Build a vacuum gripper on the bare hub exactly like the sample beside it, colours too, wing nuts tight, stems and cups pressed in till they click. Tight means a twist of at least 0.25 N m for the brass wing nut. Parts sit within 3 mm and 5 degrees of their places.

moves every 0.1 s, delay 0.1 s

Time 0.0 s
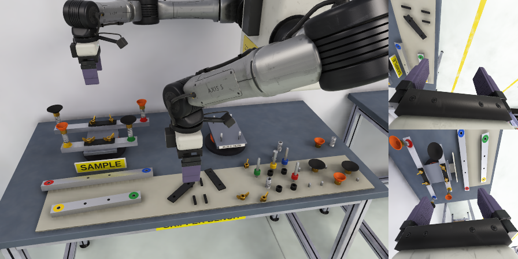C534 R424598466500600500518500402094e455566540 L498620389500600500519500402094e552532344

hold
R500498500 L500498500
R500494500e500495500 L500494500e500494500
R500489500e500489500 L500489500e500488500
R500483500e500482500 L500483500e499482500
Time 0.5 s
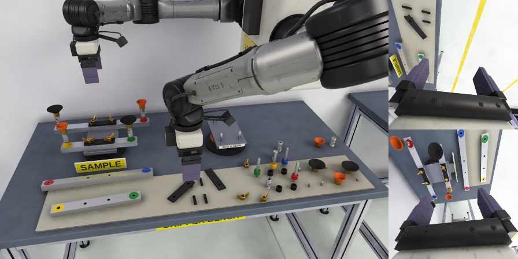C534 R424596466500600500518500402094e455565540 L498619389500600500519500402094e552532344

R500479500e500478500 L500479500e500479500
R500474500e500475500 L500474500e502477500
R500473500e500476499 L500473500e503477500
R500475500e500477499 L500475500e502478500
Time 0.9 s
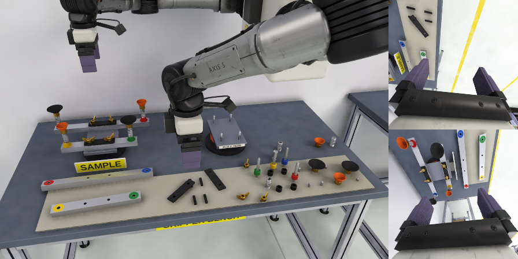C534 R424585466500600500518500402094e455554540 L498608389500600500519500402094e553521344

R500478500e500478500 L500479500e500479500
R500480500e500480500 L500481500e499479500
R500479500e500479500 L500479500e499478500
R500479500e500478500 L500478500e500477500
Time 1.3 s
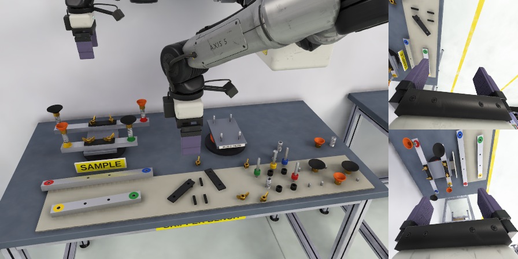C534 R424576466500600500518500402094e455545540 L498599389500600500519500402094e553512344

R500478500e500477500 L500477500e500478500
R500477500e500478500 L500478500e500478500
R500478500e500479500 L500479500e499478500
R500478500e500478500 L500478500e500477500
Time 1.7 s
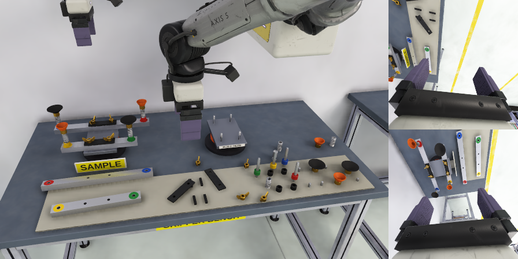C534 R424567466500600500518500402094e455536540 L498590389500600500519500402094e553503344

R500478500e500477500 L500478500e500478500
R500479500e500478500 L500479500e500479500
R500479500e500479500 L500479500e500479500
R500479500e500479500 L500479500e500479500
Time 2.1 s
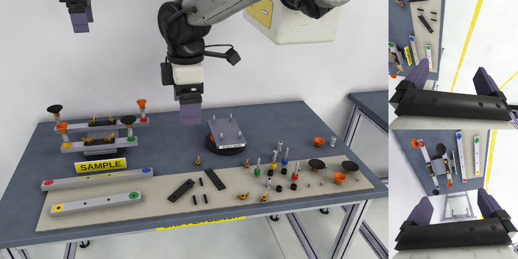C534 R424558466500600500518500402094e455527540 L498581389500600500519500402094e553494344

R500479500e500479500 L500479500e500479500
R500480500e500480500 L500480500e500479500
R500481500e500481500 L500481500e499480500
R500485500e500483500 L500485500e497481500
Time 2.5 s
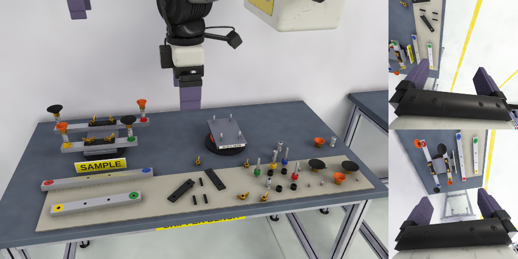C534 R424550466500600500518500402094e455518540 L498572389500600500519500402094e553485344

R500491500e500488500 L500491500e497487500
hold
hold
R500500500
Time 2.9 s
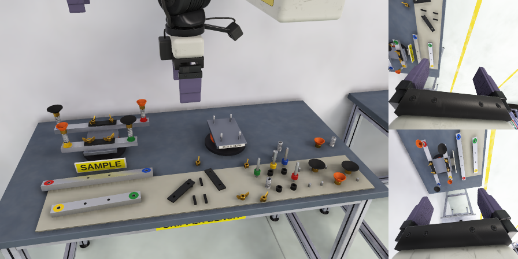C534 R424548466500600500518500402094e455515540 L498570389500600500519500402094e552482344

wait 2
L500500500
L500502497
L500505493499500501500
L500508487497501502500
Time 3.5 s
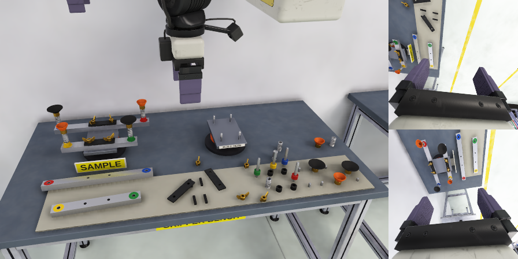C534 R424548466500600500518500402094e455515540 L498571387500600500519500402094e553483344

L500512481496502503500e506504497
L501517475495502503500e508505496
L503521469494503504500e510507496
L506525465493504504500e512510495
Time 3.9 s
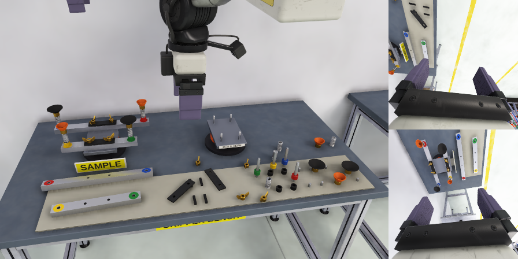C534 R424548466500600500518500402094e455515540 L498578377495600493515494401094e556485342

L510528461492506503500e514512494
L514531458491507502500e514514494
L519534457490509502500e516515494
L525537457489511501500e517517494
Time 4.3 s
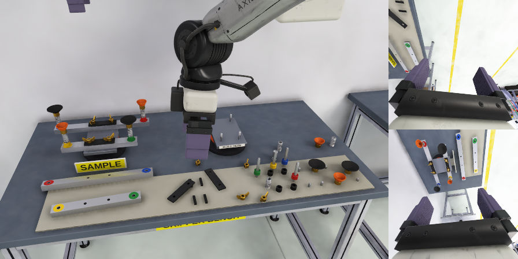C534 R424548466500600500518500402094e455515540 L504591361490598482506482402094e562491340

L531540458490513500500
L537542461490515498500
L543543466490518497500
L549544472491520495500e521522496
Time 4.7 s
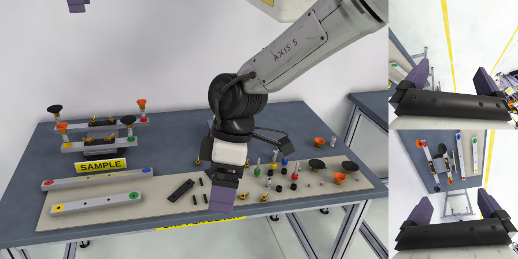C534 R424548466500600500518500402094e455515540 L519608345487595470484469406094e569499338

L553544479493522494500e522524497
L556544486494523492500e521525498
L559542494496525491500e518523499
L562540501498527490500e517521500
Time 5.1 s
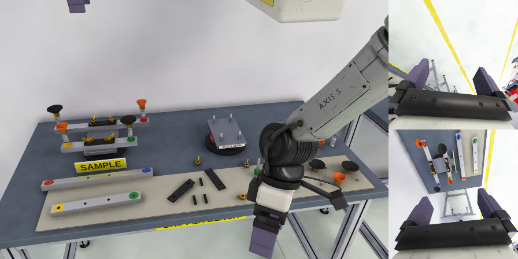C534 R424548466500600500518500402094e455516540 L539624339486593467456464418094e576506337

L562537507500528490500e516521502
L562536514502528490500e515522501
L562531519504527490500e513520501
L560527523505526490500e513519502
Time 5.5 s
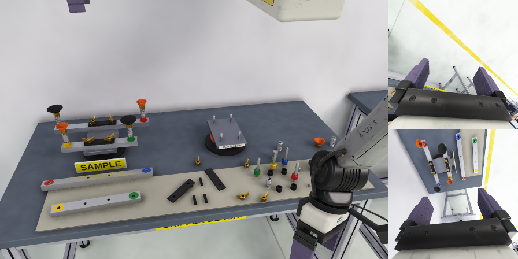C534 R424548466500600500518500402094e455515540 L568641344488596475420476445094e584517337

L557522524506526491500
L554519526507524492500
L550515525508522492500
L545511523508520493500
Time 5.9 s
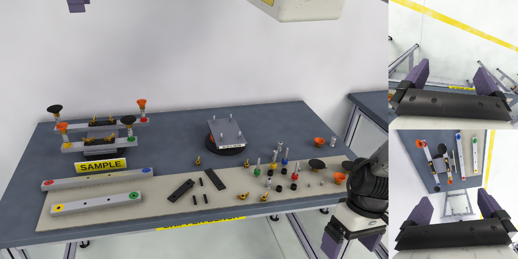C534 R424548466500600500518500402094e455515540 L590649355493599488404490475094e589524339

L538507520507517494500e504510503
L532505518506514495500e501508501
L524504514505511496500
L519502510504508497500
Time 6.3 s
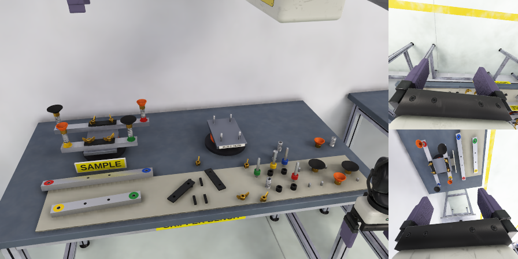C534 R424548466500600500518500402094e455515540 L603652362499600498400498496094e591528339

L511501506502504498500
L504500502
L500500500500500500500
L500500500
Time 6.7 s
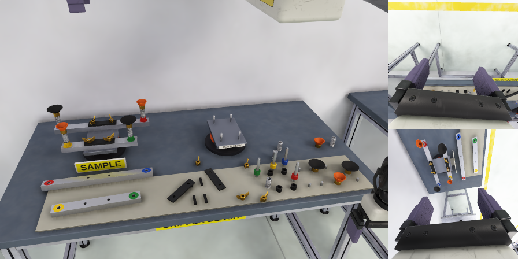C534 R424548466500600500518500402094e455515540 L606652364500600500400500500094e591529340

hold
hold
R501501499
R502504496498501499500
R505509492496501498500
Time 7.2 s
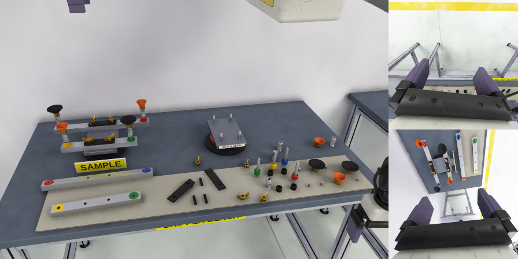C534 R424548465500600500518500402094e455515540 L606652364500600500400500500094e591529340

R508514488494502496500
R512517484492503495500e500512498
R515521480490504493500e501514500
R519524476488505491500e501517498
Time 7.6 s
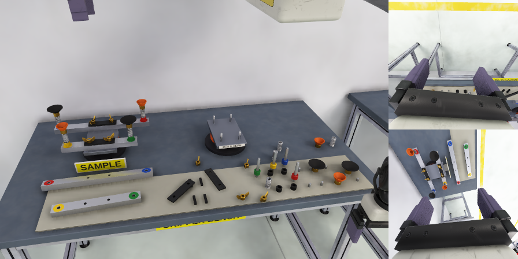C534 R429555459507599488513488402094e455521540 L606652364500600500400500500094e591529340

R523526472486506489500e502522498
R527527469485508487500e503524498
R531527467484510485500e505529500
R535526465483512482500e506532499
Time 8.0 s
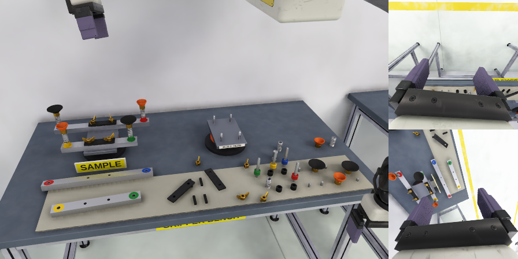C534 R440566447522592467498467406094e456531539 L606652364500600500400500500094e591529340

R538524464482514479500e508535499
R540521463482516476500e510537499
R542517463482517473500e512538498
R542514464483519470500e514540498
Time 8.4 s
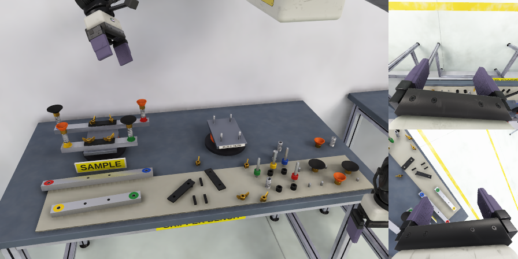C534 R454574433537574443470452418094e459542538 L606652364500600500400500500094e591529340

R541510466484521466500e517541499
R538507468485523463500e520542499
R534504471487524460500e523542500
R529504475488524457500e526543500
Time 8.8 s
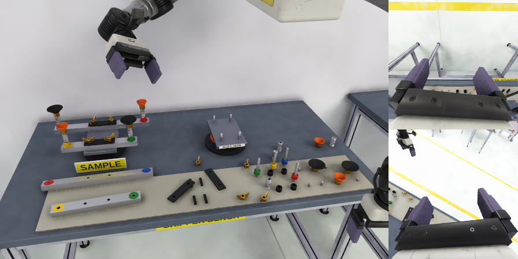C534 R470578420544538418426463443094e466558538 L606652364500600500400500500094e591529340

R524504479489525455500e528542500
R519507483491526453500
R515511488493526451500
R512516493495525450500
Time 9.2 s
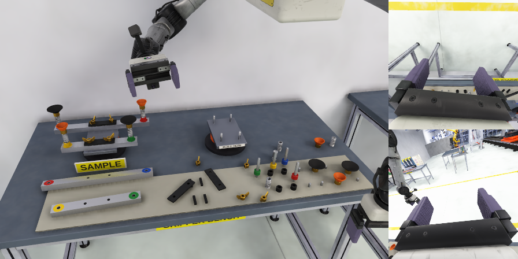C534 R480580412524503403404516477094e477575538 L606652364500600500400500500094e591529340

R509521498497525450500
R509528502498526449500
R511535507499526449500
R515541511501525450500
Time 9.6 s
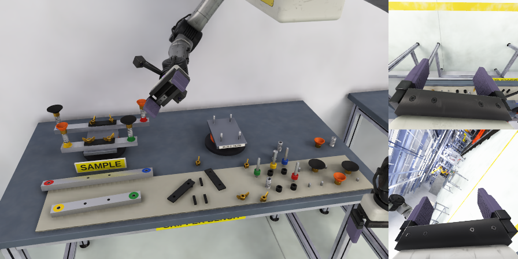C534 R484590411485496401437578507094e492589539 L606652364500600500400500500094e591529340

R519545514502525451500e544525502
R525548517504524453500e543522502
R532550521506524454500e543519503
R538549523507523456500e543517503
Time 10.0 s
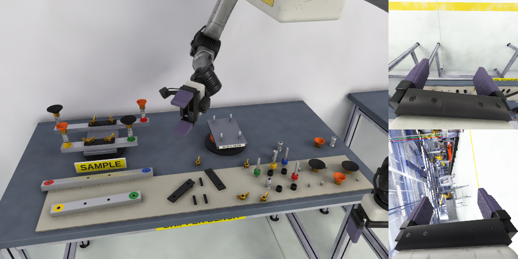C534 R494612419456527414516596522094e515602540 L606652364500600500400500500094e591529340

R543546525508522459500e542514502
R548542526510521462500e541511502
R552537527511519464500e539508502
R553531527512518467500e537506502
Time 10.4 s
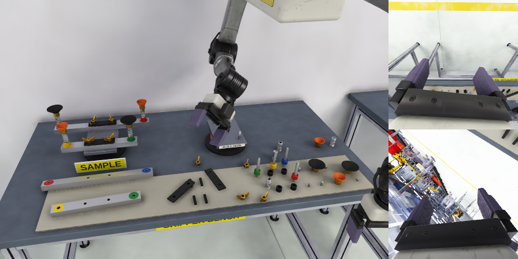C534 R514629430458563434570568520094e532607542 L606652364500600500400500500094e591529340

R553526527512516470500e535505501
R552521526513514473500e533503501
R550516524513512476500e530502501
R546510522512511479500e526501501
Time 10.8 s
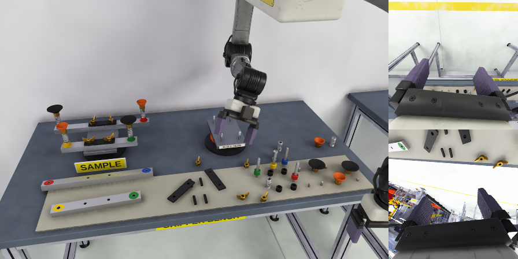C534 R535638441476586455594532511094e546609543 L606652364500600500400500500094e591529340

R541507520511509482500e523500501
R536504519510508484500e521500501
R531502516509506487500e517499501
R525500513507504490500e514499500
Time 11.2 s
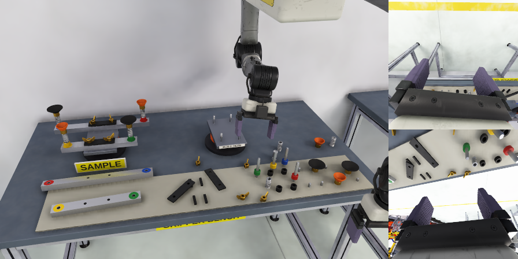C534 R549640449491595469599510503094e553609544 L606652364500600500400500500094e591529340

R519499509506503492500e511499500
R513500507504502494500e507500500
R507500504502501497500e503500500
hold
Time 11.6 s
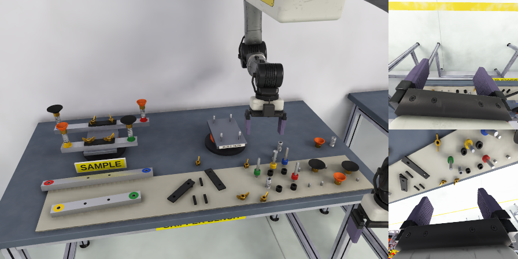C534 R557640453500597476600500499094e558608544 L606652364500600500400500500094e591529340

R501500500
hold
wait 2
B501500496
B502500488
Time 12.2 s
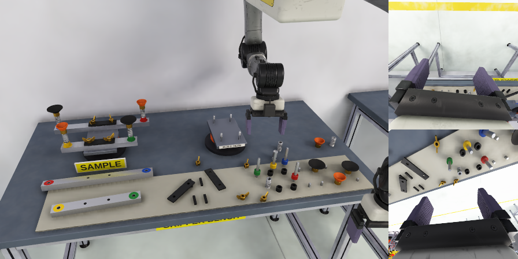C534 R557640453500597477600499499094e558608544 L606652364500600500400500500094e591529340

B503500480
B504500472
B505500464
B507500456
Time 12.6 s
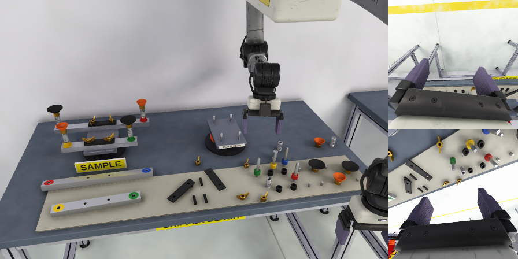C534 R554640453499597477600499493094e560608544 L597652362500600500400500506094e583529339

B508501449
B509501443
B510501437
B511502432
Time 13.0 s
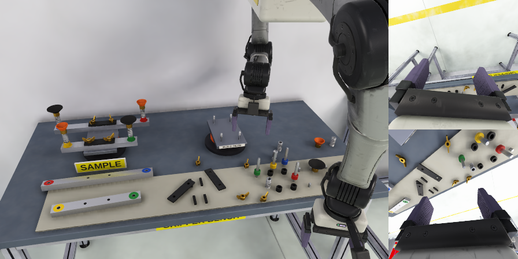C534 R545640455495597477598499478094e564608544 L574652358500600500402500521094e558529337

B512503427
B513504422
B514505418
B515506416
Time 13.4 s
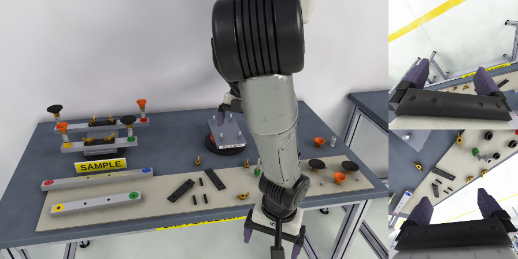C534 R533640459491597479591499458094e571608542 L541652358500600500409500542094e522529341

B515507414
B514508413
B513509412
B513510412
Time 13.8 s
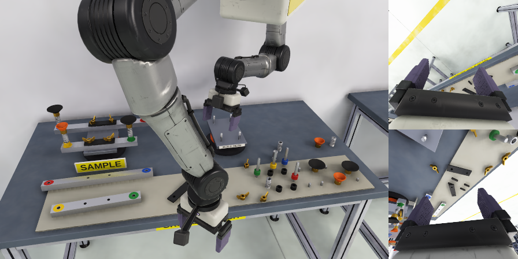C534 R519640466485597482575499434094e579608535 L498652367500600500424500565094e471529358

B512510413
B511510415
B510511417
B509511420
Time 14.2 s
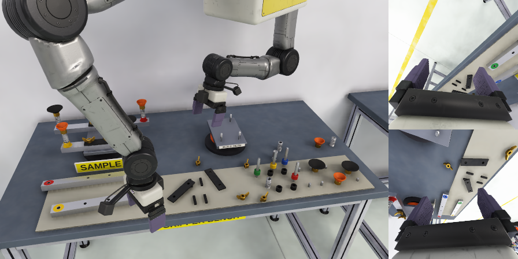C534 R509640474481597486557499418094e584608526 L465652383500600500442500582094e436529381

B508511425
B506510430
B505509435
B504508440
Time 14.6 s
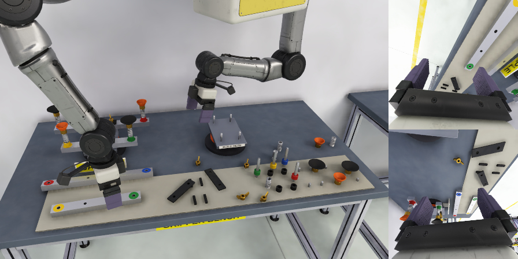C534 R502640480479597490541499409094e586608519 L442652398500600500458500591094e417529399

B503508447
B503507453
B503506461
B501504468
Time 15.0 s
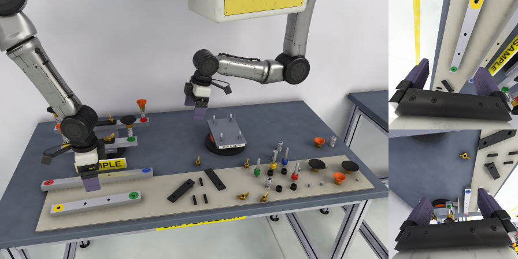C534 R499640486477597493526500403094e587608509 L426652415500600500473500596094e399529423

B500503477
B501502485
B501501493
hold
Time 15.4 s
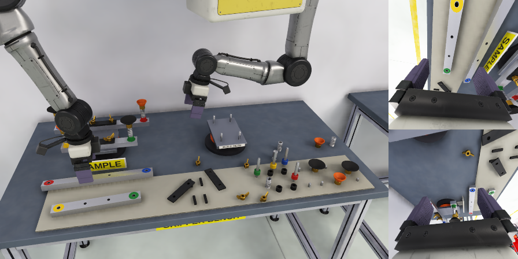C534 R498640488477597495521500402094e587608507 L422652420500600500478500598094e395529429

hold
L500500500
hold
hold
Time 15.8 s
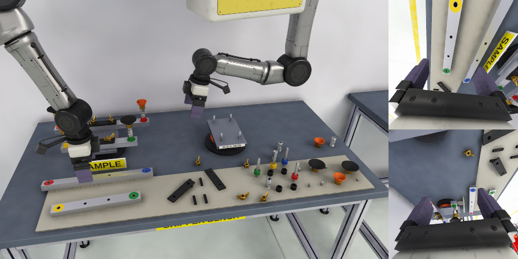C534 R498640488477597495521500402094e587608507 L422652420500600500478500598094e395529430

R511495503 L501493498500500500460
R523491508500500499500 L502488496500499500460
R540491513501500497500 L504498494500499500460
R552494517501500497500 L504516494500499500500
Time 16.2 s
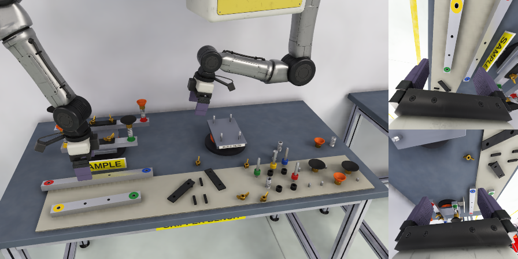C534 R506637491479598495521500402094e595608509 L423649419500600500477500597087e395527430

R560497520501500497500 L504537496500499500465
R563498521501500496500 L503551498
R562499521501500496500 L501553499
R562499521501500496500 L500546499
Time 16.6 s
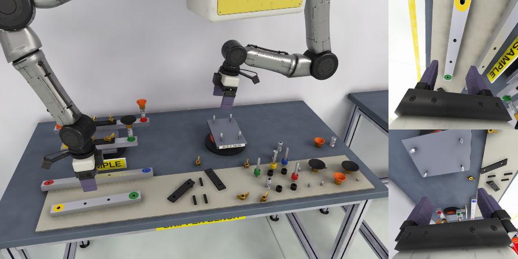C534 R528636498483598496521500402094e612605514 L424665418500600500477500597055e399539427

R562499521501500496500 L500534500
R561499521501500496500 L500523501
R562499520501500496500e556461526 L500511500
R561498520501500496500 L499504499
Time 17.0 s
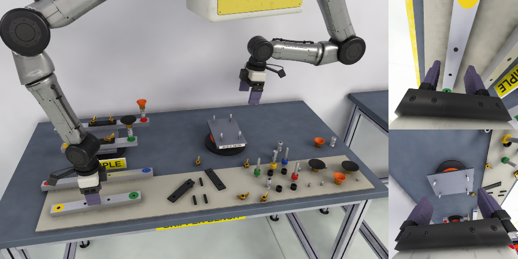C534 R554635507488599497521500402094e637594523 L424678418500600500476500597052e405552426

R561498521501500497500
R562498521500500497500
R563499520500500496500
R562498521501500496500
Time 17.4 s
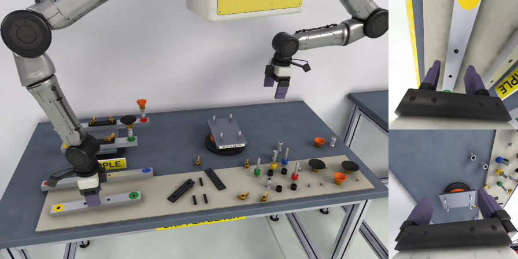C534 R582634517493600498521500402094e662567537 L424678418500600500476500597052e405553426

R561499520501500496500
R560500520501500496500
R554503518501500497500
R544505515501500498500
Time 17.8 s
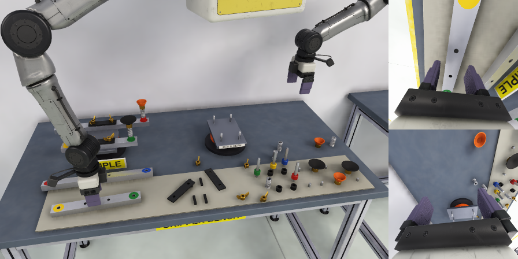C534 R607635525498600500521500402094e671542546 L424678418500600500477500597052e405553426

R530508510
R518510506500500499500
R507507502
R502503501
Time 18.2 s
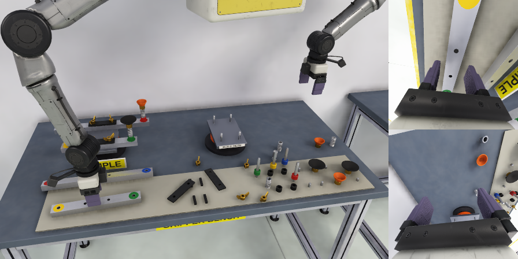C534 R616638528500600500521500402094e672536548 L424678417500600500477500597052e405553426

hold
hold
L502509500
L503517500500499500500
L503520501
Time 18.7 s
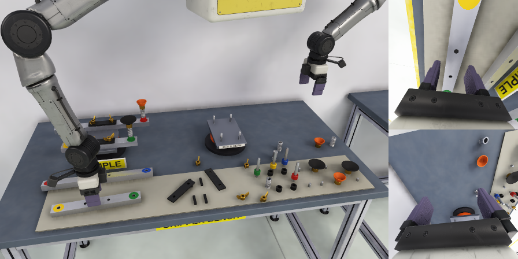C534 R615638528500600500521500402094e672536548 L424681417500600500476500597052e407556426

L501515500500500500460
L499510500500500500460
L500506500500500500460
L500503500
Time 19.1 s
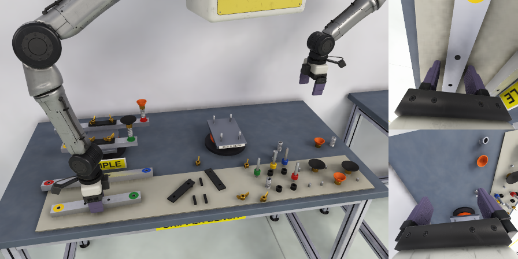C534 R616638528500600500521500402094e672536548 L424686418500600500476500597052e409560426

hold
L499500500500500500460
L500500500500500500464
hold
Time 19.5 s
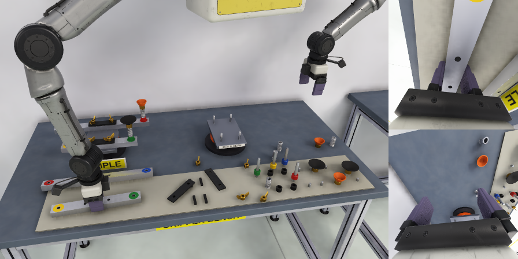C534 R616638528500600500521500402094e672536548 L424687418500600500476500597034e410561426

hold
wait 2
L500489500
L503479502
L513474508
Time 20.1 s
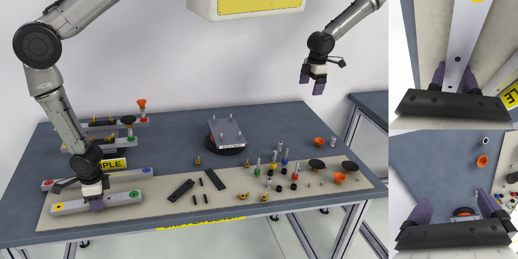C534 R616638529500600500521500402094e672536548 L425683418500600500476500597034e408557426

L527475518
L544479528500501499500
L553482533e497506512
L556485535500502499500
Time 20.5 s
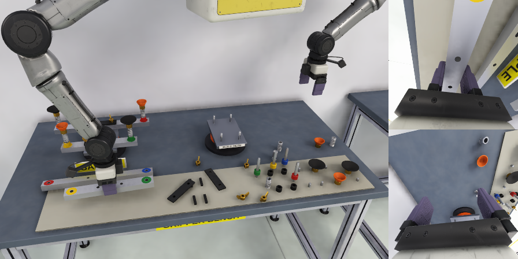C534 R616638528500600500521500402094e672536548 L440674428500600500477500597034e404555429

L556486536
L557487536
L557487536500501500500
L557487536
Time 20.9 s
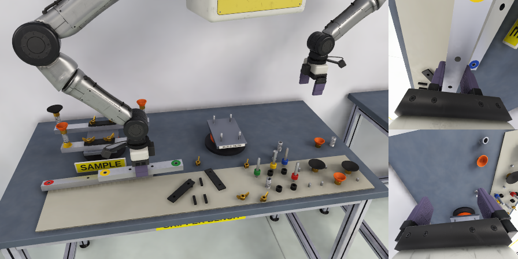C534 R616638528500600500521500402094e672536548 L463669443500600500479500598034e408564433

L558486536500502499500
L557486536e524537514
L557487537501501500500e528539517
L557487536501501500500
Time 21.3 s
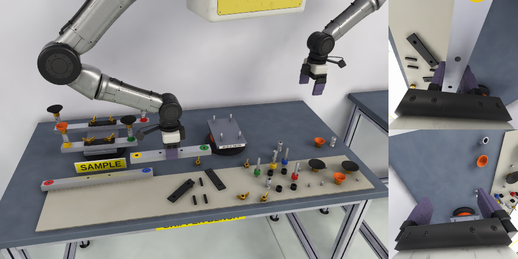C534 R615638529500600500521500402094e672536548 L487664458500600500481500598034e418579438

L557486536
L557486536500501499500
L557487537
L557488536500501500500
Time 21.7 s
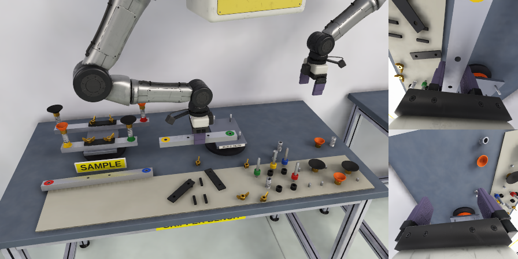C534 R615638528500600500521500402094e672536548 L507659472500600500482500598034e430591444

L556490536500502500500e551530530
L550498532e547524529
L542506527e540517524
L526512516500500499500
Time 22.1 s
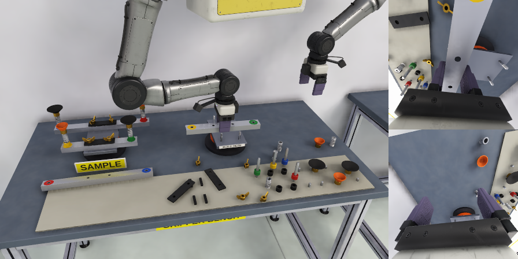C534 R616638529500600500521500402094e672536548 L529657486500600500484500599034e451603456

L513514508
L503510502
L500503500
hold
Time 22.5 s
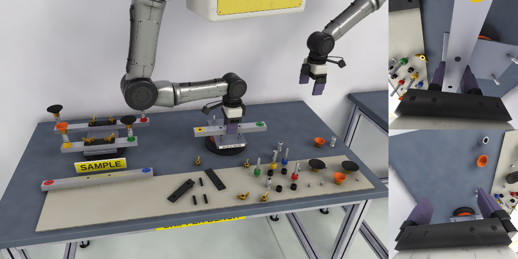C534 R615638528500600500521500402094e672536548 L534662489501600500484500599034e458606460

hold
L500499500
L501499499500498501500
L501501499
L501503499
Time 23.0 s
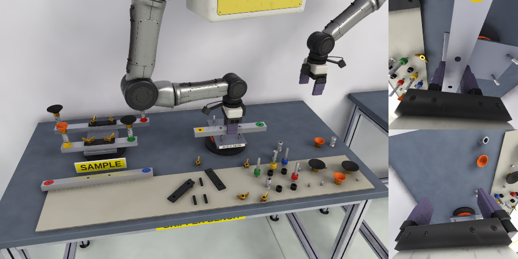C534 R616638528500600500521500402094e672536548 L534663489500600500482500598034e459606459

L500504500
L500504500
L500505499
L500499500
hold
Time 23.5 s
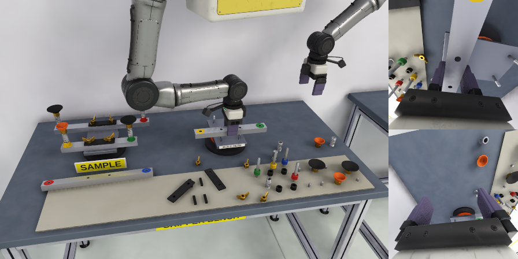C534 R615638528500600500521500402094e672536548 L534664489500600500482500598034e459606459

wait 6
L500501499
hold
hold
hold
L500502500
L500501499
hold
hold
hold
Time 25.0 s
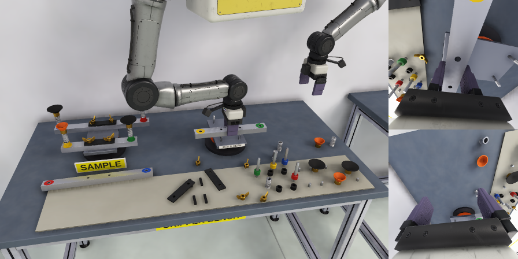C534 R616638529500600500521500402094e672536548 L534664489500600500482500598034e459606459

L499501499
L499501500
L499501501
L500501502
L501501502
hold
L502501502
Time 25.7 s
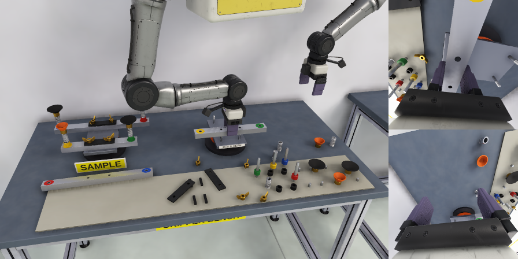C534 R615638528500600500521500402094e672536548 L534664489500600500482500598034e459606459

L502501501
L502501500
L501500498
L500499499
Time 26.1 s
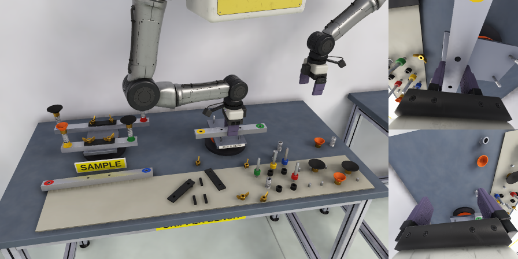C534 R616638529500600500521500402094e672536548 L535664489499600500482500598034e460606460

L500500499
L500501499500500500500
L500502499
L500502500
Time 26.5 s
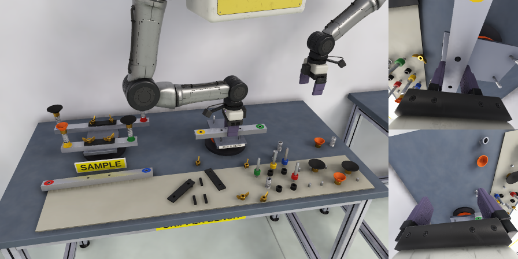C534 R616638529500600500521500402094e672536548 L535665489499600500482500598034e460606460

L500502500
L500502500
L500502500
L500502500
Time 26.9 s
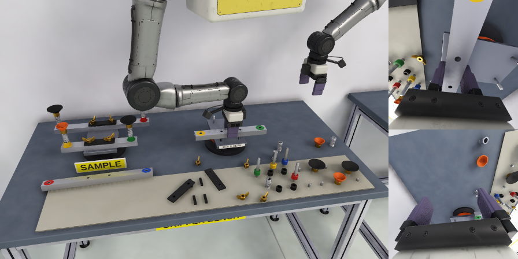C534 R616638528500600500521500402094e672536548 L535667489500600500482500598034e460606460

L500502500
L500502500
L500503500
L500503500501500501500
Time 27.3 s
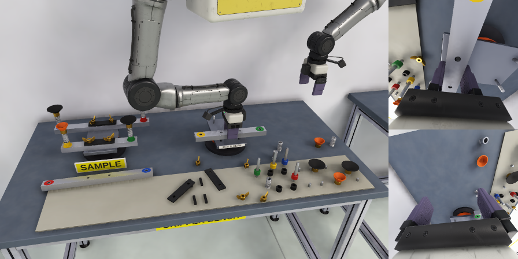C534 R616638528500600500521500402094e672536548 L535668489500600500482500598034e460606460

L500503500
L500502500
L500502500
L500503500
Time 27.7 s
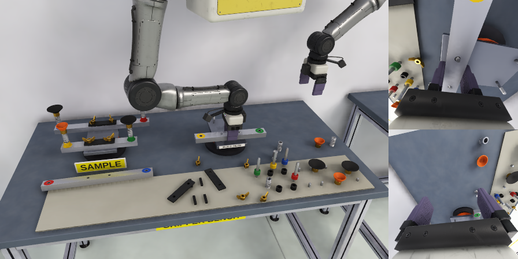C534 R616638528500600500521500402094e672536548 L535670489499600501482499598034e461607460

L500503500
L500503500
L500502500
L500502500
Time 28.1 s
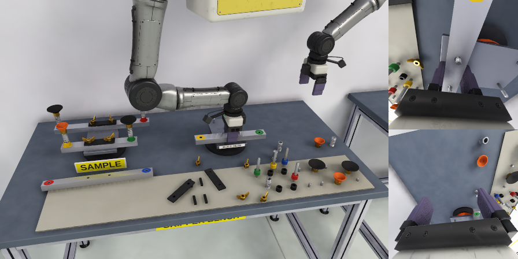C534 R616638528500600500521500402094e672536548 L535672489499600501482499598034e461607460

L500502500
L500503500
L500503500499500501500
L499503500
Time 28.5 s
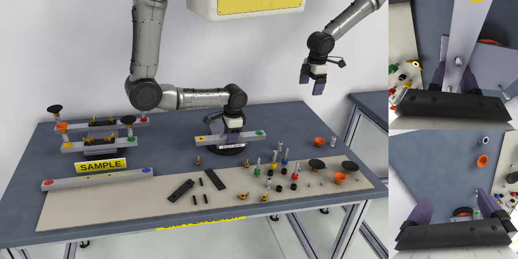C534 R615638528500600500521500402094e672536548 L535673490500600501482499598034e461607460

L499504500
L499504500500500501500
L499503500500500500500
L499503500500500499500
L499502500
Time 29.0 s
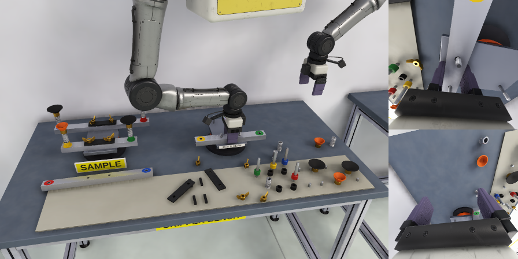C534 R616638528500600500521500402094e672536548 L535673490500600500482500598034e461607460

hold
R500500500 L500499500500500500500
hold
hold
hold
hold
L500500500500500500515
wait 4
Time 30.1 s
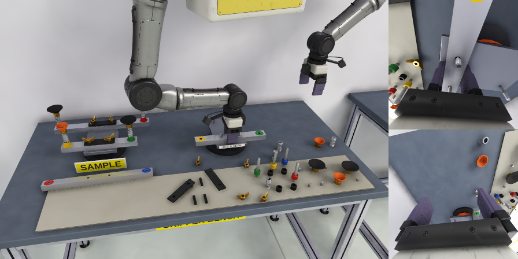C534 R616638528500600500521500402094e672536548 L535673490500600500482500598039e461607460

hold
L500498500
L500486500
L499472497500502500500
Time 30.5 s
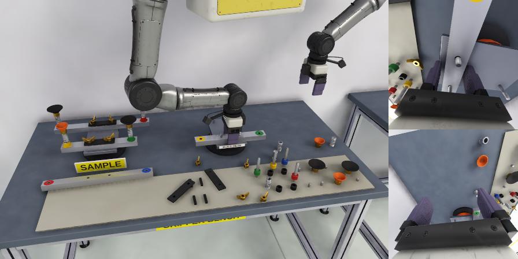C534 R616638528500600500521500402094e672536548 L535671490500600500482500598049e461607460

L495465488500510500500
L490467477500521500495
L485481465500533500500
L481496455500542500500
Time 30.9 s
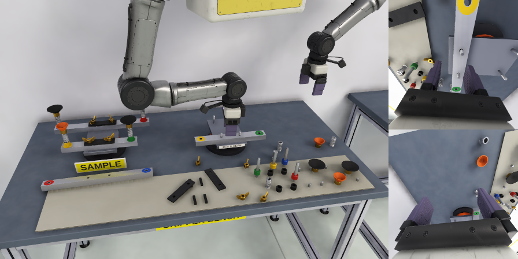C534 R616638528500600500521500402094e672536548 L532659483500600500502500600047e456605459

L479508449500547501500
L478513447500548501500e475492509
L478519448500547500500e481494511
L479526452499544500500
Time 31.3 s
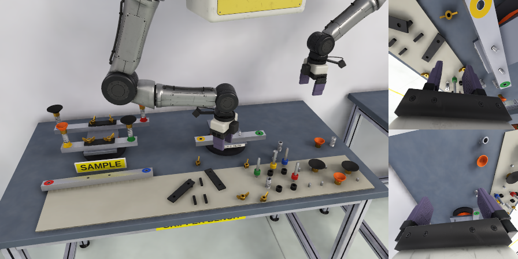C534 R616638528500600500521500402094e672536548 L524662462500600501563500578044e445602460

L484533463499533500500
L491536477499521500500
L496532490500510500500
L499523496500504500500
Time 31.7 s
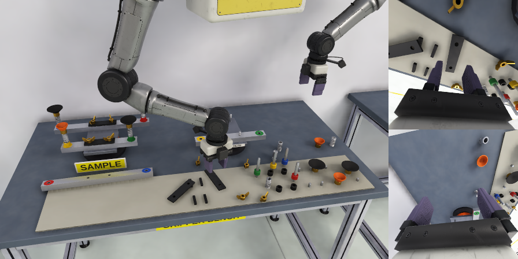C534 R616638528500600500521500402094e672536548 L519677449500600500590500544044e444602463

L500511499
hold
L500500501
hold
L500502500
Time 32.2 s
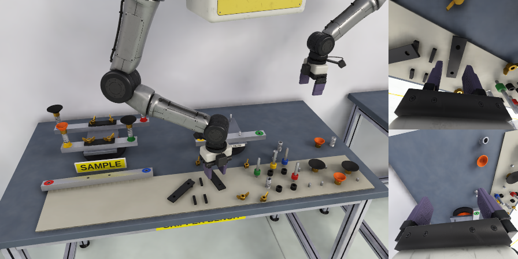C534 R616638528500600500521500402094e672536548 L518680448500600500590500543044e445602464

L500509502
L500516504499499500500
L500518504
L500514502
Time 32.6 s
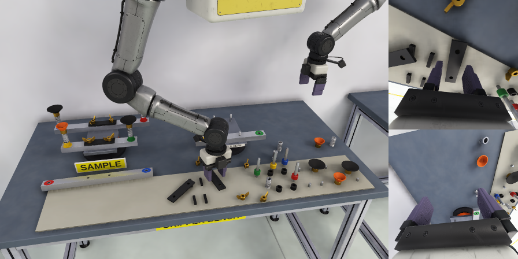C534 R616638528500600500521500402094e672536548 L518684450500600500590500544044e446603464

L500508500
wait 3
L500500500500500500460
L500500500500500500460
L500500500500500500460
hold
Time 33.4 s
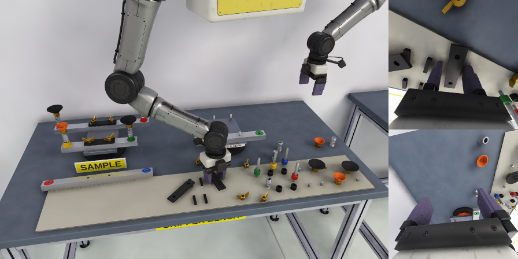C534 R616638528500600500521500402094e672536548 L518687450500600499590500544044e447603464

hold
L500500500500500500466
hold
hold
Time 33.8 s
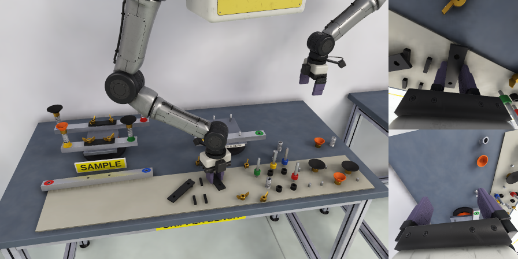C534 R616638528500600500521500402094e672536548 L518687450500600499590500544027e447603464

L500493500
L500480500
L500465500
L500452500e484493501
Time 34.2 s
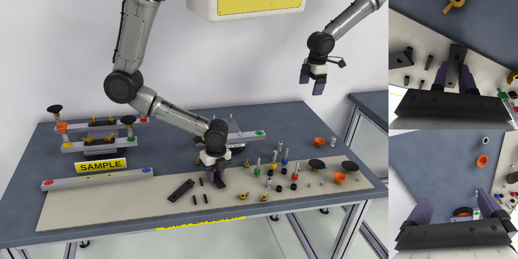C534 R616638528500600500521500402094e672536548 L519684450500600499590500544027e446603464

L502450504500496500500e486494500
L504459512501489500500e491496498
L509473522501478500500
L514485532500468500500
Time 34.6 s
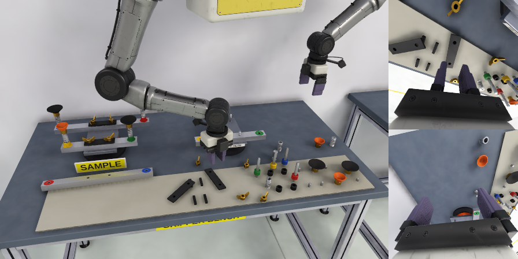C534 R615638528500600500521500402094e672536548 L519665452500600500587500550028e440600464

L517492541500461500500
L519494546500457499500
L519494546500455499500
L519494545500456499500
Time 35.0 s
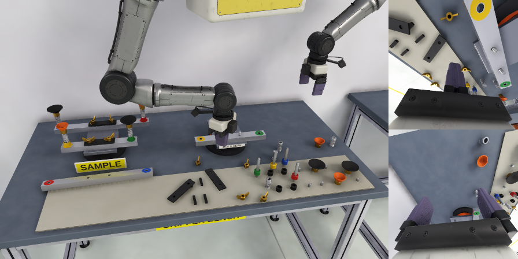C534 R616638528500600500521500402094e672536548 L525660468501600500550500587000e445602460

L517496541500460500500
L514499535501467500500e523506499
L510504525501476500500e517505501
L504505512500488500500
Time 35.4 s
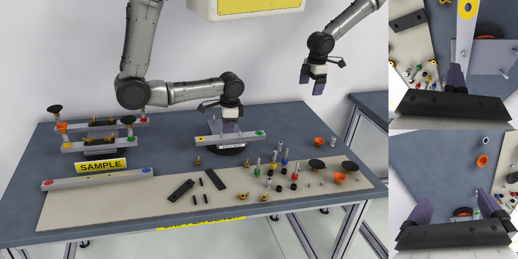C534 R616638528500600500521500402094e672536548 L532659484501600500495500600000e454605458

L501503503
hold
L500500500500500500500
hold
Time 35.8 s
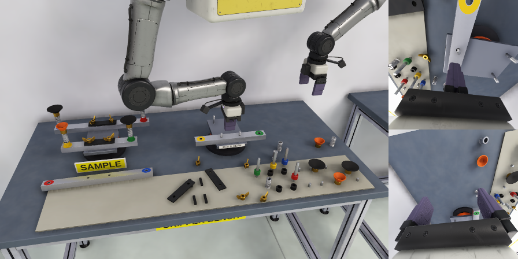C534 R616638528500600500521500402094e672536548 L533660488501600500484500599000e457606458

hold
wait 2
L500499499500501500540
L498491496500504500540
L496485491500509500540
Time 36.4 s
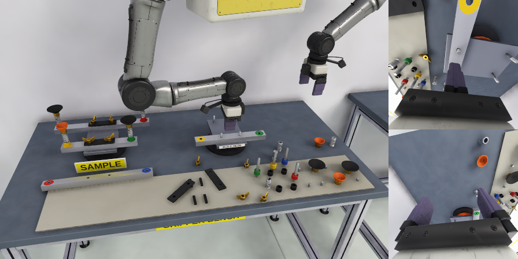C534 R616638528500600500521500402094e672536548 L533659487501600500487500599000e456605458

L491492480500520500540
L487506468500531500539
L483519458500540501500
L481527453500545501500
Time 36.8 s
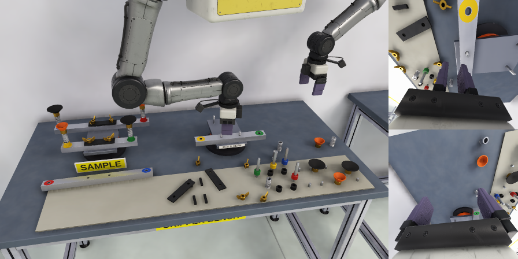C534 R615638528500600500521500402094e672536548 L528660475501600500526500597032e449603459

L481531451500547500500
L481532452500546500500e488496511
L483531458500540500500e494499511
L487528467500532500500
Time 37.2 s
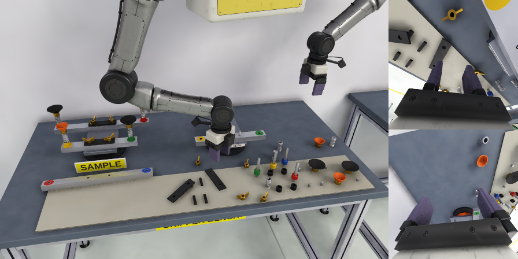C534 R615638528500600500521500402094e672536548 L521673456500600500579500562044e443602463

L492523479499521500500
L496518488499512500500
L498510496
hold
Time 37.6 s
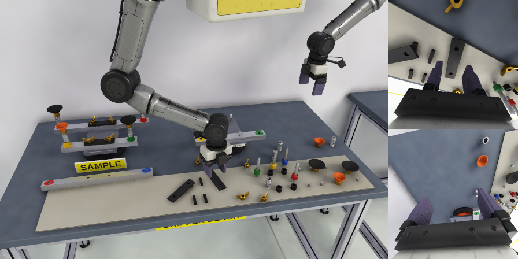C534 R616638528500600500521500402094e672536548 L519681450500600500590500543044e445602464

hold
hold
L502509500
L502517500
L502518500
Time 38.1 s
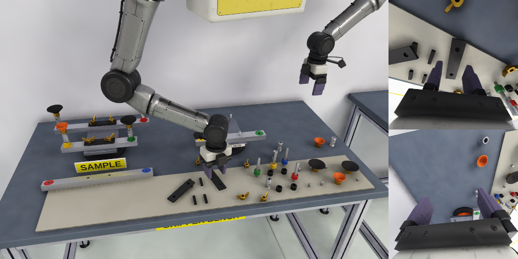C534 R615638528500600500521500402094e672536548 L519683449500600499590500544044e446603464

L501514500501500500500
L500508500
hold
hold
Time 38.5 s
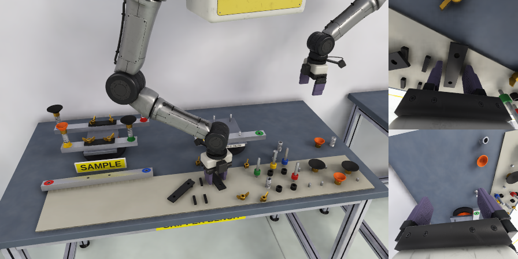C534 R616638528500600500521500402094e672536548 L519688449500600500590500544044e448604464

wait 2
L500500500500500500460
L500500500500500500460
L500500500500500500460
L500500500500500500460
hold
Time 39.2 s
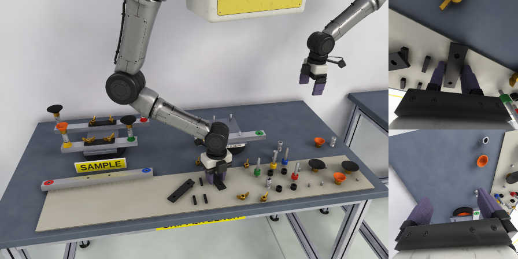C534 R616638528500600500521500402094e672536548 L519688449500600500590500544032e448604464

hold
L500493500
L500480500
L502466505500496500500
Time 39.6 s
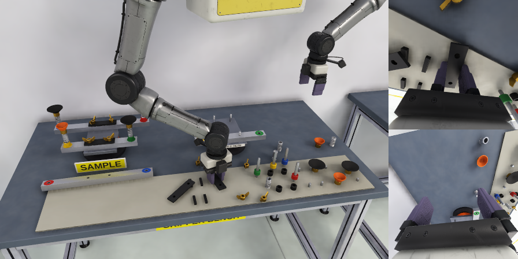C534 R616638528500600500521500402094e672536548 L519687449500600500590500544027e448604464

L505454513500488500500e487495499
L511454525500477500500e492496498
L516461537500465500500
L519471545500458500500
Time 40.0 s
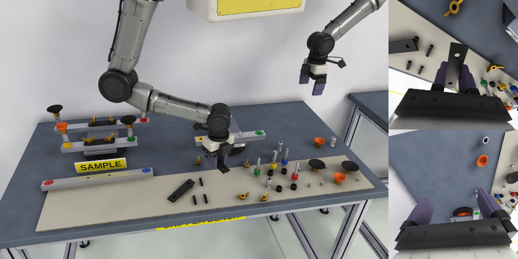C534 R615638528500600500521500402094e672536548 L522668457500600500578500563027e443602462

L520477548500455500500
L519482548500456500500
L519485546500457500500
L517492541500461500500
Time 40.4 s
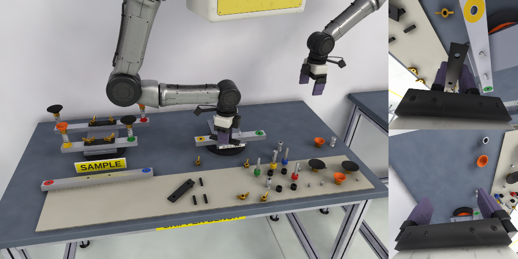C534 R616638528500600500521500402094e672536548 L529660474500600500533500595027e449603460

L514501534500468501500
L510510524500478501500
L505514513501488500500e510503504
L502512504
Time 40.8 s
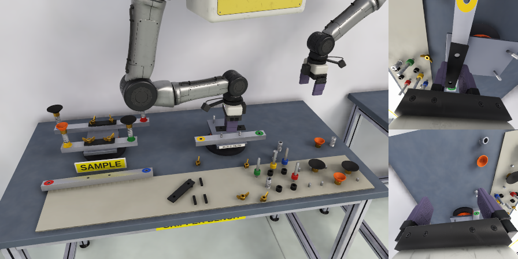C534 R616638529500600500521500402094e672536548 L535661489500600499484501599027e460606459

L500506501500499500500
hold
hold
hold
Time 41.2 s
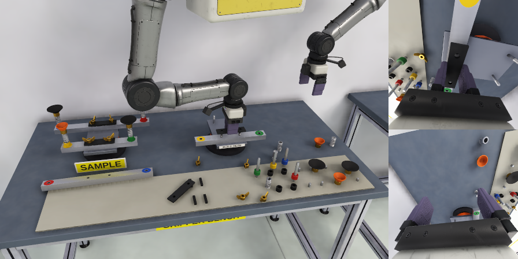C534 R616638528500600500521500402094e672536548 L535663490500600499482501598027e460606459

L499500500
L499501500501501499500
L498502500
L499503499
L499505500
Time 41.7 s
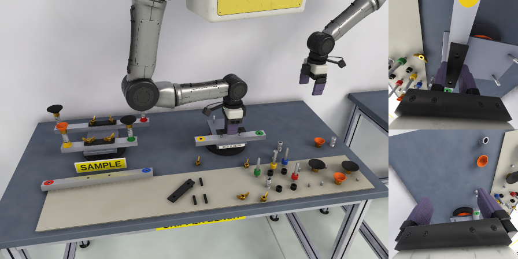C534 R615638528500600500521500402094e672536548 L534664489501600500483500599027e459606459

L500506500
L500506500
L500500500
hold
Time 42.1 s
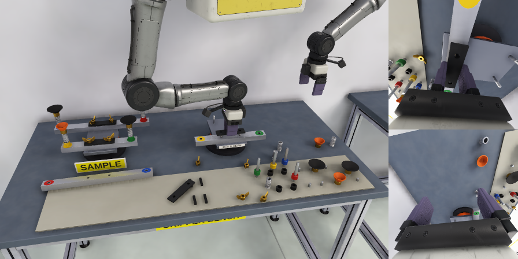C534 R615638528500600500521500402094e672536548 L534665489500600500483500599027e459606459

hold
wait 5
L500501500
L500502500
L499503500
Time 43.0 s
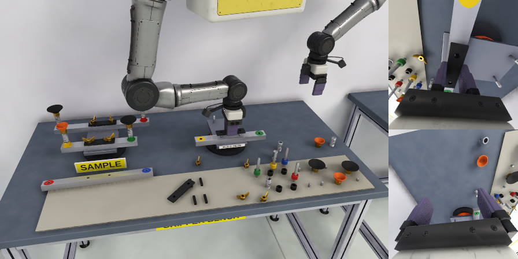C534 R616638528500600500521500402094e672536548 L535665489500600500483500599027e459606459

hold
hold
L499501500
L499502500
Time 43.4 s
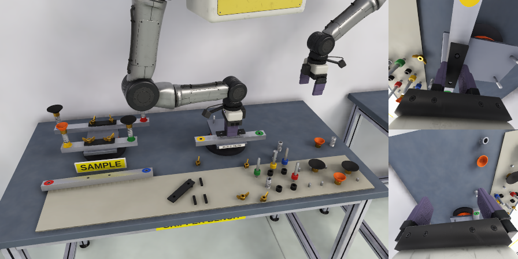C534 R616638528500600500521500402094e672536548 L535666489501600500483500599027e459606459

L499503500
hold
L499502500
L499503499
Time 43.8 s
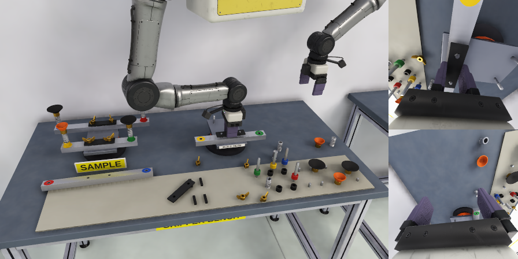C534 R616638528500600500521500402094e672536548 L535667489501600500483500599027e459606459

L499503499
L499503500
L499502500
L499502500
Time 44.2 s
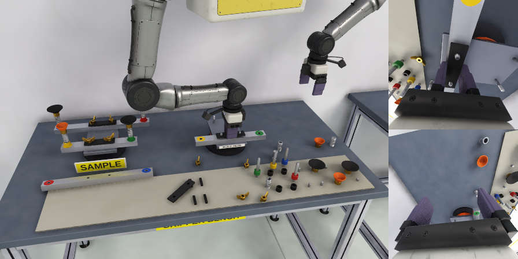C534 R616638528500600500521500402094e672536548 L535668489501600500483500599027e460606459

L499502500
hold
L499501500
L499502500
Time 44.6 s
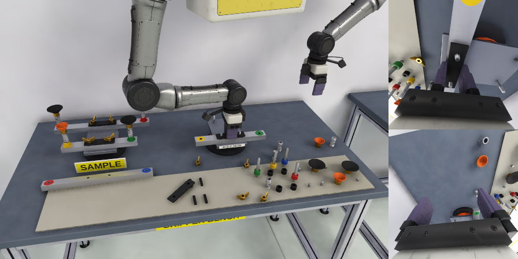C534 R616638528500600500521500402094e672536548 L535669489501600500483500599027e460606459

L499503500
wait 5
L500502500
hold
L499502499
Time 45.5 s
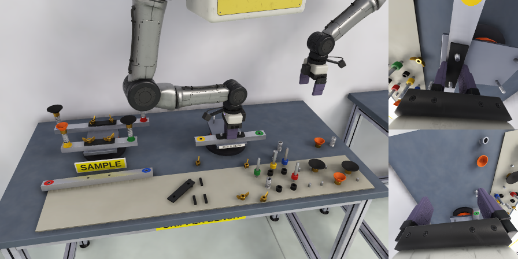C534 R616638528500600500521500402094e672536548 L535669489500600500483500599027e460606460

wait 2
L498503499
hold
L498502500
L498502501
hold
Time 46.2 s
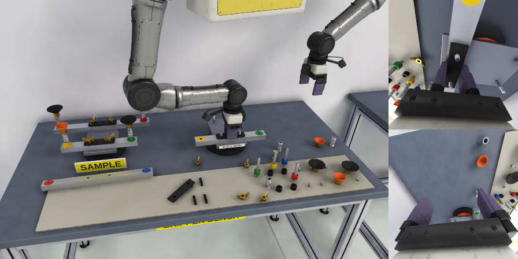C534 R616638528500600500521500402094e672536548 L535669489500600500483500599027e460606460

L498503501
L499503502
L500503502
L500502502
L500502501
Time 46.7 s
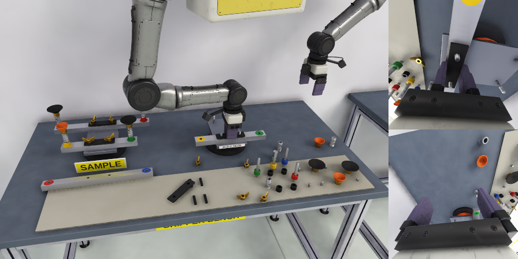C534 R616638528500600500521500402094e672536548 L535669490500600500483500599027e460606460

L501502500
L502502500
L502502499
L502502497
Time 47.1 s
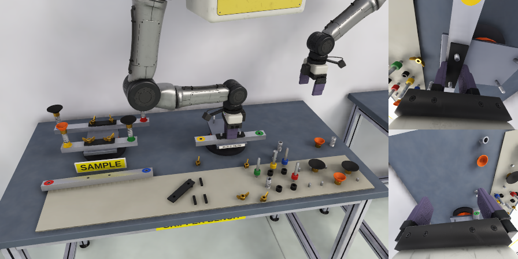C534 R615638528500600500521500402094e672536548 L535669490500600500483500599027e461607460

L501502497
L500502497
L499502496
hold
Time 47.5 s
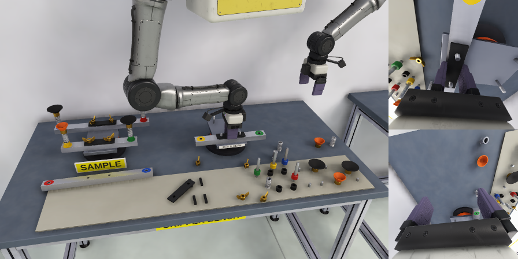C534 R616638529500600500521500402094e672536548 L535669490500600501483499599027e460606459

L497503495
hold
L496502496
L496503496
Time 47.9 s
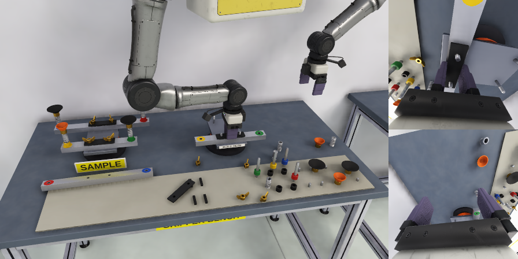C534 R616638529500600500521500402094e672536548 L535669489500600501482499598027e460606459

L495503496
L495503497
L494503498
L495503499500500499500
L497503500500499500500
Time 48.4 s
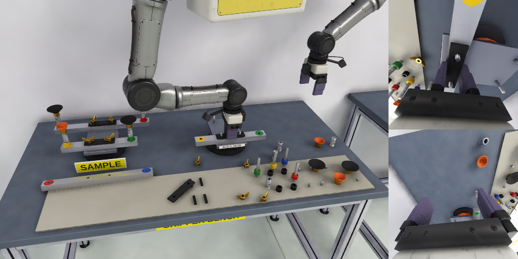C534 R616638529500600500521500402094e672536548 L535669489500600500482500598027e460606459

L498503501500498500500
L499503501500497499500
L500503501500499499500
L501503500
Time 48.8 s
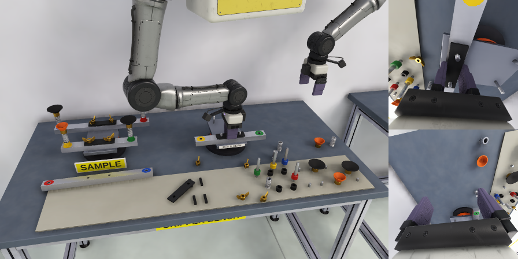C534 R616638528500600500521500402094e672536548 L535669490500600500480500598027e461606459

L502502500500501499500
hold
hold
L501502501
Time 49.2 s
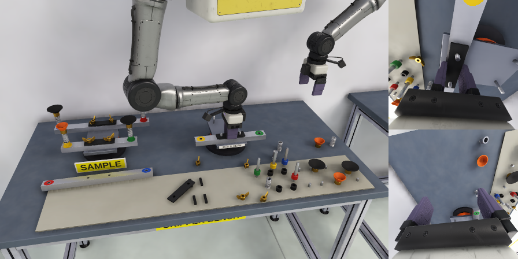C534 R615638528500600500521500402094e672536548 L535669490500600500481500598027e461607459

hold
L502502502
hold
L503502503
hold
L503502502
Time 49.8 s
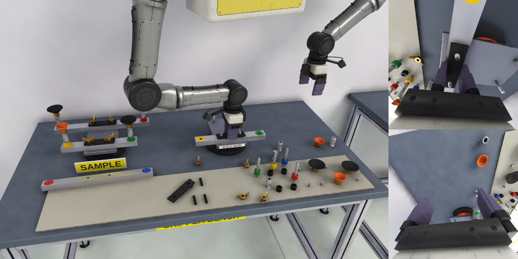C534 R615638528500600500521500402094e672536548 L535669490500600500481500598027e461607459

L504501502
L505501502
L506501502
L507502502
L508501501
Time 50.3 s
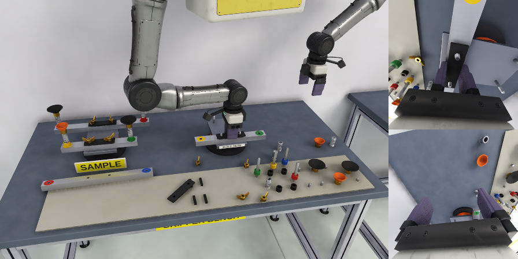C534 R615638528500600500521500402094e672536548 L535669490500600500481500598027e461607459

L506501500
L504501499
L503501499
L503502499
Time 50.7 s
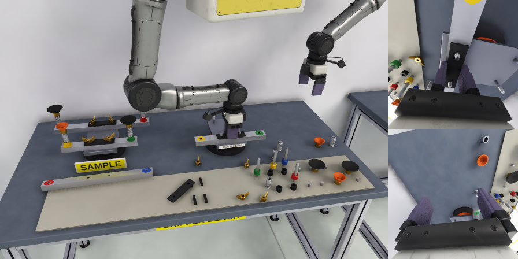C534 R615638528500600500521500402094e672536548 L535669490500600500481500598027e461607459

L502501499
L501500499
L500498499
L499499499
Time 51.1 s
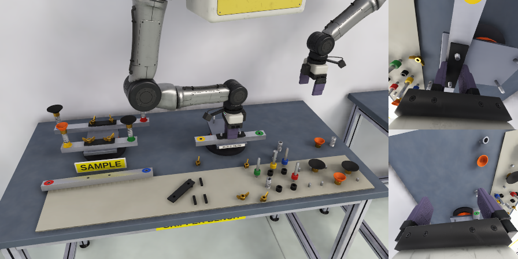C534 R616638529500600500521500402094e672536548 L535669490500600500481500598027e461607459

L499501500
L499503500
L500503500501501500500
L498503497
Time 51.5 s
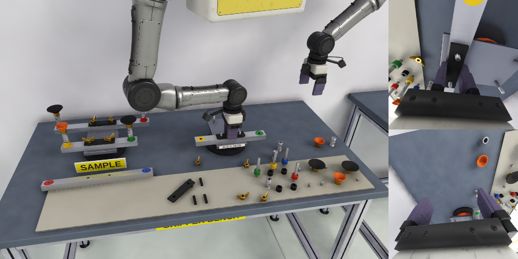C534 R616638528500600500521500402094e672536548 L535669490500600500481500598027e461606459

L496502496
hold
L495503496
L494503495
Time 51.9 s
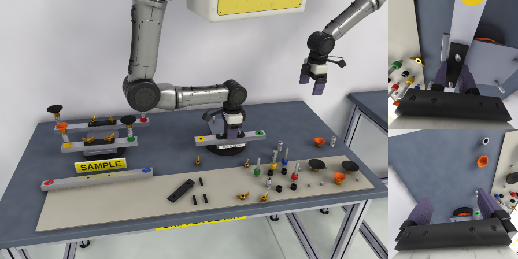C534 R616638529500600500521500402094e672536548 L535669489500600501482499598027e460606458

L492503494
L493503495499500500500
L495504497499500501500
L496504498499500502500
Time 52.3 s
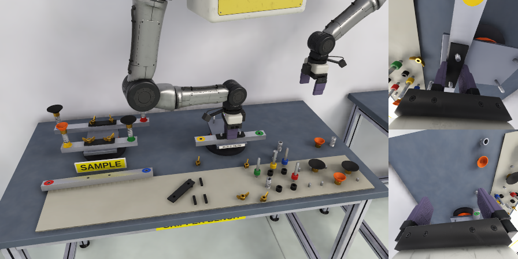C534 R616638529500600500521500402094e672536548 L535669489501600501482499598027e459606458

L496505498499500503500
hold
L496504499
L496503499
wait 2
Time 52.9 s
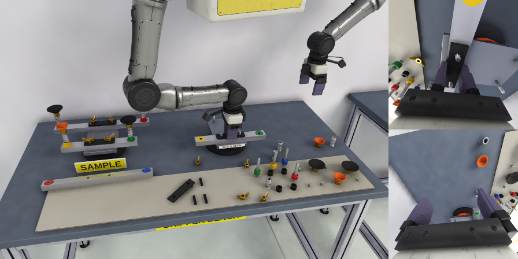C534 R616638529500600500521500402094e672536548 L535669489500600501482499598027e460606459

L499502498
L499501497
L498500496
L496500496
L496501494
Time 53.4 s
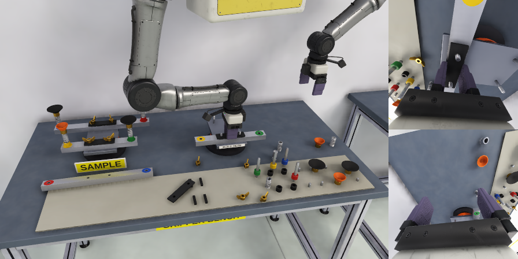C534 R616638529500600500521500402094e672536548 L535669489499600501482499598027e460606459

L496502494
L496503494
L496504494
L496504495
L497504496
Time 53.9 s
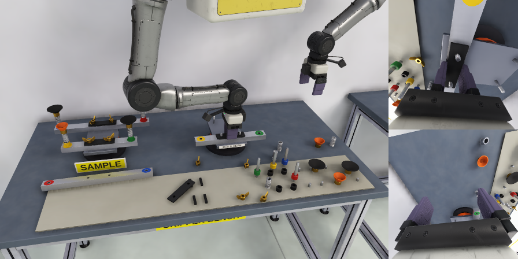C534 R616638529500600500521500402094e672536548 L535669489500600501482499598027e460606458

L498504498499501502500
L498503499
L499503500
L499503501
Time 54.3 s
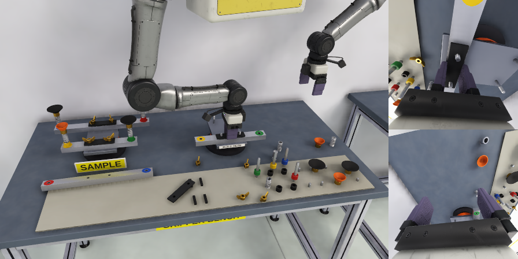C534 R616638529500600500521500402094e672536548 L535669489500600501483499598027e460606459

L499503501499499502500
hold
L499503501500498502500
L497502501
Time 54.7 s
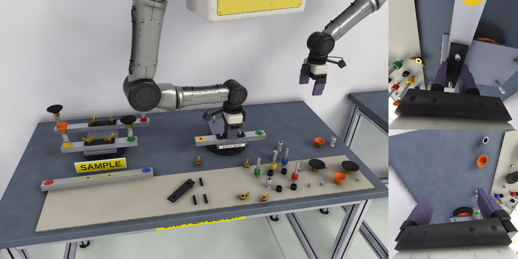C534 R615638528500600500521500402094e672536548 L535669489500600500482500598027e461606459

hold
L496503501
L495503502
hold
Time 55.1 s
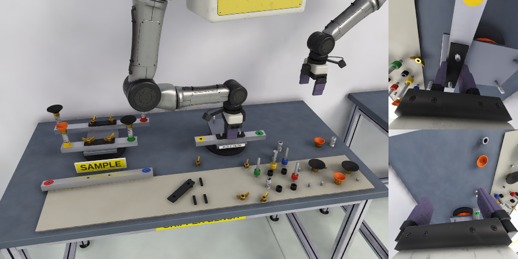C534 R616638528500600500521500402094e672536548 L535669490500600500481499598027e461606459

L493502502
L492503503
L491503504500500502500
L491503505
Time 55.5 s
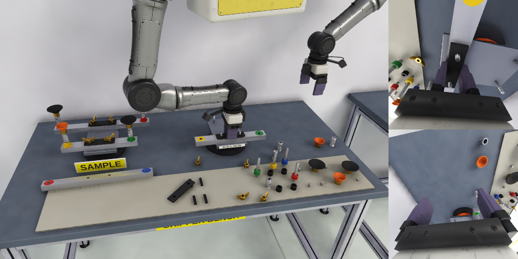C534 R616638528500600500521500402094e672536548 L535669490500600500481500598027e460606459

hold
L493503504
L495504503
L497504502
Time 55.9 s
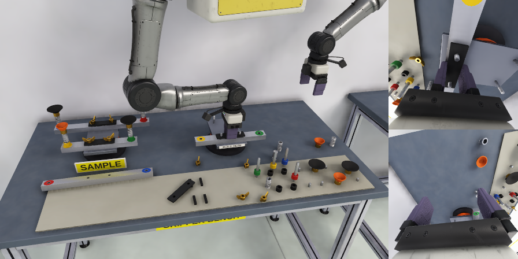C534 R616638528500600500521500402094e672536548 L535669490500600500482500598027e460606459

L499503501
L500503500500500502500
L501503499500501502500
hold
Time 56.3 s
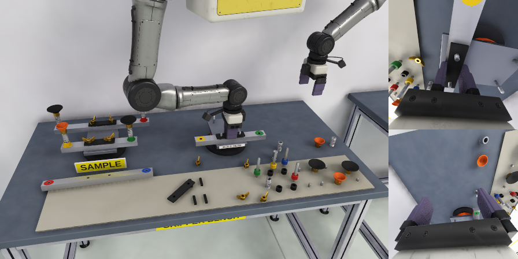C534 R615638528500600500521500402094e672536548 L535669490500600501482499598027e461606459

hold
L499502499499501502500
hold
L500502500
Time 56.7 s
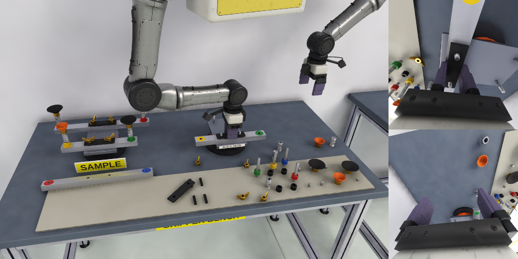C534 R616638529500600500521500402094e672536548 L535669490499600500483500599027e461607459

L500503501500500501500
L499503501
L500502502
L500502503
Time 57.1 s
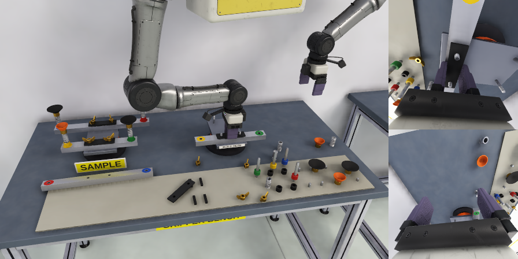C534 R616638528500600500521500402094e672536548 L535669490500600500483500599027e461607459

L500502504
L501503505
L501502506
L502502507
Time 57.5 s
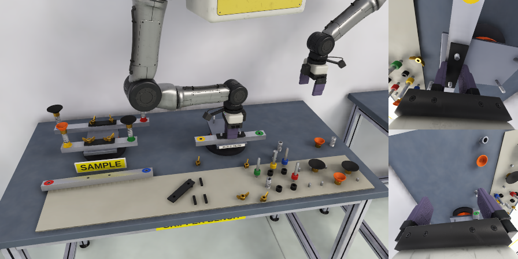C534 R615638528500600500521500402094e672536548 L535669490500600500483500598027e461607459

L503502508
hold
L503502506501499501500
L501501505
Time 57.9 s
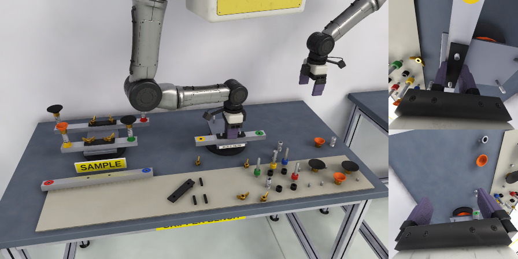C534 R615638528500600500521500402094e672536548 L535669490499600499483500598027e462607460

L500501503501498501500
L499501501
L498501500
L498502499500501501500
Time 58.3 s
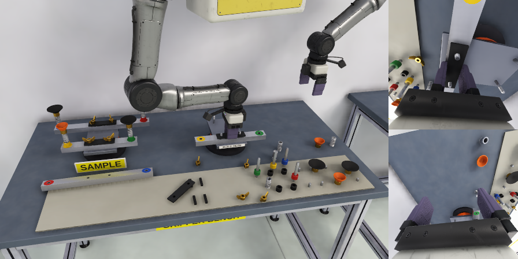C534 R616638528500600500521500402094e672536548 L535669490499600500481500598027e461607459

L498502498500502501500
L498502498
hold
L499503499
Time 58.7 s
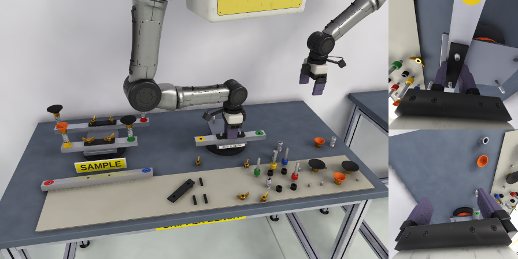C534 R616638528500600500521500402094e672536548 L535669490500600500482500598027e461606459

L500503499
L501503500
hold
L502502499
L503502499
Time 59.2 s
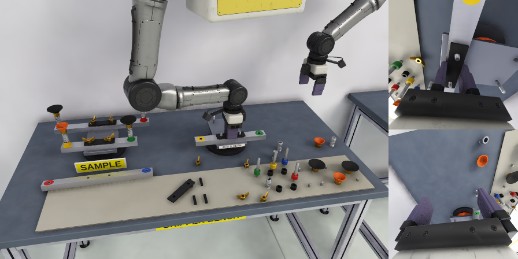C534 R615638528500600500521500402094e672536548 L535669490500600500483500598027e461607459

L504502499
L504502498
L505502498
L506502497
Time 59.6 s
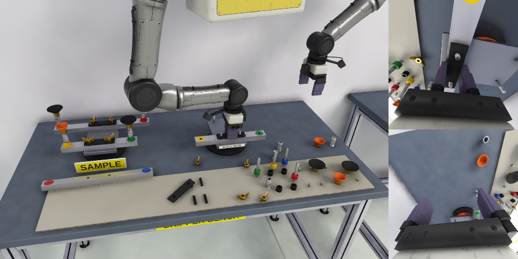C534 R615638529500600500521500402094e672536548 L535669490499600500483500598027e462607459

L507502496
L506502496
L504502496
L503501497
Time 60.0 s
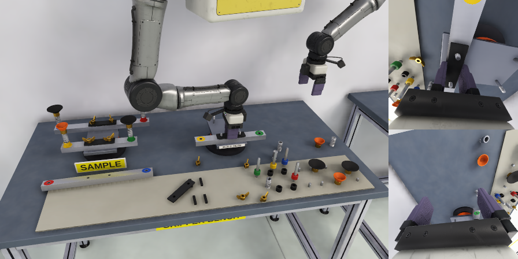C534 R615638529500600500521500402094e672536548 L535669490499600501482499598027e462607459

L501501498499499500500
L499501498
L498502499
L497502499
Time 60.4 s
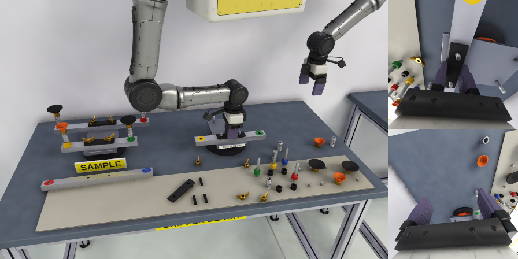C534 R616638529500600500521500402094e672536548 L535669490499600500482500598027e461607458

L497502500500501501500
L498502500
L499503499500502501500
L499503499500501501500
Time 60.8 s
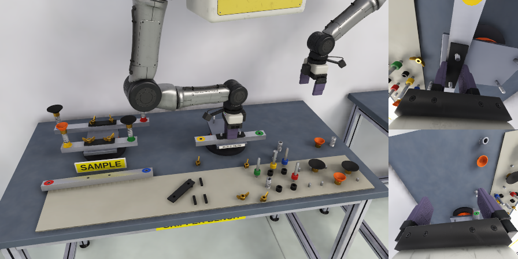C534 R616638528500600500521500402094e672536548 L535669490499600500483500598027e461607459

hold
hold
L499503499500499501500
hold
hold
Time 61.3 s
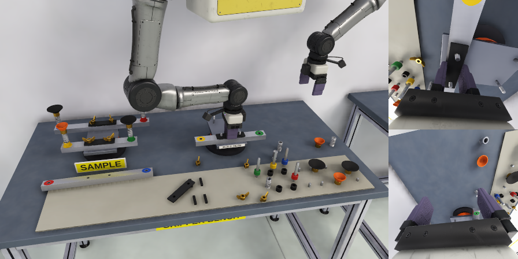C534 R616638528500600500521500402094e672536548 L535669489499600500482500598027e461607458

L500500500500500500500
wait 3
L500500500500500500515
L500500500500500500513
hold
hold
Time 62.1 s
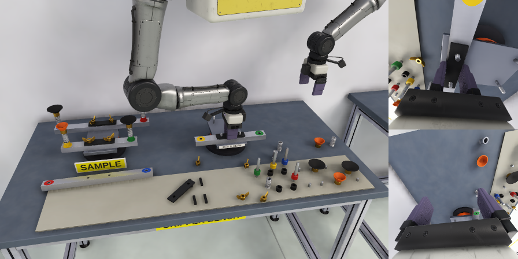C534 R616638528500600500521500402094e672536548 L535669489499600500482500598034e461607458

hold
L499492499500500501500
L496481498
L485474494
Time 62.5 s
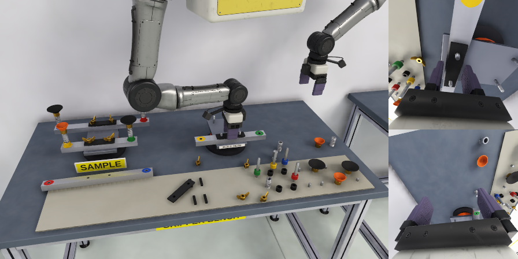C534 R616638528500600500521500402094e672536548 L534665489498600500482499598040e460606458

L469473489500500500512
L454481484
L444492481
L439502479
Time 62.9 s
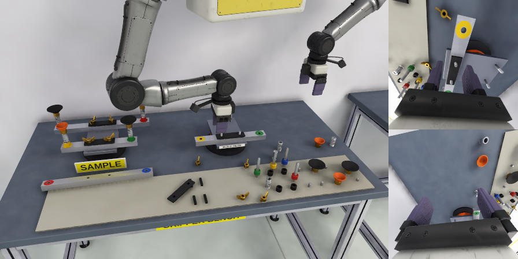C534 R616638528500600500521500402094e672536548 L521657484499600500482499598048e449603453

L438506479500499500500
L439507479
L440507479e453462487
L439507479
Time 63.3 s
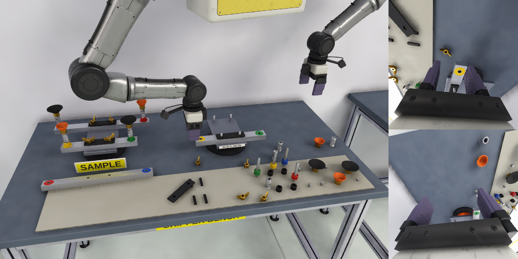C534 R616638528500600500521500402094e672536548 L496659475499600500482499598052e428590445

L439507480
L439507479499499500500
L439507479
L439507479
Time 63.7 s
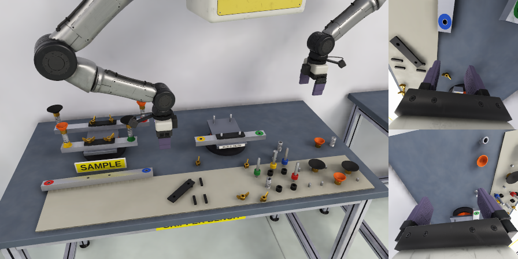C534 R616638528500600500521500402094e672536548 L471662466499600500481500598052e411572439

L439507478
L440507479500499501500
L440507480
L440509480
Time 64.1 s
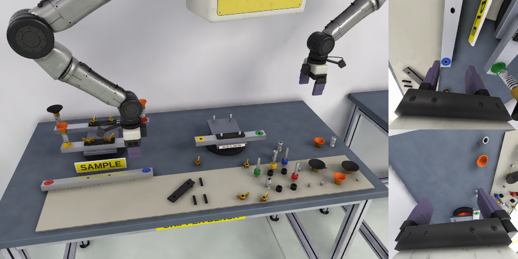C534 R616638528500600500521500402094e672536548 L443666456498600500480500598052e400553436

L441511479
L448515482
L458519485500499500500
L472521491
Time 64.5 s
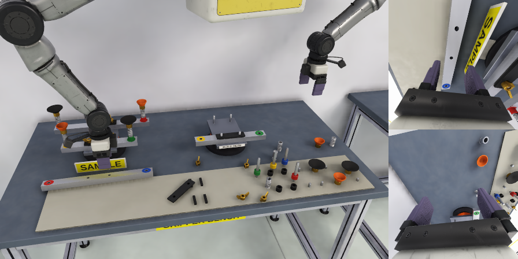C534 R615638528500600500521500402094e672536548 L421672449498600500479500598052e398548435

L485520495
L494514498
hold
L500501500
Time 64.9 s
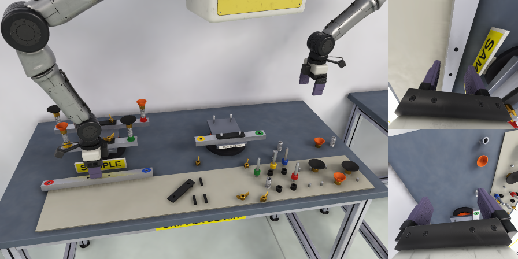C534 R616638528500600500521500402094e672536548 L417678447498600500479500598052e400552436

hold
hold
L501506500500500499500
L501516499
L502521499
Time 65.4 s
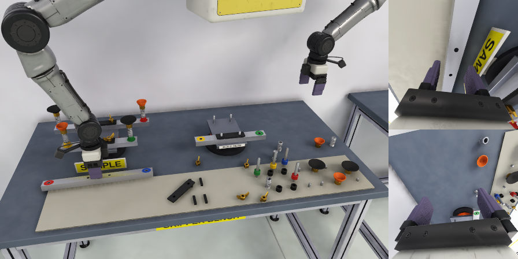C534 R615638528500600500521500402094e672536548 L417678447499600500479500598052e400553436

L502520499500500500460
L500514500500500500460
L499508500500500500460
L500504500500500500460
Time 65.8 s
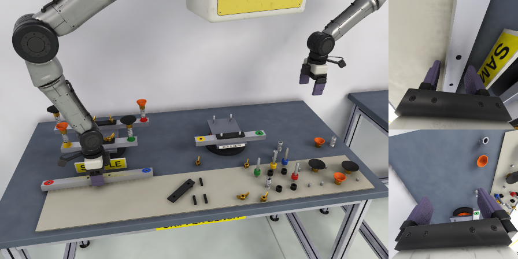C534 R616638528500600500521500402094e672536548 L417687447499600500479500598043e403561438

L500501500500500500461
L500501500
hold
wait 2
L500485500
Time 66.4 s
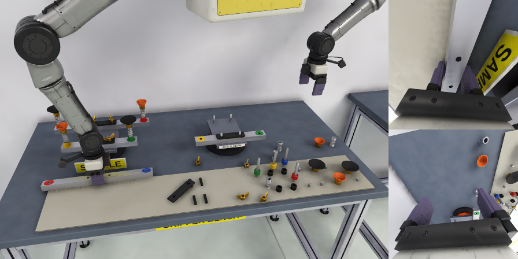C534 R616638528500600500521500402094e672536548 L417687447499600500479500598036e403561438

L500468500
L498448500
L498435498
L499429499
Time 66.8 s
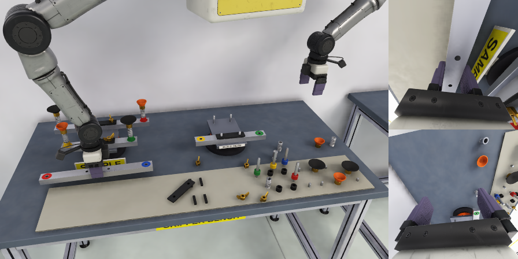C534 R616638528500600500521500402094e672536548 L418672447499600500479500598034e397544434

L500430500
L504433503500497499500
L509437507500492499500
L519451513500484500500
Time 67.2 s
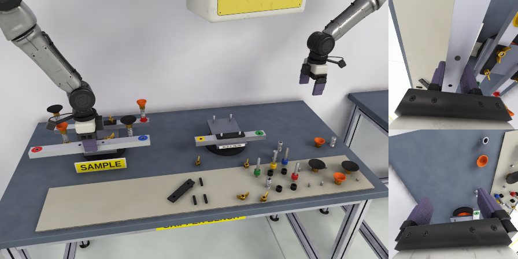C534 R616638528500600500521500402094e672536548 L419644447499600500476500597034e392519433

L529468519500477500500
L540488525501471499500
L544501528501467499500
L546509530501465499500
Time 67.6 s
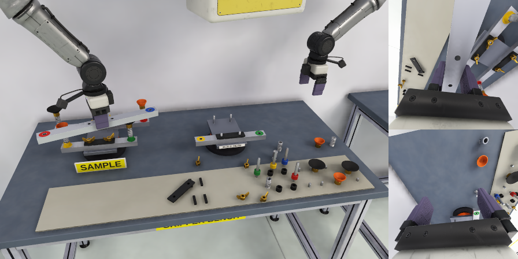C534 R616638528500600500521500402094e672536548 L429633455499600499448500586034e392517434

L546510530501465500500
L546510530501465500500e509555509
L546509530501465499500e513556512
L546509530501466499500e517557513
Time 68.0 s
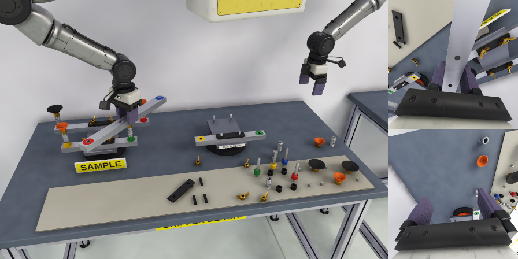C534 R616638528500600500521500402094e672536548 L448637467499600500413499549034e395538435

L546511529500466499500e522559512
L546510530501465499500e528558512
L546509530501465500500e533557511
L546508530501465500500e538555511
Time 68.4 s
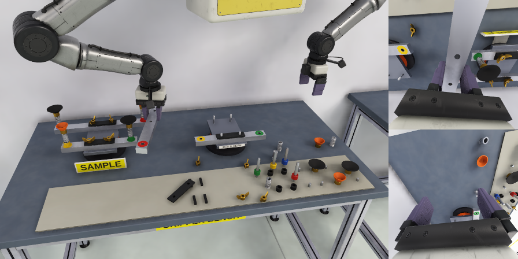C534 R616638528500600500521500402094e672536548 L466642480500600500400500499034e403562441

L546509530500465499500e543553511
L545509530500465499500e548549510
L545509529500465500500e552545509
L546509529501465500500e556541509
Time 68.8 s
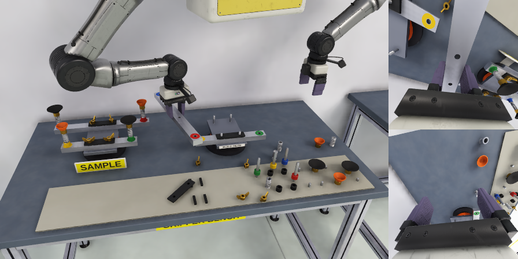C534 R616638528500600500521500402094e672536548 L485647492500600500414500449034e420584445

L546509530501465500500e559536509
L546509530500465500500e562532509
L546509530500465499500e564526509
L546509530501465499500e564521510
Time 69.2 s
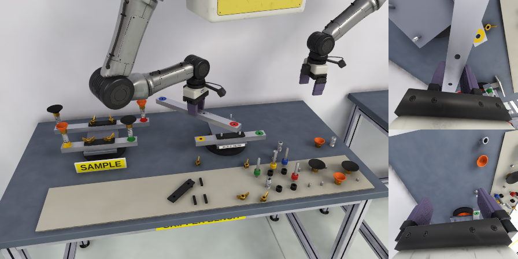C534 R616638528500600500521500402094e672536548 L506652506500600500456500410034e452603450

L544509529500466500500e564516511
L540510526500469500500e558511511
L535512522500474499500e549506510
L524513515501482499500e533503508
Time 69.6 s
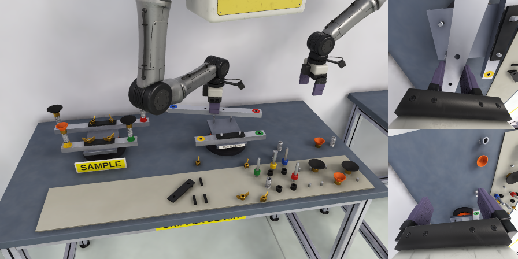C534 R616638528500600500521500402094e672536548 L524657518500600500503500400034e476608454

L513513509501490500500e518501506
L504508504501496500500
hold
hold
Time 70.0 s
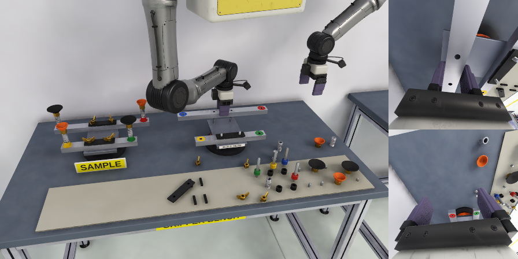C534 R616638528500600500521500402094e672536548 L529662521501600500517500401034e481608456

hold
L500498500499500500500
L500500500499499500500
L501502500
L501503500
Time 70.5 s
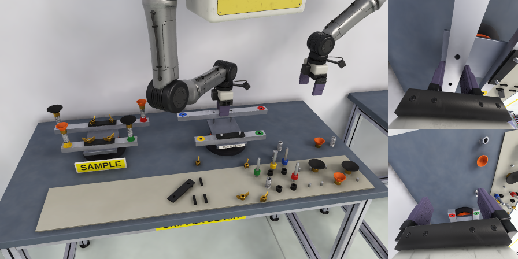C534 R616638528500600500521500402094e672536548 L529663521500600500518500402034e481608456

L500504500
L500504500
L500504500
L500504500
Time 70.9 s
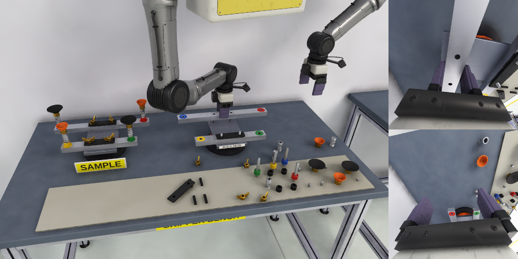C534 R616638528500600500521500402094e672536548 L529665521500600500518500402034e481608456

L500504500
L500504500
L500504500
L500504500
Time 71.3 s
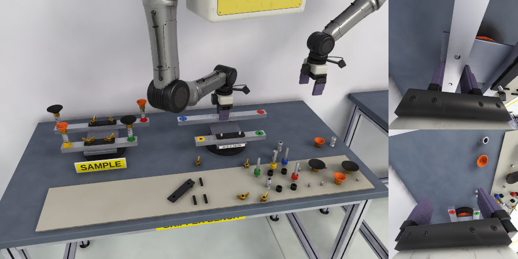C534 R616638528500600500521500402094e672536548 L529668521500600500518500402034e481608456

L500503500
L500503500
L500504500
L500504500
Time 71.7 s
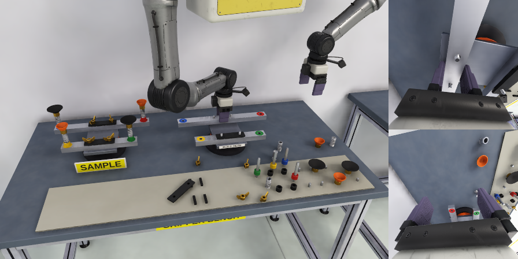C534 R616638528500600500521500402094e672536548 L529670521500600500518500402034e482608457

L500503500
hold
L500498500
hold
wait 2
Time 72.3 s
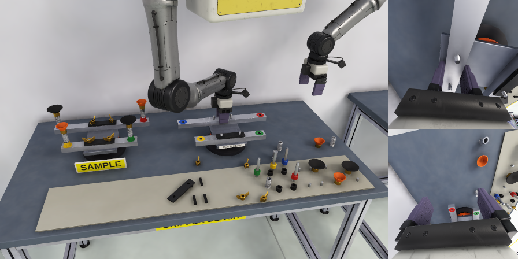C534 R616638528500600500521500402094e672536548 L529671521500600500518500402034e482608457

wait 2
L500498500500500500514
L501500500
hold
L500500500
hold
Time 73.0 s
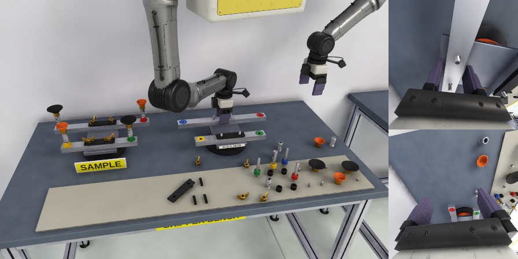C534 R616638528500600500521500402094e672536548 L529671522501600500518500402048e482608457

L499491499
L499477498500501500500
L494468488500510500500
L487468474500521500496e470497485
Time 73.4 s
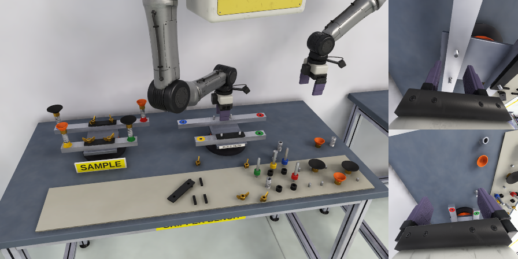C534 R616638529500600500521500402094e672536548 L528663520501600500513500401048e480608454

L480479458500533501500e453494482
L475493447500543501500e442489481
L473503440500548500500e437484482
L471507439499549500500e438480485
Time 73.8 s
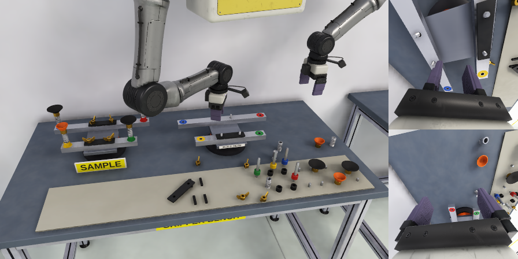C534 R616638528500600500521500402094e672536548 L521658503500600501467500406044e465605448

L472507439499549500500e443478488
L472507439499549500500e448476491
L472507439500549500500e453475493
L472507440500549500500e459475494
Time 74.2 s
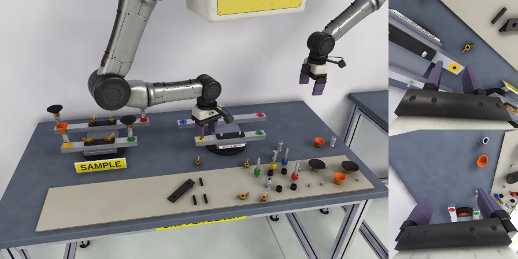C534 R616638528500600500521500402094e672536548 L508661475500600500409500458044e437594442

L473507441499548500500e464476495
L473508440499548500500e469478495
L473511441499547500500e475481497
L474516442500546500500e482485498
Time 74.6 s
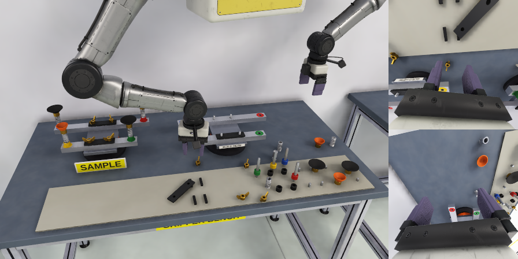C534 R616638529500600500521500402094e672536548 L499664453500600500401500517044e426587440

L478525454500538500500
L485533468500526500500
L493533484500514500500
L498526493499506500500
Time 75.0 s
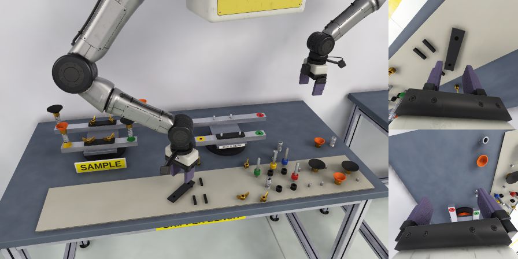C534 R616638528500600500521500402094e672536548 L491676435500600501422500562044e423584440

L500516498499502500500
L499507500
hold
hold
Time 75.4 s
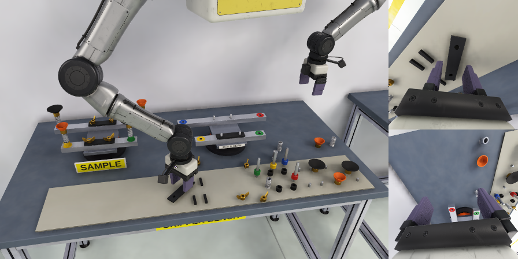C534 R616638528500600500521500402094e672536548 L491680434500600500423500564044e425586440

L499507499503500498500
L498515498505500496500
L499516497505499496500
L500512499
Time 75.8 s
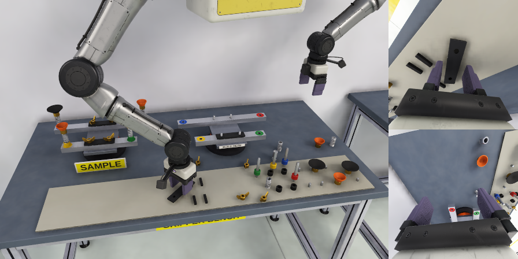C534 R615638528500600500521500402094e672536548 L490685434504600505422500563044e426586439

L501507500
Le501502504
hold
hold
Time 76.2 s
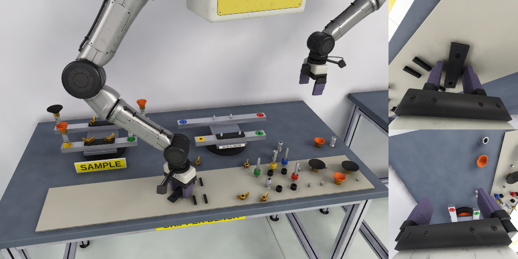C534 R616638528500600500521500402094e672536548 L490687434504600506422500563044e427587440

L500500500500500500460
L500500500500500500460
L500500500500500500460
hold
L500499500500500500465
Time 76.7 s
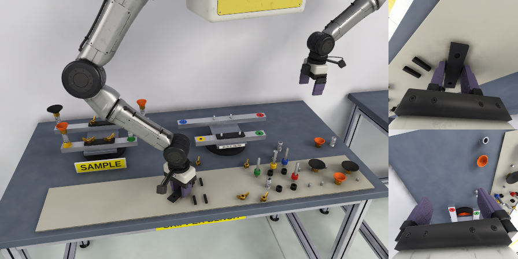C534 R616638528500600500521500402094e672536548 L490687434504600506422500563028e427587440

hold
L500497500
L500486500
L502473504500501500500
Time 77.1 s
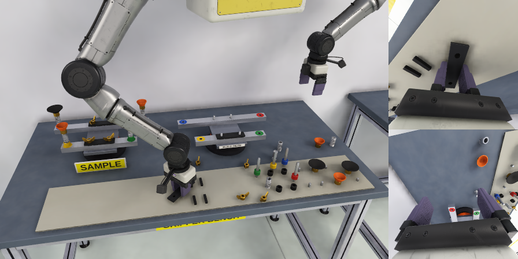C534 R616638528500600500521500402094e672536548 L490686434504600506422500563027e427587440

L507464517500505501500
L515463534500508501500e490499516
L522469548500511501500e497508527
L526476555500512501500e505515533
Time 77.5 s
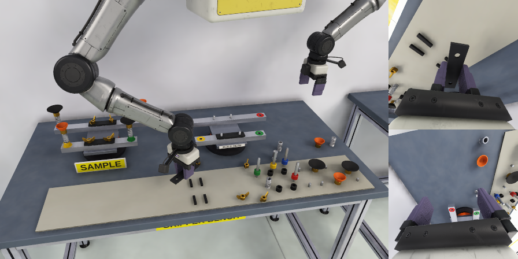C534 R615638528500600500521500402094e672536548 L495670446504600505429499570027e422585445

L527481558499513502500e511519537
L527482559499514502500e515520541
L527483559499514501500e517518545
L527483559499514501500e520516547
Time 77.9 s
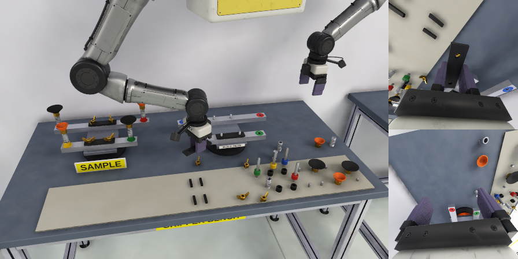C534 R616638528500600500521500402094e672536548 L506663470502600503444499583027e427593461

L527483559499514501500e522514550
L528483559500514501500e524512551
L527483558500513501500e526508552
L527484558499513502500
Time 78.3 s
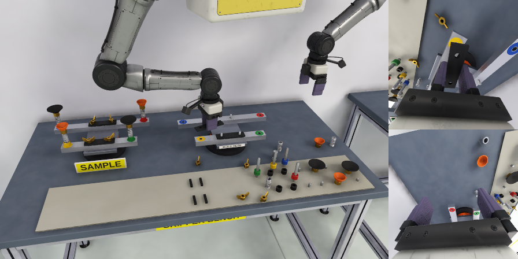C534 R616638528500600500521500402094e672536548 L517656494501600502461499592027e436598482

L526488559499513501500
L526496557499513501500
L521510545499511501500
L515521532500508500500
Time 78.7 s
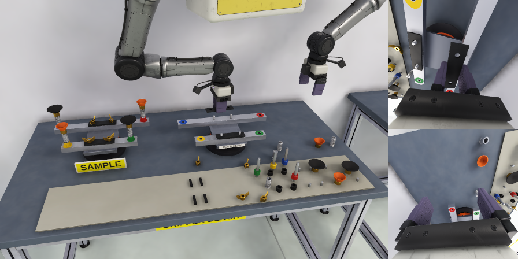C534 R616638529500600500521500402094e672536548 L527655517499600500479500598027e448598501

L507525517500504500500
L502521507
L501512501
hold
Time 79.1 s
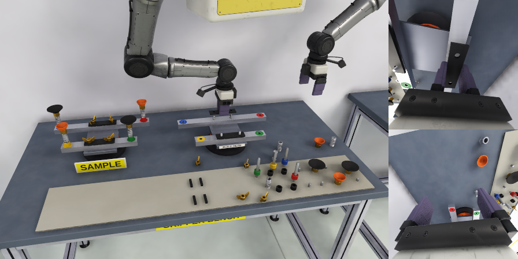C534 R616638528500600500521500402094e672536548 L529663522499600500482500598027e452598504

hold
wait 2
L500501500500500499500
L500503500
L500505500
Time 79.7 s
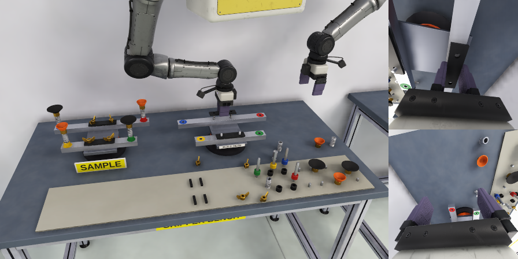C534 R616638528500600500521500402094e672536548 L529663522500600500482500598027e452598503

L500505500
L500505500
L500506500
L500506500
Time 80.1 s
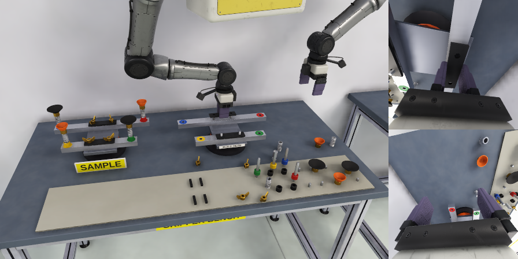C534 R616638528500600500521500402094e672536548 L529666522500600500482500598027e452599502

L500505500
L500505500
L500506500
L500506500
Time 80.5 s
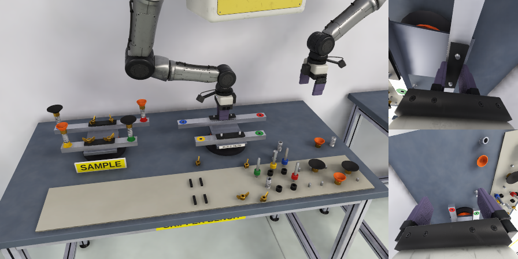C534 R616638528500600500521500402094e672536548 L529668521500600500482500598027e453599502

L500504500
hold
L500500500
hold
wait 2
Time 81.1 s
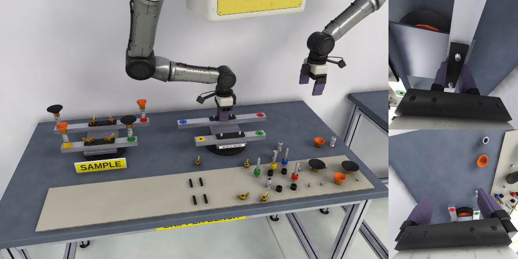C534 R616638528500600500521500402094e672536548 L529669521500600500482500598027e453599502

hold
hold
L500500500500500500515
L500500500500501500513
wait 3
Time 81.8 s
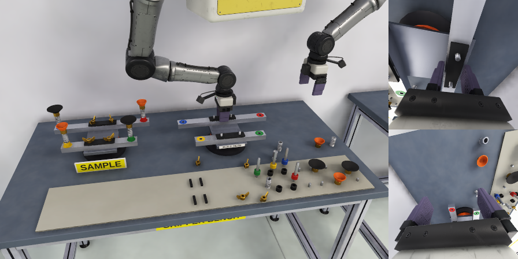C534 R616638528500600500521500402094e672536548 L529669521500600500483500599042e453599502

hold
L501493498500498500500
L502480494500496500500
L507474479500488500500
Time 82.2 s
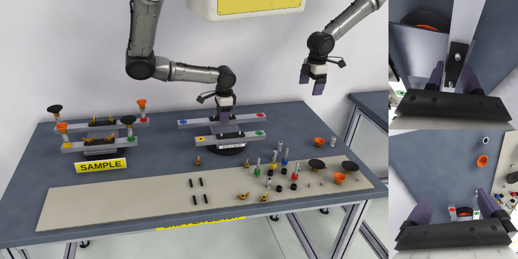C534 R616638528500600500521500402094e672536548 L529668521500600500482500598040e453599502

L513477459500477500500
L520485442500469500492
L522492435500465500500
L522497434500463500500e520513438
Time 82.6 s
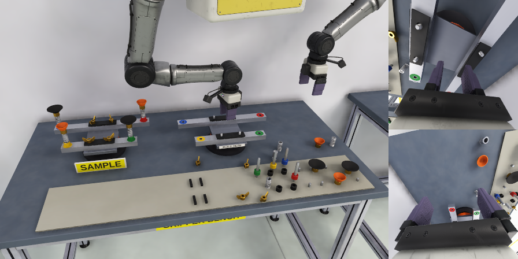C534 R615638528500600500521500402094e672536548 L534659507500600500455500589040e455603490

L522499433500462500500e521508436
L521507437500464500500e522504439
L520520443500468500500e521500444
L515534456500475500500e519498459
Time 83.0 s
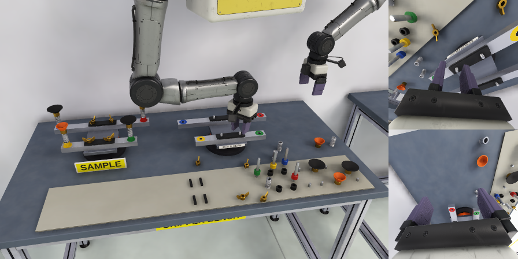C534 R616638528500600500521500402094e672536548 L544659480500600500416500555032e464607464

L510543472500484500500e516498477
L504541487500492500500e512500492
L501531496e508501500
L500519499e504500502
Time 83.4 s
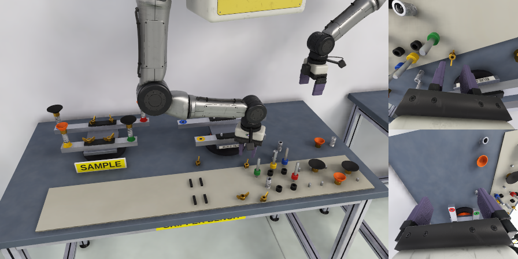C534 R616638528500600500521500402094e672536548 L548674467500600500405499531032e471607453

L500508500500500499500
hold
hold
hold
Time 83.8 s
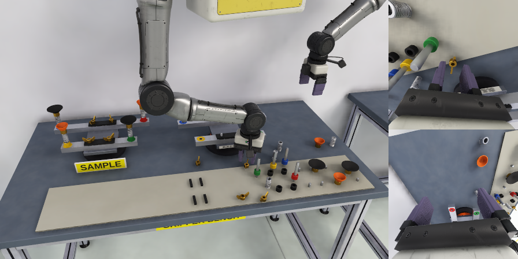C534 R616638528500600500521500402094e672536548 L548679466500600500405500531032e472607453

L501509501
L501517502500500501500
L502518502
L501513501
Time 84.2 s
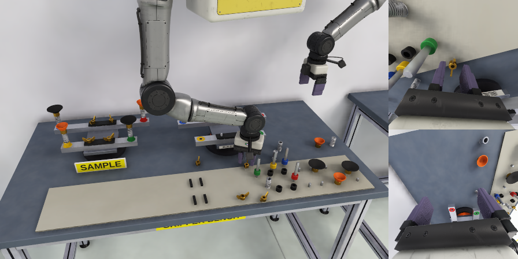C534 R616638528500600500521500402094e672536548 L549684467499600500405499531032e475607454

L500507500
hold
hold
L500500500500500500468
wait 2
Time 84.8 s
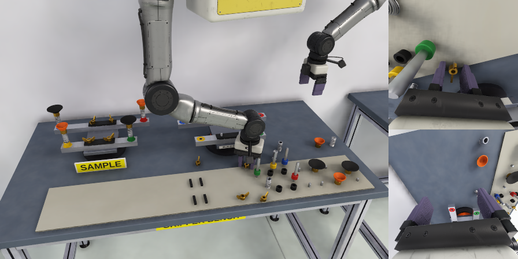C534 R616638528500600500521500402094e672536548 L549686467499600500405499531032e475607454

hold
hold
hold
L500497500
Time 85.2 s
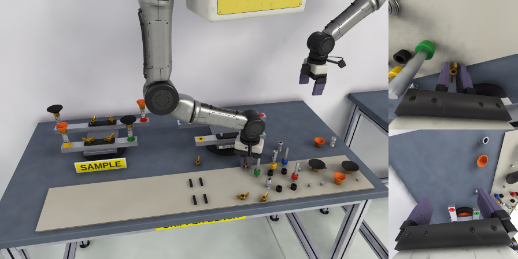C534 R616638528500600500521500402094e672536548 L549686467499600500405499531017e475607454

L500483500500499500500
L498467501500498500500e487499496
L493451506500492500500e480497493
L484444514500484500500e477495489
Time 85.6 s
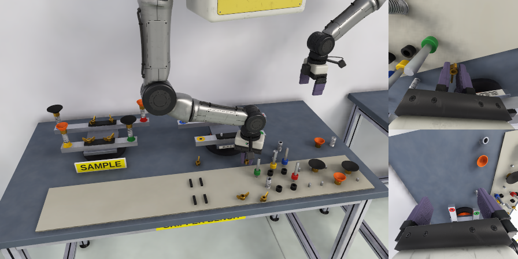C534 R616638528500600500521500402094e672536548 L549680467500600500404500529017e473607453

L472451526500471500500e474493484
L461466536500460500500e474492483
L458483540500456500500e479493485
L462495535500460500500e485494488
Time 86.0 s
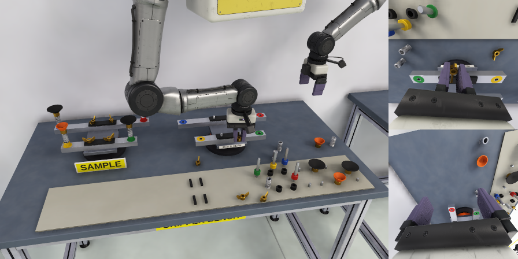C534 R615638528500600500521500402094e672536548 L536659479501600500401501484017e460604446

L473505525500471501500e492496493
L483509515500482501500e496498497
L493507507500492500500
L497503502
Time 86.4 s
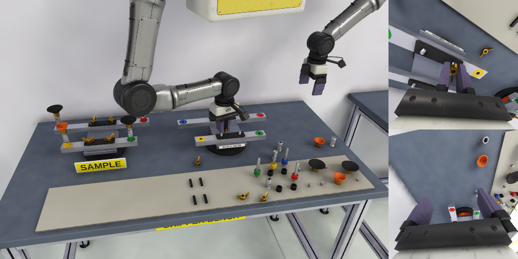C534 R616638528500600500521500402094e672536548 L526661488500600499413500450017e458603444

hold
hold
hold
L500501501501500501500
L501503502
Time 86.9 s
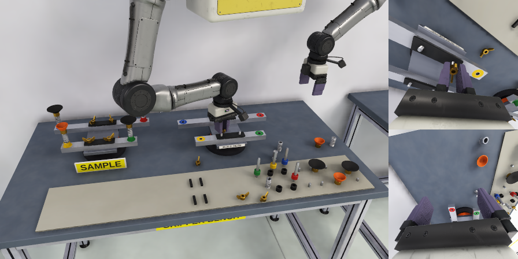C534 R616638528500600500521500402094e672536548 L526662488500600500414500449017e458603444

L501504501
L500505501
L499506500
L500506500
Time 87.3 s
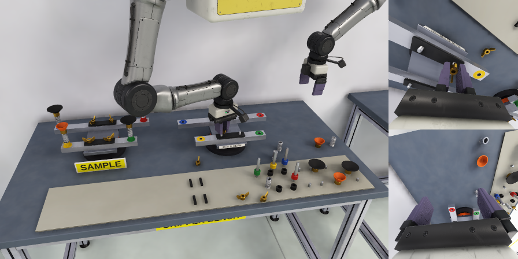C534 R616638528500600500521500402094e672536548 L526663488500600500414500449017e459603444

L500506500
L500504500
hold
L500500500
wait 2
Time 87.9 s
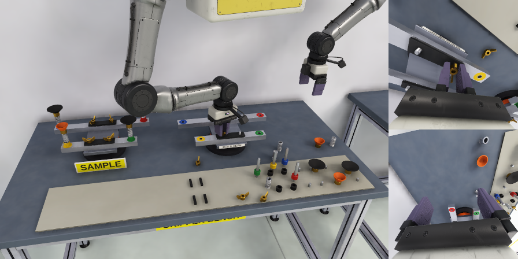C534 R616638528500600500521500402094e672536548 L526665488499600500414500449017e459603444

hold
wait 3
L500500500500511500500
L500500501500529500500
L500500500500543500500
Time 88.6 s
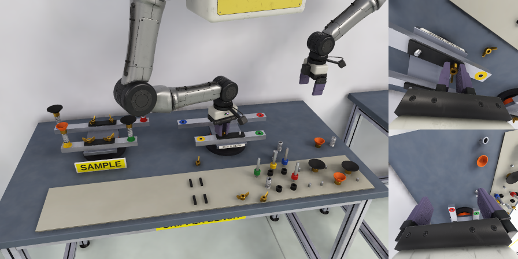C534 R616638528500600500521500402094e672536548 L526665488499600500409500459017e458603445

L500500500500547500500
L500500500500538500527
L500500500500520500500
hold
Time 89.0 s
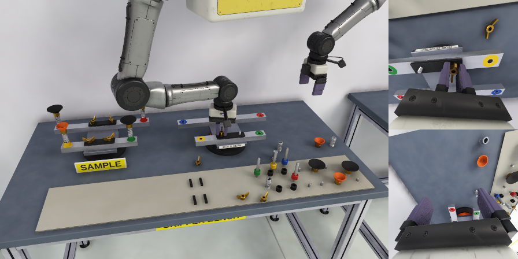C534 R616638528500600500521500402094e672536548 L526665488500600501401500515017e453604455

L499500500500501500500
hold
L500500500
hold
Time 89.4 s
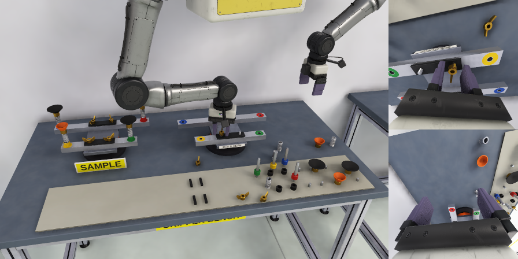C534 R616638528500600500521500402094e672536548 L526665488500600501401500517043e452604456

hold
L497500494500499500500
L489501480499498500500
L482501473499497500500
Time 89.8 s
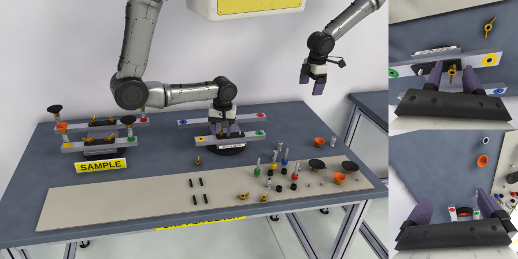C534 R616638529500600500521500402094e672536548 L525665487500600501401500516044e452604456

L477502480500496500500
L477501497500496500500
L480502513500497500500
L484502525500497500500
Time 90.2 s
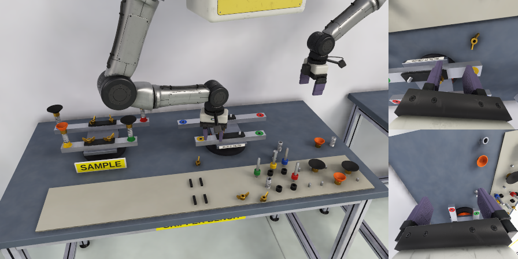C534 R616638528500600500521500402094e672536548 L516665482500600500401500511044e443599450

L493502535500496500500
L503501538500496500500
L513500535501496500500
L520500520500497500500
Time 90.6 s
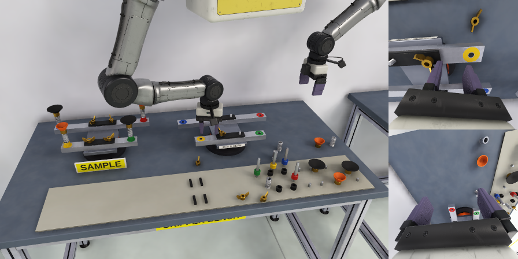C534 R615638529500600500521500402094e672536548 L515666494500600500400500506044e444601455

L524500504500496500500
L522499489500496500500
L517499474500496500500
L510500464500497500500
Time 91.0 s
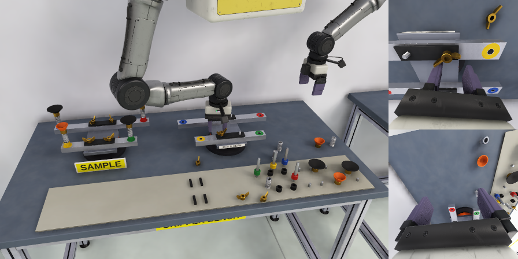C534 R615638529500600500521500402094e672536548 L523666495500600500400500501043e452604457

L500500460500497500500
L491500464500497500500
L482500477500496500500
L478500492500496500500
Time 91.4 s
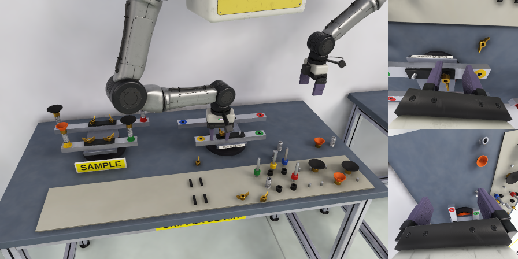C534 R616638528500600500521500402094e672536548 L521666480500600500400500496044e450601445

L477500507500497500500
L480500521500497500500
L487501534500496500500
L497500538500496500500
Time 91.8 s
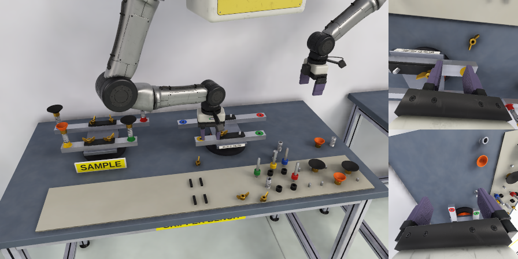C534 R616638528500600500521500402094e672536548 L514666486500600500400500491044e445599447

L508500535500496500500
L516500523500496500500
L522500508500497500500
L523499493501497500500
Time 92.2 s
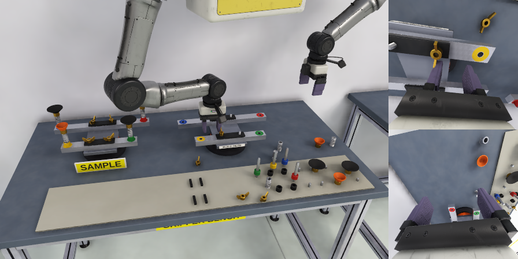C534 R615638528500600500521500402094e672536548 L517666496500600500401500486043e450602452

L522499478501496499500
L517499466500496499500
L508500460499497500500
L497500462499497500500
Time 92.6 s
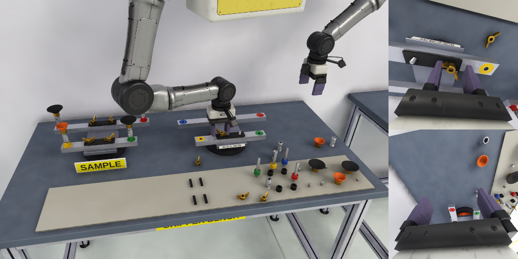C534 R616638529500600500521500402094e672536548 L525666485500600500402500481044e456602444

L486500474500496500500
L479500489501496500500
L476500503500497500500
L477500518500497500500
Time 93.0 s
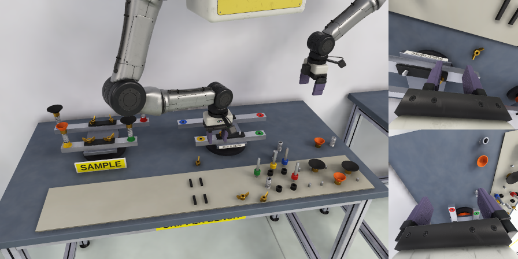C534 R616638528500600500521500402094e672536548 L520666478500600500403501476044e452599438

L481500532500496501500
L490500537500496501500
L501500536500496500500
L512500525500497499500
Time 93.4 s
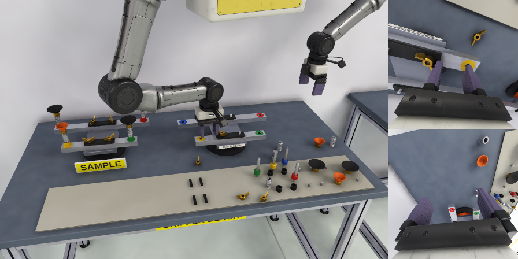C534 R615638529500600500521500402094e672536548 L514666491500600500404500471044e450601445

L520500512500497500500
L524500497500496500500
L526500482501496500500
L522499470500496500500
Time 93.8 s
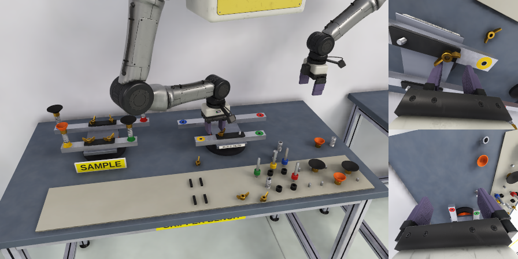C534 R615638529500600500521500402094e672536548 L522666492500600500406500466043e458603445

L514499462500497499500
L503500462500497499500
L490500471500497500500
L482500485500496500500
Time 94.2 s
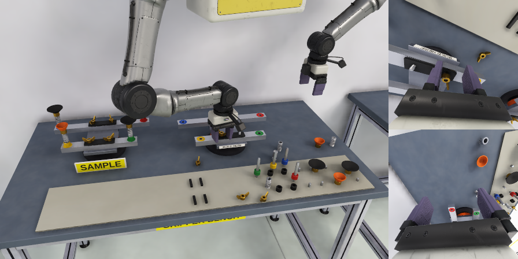C534 R616638528500600500521500402094e672536548 L525666478500600500408500462044e458599435

L476500500500496500500
L474501513499497500500
L476501527500497501500
L484500534500496501500
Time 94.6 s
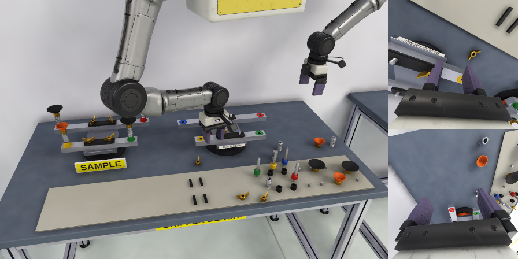C534 R616638528500600500521500402094e672536548 L517666480501600500409501458044e453598434

L494500536500496500500
L507500528500496500500
L518500516500496500500
L525499501500496500500
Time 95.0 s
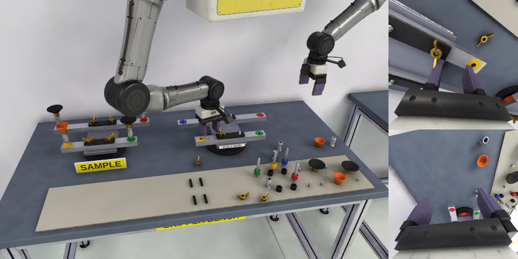C534 R615638528500600500521500402094e672536548 L516666493500600500412500453043e456601441

L528499487501496500500
L525499481
L516500487500499499500
L508500496
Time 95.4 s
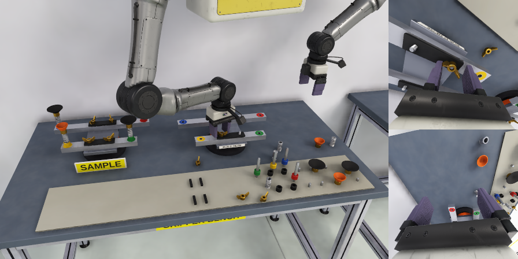C534 R616638528500600500521500402094e672536548 L526666488500600500414500450044e464602438

hold
hold
hold
hold
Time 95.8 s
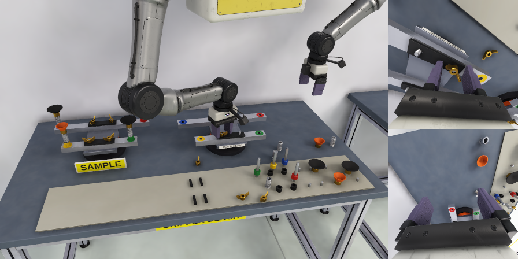C534 R616638528500600500521500402094e672536548 L526666488501600500414501449044e464602438

L499500500500500500460
L500500500500500500460
L500500500500500500460
hold
L500500500500500500460
hold
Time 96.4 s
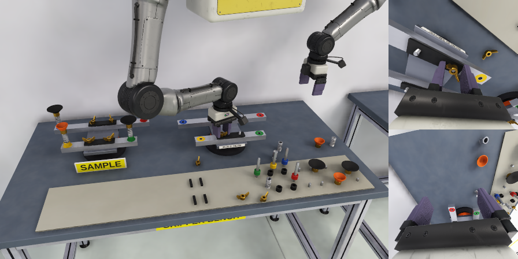C534 R615638528500600500521500402094e672536548 L526666488500600500414500449028e464602438

L501500499500500500500
hold
L501500499500506500500
L501500499500519500500
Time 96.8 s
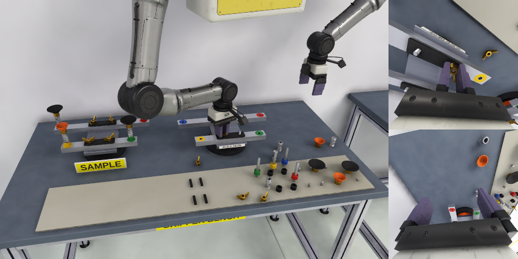C534 R615638529500600500521500402094e672536548 L526666488500600500414500450016e464602438

L501500499500530500500
L501500499500535500500e483504524
L500500499500536500500
L500500499500535500500
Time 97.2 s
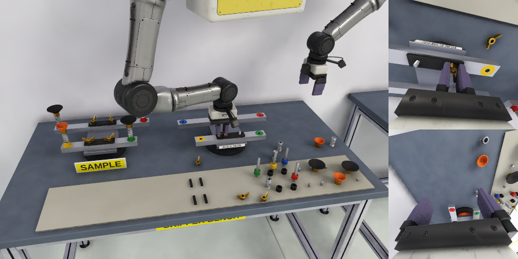C534 R615638529500600500521500402094e672536548 L526666488501600500400501495016e457603447

L500500499500535500500
L500500499500536501500
L500500499500532501500e489501524
L500500500500496500500
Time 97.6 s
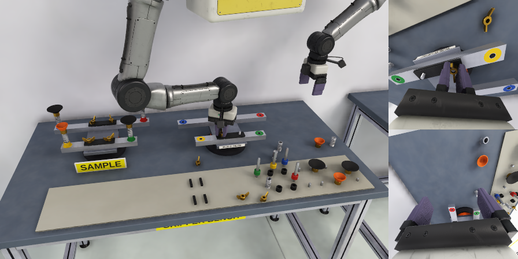C534 R616638529500600500521500402094e672536548 L526666488501600500407501537016e454604453

hold
hold
hold
hold
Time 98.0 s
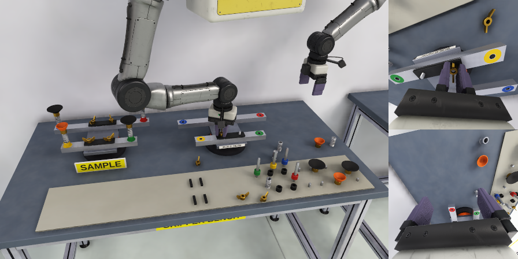C534 R616638528500600500521500402094e672536548 L526666488501600500404501529016e454604453

L500500500500498500516
hold
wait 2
L500500500
hold
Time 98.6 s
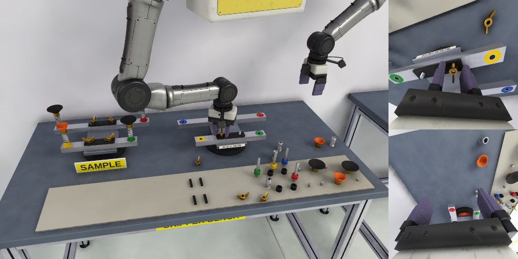C534 R616638528500600500521500402094e672536548 L526666488501600500404501528032e454604453

L500498500
L500488499
L502477496500501500500
L509475482500504500500
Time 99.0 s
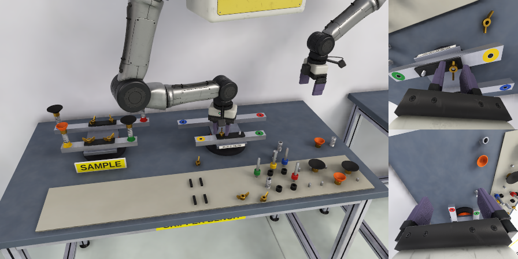C534 R616638528500600500521500402094e672536548 L526663488501600500404501528032e454604452

L517480467500507500500
L525491451500509500500
L529501444500511500500e517499480
L530508440500512500500e519499481
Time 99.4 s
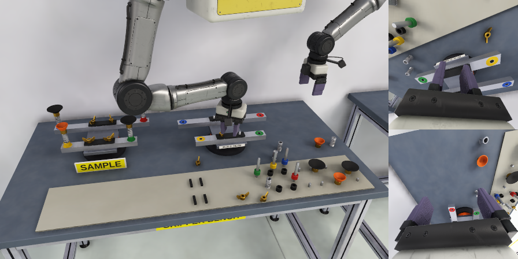C534 R615638528500600500521500402094e672536548 L534656473501600500407500538032e456603446

L530510441500512500500e521499481
L530510440500512500500e524498480
L531511441500512500500e527497482
L529516443499512500500e529497484
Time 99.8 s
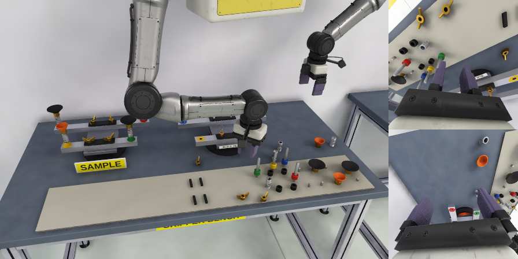C534 R616638528500600500521500402094e672536548 L548661446500600501416500555032e468602437

L527522446499511500500e531497487
L521530457500509500500e529499493
L515535470500506500500
L508532485499503500500
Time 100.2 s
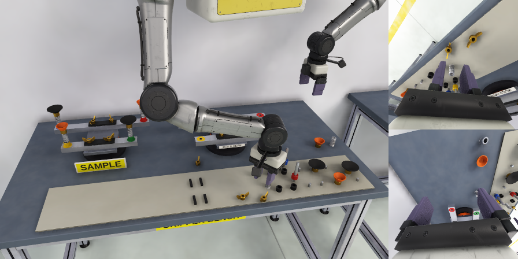C534 R616638528500600500521500402094e672536548 L557671429500600501424499565032e478601433

L503524494
L500514499
L499505501500500499500
hold
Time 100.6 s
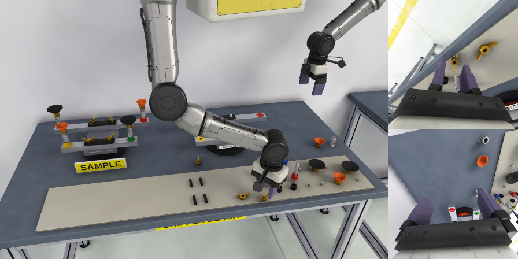C534 R616638528500600500521500402094e672536548 L559679426500600500425500566032e483602434

hold
L499509500500501500500
L497517500500502501500
L497519500
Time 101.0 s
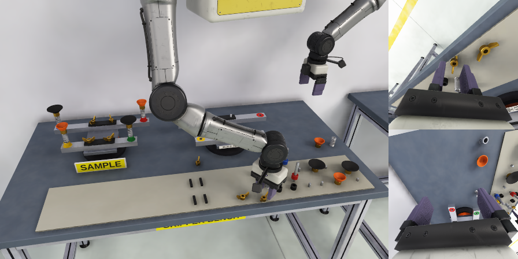C534 R616638528500600500521500402094e672536548 L558683426500600500426500567032e484602435

L499514500
L500508500
hold
hold
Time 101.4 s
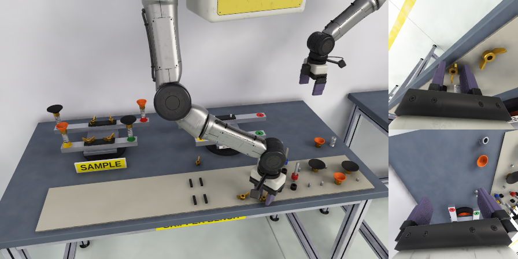C534 R616638528500600500521500402094e672536548 L558686426500600500426500568032e486602435

hold
L500500500500500500468
hold
hold
hold
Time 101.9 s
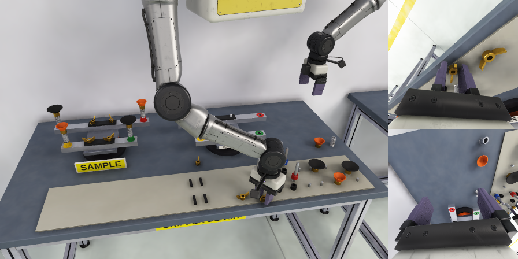C534 R616638528500600500521500402094e672536548 L558686426500600500426500568018e486602435

hold
hold
L500492500
L500478500e489500497
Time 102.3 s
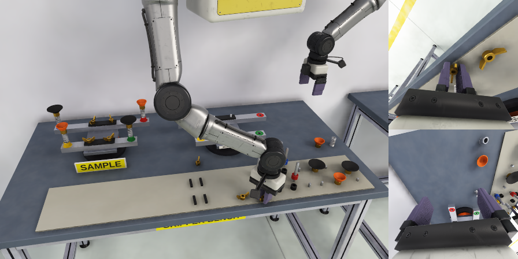C534 R616638528500600500521500402094e672536548 L558686426500600500426500568017e486602436

L499462505500497500500e482499495
L498449513500493500500e478497492
L495448526500485500500e478496492
L491457541500477500500e481498495
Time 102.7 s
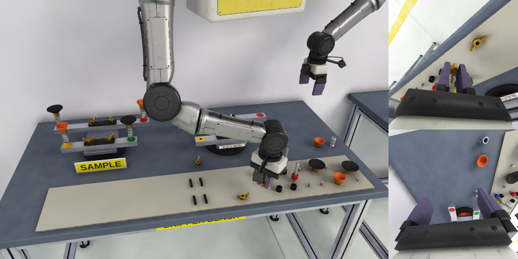C534 R616638528500600500521500402094e672536548 L557667431500600499420501560017e477601432

L488471555501470501500e486500500
L487482563501466501500e492501504
L487488565500464500500e498502506
L487491566500463500500e502503507
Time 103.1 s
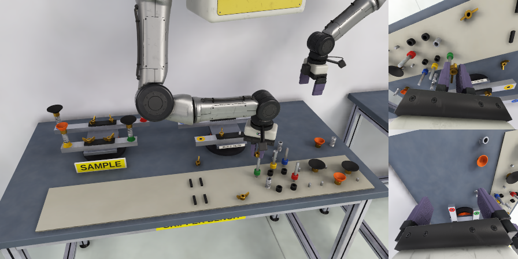C534 R616638528500600500521500402094e672536548 L552658452500600500403500524017e474601433

L487492565501464500500e506504508
L487493565501464500500e511504510
L488498559500467500500e513505511
L490507550500472500500e514505513
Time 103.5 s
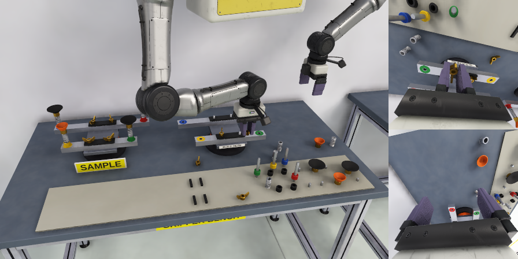C534 R616638528500600500521500402094e672536548 L546655481501600499405500468017e477603437

L493514536500480500500
L496517520501489500500
L498514508501495500500
hold
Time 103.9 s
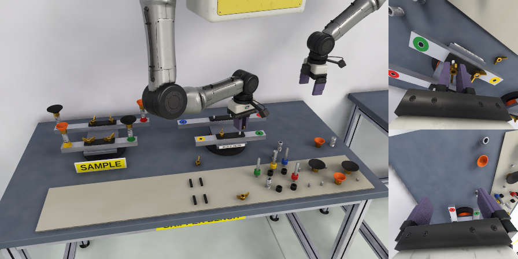C534 R616638528500600500521500402094e672536548 L544661491501600500414500449017e480604441

L500502501
L500500500
hold
L500500499
L501502499499500501500
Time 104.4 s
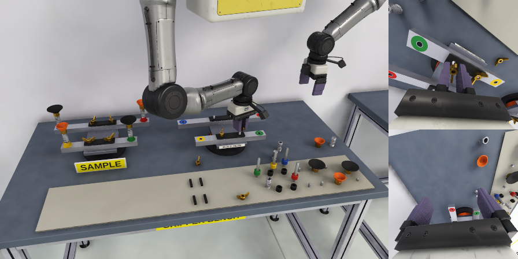C534 R616638528500600500521500402094e672536548 L543662492501600500414501449017e480604441

L501503498
L501504499
L499506500
L499506500
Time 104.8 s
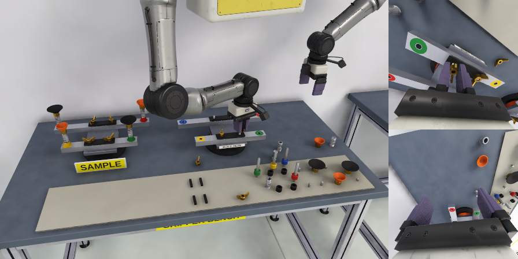C534 R616638528500600500521500402094e672536548 L544663491500600499414499449017e481604441

L500500500
hold
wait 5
L500499500
L500497501
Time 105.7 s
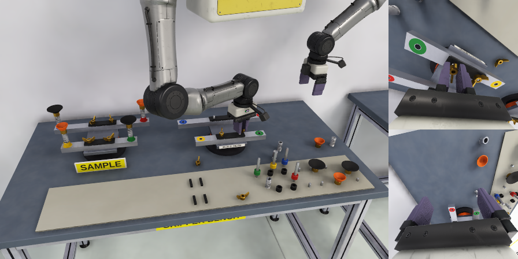C534 R616638528500600500521500402094e672536548 L544663491500600499414499449017e481604441

L500497501
hold
L500502501
L500504501
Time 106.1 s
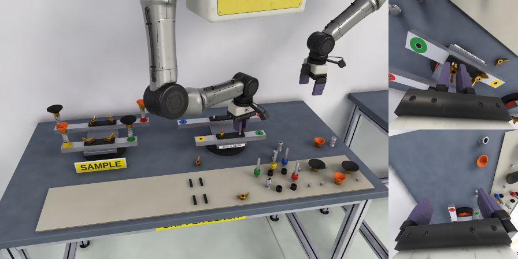C534 R616638528500600500521500402094e672536548 L544663491500600499414499449017e481604441

L500505501
L500506500501500499500
L500506500
L500504500
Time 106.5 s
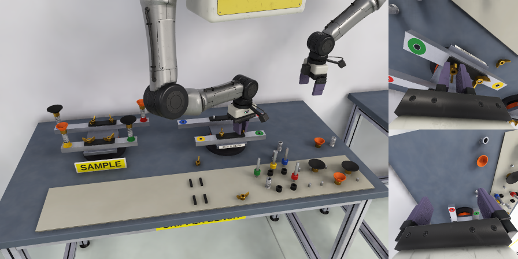C534 R615638528500600500521500402094e672536548 L544665491500600500414500449017e481604441

L500500500
hold
hold
hold
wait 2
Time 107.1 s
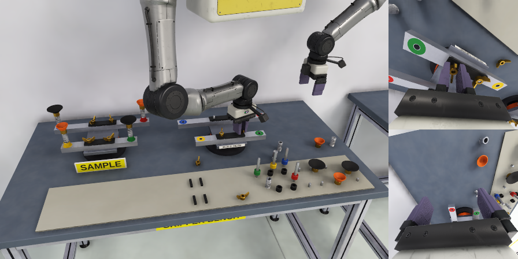C534 R616638528500600500521500402094e672536548 L544665491500600500414500449017e481604441

L501500500500509500500
L501500500500526500500
L501500500500540500500
L500500500500546500500
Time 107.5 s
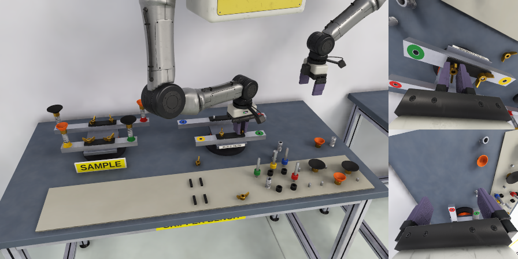C534 R615638528500600500521500402094e672536548 L544665491500600500402500478017e477606446

L500500500500541500527
L500500500500524500500
L500500500500509500500
hold
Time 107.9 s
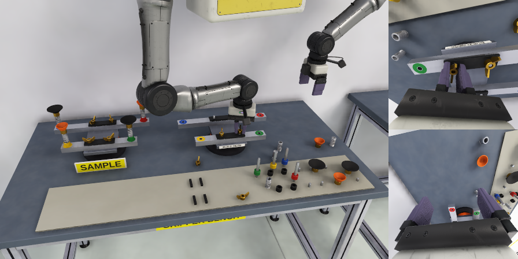C534 R616638528500600500521500402094e672536548 L544665491500600500401500517020e473607452

hold
hold
hold
hold
L502500504500499500500
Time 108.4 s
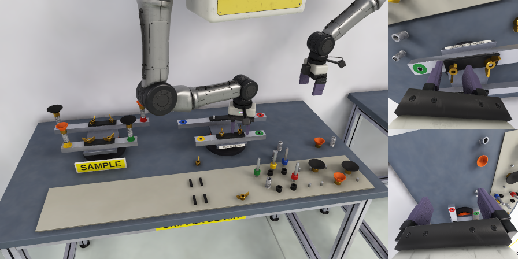C534 R616638528500600500521500402094e672536548 L544665491500600500401500517044e473607453

L510501516500498500500
L519501525500497500500
L524501521500497500500
L523501507500497500500
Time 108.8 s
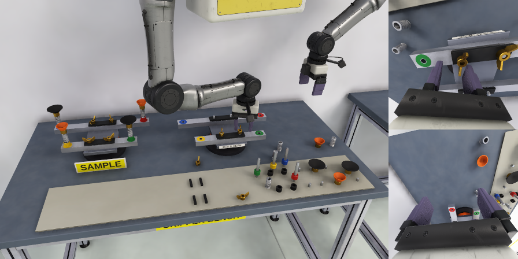C534 R616638529500600500521500402094e672536548 L550665499500600500401500514044e480608458

L520501490500496500500
L517500478500496500500
L509501466500496500500
L498501462500497500500
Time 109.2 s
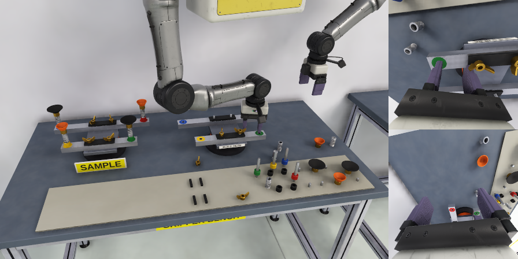C534 R616638529500600500521500402094e672536548 L556665494500600500400500509044e485608456

L488501465500497500500
L481500477500496500500
L477500494500496500500
L478500508500496500500
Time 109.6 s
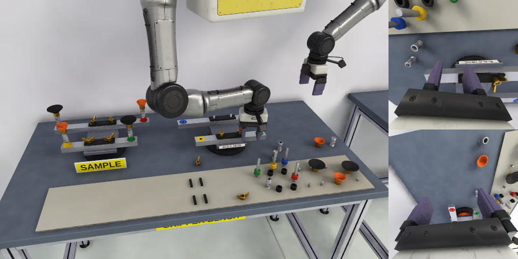C534 R616638529500600500521500402094e672536548 L551666482500600500400500504043e481606446

L482501523500497500500
L488501534500497501500
L497500540500496501500
L508500539501496500500
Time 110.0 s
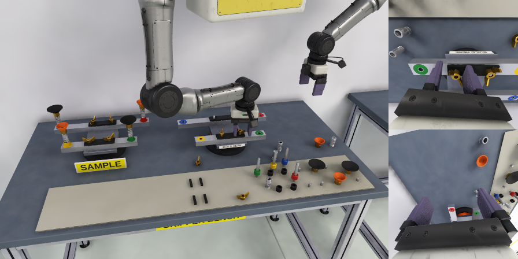C534 R615638528500600500521500402094e672536548 L545666494500600500400500499044e478607450

L517500526500497500500
L522500511500497500500
L523499495500496500500
L521499481500496500500
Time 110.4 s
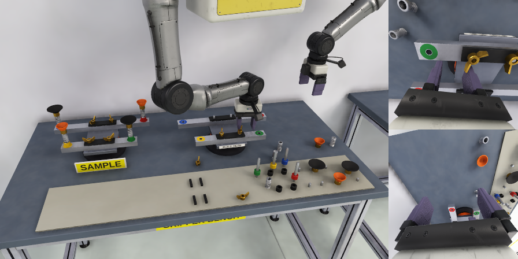C534 R615638528500600500521500402094e672536548 L551666500499600500400499494044e484607454

L514499468500497500500
L505500463500497500500
L494500464500496499500
L485500473500496500500
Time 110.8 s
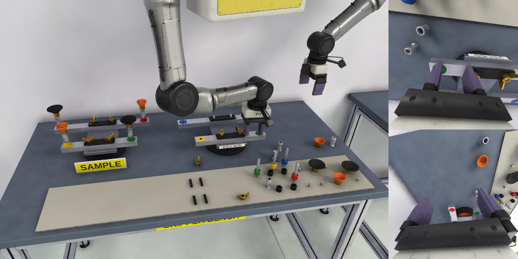C534 R616638528500600500521500402094e672536548 L556666488500600500401500490044e488606447

L479500489500496500500
L477500504500496500500
L478501520500496500500
L482501531500497501500
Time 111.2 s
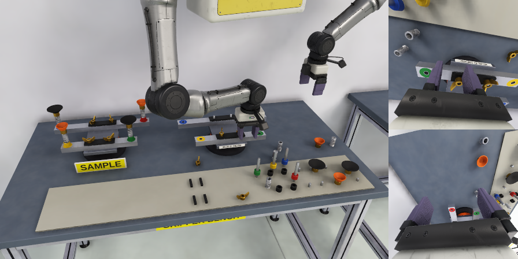C534 R616638528500600500521500402094e672536548 L548666486501600500401500483043e481604442

L491501539500497501500
L501500540500496500500
L512499529500496500500
L519499515501497500500
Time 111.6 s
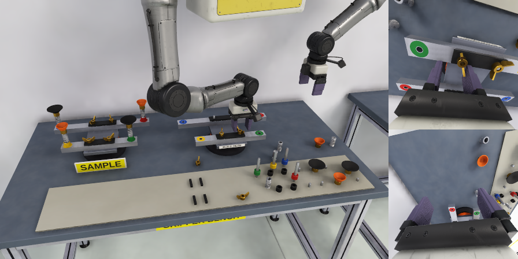C534 R615638528500600500521500402094e672536548 L547666500500600499402500478044e484606449

L523500499501497500500
L524500485500497500500
L520500471500497500500
L512499464500496500500
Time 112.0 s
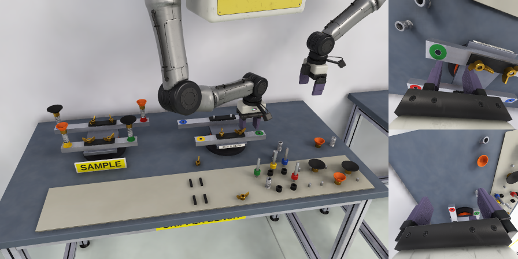C534 R616638529500600500521500402094e672536548 L555666496500600500403500474044e491605447

L500500463500496500500
L490500472500496500500
L481500486500497500500
L476500500500496500500
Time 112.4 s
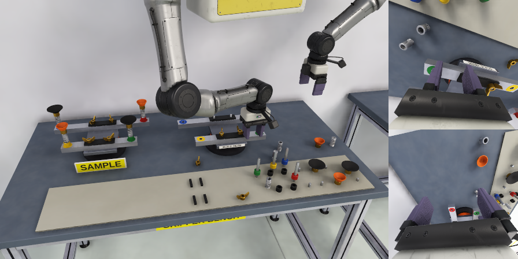C534 R616638529500600500521500402094e672536548 L553666485500600500405500469043e488603438

L475501515499496500500
L477501527500496500500
L485500536500497500500
L494500539500497501500
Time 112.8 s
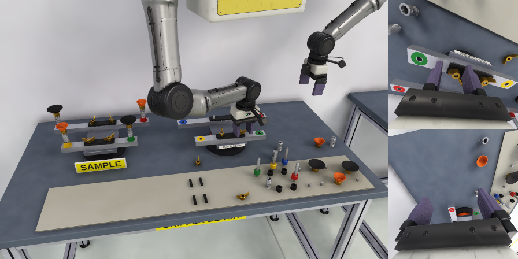C534 R615638528500600500521500402094e672536548 L544666494500600500407500464044e484604441

L507500531500497500500
L517500518500496500500
L523499502500496500500
L526499490501496500500
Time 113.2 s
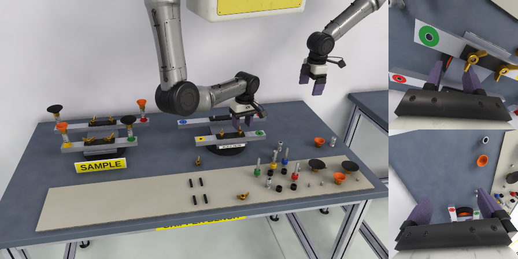C534 R615638528500600500521500402094e672536548 L549666502500600500409499459044e491605447

L524499475500497500500
L517500467500497500500
L508500464500497500500
L495500470500496500500
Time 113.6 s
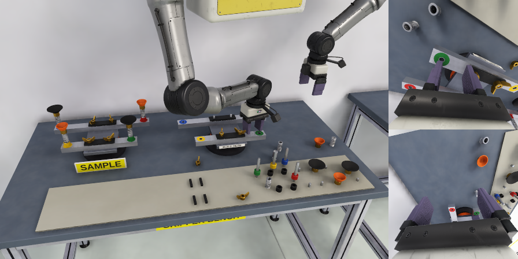C534 R616638528500600500521500402094e672536548 L557666491500600500410500455044e495602440

L483500482500496500500
L476501496500496500500
L473501510500497500500
L474501519500497500500
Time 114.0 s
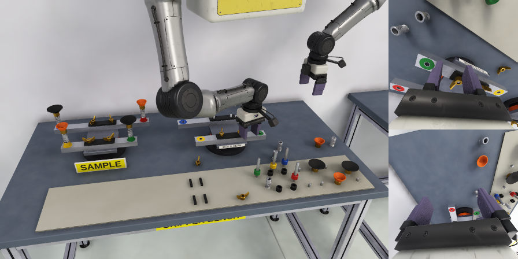C534 R616638528500600500521500402094e672536548 L550666487500600500413500451043e491601435

L481500514
L490500507500499501500
hold
hold
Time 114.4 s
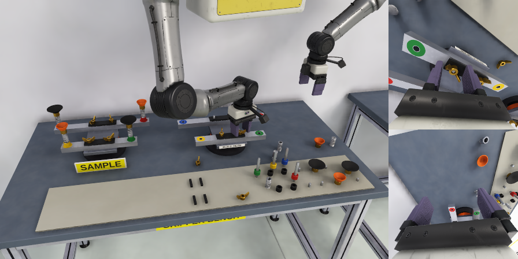C534 R616638528500600500521500402094e672536548 L544666491500600500414500449044e487602435

hold
hold
L500500500500500500460
L500500500500500500460
L500500500500500500460
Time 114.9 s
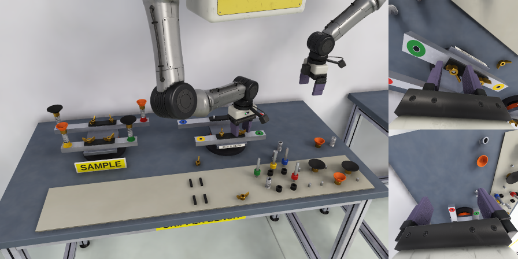C534 R616638528500600500521500402094e672536548 L544666491500600500414500449044e487602436

hold
L500500500500500500464
hold
hold
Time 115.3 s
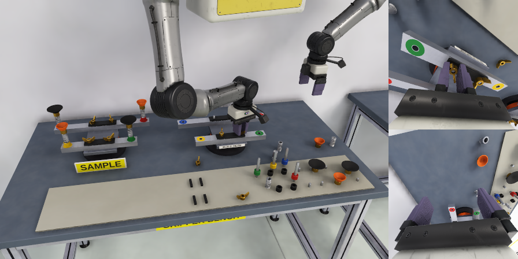C534 R615638528500600500521500402094e672536548 L544666491499600500414499449016e487602436

hold
L501500500500504499500
L501500500500517499500
L501500500500529500500
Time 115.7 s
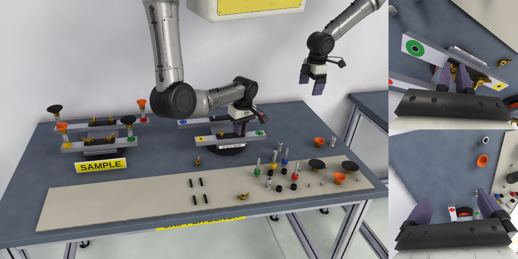C534 R615638528500600500521500402094e672536548 L544666491500600500412500453016e487602436

L501500500500534500500
L501500500500535500500e481507522
L501500500500535500500
L501500500500535500500
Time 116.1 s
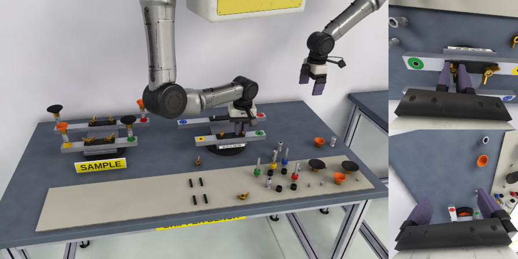C534 R615638529500600500521500402094e672536548 L544666491500600500400500505016e478605445

L501500500500535500500
L501500500499533500500
L501500500499525500500
L501500500500498500500
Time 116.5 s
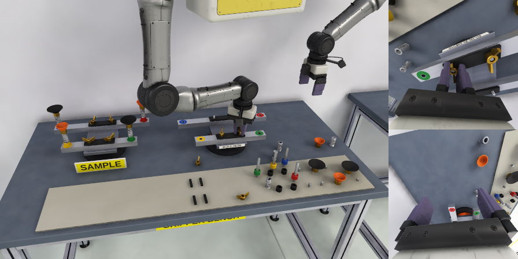C534 R615638528500600500521500402094e672536548 L544666491500600500411500546016e473607452

hold
hold
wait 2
L500500499500498500516
hold
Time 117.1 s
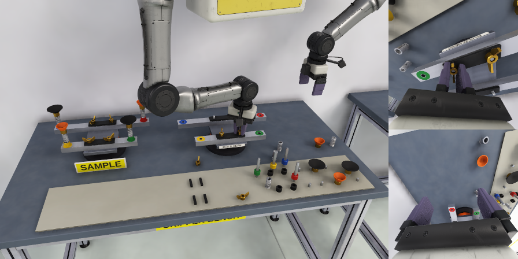C534 R615638528500600500521500402094e672536548 L544666491500600500408500539016e474607451

hold
hold
L500500501
L500500501
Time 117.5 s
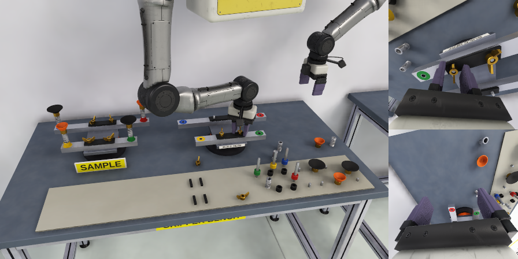C534 R616638528500600500521500402094e672536548 L544666491500600500407500538032e474607450

L500499500
L500489499
L500476498500501500500
L500472490500504500500
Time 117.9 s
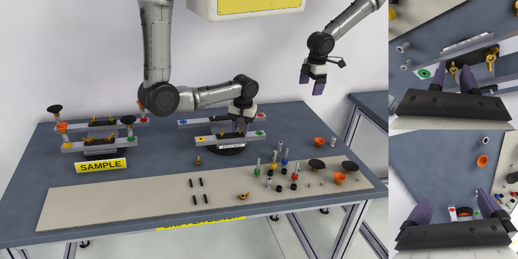C534 R616638528500600500521500402094e672536548 L544661491500600500407500538032e474606449

L499478478500507500500
L498493461500513500500e485495487
L497507447500518500500e481494485
L496515440500521500500e482493483
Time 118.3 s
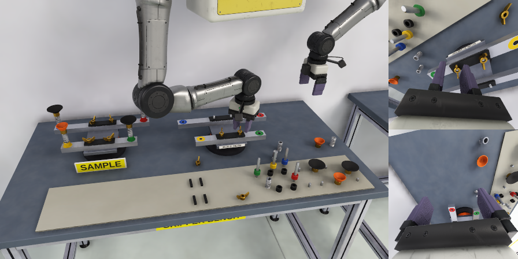C534 R616638528500600500521500402094e672536548 L543657477500600501415500553032e469604444

L497517437499522500500e485493482
L498517437500522500500e488493484
L497517437500522500500e491493485
L497516436499522500500e494493486
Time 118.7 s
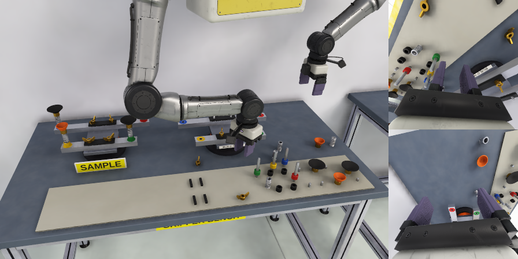C534 R616638528500600500521500402094e672536548 L543663454500600501433499574032e465602438

L497517438499522500500e498494488
L498521449500518500500e503497492
L499527463500513500500
L499527480500507500500
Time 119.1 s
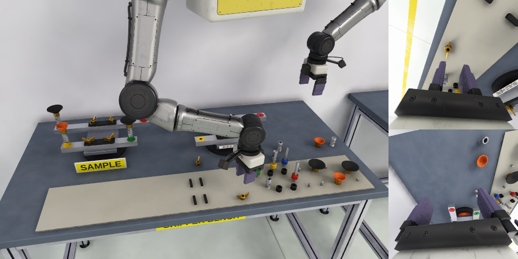C534 R616638528500600500521500402094e672536548 L542671431500600501456499590032e464600433

L500522491499503499500
L499513498
hold
L500501501500500500500
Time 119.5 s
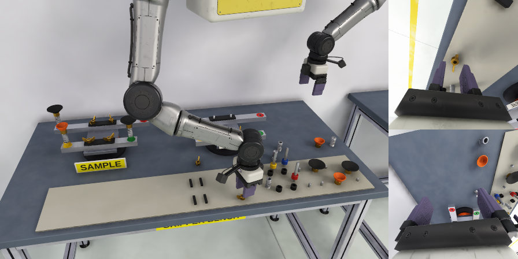C534 R615638528500600500521500402094e672536548 L542679427501600500460500592032e467601434

hold
hold
L499506500500501501500
L497514500500502501500
L497518501
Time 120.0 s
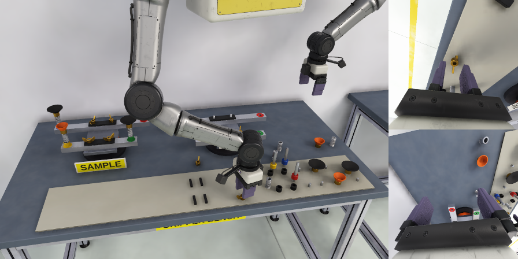C534 R616638528500600500521500402094e672536548 L541681427500600500461500592032e467601434

L498515501500501500500
L499509500
hold
hold
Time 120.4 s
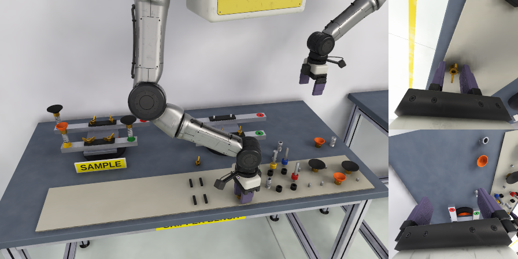C534 R616638528500600500521500402094e672536548 L541686427499600500463500593032e469602435

hold
L500500500500500500468
hold
hold
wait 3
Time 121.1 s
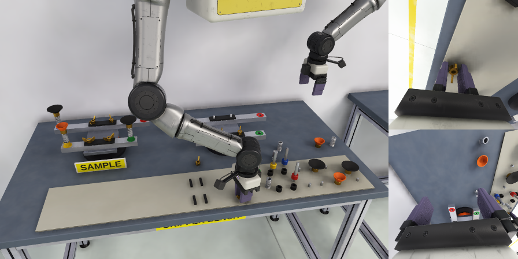C534 R616638528500600500521500402094e672536548 L541686427500600500463500593018e469602435

hold
hold
L500495500
L500482500
L500467501500499500500e485496495
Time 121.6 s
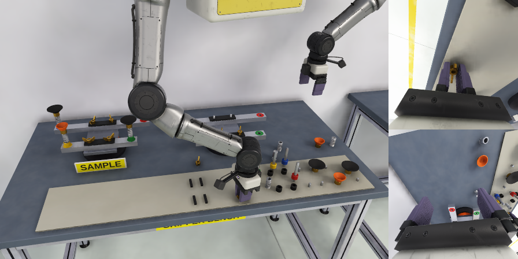C534 R616638528500600500521500402094e672536548 L541685427500600500463500593017e468601435

L499452503500498500500e481494493
L497445511500494500500e480493492
L495446522500488500500e481492492
L492457536501481501500e485495496
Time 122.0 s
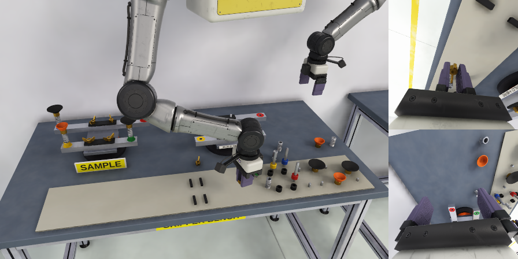C534 R616638528500600500521500402094e672536548 L540668429500600500459500591017e462599432

L490472550501474501500e489498501
L488486558500469500500e493501505
L487494562500467500500e496502508
L487497562501467500500e500504510
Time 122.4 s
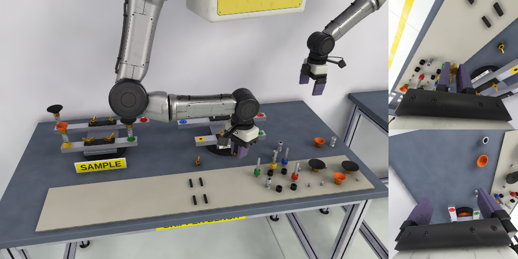C534 R616638528500600500521500402094e672536548 L535655450500600499427500568017e456598433

L488498563501467500500
L487498563500467500500
L487498562500468500500
L488498561501468500500
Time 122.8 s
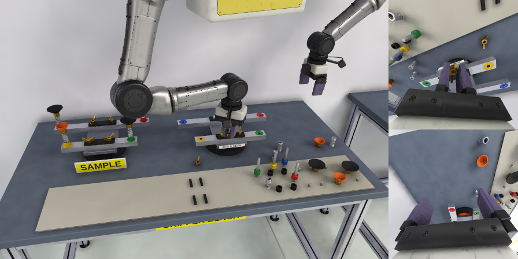C534 R616638528500600500521500402094e672536548 L530654476500600499404500527017e459601437

L487498561501468500500e516509518
L487499562500467500500e518510522
L487500562500468500500
L489504556500470500500
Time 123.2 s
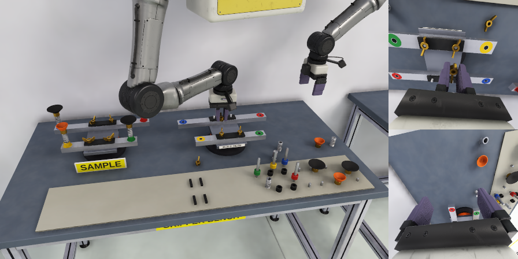C534 R616638528500600500521500402094e672536548 L525653498501600500401500487017e464604443

L491512546500475500500
L493517534500482501500
L496518519501490501500
L498515507501496500500
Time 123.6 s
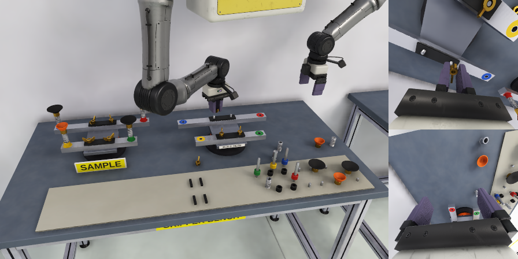C534 R616638529500600500521500402094e672536548 L520658519500600499413500451017e474607453

L499508501
hold
hold
hold
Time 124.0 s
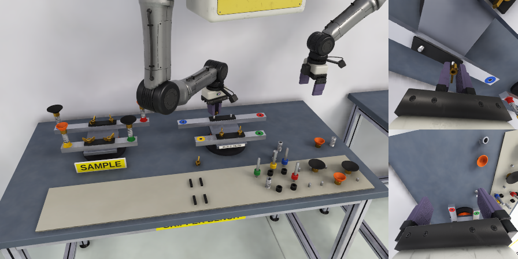C534 R616638528500600500521500402094e672536548 L520661520501600500414500449017e474607453

L500501500
L501502501
L501503501499500501500
L501504500
L500506500500500500500
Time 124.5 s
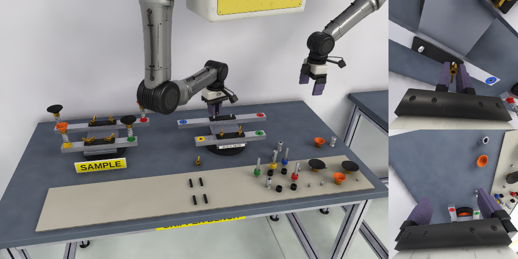C534 R616638528500600500521500402094e672536548 L520662520500600500414500449017e475607453

L500507500
L499506500
L500506500
hold
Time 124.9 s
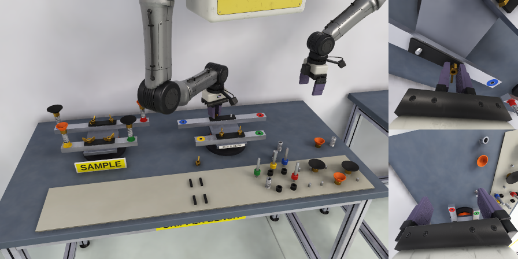C534 R615638528500600500521500402094e672536548 L520665520500600499414500449017e475607453

L500500500
L501500500
hold
hold
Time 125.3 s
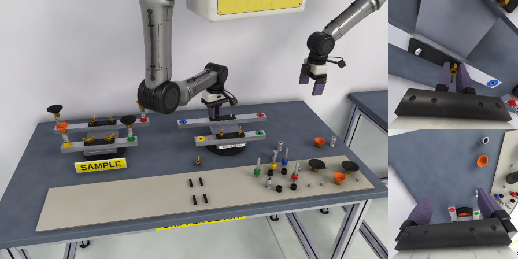C534 R616638528500600500521500402094e672536548 L520665520500600499414500449017e475607453

hold
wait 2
L501500500500512500500
L501500500500530500500
L501500500500542499500
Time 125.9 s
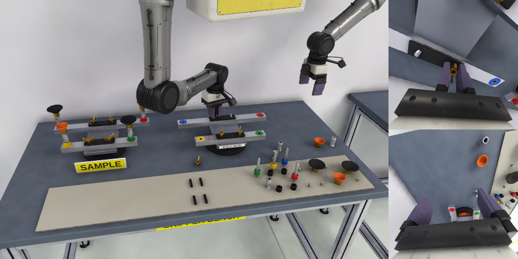C534 R615638528500600500521500402094e672536548 L520665520500600500406500466017e471607456

L501500500500546499500
L501500500500538500527
L501500500500521500500
hold
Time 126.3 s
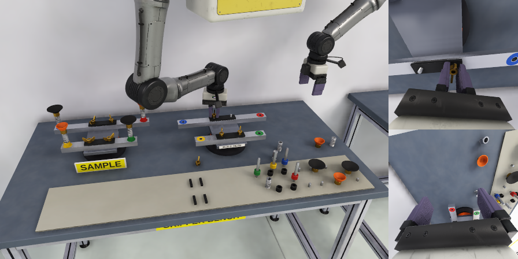C534 R615638528500600500521500402094e672536548 L520665520499600500401500515017e464607462

hold
hold
L499500500
hold
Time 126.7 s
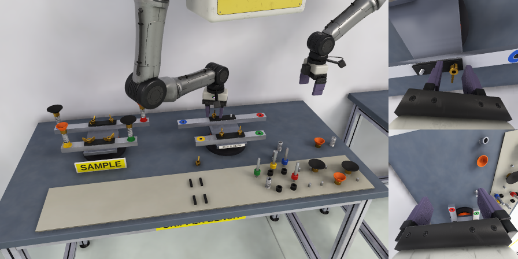C534 R616638528500600500521500402094e672536548 L520665520500600500401500517044e463607463

hold
L496500494
L489501481500498500500
L481502474500497500500
L477502480500497500500
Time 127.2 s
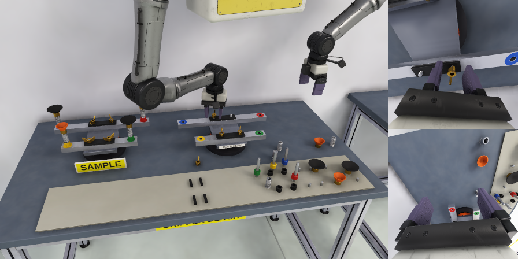C534 R616638529500600500521500402094e672536548 L519665517500600500401500516044e461607460

L477501497501496500500
L481501513500496500500
L485501525500496500500
L493501536500496500500
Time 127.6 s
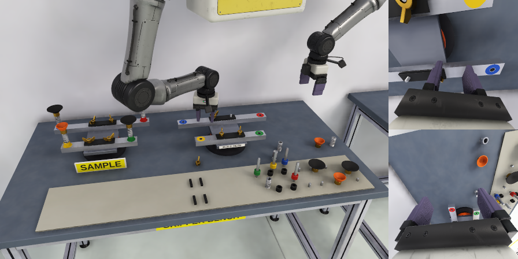C534 R616638528500600500521500402094e672536548 L510665513500600500401500511044e455604455

L503501538500496500500
L513500533500497500500
L520500519500497500500
L523500504500496500500
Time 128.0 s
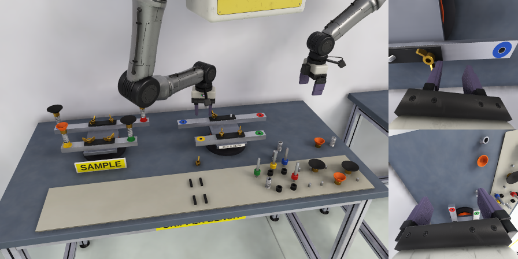C534 R615638529500600500521500402094e672536548 L510666527500600499400500506044e459606465

L522500489500496500500
L519499475501497500500
L511499464500497500500
L500500459500496499500
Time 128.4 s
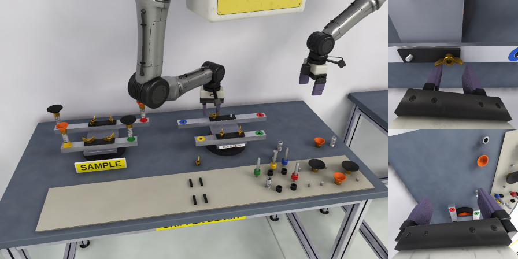C534 R615638529500600500521500402094e672536548 L518666525500600500400500501043e465608464

L490501464500496500500
L481501477500497500500
L478500493500497500500
L477500508500496500500
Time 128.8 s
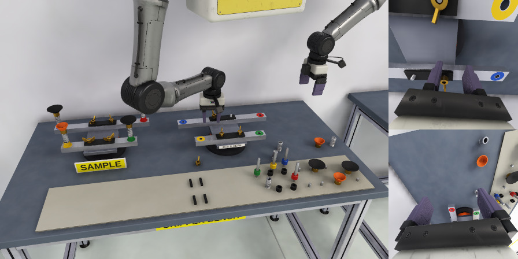C534 R616638529500600500521500402094e672536548 L515666511500600500400500495044e460605451

L481500521500496500500
L487500534500496500500
L497500538500497500500
L507500536500496500500
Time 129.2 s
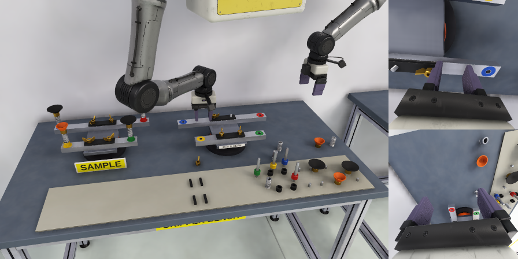C534 R615638528500600500521500402094e672536548 L508666520500600500401500490044e460606458

L517500522500496500500
L522499507500496500500
L523499493500497500500
L522499478500497500500
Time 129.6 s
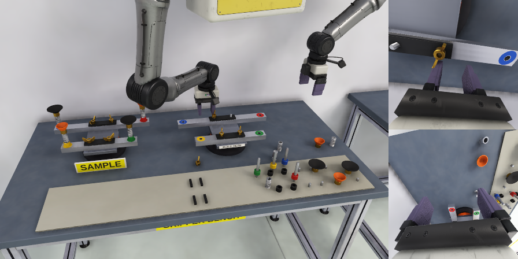C534 R615638528500600500521500402094e672536548 L514666527500600500401500485043e467608462

L517500467500497500500
L508500460500496499500
L497500463500496500500
L485500474500497500500
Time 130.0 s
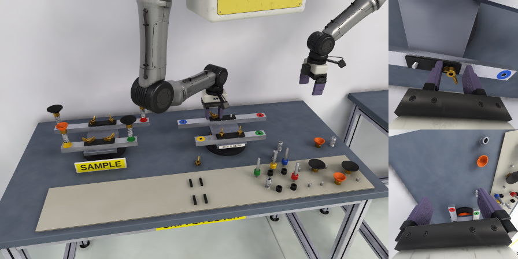C534 R616638528500600500521500402094e672536548 L520666517500600500402500481044e469607454

L480501488500497500500
L476501504500496500500
L477501518500496500500
L481500531500497500500
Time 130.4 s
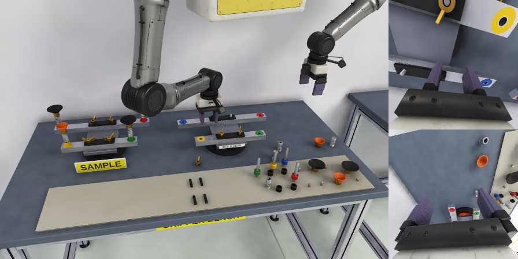C534 R616638528500600500521500402094e672536548 L512666511500600500403500475044e463605448

L490499536500497500500
L501499536500496501500
L512500525500496500500
L521500513500496500500
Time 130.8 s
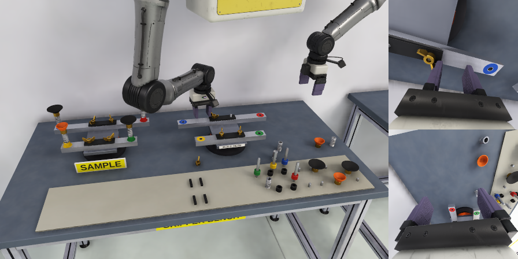C534 R615638528500600500521500402094e672536548 L509666524500600499404500471044e466607457

L524500498500496500500
L526499482500496500500
L521500469500497500500
L514500462500497500500
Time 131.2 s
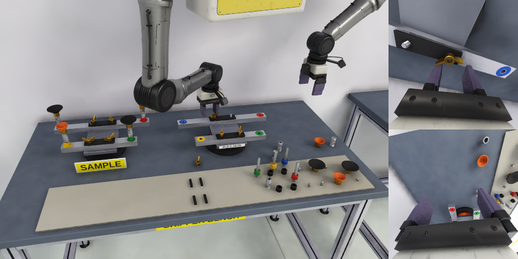C534 R615638529500600500521500402094e672536548 L517666524500600500406500466043e472608457

L503500463500497500500
L491500472500496500500
L482500485500496500500
L476500500500497500500
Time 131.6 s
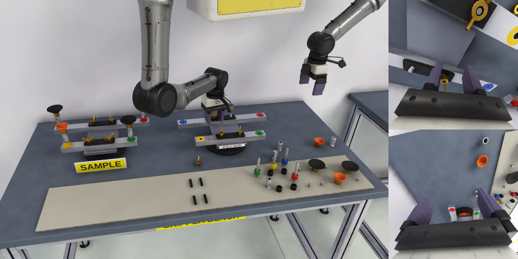C534 R616638529500600500521500402094e672536548 L518666510500600500408500461044e471605444

L475501514500497500500
L476501528500496500500
L484500534500496500500
L494499536500496500500
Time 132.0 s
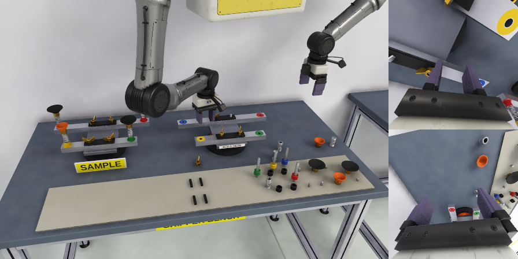C534 R616638528500600500521500402094e672536548 L510666514501600499410500457044e467605446

L507499527500497500500
L518500516500496500500
L524500502501496500500
L528499487501496500500
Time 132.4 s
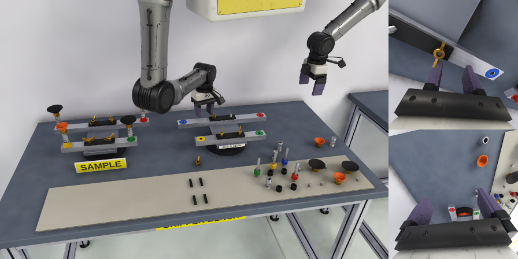C534 R615638528500600500521500402094e672536548 L512666525500600499412500452043e474607454

L526499481
L517500487
L508500496
L501500501500499500500
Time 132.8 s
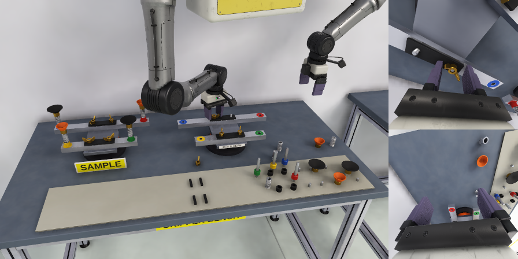C534 R616638528500600500521500402094e672536548 L520666520500600500414500450044e478607451

hold
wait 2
L499500500500500500460
L500500500500500500460
L500500500500500500460
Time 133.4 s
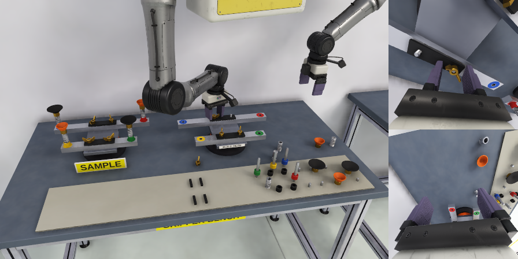C534 R616638528500600500521500402094e672536548 L520666520500600500414500449044e478607451

hold
L500500500500500500460
hold
hold
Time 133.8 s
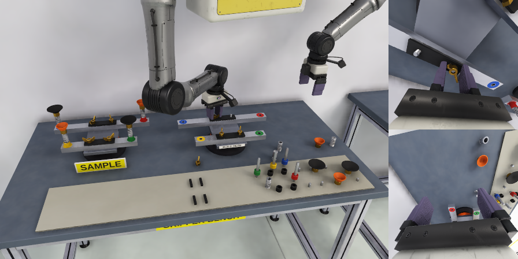C534 R615638528500600500521500402094e672536548 L520666520500600500414500449019e478607451

hold
hold
hold
L501500500500507500500
L501500500500520500500
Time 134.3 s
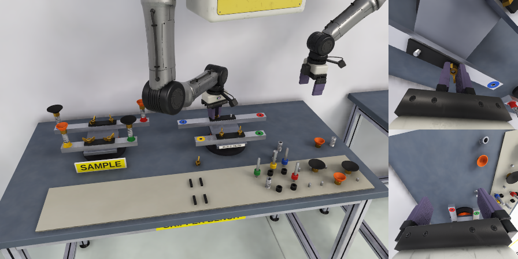C534 R615638528500600500521500402094e672536548 L520666520500600500414500449016e478607451

L501500500500530500500
L501500500500534500500
L501499500500535500500
L501499500500536500500
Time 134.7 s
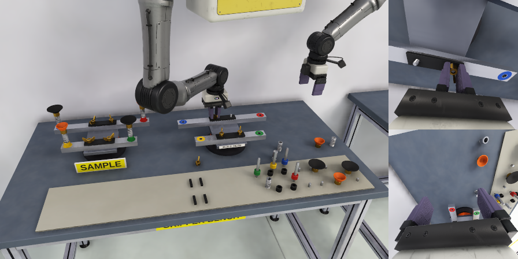C534 R615638528500600500521500402094e672536548 L520666520500600500401500489016e470607457

L501499500500536500500e477499522
L501499500500535500500
L501499500500531500500
L501500500500496500500
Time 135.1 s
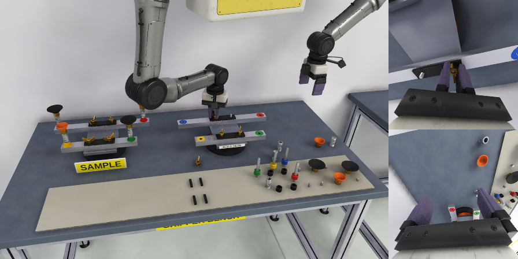C534 R615638528500600500521500402094e672536548 L520666520500600500407500536016e461607465

hold
hold
hold
hold
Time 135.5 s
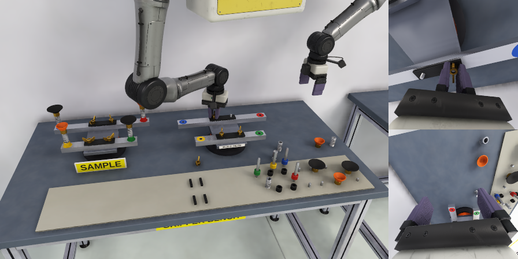C534 R615638529500600500521500402094e672536548 L520666520500600500404500529016e463607463

L500500499500498500516
hold
hold
hold
hold
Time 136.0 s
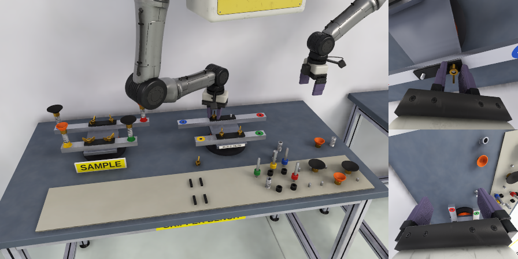C534 R616638528500600500521500402094e672536548 L520666520500600500404500528031e463607463

hold
L500499500
L500488500500501500500
L500476499500503500500
L497473493501512500500
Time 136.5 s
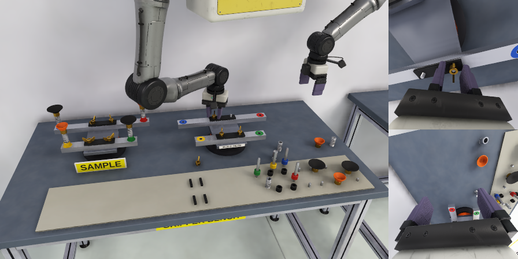C534 R616638528500600500521500402094e672536548 L520663520500600500404500529032e463607462

L495477486502522500500
L492486478502534500500
L491494474503542501500e463490507
L490501472504546501500
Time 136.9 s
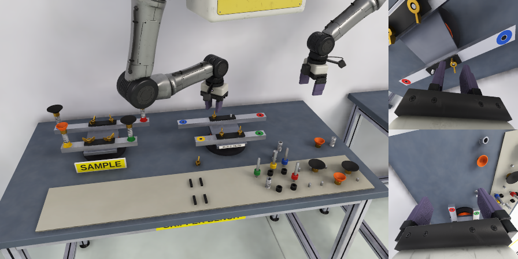C534 R616638528500600500521500402094e672536548 L518654513500600503421498561032e451604463

L490503471504547502500
L491504471504548503500
L491503471504548503500
L491504472504547504500
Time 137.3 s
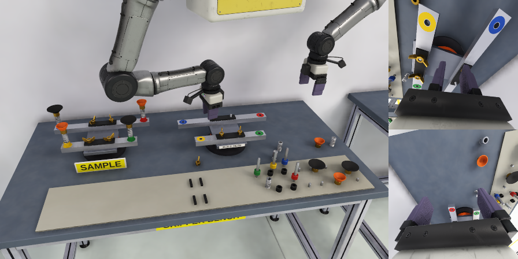C534 R616638528500600500521500402094e672536548 L515656502501600509477491597032e438599466

L490504471504547504500
L491504471504547505500e480489515
L490503471504547506500
L491503472505547506500
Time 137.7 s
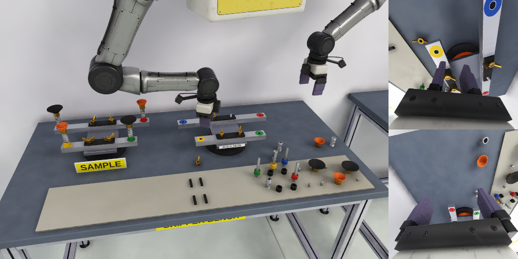C534 R615638528500600500521500402094e672536548 L511657489502599514544486589032e430595471

L491504471505547507500
L491504471505547508500
L491505472505546508500e495497504
L492510475505543508500e495498485
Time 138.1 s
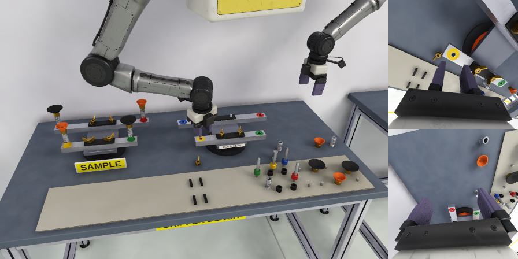C534 R616638528500600500521500402094e672536548 L507658478503598520591489541032e427593475

L492516477504540508500e497499476
L495525485503531507500e502501479
L497532495503522505500e507505490
L499531501502513503500e509506499
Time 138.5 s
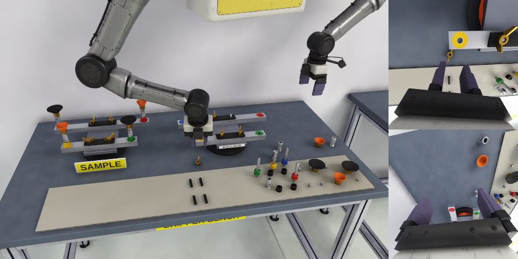C534 R615638528500600500521500402094e672536548 L505665470504597523600497494032e426593469

L500523502
L501512502
L500504501
hold
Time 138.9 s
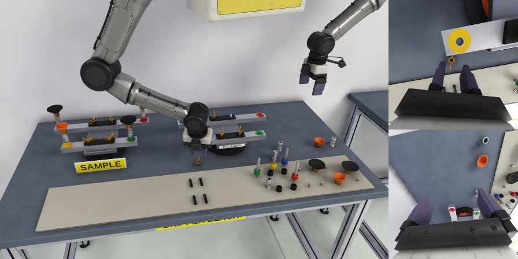C534 R616638528500600500521500402094e672536548 L505675470504597524598500483032e430595469

hold
L499514504500501500500
L499527508500502500500
L499530510
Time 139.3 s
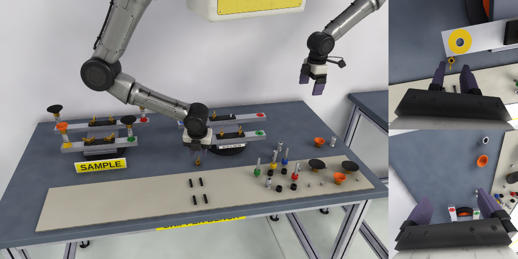C534 R615638528500600500521500402094e672536548 L504678471504597524598500482032e431596470

L501524508
L500514503
hold
L500500500
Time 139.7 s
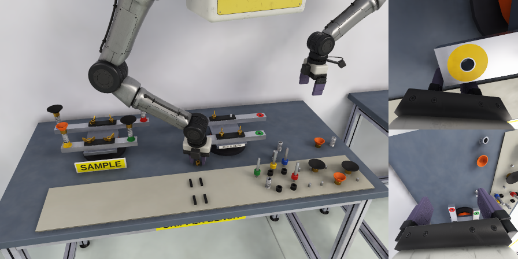C534 R616638528500600500521500402094e672536548 L504687474505597524598500481032e434597471

hold
L500500501500500500468
hold
hold
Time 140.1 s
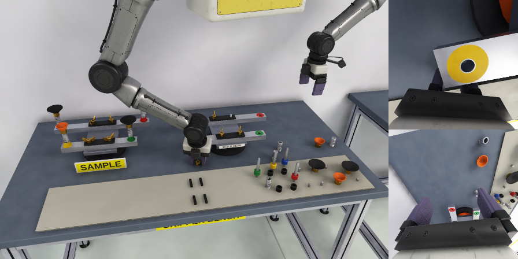C534 R616638528500600500521500402094e672536548 L504687474505597524598500481032e434597471

hold
hold
hold
hold
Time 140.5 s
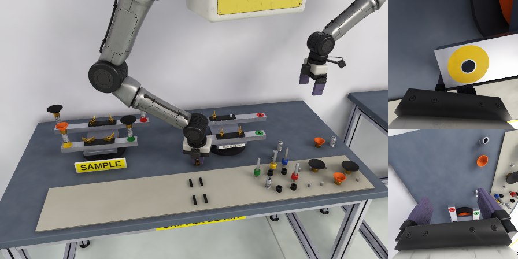C534 R616638528500600500521500402094e672536548 L504687474505597524598500481017e434597471

hold
L500498499
L500487496
L499473493
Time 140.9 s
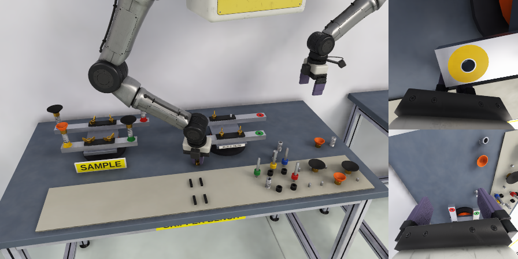C534 R616638529500600500521500402094e672536548 L504685474505597524598500481017e433597471

L499457492500499500500
L501447494500498500500
L507445503500494500500e489493498
L514451515500490500500
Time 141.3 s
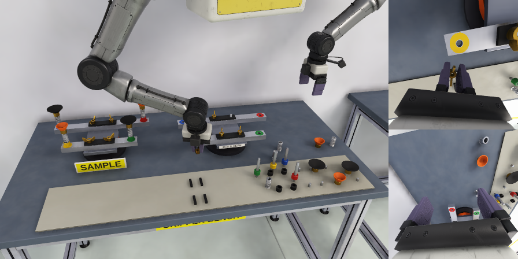C534 R615638528500600500521500402094e672536548 L505665472504597524599500485017e426593468

L523465532500486500500
L529478544499483500500
L533488552499482500500
L533493553500481500500
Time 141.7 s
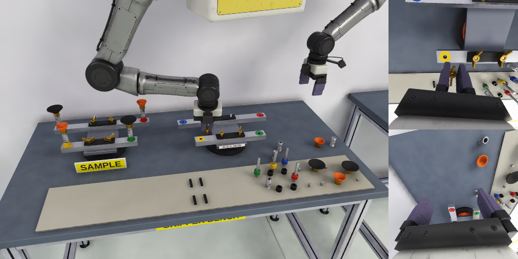C534 R616638528500600500521500402094e672536548 L515654488499597523600500507017e435598474

L532496553500481500500
L531496553500481500500
L531498553501482500500
L530501550501482500500
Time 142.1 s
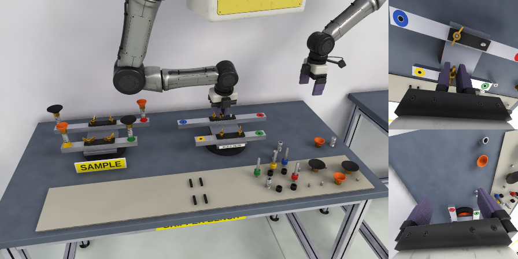C534 R616638529500600500521500402094e672536548 L528653510492597522594500534017e452604483

L526508542501485500500
L520514534501488500500
L512517520501493500500
L505515509501497500500
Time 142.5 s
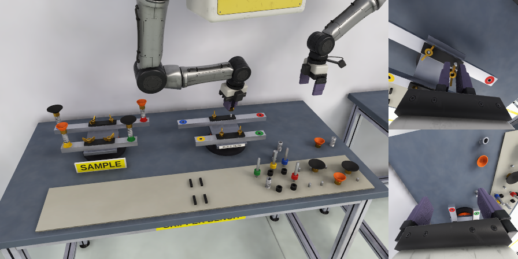C534 R616638529500600500521500402094e672536548 L537658525488597521587500550017e465606489

L501510502
L500504500500500500500
hold
hold
hold
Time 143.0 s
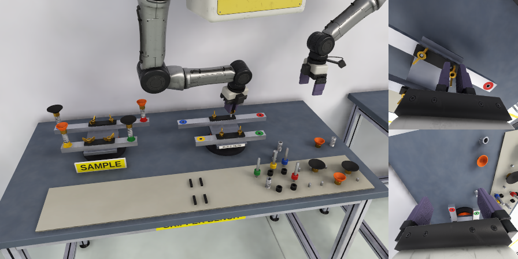C534 R616638528500600500521500402094e672536548 L537660525488597521586500550017e466606489

L500501500
L500502500
L500504500500500501500
L499505500
L500506500
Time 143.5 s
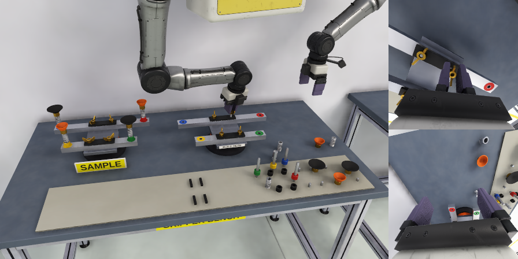C534 R616638528500600500521500402094e672536548 L537662525487597521586500550017e466606489

L500506500
L500506500
L500505500
hold
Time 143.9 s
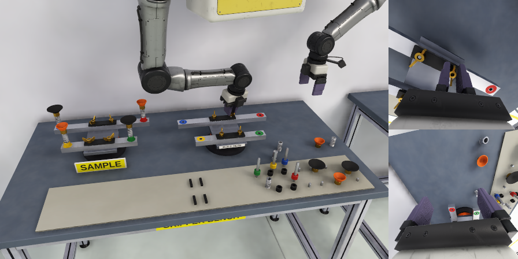C534 R615638528500600500521500402094e672536548 L537663525487597521586500550017e466606489

hold
L500500500
hold
hold
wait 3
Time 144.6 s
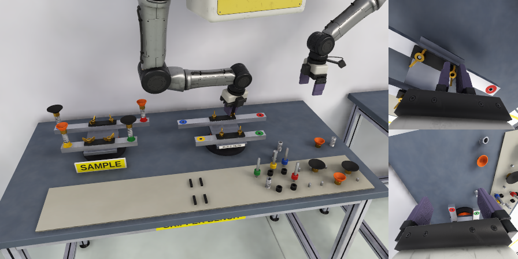C534 R616638528500600500521500402094e672536548 L537663525487597521586500550017e466606489

L501500500500513500500
L502500501500526500500
L503500501500532500500
L503500500500532500500
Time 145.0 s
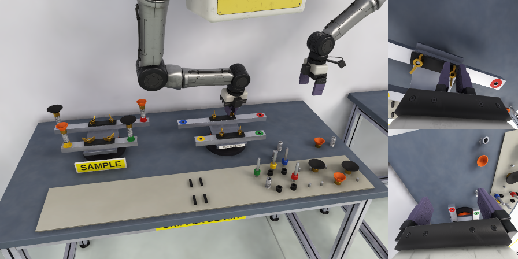C534 R615638528500600500521500402094e672536548 L537663526494597524597500524017e463604494

L503500500500533500500
L503500500500531500527
L502500500500520500500
hold
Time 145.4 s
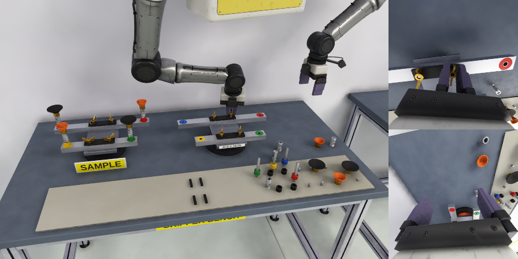C534 R615638528500600500521500402094e672536548 L538664526503597525599500485017e459601500

hold
hold
hold
hold
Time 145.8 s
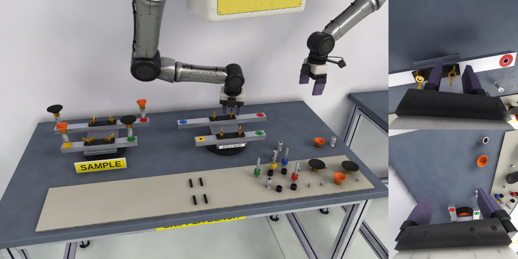C534 R616638528500600500521500402094e672536548 L538664526504597525599500483044e458601502

hold
L500500499498500500500
L500501496491500501500
L499502495484500503500
L499502495483500503500
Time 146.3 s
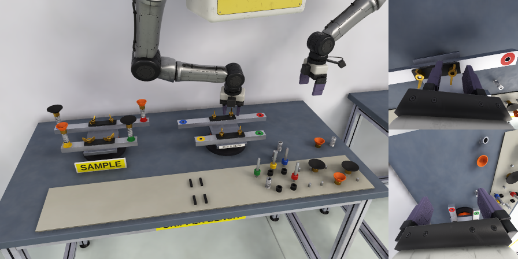C534 R616638528500600500521500402094e672536548 L538664524502599513599500483044e459600503

L499502495486500502500
L500501496492500501500
hold
hold
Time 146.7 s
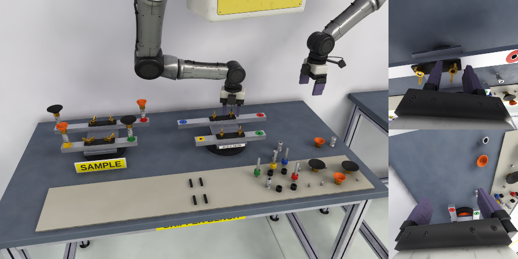C534 R616638528500600500521500402094e672536548 L538664523500600500599500483044e460600505

hold
L504501507
L511502521499498500500
L519502526499497500500
L523501519500496500500
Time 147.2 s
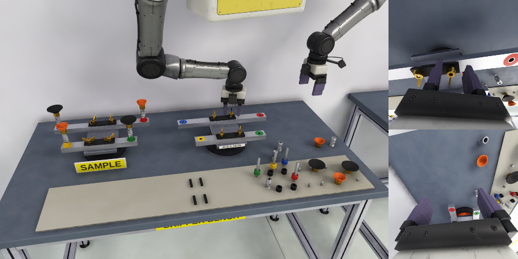C534 R615638528500600500521500402094e672536548 L541665528500600499599500485044e466600508

L523501501500496500500
L520501486500496500500
L515501474500497500500
L506501464500497500500
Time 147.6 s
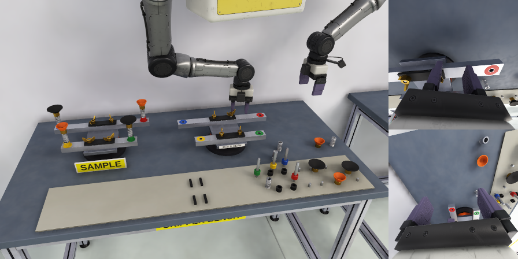C534 R615638529500600500521500402094e672536548 L549666528500600499600500490044e473601507

L495501462500496500500
L486501467500496500500
L479501482500496500500
L476500498500496500500
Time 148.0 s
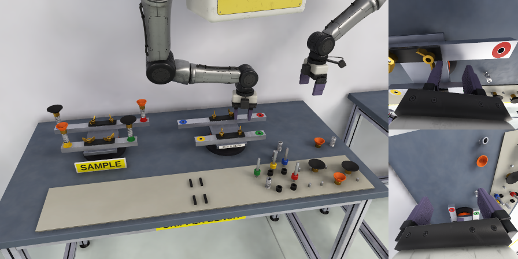C534 R616638528500600500521500402094e672536548 L547666515500600500600500495043e467603499

L478500513500497500500
L483500526500497500500
L492501536500496500500
L501501541500496501500
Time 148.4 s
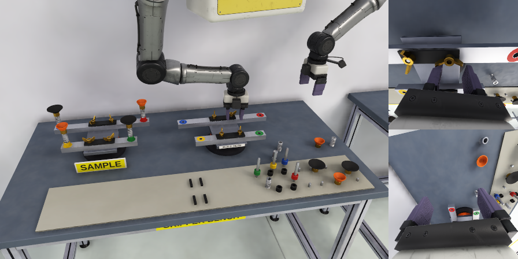C534 R616638528500600500521500402094e672536548 L540666520500600499600500499043e462601502

L511500536500496500500
L519499522500497500500
L522499506501497500500
L523499491501497500500
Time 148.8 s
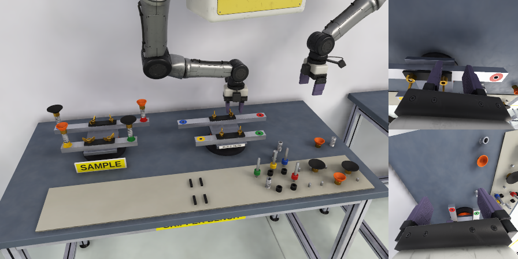C534 R615638528500600500521500402094e672536548 L544666532500600499600501505044e470601507

L519499477500496500500
L512500465500496500500
L502500462500496499500
L492500464500497499500
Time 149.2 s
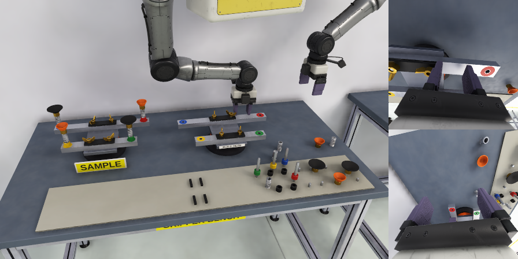C534 R616638529500600500521500402094e672536548 L550666525499600500600501509044e473602503

L483500479500497500500
L478501494500496501500
L477501509499496501500
L478501523499496500500
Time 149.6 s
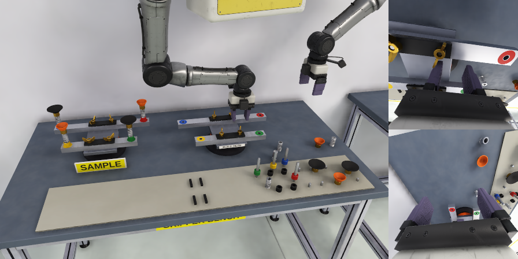C534 R616638529500600500521500402094e672536548 L545666516500600500599500514043e467604497

L485500534500496500500
L493500540501496500500
L505500537500497500500
L515500525500497500500
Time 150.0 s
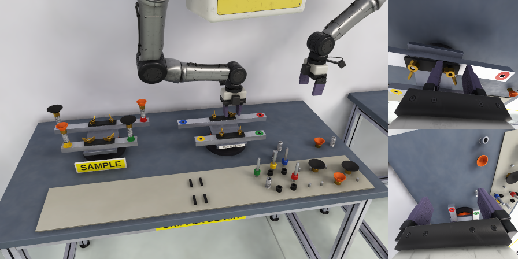C534 R615638528500600500521500402094e672536548 L539666527500600500598500519044e463602502

L522499510500497500500
L524499494500497500500
L523499480500496500500
L518500468500496500500
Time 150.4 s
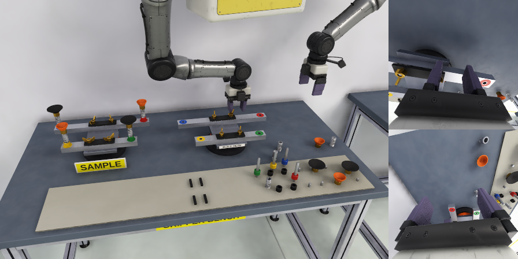C534 R615638529500600500521500402094e672536548 L546666533500600499597501524044e471602505

L509500463500496499500
L498500464500496500500
L487500476500497500500
L479500489500497500500
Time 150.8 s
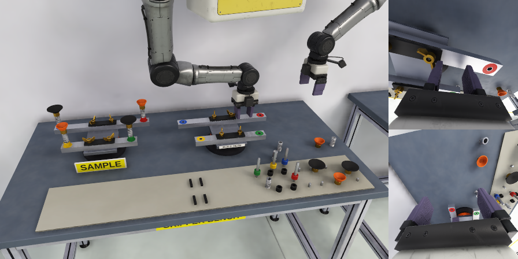C534 R616638528500600500521500402094e672536548 L550666520500600500596500529043e473604498

L475501505500496500500
L475501519500496500500
L480501531500496500500
L487500538500496501500
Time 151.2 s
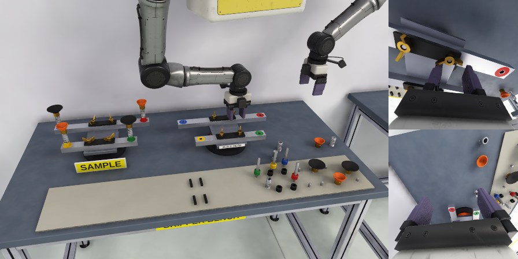C534 R616638528500600500521500402094e672536548 L541666521501600500594500534043e464603497

L497500538500497501500
L510500528500497500500
L519500513500497500500
L525499499500496500500
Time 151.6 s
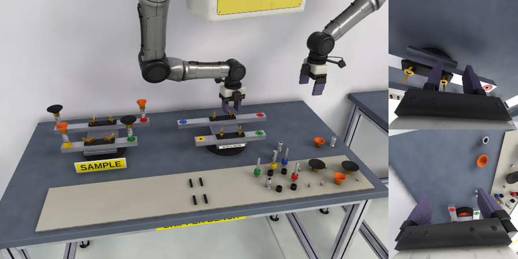C534 R615638528500600500521500402094e672536548 L539666533500600499592501538044e466602502

L527499484500496499500
L524499472500497499500
L514500465500497500500
L504500465500496500500
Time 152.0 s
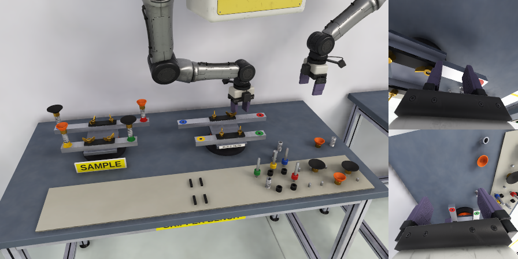C534 R616638529500600500521500402094e672536548 L549666529500600499590500543044e474603500

L491500474500496500500
L481500486500497500500
L475501500500497500500
L472501514500496501500
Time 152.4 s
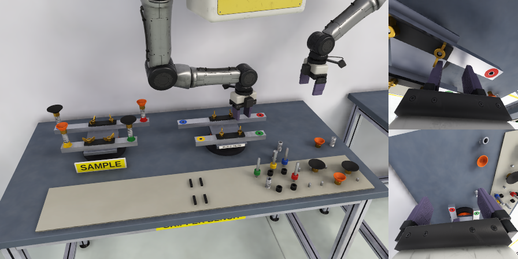C534 R616638529500600500521500402094e672536548 L546666518500600500588500547043e468605493

L475501519
L485500512500498500500
L494500504
hold
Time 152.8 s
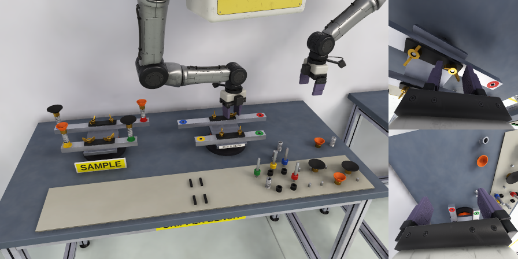C534 R615638529500600500521500402094e672536548 L538666523500600500586500550044e463604494

L500500500
hold
hold
L500500500500500500460
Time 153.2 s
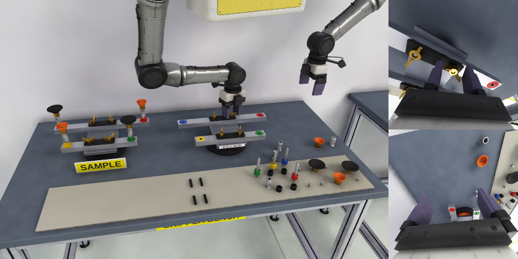C534 R616638528500600500521500402094e672536548 L538666523500600500586500551044e463604494

L500500500500500500460
L500500500500500500460
L500500500500500500461
hold
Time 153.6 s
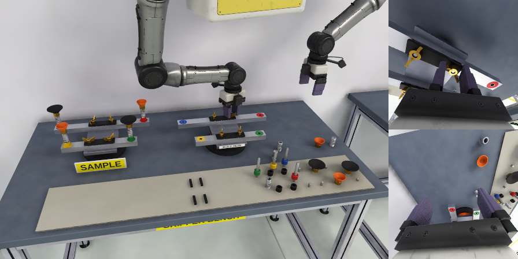C534 R616638528500600500521500402094e672536548 L538666523500600500586500551021e463604494

hold
L500500500
hold
L500500500500508500500
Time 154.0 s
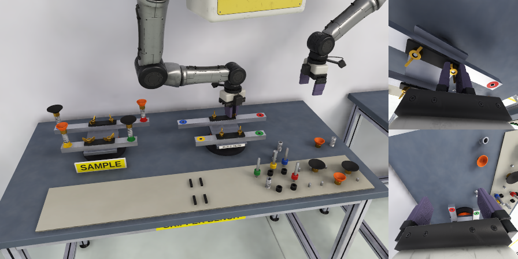C534 R616638528500600500521500402094e672536548 L538666523500600500586500551016e463604494

L500500500500521500500
L500500500500531500500
L500500500500535500500
L500500500500535500500
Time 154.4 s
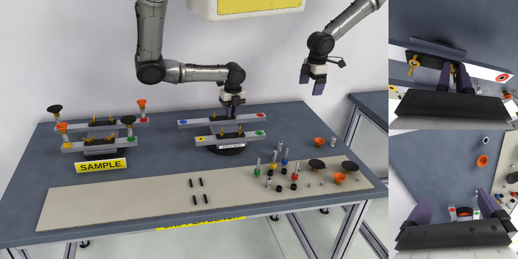C534 R616638528500600500521500402094e672536548 L538666523500600500599500516016e461601501

L500500500500535500500
L500500500500535500500
L500500500500535500500
L500500500500536500500
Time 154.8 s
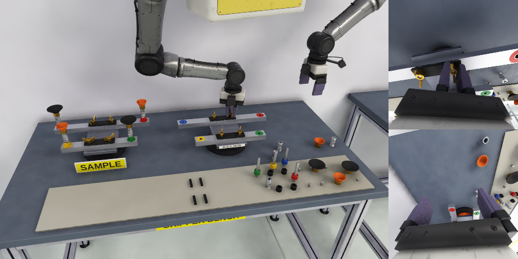C534 R616638528500600500521500402094e672536548 L538666523500600500595500467016e460597511

L500500500500536500500
L500500500500532500500
L500500500500488500500
hold
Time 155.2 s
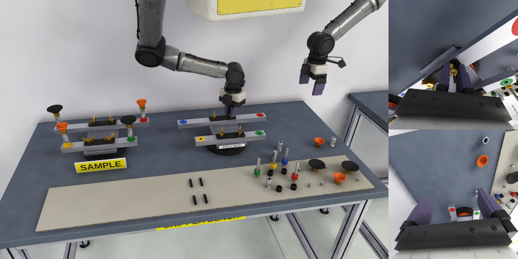C534 R616638529500600500521500402094e672536548 L538666523500600500583500444017e461595516

hold
hold
hold
L500500500500498500515
hold
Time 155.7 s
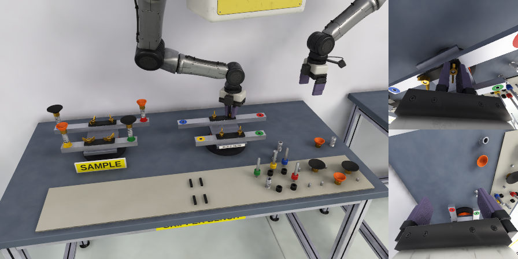C534 R616638528500600500521500402094e672536548 L538666523500600500589500454017e460596514

L500500500500499500500
hold
hold
hold
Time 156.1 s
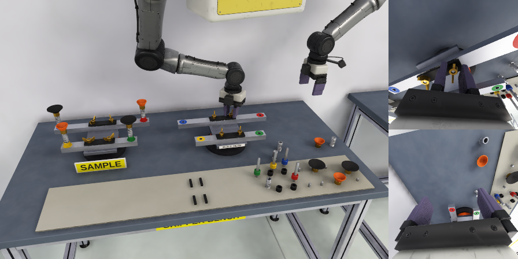C534 R616638528500600500521500402094e672536548 L538666523500600500589500455031e460596514

L500493499
L501480498500499500500
L503472489500494500500
L507473473500487500500
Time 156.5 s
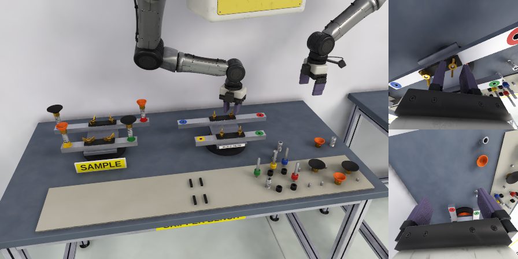C534 R616638528500600500521500402094e672536548 L538661523500600500590500456032e459595514

L512481455500479500496
L515490444500473500500
L516497438500470500500e514523446
L516500436500470500500e516521440
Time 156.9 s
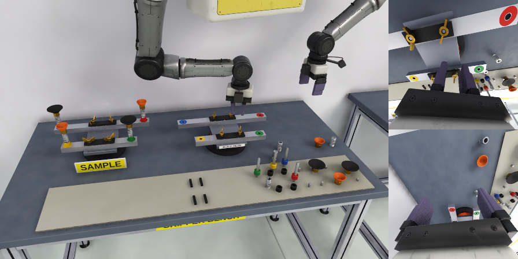C534 R616638529500600500521500402094e672536548 L544654501500600500600500492028e462603498

L517501436500470500500
L517502437500470500500
L517503437500470500500
L516504437500470500500
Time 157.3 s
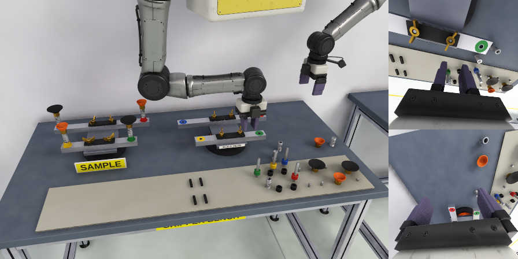C534 R616638528500600500521500402094e672536548 L551655475500600500594500534028e469608473

L515508443500472500500
L512515453500477500500
L508520468500484500500
L504520484500492500500
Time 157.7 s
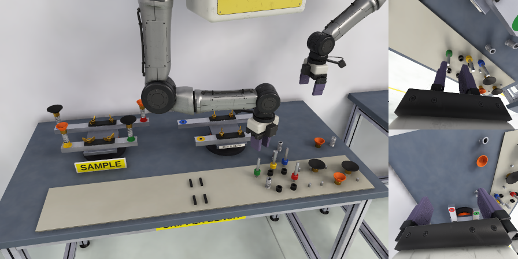C534 R616638528500600500521500402094e672536548 L556659456500600500579500562028e474608457

L501514494500497500500
L500507499
hold
hold
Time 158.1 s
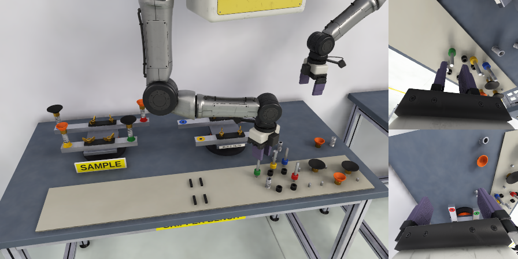C534 R616638528500600500521500402094e672536548 L557664453500600500576500565028e476607454

hold
L498510500500501500500
L497521499
L497527500500501500500
L499527500
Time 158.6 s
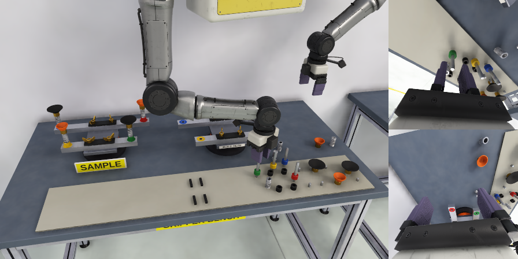C534 R615638528500600500521500402094e672536548 L556669453500600500576500565028e476607454

L500524500
L500519500500500500472
L500512500
L500507500
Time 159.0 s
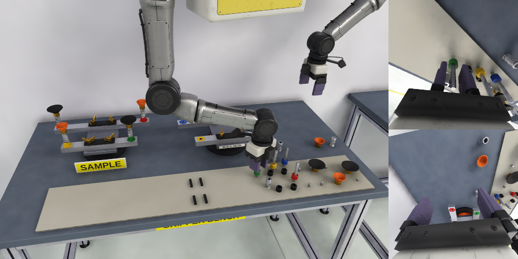C534 R616638528500600500521500402094e672536548 L556679453500600500577500564028e478608455

hold
hold
hold
hold
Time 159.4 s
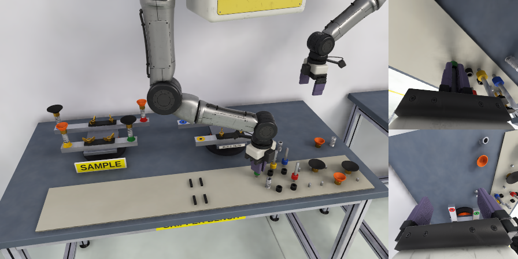C534 R616638528500600500521500402094e672536548 L556680453500600500577500564009e479608455

hold
L500486501
L500472503
L502463512500497500500
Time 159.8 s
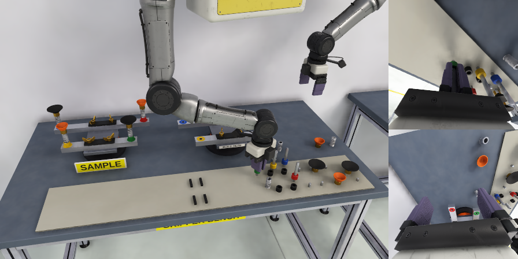C534 R616638528500600500521500402094e672536548 L556674454500600500577500564009e477607455

L505463525500493500500
L509470542500488500500e505502516
L510478554500485501500e511503522
L511483561500484501500
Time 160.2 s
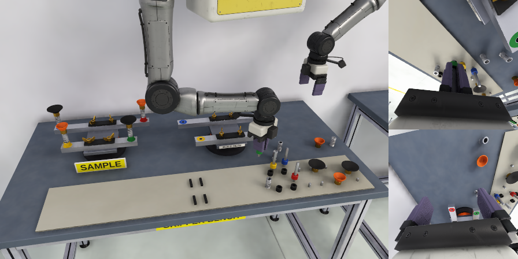C534 R616638528500600500521500402094e672536548 L558663466500600500568500573009e477608457

L511484558500484500500
L510487551500486500500
L508492543500489500500
L506502529500492500500
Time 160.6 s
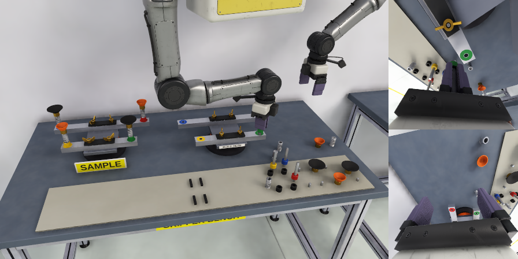C534 R616638528500600500521500402094e672536548 L563656491500600499550501587009e484609468

L503509515
L501507505500498500500
hold
hold
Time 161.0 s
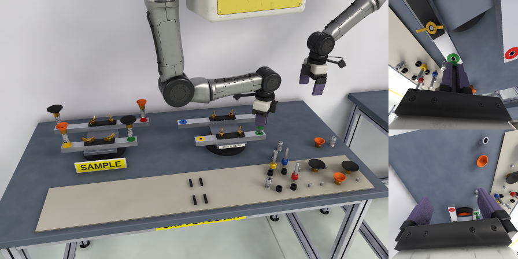C534 R616638528500600500521500402094e672536548 L563659495500600499546501589009e486608470

hold
L500501499
L499502499501500500500
L499503499
L499504500
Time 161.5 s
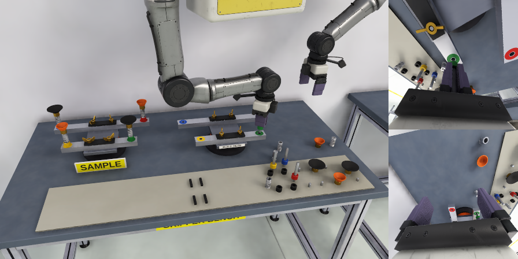C534 R616638528500600500521500402094e672536548 L563659494500600500546500589009e486608469

L500505500
L500506500
L500506500
L500506500
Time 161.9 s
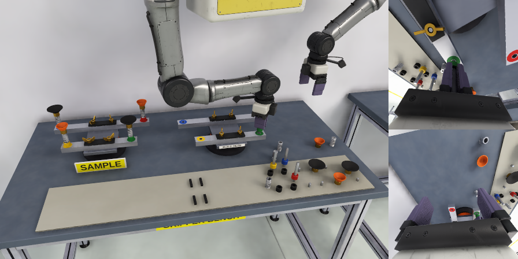C534 R616638528500600500521500402094e672536548 L563662494500600500546500589009e486608469

L500505500
L500505500
L500506500
L500506500
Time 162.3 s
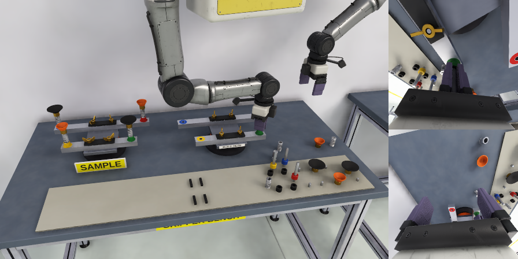C534 R616638528500600500521500402094e672536548 L563664494500600500546500589009e486608469

L500506500
L500506500
hold
L500500500
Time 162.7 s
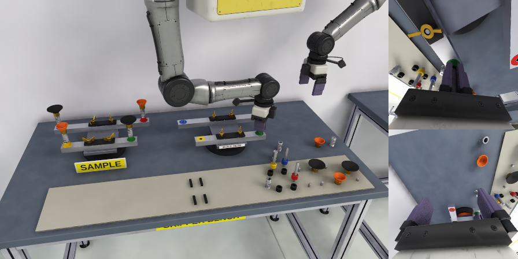C534 R615638528500600500521500402094e672536548 L563665495500600500546500589009e486608470

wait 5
L500500500500500500517
hold
hold
hold
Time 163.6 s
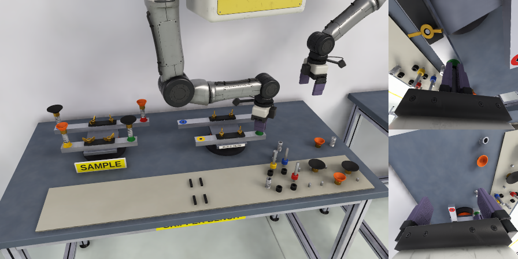C534 R616638528500600500521500402094e672536548 L563665495500600500546500589009e486608469

hold
hold
hold
hold
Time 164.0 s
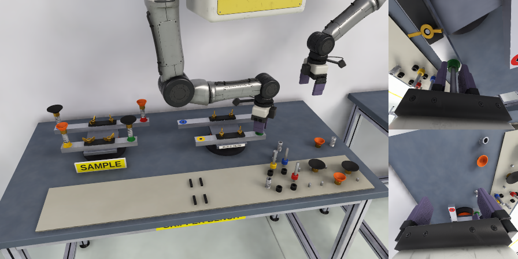C534 R616638528500600500521500402094e672536548 L563665495500600500546500589026e486608469

L500492500
L500478499
R498499498 L497465499
R496497495 L493458498500499500500
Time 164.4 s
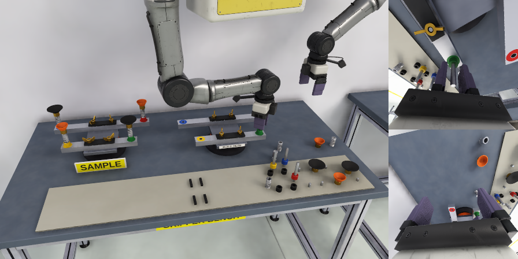C534 R615638528500600500521500402094e672536548 L563657494500600500546500589026e485608469

R489502488500500500460 L480460495500495500500
R480513479500500500460 L463468490500490500500
R471525469500500500460 L446479485500487501500
R467533464500500500460 L438489483500485501500
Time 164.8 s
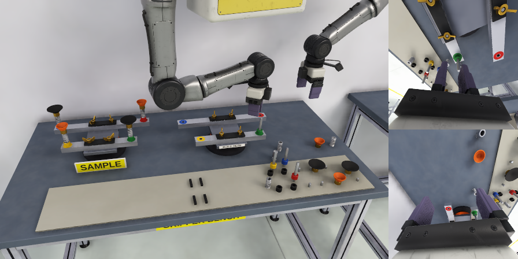C534 R608643520500600500521500402081e671548542 L549643491500600500536500593026e473608462

R467536463500500500460 L437495483500484500500
R467537463500500500462 L436497483500484500500
R467538464 L436497484500485501500
R469539466 L437497484500485501500
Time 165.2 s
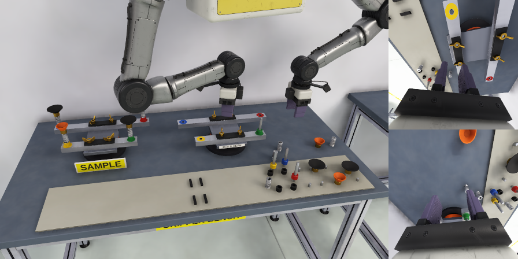C534 R595658505499600500521500402045e662570527 L524641483500600500514500599026e450601449

R474539471500500499500 L437497483500484500500
R480537477 L436497483500484500500
R487531486 L437497484500484500500
R493524494 L438497484500485500500
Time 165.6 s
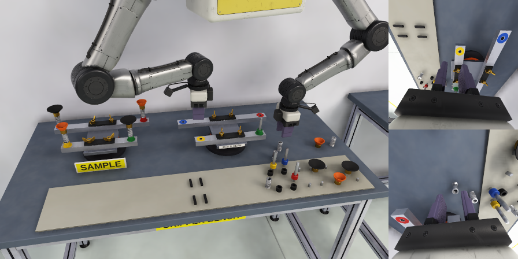C534 R586672496500600500521500402034e653581519 L501640477500600500494500600026e432590439

R498515498 L438497484500485500500
L437497484500484501500
R500501500 L437498484500484501500
L438498484500485500500
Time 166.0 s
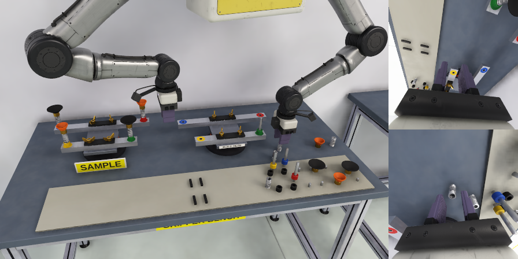C534 R585677494500600500521500402034e649585516 L472639469500600500469500595026e407561431

L442500485500486500500
L449502487500488500500
L463506490500491500500
L476509493500494500500
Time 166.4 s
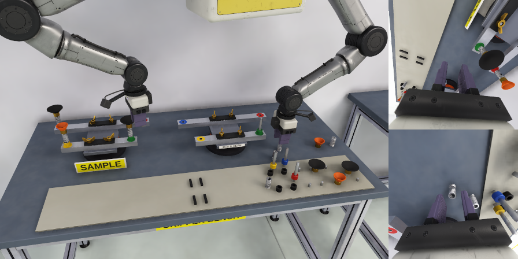C534 R585677495500600500521500402034e649585516 L451639463500600500453500588026e397541431

L488509496500497500500
hold
hold
L500500500500500500500
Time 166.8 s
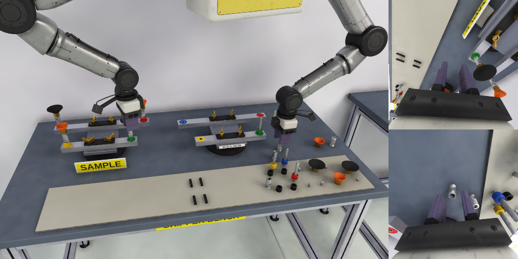C534 R585677495500600500521500402034e649585516 L448642462500600500451500587026e397539431

hold
L500501500
R500505500
R500514501
R500520502500500501500
R499519501
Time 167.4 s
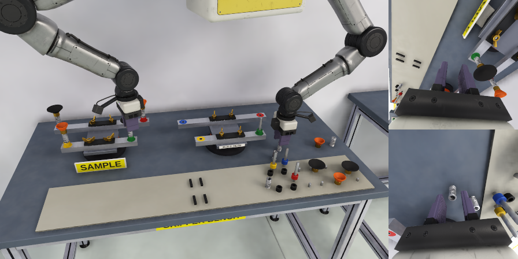C534 R586680495500600500521500402034e648586516 L448642462500600500451500587026e397540431

R500513500500500500466
R500508500
R500504500
hold
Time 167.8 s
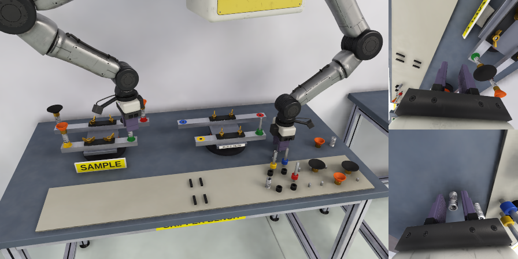C534 R585686495500600500521500402025e645588515 L448642462500600500451500587026e397540431

hold
hold
hold
hold
R500487500e506495506
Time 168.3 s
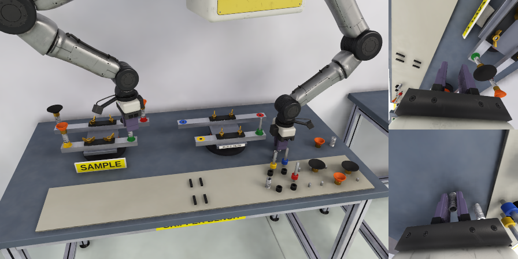C534 R585686495500600500521500402016e645588515 L448642462500600500451500587026e397540431

R500472500
R499456501
R497447500
R491442500
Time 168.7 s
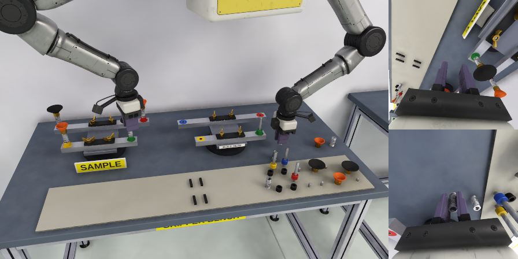C534 R585673495500600500521500402016e652583518 L448642462500600500451500587026e397540431

R483443501
R472450501
R463459501
R461470500500500500500
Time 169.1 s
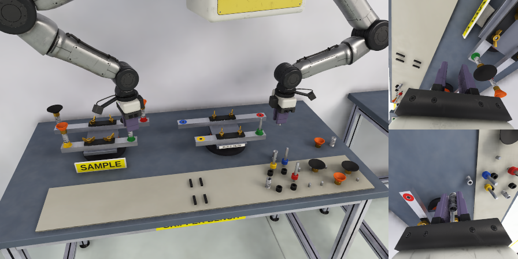C534 R577651495500600500521500402016e651583516 L448642462500600500451500587026e397540431

R465481500e474522493
R475494500
R484503500
R493505500
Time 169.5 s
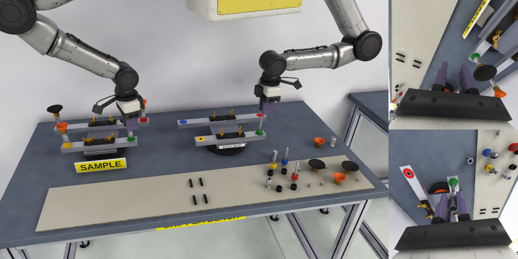C534 R564645495500600500521500402016e643590513 L448642462500600500451500587026e397540431

hold
hold
hold
R501503499
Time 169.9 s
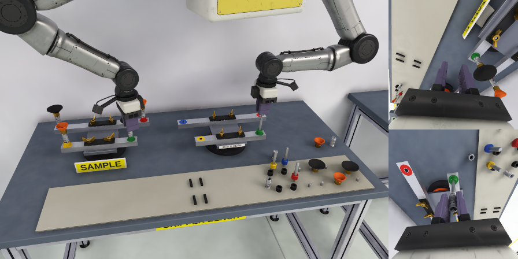C534 R563646495500600500521500402016e642590513 L448642462500600500451500587026e397540431

R501506499
R501513499
R500520500
R500525500
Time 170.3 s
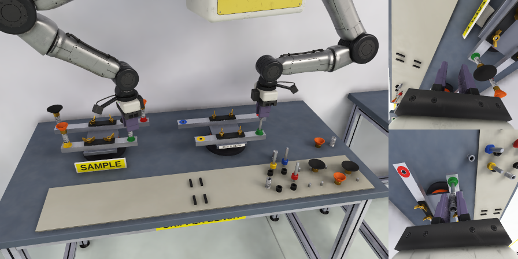C534 R563651495500600500521500402016e642591513 L448642462500600500451500587026e397540431

R500525500
R500523500
R500519500
R500511500
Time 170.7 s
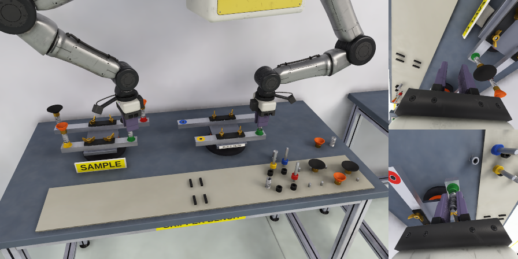C534 R563660494500600500521500402016e640592513 L448642462500600500451500587026e397540431

hold
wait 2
R500500500500500500515
hold
hold
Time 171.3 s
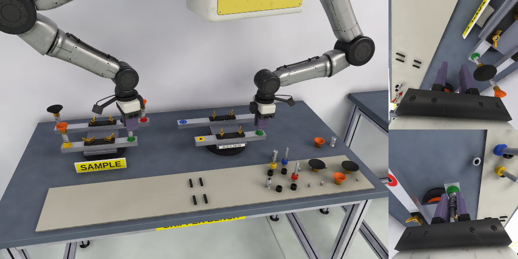C534 R563661494500600500521500402016e640592513 L448642462500600500451500587026e397540431

hold
hold
hold
R500492500
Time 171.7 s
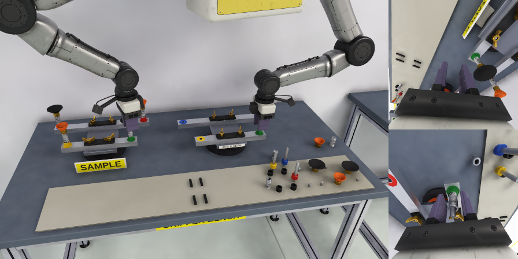C534 R563661494500600500521500402031e640592513 L448642462500600500451500587026e397540431

R500476500
R502464499
R505461497
R514472490500500500540
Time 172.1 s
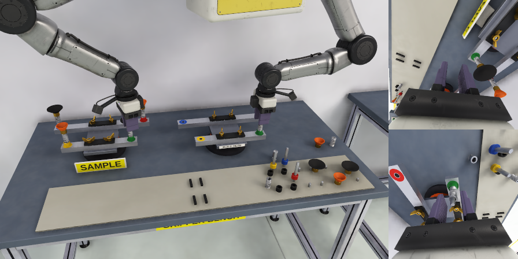C534 R563653494500600500521500402031e642591513 L448642462500600500451500587026e397540431

R527491481500500499540
R539509473500500499540
R546522468500500500540
R551527465e523477497
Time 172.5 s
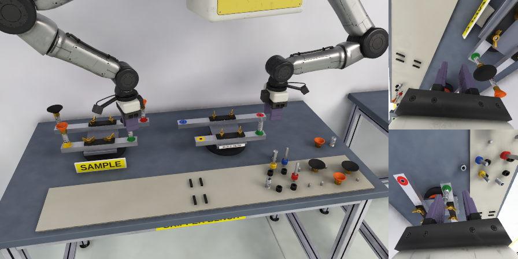C534 R573648488500600500521500402043e650584511 L448642462500600500451500587026e397540431

R552528464e519479496
R552528464500500500500e515482494
R552528463e510486491
R546530468
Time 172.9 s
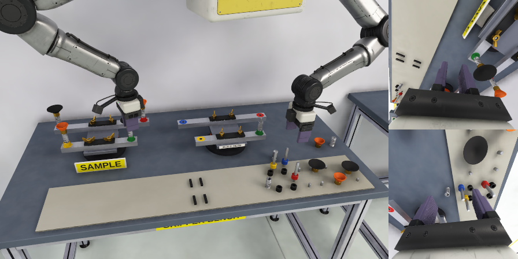C534 R597661472500600500521500402074e659574508 L448642462500600500451500587026e397540431

R536533475
R522533484
R510527493
R503517498
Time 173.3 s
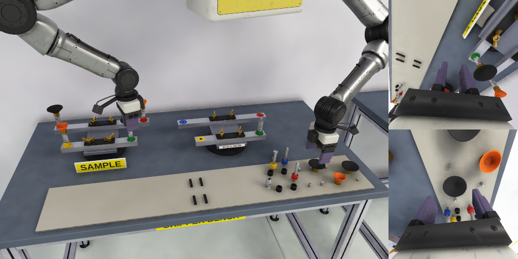C534 R610674462500600500521500402074e657576504 L448642462500600500451500587026e397540431

R500508500
hold
hold
hold
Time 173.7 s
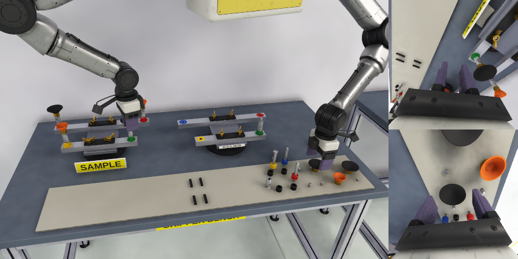C534 R611677462500600500521500402074e656577503 L448642462500600500451500587026e397540431

R500511501
R500520502501500500460
R499518502501500500460
R500509500500500500460
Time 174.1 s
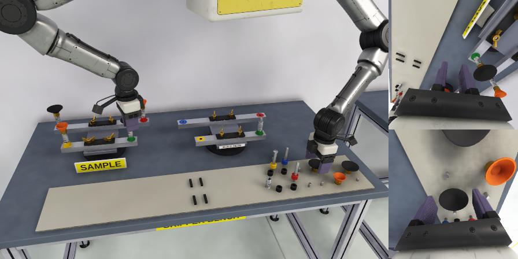C534 R611683463500600501521501402070e653579502 L448642462500600500451500587026e397540431

R501503500500500500460
R500501500500500500460
R500500500500500499490
R500500500500500500490
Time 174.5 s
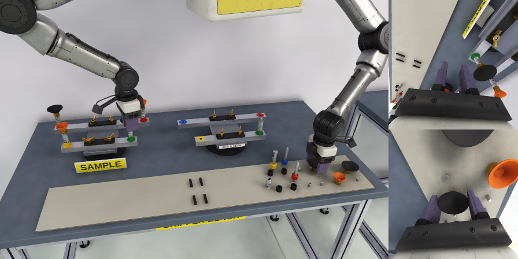C534 R611684463500600501521501402056e653580502 L448642462500600500451500587026e397540431

R500500500500500500490
hold
hold
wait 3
R499484500
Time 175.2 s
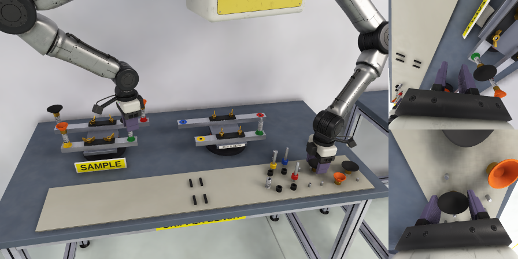C534 R611684463500600501521501402056e653580502 L448642462500600500451500587026e397540431

R497467502
R486456509e516485513
R472455520e511491516
R459458529e503499515
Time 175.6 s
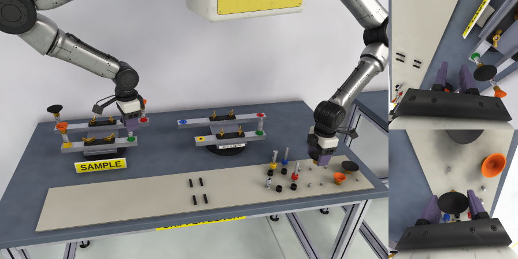C534 R609673464501600500521500402056e658575505 L448642462500600500451500587026e397540431

R453463533
R449466534
R448467535
R449467535500500500500
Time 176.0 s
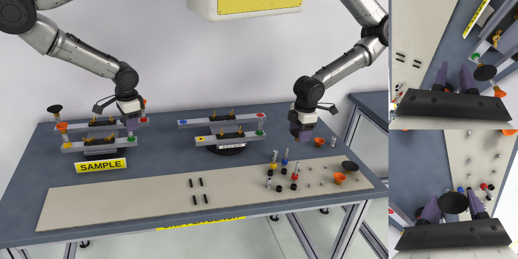C534 R591656476501600500521500402056e657577510 L448642462500600500451500587026e397540431

R450468534
R455473531
R463480525
R475493518
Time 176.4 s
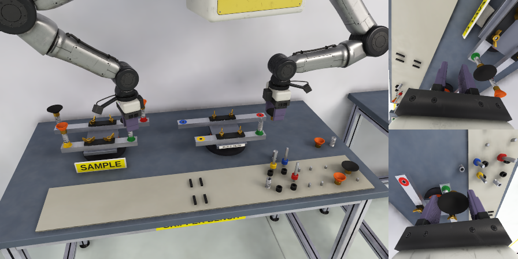C534 R571644490501600500521500402056e648585511 L448642462500600500451500587026e397540431

R485504510e487511506
R494507504
hold
R500500500
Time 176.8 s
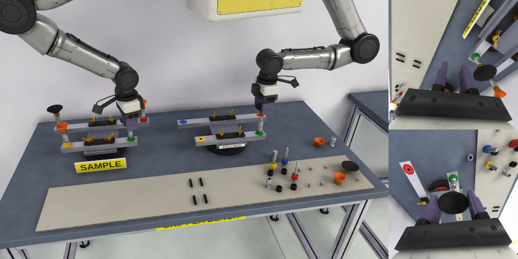C534 R563643495501600500521500402056e642590512 L448642462500600500451500587026e397540431

hold
R500500500
R500502500499500501500
R500505500
R500506500
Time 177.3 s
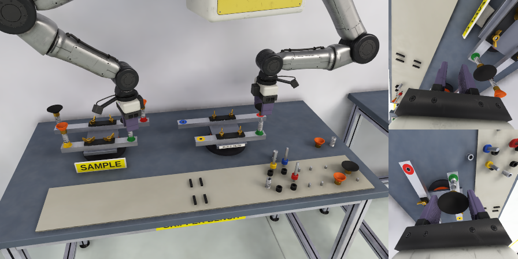C534 R563644495500600500521500402056e643590513 L448642462500600500451500587026e397540431

R500506500500500501500
R500506500
R501506500
R500506500
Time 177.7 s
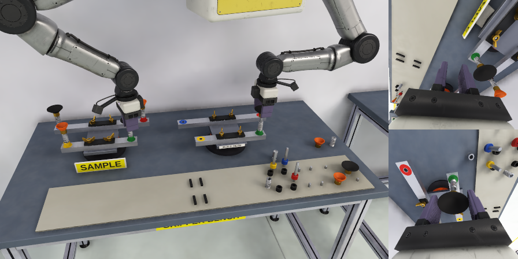C534 R563646495499600499521500402056e643590513 L448642462500600500451500587026e397540431

R500506500
R500506500
R500505500
R500505500
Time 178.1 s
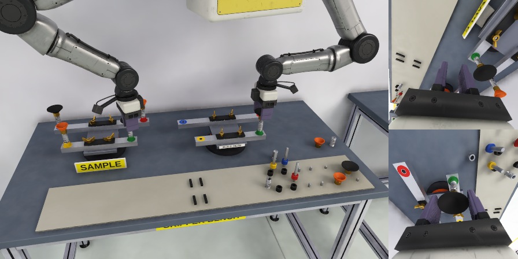C534 R563649495499600499521500402056e642590513 L448642462500600500451500587026e397540431

R500506500
R500506500
R500505500
hold
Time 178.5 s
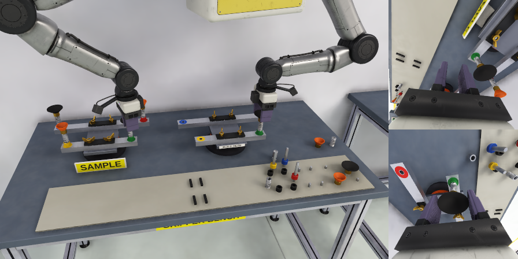C534 R563650495499600500521500402056e642590513 L448642462500600500451500587026e397540431

hold
R500500500500500500500
hold
L500499500
hold
R500500500500500500515
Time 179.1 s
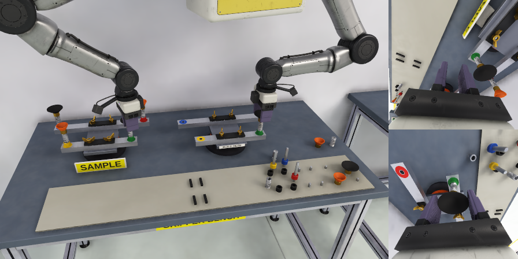C534 R563650495499600500521501402056e642591513 L448642462500600500451500587026e397540431

hold
hold
hold
hold
hold
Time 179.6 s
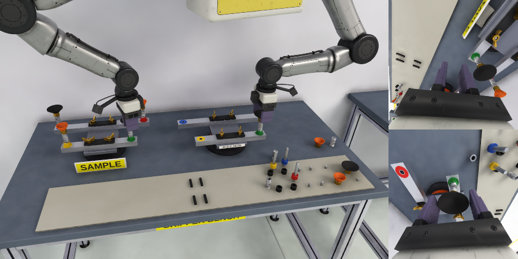C534 R563651495499600500521501402068e642591513 L448642462500600500451500587026e397539431

hold
R500490499499500500500
R501477499
R503471491
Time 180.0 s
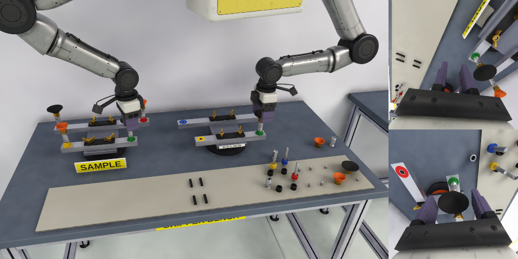C534 R563649495499600500521500402071e642590513 L448642462500600500451500587026e397540431

R506474479500500500460
R509485462500500500460
R513496450500500499460
R514505444500500499463
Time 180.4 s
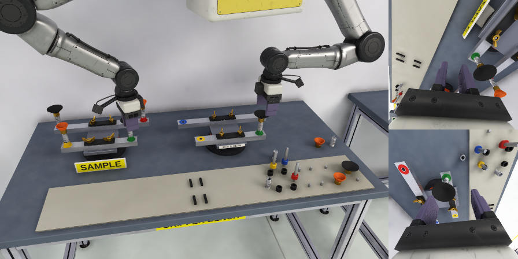C534 R566639484499600499521500402061e645587504 L448642462500600500451500587026e397540431

R514509446
R511520458e498497483
R507533473e493504493
R503542488e490508500
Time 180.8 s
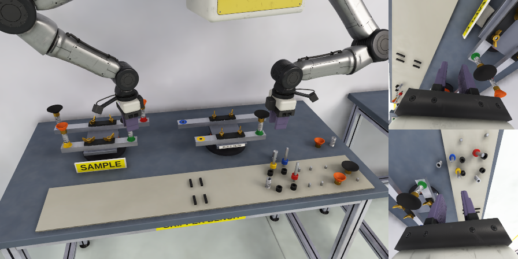C534 R572645464500600500521500402028e645586496 L448642462500600500451500587026e397540431

R501543496
R500535500
R500525501
R500514500
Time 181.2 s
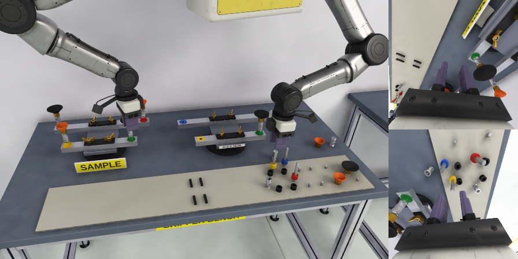C534 R572660462500600500521500402028e642588497 L448642462500600500451500587026e397539431

hold
hold
hold
R500510501500500499500
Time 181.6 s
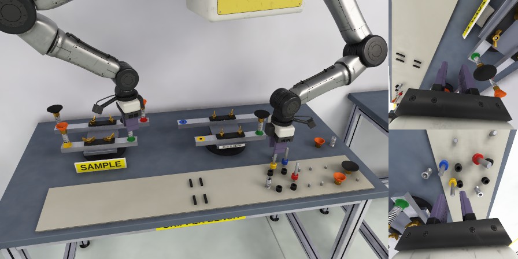C534 R572664462499600499521500402028e641589497 L448642462500600500451500587026e397540431

R500522501
R499528501
R499527500
R500524500
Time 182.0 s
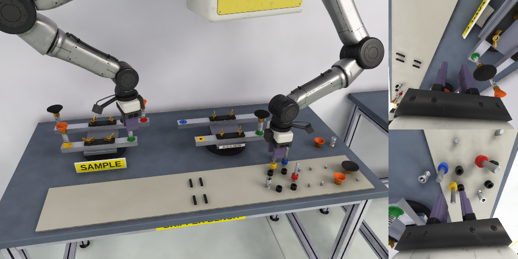C534 R572671462500600499521499402028e638591497 L448642462500600500451500587026e397540431

R501520500500500500472
R500512500
R500506500
R500503501
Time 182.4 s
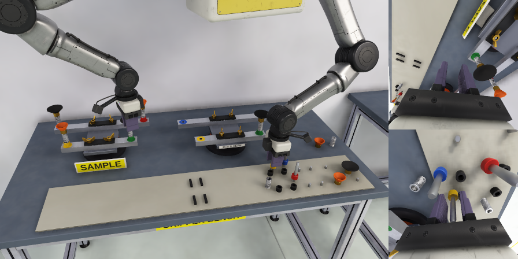C534 R572679462500600500521500402019e634593496 L448642462500600500451500587026e397540431

hold
hold
hold
hold
R500485500
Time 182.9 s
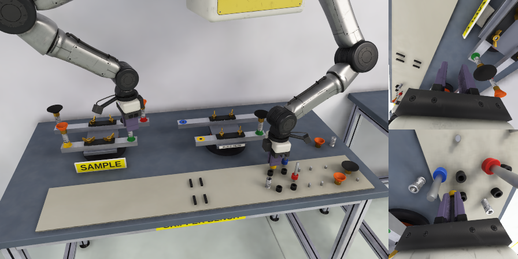C534 R572680462500600499521499402009e634593496 L448642462500600500451500587026e397540431

R499468501e511493503
R494455502500498500500e511493503
R483453506501497500500e504497500
R465461511501494500500
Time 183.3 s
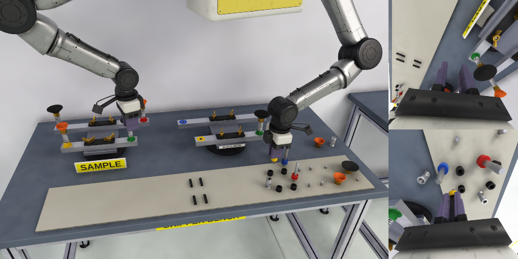C534 R570666463500600499523499403009e638591497 L448642462500600500451500587026e397539431

R449473516500491500500
R439481521500490500500
R437482522500490500500
R437482521500489500500
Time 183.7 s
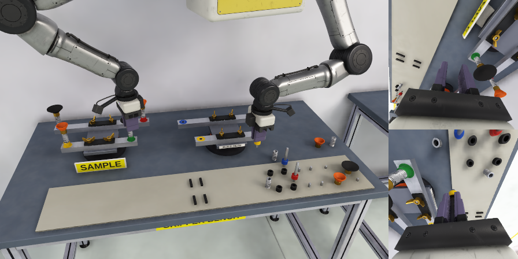C534 R549655470500600500534500406009e623599497 L448642462500600500451500587026e397539431

R437483522500489500500
R437483522501489500500
R439484521501490500500e440514512
R446489519500491500500
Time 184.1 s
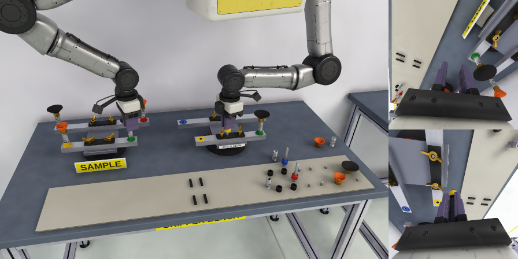C534 R524648478500600501549500413009e599606500 L448642462500600500451500587026e397540431

R455498516500492500500
R471515510500495500500
R484529505500497501500
R495530503
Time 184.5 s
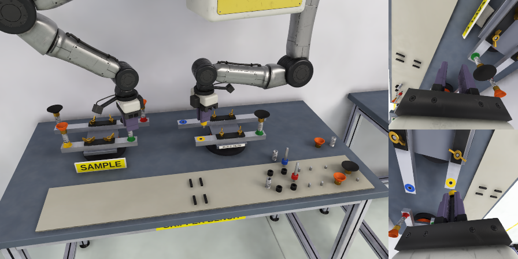C534 R507650484501600501557500418009e586608503 L448642462500600500451500587026e397540431

R499523502
R501513500
hold
hold
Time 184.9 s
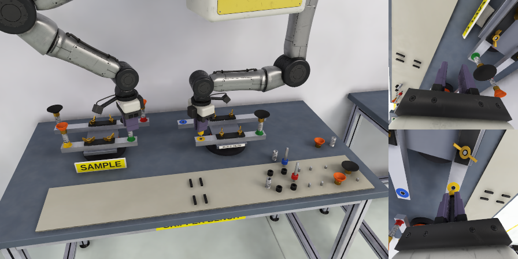C534 R506659484500600501557501418009e586608504 L448642462500600500451500587026e397539431

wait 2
R500501500
R499503500499500499500
R499505500
R499506500
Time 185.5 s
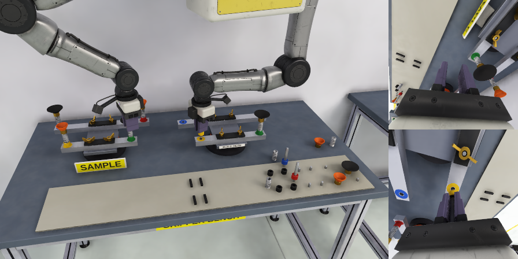C534 R506659484500600500557500418009e585608504 L448642462500600500451500587026e397539431

R500506500
R501506500
R500506500
R500506500
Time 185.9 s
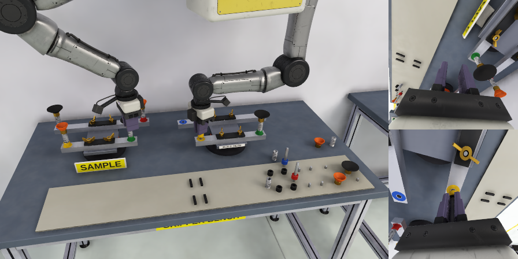C534 R506662484501600500557500418009e585608504 L448642462500600500451500587026e397539431

R500505500
R500506500
R500506500
R500506500
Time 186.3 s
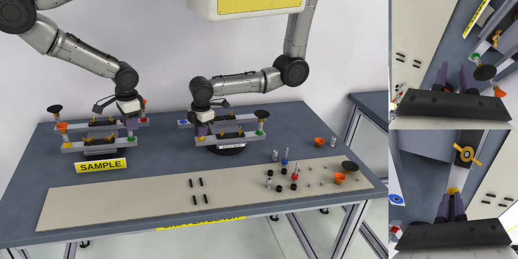C534 R506664484501600500557499418009e585608504 L448642462500600500451500587026e397539431

R500506500
R499500500500500500500
hold
hold
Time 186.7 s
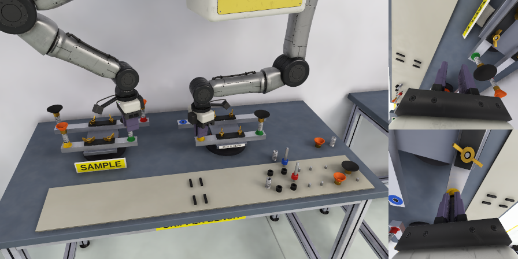C534 R506665484500600500557500418009e585608504 L448642462500600500451500587026e397540431

hold
hold
hold
R499500499500500500517
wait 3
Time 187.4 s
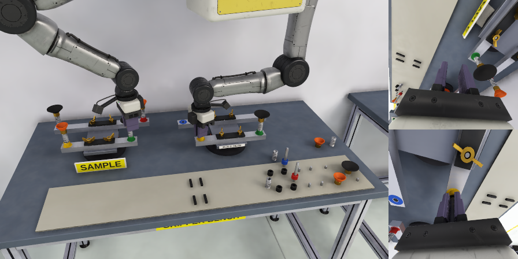C534 R506665484500600500557500418014e585608504 L448642462500600500451500587026e397539431

R500500500
hold
R501499500
R500489500
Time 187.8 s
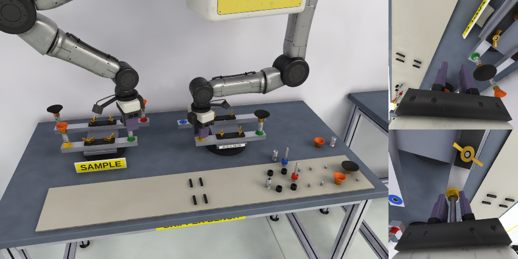C534 R506664484500600500557500418026e585608504 L448642462500600500451500587026e397539431

R500475500
R501463499
R502458498500501500500
R509466493500506500500
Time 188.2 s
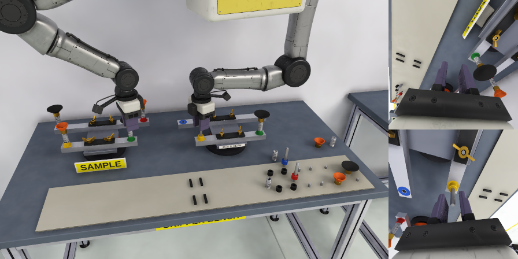C534 R507653484500600500557500418026e586608504 L448642462500600500451500587026e397539431

R517480487500511499508
R530497477500517499500
R539510469500523500500
R546518464500527500500
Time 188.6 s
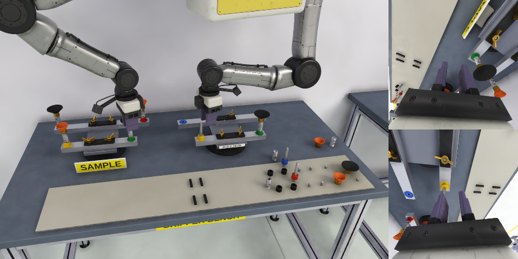C534 R517648476500600500537500407033e597605494 L448642462500600500451500587026e397539431

R547519463500528500500
R547519464501528500500
R547519464500527500500
R547519463500527500500e536478478
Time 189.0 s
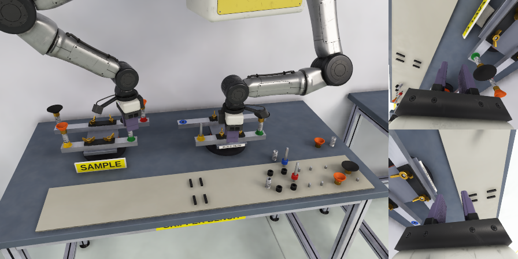C534 R535655463500600500502500400034e611600484 L448642462500600500451500587026e397539431

R547519464500528500500
R547519464500528500500
R545520465500527500500
R536524472500521500500
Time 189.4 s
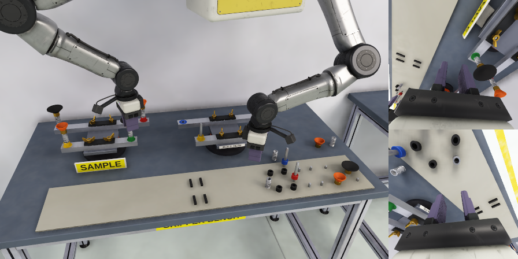C534 R556664446500600500459500409034e627587473 L448642462500600500451500587026e397539431

R525528480500515500500
R513526490500508500500
R506521496500504500500
R501512499
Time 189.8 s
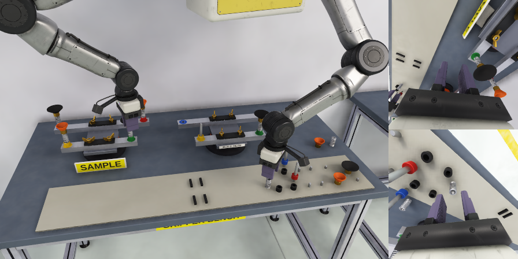C534 R564674441500600500446500416034e627586471 L448642462500600500451500587026e397539431

R500505500
hold
hold
R500510501e495506505
R500519501
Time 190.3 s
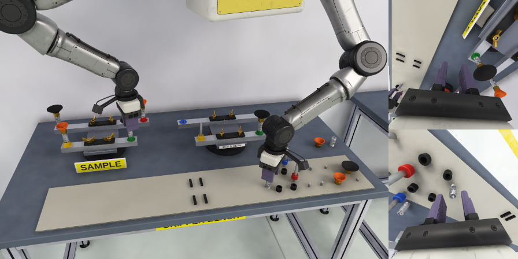C534 R564676441500600500446500416034e626587471 L448642462500600500451500587026e397539431

R499521502
R500516500500500500466
R501511500
R500506500
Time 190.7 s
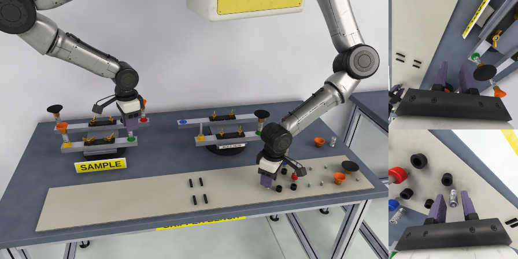C534 R564684441500600500446500416034e622590472 L448642462500600500451500587026e397539431

hold
hold
hold
hold
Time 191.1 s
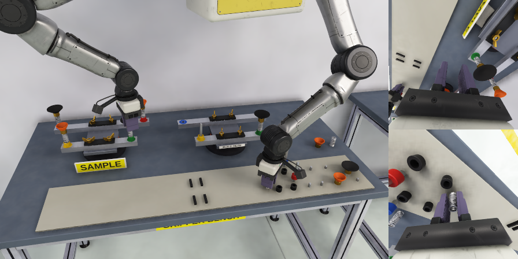C534 R564685441500600500446500416017e622590472 L448642462500600500451500587026e397539431

hold
hold
R500489500
R497477502
R488470509499502500500
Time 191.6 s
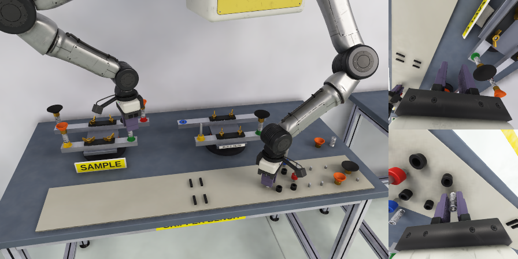C534 R564682441500600500446500416016e623590472 L448642462500600500451500587026e397539431

R475469520500505500500
R462469530500507500500e493504500
R454469535500509500500e484507500
R451470537500510500500e477509499
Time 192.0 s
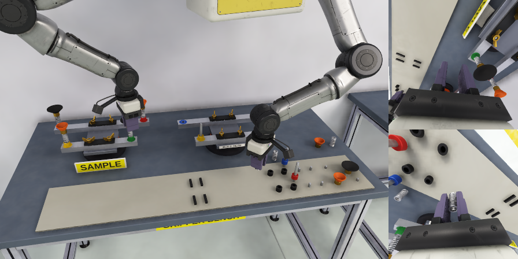C534 R552669450500600499440499420016e624588472 L448642462500600500451500587026e397539431

R451470538500510500500
R451471538501509500500
R451471538501509500500
R451472537500510500500
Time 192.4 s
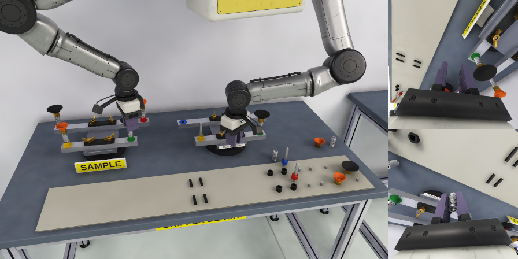C534 R529655467500600500428500430016e609593470 L448642462500600500451500587026e397539431

R452473537500510500500e456510501
R456477534500509500500e457510504
R462483530500507500500
R473493521500505500500
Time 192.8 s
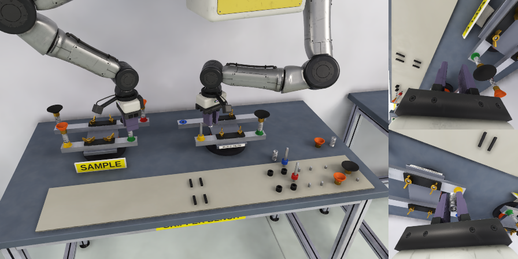C534 R511645481500600499420499440016e592597471 L448642462500600500451500587026e397540431

R482501513500504500500
R492504506
hold
hold
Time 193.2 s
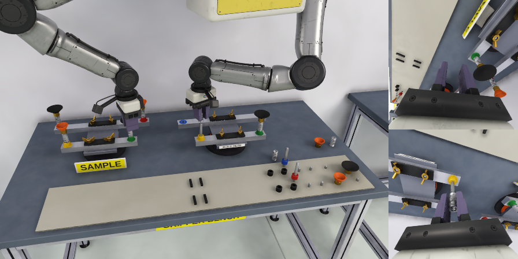C534 R506646484500600499418499443016e587597472 L448642462500600500451500587026e397539431

hold
R500502500501500500500
R501506500
R501513500
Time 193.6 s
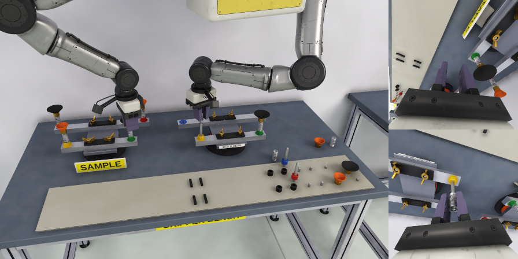C534 R506647484500600500418500443016e587598472 L448642462500600500451500587026e397539431

R501520500
R500524500
R500525500
R500523500
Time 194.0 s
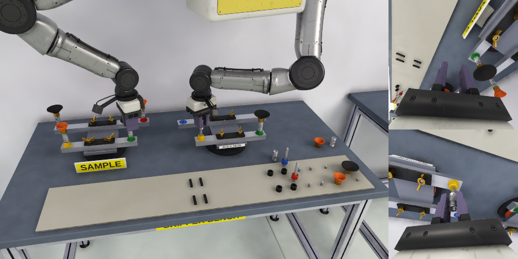C534 R507656484500600500418500443016e587599474 L448642462500600500451500587026e397539431

R500519501
R500511500
hold
hold
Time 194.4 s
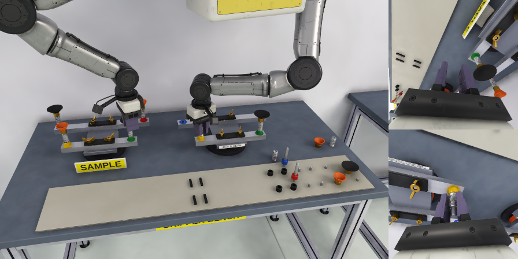C534 R506661485500600500418500443016e586599475 L448642462500600500451500587026e397540431

hold
R500500500500500500515
hold
hold
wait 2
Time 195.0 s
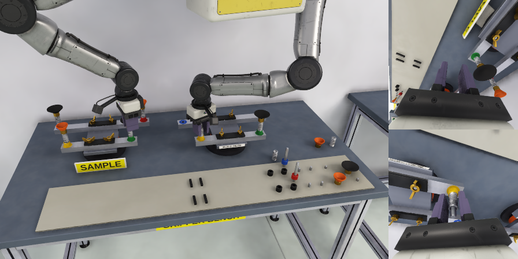C534 R506661484500600500418500443031e586599475 L448642462500600500451500587026e397539431

hold
R500497500
R500484500
R501469500500499500500
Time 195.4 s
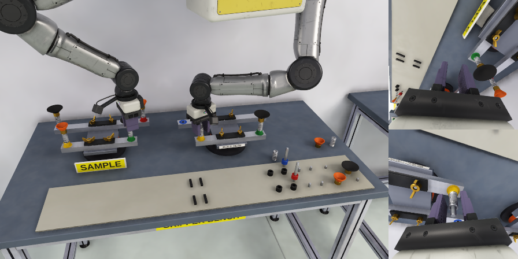C534 R506660484500600500418500443031e586599475 L448642462500600500451500587026e397539431

R504460499500497500500e507497494
R510460498500494500497e512498497
R525475495500486499507
R540493491500477499500
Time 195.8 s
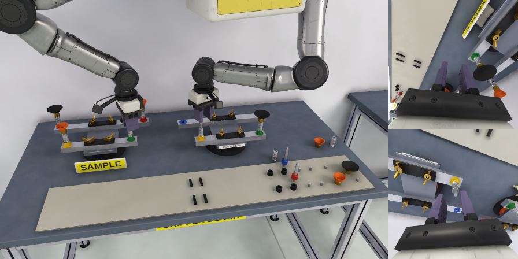C534 R511644483500600500424500435031e592598473 L448642462500600500451500587026e397539431

R555507488501468499500
R562513486500464500500
R566515486500462500500
R566515486500462500500
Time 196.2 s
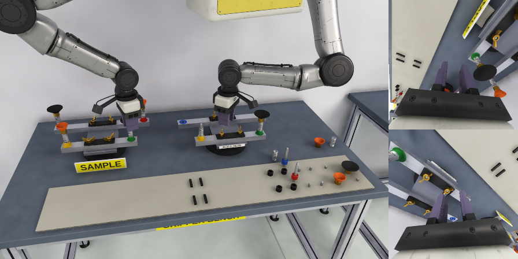C534 R535648478500600500464500407028e617597483 L448642462500600500451500587026e397539431

R566515486500461500500e555489540
R565515485499462499500e549486541
R565515486500462499500
R564515486500463500500
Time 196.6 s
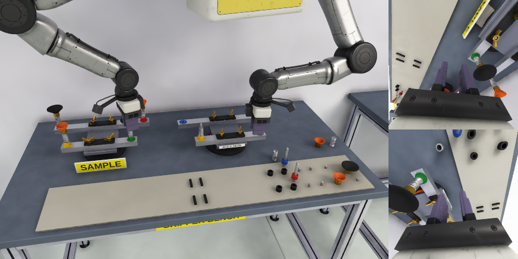C534 R562654473500600501518500402028e638591499 L448642462500600500451500587026e397539431

R557516487500467500500
R547516490499472499500
R530516493499482500500
R516516497500491500500
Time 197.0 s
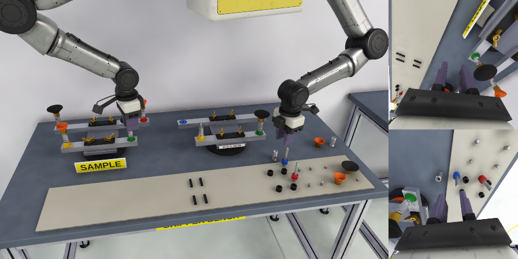C534 R582661469500600500555500416028e647586509 L448642462500600500451500587026e397539431

R506511498500497500500
hold
hold
hold
R499510500
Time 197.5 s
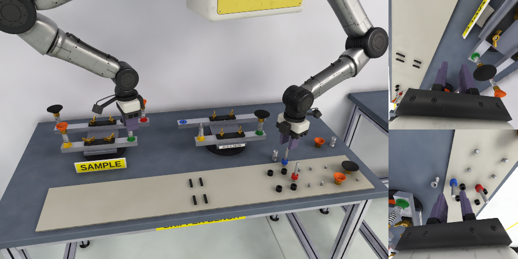C534 R584664468500600500557500418028e647586509 L448642462500600500451500587026e397539431

R499521500
R499528500
R500528500
R500524500
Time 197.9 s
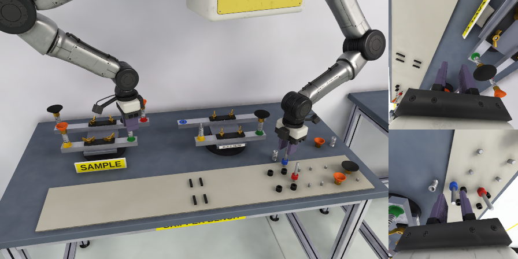C534 R583671468500600500557500418028e644588509 L448642462500600500451500587026e397539431

R500519500500500500472
R500512499e493505502
R501507500e496504503
hold
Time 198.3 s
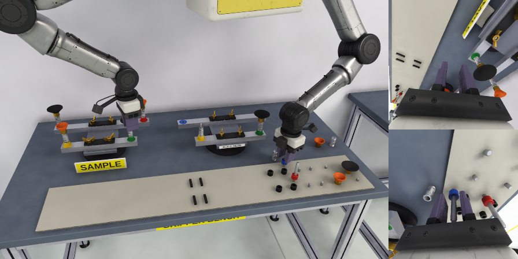C534 R583679468500600500557500418028e641591508 L448642462500600500451500587026e397539431

hold
hold
hold
hold
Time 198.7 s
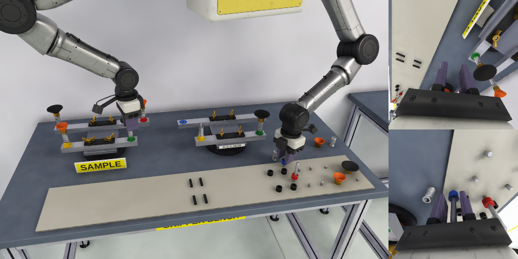C534 R584680468500600500557500418022e641591509 L448642462500600500451500587026e397539431

hold
hold
R500484500
R500467500
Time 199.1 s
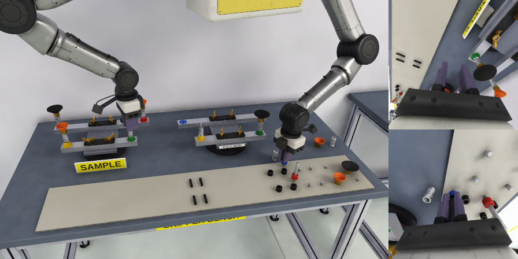C534 R584680468500600500557500418009e641591509 L448642462500600500451500587026e397539431

R500449499
R499439500
R497432501500498500500
R492434504500495499500e511490502
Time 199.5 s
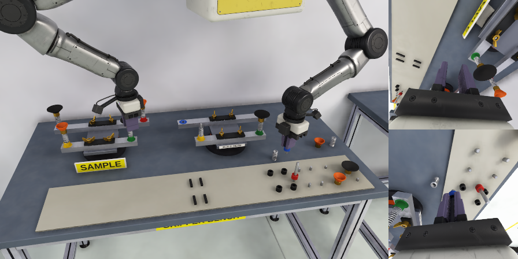C534 R583661468500600500557500418009e648586509 L448642462500600500451500587026e397539431

R480444510500488500500
R466459517500481500500
R452481523500473500500
R443499528500467500500
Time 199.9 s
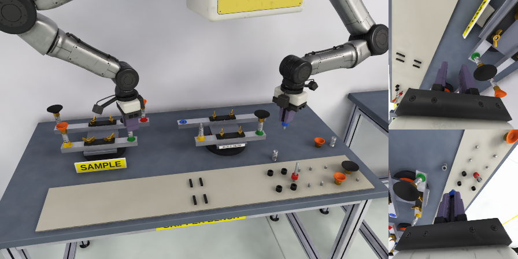C534 R574637473500600500573500431009e644589511 L448642462500600500451500587026e397539431

R438510530500464500500
R439513531500464500500
R439513530500464500500
R440513530500464500500
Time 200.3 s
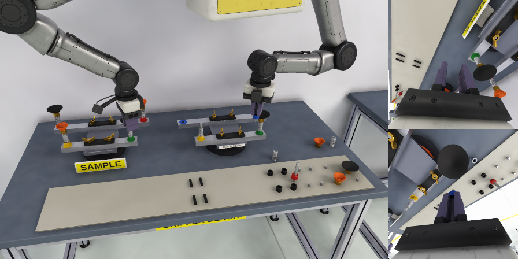C534 R552640483501600500595499469009e625600519 L448642462500600500451500587026e397539431

R439514530500464501500
R440514530499464501500
R440513530499464500500
R440513530500465500500
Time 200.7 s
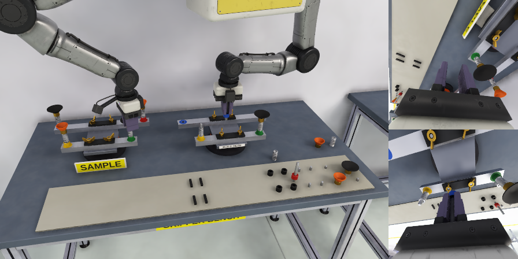C534 R524647497501600500596500527009e592606538 L448642462500600500451500587026e397539431

R440514530500465501500
R442514529500465501500
R448515527499469501500
R457516522499474500500
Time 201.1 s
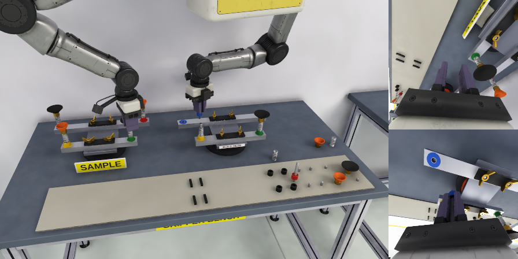C534 R499653509500600500572499570009e568600549 L448642462500600500451500587026e397539431

R472516514500482500500
R484514508500490501500
R494510503500496501500
hold
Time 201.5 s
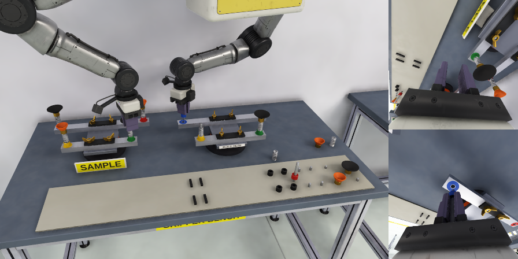C534 R489658514501600500555500584009e560597551 L448642462500600500451500587026e397539431

hold
hold
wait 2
R501501499
R501503499
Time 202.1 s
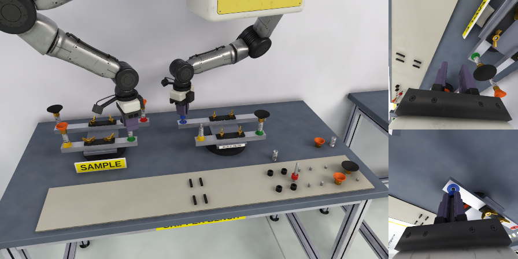C534 R488659514500600500554500584009e560597551 L448642462500600500451500587026e397539431

R500505500
R500506500
R500506500
R500506500
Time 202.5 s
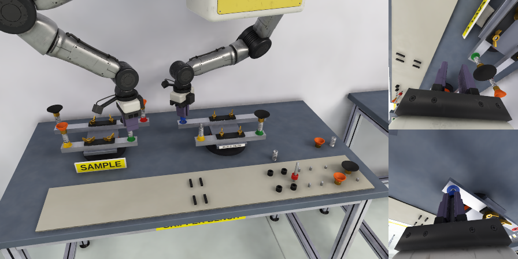C534 R488662514500600500554500584009e560598550 L448642462500600500451500587026e397539431

R500506500
R500505500
R500506500
R500506500
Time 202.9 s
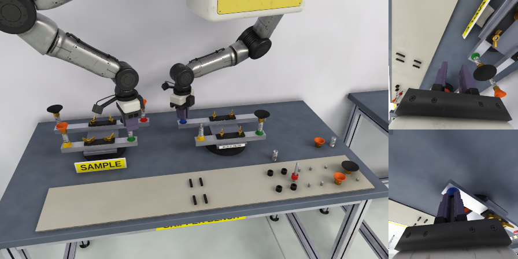C534 R488664514500600500554500584009e559598549 L448642462500600500451500587026e397539431

R500506500
hold
hold
R500500500
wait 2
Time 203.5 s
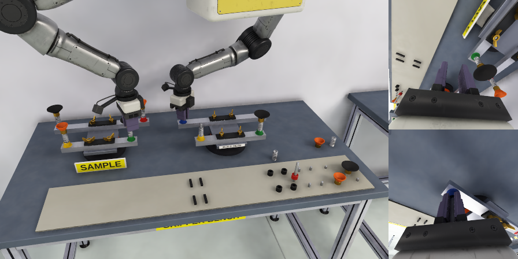C534 R488665514500600500554500584009e559598549 L448642462500600500451500587026e397540431

hold
hold
hold
R500500500500500500517
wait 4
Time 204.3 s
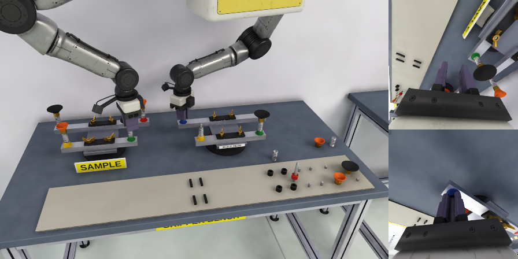C534 R488665514500600500554500584015e559598549 L448642462500600500451500587026e397539431

hold
hold
hold
R500492500
R500477500
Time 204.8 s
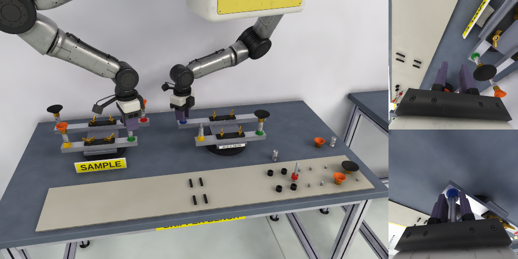C534 R488664514500600500554500584026e559598549 L448642462500600500451500587026e397539431

R503464500
R509457499
R524460497
R544470495
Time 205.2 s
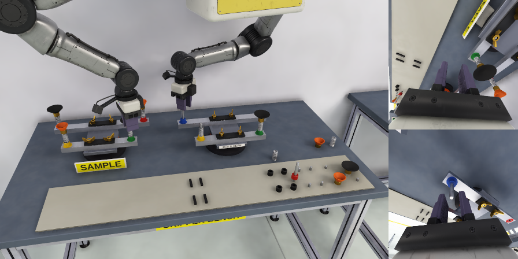C534 R492648514500600500554500584026e563596555 L448642462500600500451500587026e397539431

R560482494500500499530
R566491493
R567496493e557501506
R568498492500500500500
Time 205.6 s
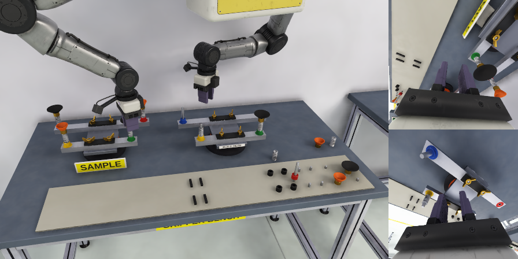C534 R514642512500600500554500584032e577597560 L448642462500600500451500587026e397539431

R569498492
R568498492
R567498493
R567499493
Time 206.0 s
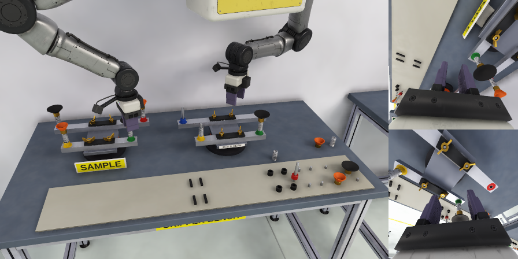C534 R546641509499600500554500584056e608593562 L448642462500600500451500587026e397539431

R567498493
R567498493
R568498493
R568498492
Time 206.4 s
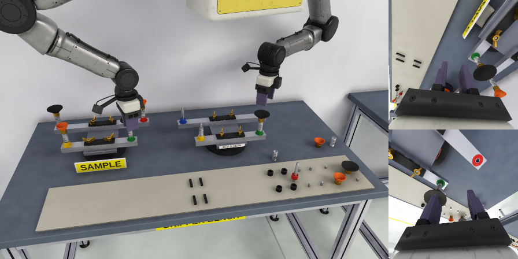C534 R570640507499600500554500584056e626586562 L448642462500600500451500587026e397539431

R567498492
R567498492e558453483
R567500493e554449481
R568504493e546449481
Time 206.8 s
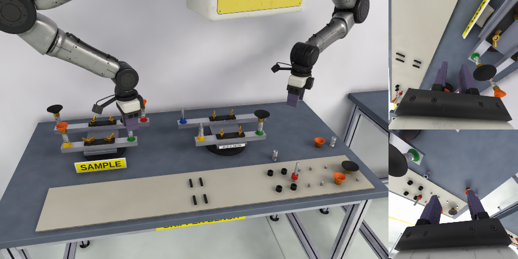C534 R602640503500600500554500584056e656563557 L448642462500600500451500587026e397539431

R561516494e532461484
R553531495
R538547496
R522558498
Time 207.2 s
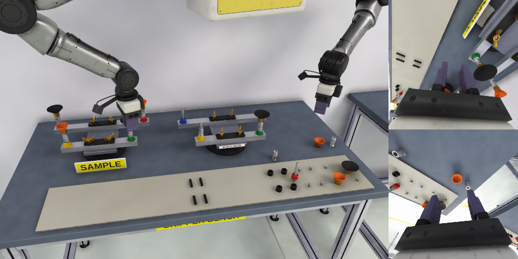C534 R624651501500600500554500584056e664555552 L448642462500600500451500587026e397539431

R508560499
R502555500
R500544501
R499531500
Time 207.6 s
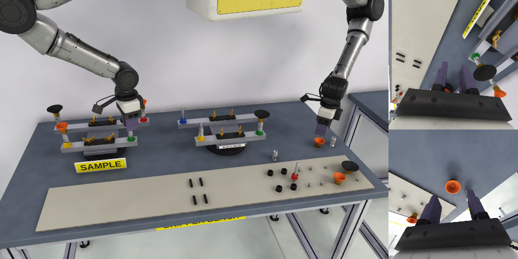C534 R626672501500600500554500584056e658566550 L448642462500600500451500587026e397539431

R499517500
R500507500
hold
hold
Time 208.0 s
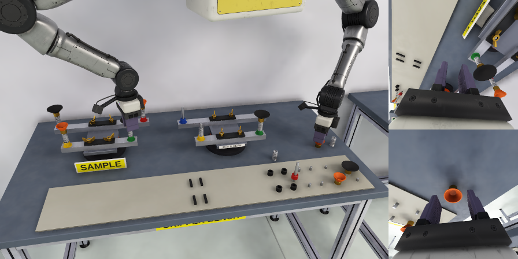C534 R626679501500600500554500584056e654572548 L448642462500600500451500587026e397539431

hold
R500510501
R500520500500500500460
R499518500500500500460
R499509499500500500460
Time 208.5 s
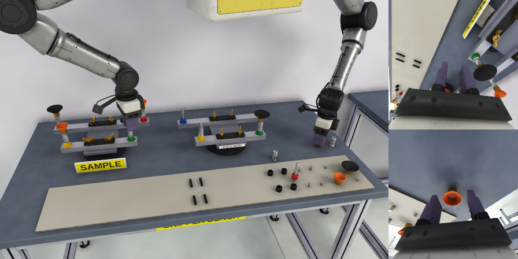C534 R626684501500600500554500584056e652575546 L448642462500600500451500587026e397539431

hold
hold
R500500500500500500460
R500500500500500499461
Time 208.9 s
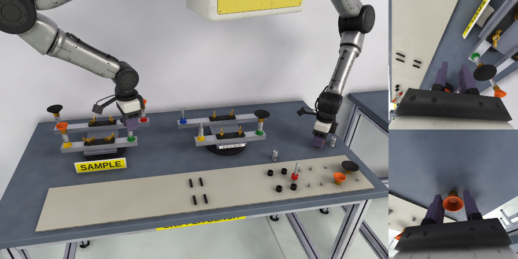C534 R626685501500600500554500584039e651576546 L448642462500600500451500587026e397539431

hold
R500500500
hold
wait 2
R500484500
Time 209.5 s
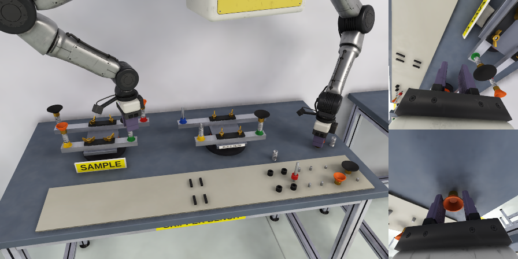C534 R626685501501600500554499584037e651576546 L448642462500600500451500587026e397539431

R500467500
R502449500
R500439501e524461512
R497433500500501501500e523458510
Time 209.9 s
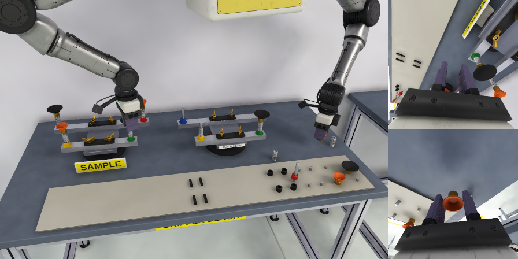C534 R626673501501600500554499584039e656568549 L448642462500600500451500587026e397539431

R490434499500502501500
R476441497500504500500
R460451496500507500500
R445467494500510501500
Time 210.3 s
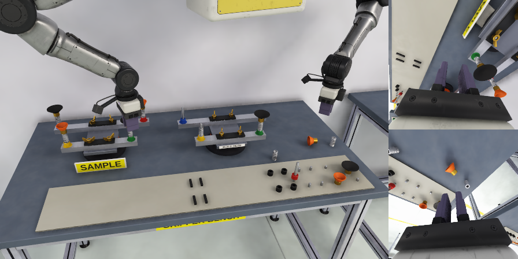C534 R620644500501600500558500582005e664553552 L448642462500600500451500587026e397539431

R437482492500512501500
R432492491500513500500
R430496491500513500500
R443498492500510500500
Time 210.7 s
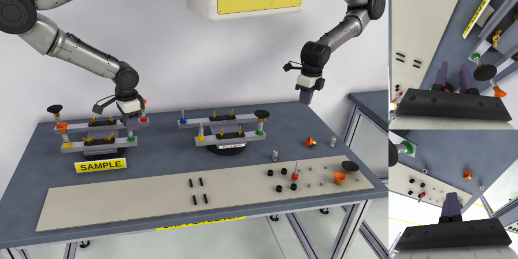C534 R594637497500600500571500571000e652574548 L448642462500600500451500587026e397539431

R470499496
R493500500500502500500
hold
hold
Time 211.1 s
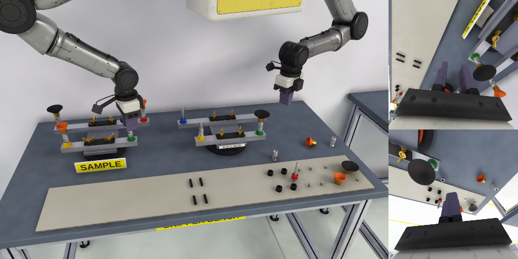C534 R583636495500600500576500566000e646580546 L448642462500600500451500587026e397539431

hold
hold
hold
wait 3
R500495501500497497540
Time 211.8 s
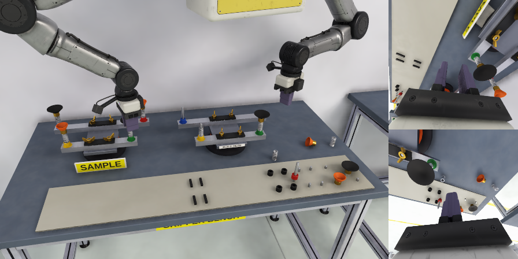C534 R583636495500600500576500565000e646580546 L448642462500600500451500587026e397539431

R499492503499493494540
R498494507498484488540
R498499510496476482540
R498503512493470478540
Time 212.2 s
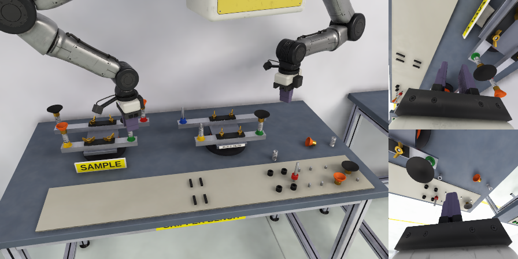C534 R583634497509600499568495573000e643583548 L448642462500600500451500587026e397539431

R499507513490468475540
R504514513488470476540
R510522511487474479540
R520532508488481483532
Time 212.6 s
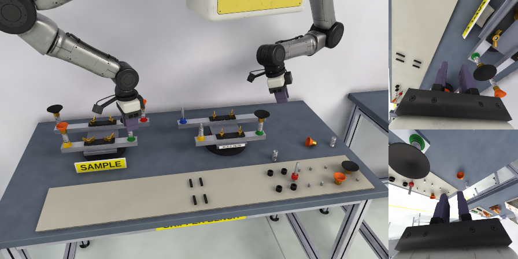C534 R583638502544590498523491597028e625590555 L448642462500600500451500587026e397539431

R525539505491487488500
R527538502495493493500
R523533500498497497500
R518524499
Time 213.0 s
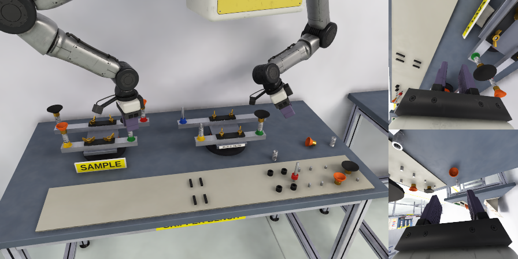C534 R592652504558581497506499600056e624590557 L448642462500600500451500587026e397539431

R512516499
R506508499500500501500
hold
hold
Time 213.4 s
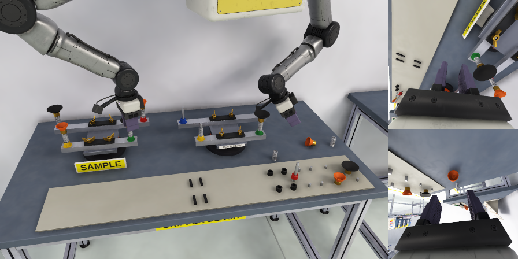C534 R598660504558581497505500600056e626590556 L448642462500600500451500587026e397539431

hold
R510514500500499500500
R521529499
R528538498500499500500
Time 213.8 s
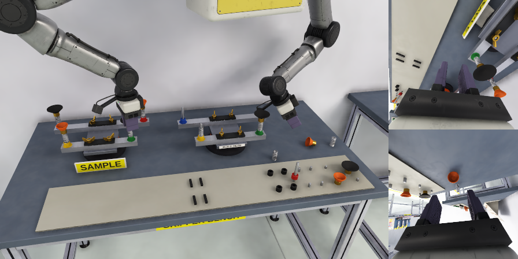C534 R602665504558581498504500600056e627590555 L448642462500600500451500587026e397539431

R528539499499499500500
R525536499
R523531499500499501500
R519526499
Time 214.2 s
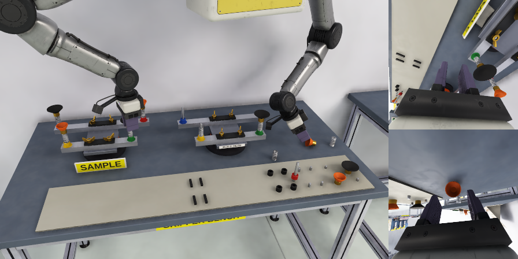C534 R611679503559581498503500600056e628591552 L448642462500600500451500587026e397539431

R515521499500500501460
R509513500500500500460
R504506500500500500460
R501502500
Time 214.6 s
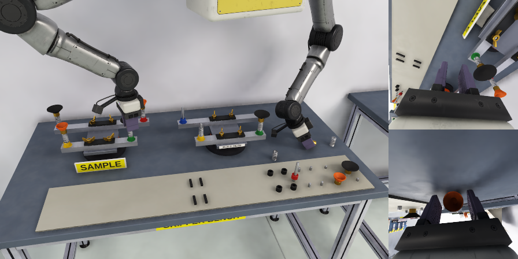C534 R617686503558581498503500600046e628592549 L448642462500600500451500587026e397539431

R500501500500500500460
R500500500500500500490
R500500500500500500490
R500500500500500500490
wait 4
R500485500
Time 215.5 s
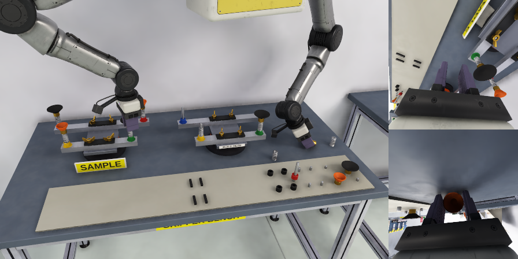C534 R617686503558581498503500600039e627592549 L448642462500600500451500587026e397539431

R500468500
R501451501
R501441501
R501435500
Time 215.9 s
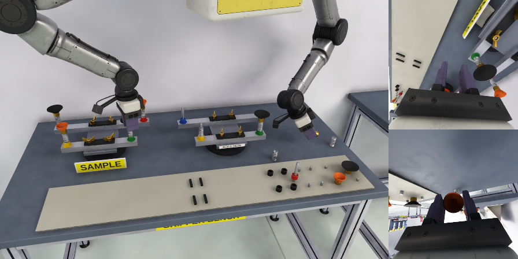C534 R617668503558582498503500600039e635585554 L448642462500600500451500587026e397539431

R500434500e525476508
R495434499501501501500
R488437498502501504500
R472448496504502508500
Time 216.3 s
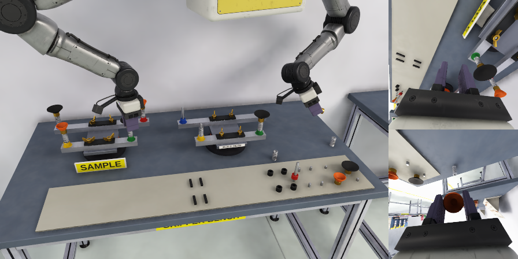C534 R614642503555583498504500600039e644576557 L448642462500600500451500587026e397539431

R456462493506503513500
R441481491507504518500
R434495490508504521500
R430504490508505522500
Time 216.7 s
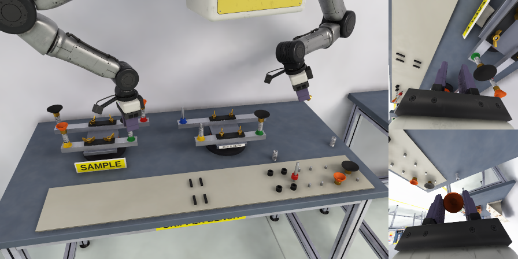C534 R593632499535594504510492599039e635585554 L448642462500600500451500587026e397539431

R430506489507505523500
R430506490507506523500
R430505490506506523500
R430505490506506523500
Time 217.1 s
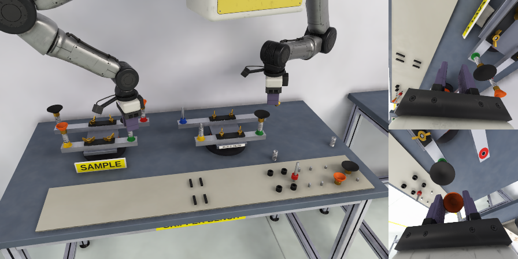C534 R568634495508599511520487597039e622594550 L448642462500600500451500587026e397539431

R430505490505505524500
R430504489505505524500
R430504490504505524500e463513484
R430504490503505524500
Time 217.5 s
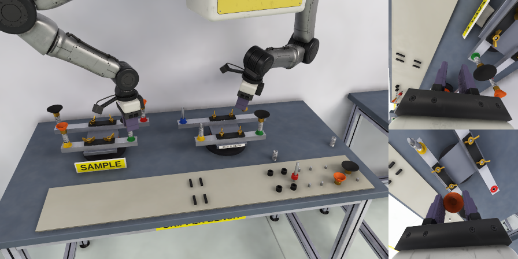C534 R535636490473594519533490594039e601603542 L448642462500600500451500587026e397539431

R432504490503504524500
R440506491503504521500
R450508492502503518500
R467511495501502512500
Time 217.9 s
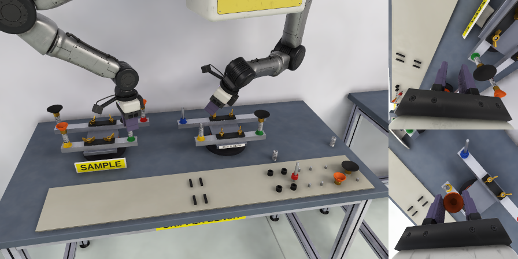C534 R510638486448582525540497592039e588606536 L448642462500600500451500587026e397539431

R481512497500501507500
R492509499500500503500
hold
hold
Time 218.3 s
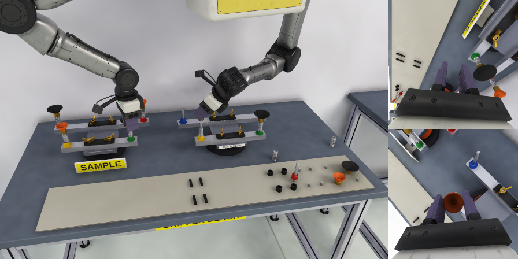C534 R505642485443578526541500591039e586606534 L448642462500600500451500587026e397539431

hold
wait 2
R501502500
R501504499
R501505499
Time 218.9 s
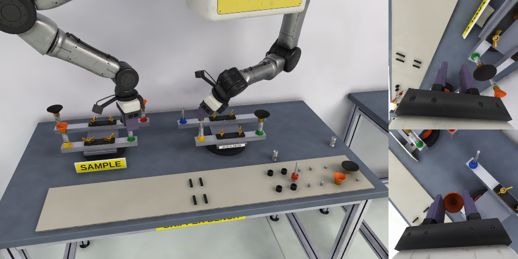C534 R506642485443578526541500591039e586606535 L448642462500600500451500587026e397539431

R501505499
R501506499
R501506499
R500506499
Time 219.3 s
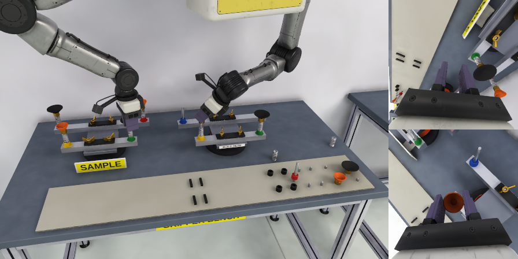C534 R506645485443578526541500591039e586606534 L448642462500600500451500587026e397539431

R500506500
R500506500
R500508500
R500500500
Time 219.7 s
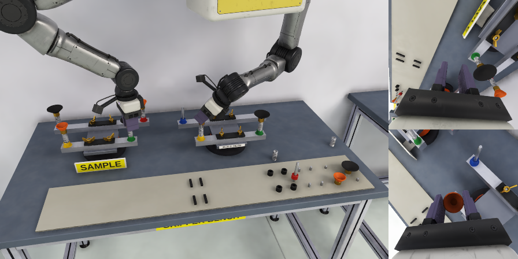C534 R506646485442577526541500591039e587606534 L448642463500600500451500587026e397539431

hold
hold
hold
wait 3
R500498501
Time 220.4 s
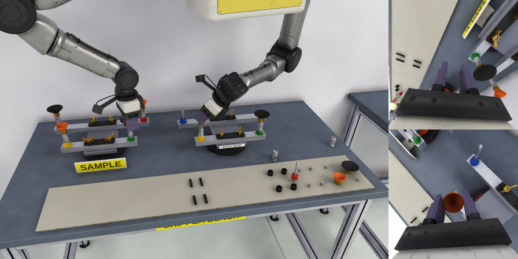C534 R506646485443578526541500591039e586607534 L448642462500600500451500587026e397539431

R500496501
R499497501499500500500
R498500500
R498503500
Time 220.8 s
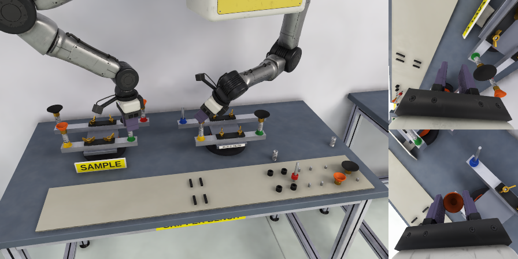C534 R506645485443578525541500591039e586606534 L448642462500600500451500587026e397539431

R499505500
R500506500
R500506500
R500506500
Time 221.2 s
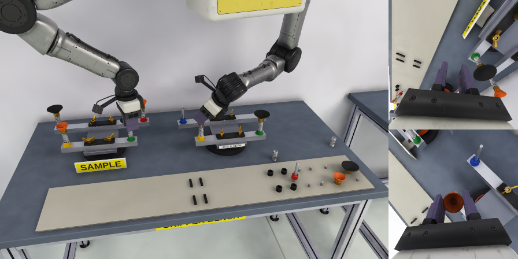C534 R505646485443578525541500591039e586606534 L448642462500600500451500587026e397539431

R500506500
R500506500
R500506500
R500506500
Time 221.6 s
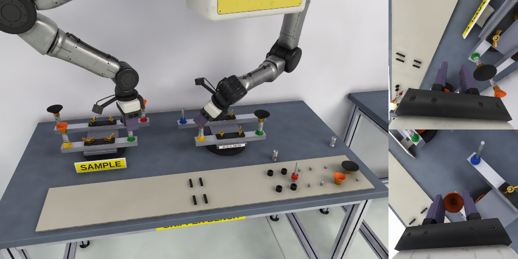C534 R505649485443578525541500591039e586607534 L448642462500600500451500587026e397539431

hold
R500500500500500500500
hold
hold
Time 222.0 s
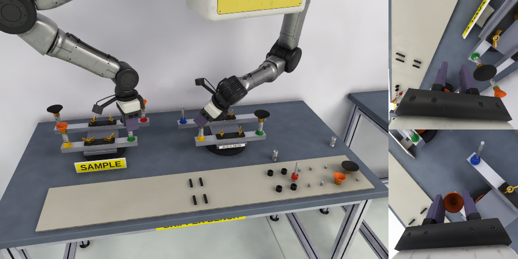C534 R505649485443578526541500591039e586607534 L448642462500600500451500587026e397540431

hold
R500500500499500500500
hold
R500500500499500500514
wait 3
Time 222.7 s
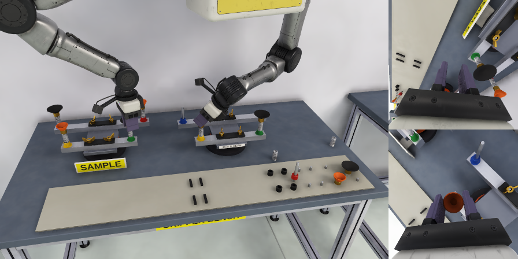C534 R505649485443578525541500591043e586607534 L448642462500600500451500587026e397539431

hold
hold
hold
R505493498
R512483495
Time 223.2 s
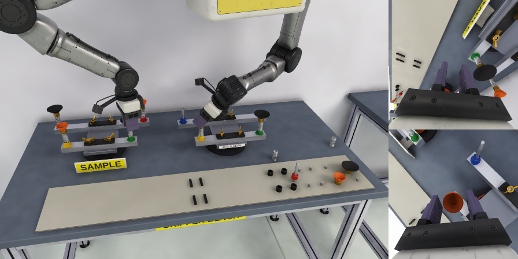C534 R505649485443579525541500591053e587607534 L448642462500600500451500587026e397539431

R523480491498504498500
R533484490494509497500
R547492488489517495500
R559499488486525493481
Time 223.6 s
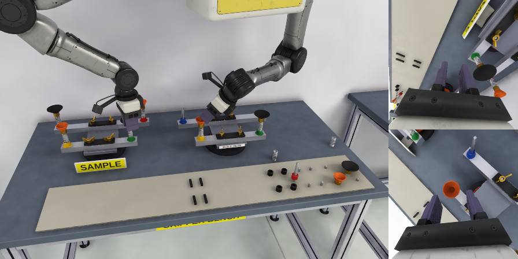C534 R516641482448582525548504587053e597607530 L448642462500600500451500587026e397539431

R567504486485531491500
R568506486486534491500
R568506486488535491500
R568506486490535490500e549481476
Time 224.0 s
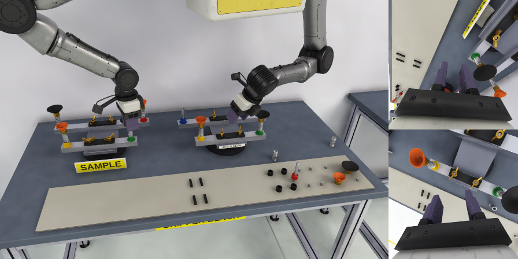C534 R543643477470592525582512556039e621602518 L448642462500600500451500587026e397539431

R566512489493534490500e543479481
R562521493495533491500e538479486
R550536498497527493500
R535549504499518495500
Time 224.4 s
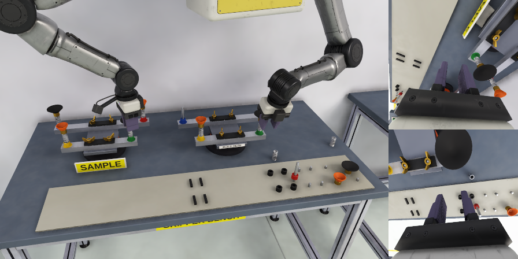C534 R567648473492597525599504516034e634595513 L448642462500600500451500587026e397539431

R519554509500510497500
R509549511
R503538509499501500500
R500526507
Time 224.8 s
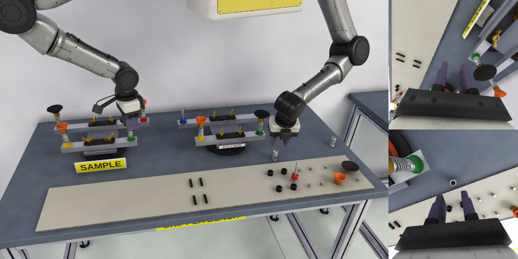C534 R578670476501597525600500498034e635595514 L448642462500600500451500587026e397539431

R499514503
hold
R500501501
hold
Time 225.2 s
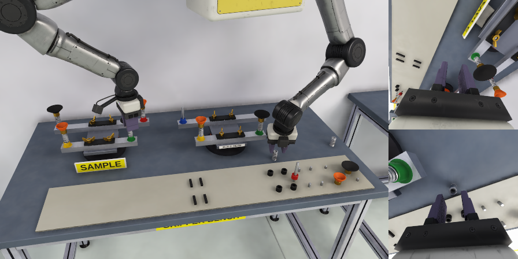C534 R577676478501597524600500498034e634595514 L448642462500600500451500587026e397539431

hold
R501508502
R501519505501501500500
R500524507
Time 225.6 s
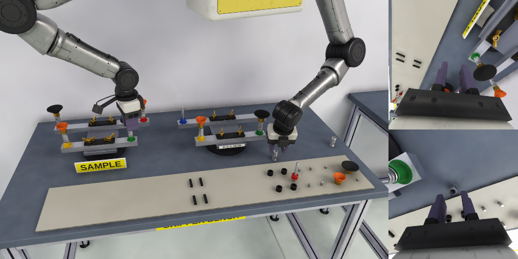C534 R578678478501597524600500498034e633596514 L448642462500600500451500587026e397539431

R500521505501500500466
R500515503500500500500
R500509502
hold
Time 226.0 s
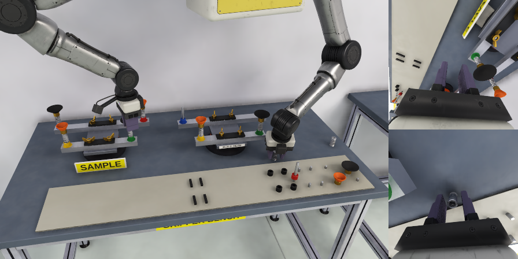C534 R578686480501597525600500497033e630598514 L448642462500600500451500587026e397539431

hold
hold
hold
hold
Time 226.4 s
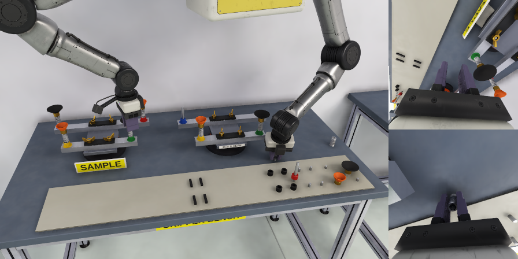C534 R577686481501597525600500497016e630598514 L448642462500600500451500587026e397539431

R500486496e504498503
R500470492
R500454488
R500444486
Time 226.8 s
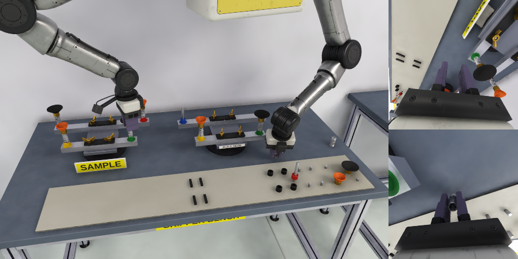C534 R577680479501597525600500497016e632597515 L448642462500600500451500587026e397539431

R498438484
R495438486500498499500
R485441492500494499500e501499494
R473448501500490500500e489507498
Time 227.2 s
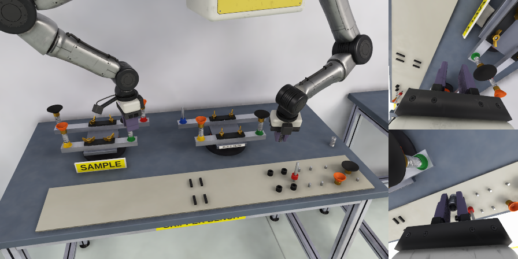C534 R577656473501597524600500498016e638592512 L448642462500600500451500587026e397539431

R458463513499485500500
R448479521498481499500
R442491528498479499500
R441498530499478500500
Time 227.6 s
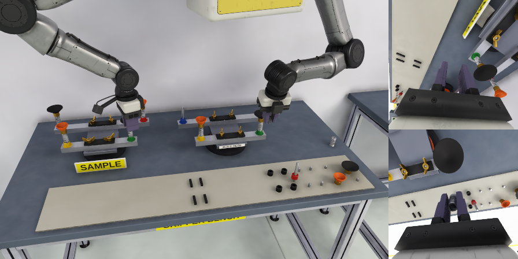C534 R562640477497597522598499518016e630598513 L448642462500600500451500587026e397539431

R442501531499478501500
R442502531499478501500
R442502531499478500500
R441501531500478501500
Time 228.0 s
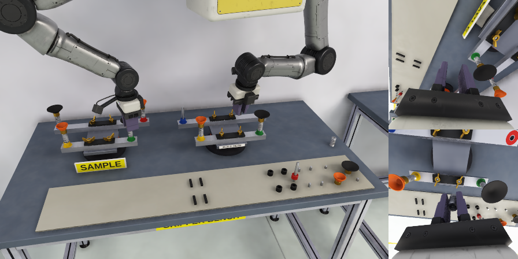C534 R537640489491598519588499547016e611605523 L448642462500600500451500587026e397539431

R441501531500477501500
R442501531500478501500
R443502530500478502500
R444503530501479502500
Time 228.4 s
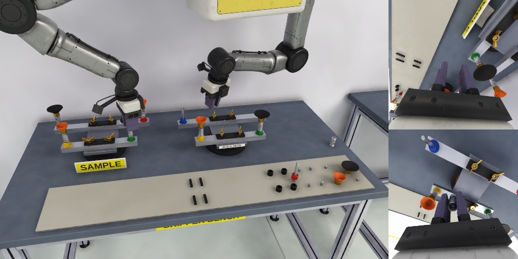C534 R510641503484598514566500575016e585605539 L448642462500600500451500587026e397539431

R451505527501481502500
R459507522501484502500
R473510514501489501500
R484511508501494501500
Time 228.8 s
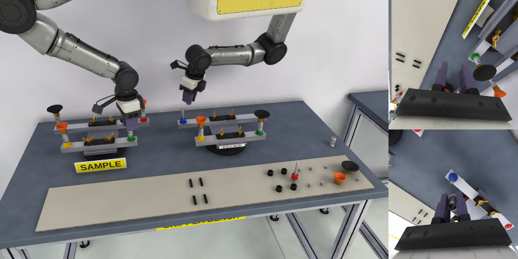C534 R492643512479597511546500589016e573602547 L448642462500600500451500587026e397539431

R494508503
hold
hold
hold
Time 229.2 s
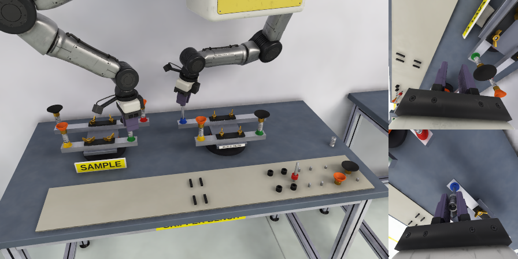C534 R488646514478597511541500591016e570601548 L448642462500600500451500587026e397539431

R500502500499500500500
R500505501
R500512501
R501519500
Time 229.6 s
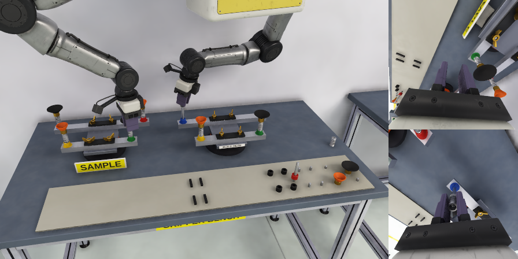C534 R488648514478597510541500591016e570601548 L448642462500600500451500587026e397539431

R500524499
R500525500
R500523500
R501519500
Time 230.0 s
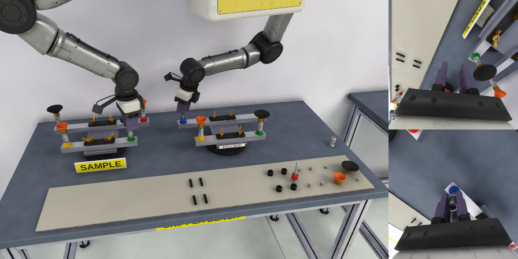C534 R488657514478597510541500591016e571602547 L448642462500600500451500587026e397539431

R501511500
R500504500
hold
hold
R500500500500500500515
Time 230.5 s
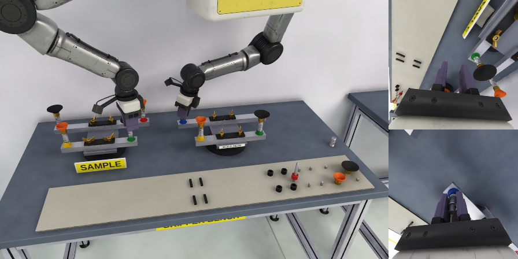C534 R488661514478597510541500591016e570602545 L448642462500600500451500587026e397539431

hold
hold
hold
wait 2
R501497500
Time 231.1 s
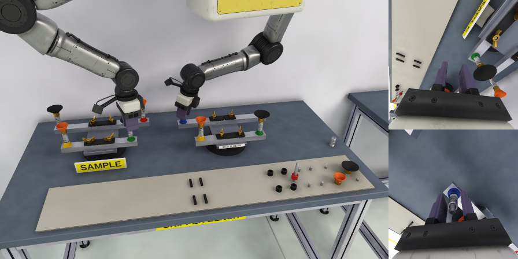C534 R488661514478597510541500591031e571602545 L448642462500600500451500587026e397539431

R504485499
R508469496e508500504
R517455491500500499500e513501504
R527450483499501499500
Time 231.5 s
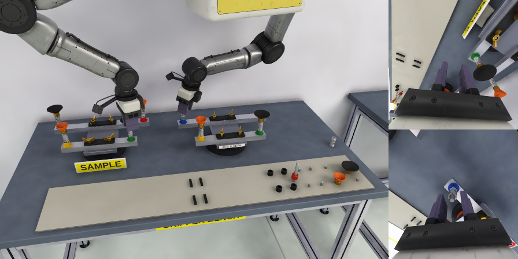C534 R490653513477597510541500591031e572602547 L448642462500600500451500587026e397539431

R540461475498504498500
R550477467498505497497
R556495462497506496507
R557507460497506496500
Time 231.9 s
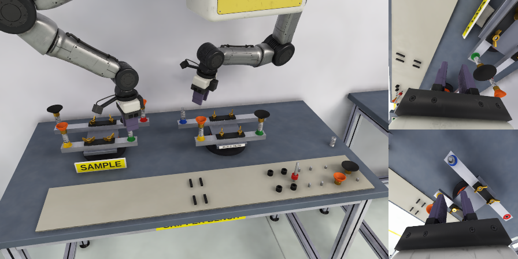C534 R508639503480598508546501589031e582604545 L448642462500600500451500587026e397539431

R557514460497507496500e544504473
R557515460497507496500
R557515460497507496500
R556515462498507496500
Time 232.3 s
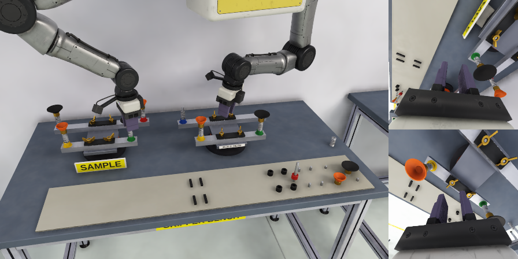C534 R531644487487599506555503584028e599605535 L448642462500600500451500587026e397539431

R556515461498507496500
R556515461497506496500
R556515461497506496500
R556515462498507496500
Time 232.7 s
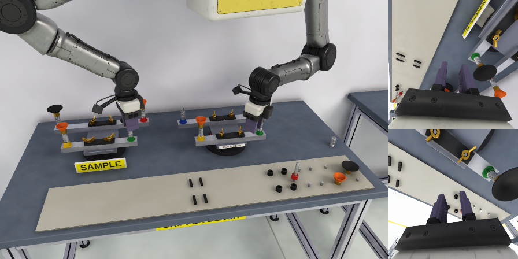C534 R557651469493600503563502577028e619602524 L448642462500600500451500587026e397539431

R556515461498507496500
R554515463498506497500
R548516467498506497500
R540517472498505497500
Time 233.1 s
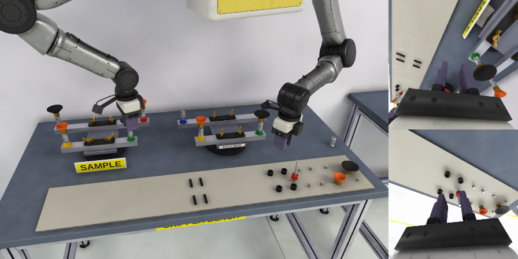C534 R577657456497600501570501572028e629598518 L448642462500600500451500587026e397539431

R528517480499503498500
R516514489499502499500
R506509496
hold
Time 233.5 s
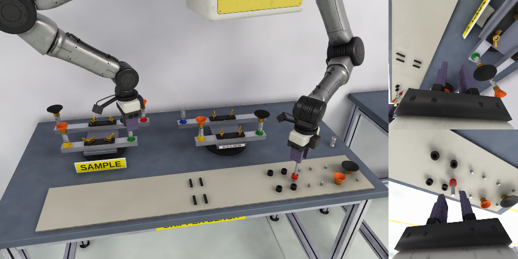C534 R588663449500600500573500568028e633596513 L448642462500600500451500587026e397539431

hold
hold
R500511499
R500522498
R499528499
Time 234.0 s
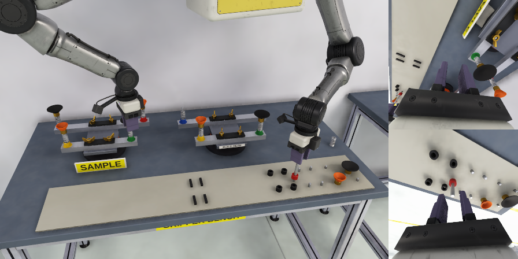C534 R588665448500600500573500568028e633596513 L448642462500600500451500587026e397539431

R499527500
R500525500
R500520500500500500472
R500512500
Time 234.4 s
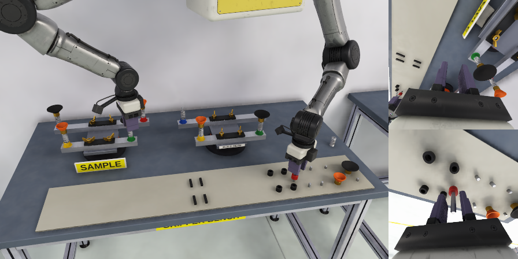C534 R588677448500600500573500568028e628598511 L448642462500600500451500587026e397539431

R500506500
R500502500
hold
hold
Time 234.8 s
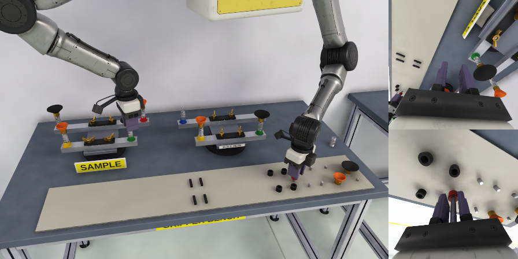C534 R588680448500600500573500568012e628599510 L448642462500600500451500587026e397539431

hold
hold
hold
R500485500
R500469501
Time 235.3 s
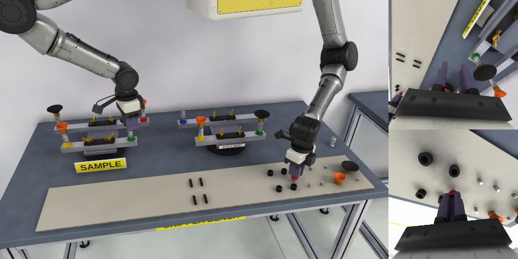C534 R588680448500600500573500568009e628599510 L448642462500600500451500587026e397539431

R500452503
R499443509e518491512
R495441522
R492448535
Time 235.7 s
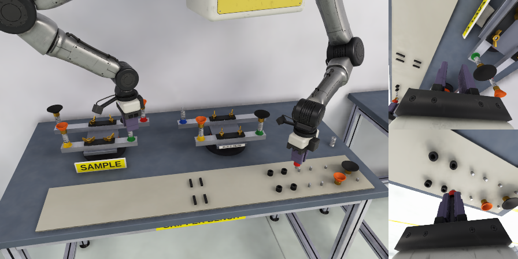C534 R587662450500600499573500568009e634595514 L448642462500600500451500587026e397539431

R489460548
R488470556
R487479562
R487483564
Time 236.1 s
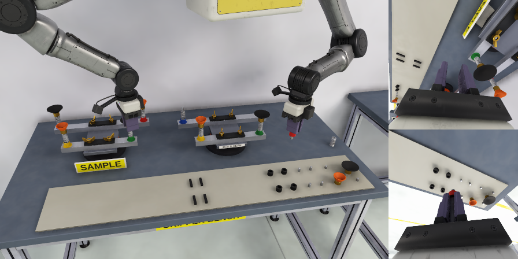C534 R583644467500600499573500568009e640591526 L448642462500600500451500587026e397539431

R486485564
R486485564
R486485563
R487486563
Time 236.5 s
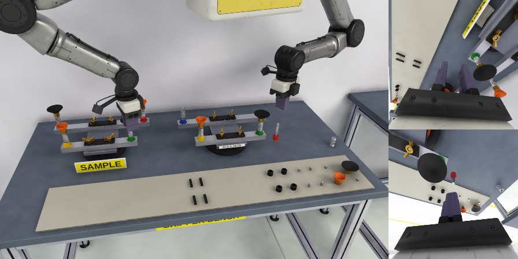C534 R577637497500600500573500568000e643583547 L448642462500600500451500587026e397539431

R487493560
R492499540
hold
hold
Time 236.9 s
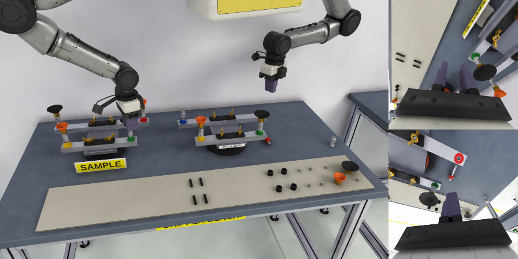C534 R572634517500600500573500568000e643578557 L448642463500600500451500587026e397539431

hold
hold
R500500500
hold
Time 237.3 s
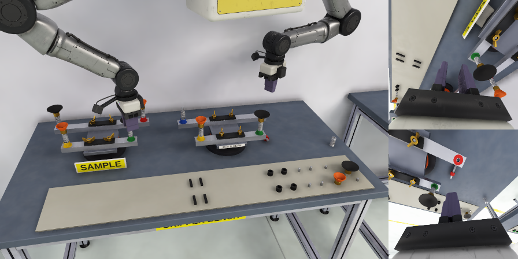C534 R572634516500600500573500568000e643578557 L448642462500600500451500587026e397539431

hold
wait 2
R502509499499510501534
R505519498498520502500
R508529496496531503500
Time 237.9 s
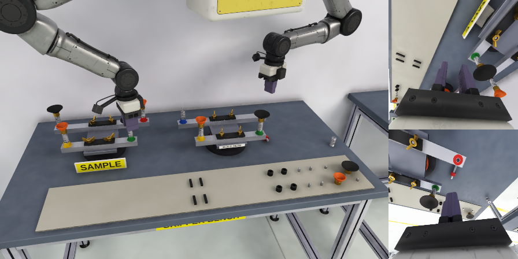C534 R573636516499600499579501562000e643578556 L448642462500600500451500587026e397539431

R509535496495539504500
R509539495494542504500
R509541495494539503500
R505547495495530502500
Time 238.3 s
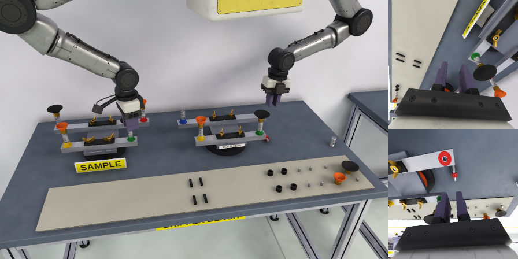C534 R576651514492600494599508512020e649576549 L448642462500600500451500587026e397539431

R501552495496520501500
R497549495498511501500
R496541497
R497529497
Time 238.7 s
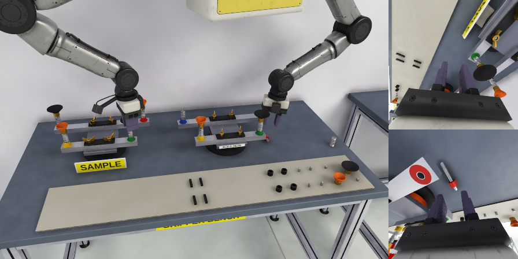C534 R577671512489599491598510486034e647581542 L448642462500600500451500587026e397539431

R498519498
R499510499
hold
hold
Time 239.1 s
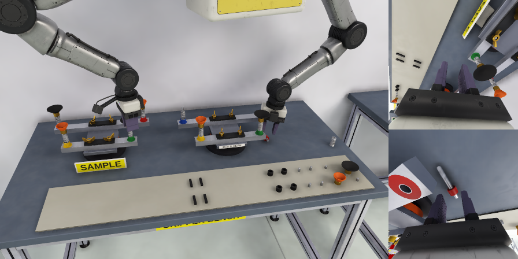C534 R576679512489599492599510486034e643586540 L448642462500600500451500587026e397539431

hold
R499509499
R497518499
R496521498
R497517499500500500466
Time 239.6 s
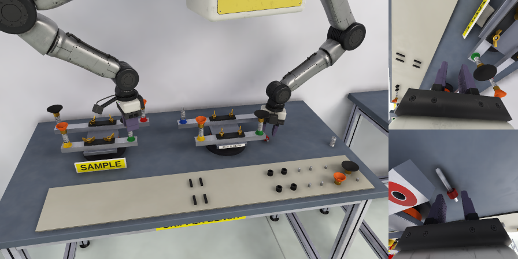C534 R575682512489599492599510486034e641587539 L448642462500600500451500587026e397539431

R499512499
R499506500
R500502500
hold
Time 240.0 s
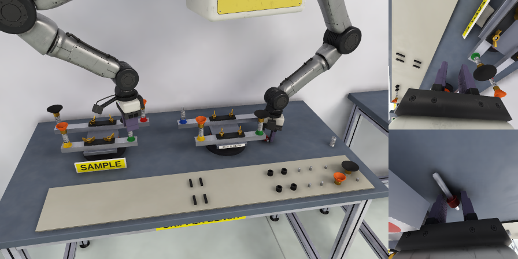C534 R574688511489599492599510486025e638590538 L448642462500600500451500587026e397539431

hold
hold
hold
hold
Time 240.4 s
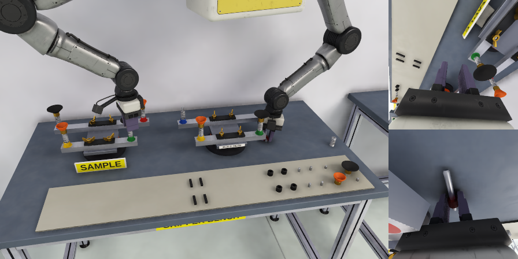C534 R575688511489599492599510486020e638590538 L448642462500600500451500587026e397539431

R511495501
R523491502
R537493503
R542498504
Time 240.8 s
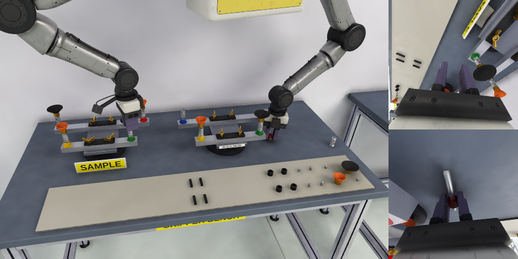C534 R583685512489599492599510486020e644585539 L448642462500600500451500587026e397539431

R537501503
R528502502
R517505501
R511506501
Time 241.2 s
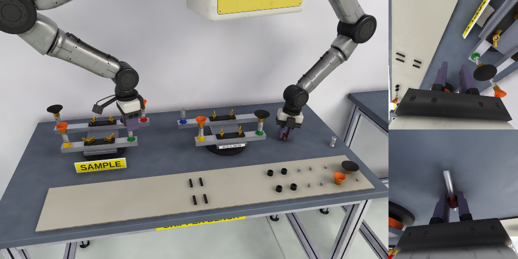C534 R595686513489599492599510486020e649580539 L448642462500600500451500587026e397539431

R505504500
R502501500
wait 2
R500500500500500500515
R500500500500500500510
hold
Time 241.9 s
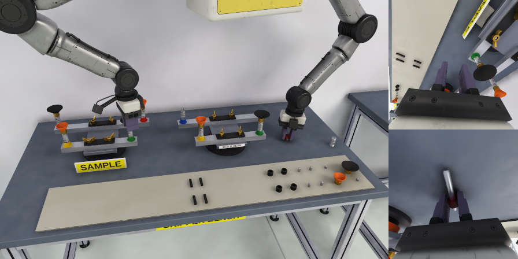C534 R597688513489599492599510486020e650580539 L448642462500600500451500587026e397539431

hold
hold
hold
R501493501
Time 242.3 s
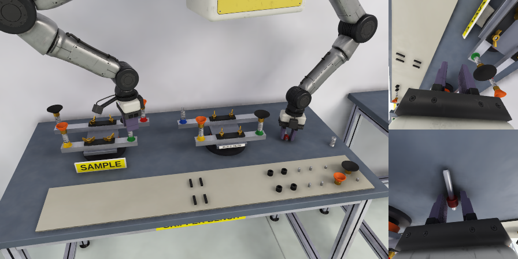C534 R597688513489599492599510486030e650580539 L448642462500600500451500587026e397539431

R502482503499500500500
R504476509494500500500
R504480516486499500500
R503484523479499500500
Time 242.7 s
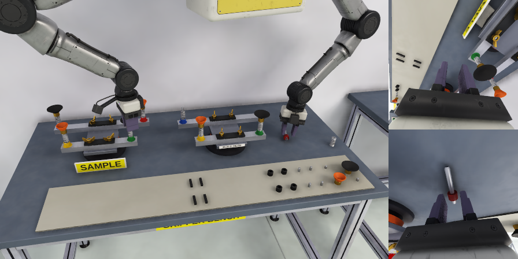C534 R598681515489598486599509486030e653574546 L448642462500600500451500587026e397539431

R502487524477499500503
R502491521478499499500e482487547
R502495518479499499500e480492538
R501500515482500499495
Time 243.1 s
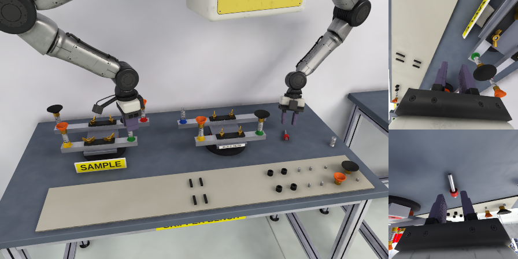C534 R599676524491590457599503485033e647568564 L448642462500600500451500587026e397539431

R500506507487500500500
R499508500492500500500
R498505498496500500505
R499502500499500500514
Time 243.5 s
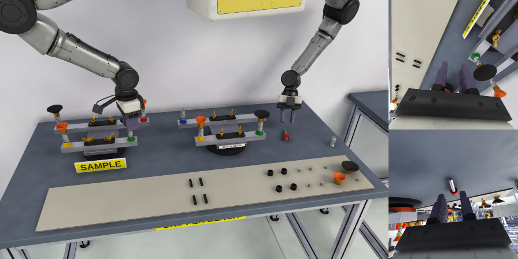C534 R599678527491582443599500485028e643570567 L448642462500600500451500587026e397539431

R500500500
hold
hold
R500500500500500500493
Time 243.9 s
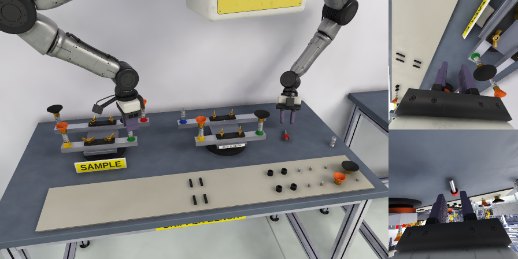C534 R598678526491581442599500485035e642570567 L448642462500600500451500587026e397539431

hold
hold
R499509494
R498518488501501500500
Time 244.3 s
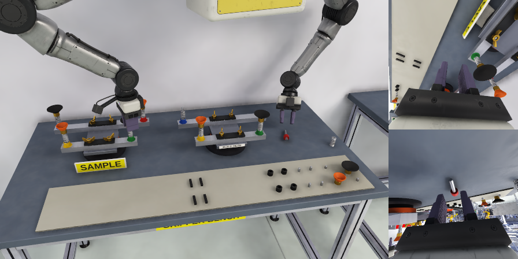C534 R599678526491581442599500485028e642571566 L448642462500600500451500587026e397539431

R497521485
R498517488500501500472
R499511494
R500505497
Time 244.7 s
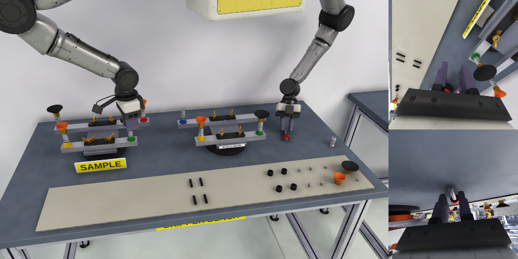C534 R598686521490581442599500484014e638577563 L448642462500600500451500587026e397539431

R500502499
hold
hold
R500486500
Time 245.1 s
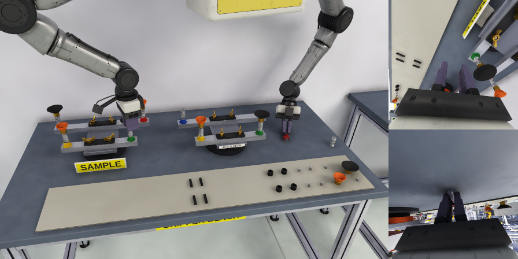C534 R598686521490581442599500484008e638577563 L448642462500600500451500587026e397539431

R500468500
R501450501
R501442500500500500500
R498445500502499501500
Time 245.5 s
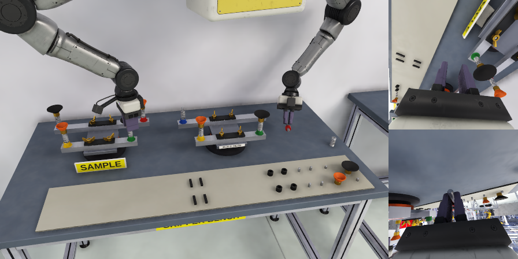C534 R598672521491582443599500484008e644570565 L448642462500600500451500587026e397539431

R496456500506498503500
R491472502513496508500
R487485502521494511500
R483494503526492513500e515501476
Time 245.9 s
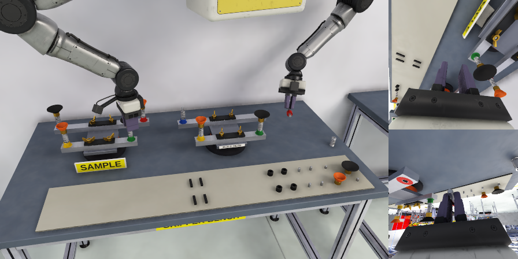C534 R595656522485590458599512491008e655557563 L448642462500600500451500587026e397539431

R481497504529491514500e516507465
R481498505532490513500e516511457
R481497506535489512500e512513458
R480496506536489511500
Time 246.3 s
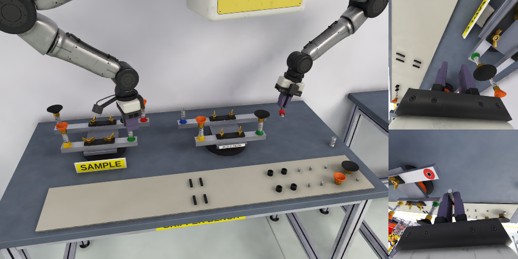C534 R587655524471596496595529514008e661561548 L448642462500600500451500587026e397539431

R480495507537490510500
R480495506537490508500
R481495505537491506500
R480494505537492504500
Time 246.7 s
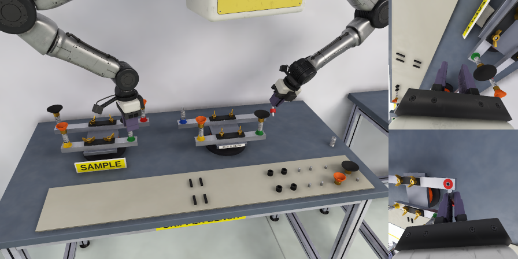C534 R579652526457582538587526543008e661569535 L448642462500600500451500587026e397539431

R481493504537493503500
R483495502533494502500
R487498501528496501500
R491504502519497501500
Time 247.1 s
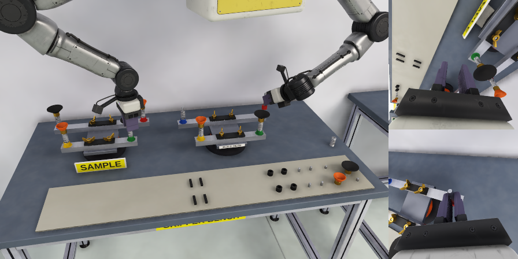C534 R572650527450556567582505557008e655578525 L448642462500600500451500587026e397539431

R494511501511498500500
R498510501505499500500
R499505500502500500500
hold
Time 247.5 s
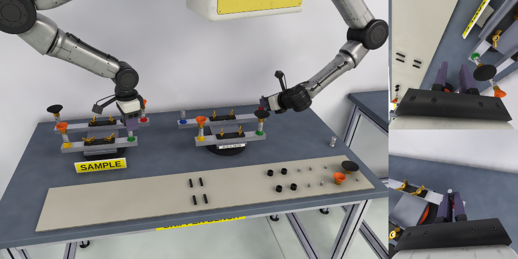C534 R570654528449548571581499559008e652581523 L448642462500600500451500587026e397539431

hold
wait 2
R501501501499500500500
R500503501
R500505500
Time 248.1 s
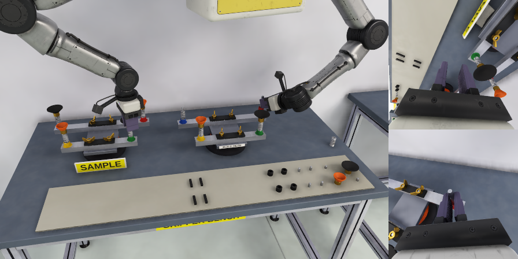C534 R570654528449549571581500559008e652581523 L448642462500600500451500587026e397539431

R500506499
R500506500
R500506501
R500506500
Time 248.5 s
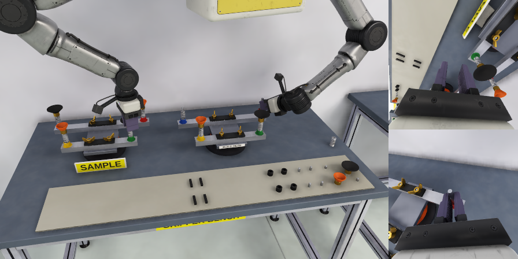C534 R570656528449549571581500559008e651582522 L448642462500600500451500587026e397539431

R500506500
R500506500
R500506500
R500506500
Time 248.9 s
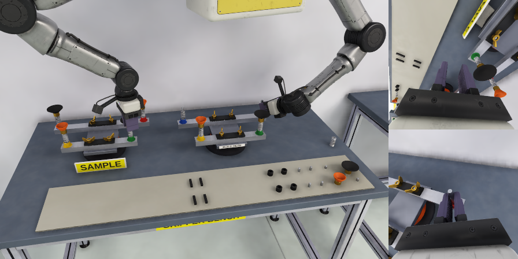C534 R570659528449548571581500559008e650584522 L448642462500600500451500587026e397539431

R500505500
R500505500
R500500500
hold
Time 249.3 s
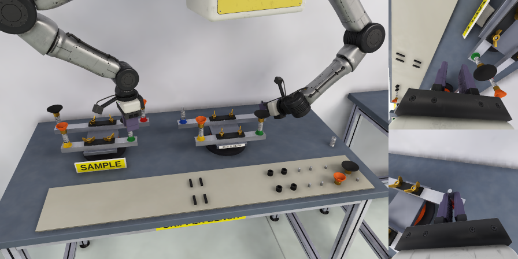C534 R570659528448547571581500559008e649584522 L448642462500600500451500587026e397539431

hold
R500500500500500500500
hold
hold
R500500500500500500517
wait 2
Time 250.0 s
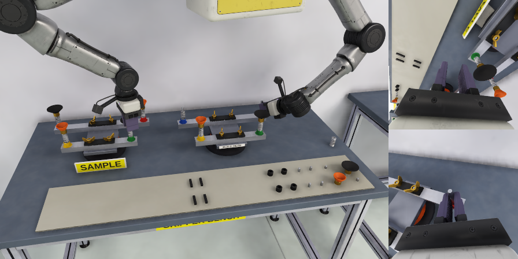C534 R570659528449548571581500559011e650584522 L448642462500600500451500587026e397539431

hold
hold
hold
R502496497
R507487490
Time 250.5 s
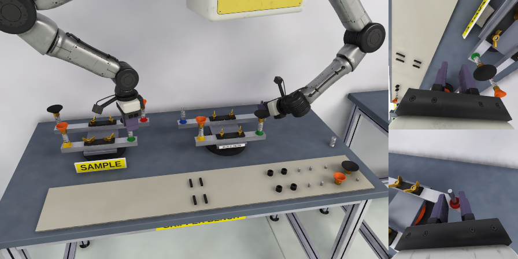C534 R570659528449548571581500559025e650583522 L448642462500600500451500587026e397539431

R513480484498500500500
R519480482496501500500
R528489483490503499500
R542503482480507498500
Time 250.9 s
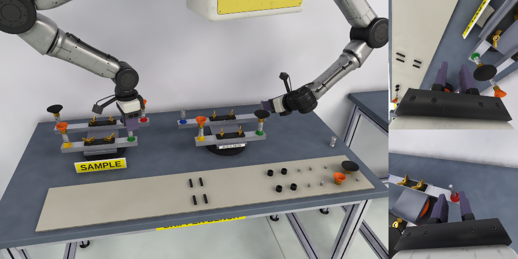C534 R576652522449551569582502558025e657577521 L448642462500600500451500587026e397539431

R556513482472511497509
R563520483469515496500
R565523483468517495500
R564524483468518493500
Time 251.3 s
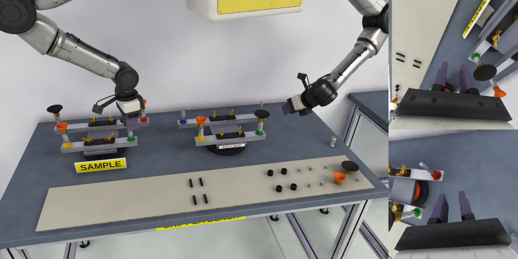C534 R596657516461574554589516543025e664567524 L448642462500600500451500587026e397539431

R566524483469519491500
R565523482471520489500
R562522483473520488500
R553522485477518488500
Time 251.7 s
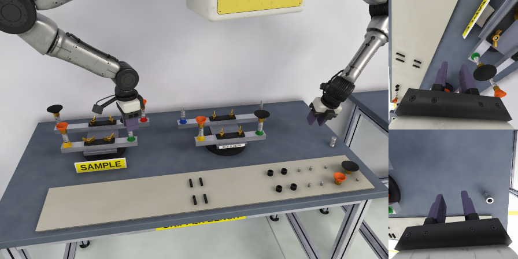C534 R623667509482595525598516509034e669558530 L448642462500600500451500587026e397539431

R541521489483514490500
R526519492489509493500
R513515496494505496500
R504508499
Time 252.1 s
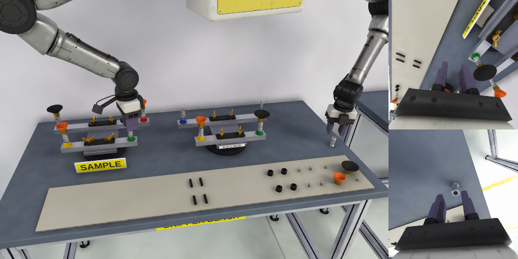C534 R641675504499600502599502486034e668557533 L448642462500600500451500587026e397539431

R501503500e497504503
hold
hold
hold
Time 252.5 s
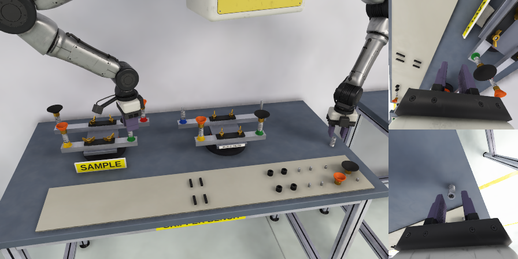C534 R642677504500600500599500484034e667559533 L448642462500600500451500587026e397539431

R498509500
R496518500
R496522500
R498517500500500500465
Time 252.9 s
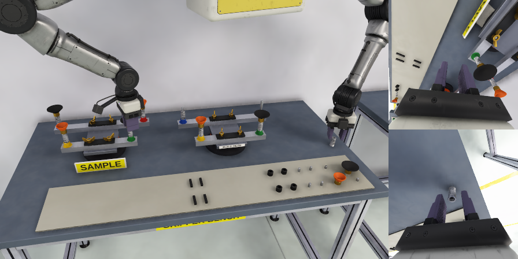C534 R641681504500600500599500484034e666562532 L448642462500600500451500587026e397539431

R501511500
R501506500
hold
R500501500
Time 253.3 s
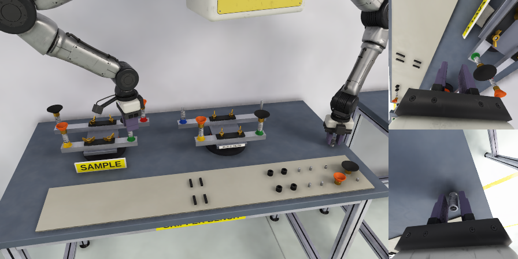C534 R641686503500600500599500484018e664566530 L448642462500600500451500587026e397539431

hold
hold
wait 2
R500490500
R498480500
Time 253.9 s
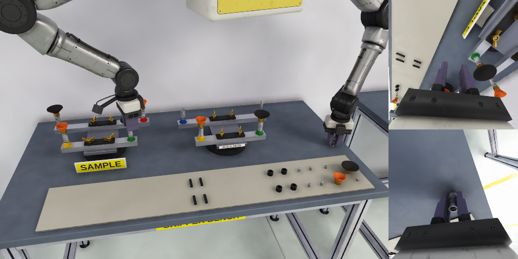C534 R641686504500600500599500484017e664566530 L448642462500600500451500587026e397539431

R489473504
R476472509
R461471515
R452471518
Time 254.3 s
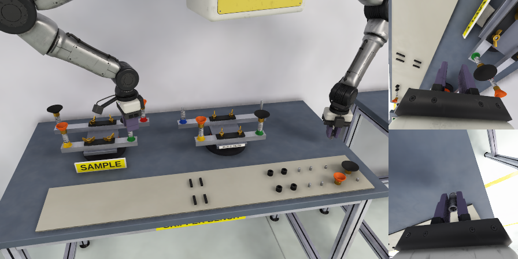C534 R634675506500600500599500484017e667559536 L448642462500600500451500587026e397539431

R447472519
R446473520
R446473520
R446473520
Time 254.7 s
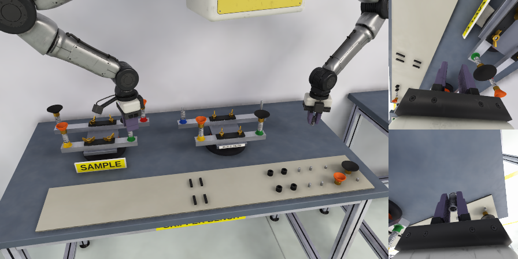C534 R613663513500600500599500484017e664560541 L448642462500600500451500587026e397539431

R445473519
R445474519
R446475519
R448476520
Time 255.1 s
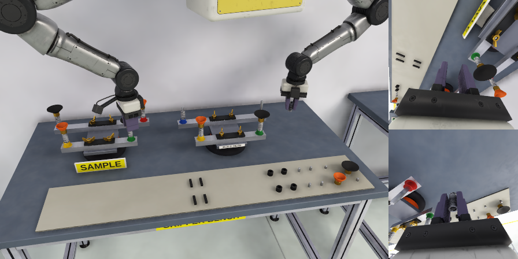C534 R591652521500600500599500484017e658568545 L448642462500600500451500587026e397539431

R454480518
R460486514
R471496510
R482503506
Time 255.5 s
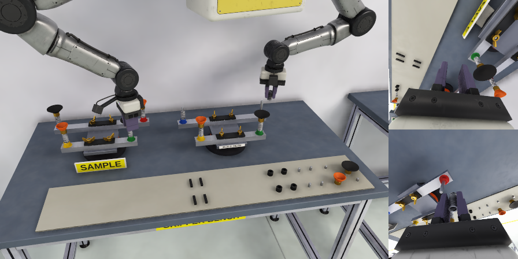C534 R574645527500600500599500484017e650576547 L448642462500600500451500587026e397539431

R493504503
R498501501
hold
hold
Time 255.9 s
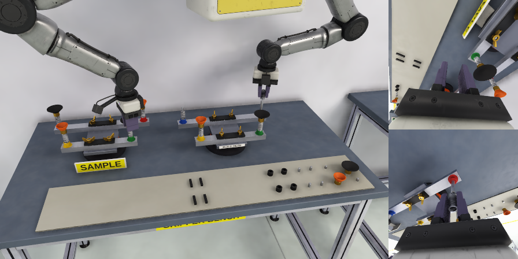C534 R569646528500600500599500484017e646579548 L448642462500600500451500587026e397539431

R500503501
R500506501
R500513501
R500520500
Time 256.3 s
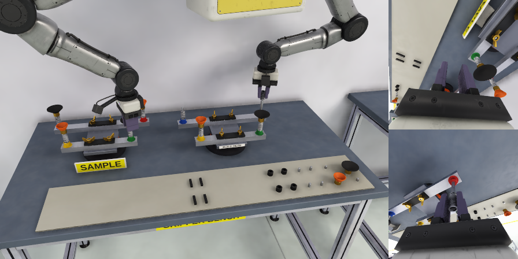C534 R569648529500600500599500484017e646580548 L448642462500600500451500587026e397539431

R500525500
R501525500
R501523500
R500519500
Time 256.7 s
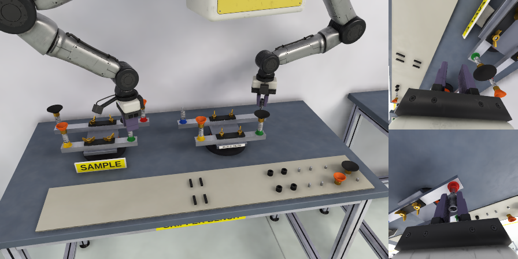C534 R569657529500600500599500484017e644582547 L448642462500600500451500587026e397539431

R500511500
hold
hold
hold
R500500500500500500514
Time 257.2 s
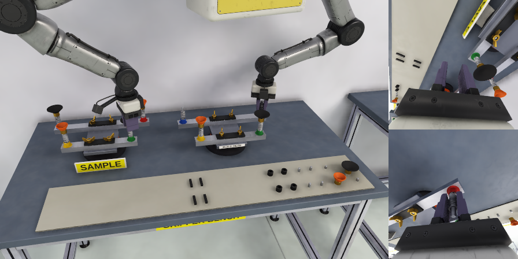C534 R569661529500600500599500484017e643583546 L448642462500600500451500587026e397539431

hold
R500500500
hold
hold
hold
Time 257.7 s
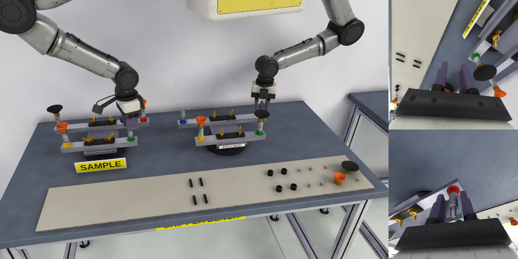C534 R569661529500600500599500484031e643583546 L448642462500600500451500587026e397539431

R500497500
R500485500
R500471500
R502462497
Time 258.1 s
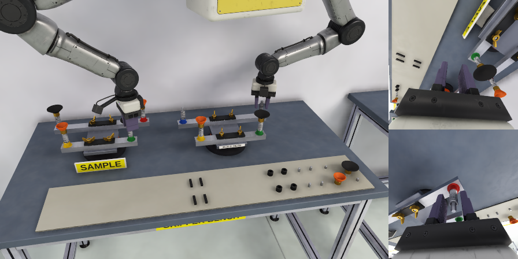C534 R569657529500600500599500484031e643583546 L448642462500600500451500587026e397539431

R505462492500500500525
R513476480
R522494468
R529509456
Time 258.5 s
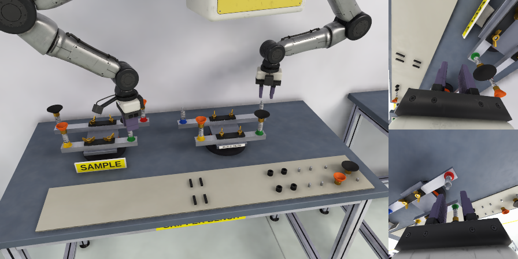C534 R573645524500600500599500484031e648578546 L448642463500600500451500587026e397539431

R533516450
R535519447
R535520447
R534520447
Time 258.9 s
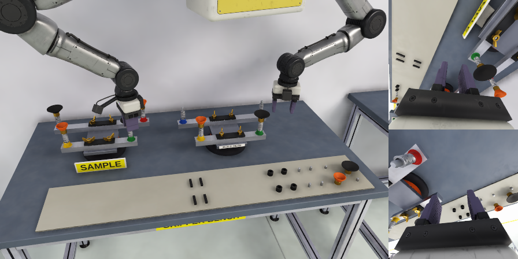C534 R589653501500600500599500484056e656575534 L448642462500600500451500587026e397539431

R534519447
R535519447e505499476
R535519447
R534519447
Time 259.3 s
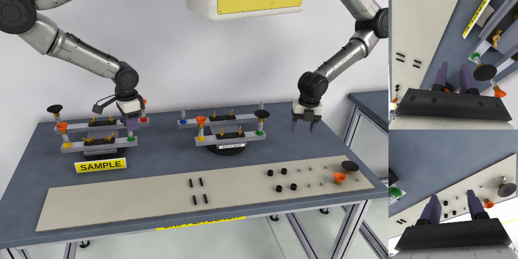C534 R603661479500600500599500484056e659574523 L448642462500600500451500587026e397539431

R534519447500500500500
R535519448
R534519449
R530519455
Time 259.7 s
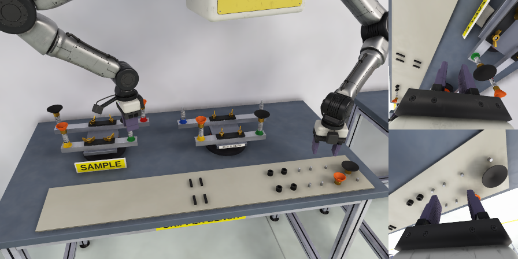C534 R618669458500600500599500484056e658575510 L448642462500600500451500587026e397539431

R524519463
R515518477
R508516488
R502510497
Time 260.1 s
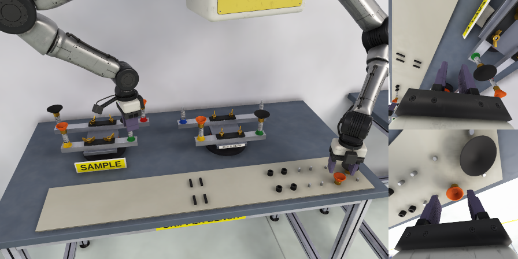C534 R625676447500600500599500484056e655578502 L448642462500600500451500587026e397539431

R501504500
hold
R500500500
R499502500
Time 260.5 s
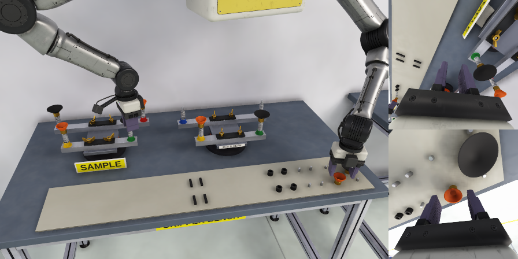C534 R625677446500600500599500484056e654578501 L448642462500600500451500587026e397539431

R500510500e493507500
R500519500500500500460
R499517500500500500460
R500509500500500500460
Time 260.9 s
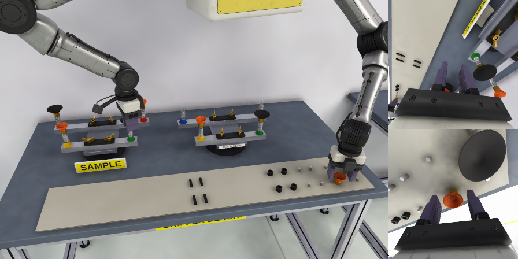C534 R625682446500600500599500484056e652580501 L448642462500600500451500587026e397539431

R501502500
hold
R500500500500500500460
R500500500500500500460
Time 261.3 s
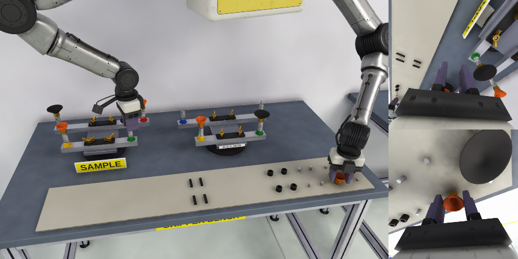C534 R625684446500600500599500484038e650581500 L448642462500600500451500587026e397539431

hold
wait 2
R500489500
R498478503
R492472513
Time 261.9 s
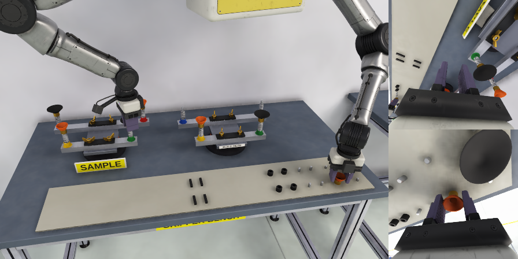C534 R625681446500600500599500485037e653579502 L448642462500600500451500587026e397539431

R483473527
R473475541500500500500
R468476549
R465477553e505496534
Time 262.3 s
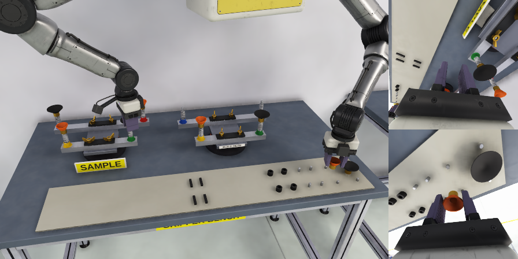C534 R617670458500600500599500484037e658575512 L448642462500600500451500587026e397539431

R464477554
R464478554
R464478553
R465479554
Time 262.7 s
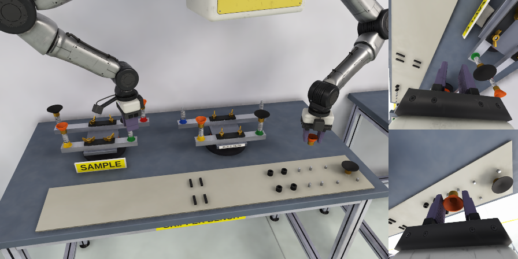C534 R602660480500600500599500485037e659574525 L448642462500600500451500587026e397539431

R464479554
R465478554
R464478553
R465478553
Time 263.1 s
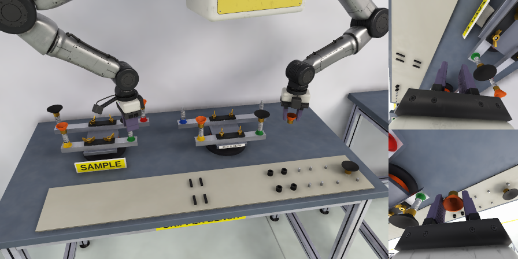C534 R588651502500600500599500485037e656575536 L448642462500600500451500587026e397539431

R465480552
R469484547
R473489541
R481497529
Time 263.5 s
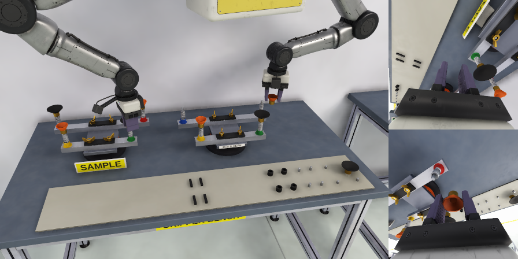C534 R574643522500600500599500485037e649578546 L448642462500600500451500587026e397539431

R488504518
R495505508
R498502503
hold
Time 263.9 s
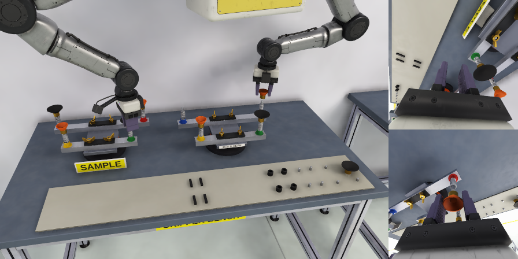C534 R569644529500600500599500484037e647579548 L448642462500600500451500587026e397539431

hold
hold
R501502500
R501505499
R501506499
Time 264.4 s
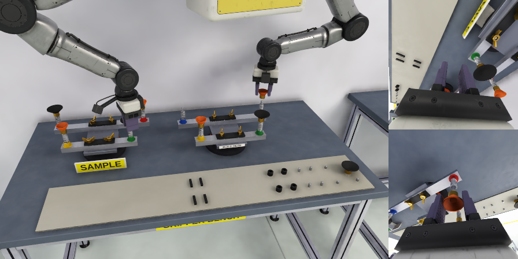C534 R569645529500600500599500484037e646579548 L448642462500600500451500587026e397539431

R501506499
R500506500
R500506500
R500506500
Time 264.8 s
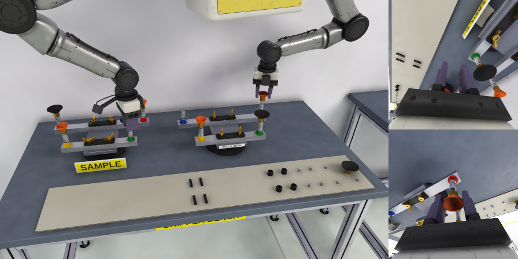C534 R570647529500600500599500484037e646580547 L448642462500600500451500587026e397539431

R500506500
R500506500
R500506500
R500506500
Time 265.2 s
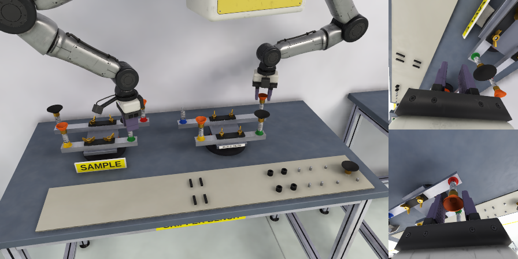C534 R569649529500600500599500484037e646580547 L448642462500600500451500587026e397539431

R500506500
R500506499
R501506499
R500500499
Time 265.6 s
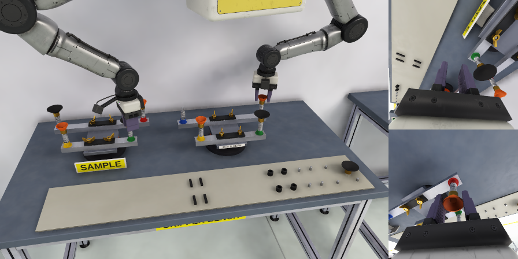C534 R569650529500600500599500485037e645581547 L448642463500600500451500587026e397539431

hold
hold
hold
hold
hold
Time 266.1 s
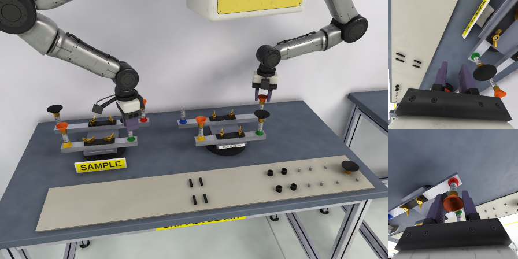C534 R569650529500600500599500484037e646581547 L448642462500600500451500587026e397539431

R500500499500500500516
hold
hold
hold
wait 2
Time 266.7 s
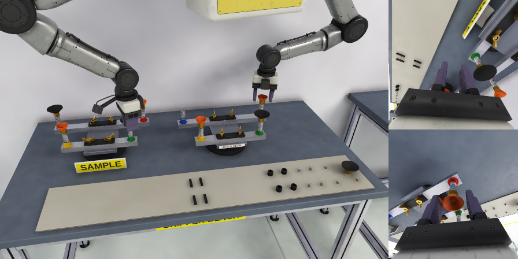C534 R569650528500600500599500485053e646581547 L448642462500600500451500587026e397539431

R501497501
R501484500
R504472496
R513471486
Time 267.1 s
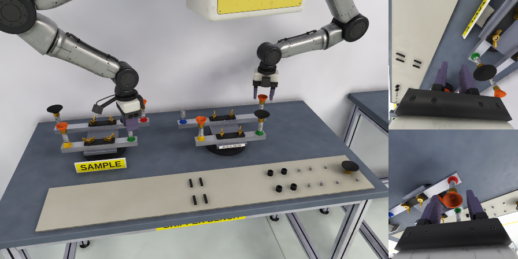C534 R570646528500600500599500484053e646580547 L448642462500600500451500587026e397539431

R525480475499500500521
R537496464
R543511457
R545520454
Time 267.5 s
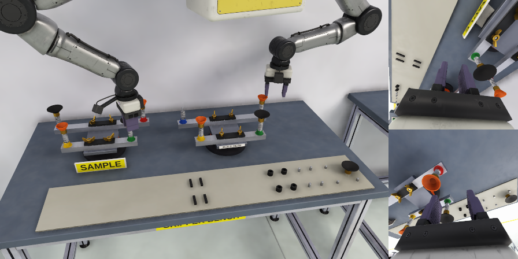C534 R584642515500600500599500484064e657571542 L448642462500600500451500587026e397539431

R545523455
R545525455
R545525454
R545524455500500499500
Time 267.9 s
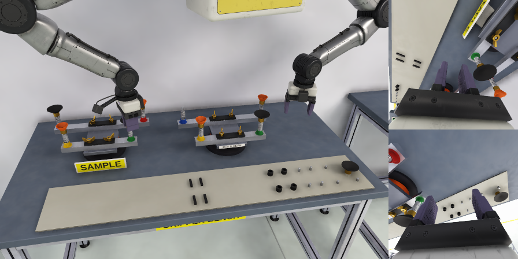C534 R602652496500600500599500484074e663565533 L448642462500600500451500587026e397539431

R545524456
R545524456
R544524455
R544525455
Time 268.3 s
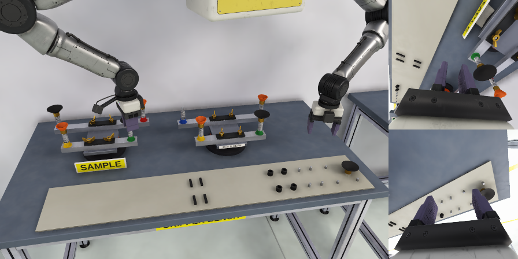C534 R619661481501600500599499484074e665564527 L448642462500600500451500587026e397539431

R542525457
R538524463e494509478
R531523470
R519521481
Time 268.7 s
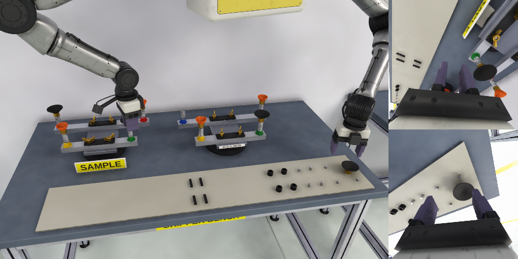C534 R636671464500600500599500485074e664567516 L448642462500600500451500587026e397539431

R510516489
R504509496
hold
hold
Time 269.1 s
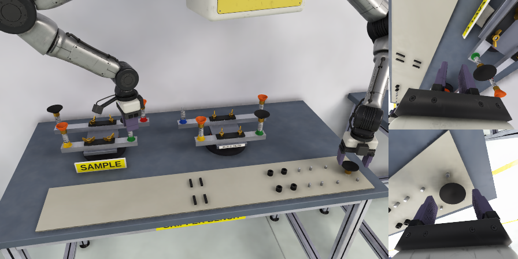C534 R640677460501600500599499485074e662570511 L448642462500600500451500587026e397539431

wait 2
R500501501
R500507501500500501500
R499514501
R498516501
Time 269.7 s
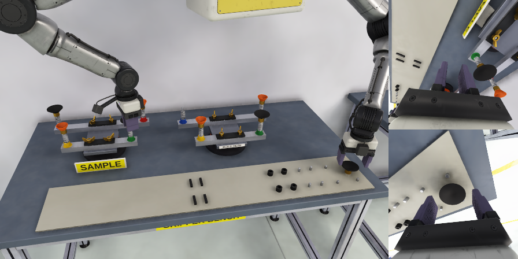C534 R640678460500600500599500484074e661572510 L448642462500600500451500587026e397539431

R499513501500500500460
R500509500500500500460
R501505499500500500460
R500502500
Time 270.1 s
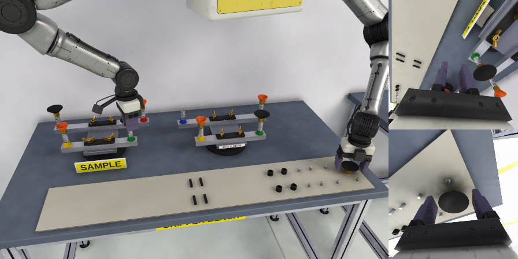C534 R640683460500600500599500484074e658574509 L448642462500600500451500587026e397539431

hold
R500500500500500500460
R500500500500500500460
R500500500500500500490
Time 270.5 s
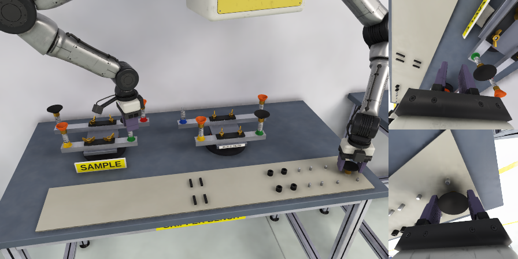C534 R640684460500600500599500484055e658574509 L448642462500600500451500587026e397539431

R500500500500500500490
R500500500500500500490
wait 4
R500485500
R500467500
R502449499
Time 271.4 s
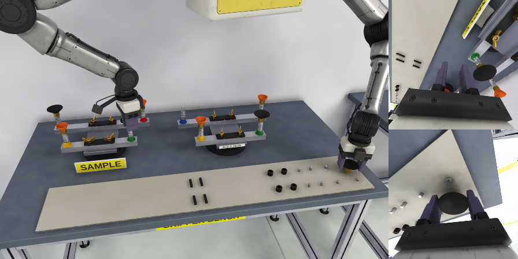C534 R639677460500600500599500484054e662571511 L448642462500600500451500587026e397539431

R500439500
R497434501500499500500e522466520
R492434503500497500500
R478441508501493501500
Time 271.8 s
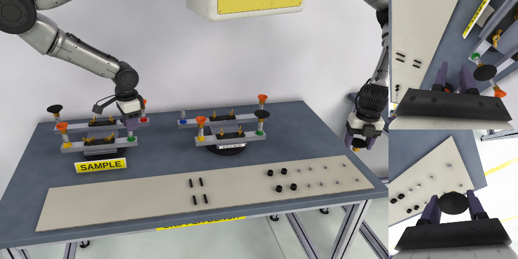C534 R639655461500600499599500485054e669560516 L448642462500600500451500587026e397539431

R464450513501490501500
R449468518500486500500
R441483522500483500500
R435494524500481500500
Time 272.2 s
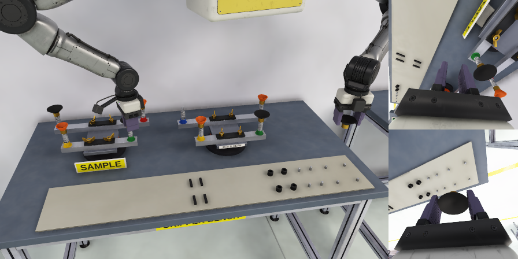C534 R623637466500600499600500502054e672554522 L448642462500600500451500587026e397539431

R435498523501481501500
R435499523500481501500
R436499523500481500500e468544499
R436499524500481500500
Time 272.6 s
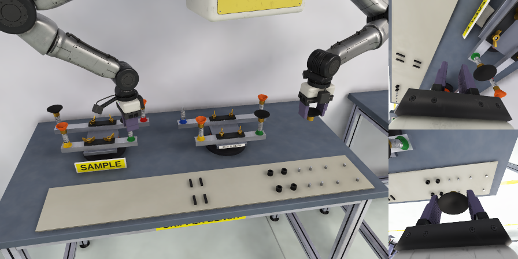C534 R593636477500600500595500532054e661572519 L448642462500600500451500587026e397539431

R436500524500481500500
R436500523500481500500
R436499523500481500500
R436499524500481500500
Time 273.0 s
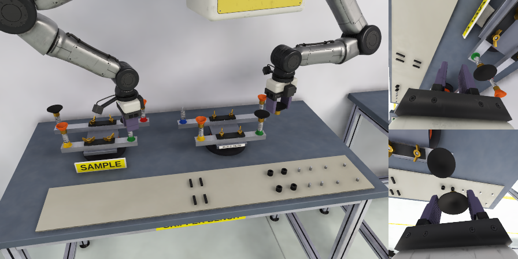C534 R567636486500600500583500556054e641591520 L448642462500600500451500587026e397539431

R437499524500481500500
R437499524500481501500
R436499523500481501500
R436499523500481500500
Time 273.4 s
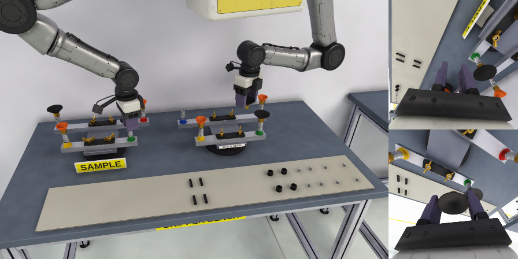C534 R544635494500600500567500574054e621601525 L448642462500600500451500587026e397539431

R436499523500481500500
R436499524500481500500e436507519
R437499524500482500500e438501519
R437500523500482501500e440496520
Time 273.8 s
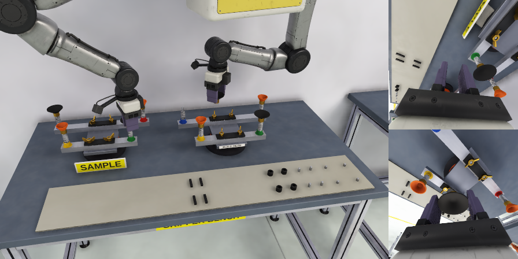C534 R517635504501600500544500590054e594606533 L448642462500600500451500587026e397539431

R438502523500482501500e443491520
R446509520500484500500e452490515
R457516516500487500500e461488517
R474520510500492501500e475489518
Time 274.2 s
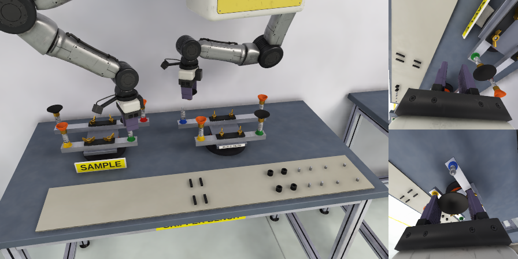C534 R491638512501600500519500598054e566602542 L448642462500600500451500587026e397539431

R488518506500496501500e489494512
R498512501e498498504
hold
hold
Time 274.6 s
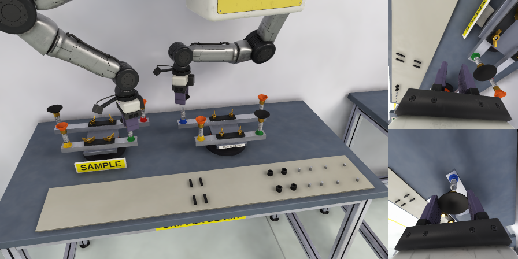C534 R488643514500600500515500599054e563600545 L448642462500600500451500587026e397539431

hold
hold
R500503500
R500505501
R501506501
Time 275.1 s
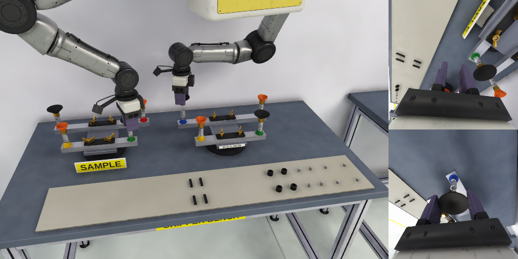C534 R488645514500600500516500599054e563600545 L448642462500600500451500587026e397539431

R501506501
R501506500
R500506500
R500506500
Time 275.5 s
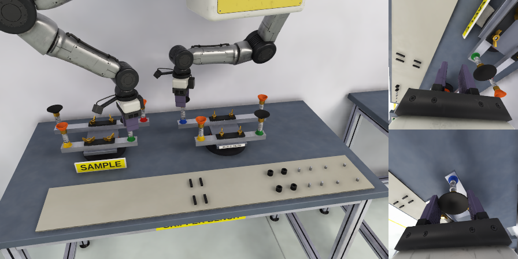C534 R488647514500600500516500599054e564601545 L448642462500600500451500587026e397539431

R500506500
R500505500
R500505500
R500506500
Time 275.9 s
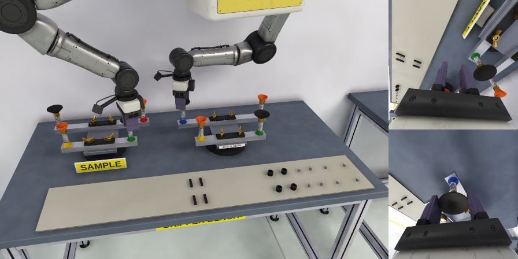C534 R488649514500600500516500599054e564601544 L448642462500600500451500587026e397539431

R500506500
R500506500
R500506500
hold
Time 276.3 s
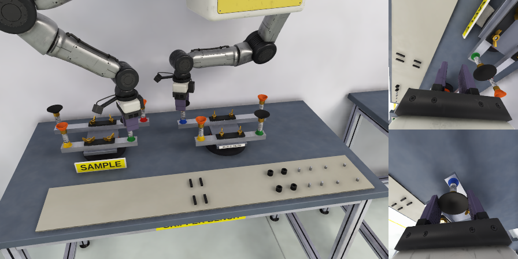C534 R488651514500600500516500599054e564601544 L448642462500600500451500587026e397539431

R500500500500500500500
hold
hold
hold
hold
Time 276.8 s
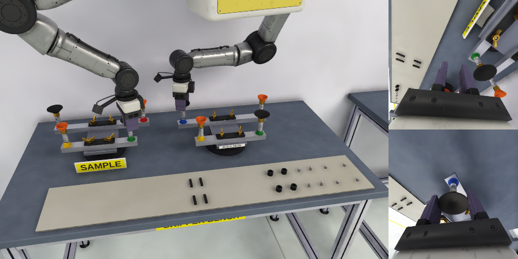C534 R488651514500600500516500599054e564601544 L448642462500600500451500587026e397539431

hold
R500500500500500500517
hold
hold
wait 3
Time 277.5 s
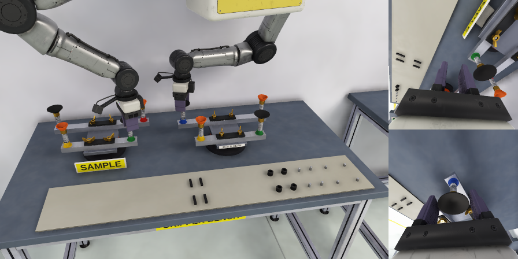C534 R488651514500600500516500599069e564601544 L448642462500600500451500587026e397539431

R500498500
R500485500
R500471500
R500461501
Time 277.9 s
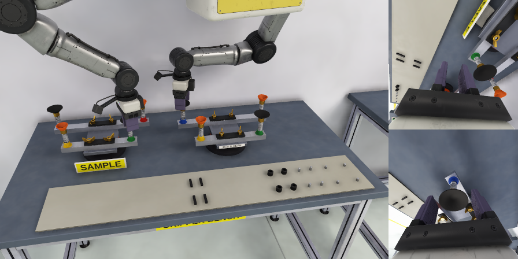C534 R488647514500600499516501599071e564601545 L448642462500600500451500587026e397539431

R500459501e492493512
R500466500e489490517
R499477500e488489518
R500489500e492493511
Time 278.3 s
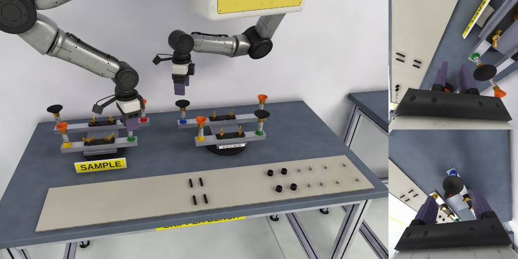C534 R488632514500600500516500599071e561598550 L448642462500600500451500587026e397539431

hold
hold
R500500500
hold
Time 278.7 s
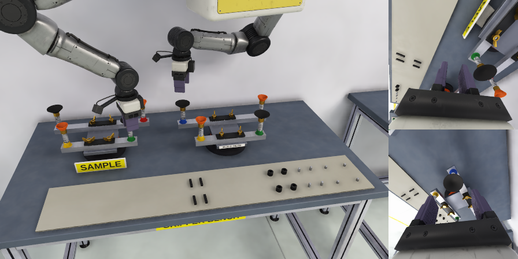C534 R488630514500600500516500599071e559596553 L448642462500600500451500587026e397539431

hold
hold
hold
hold
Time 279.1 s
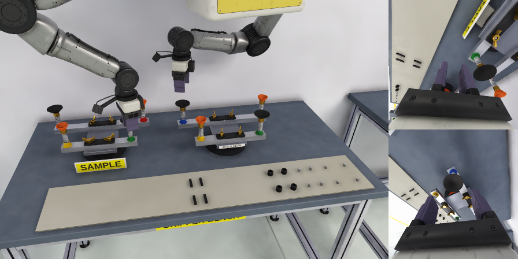C534 R488630514500600500516500599071e559596553 L448642462500600500451500587026e397539431

hold
hold
hold
hold
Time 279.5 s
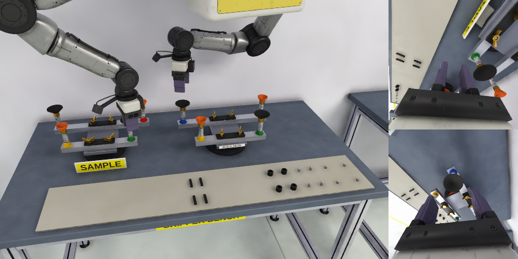C534 R488630514500600500516500599071e559596553 L448642462500600500451500587026e397539431

done
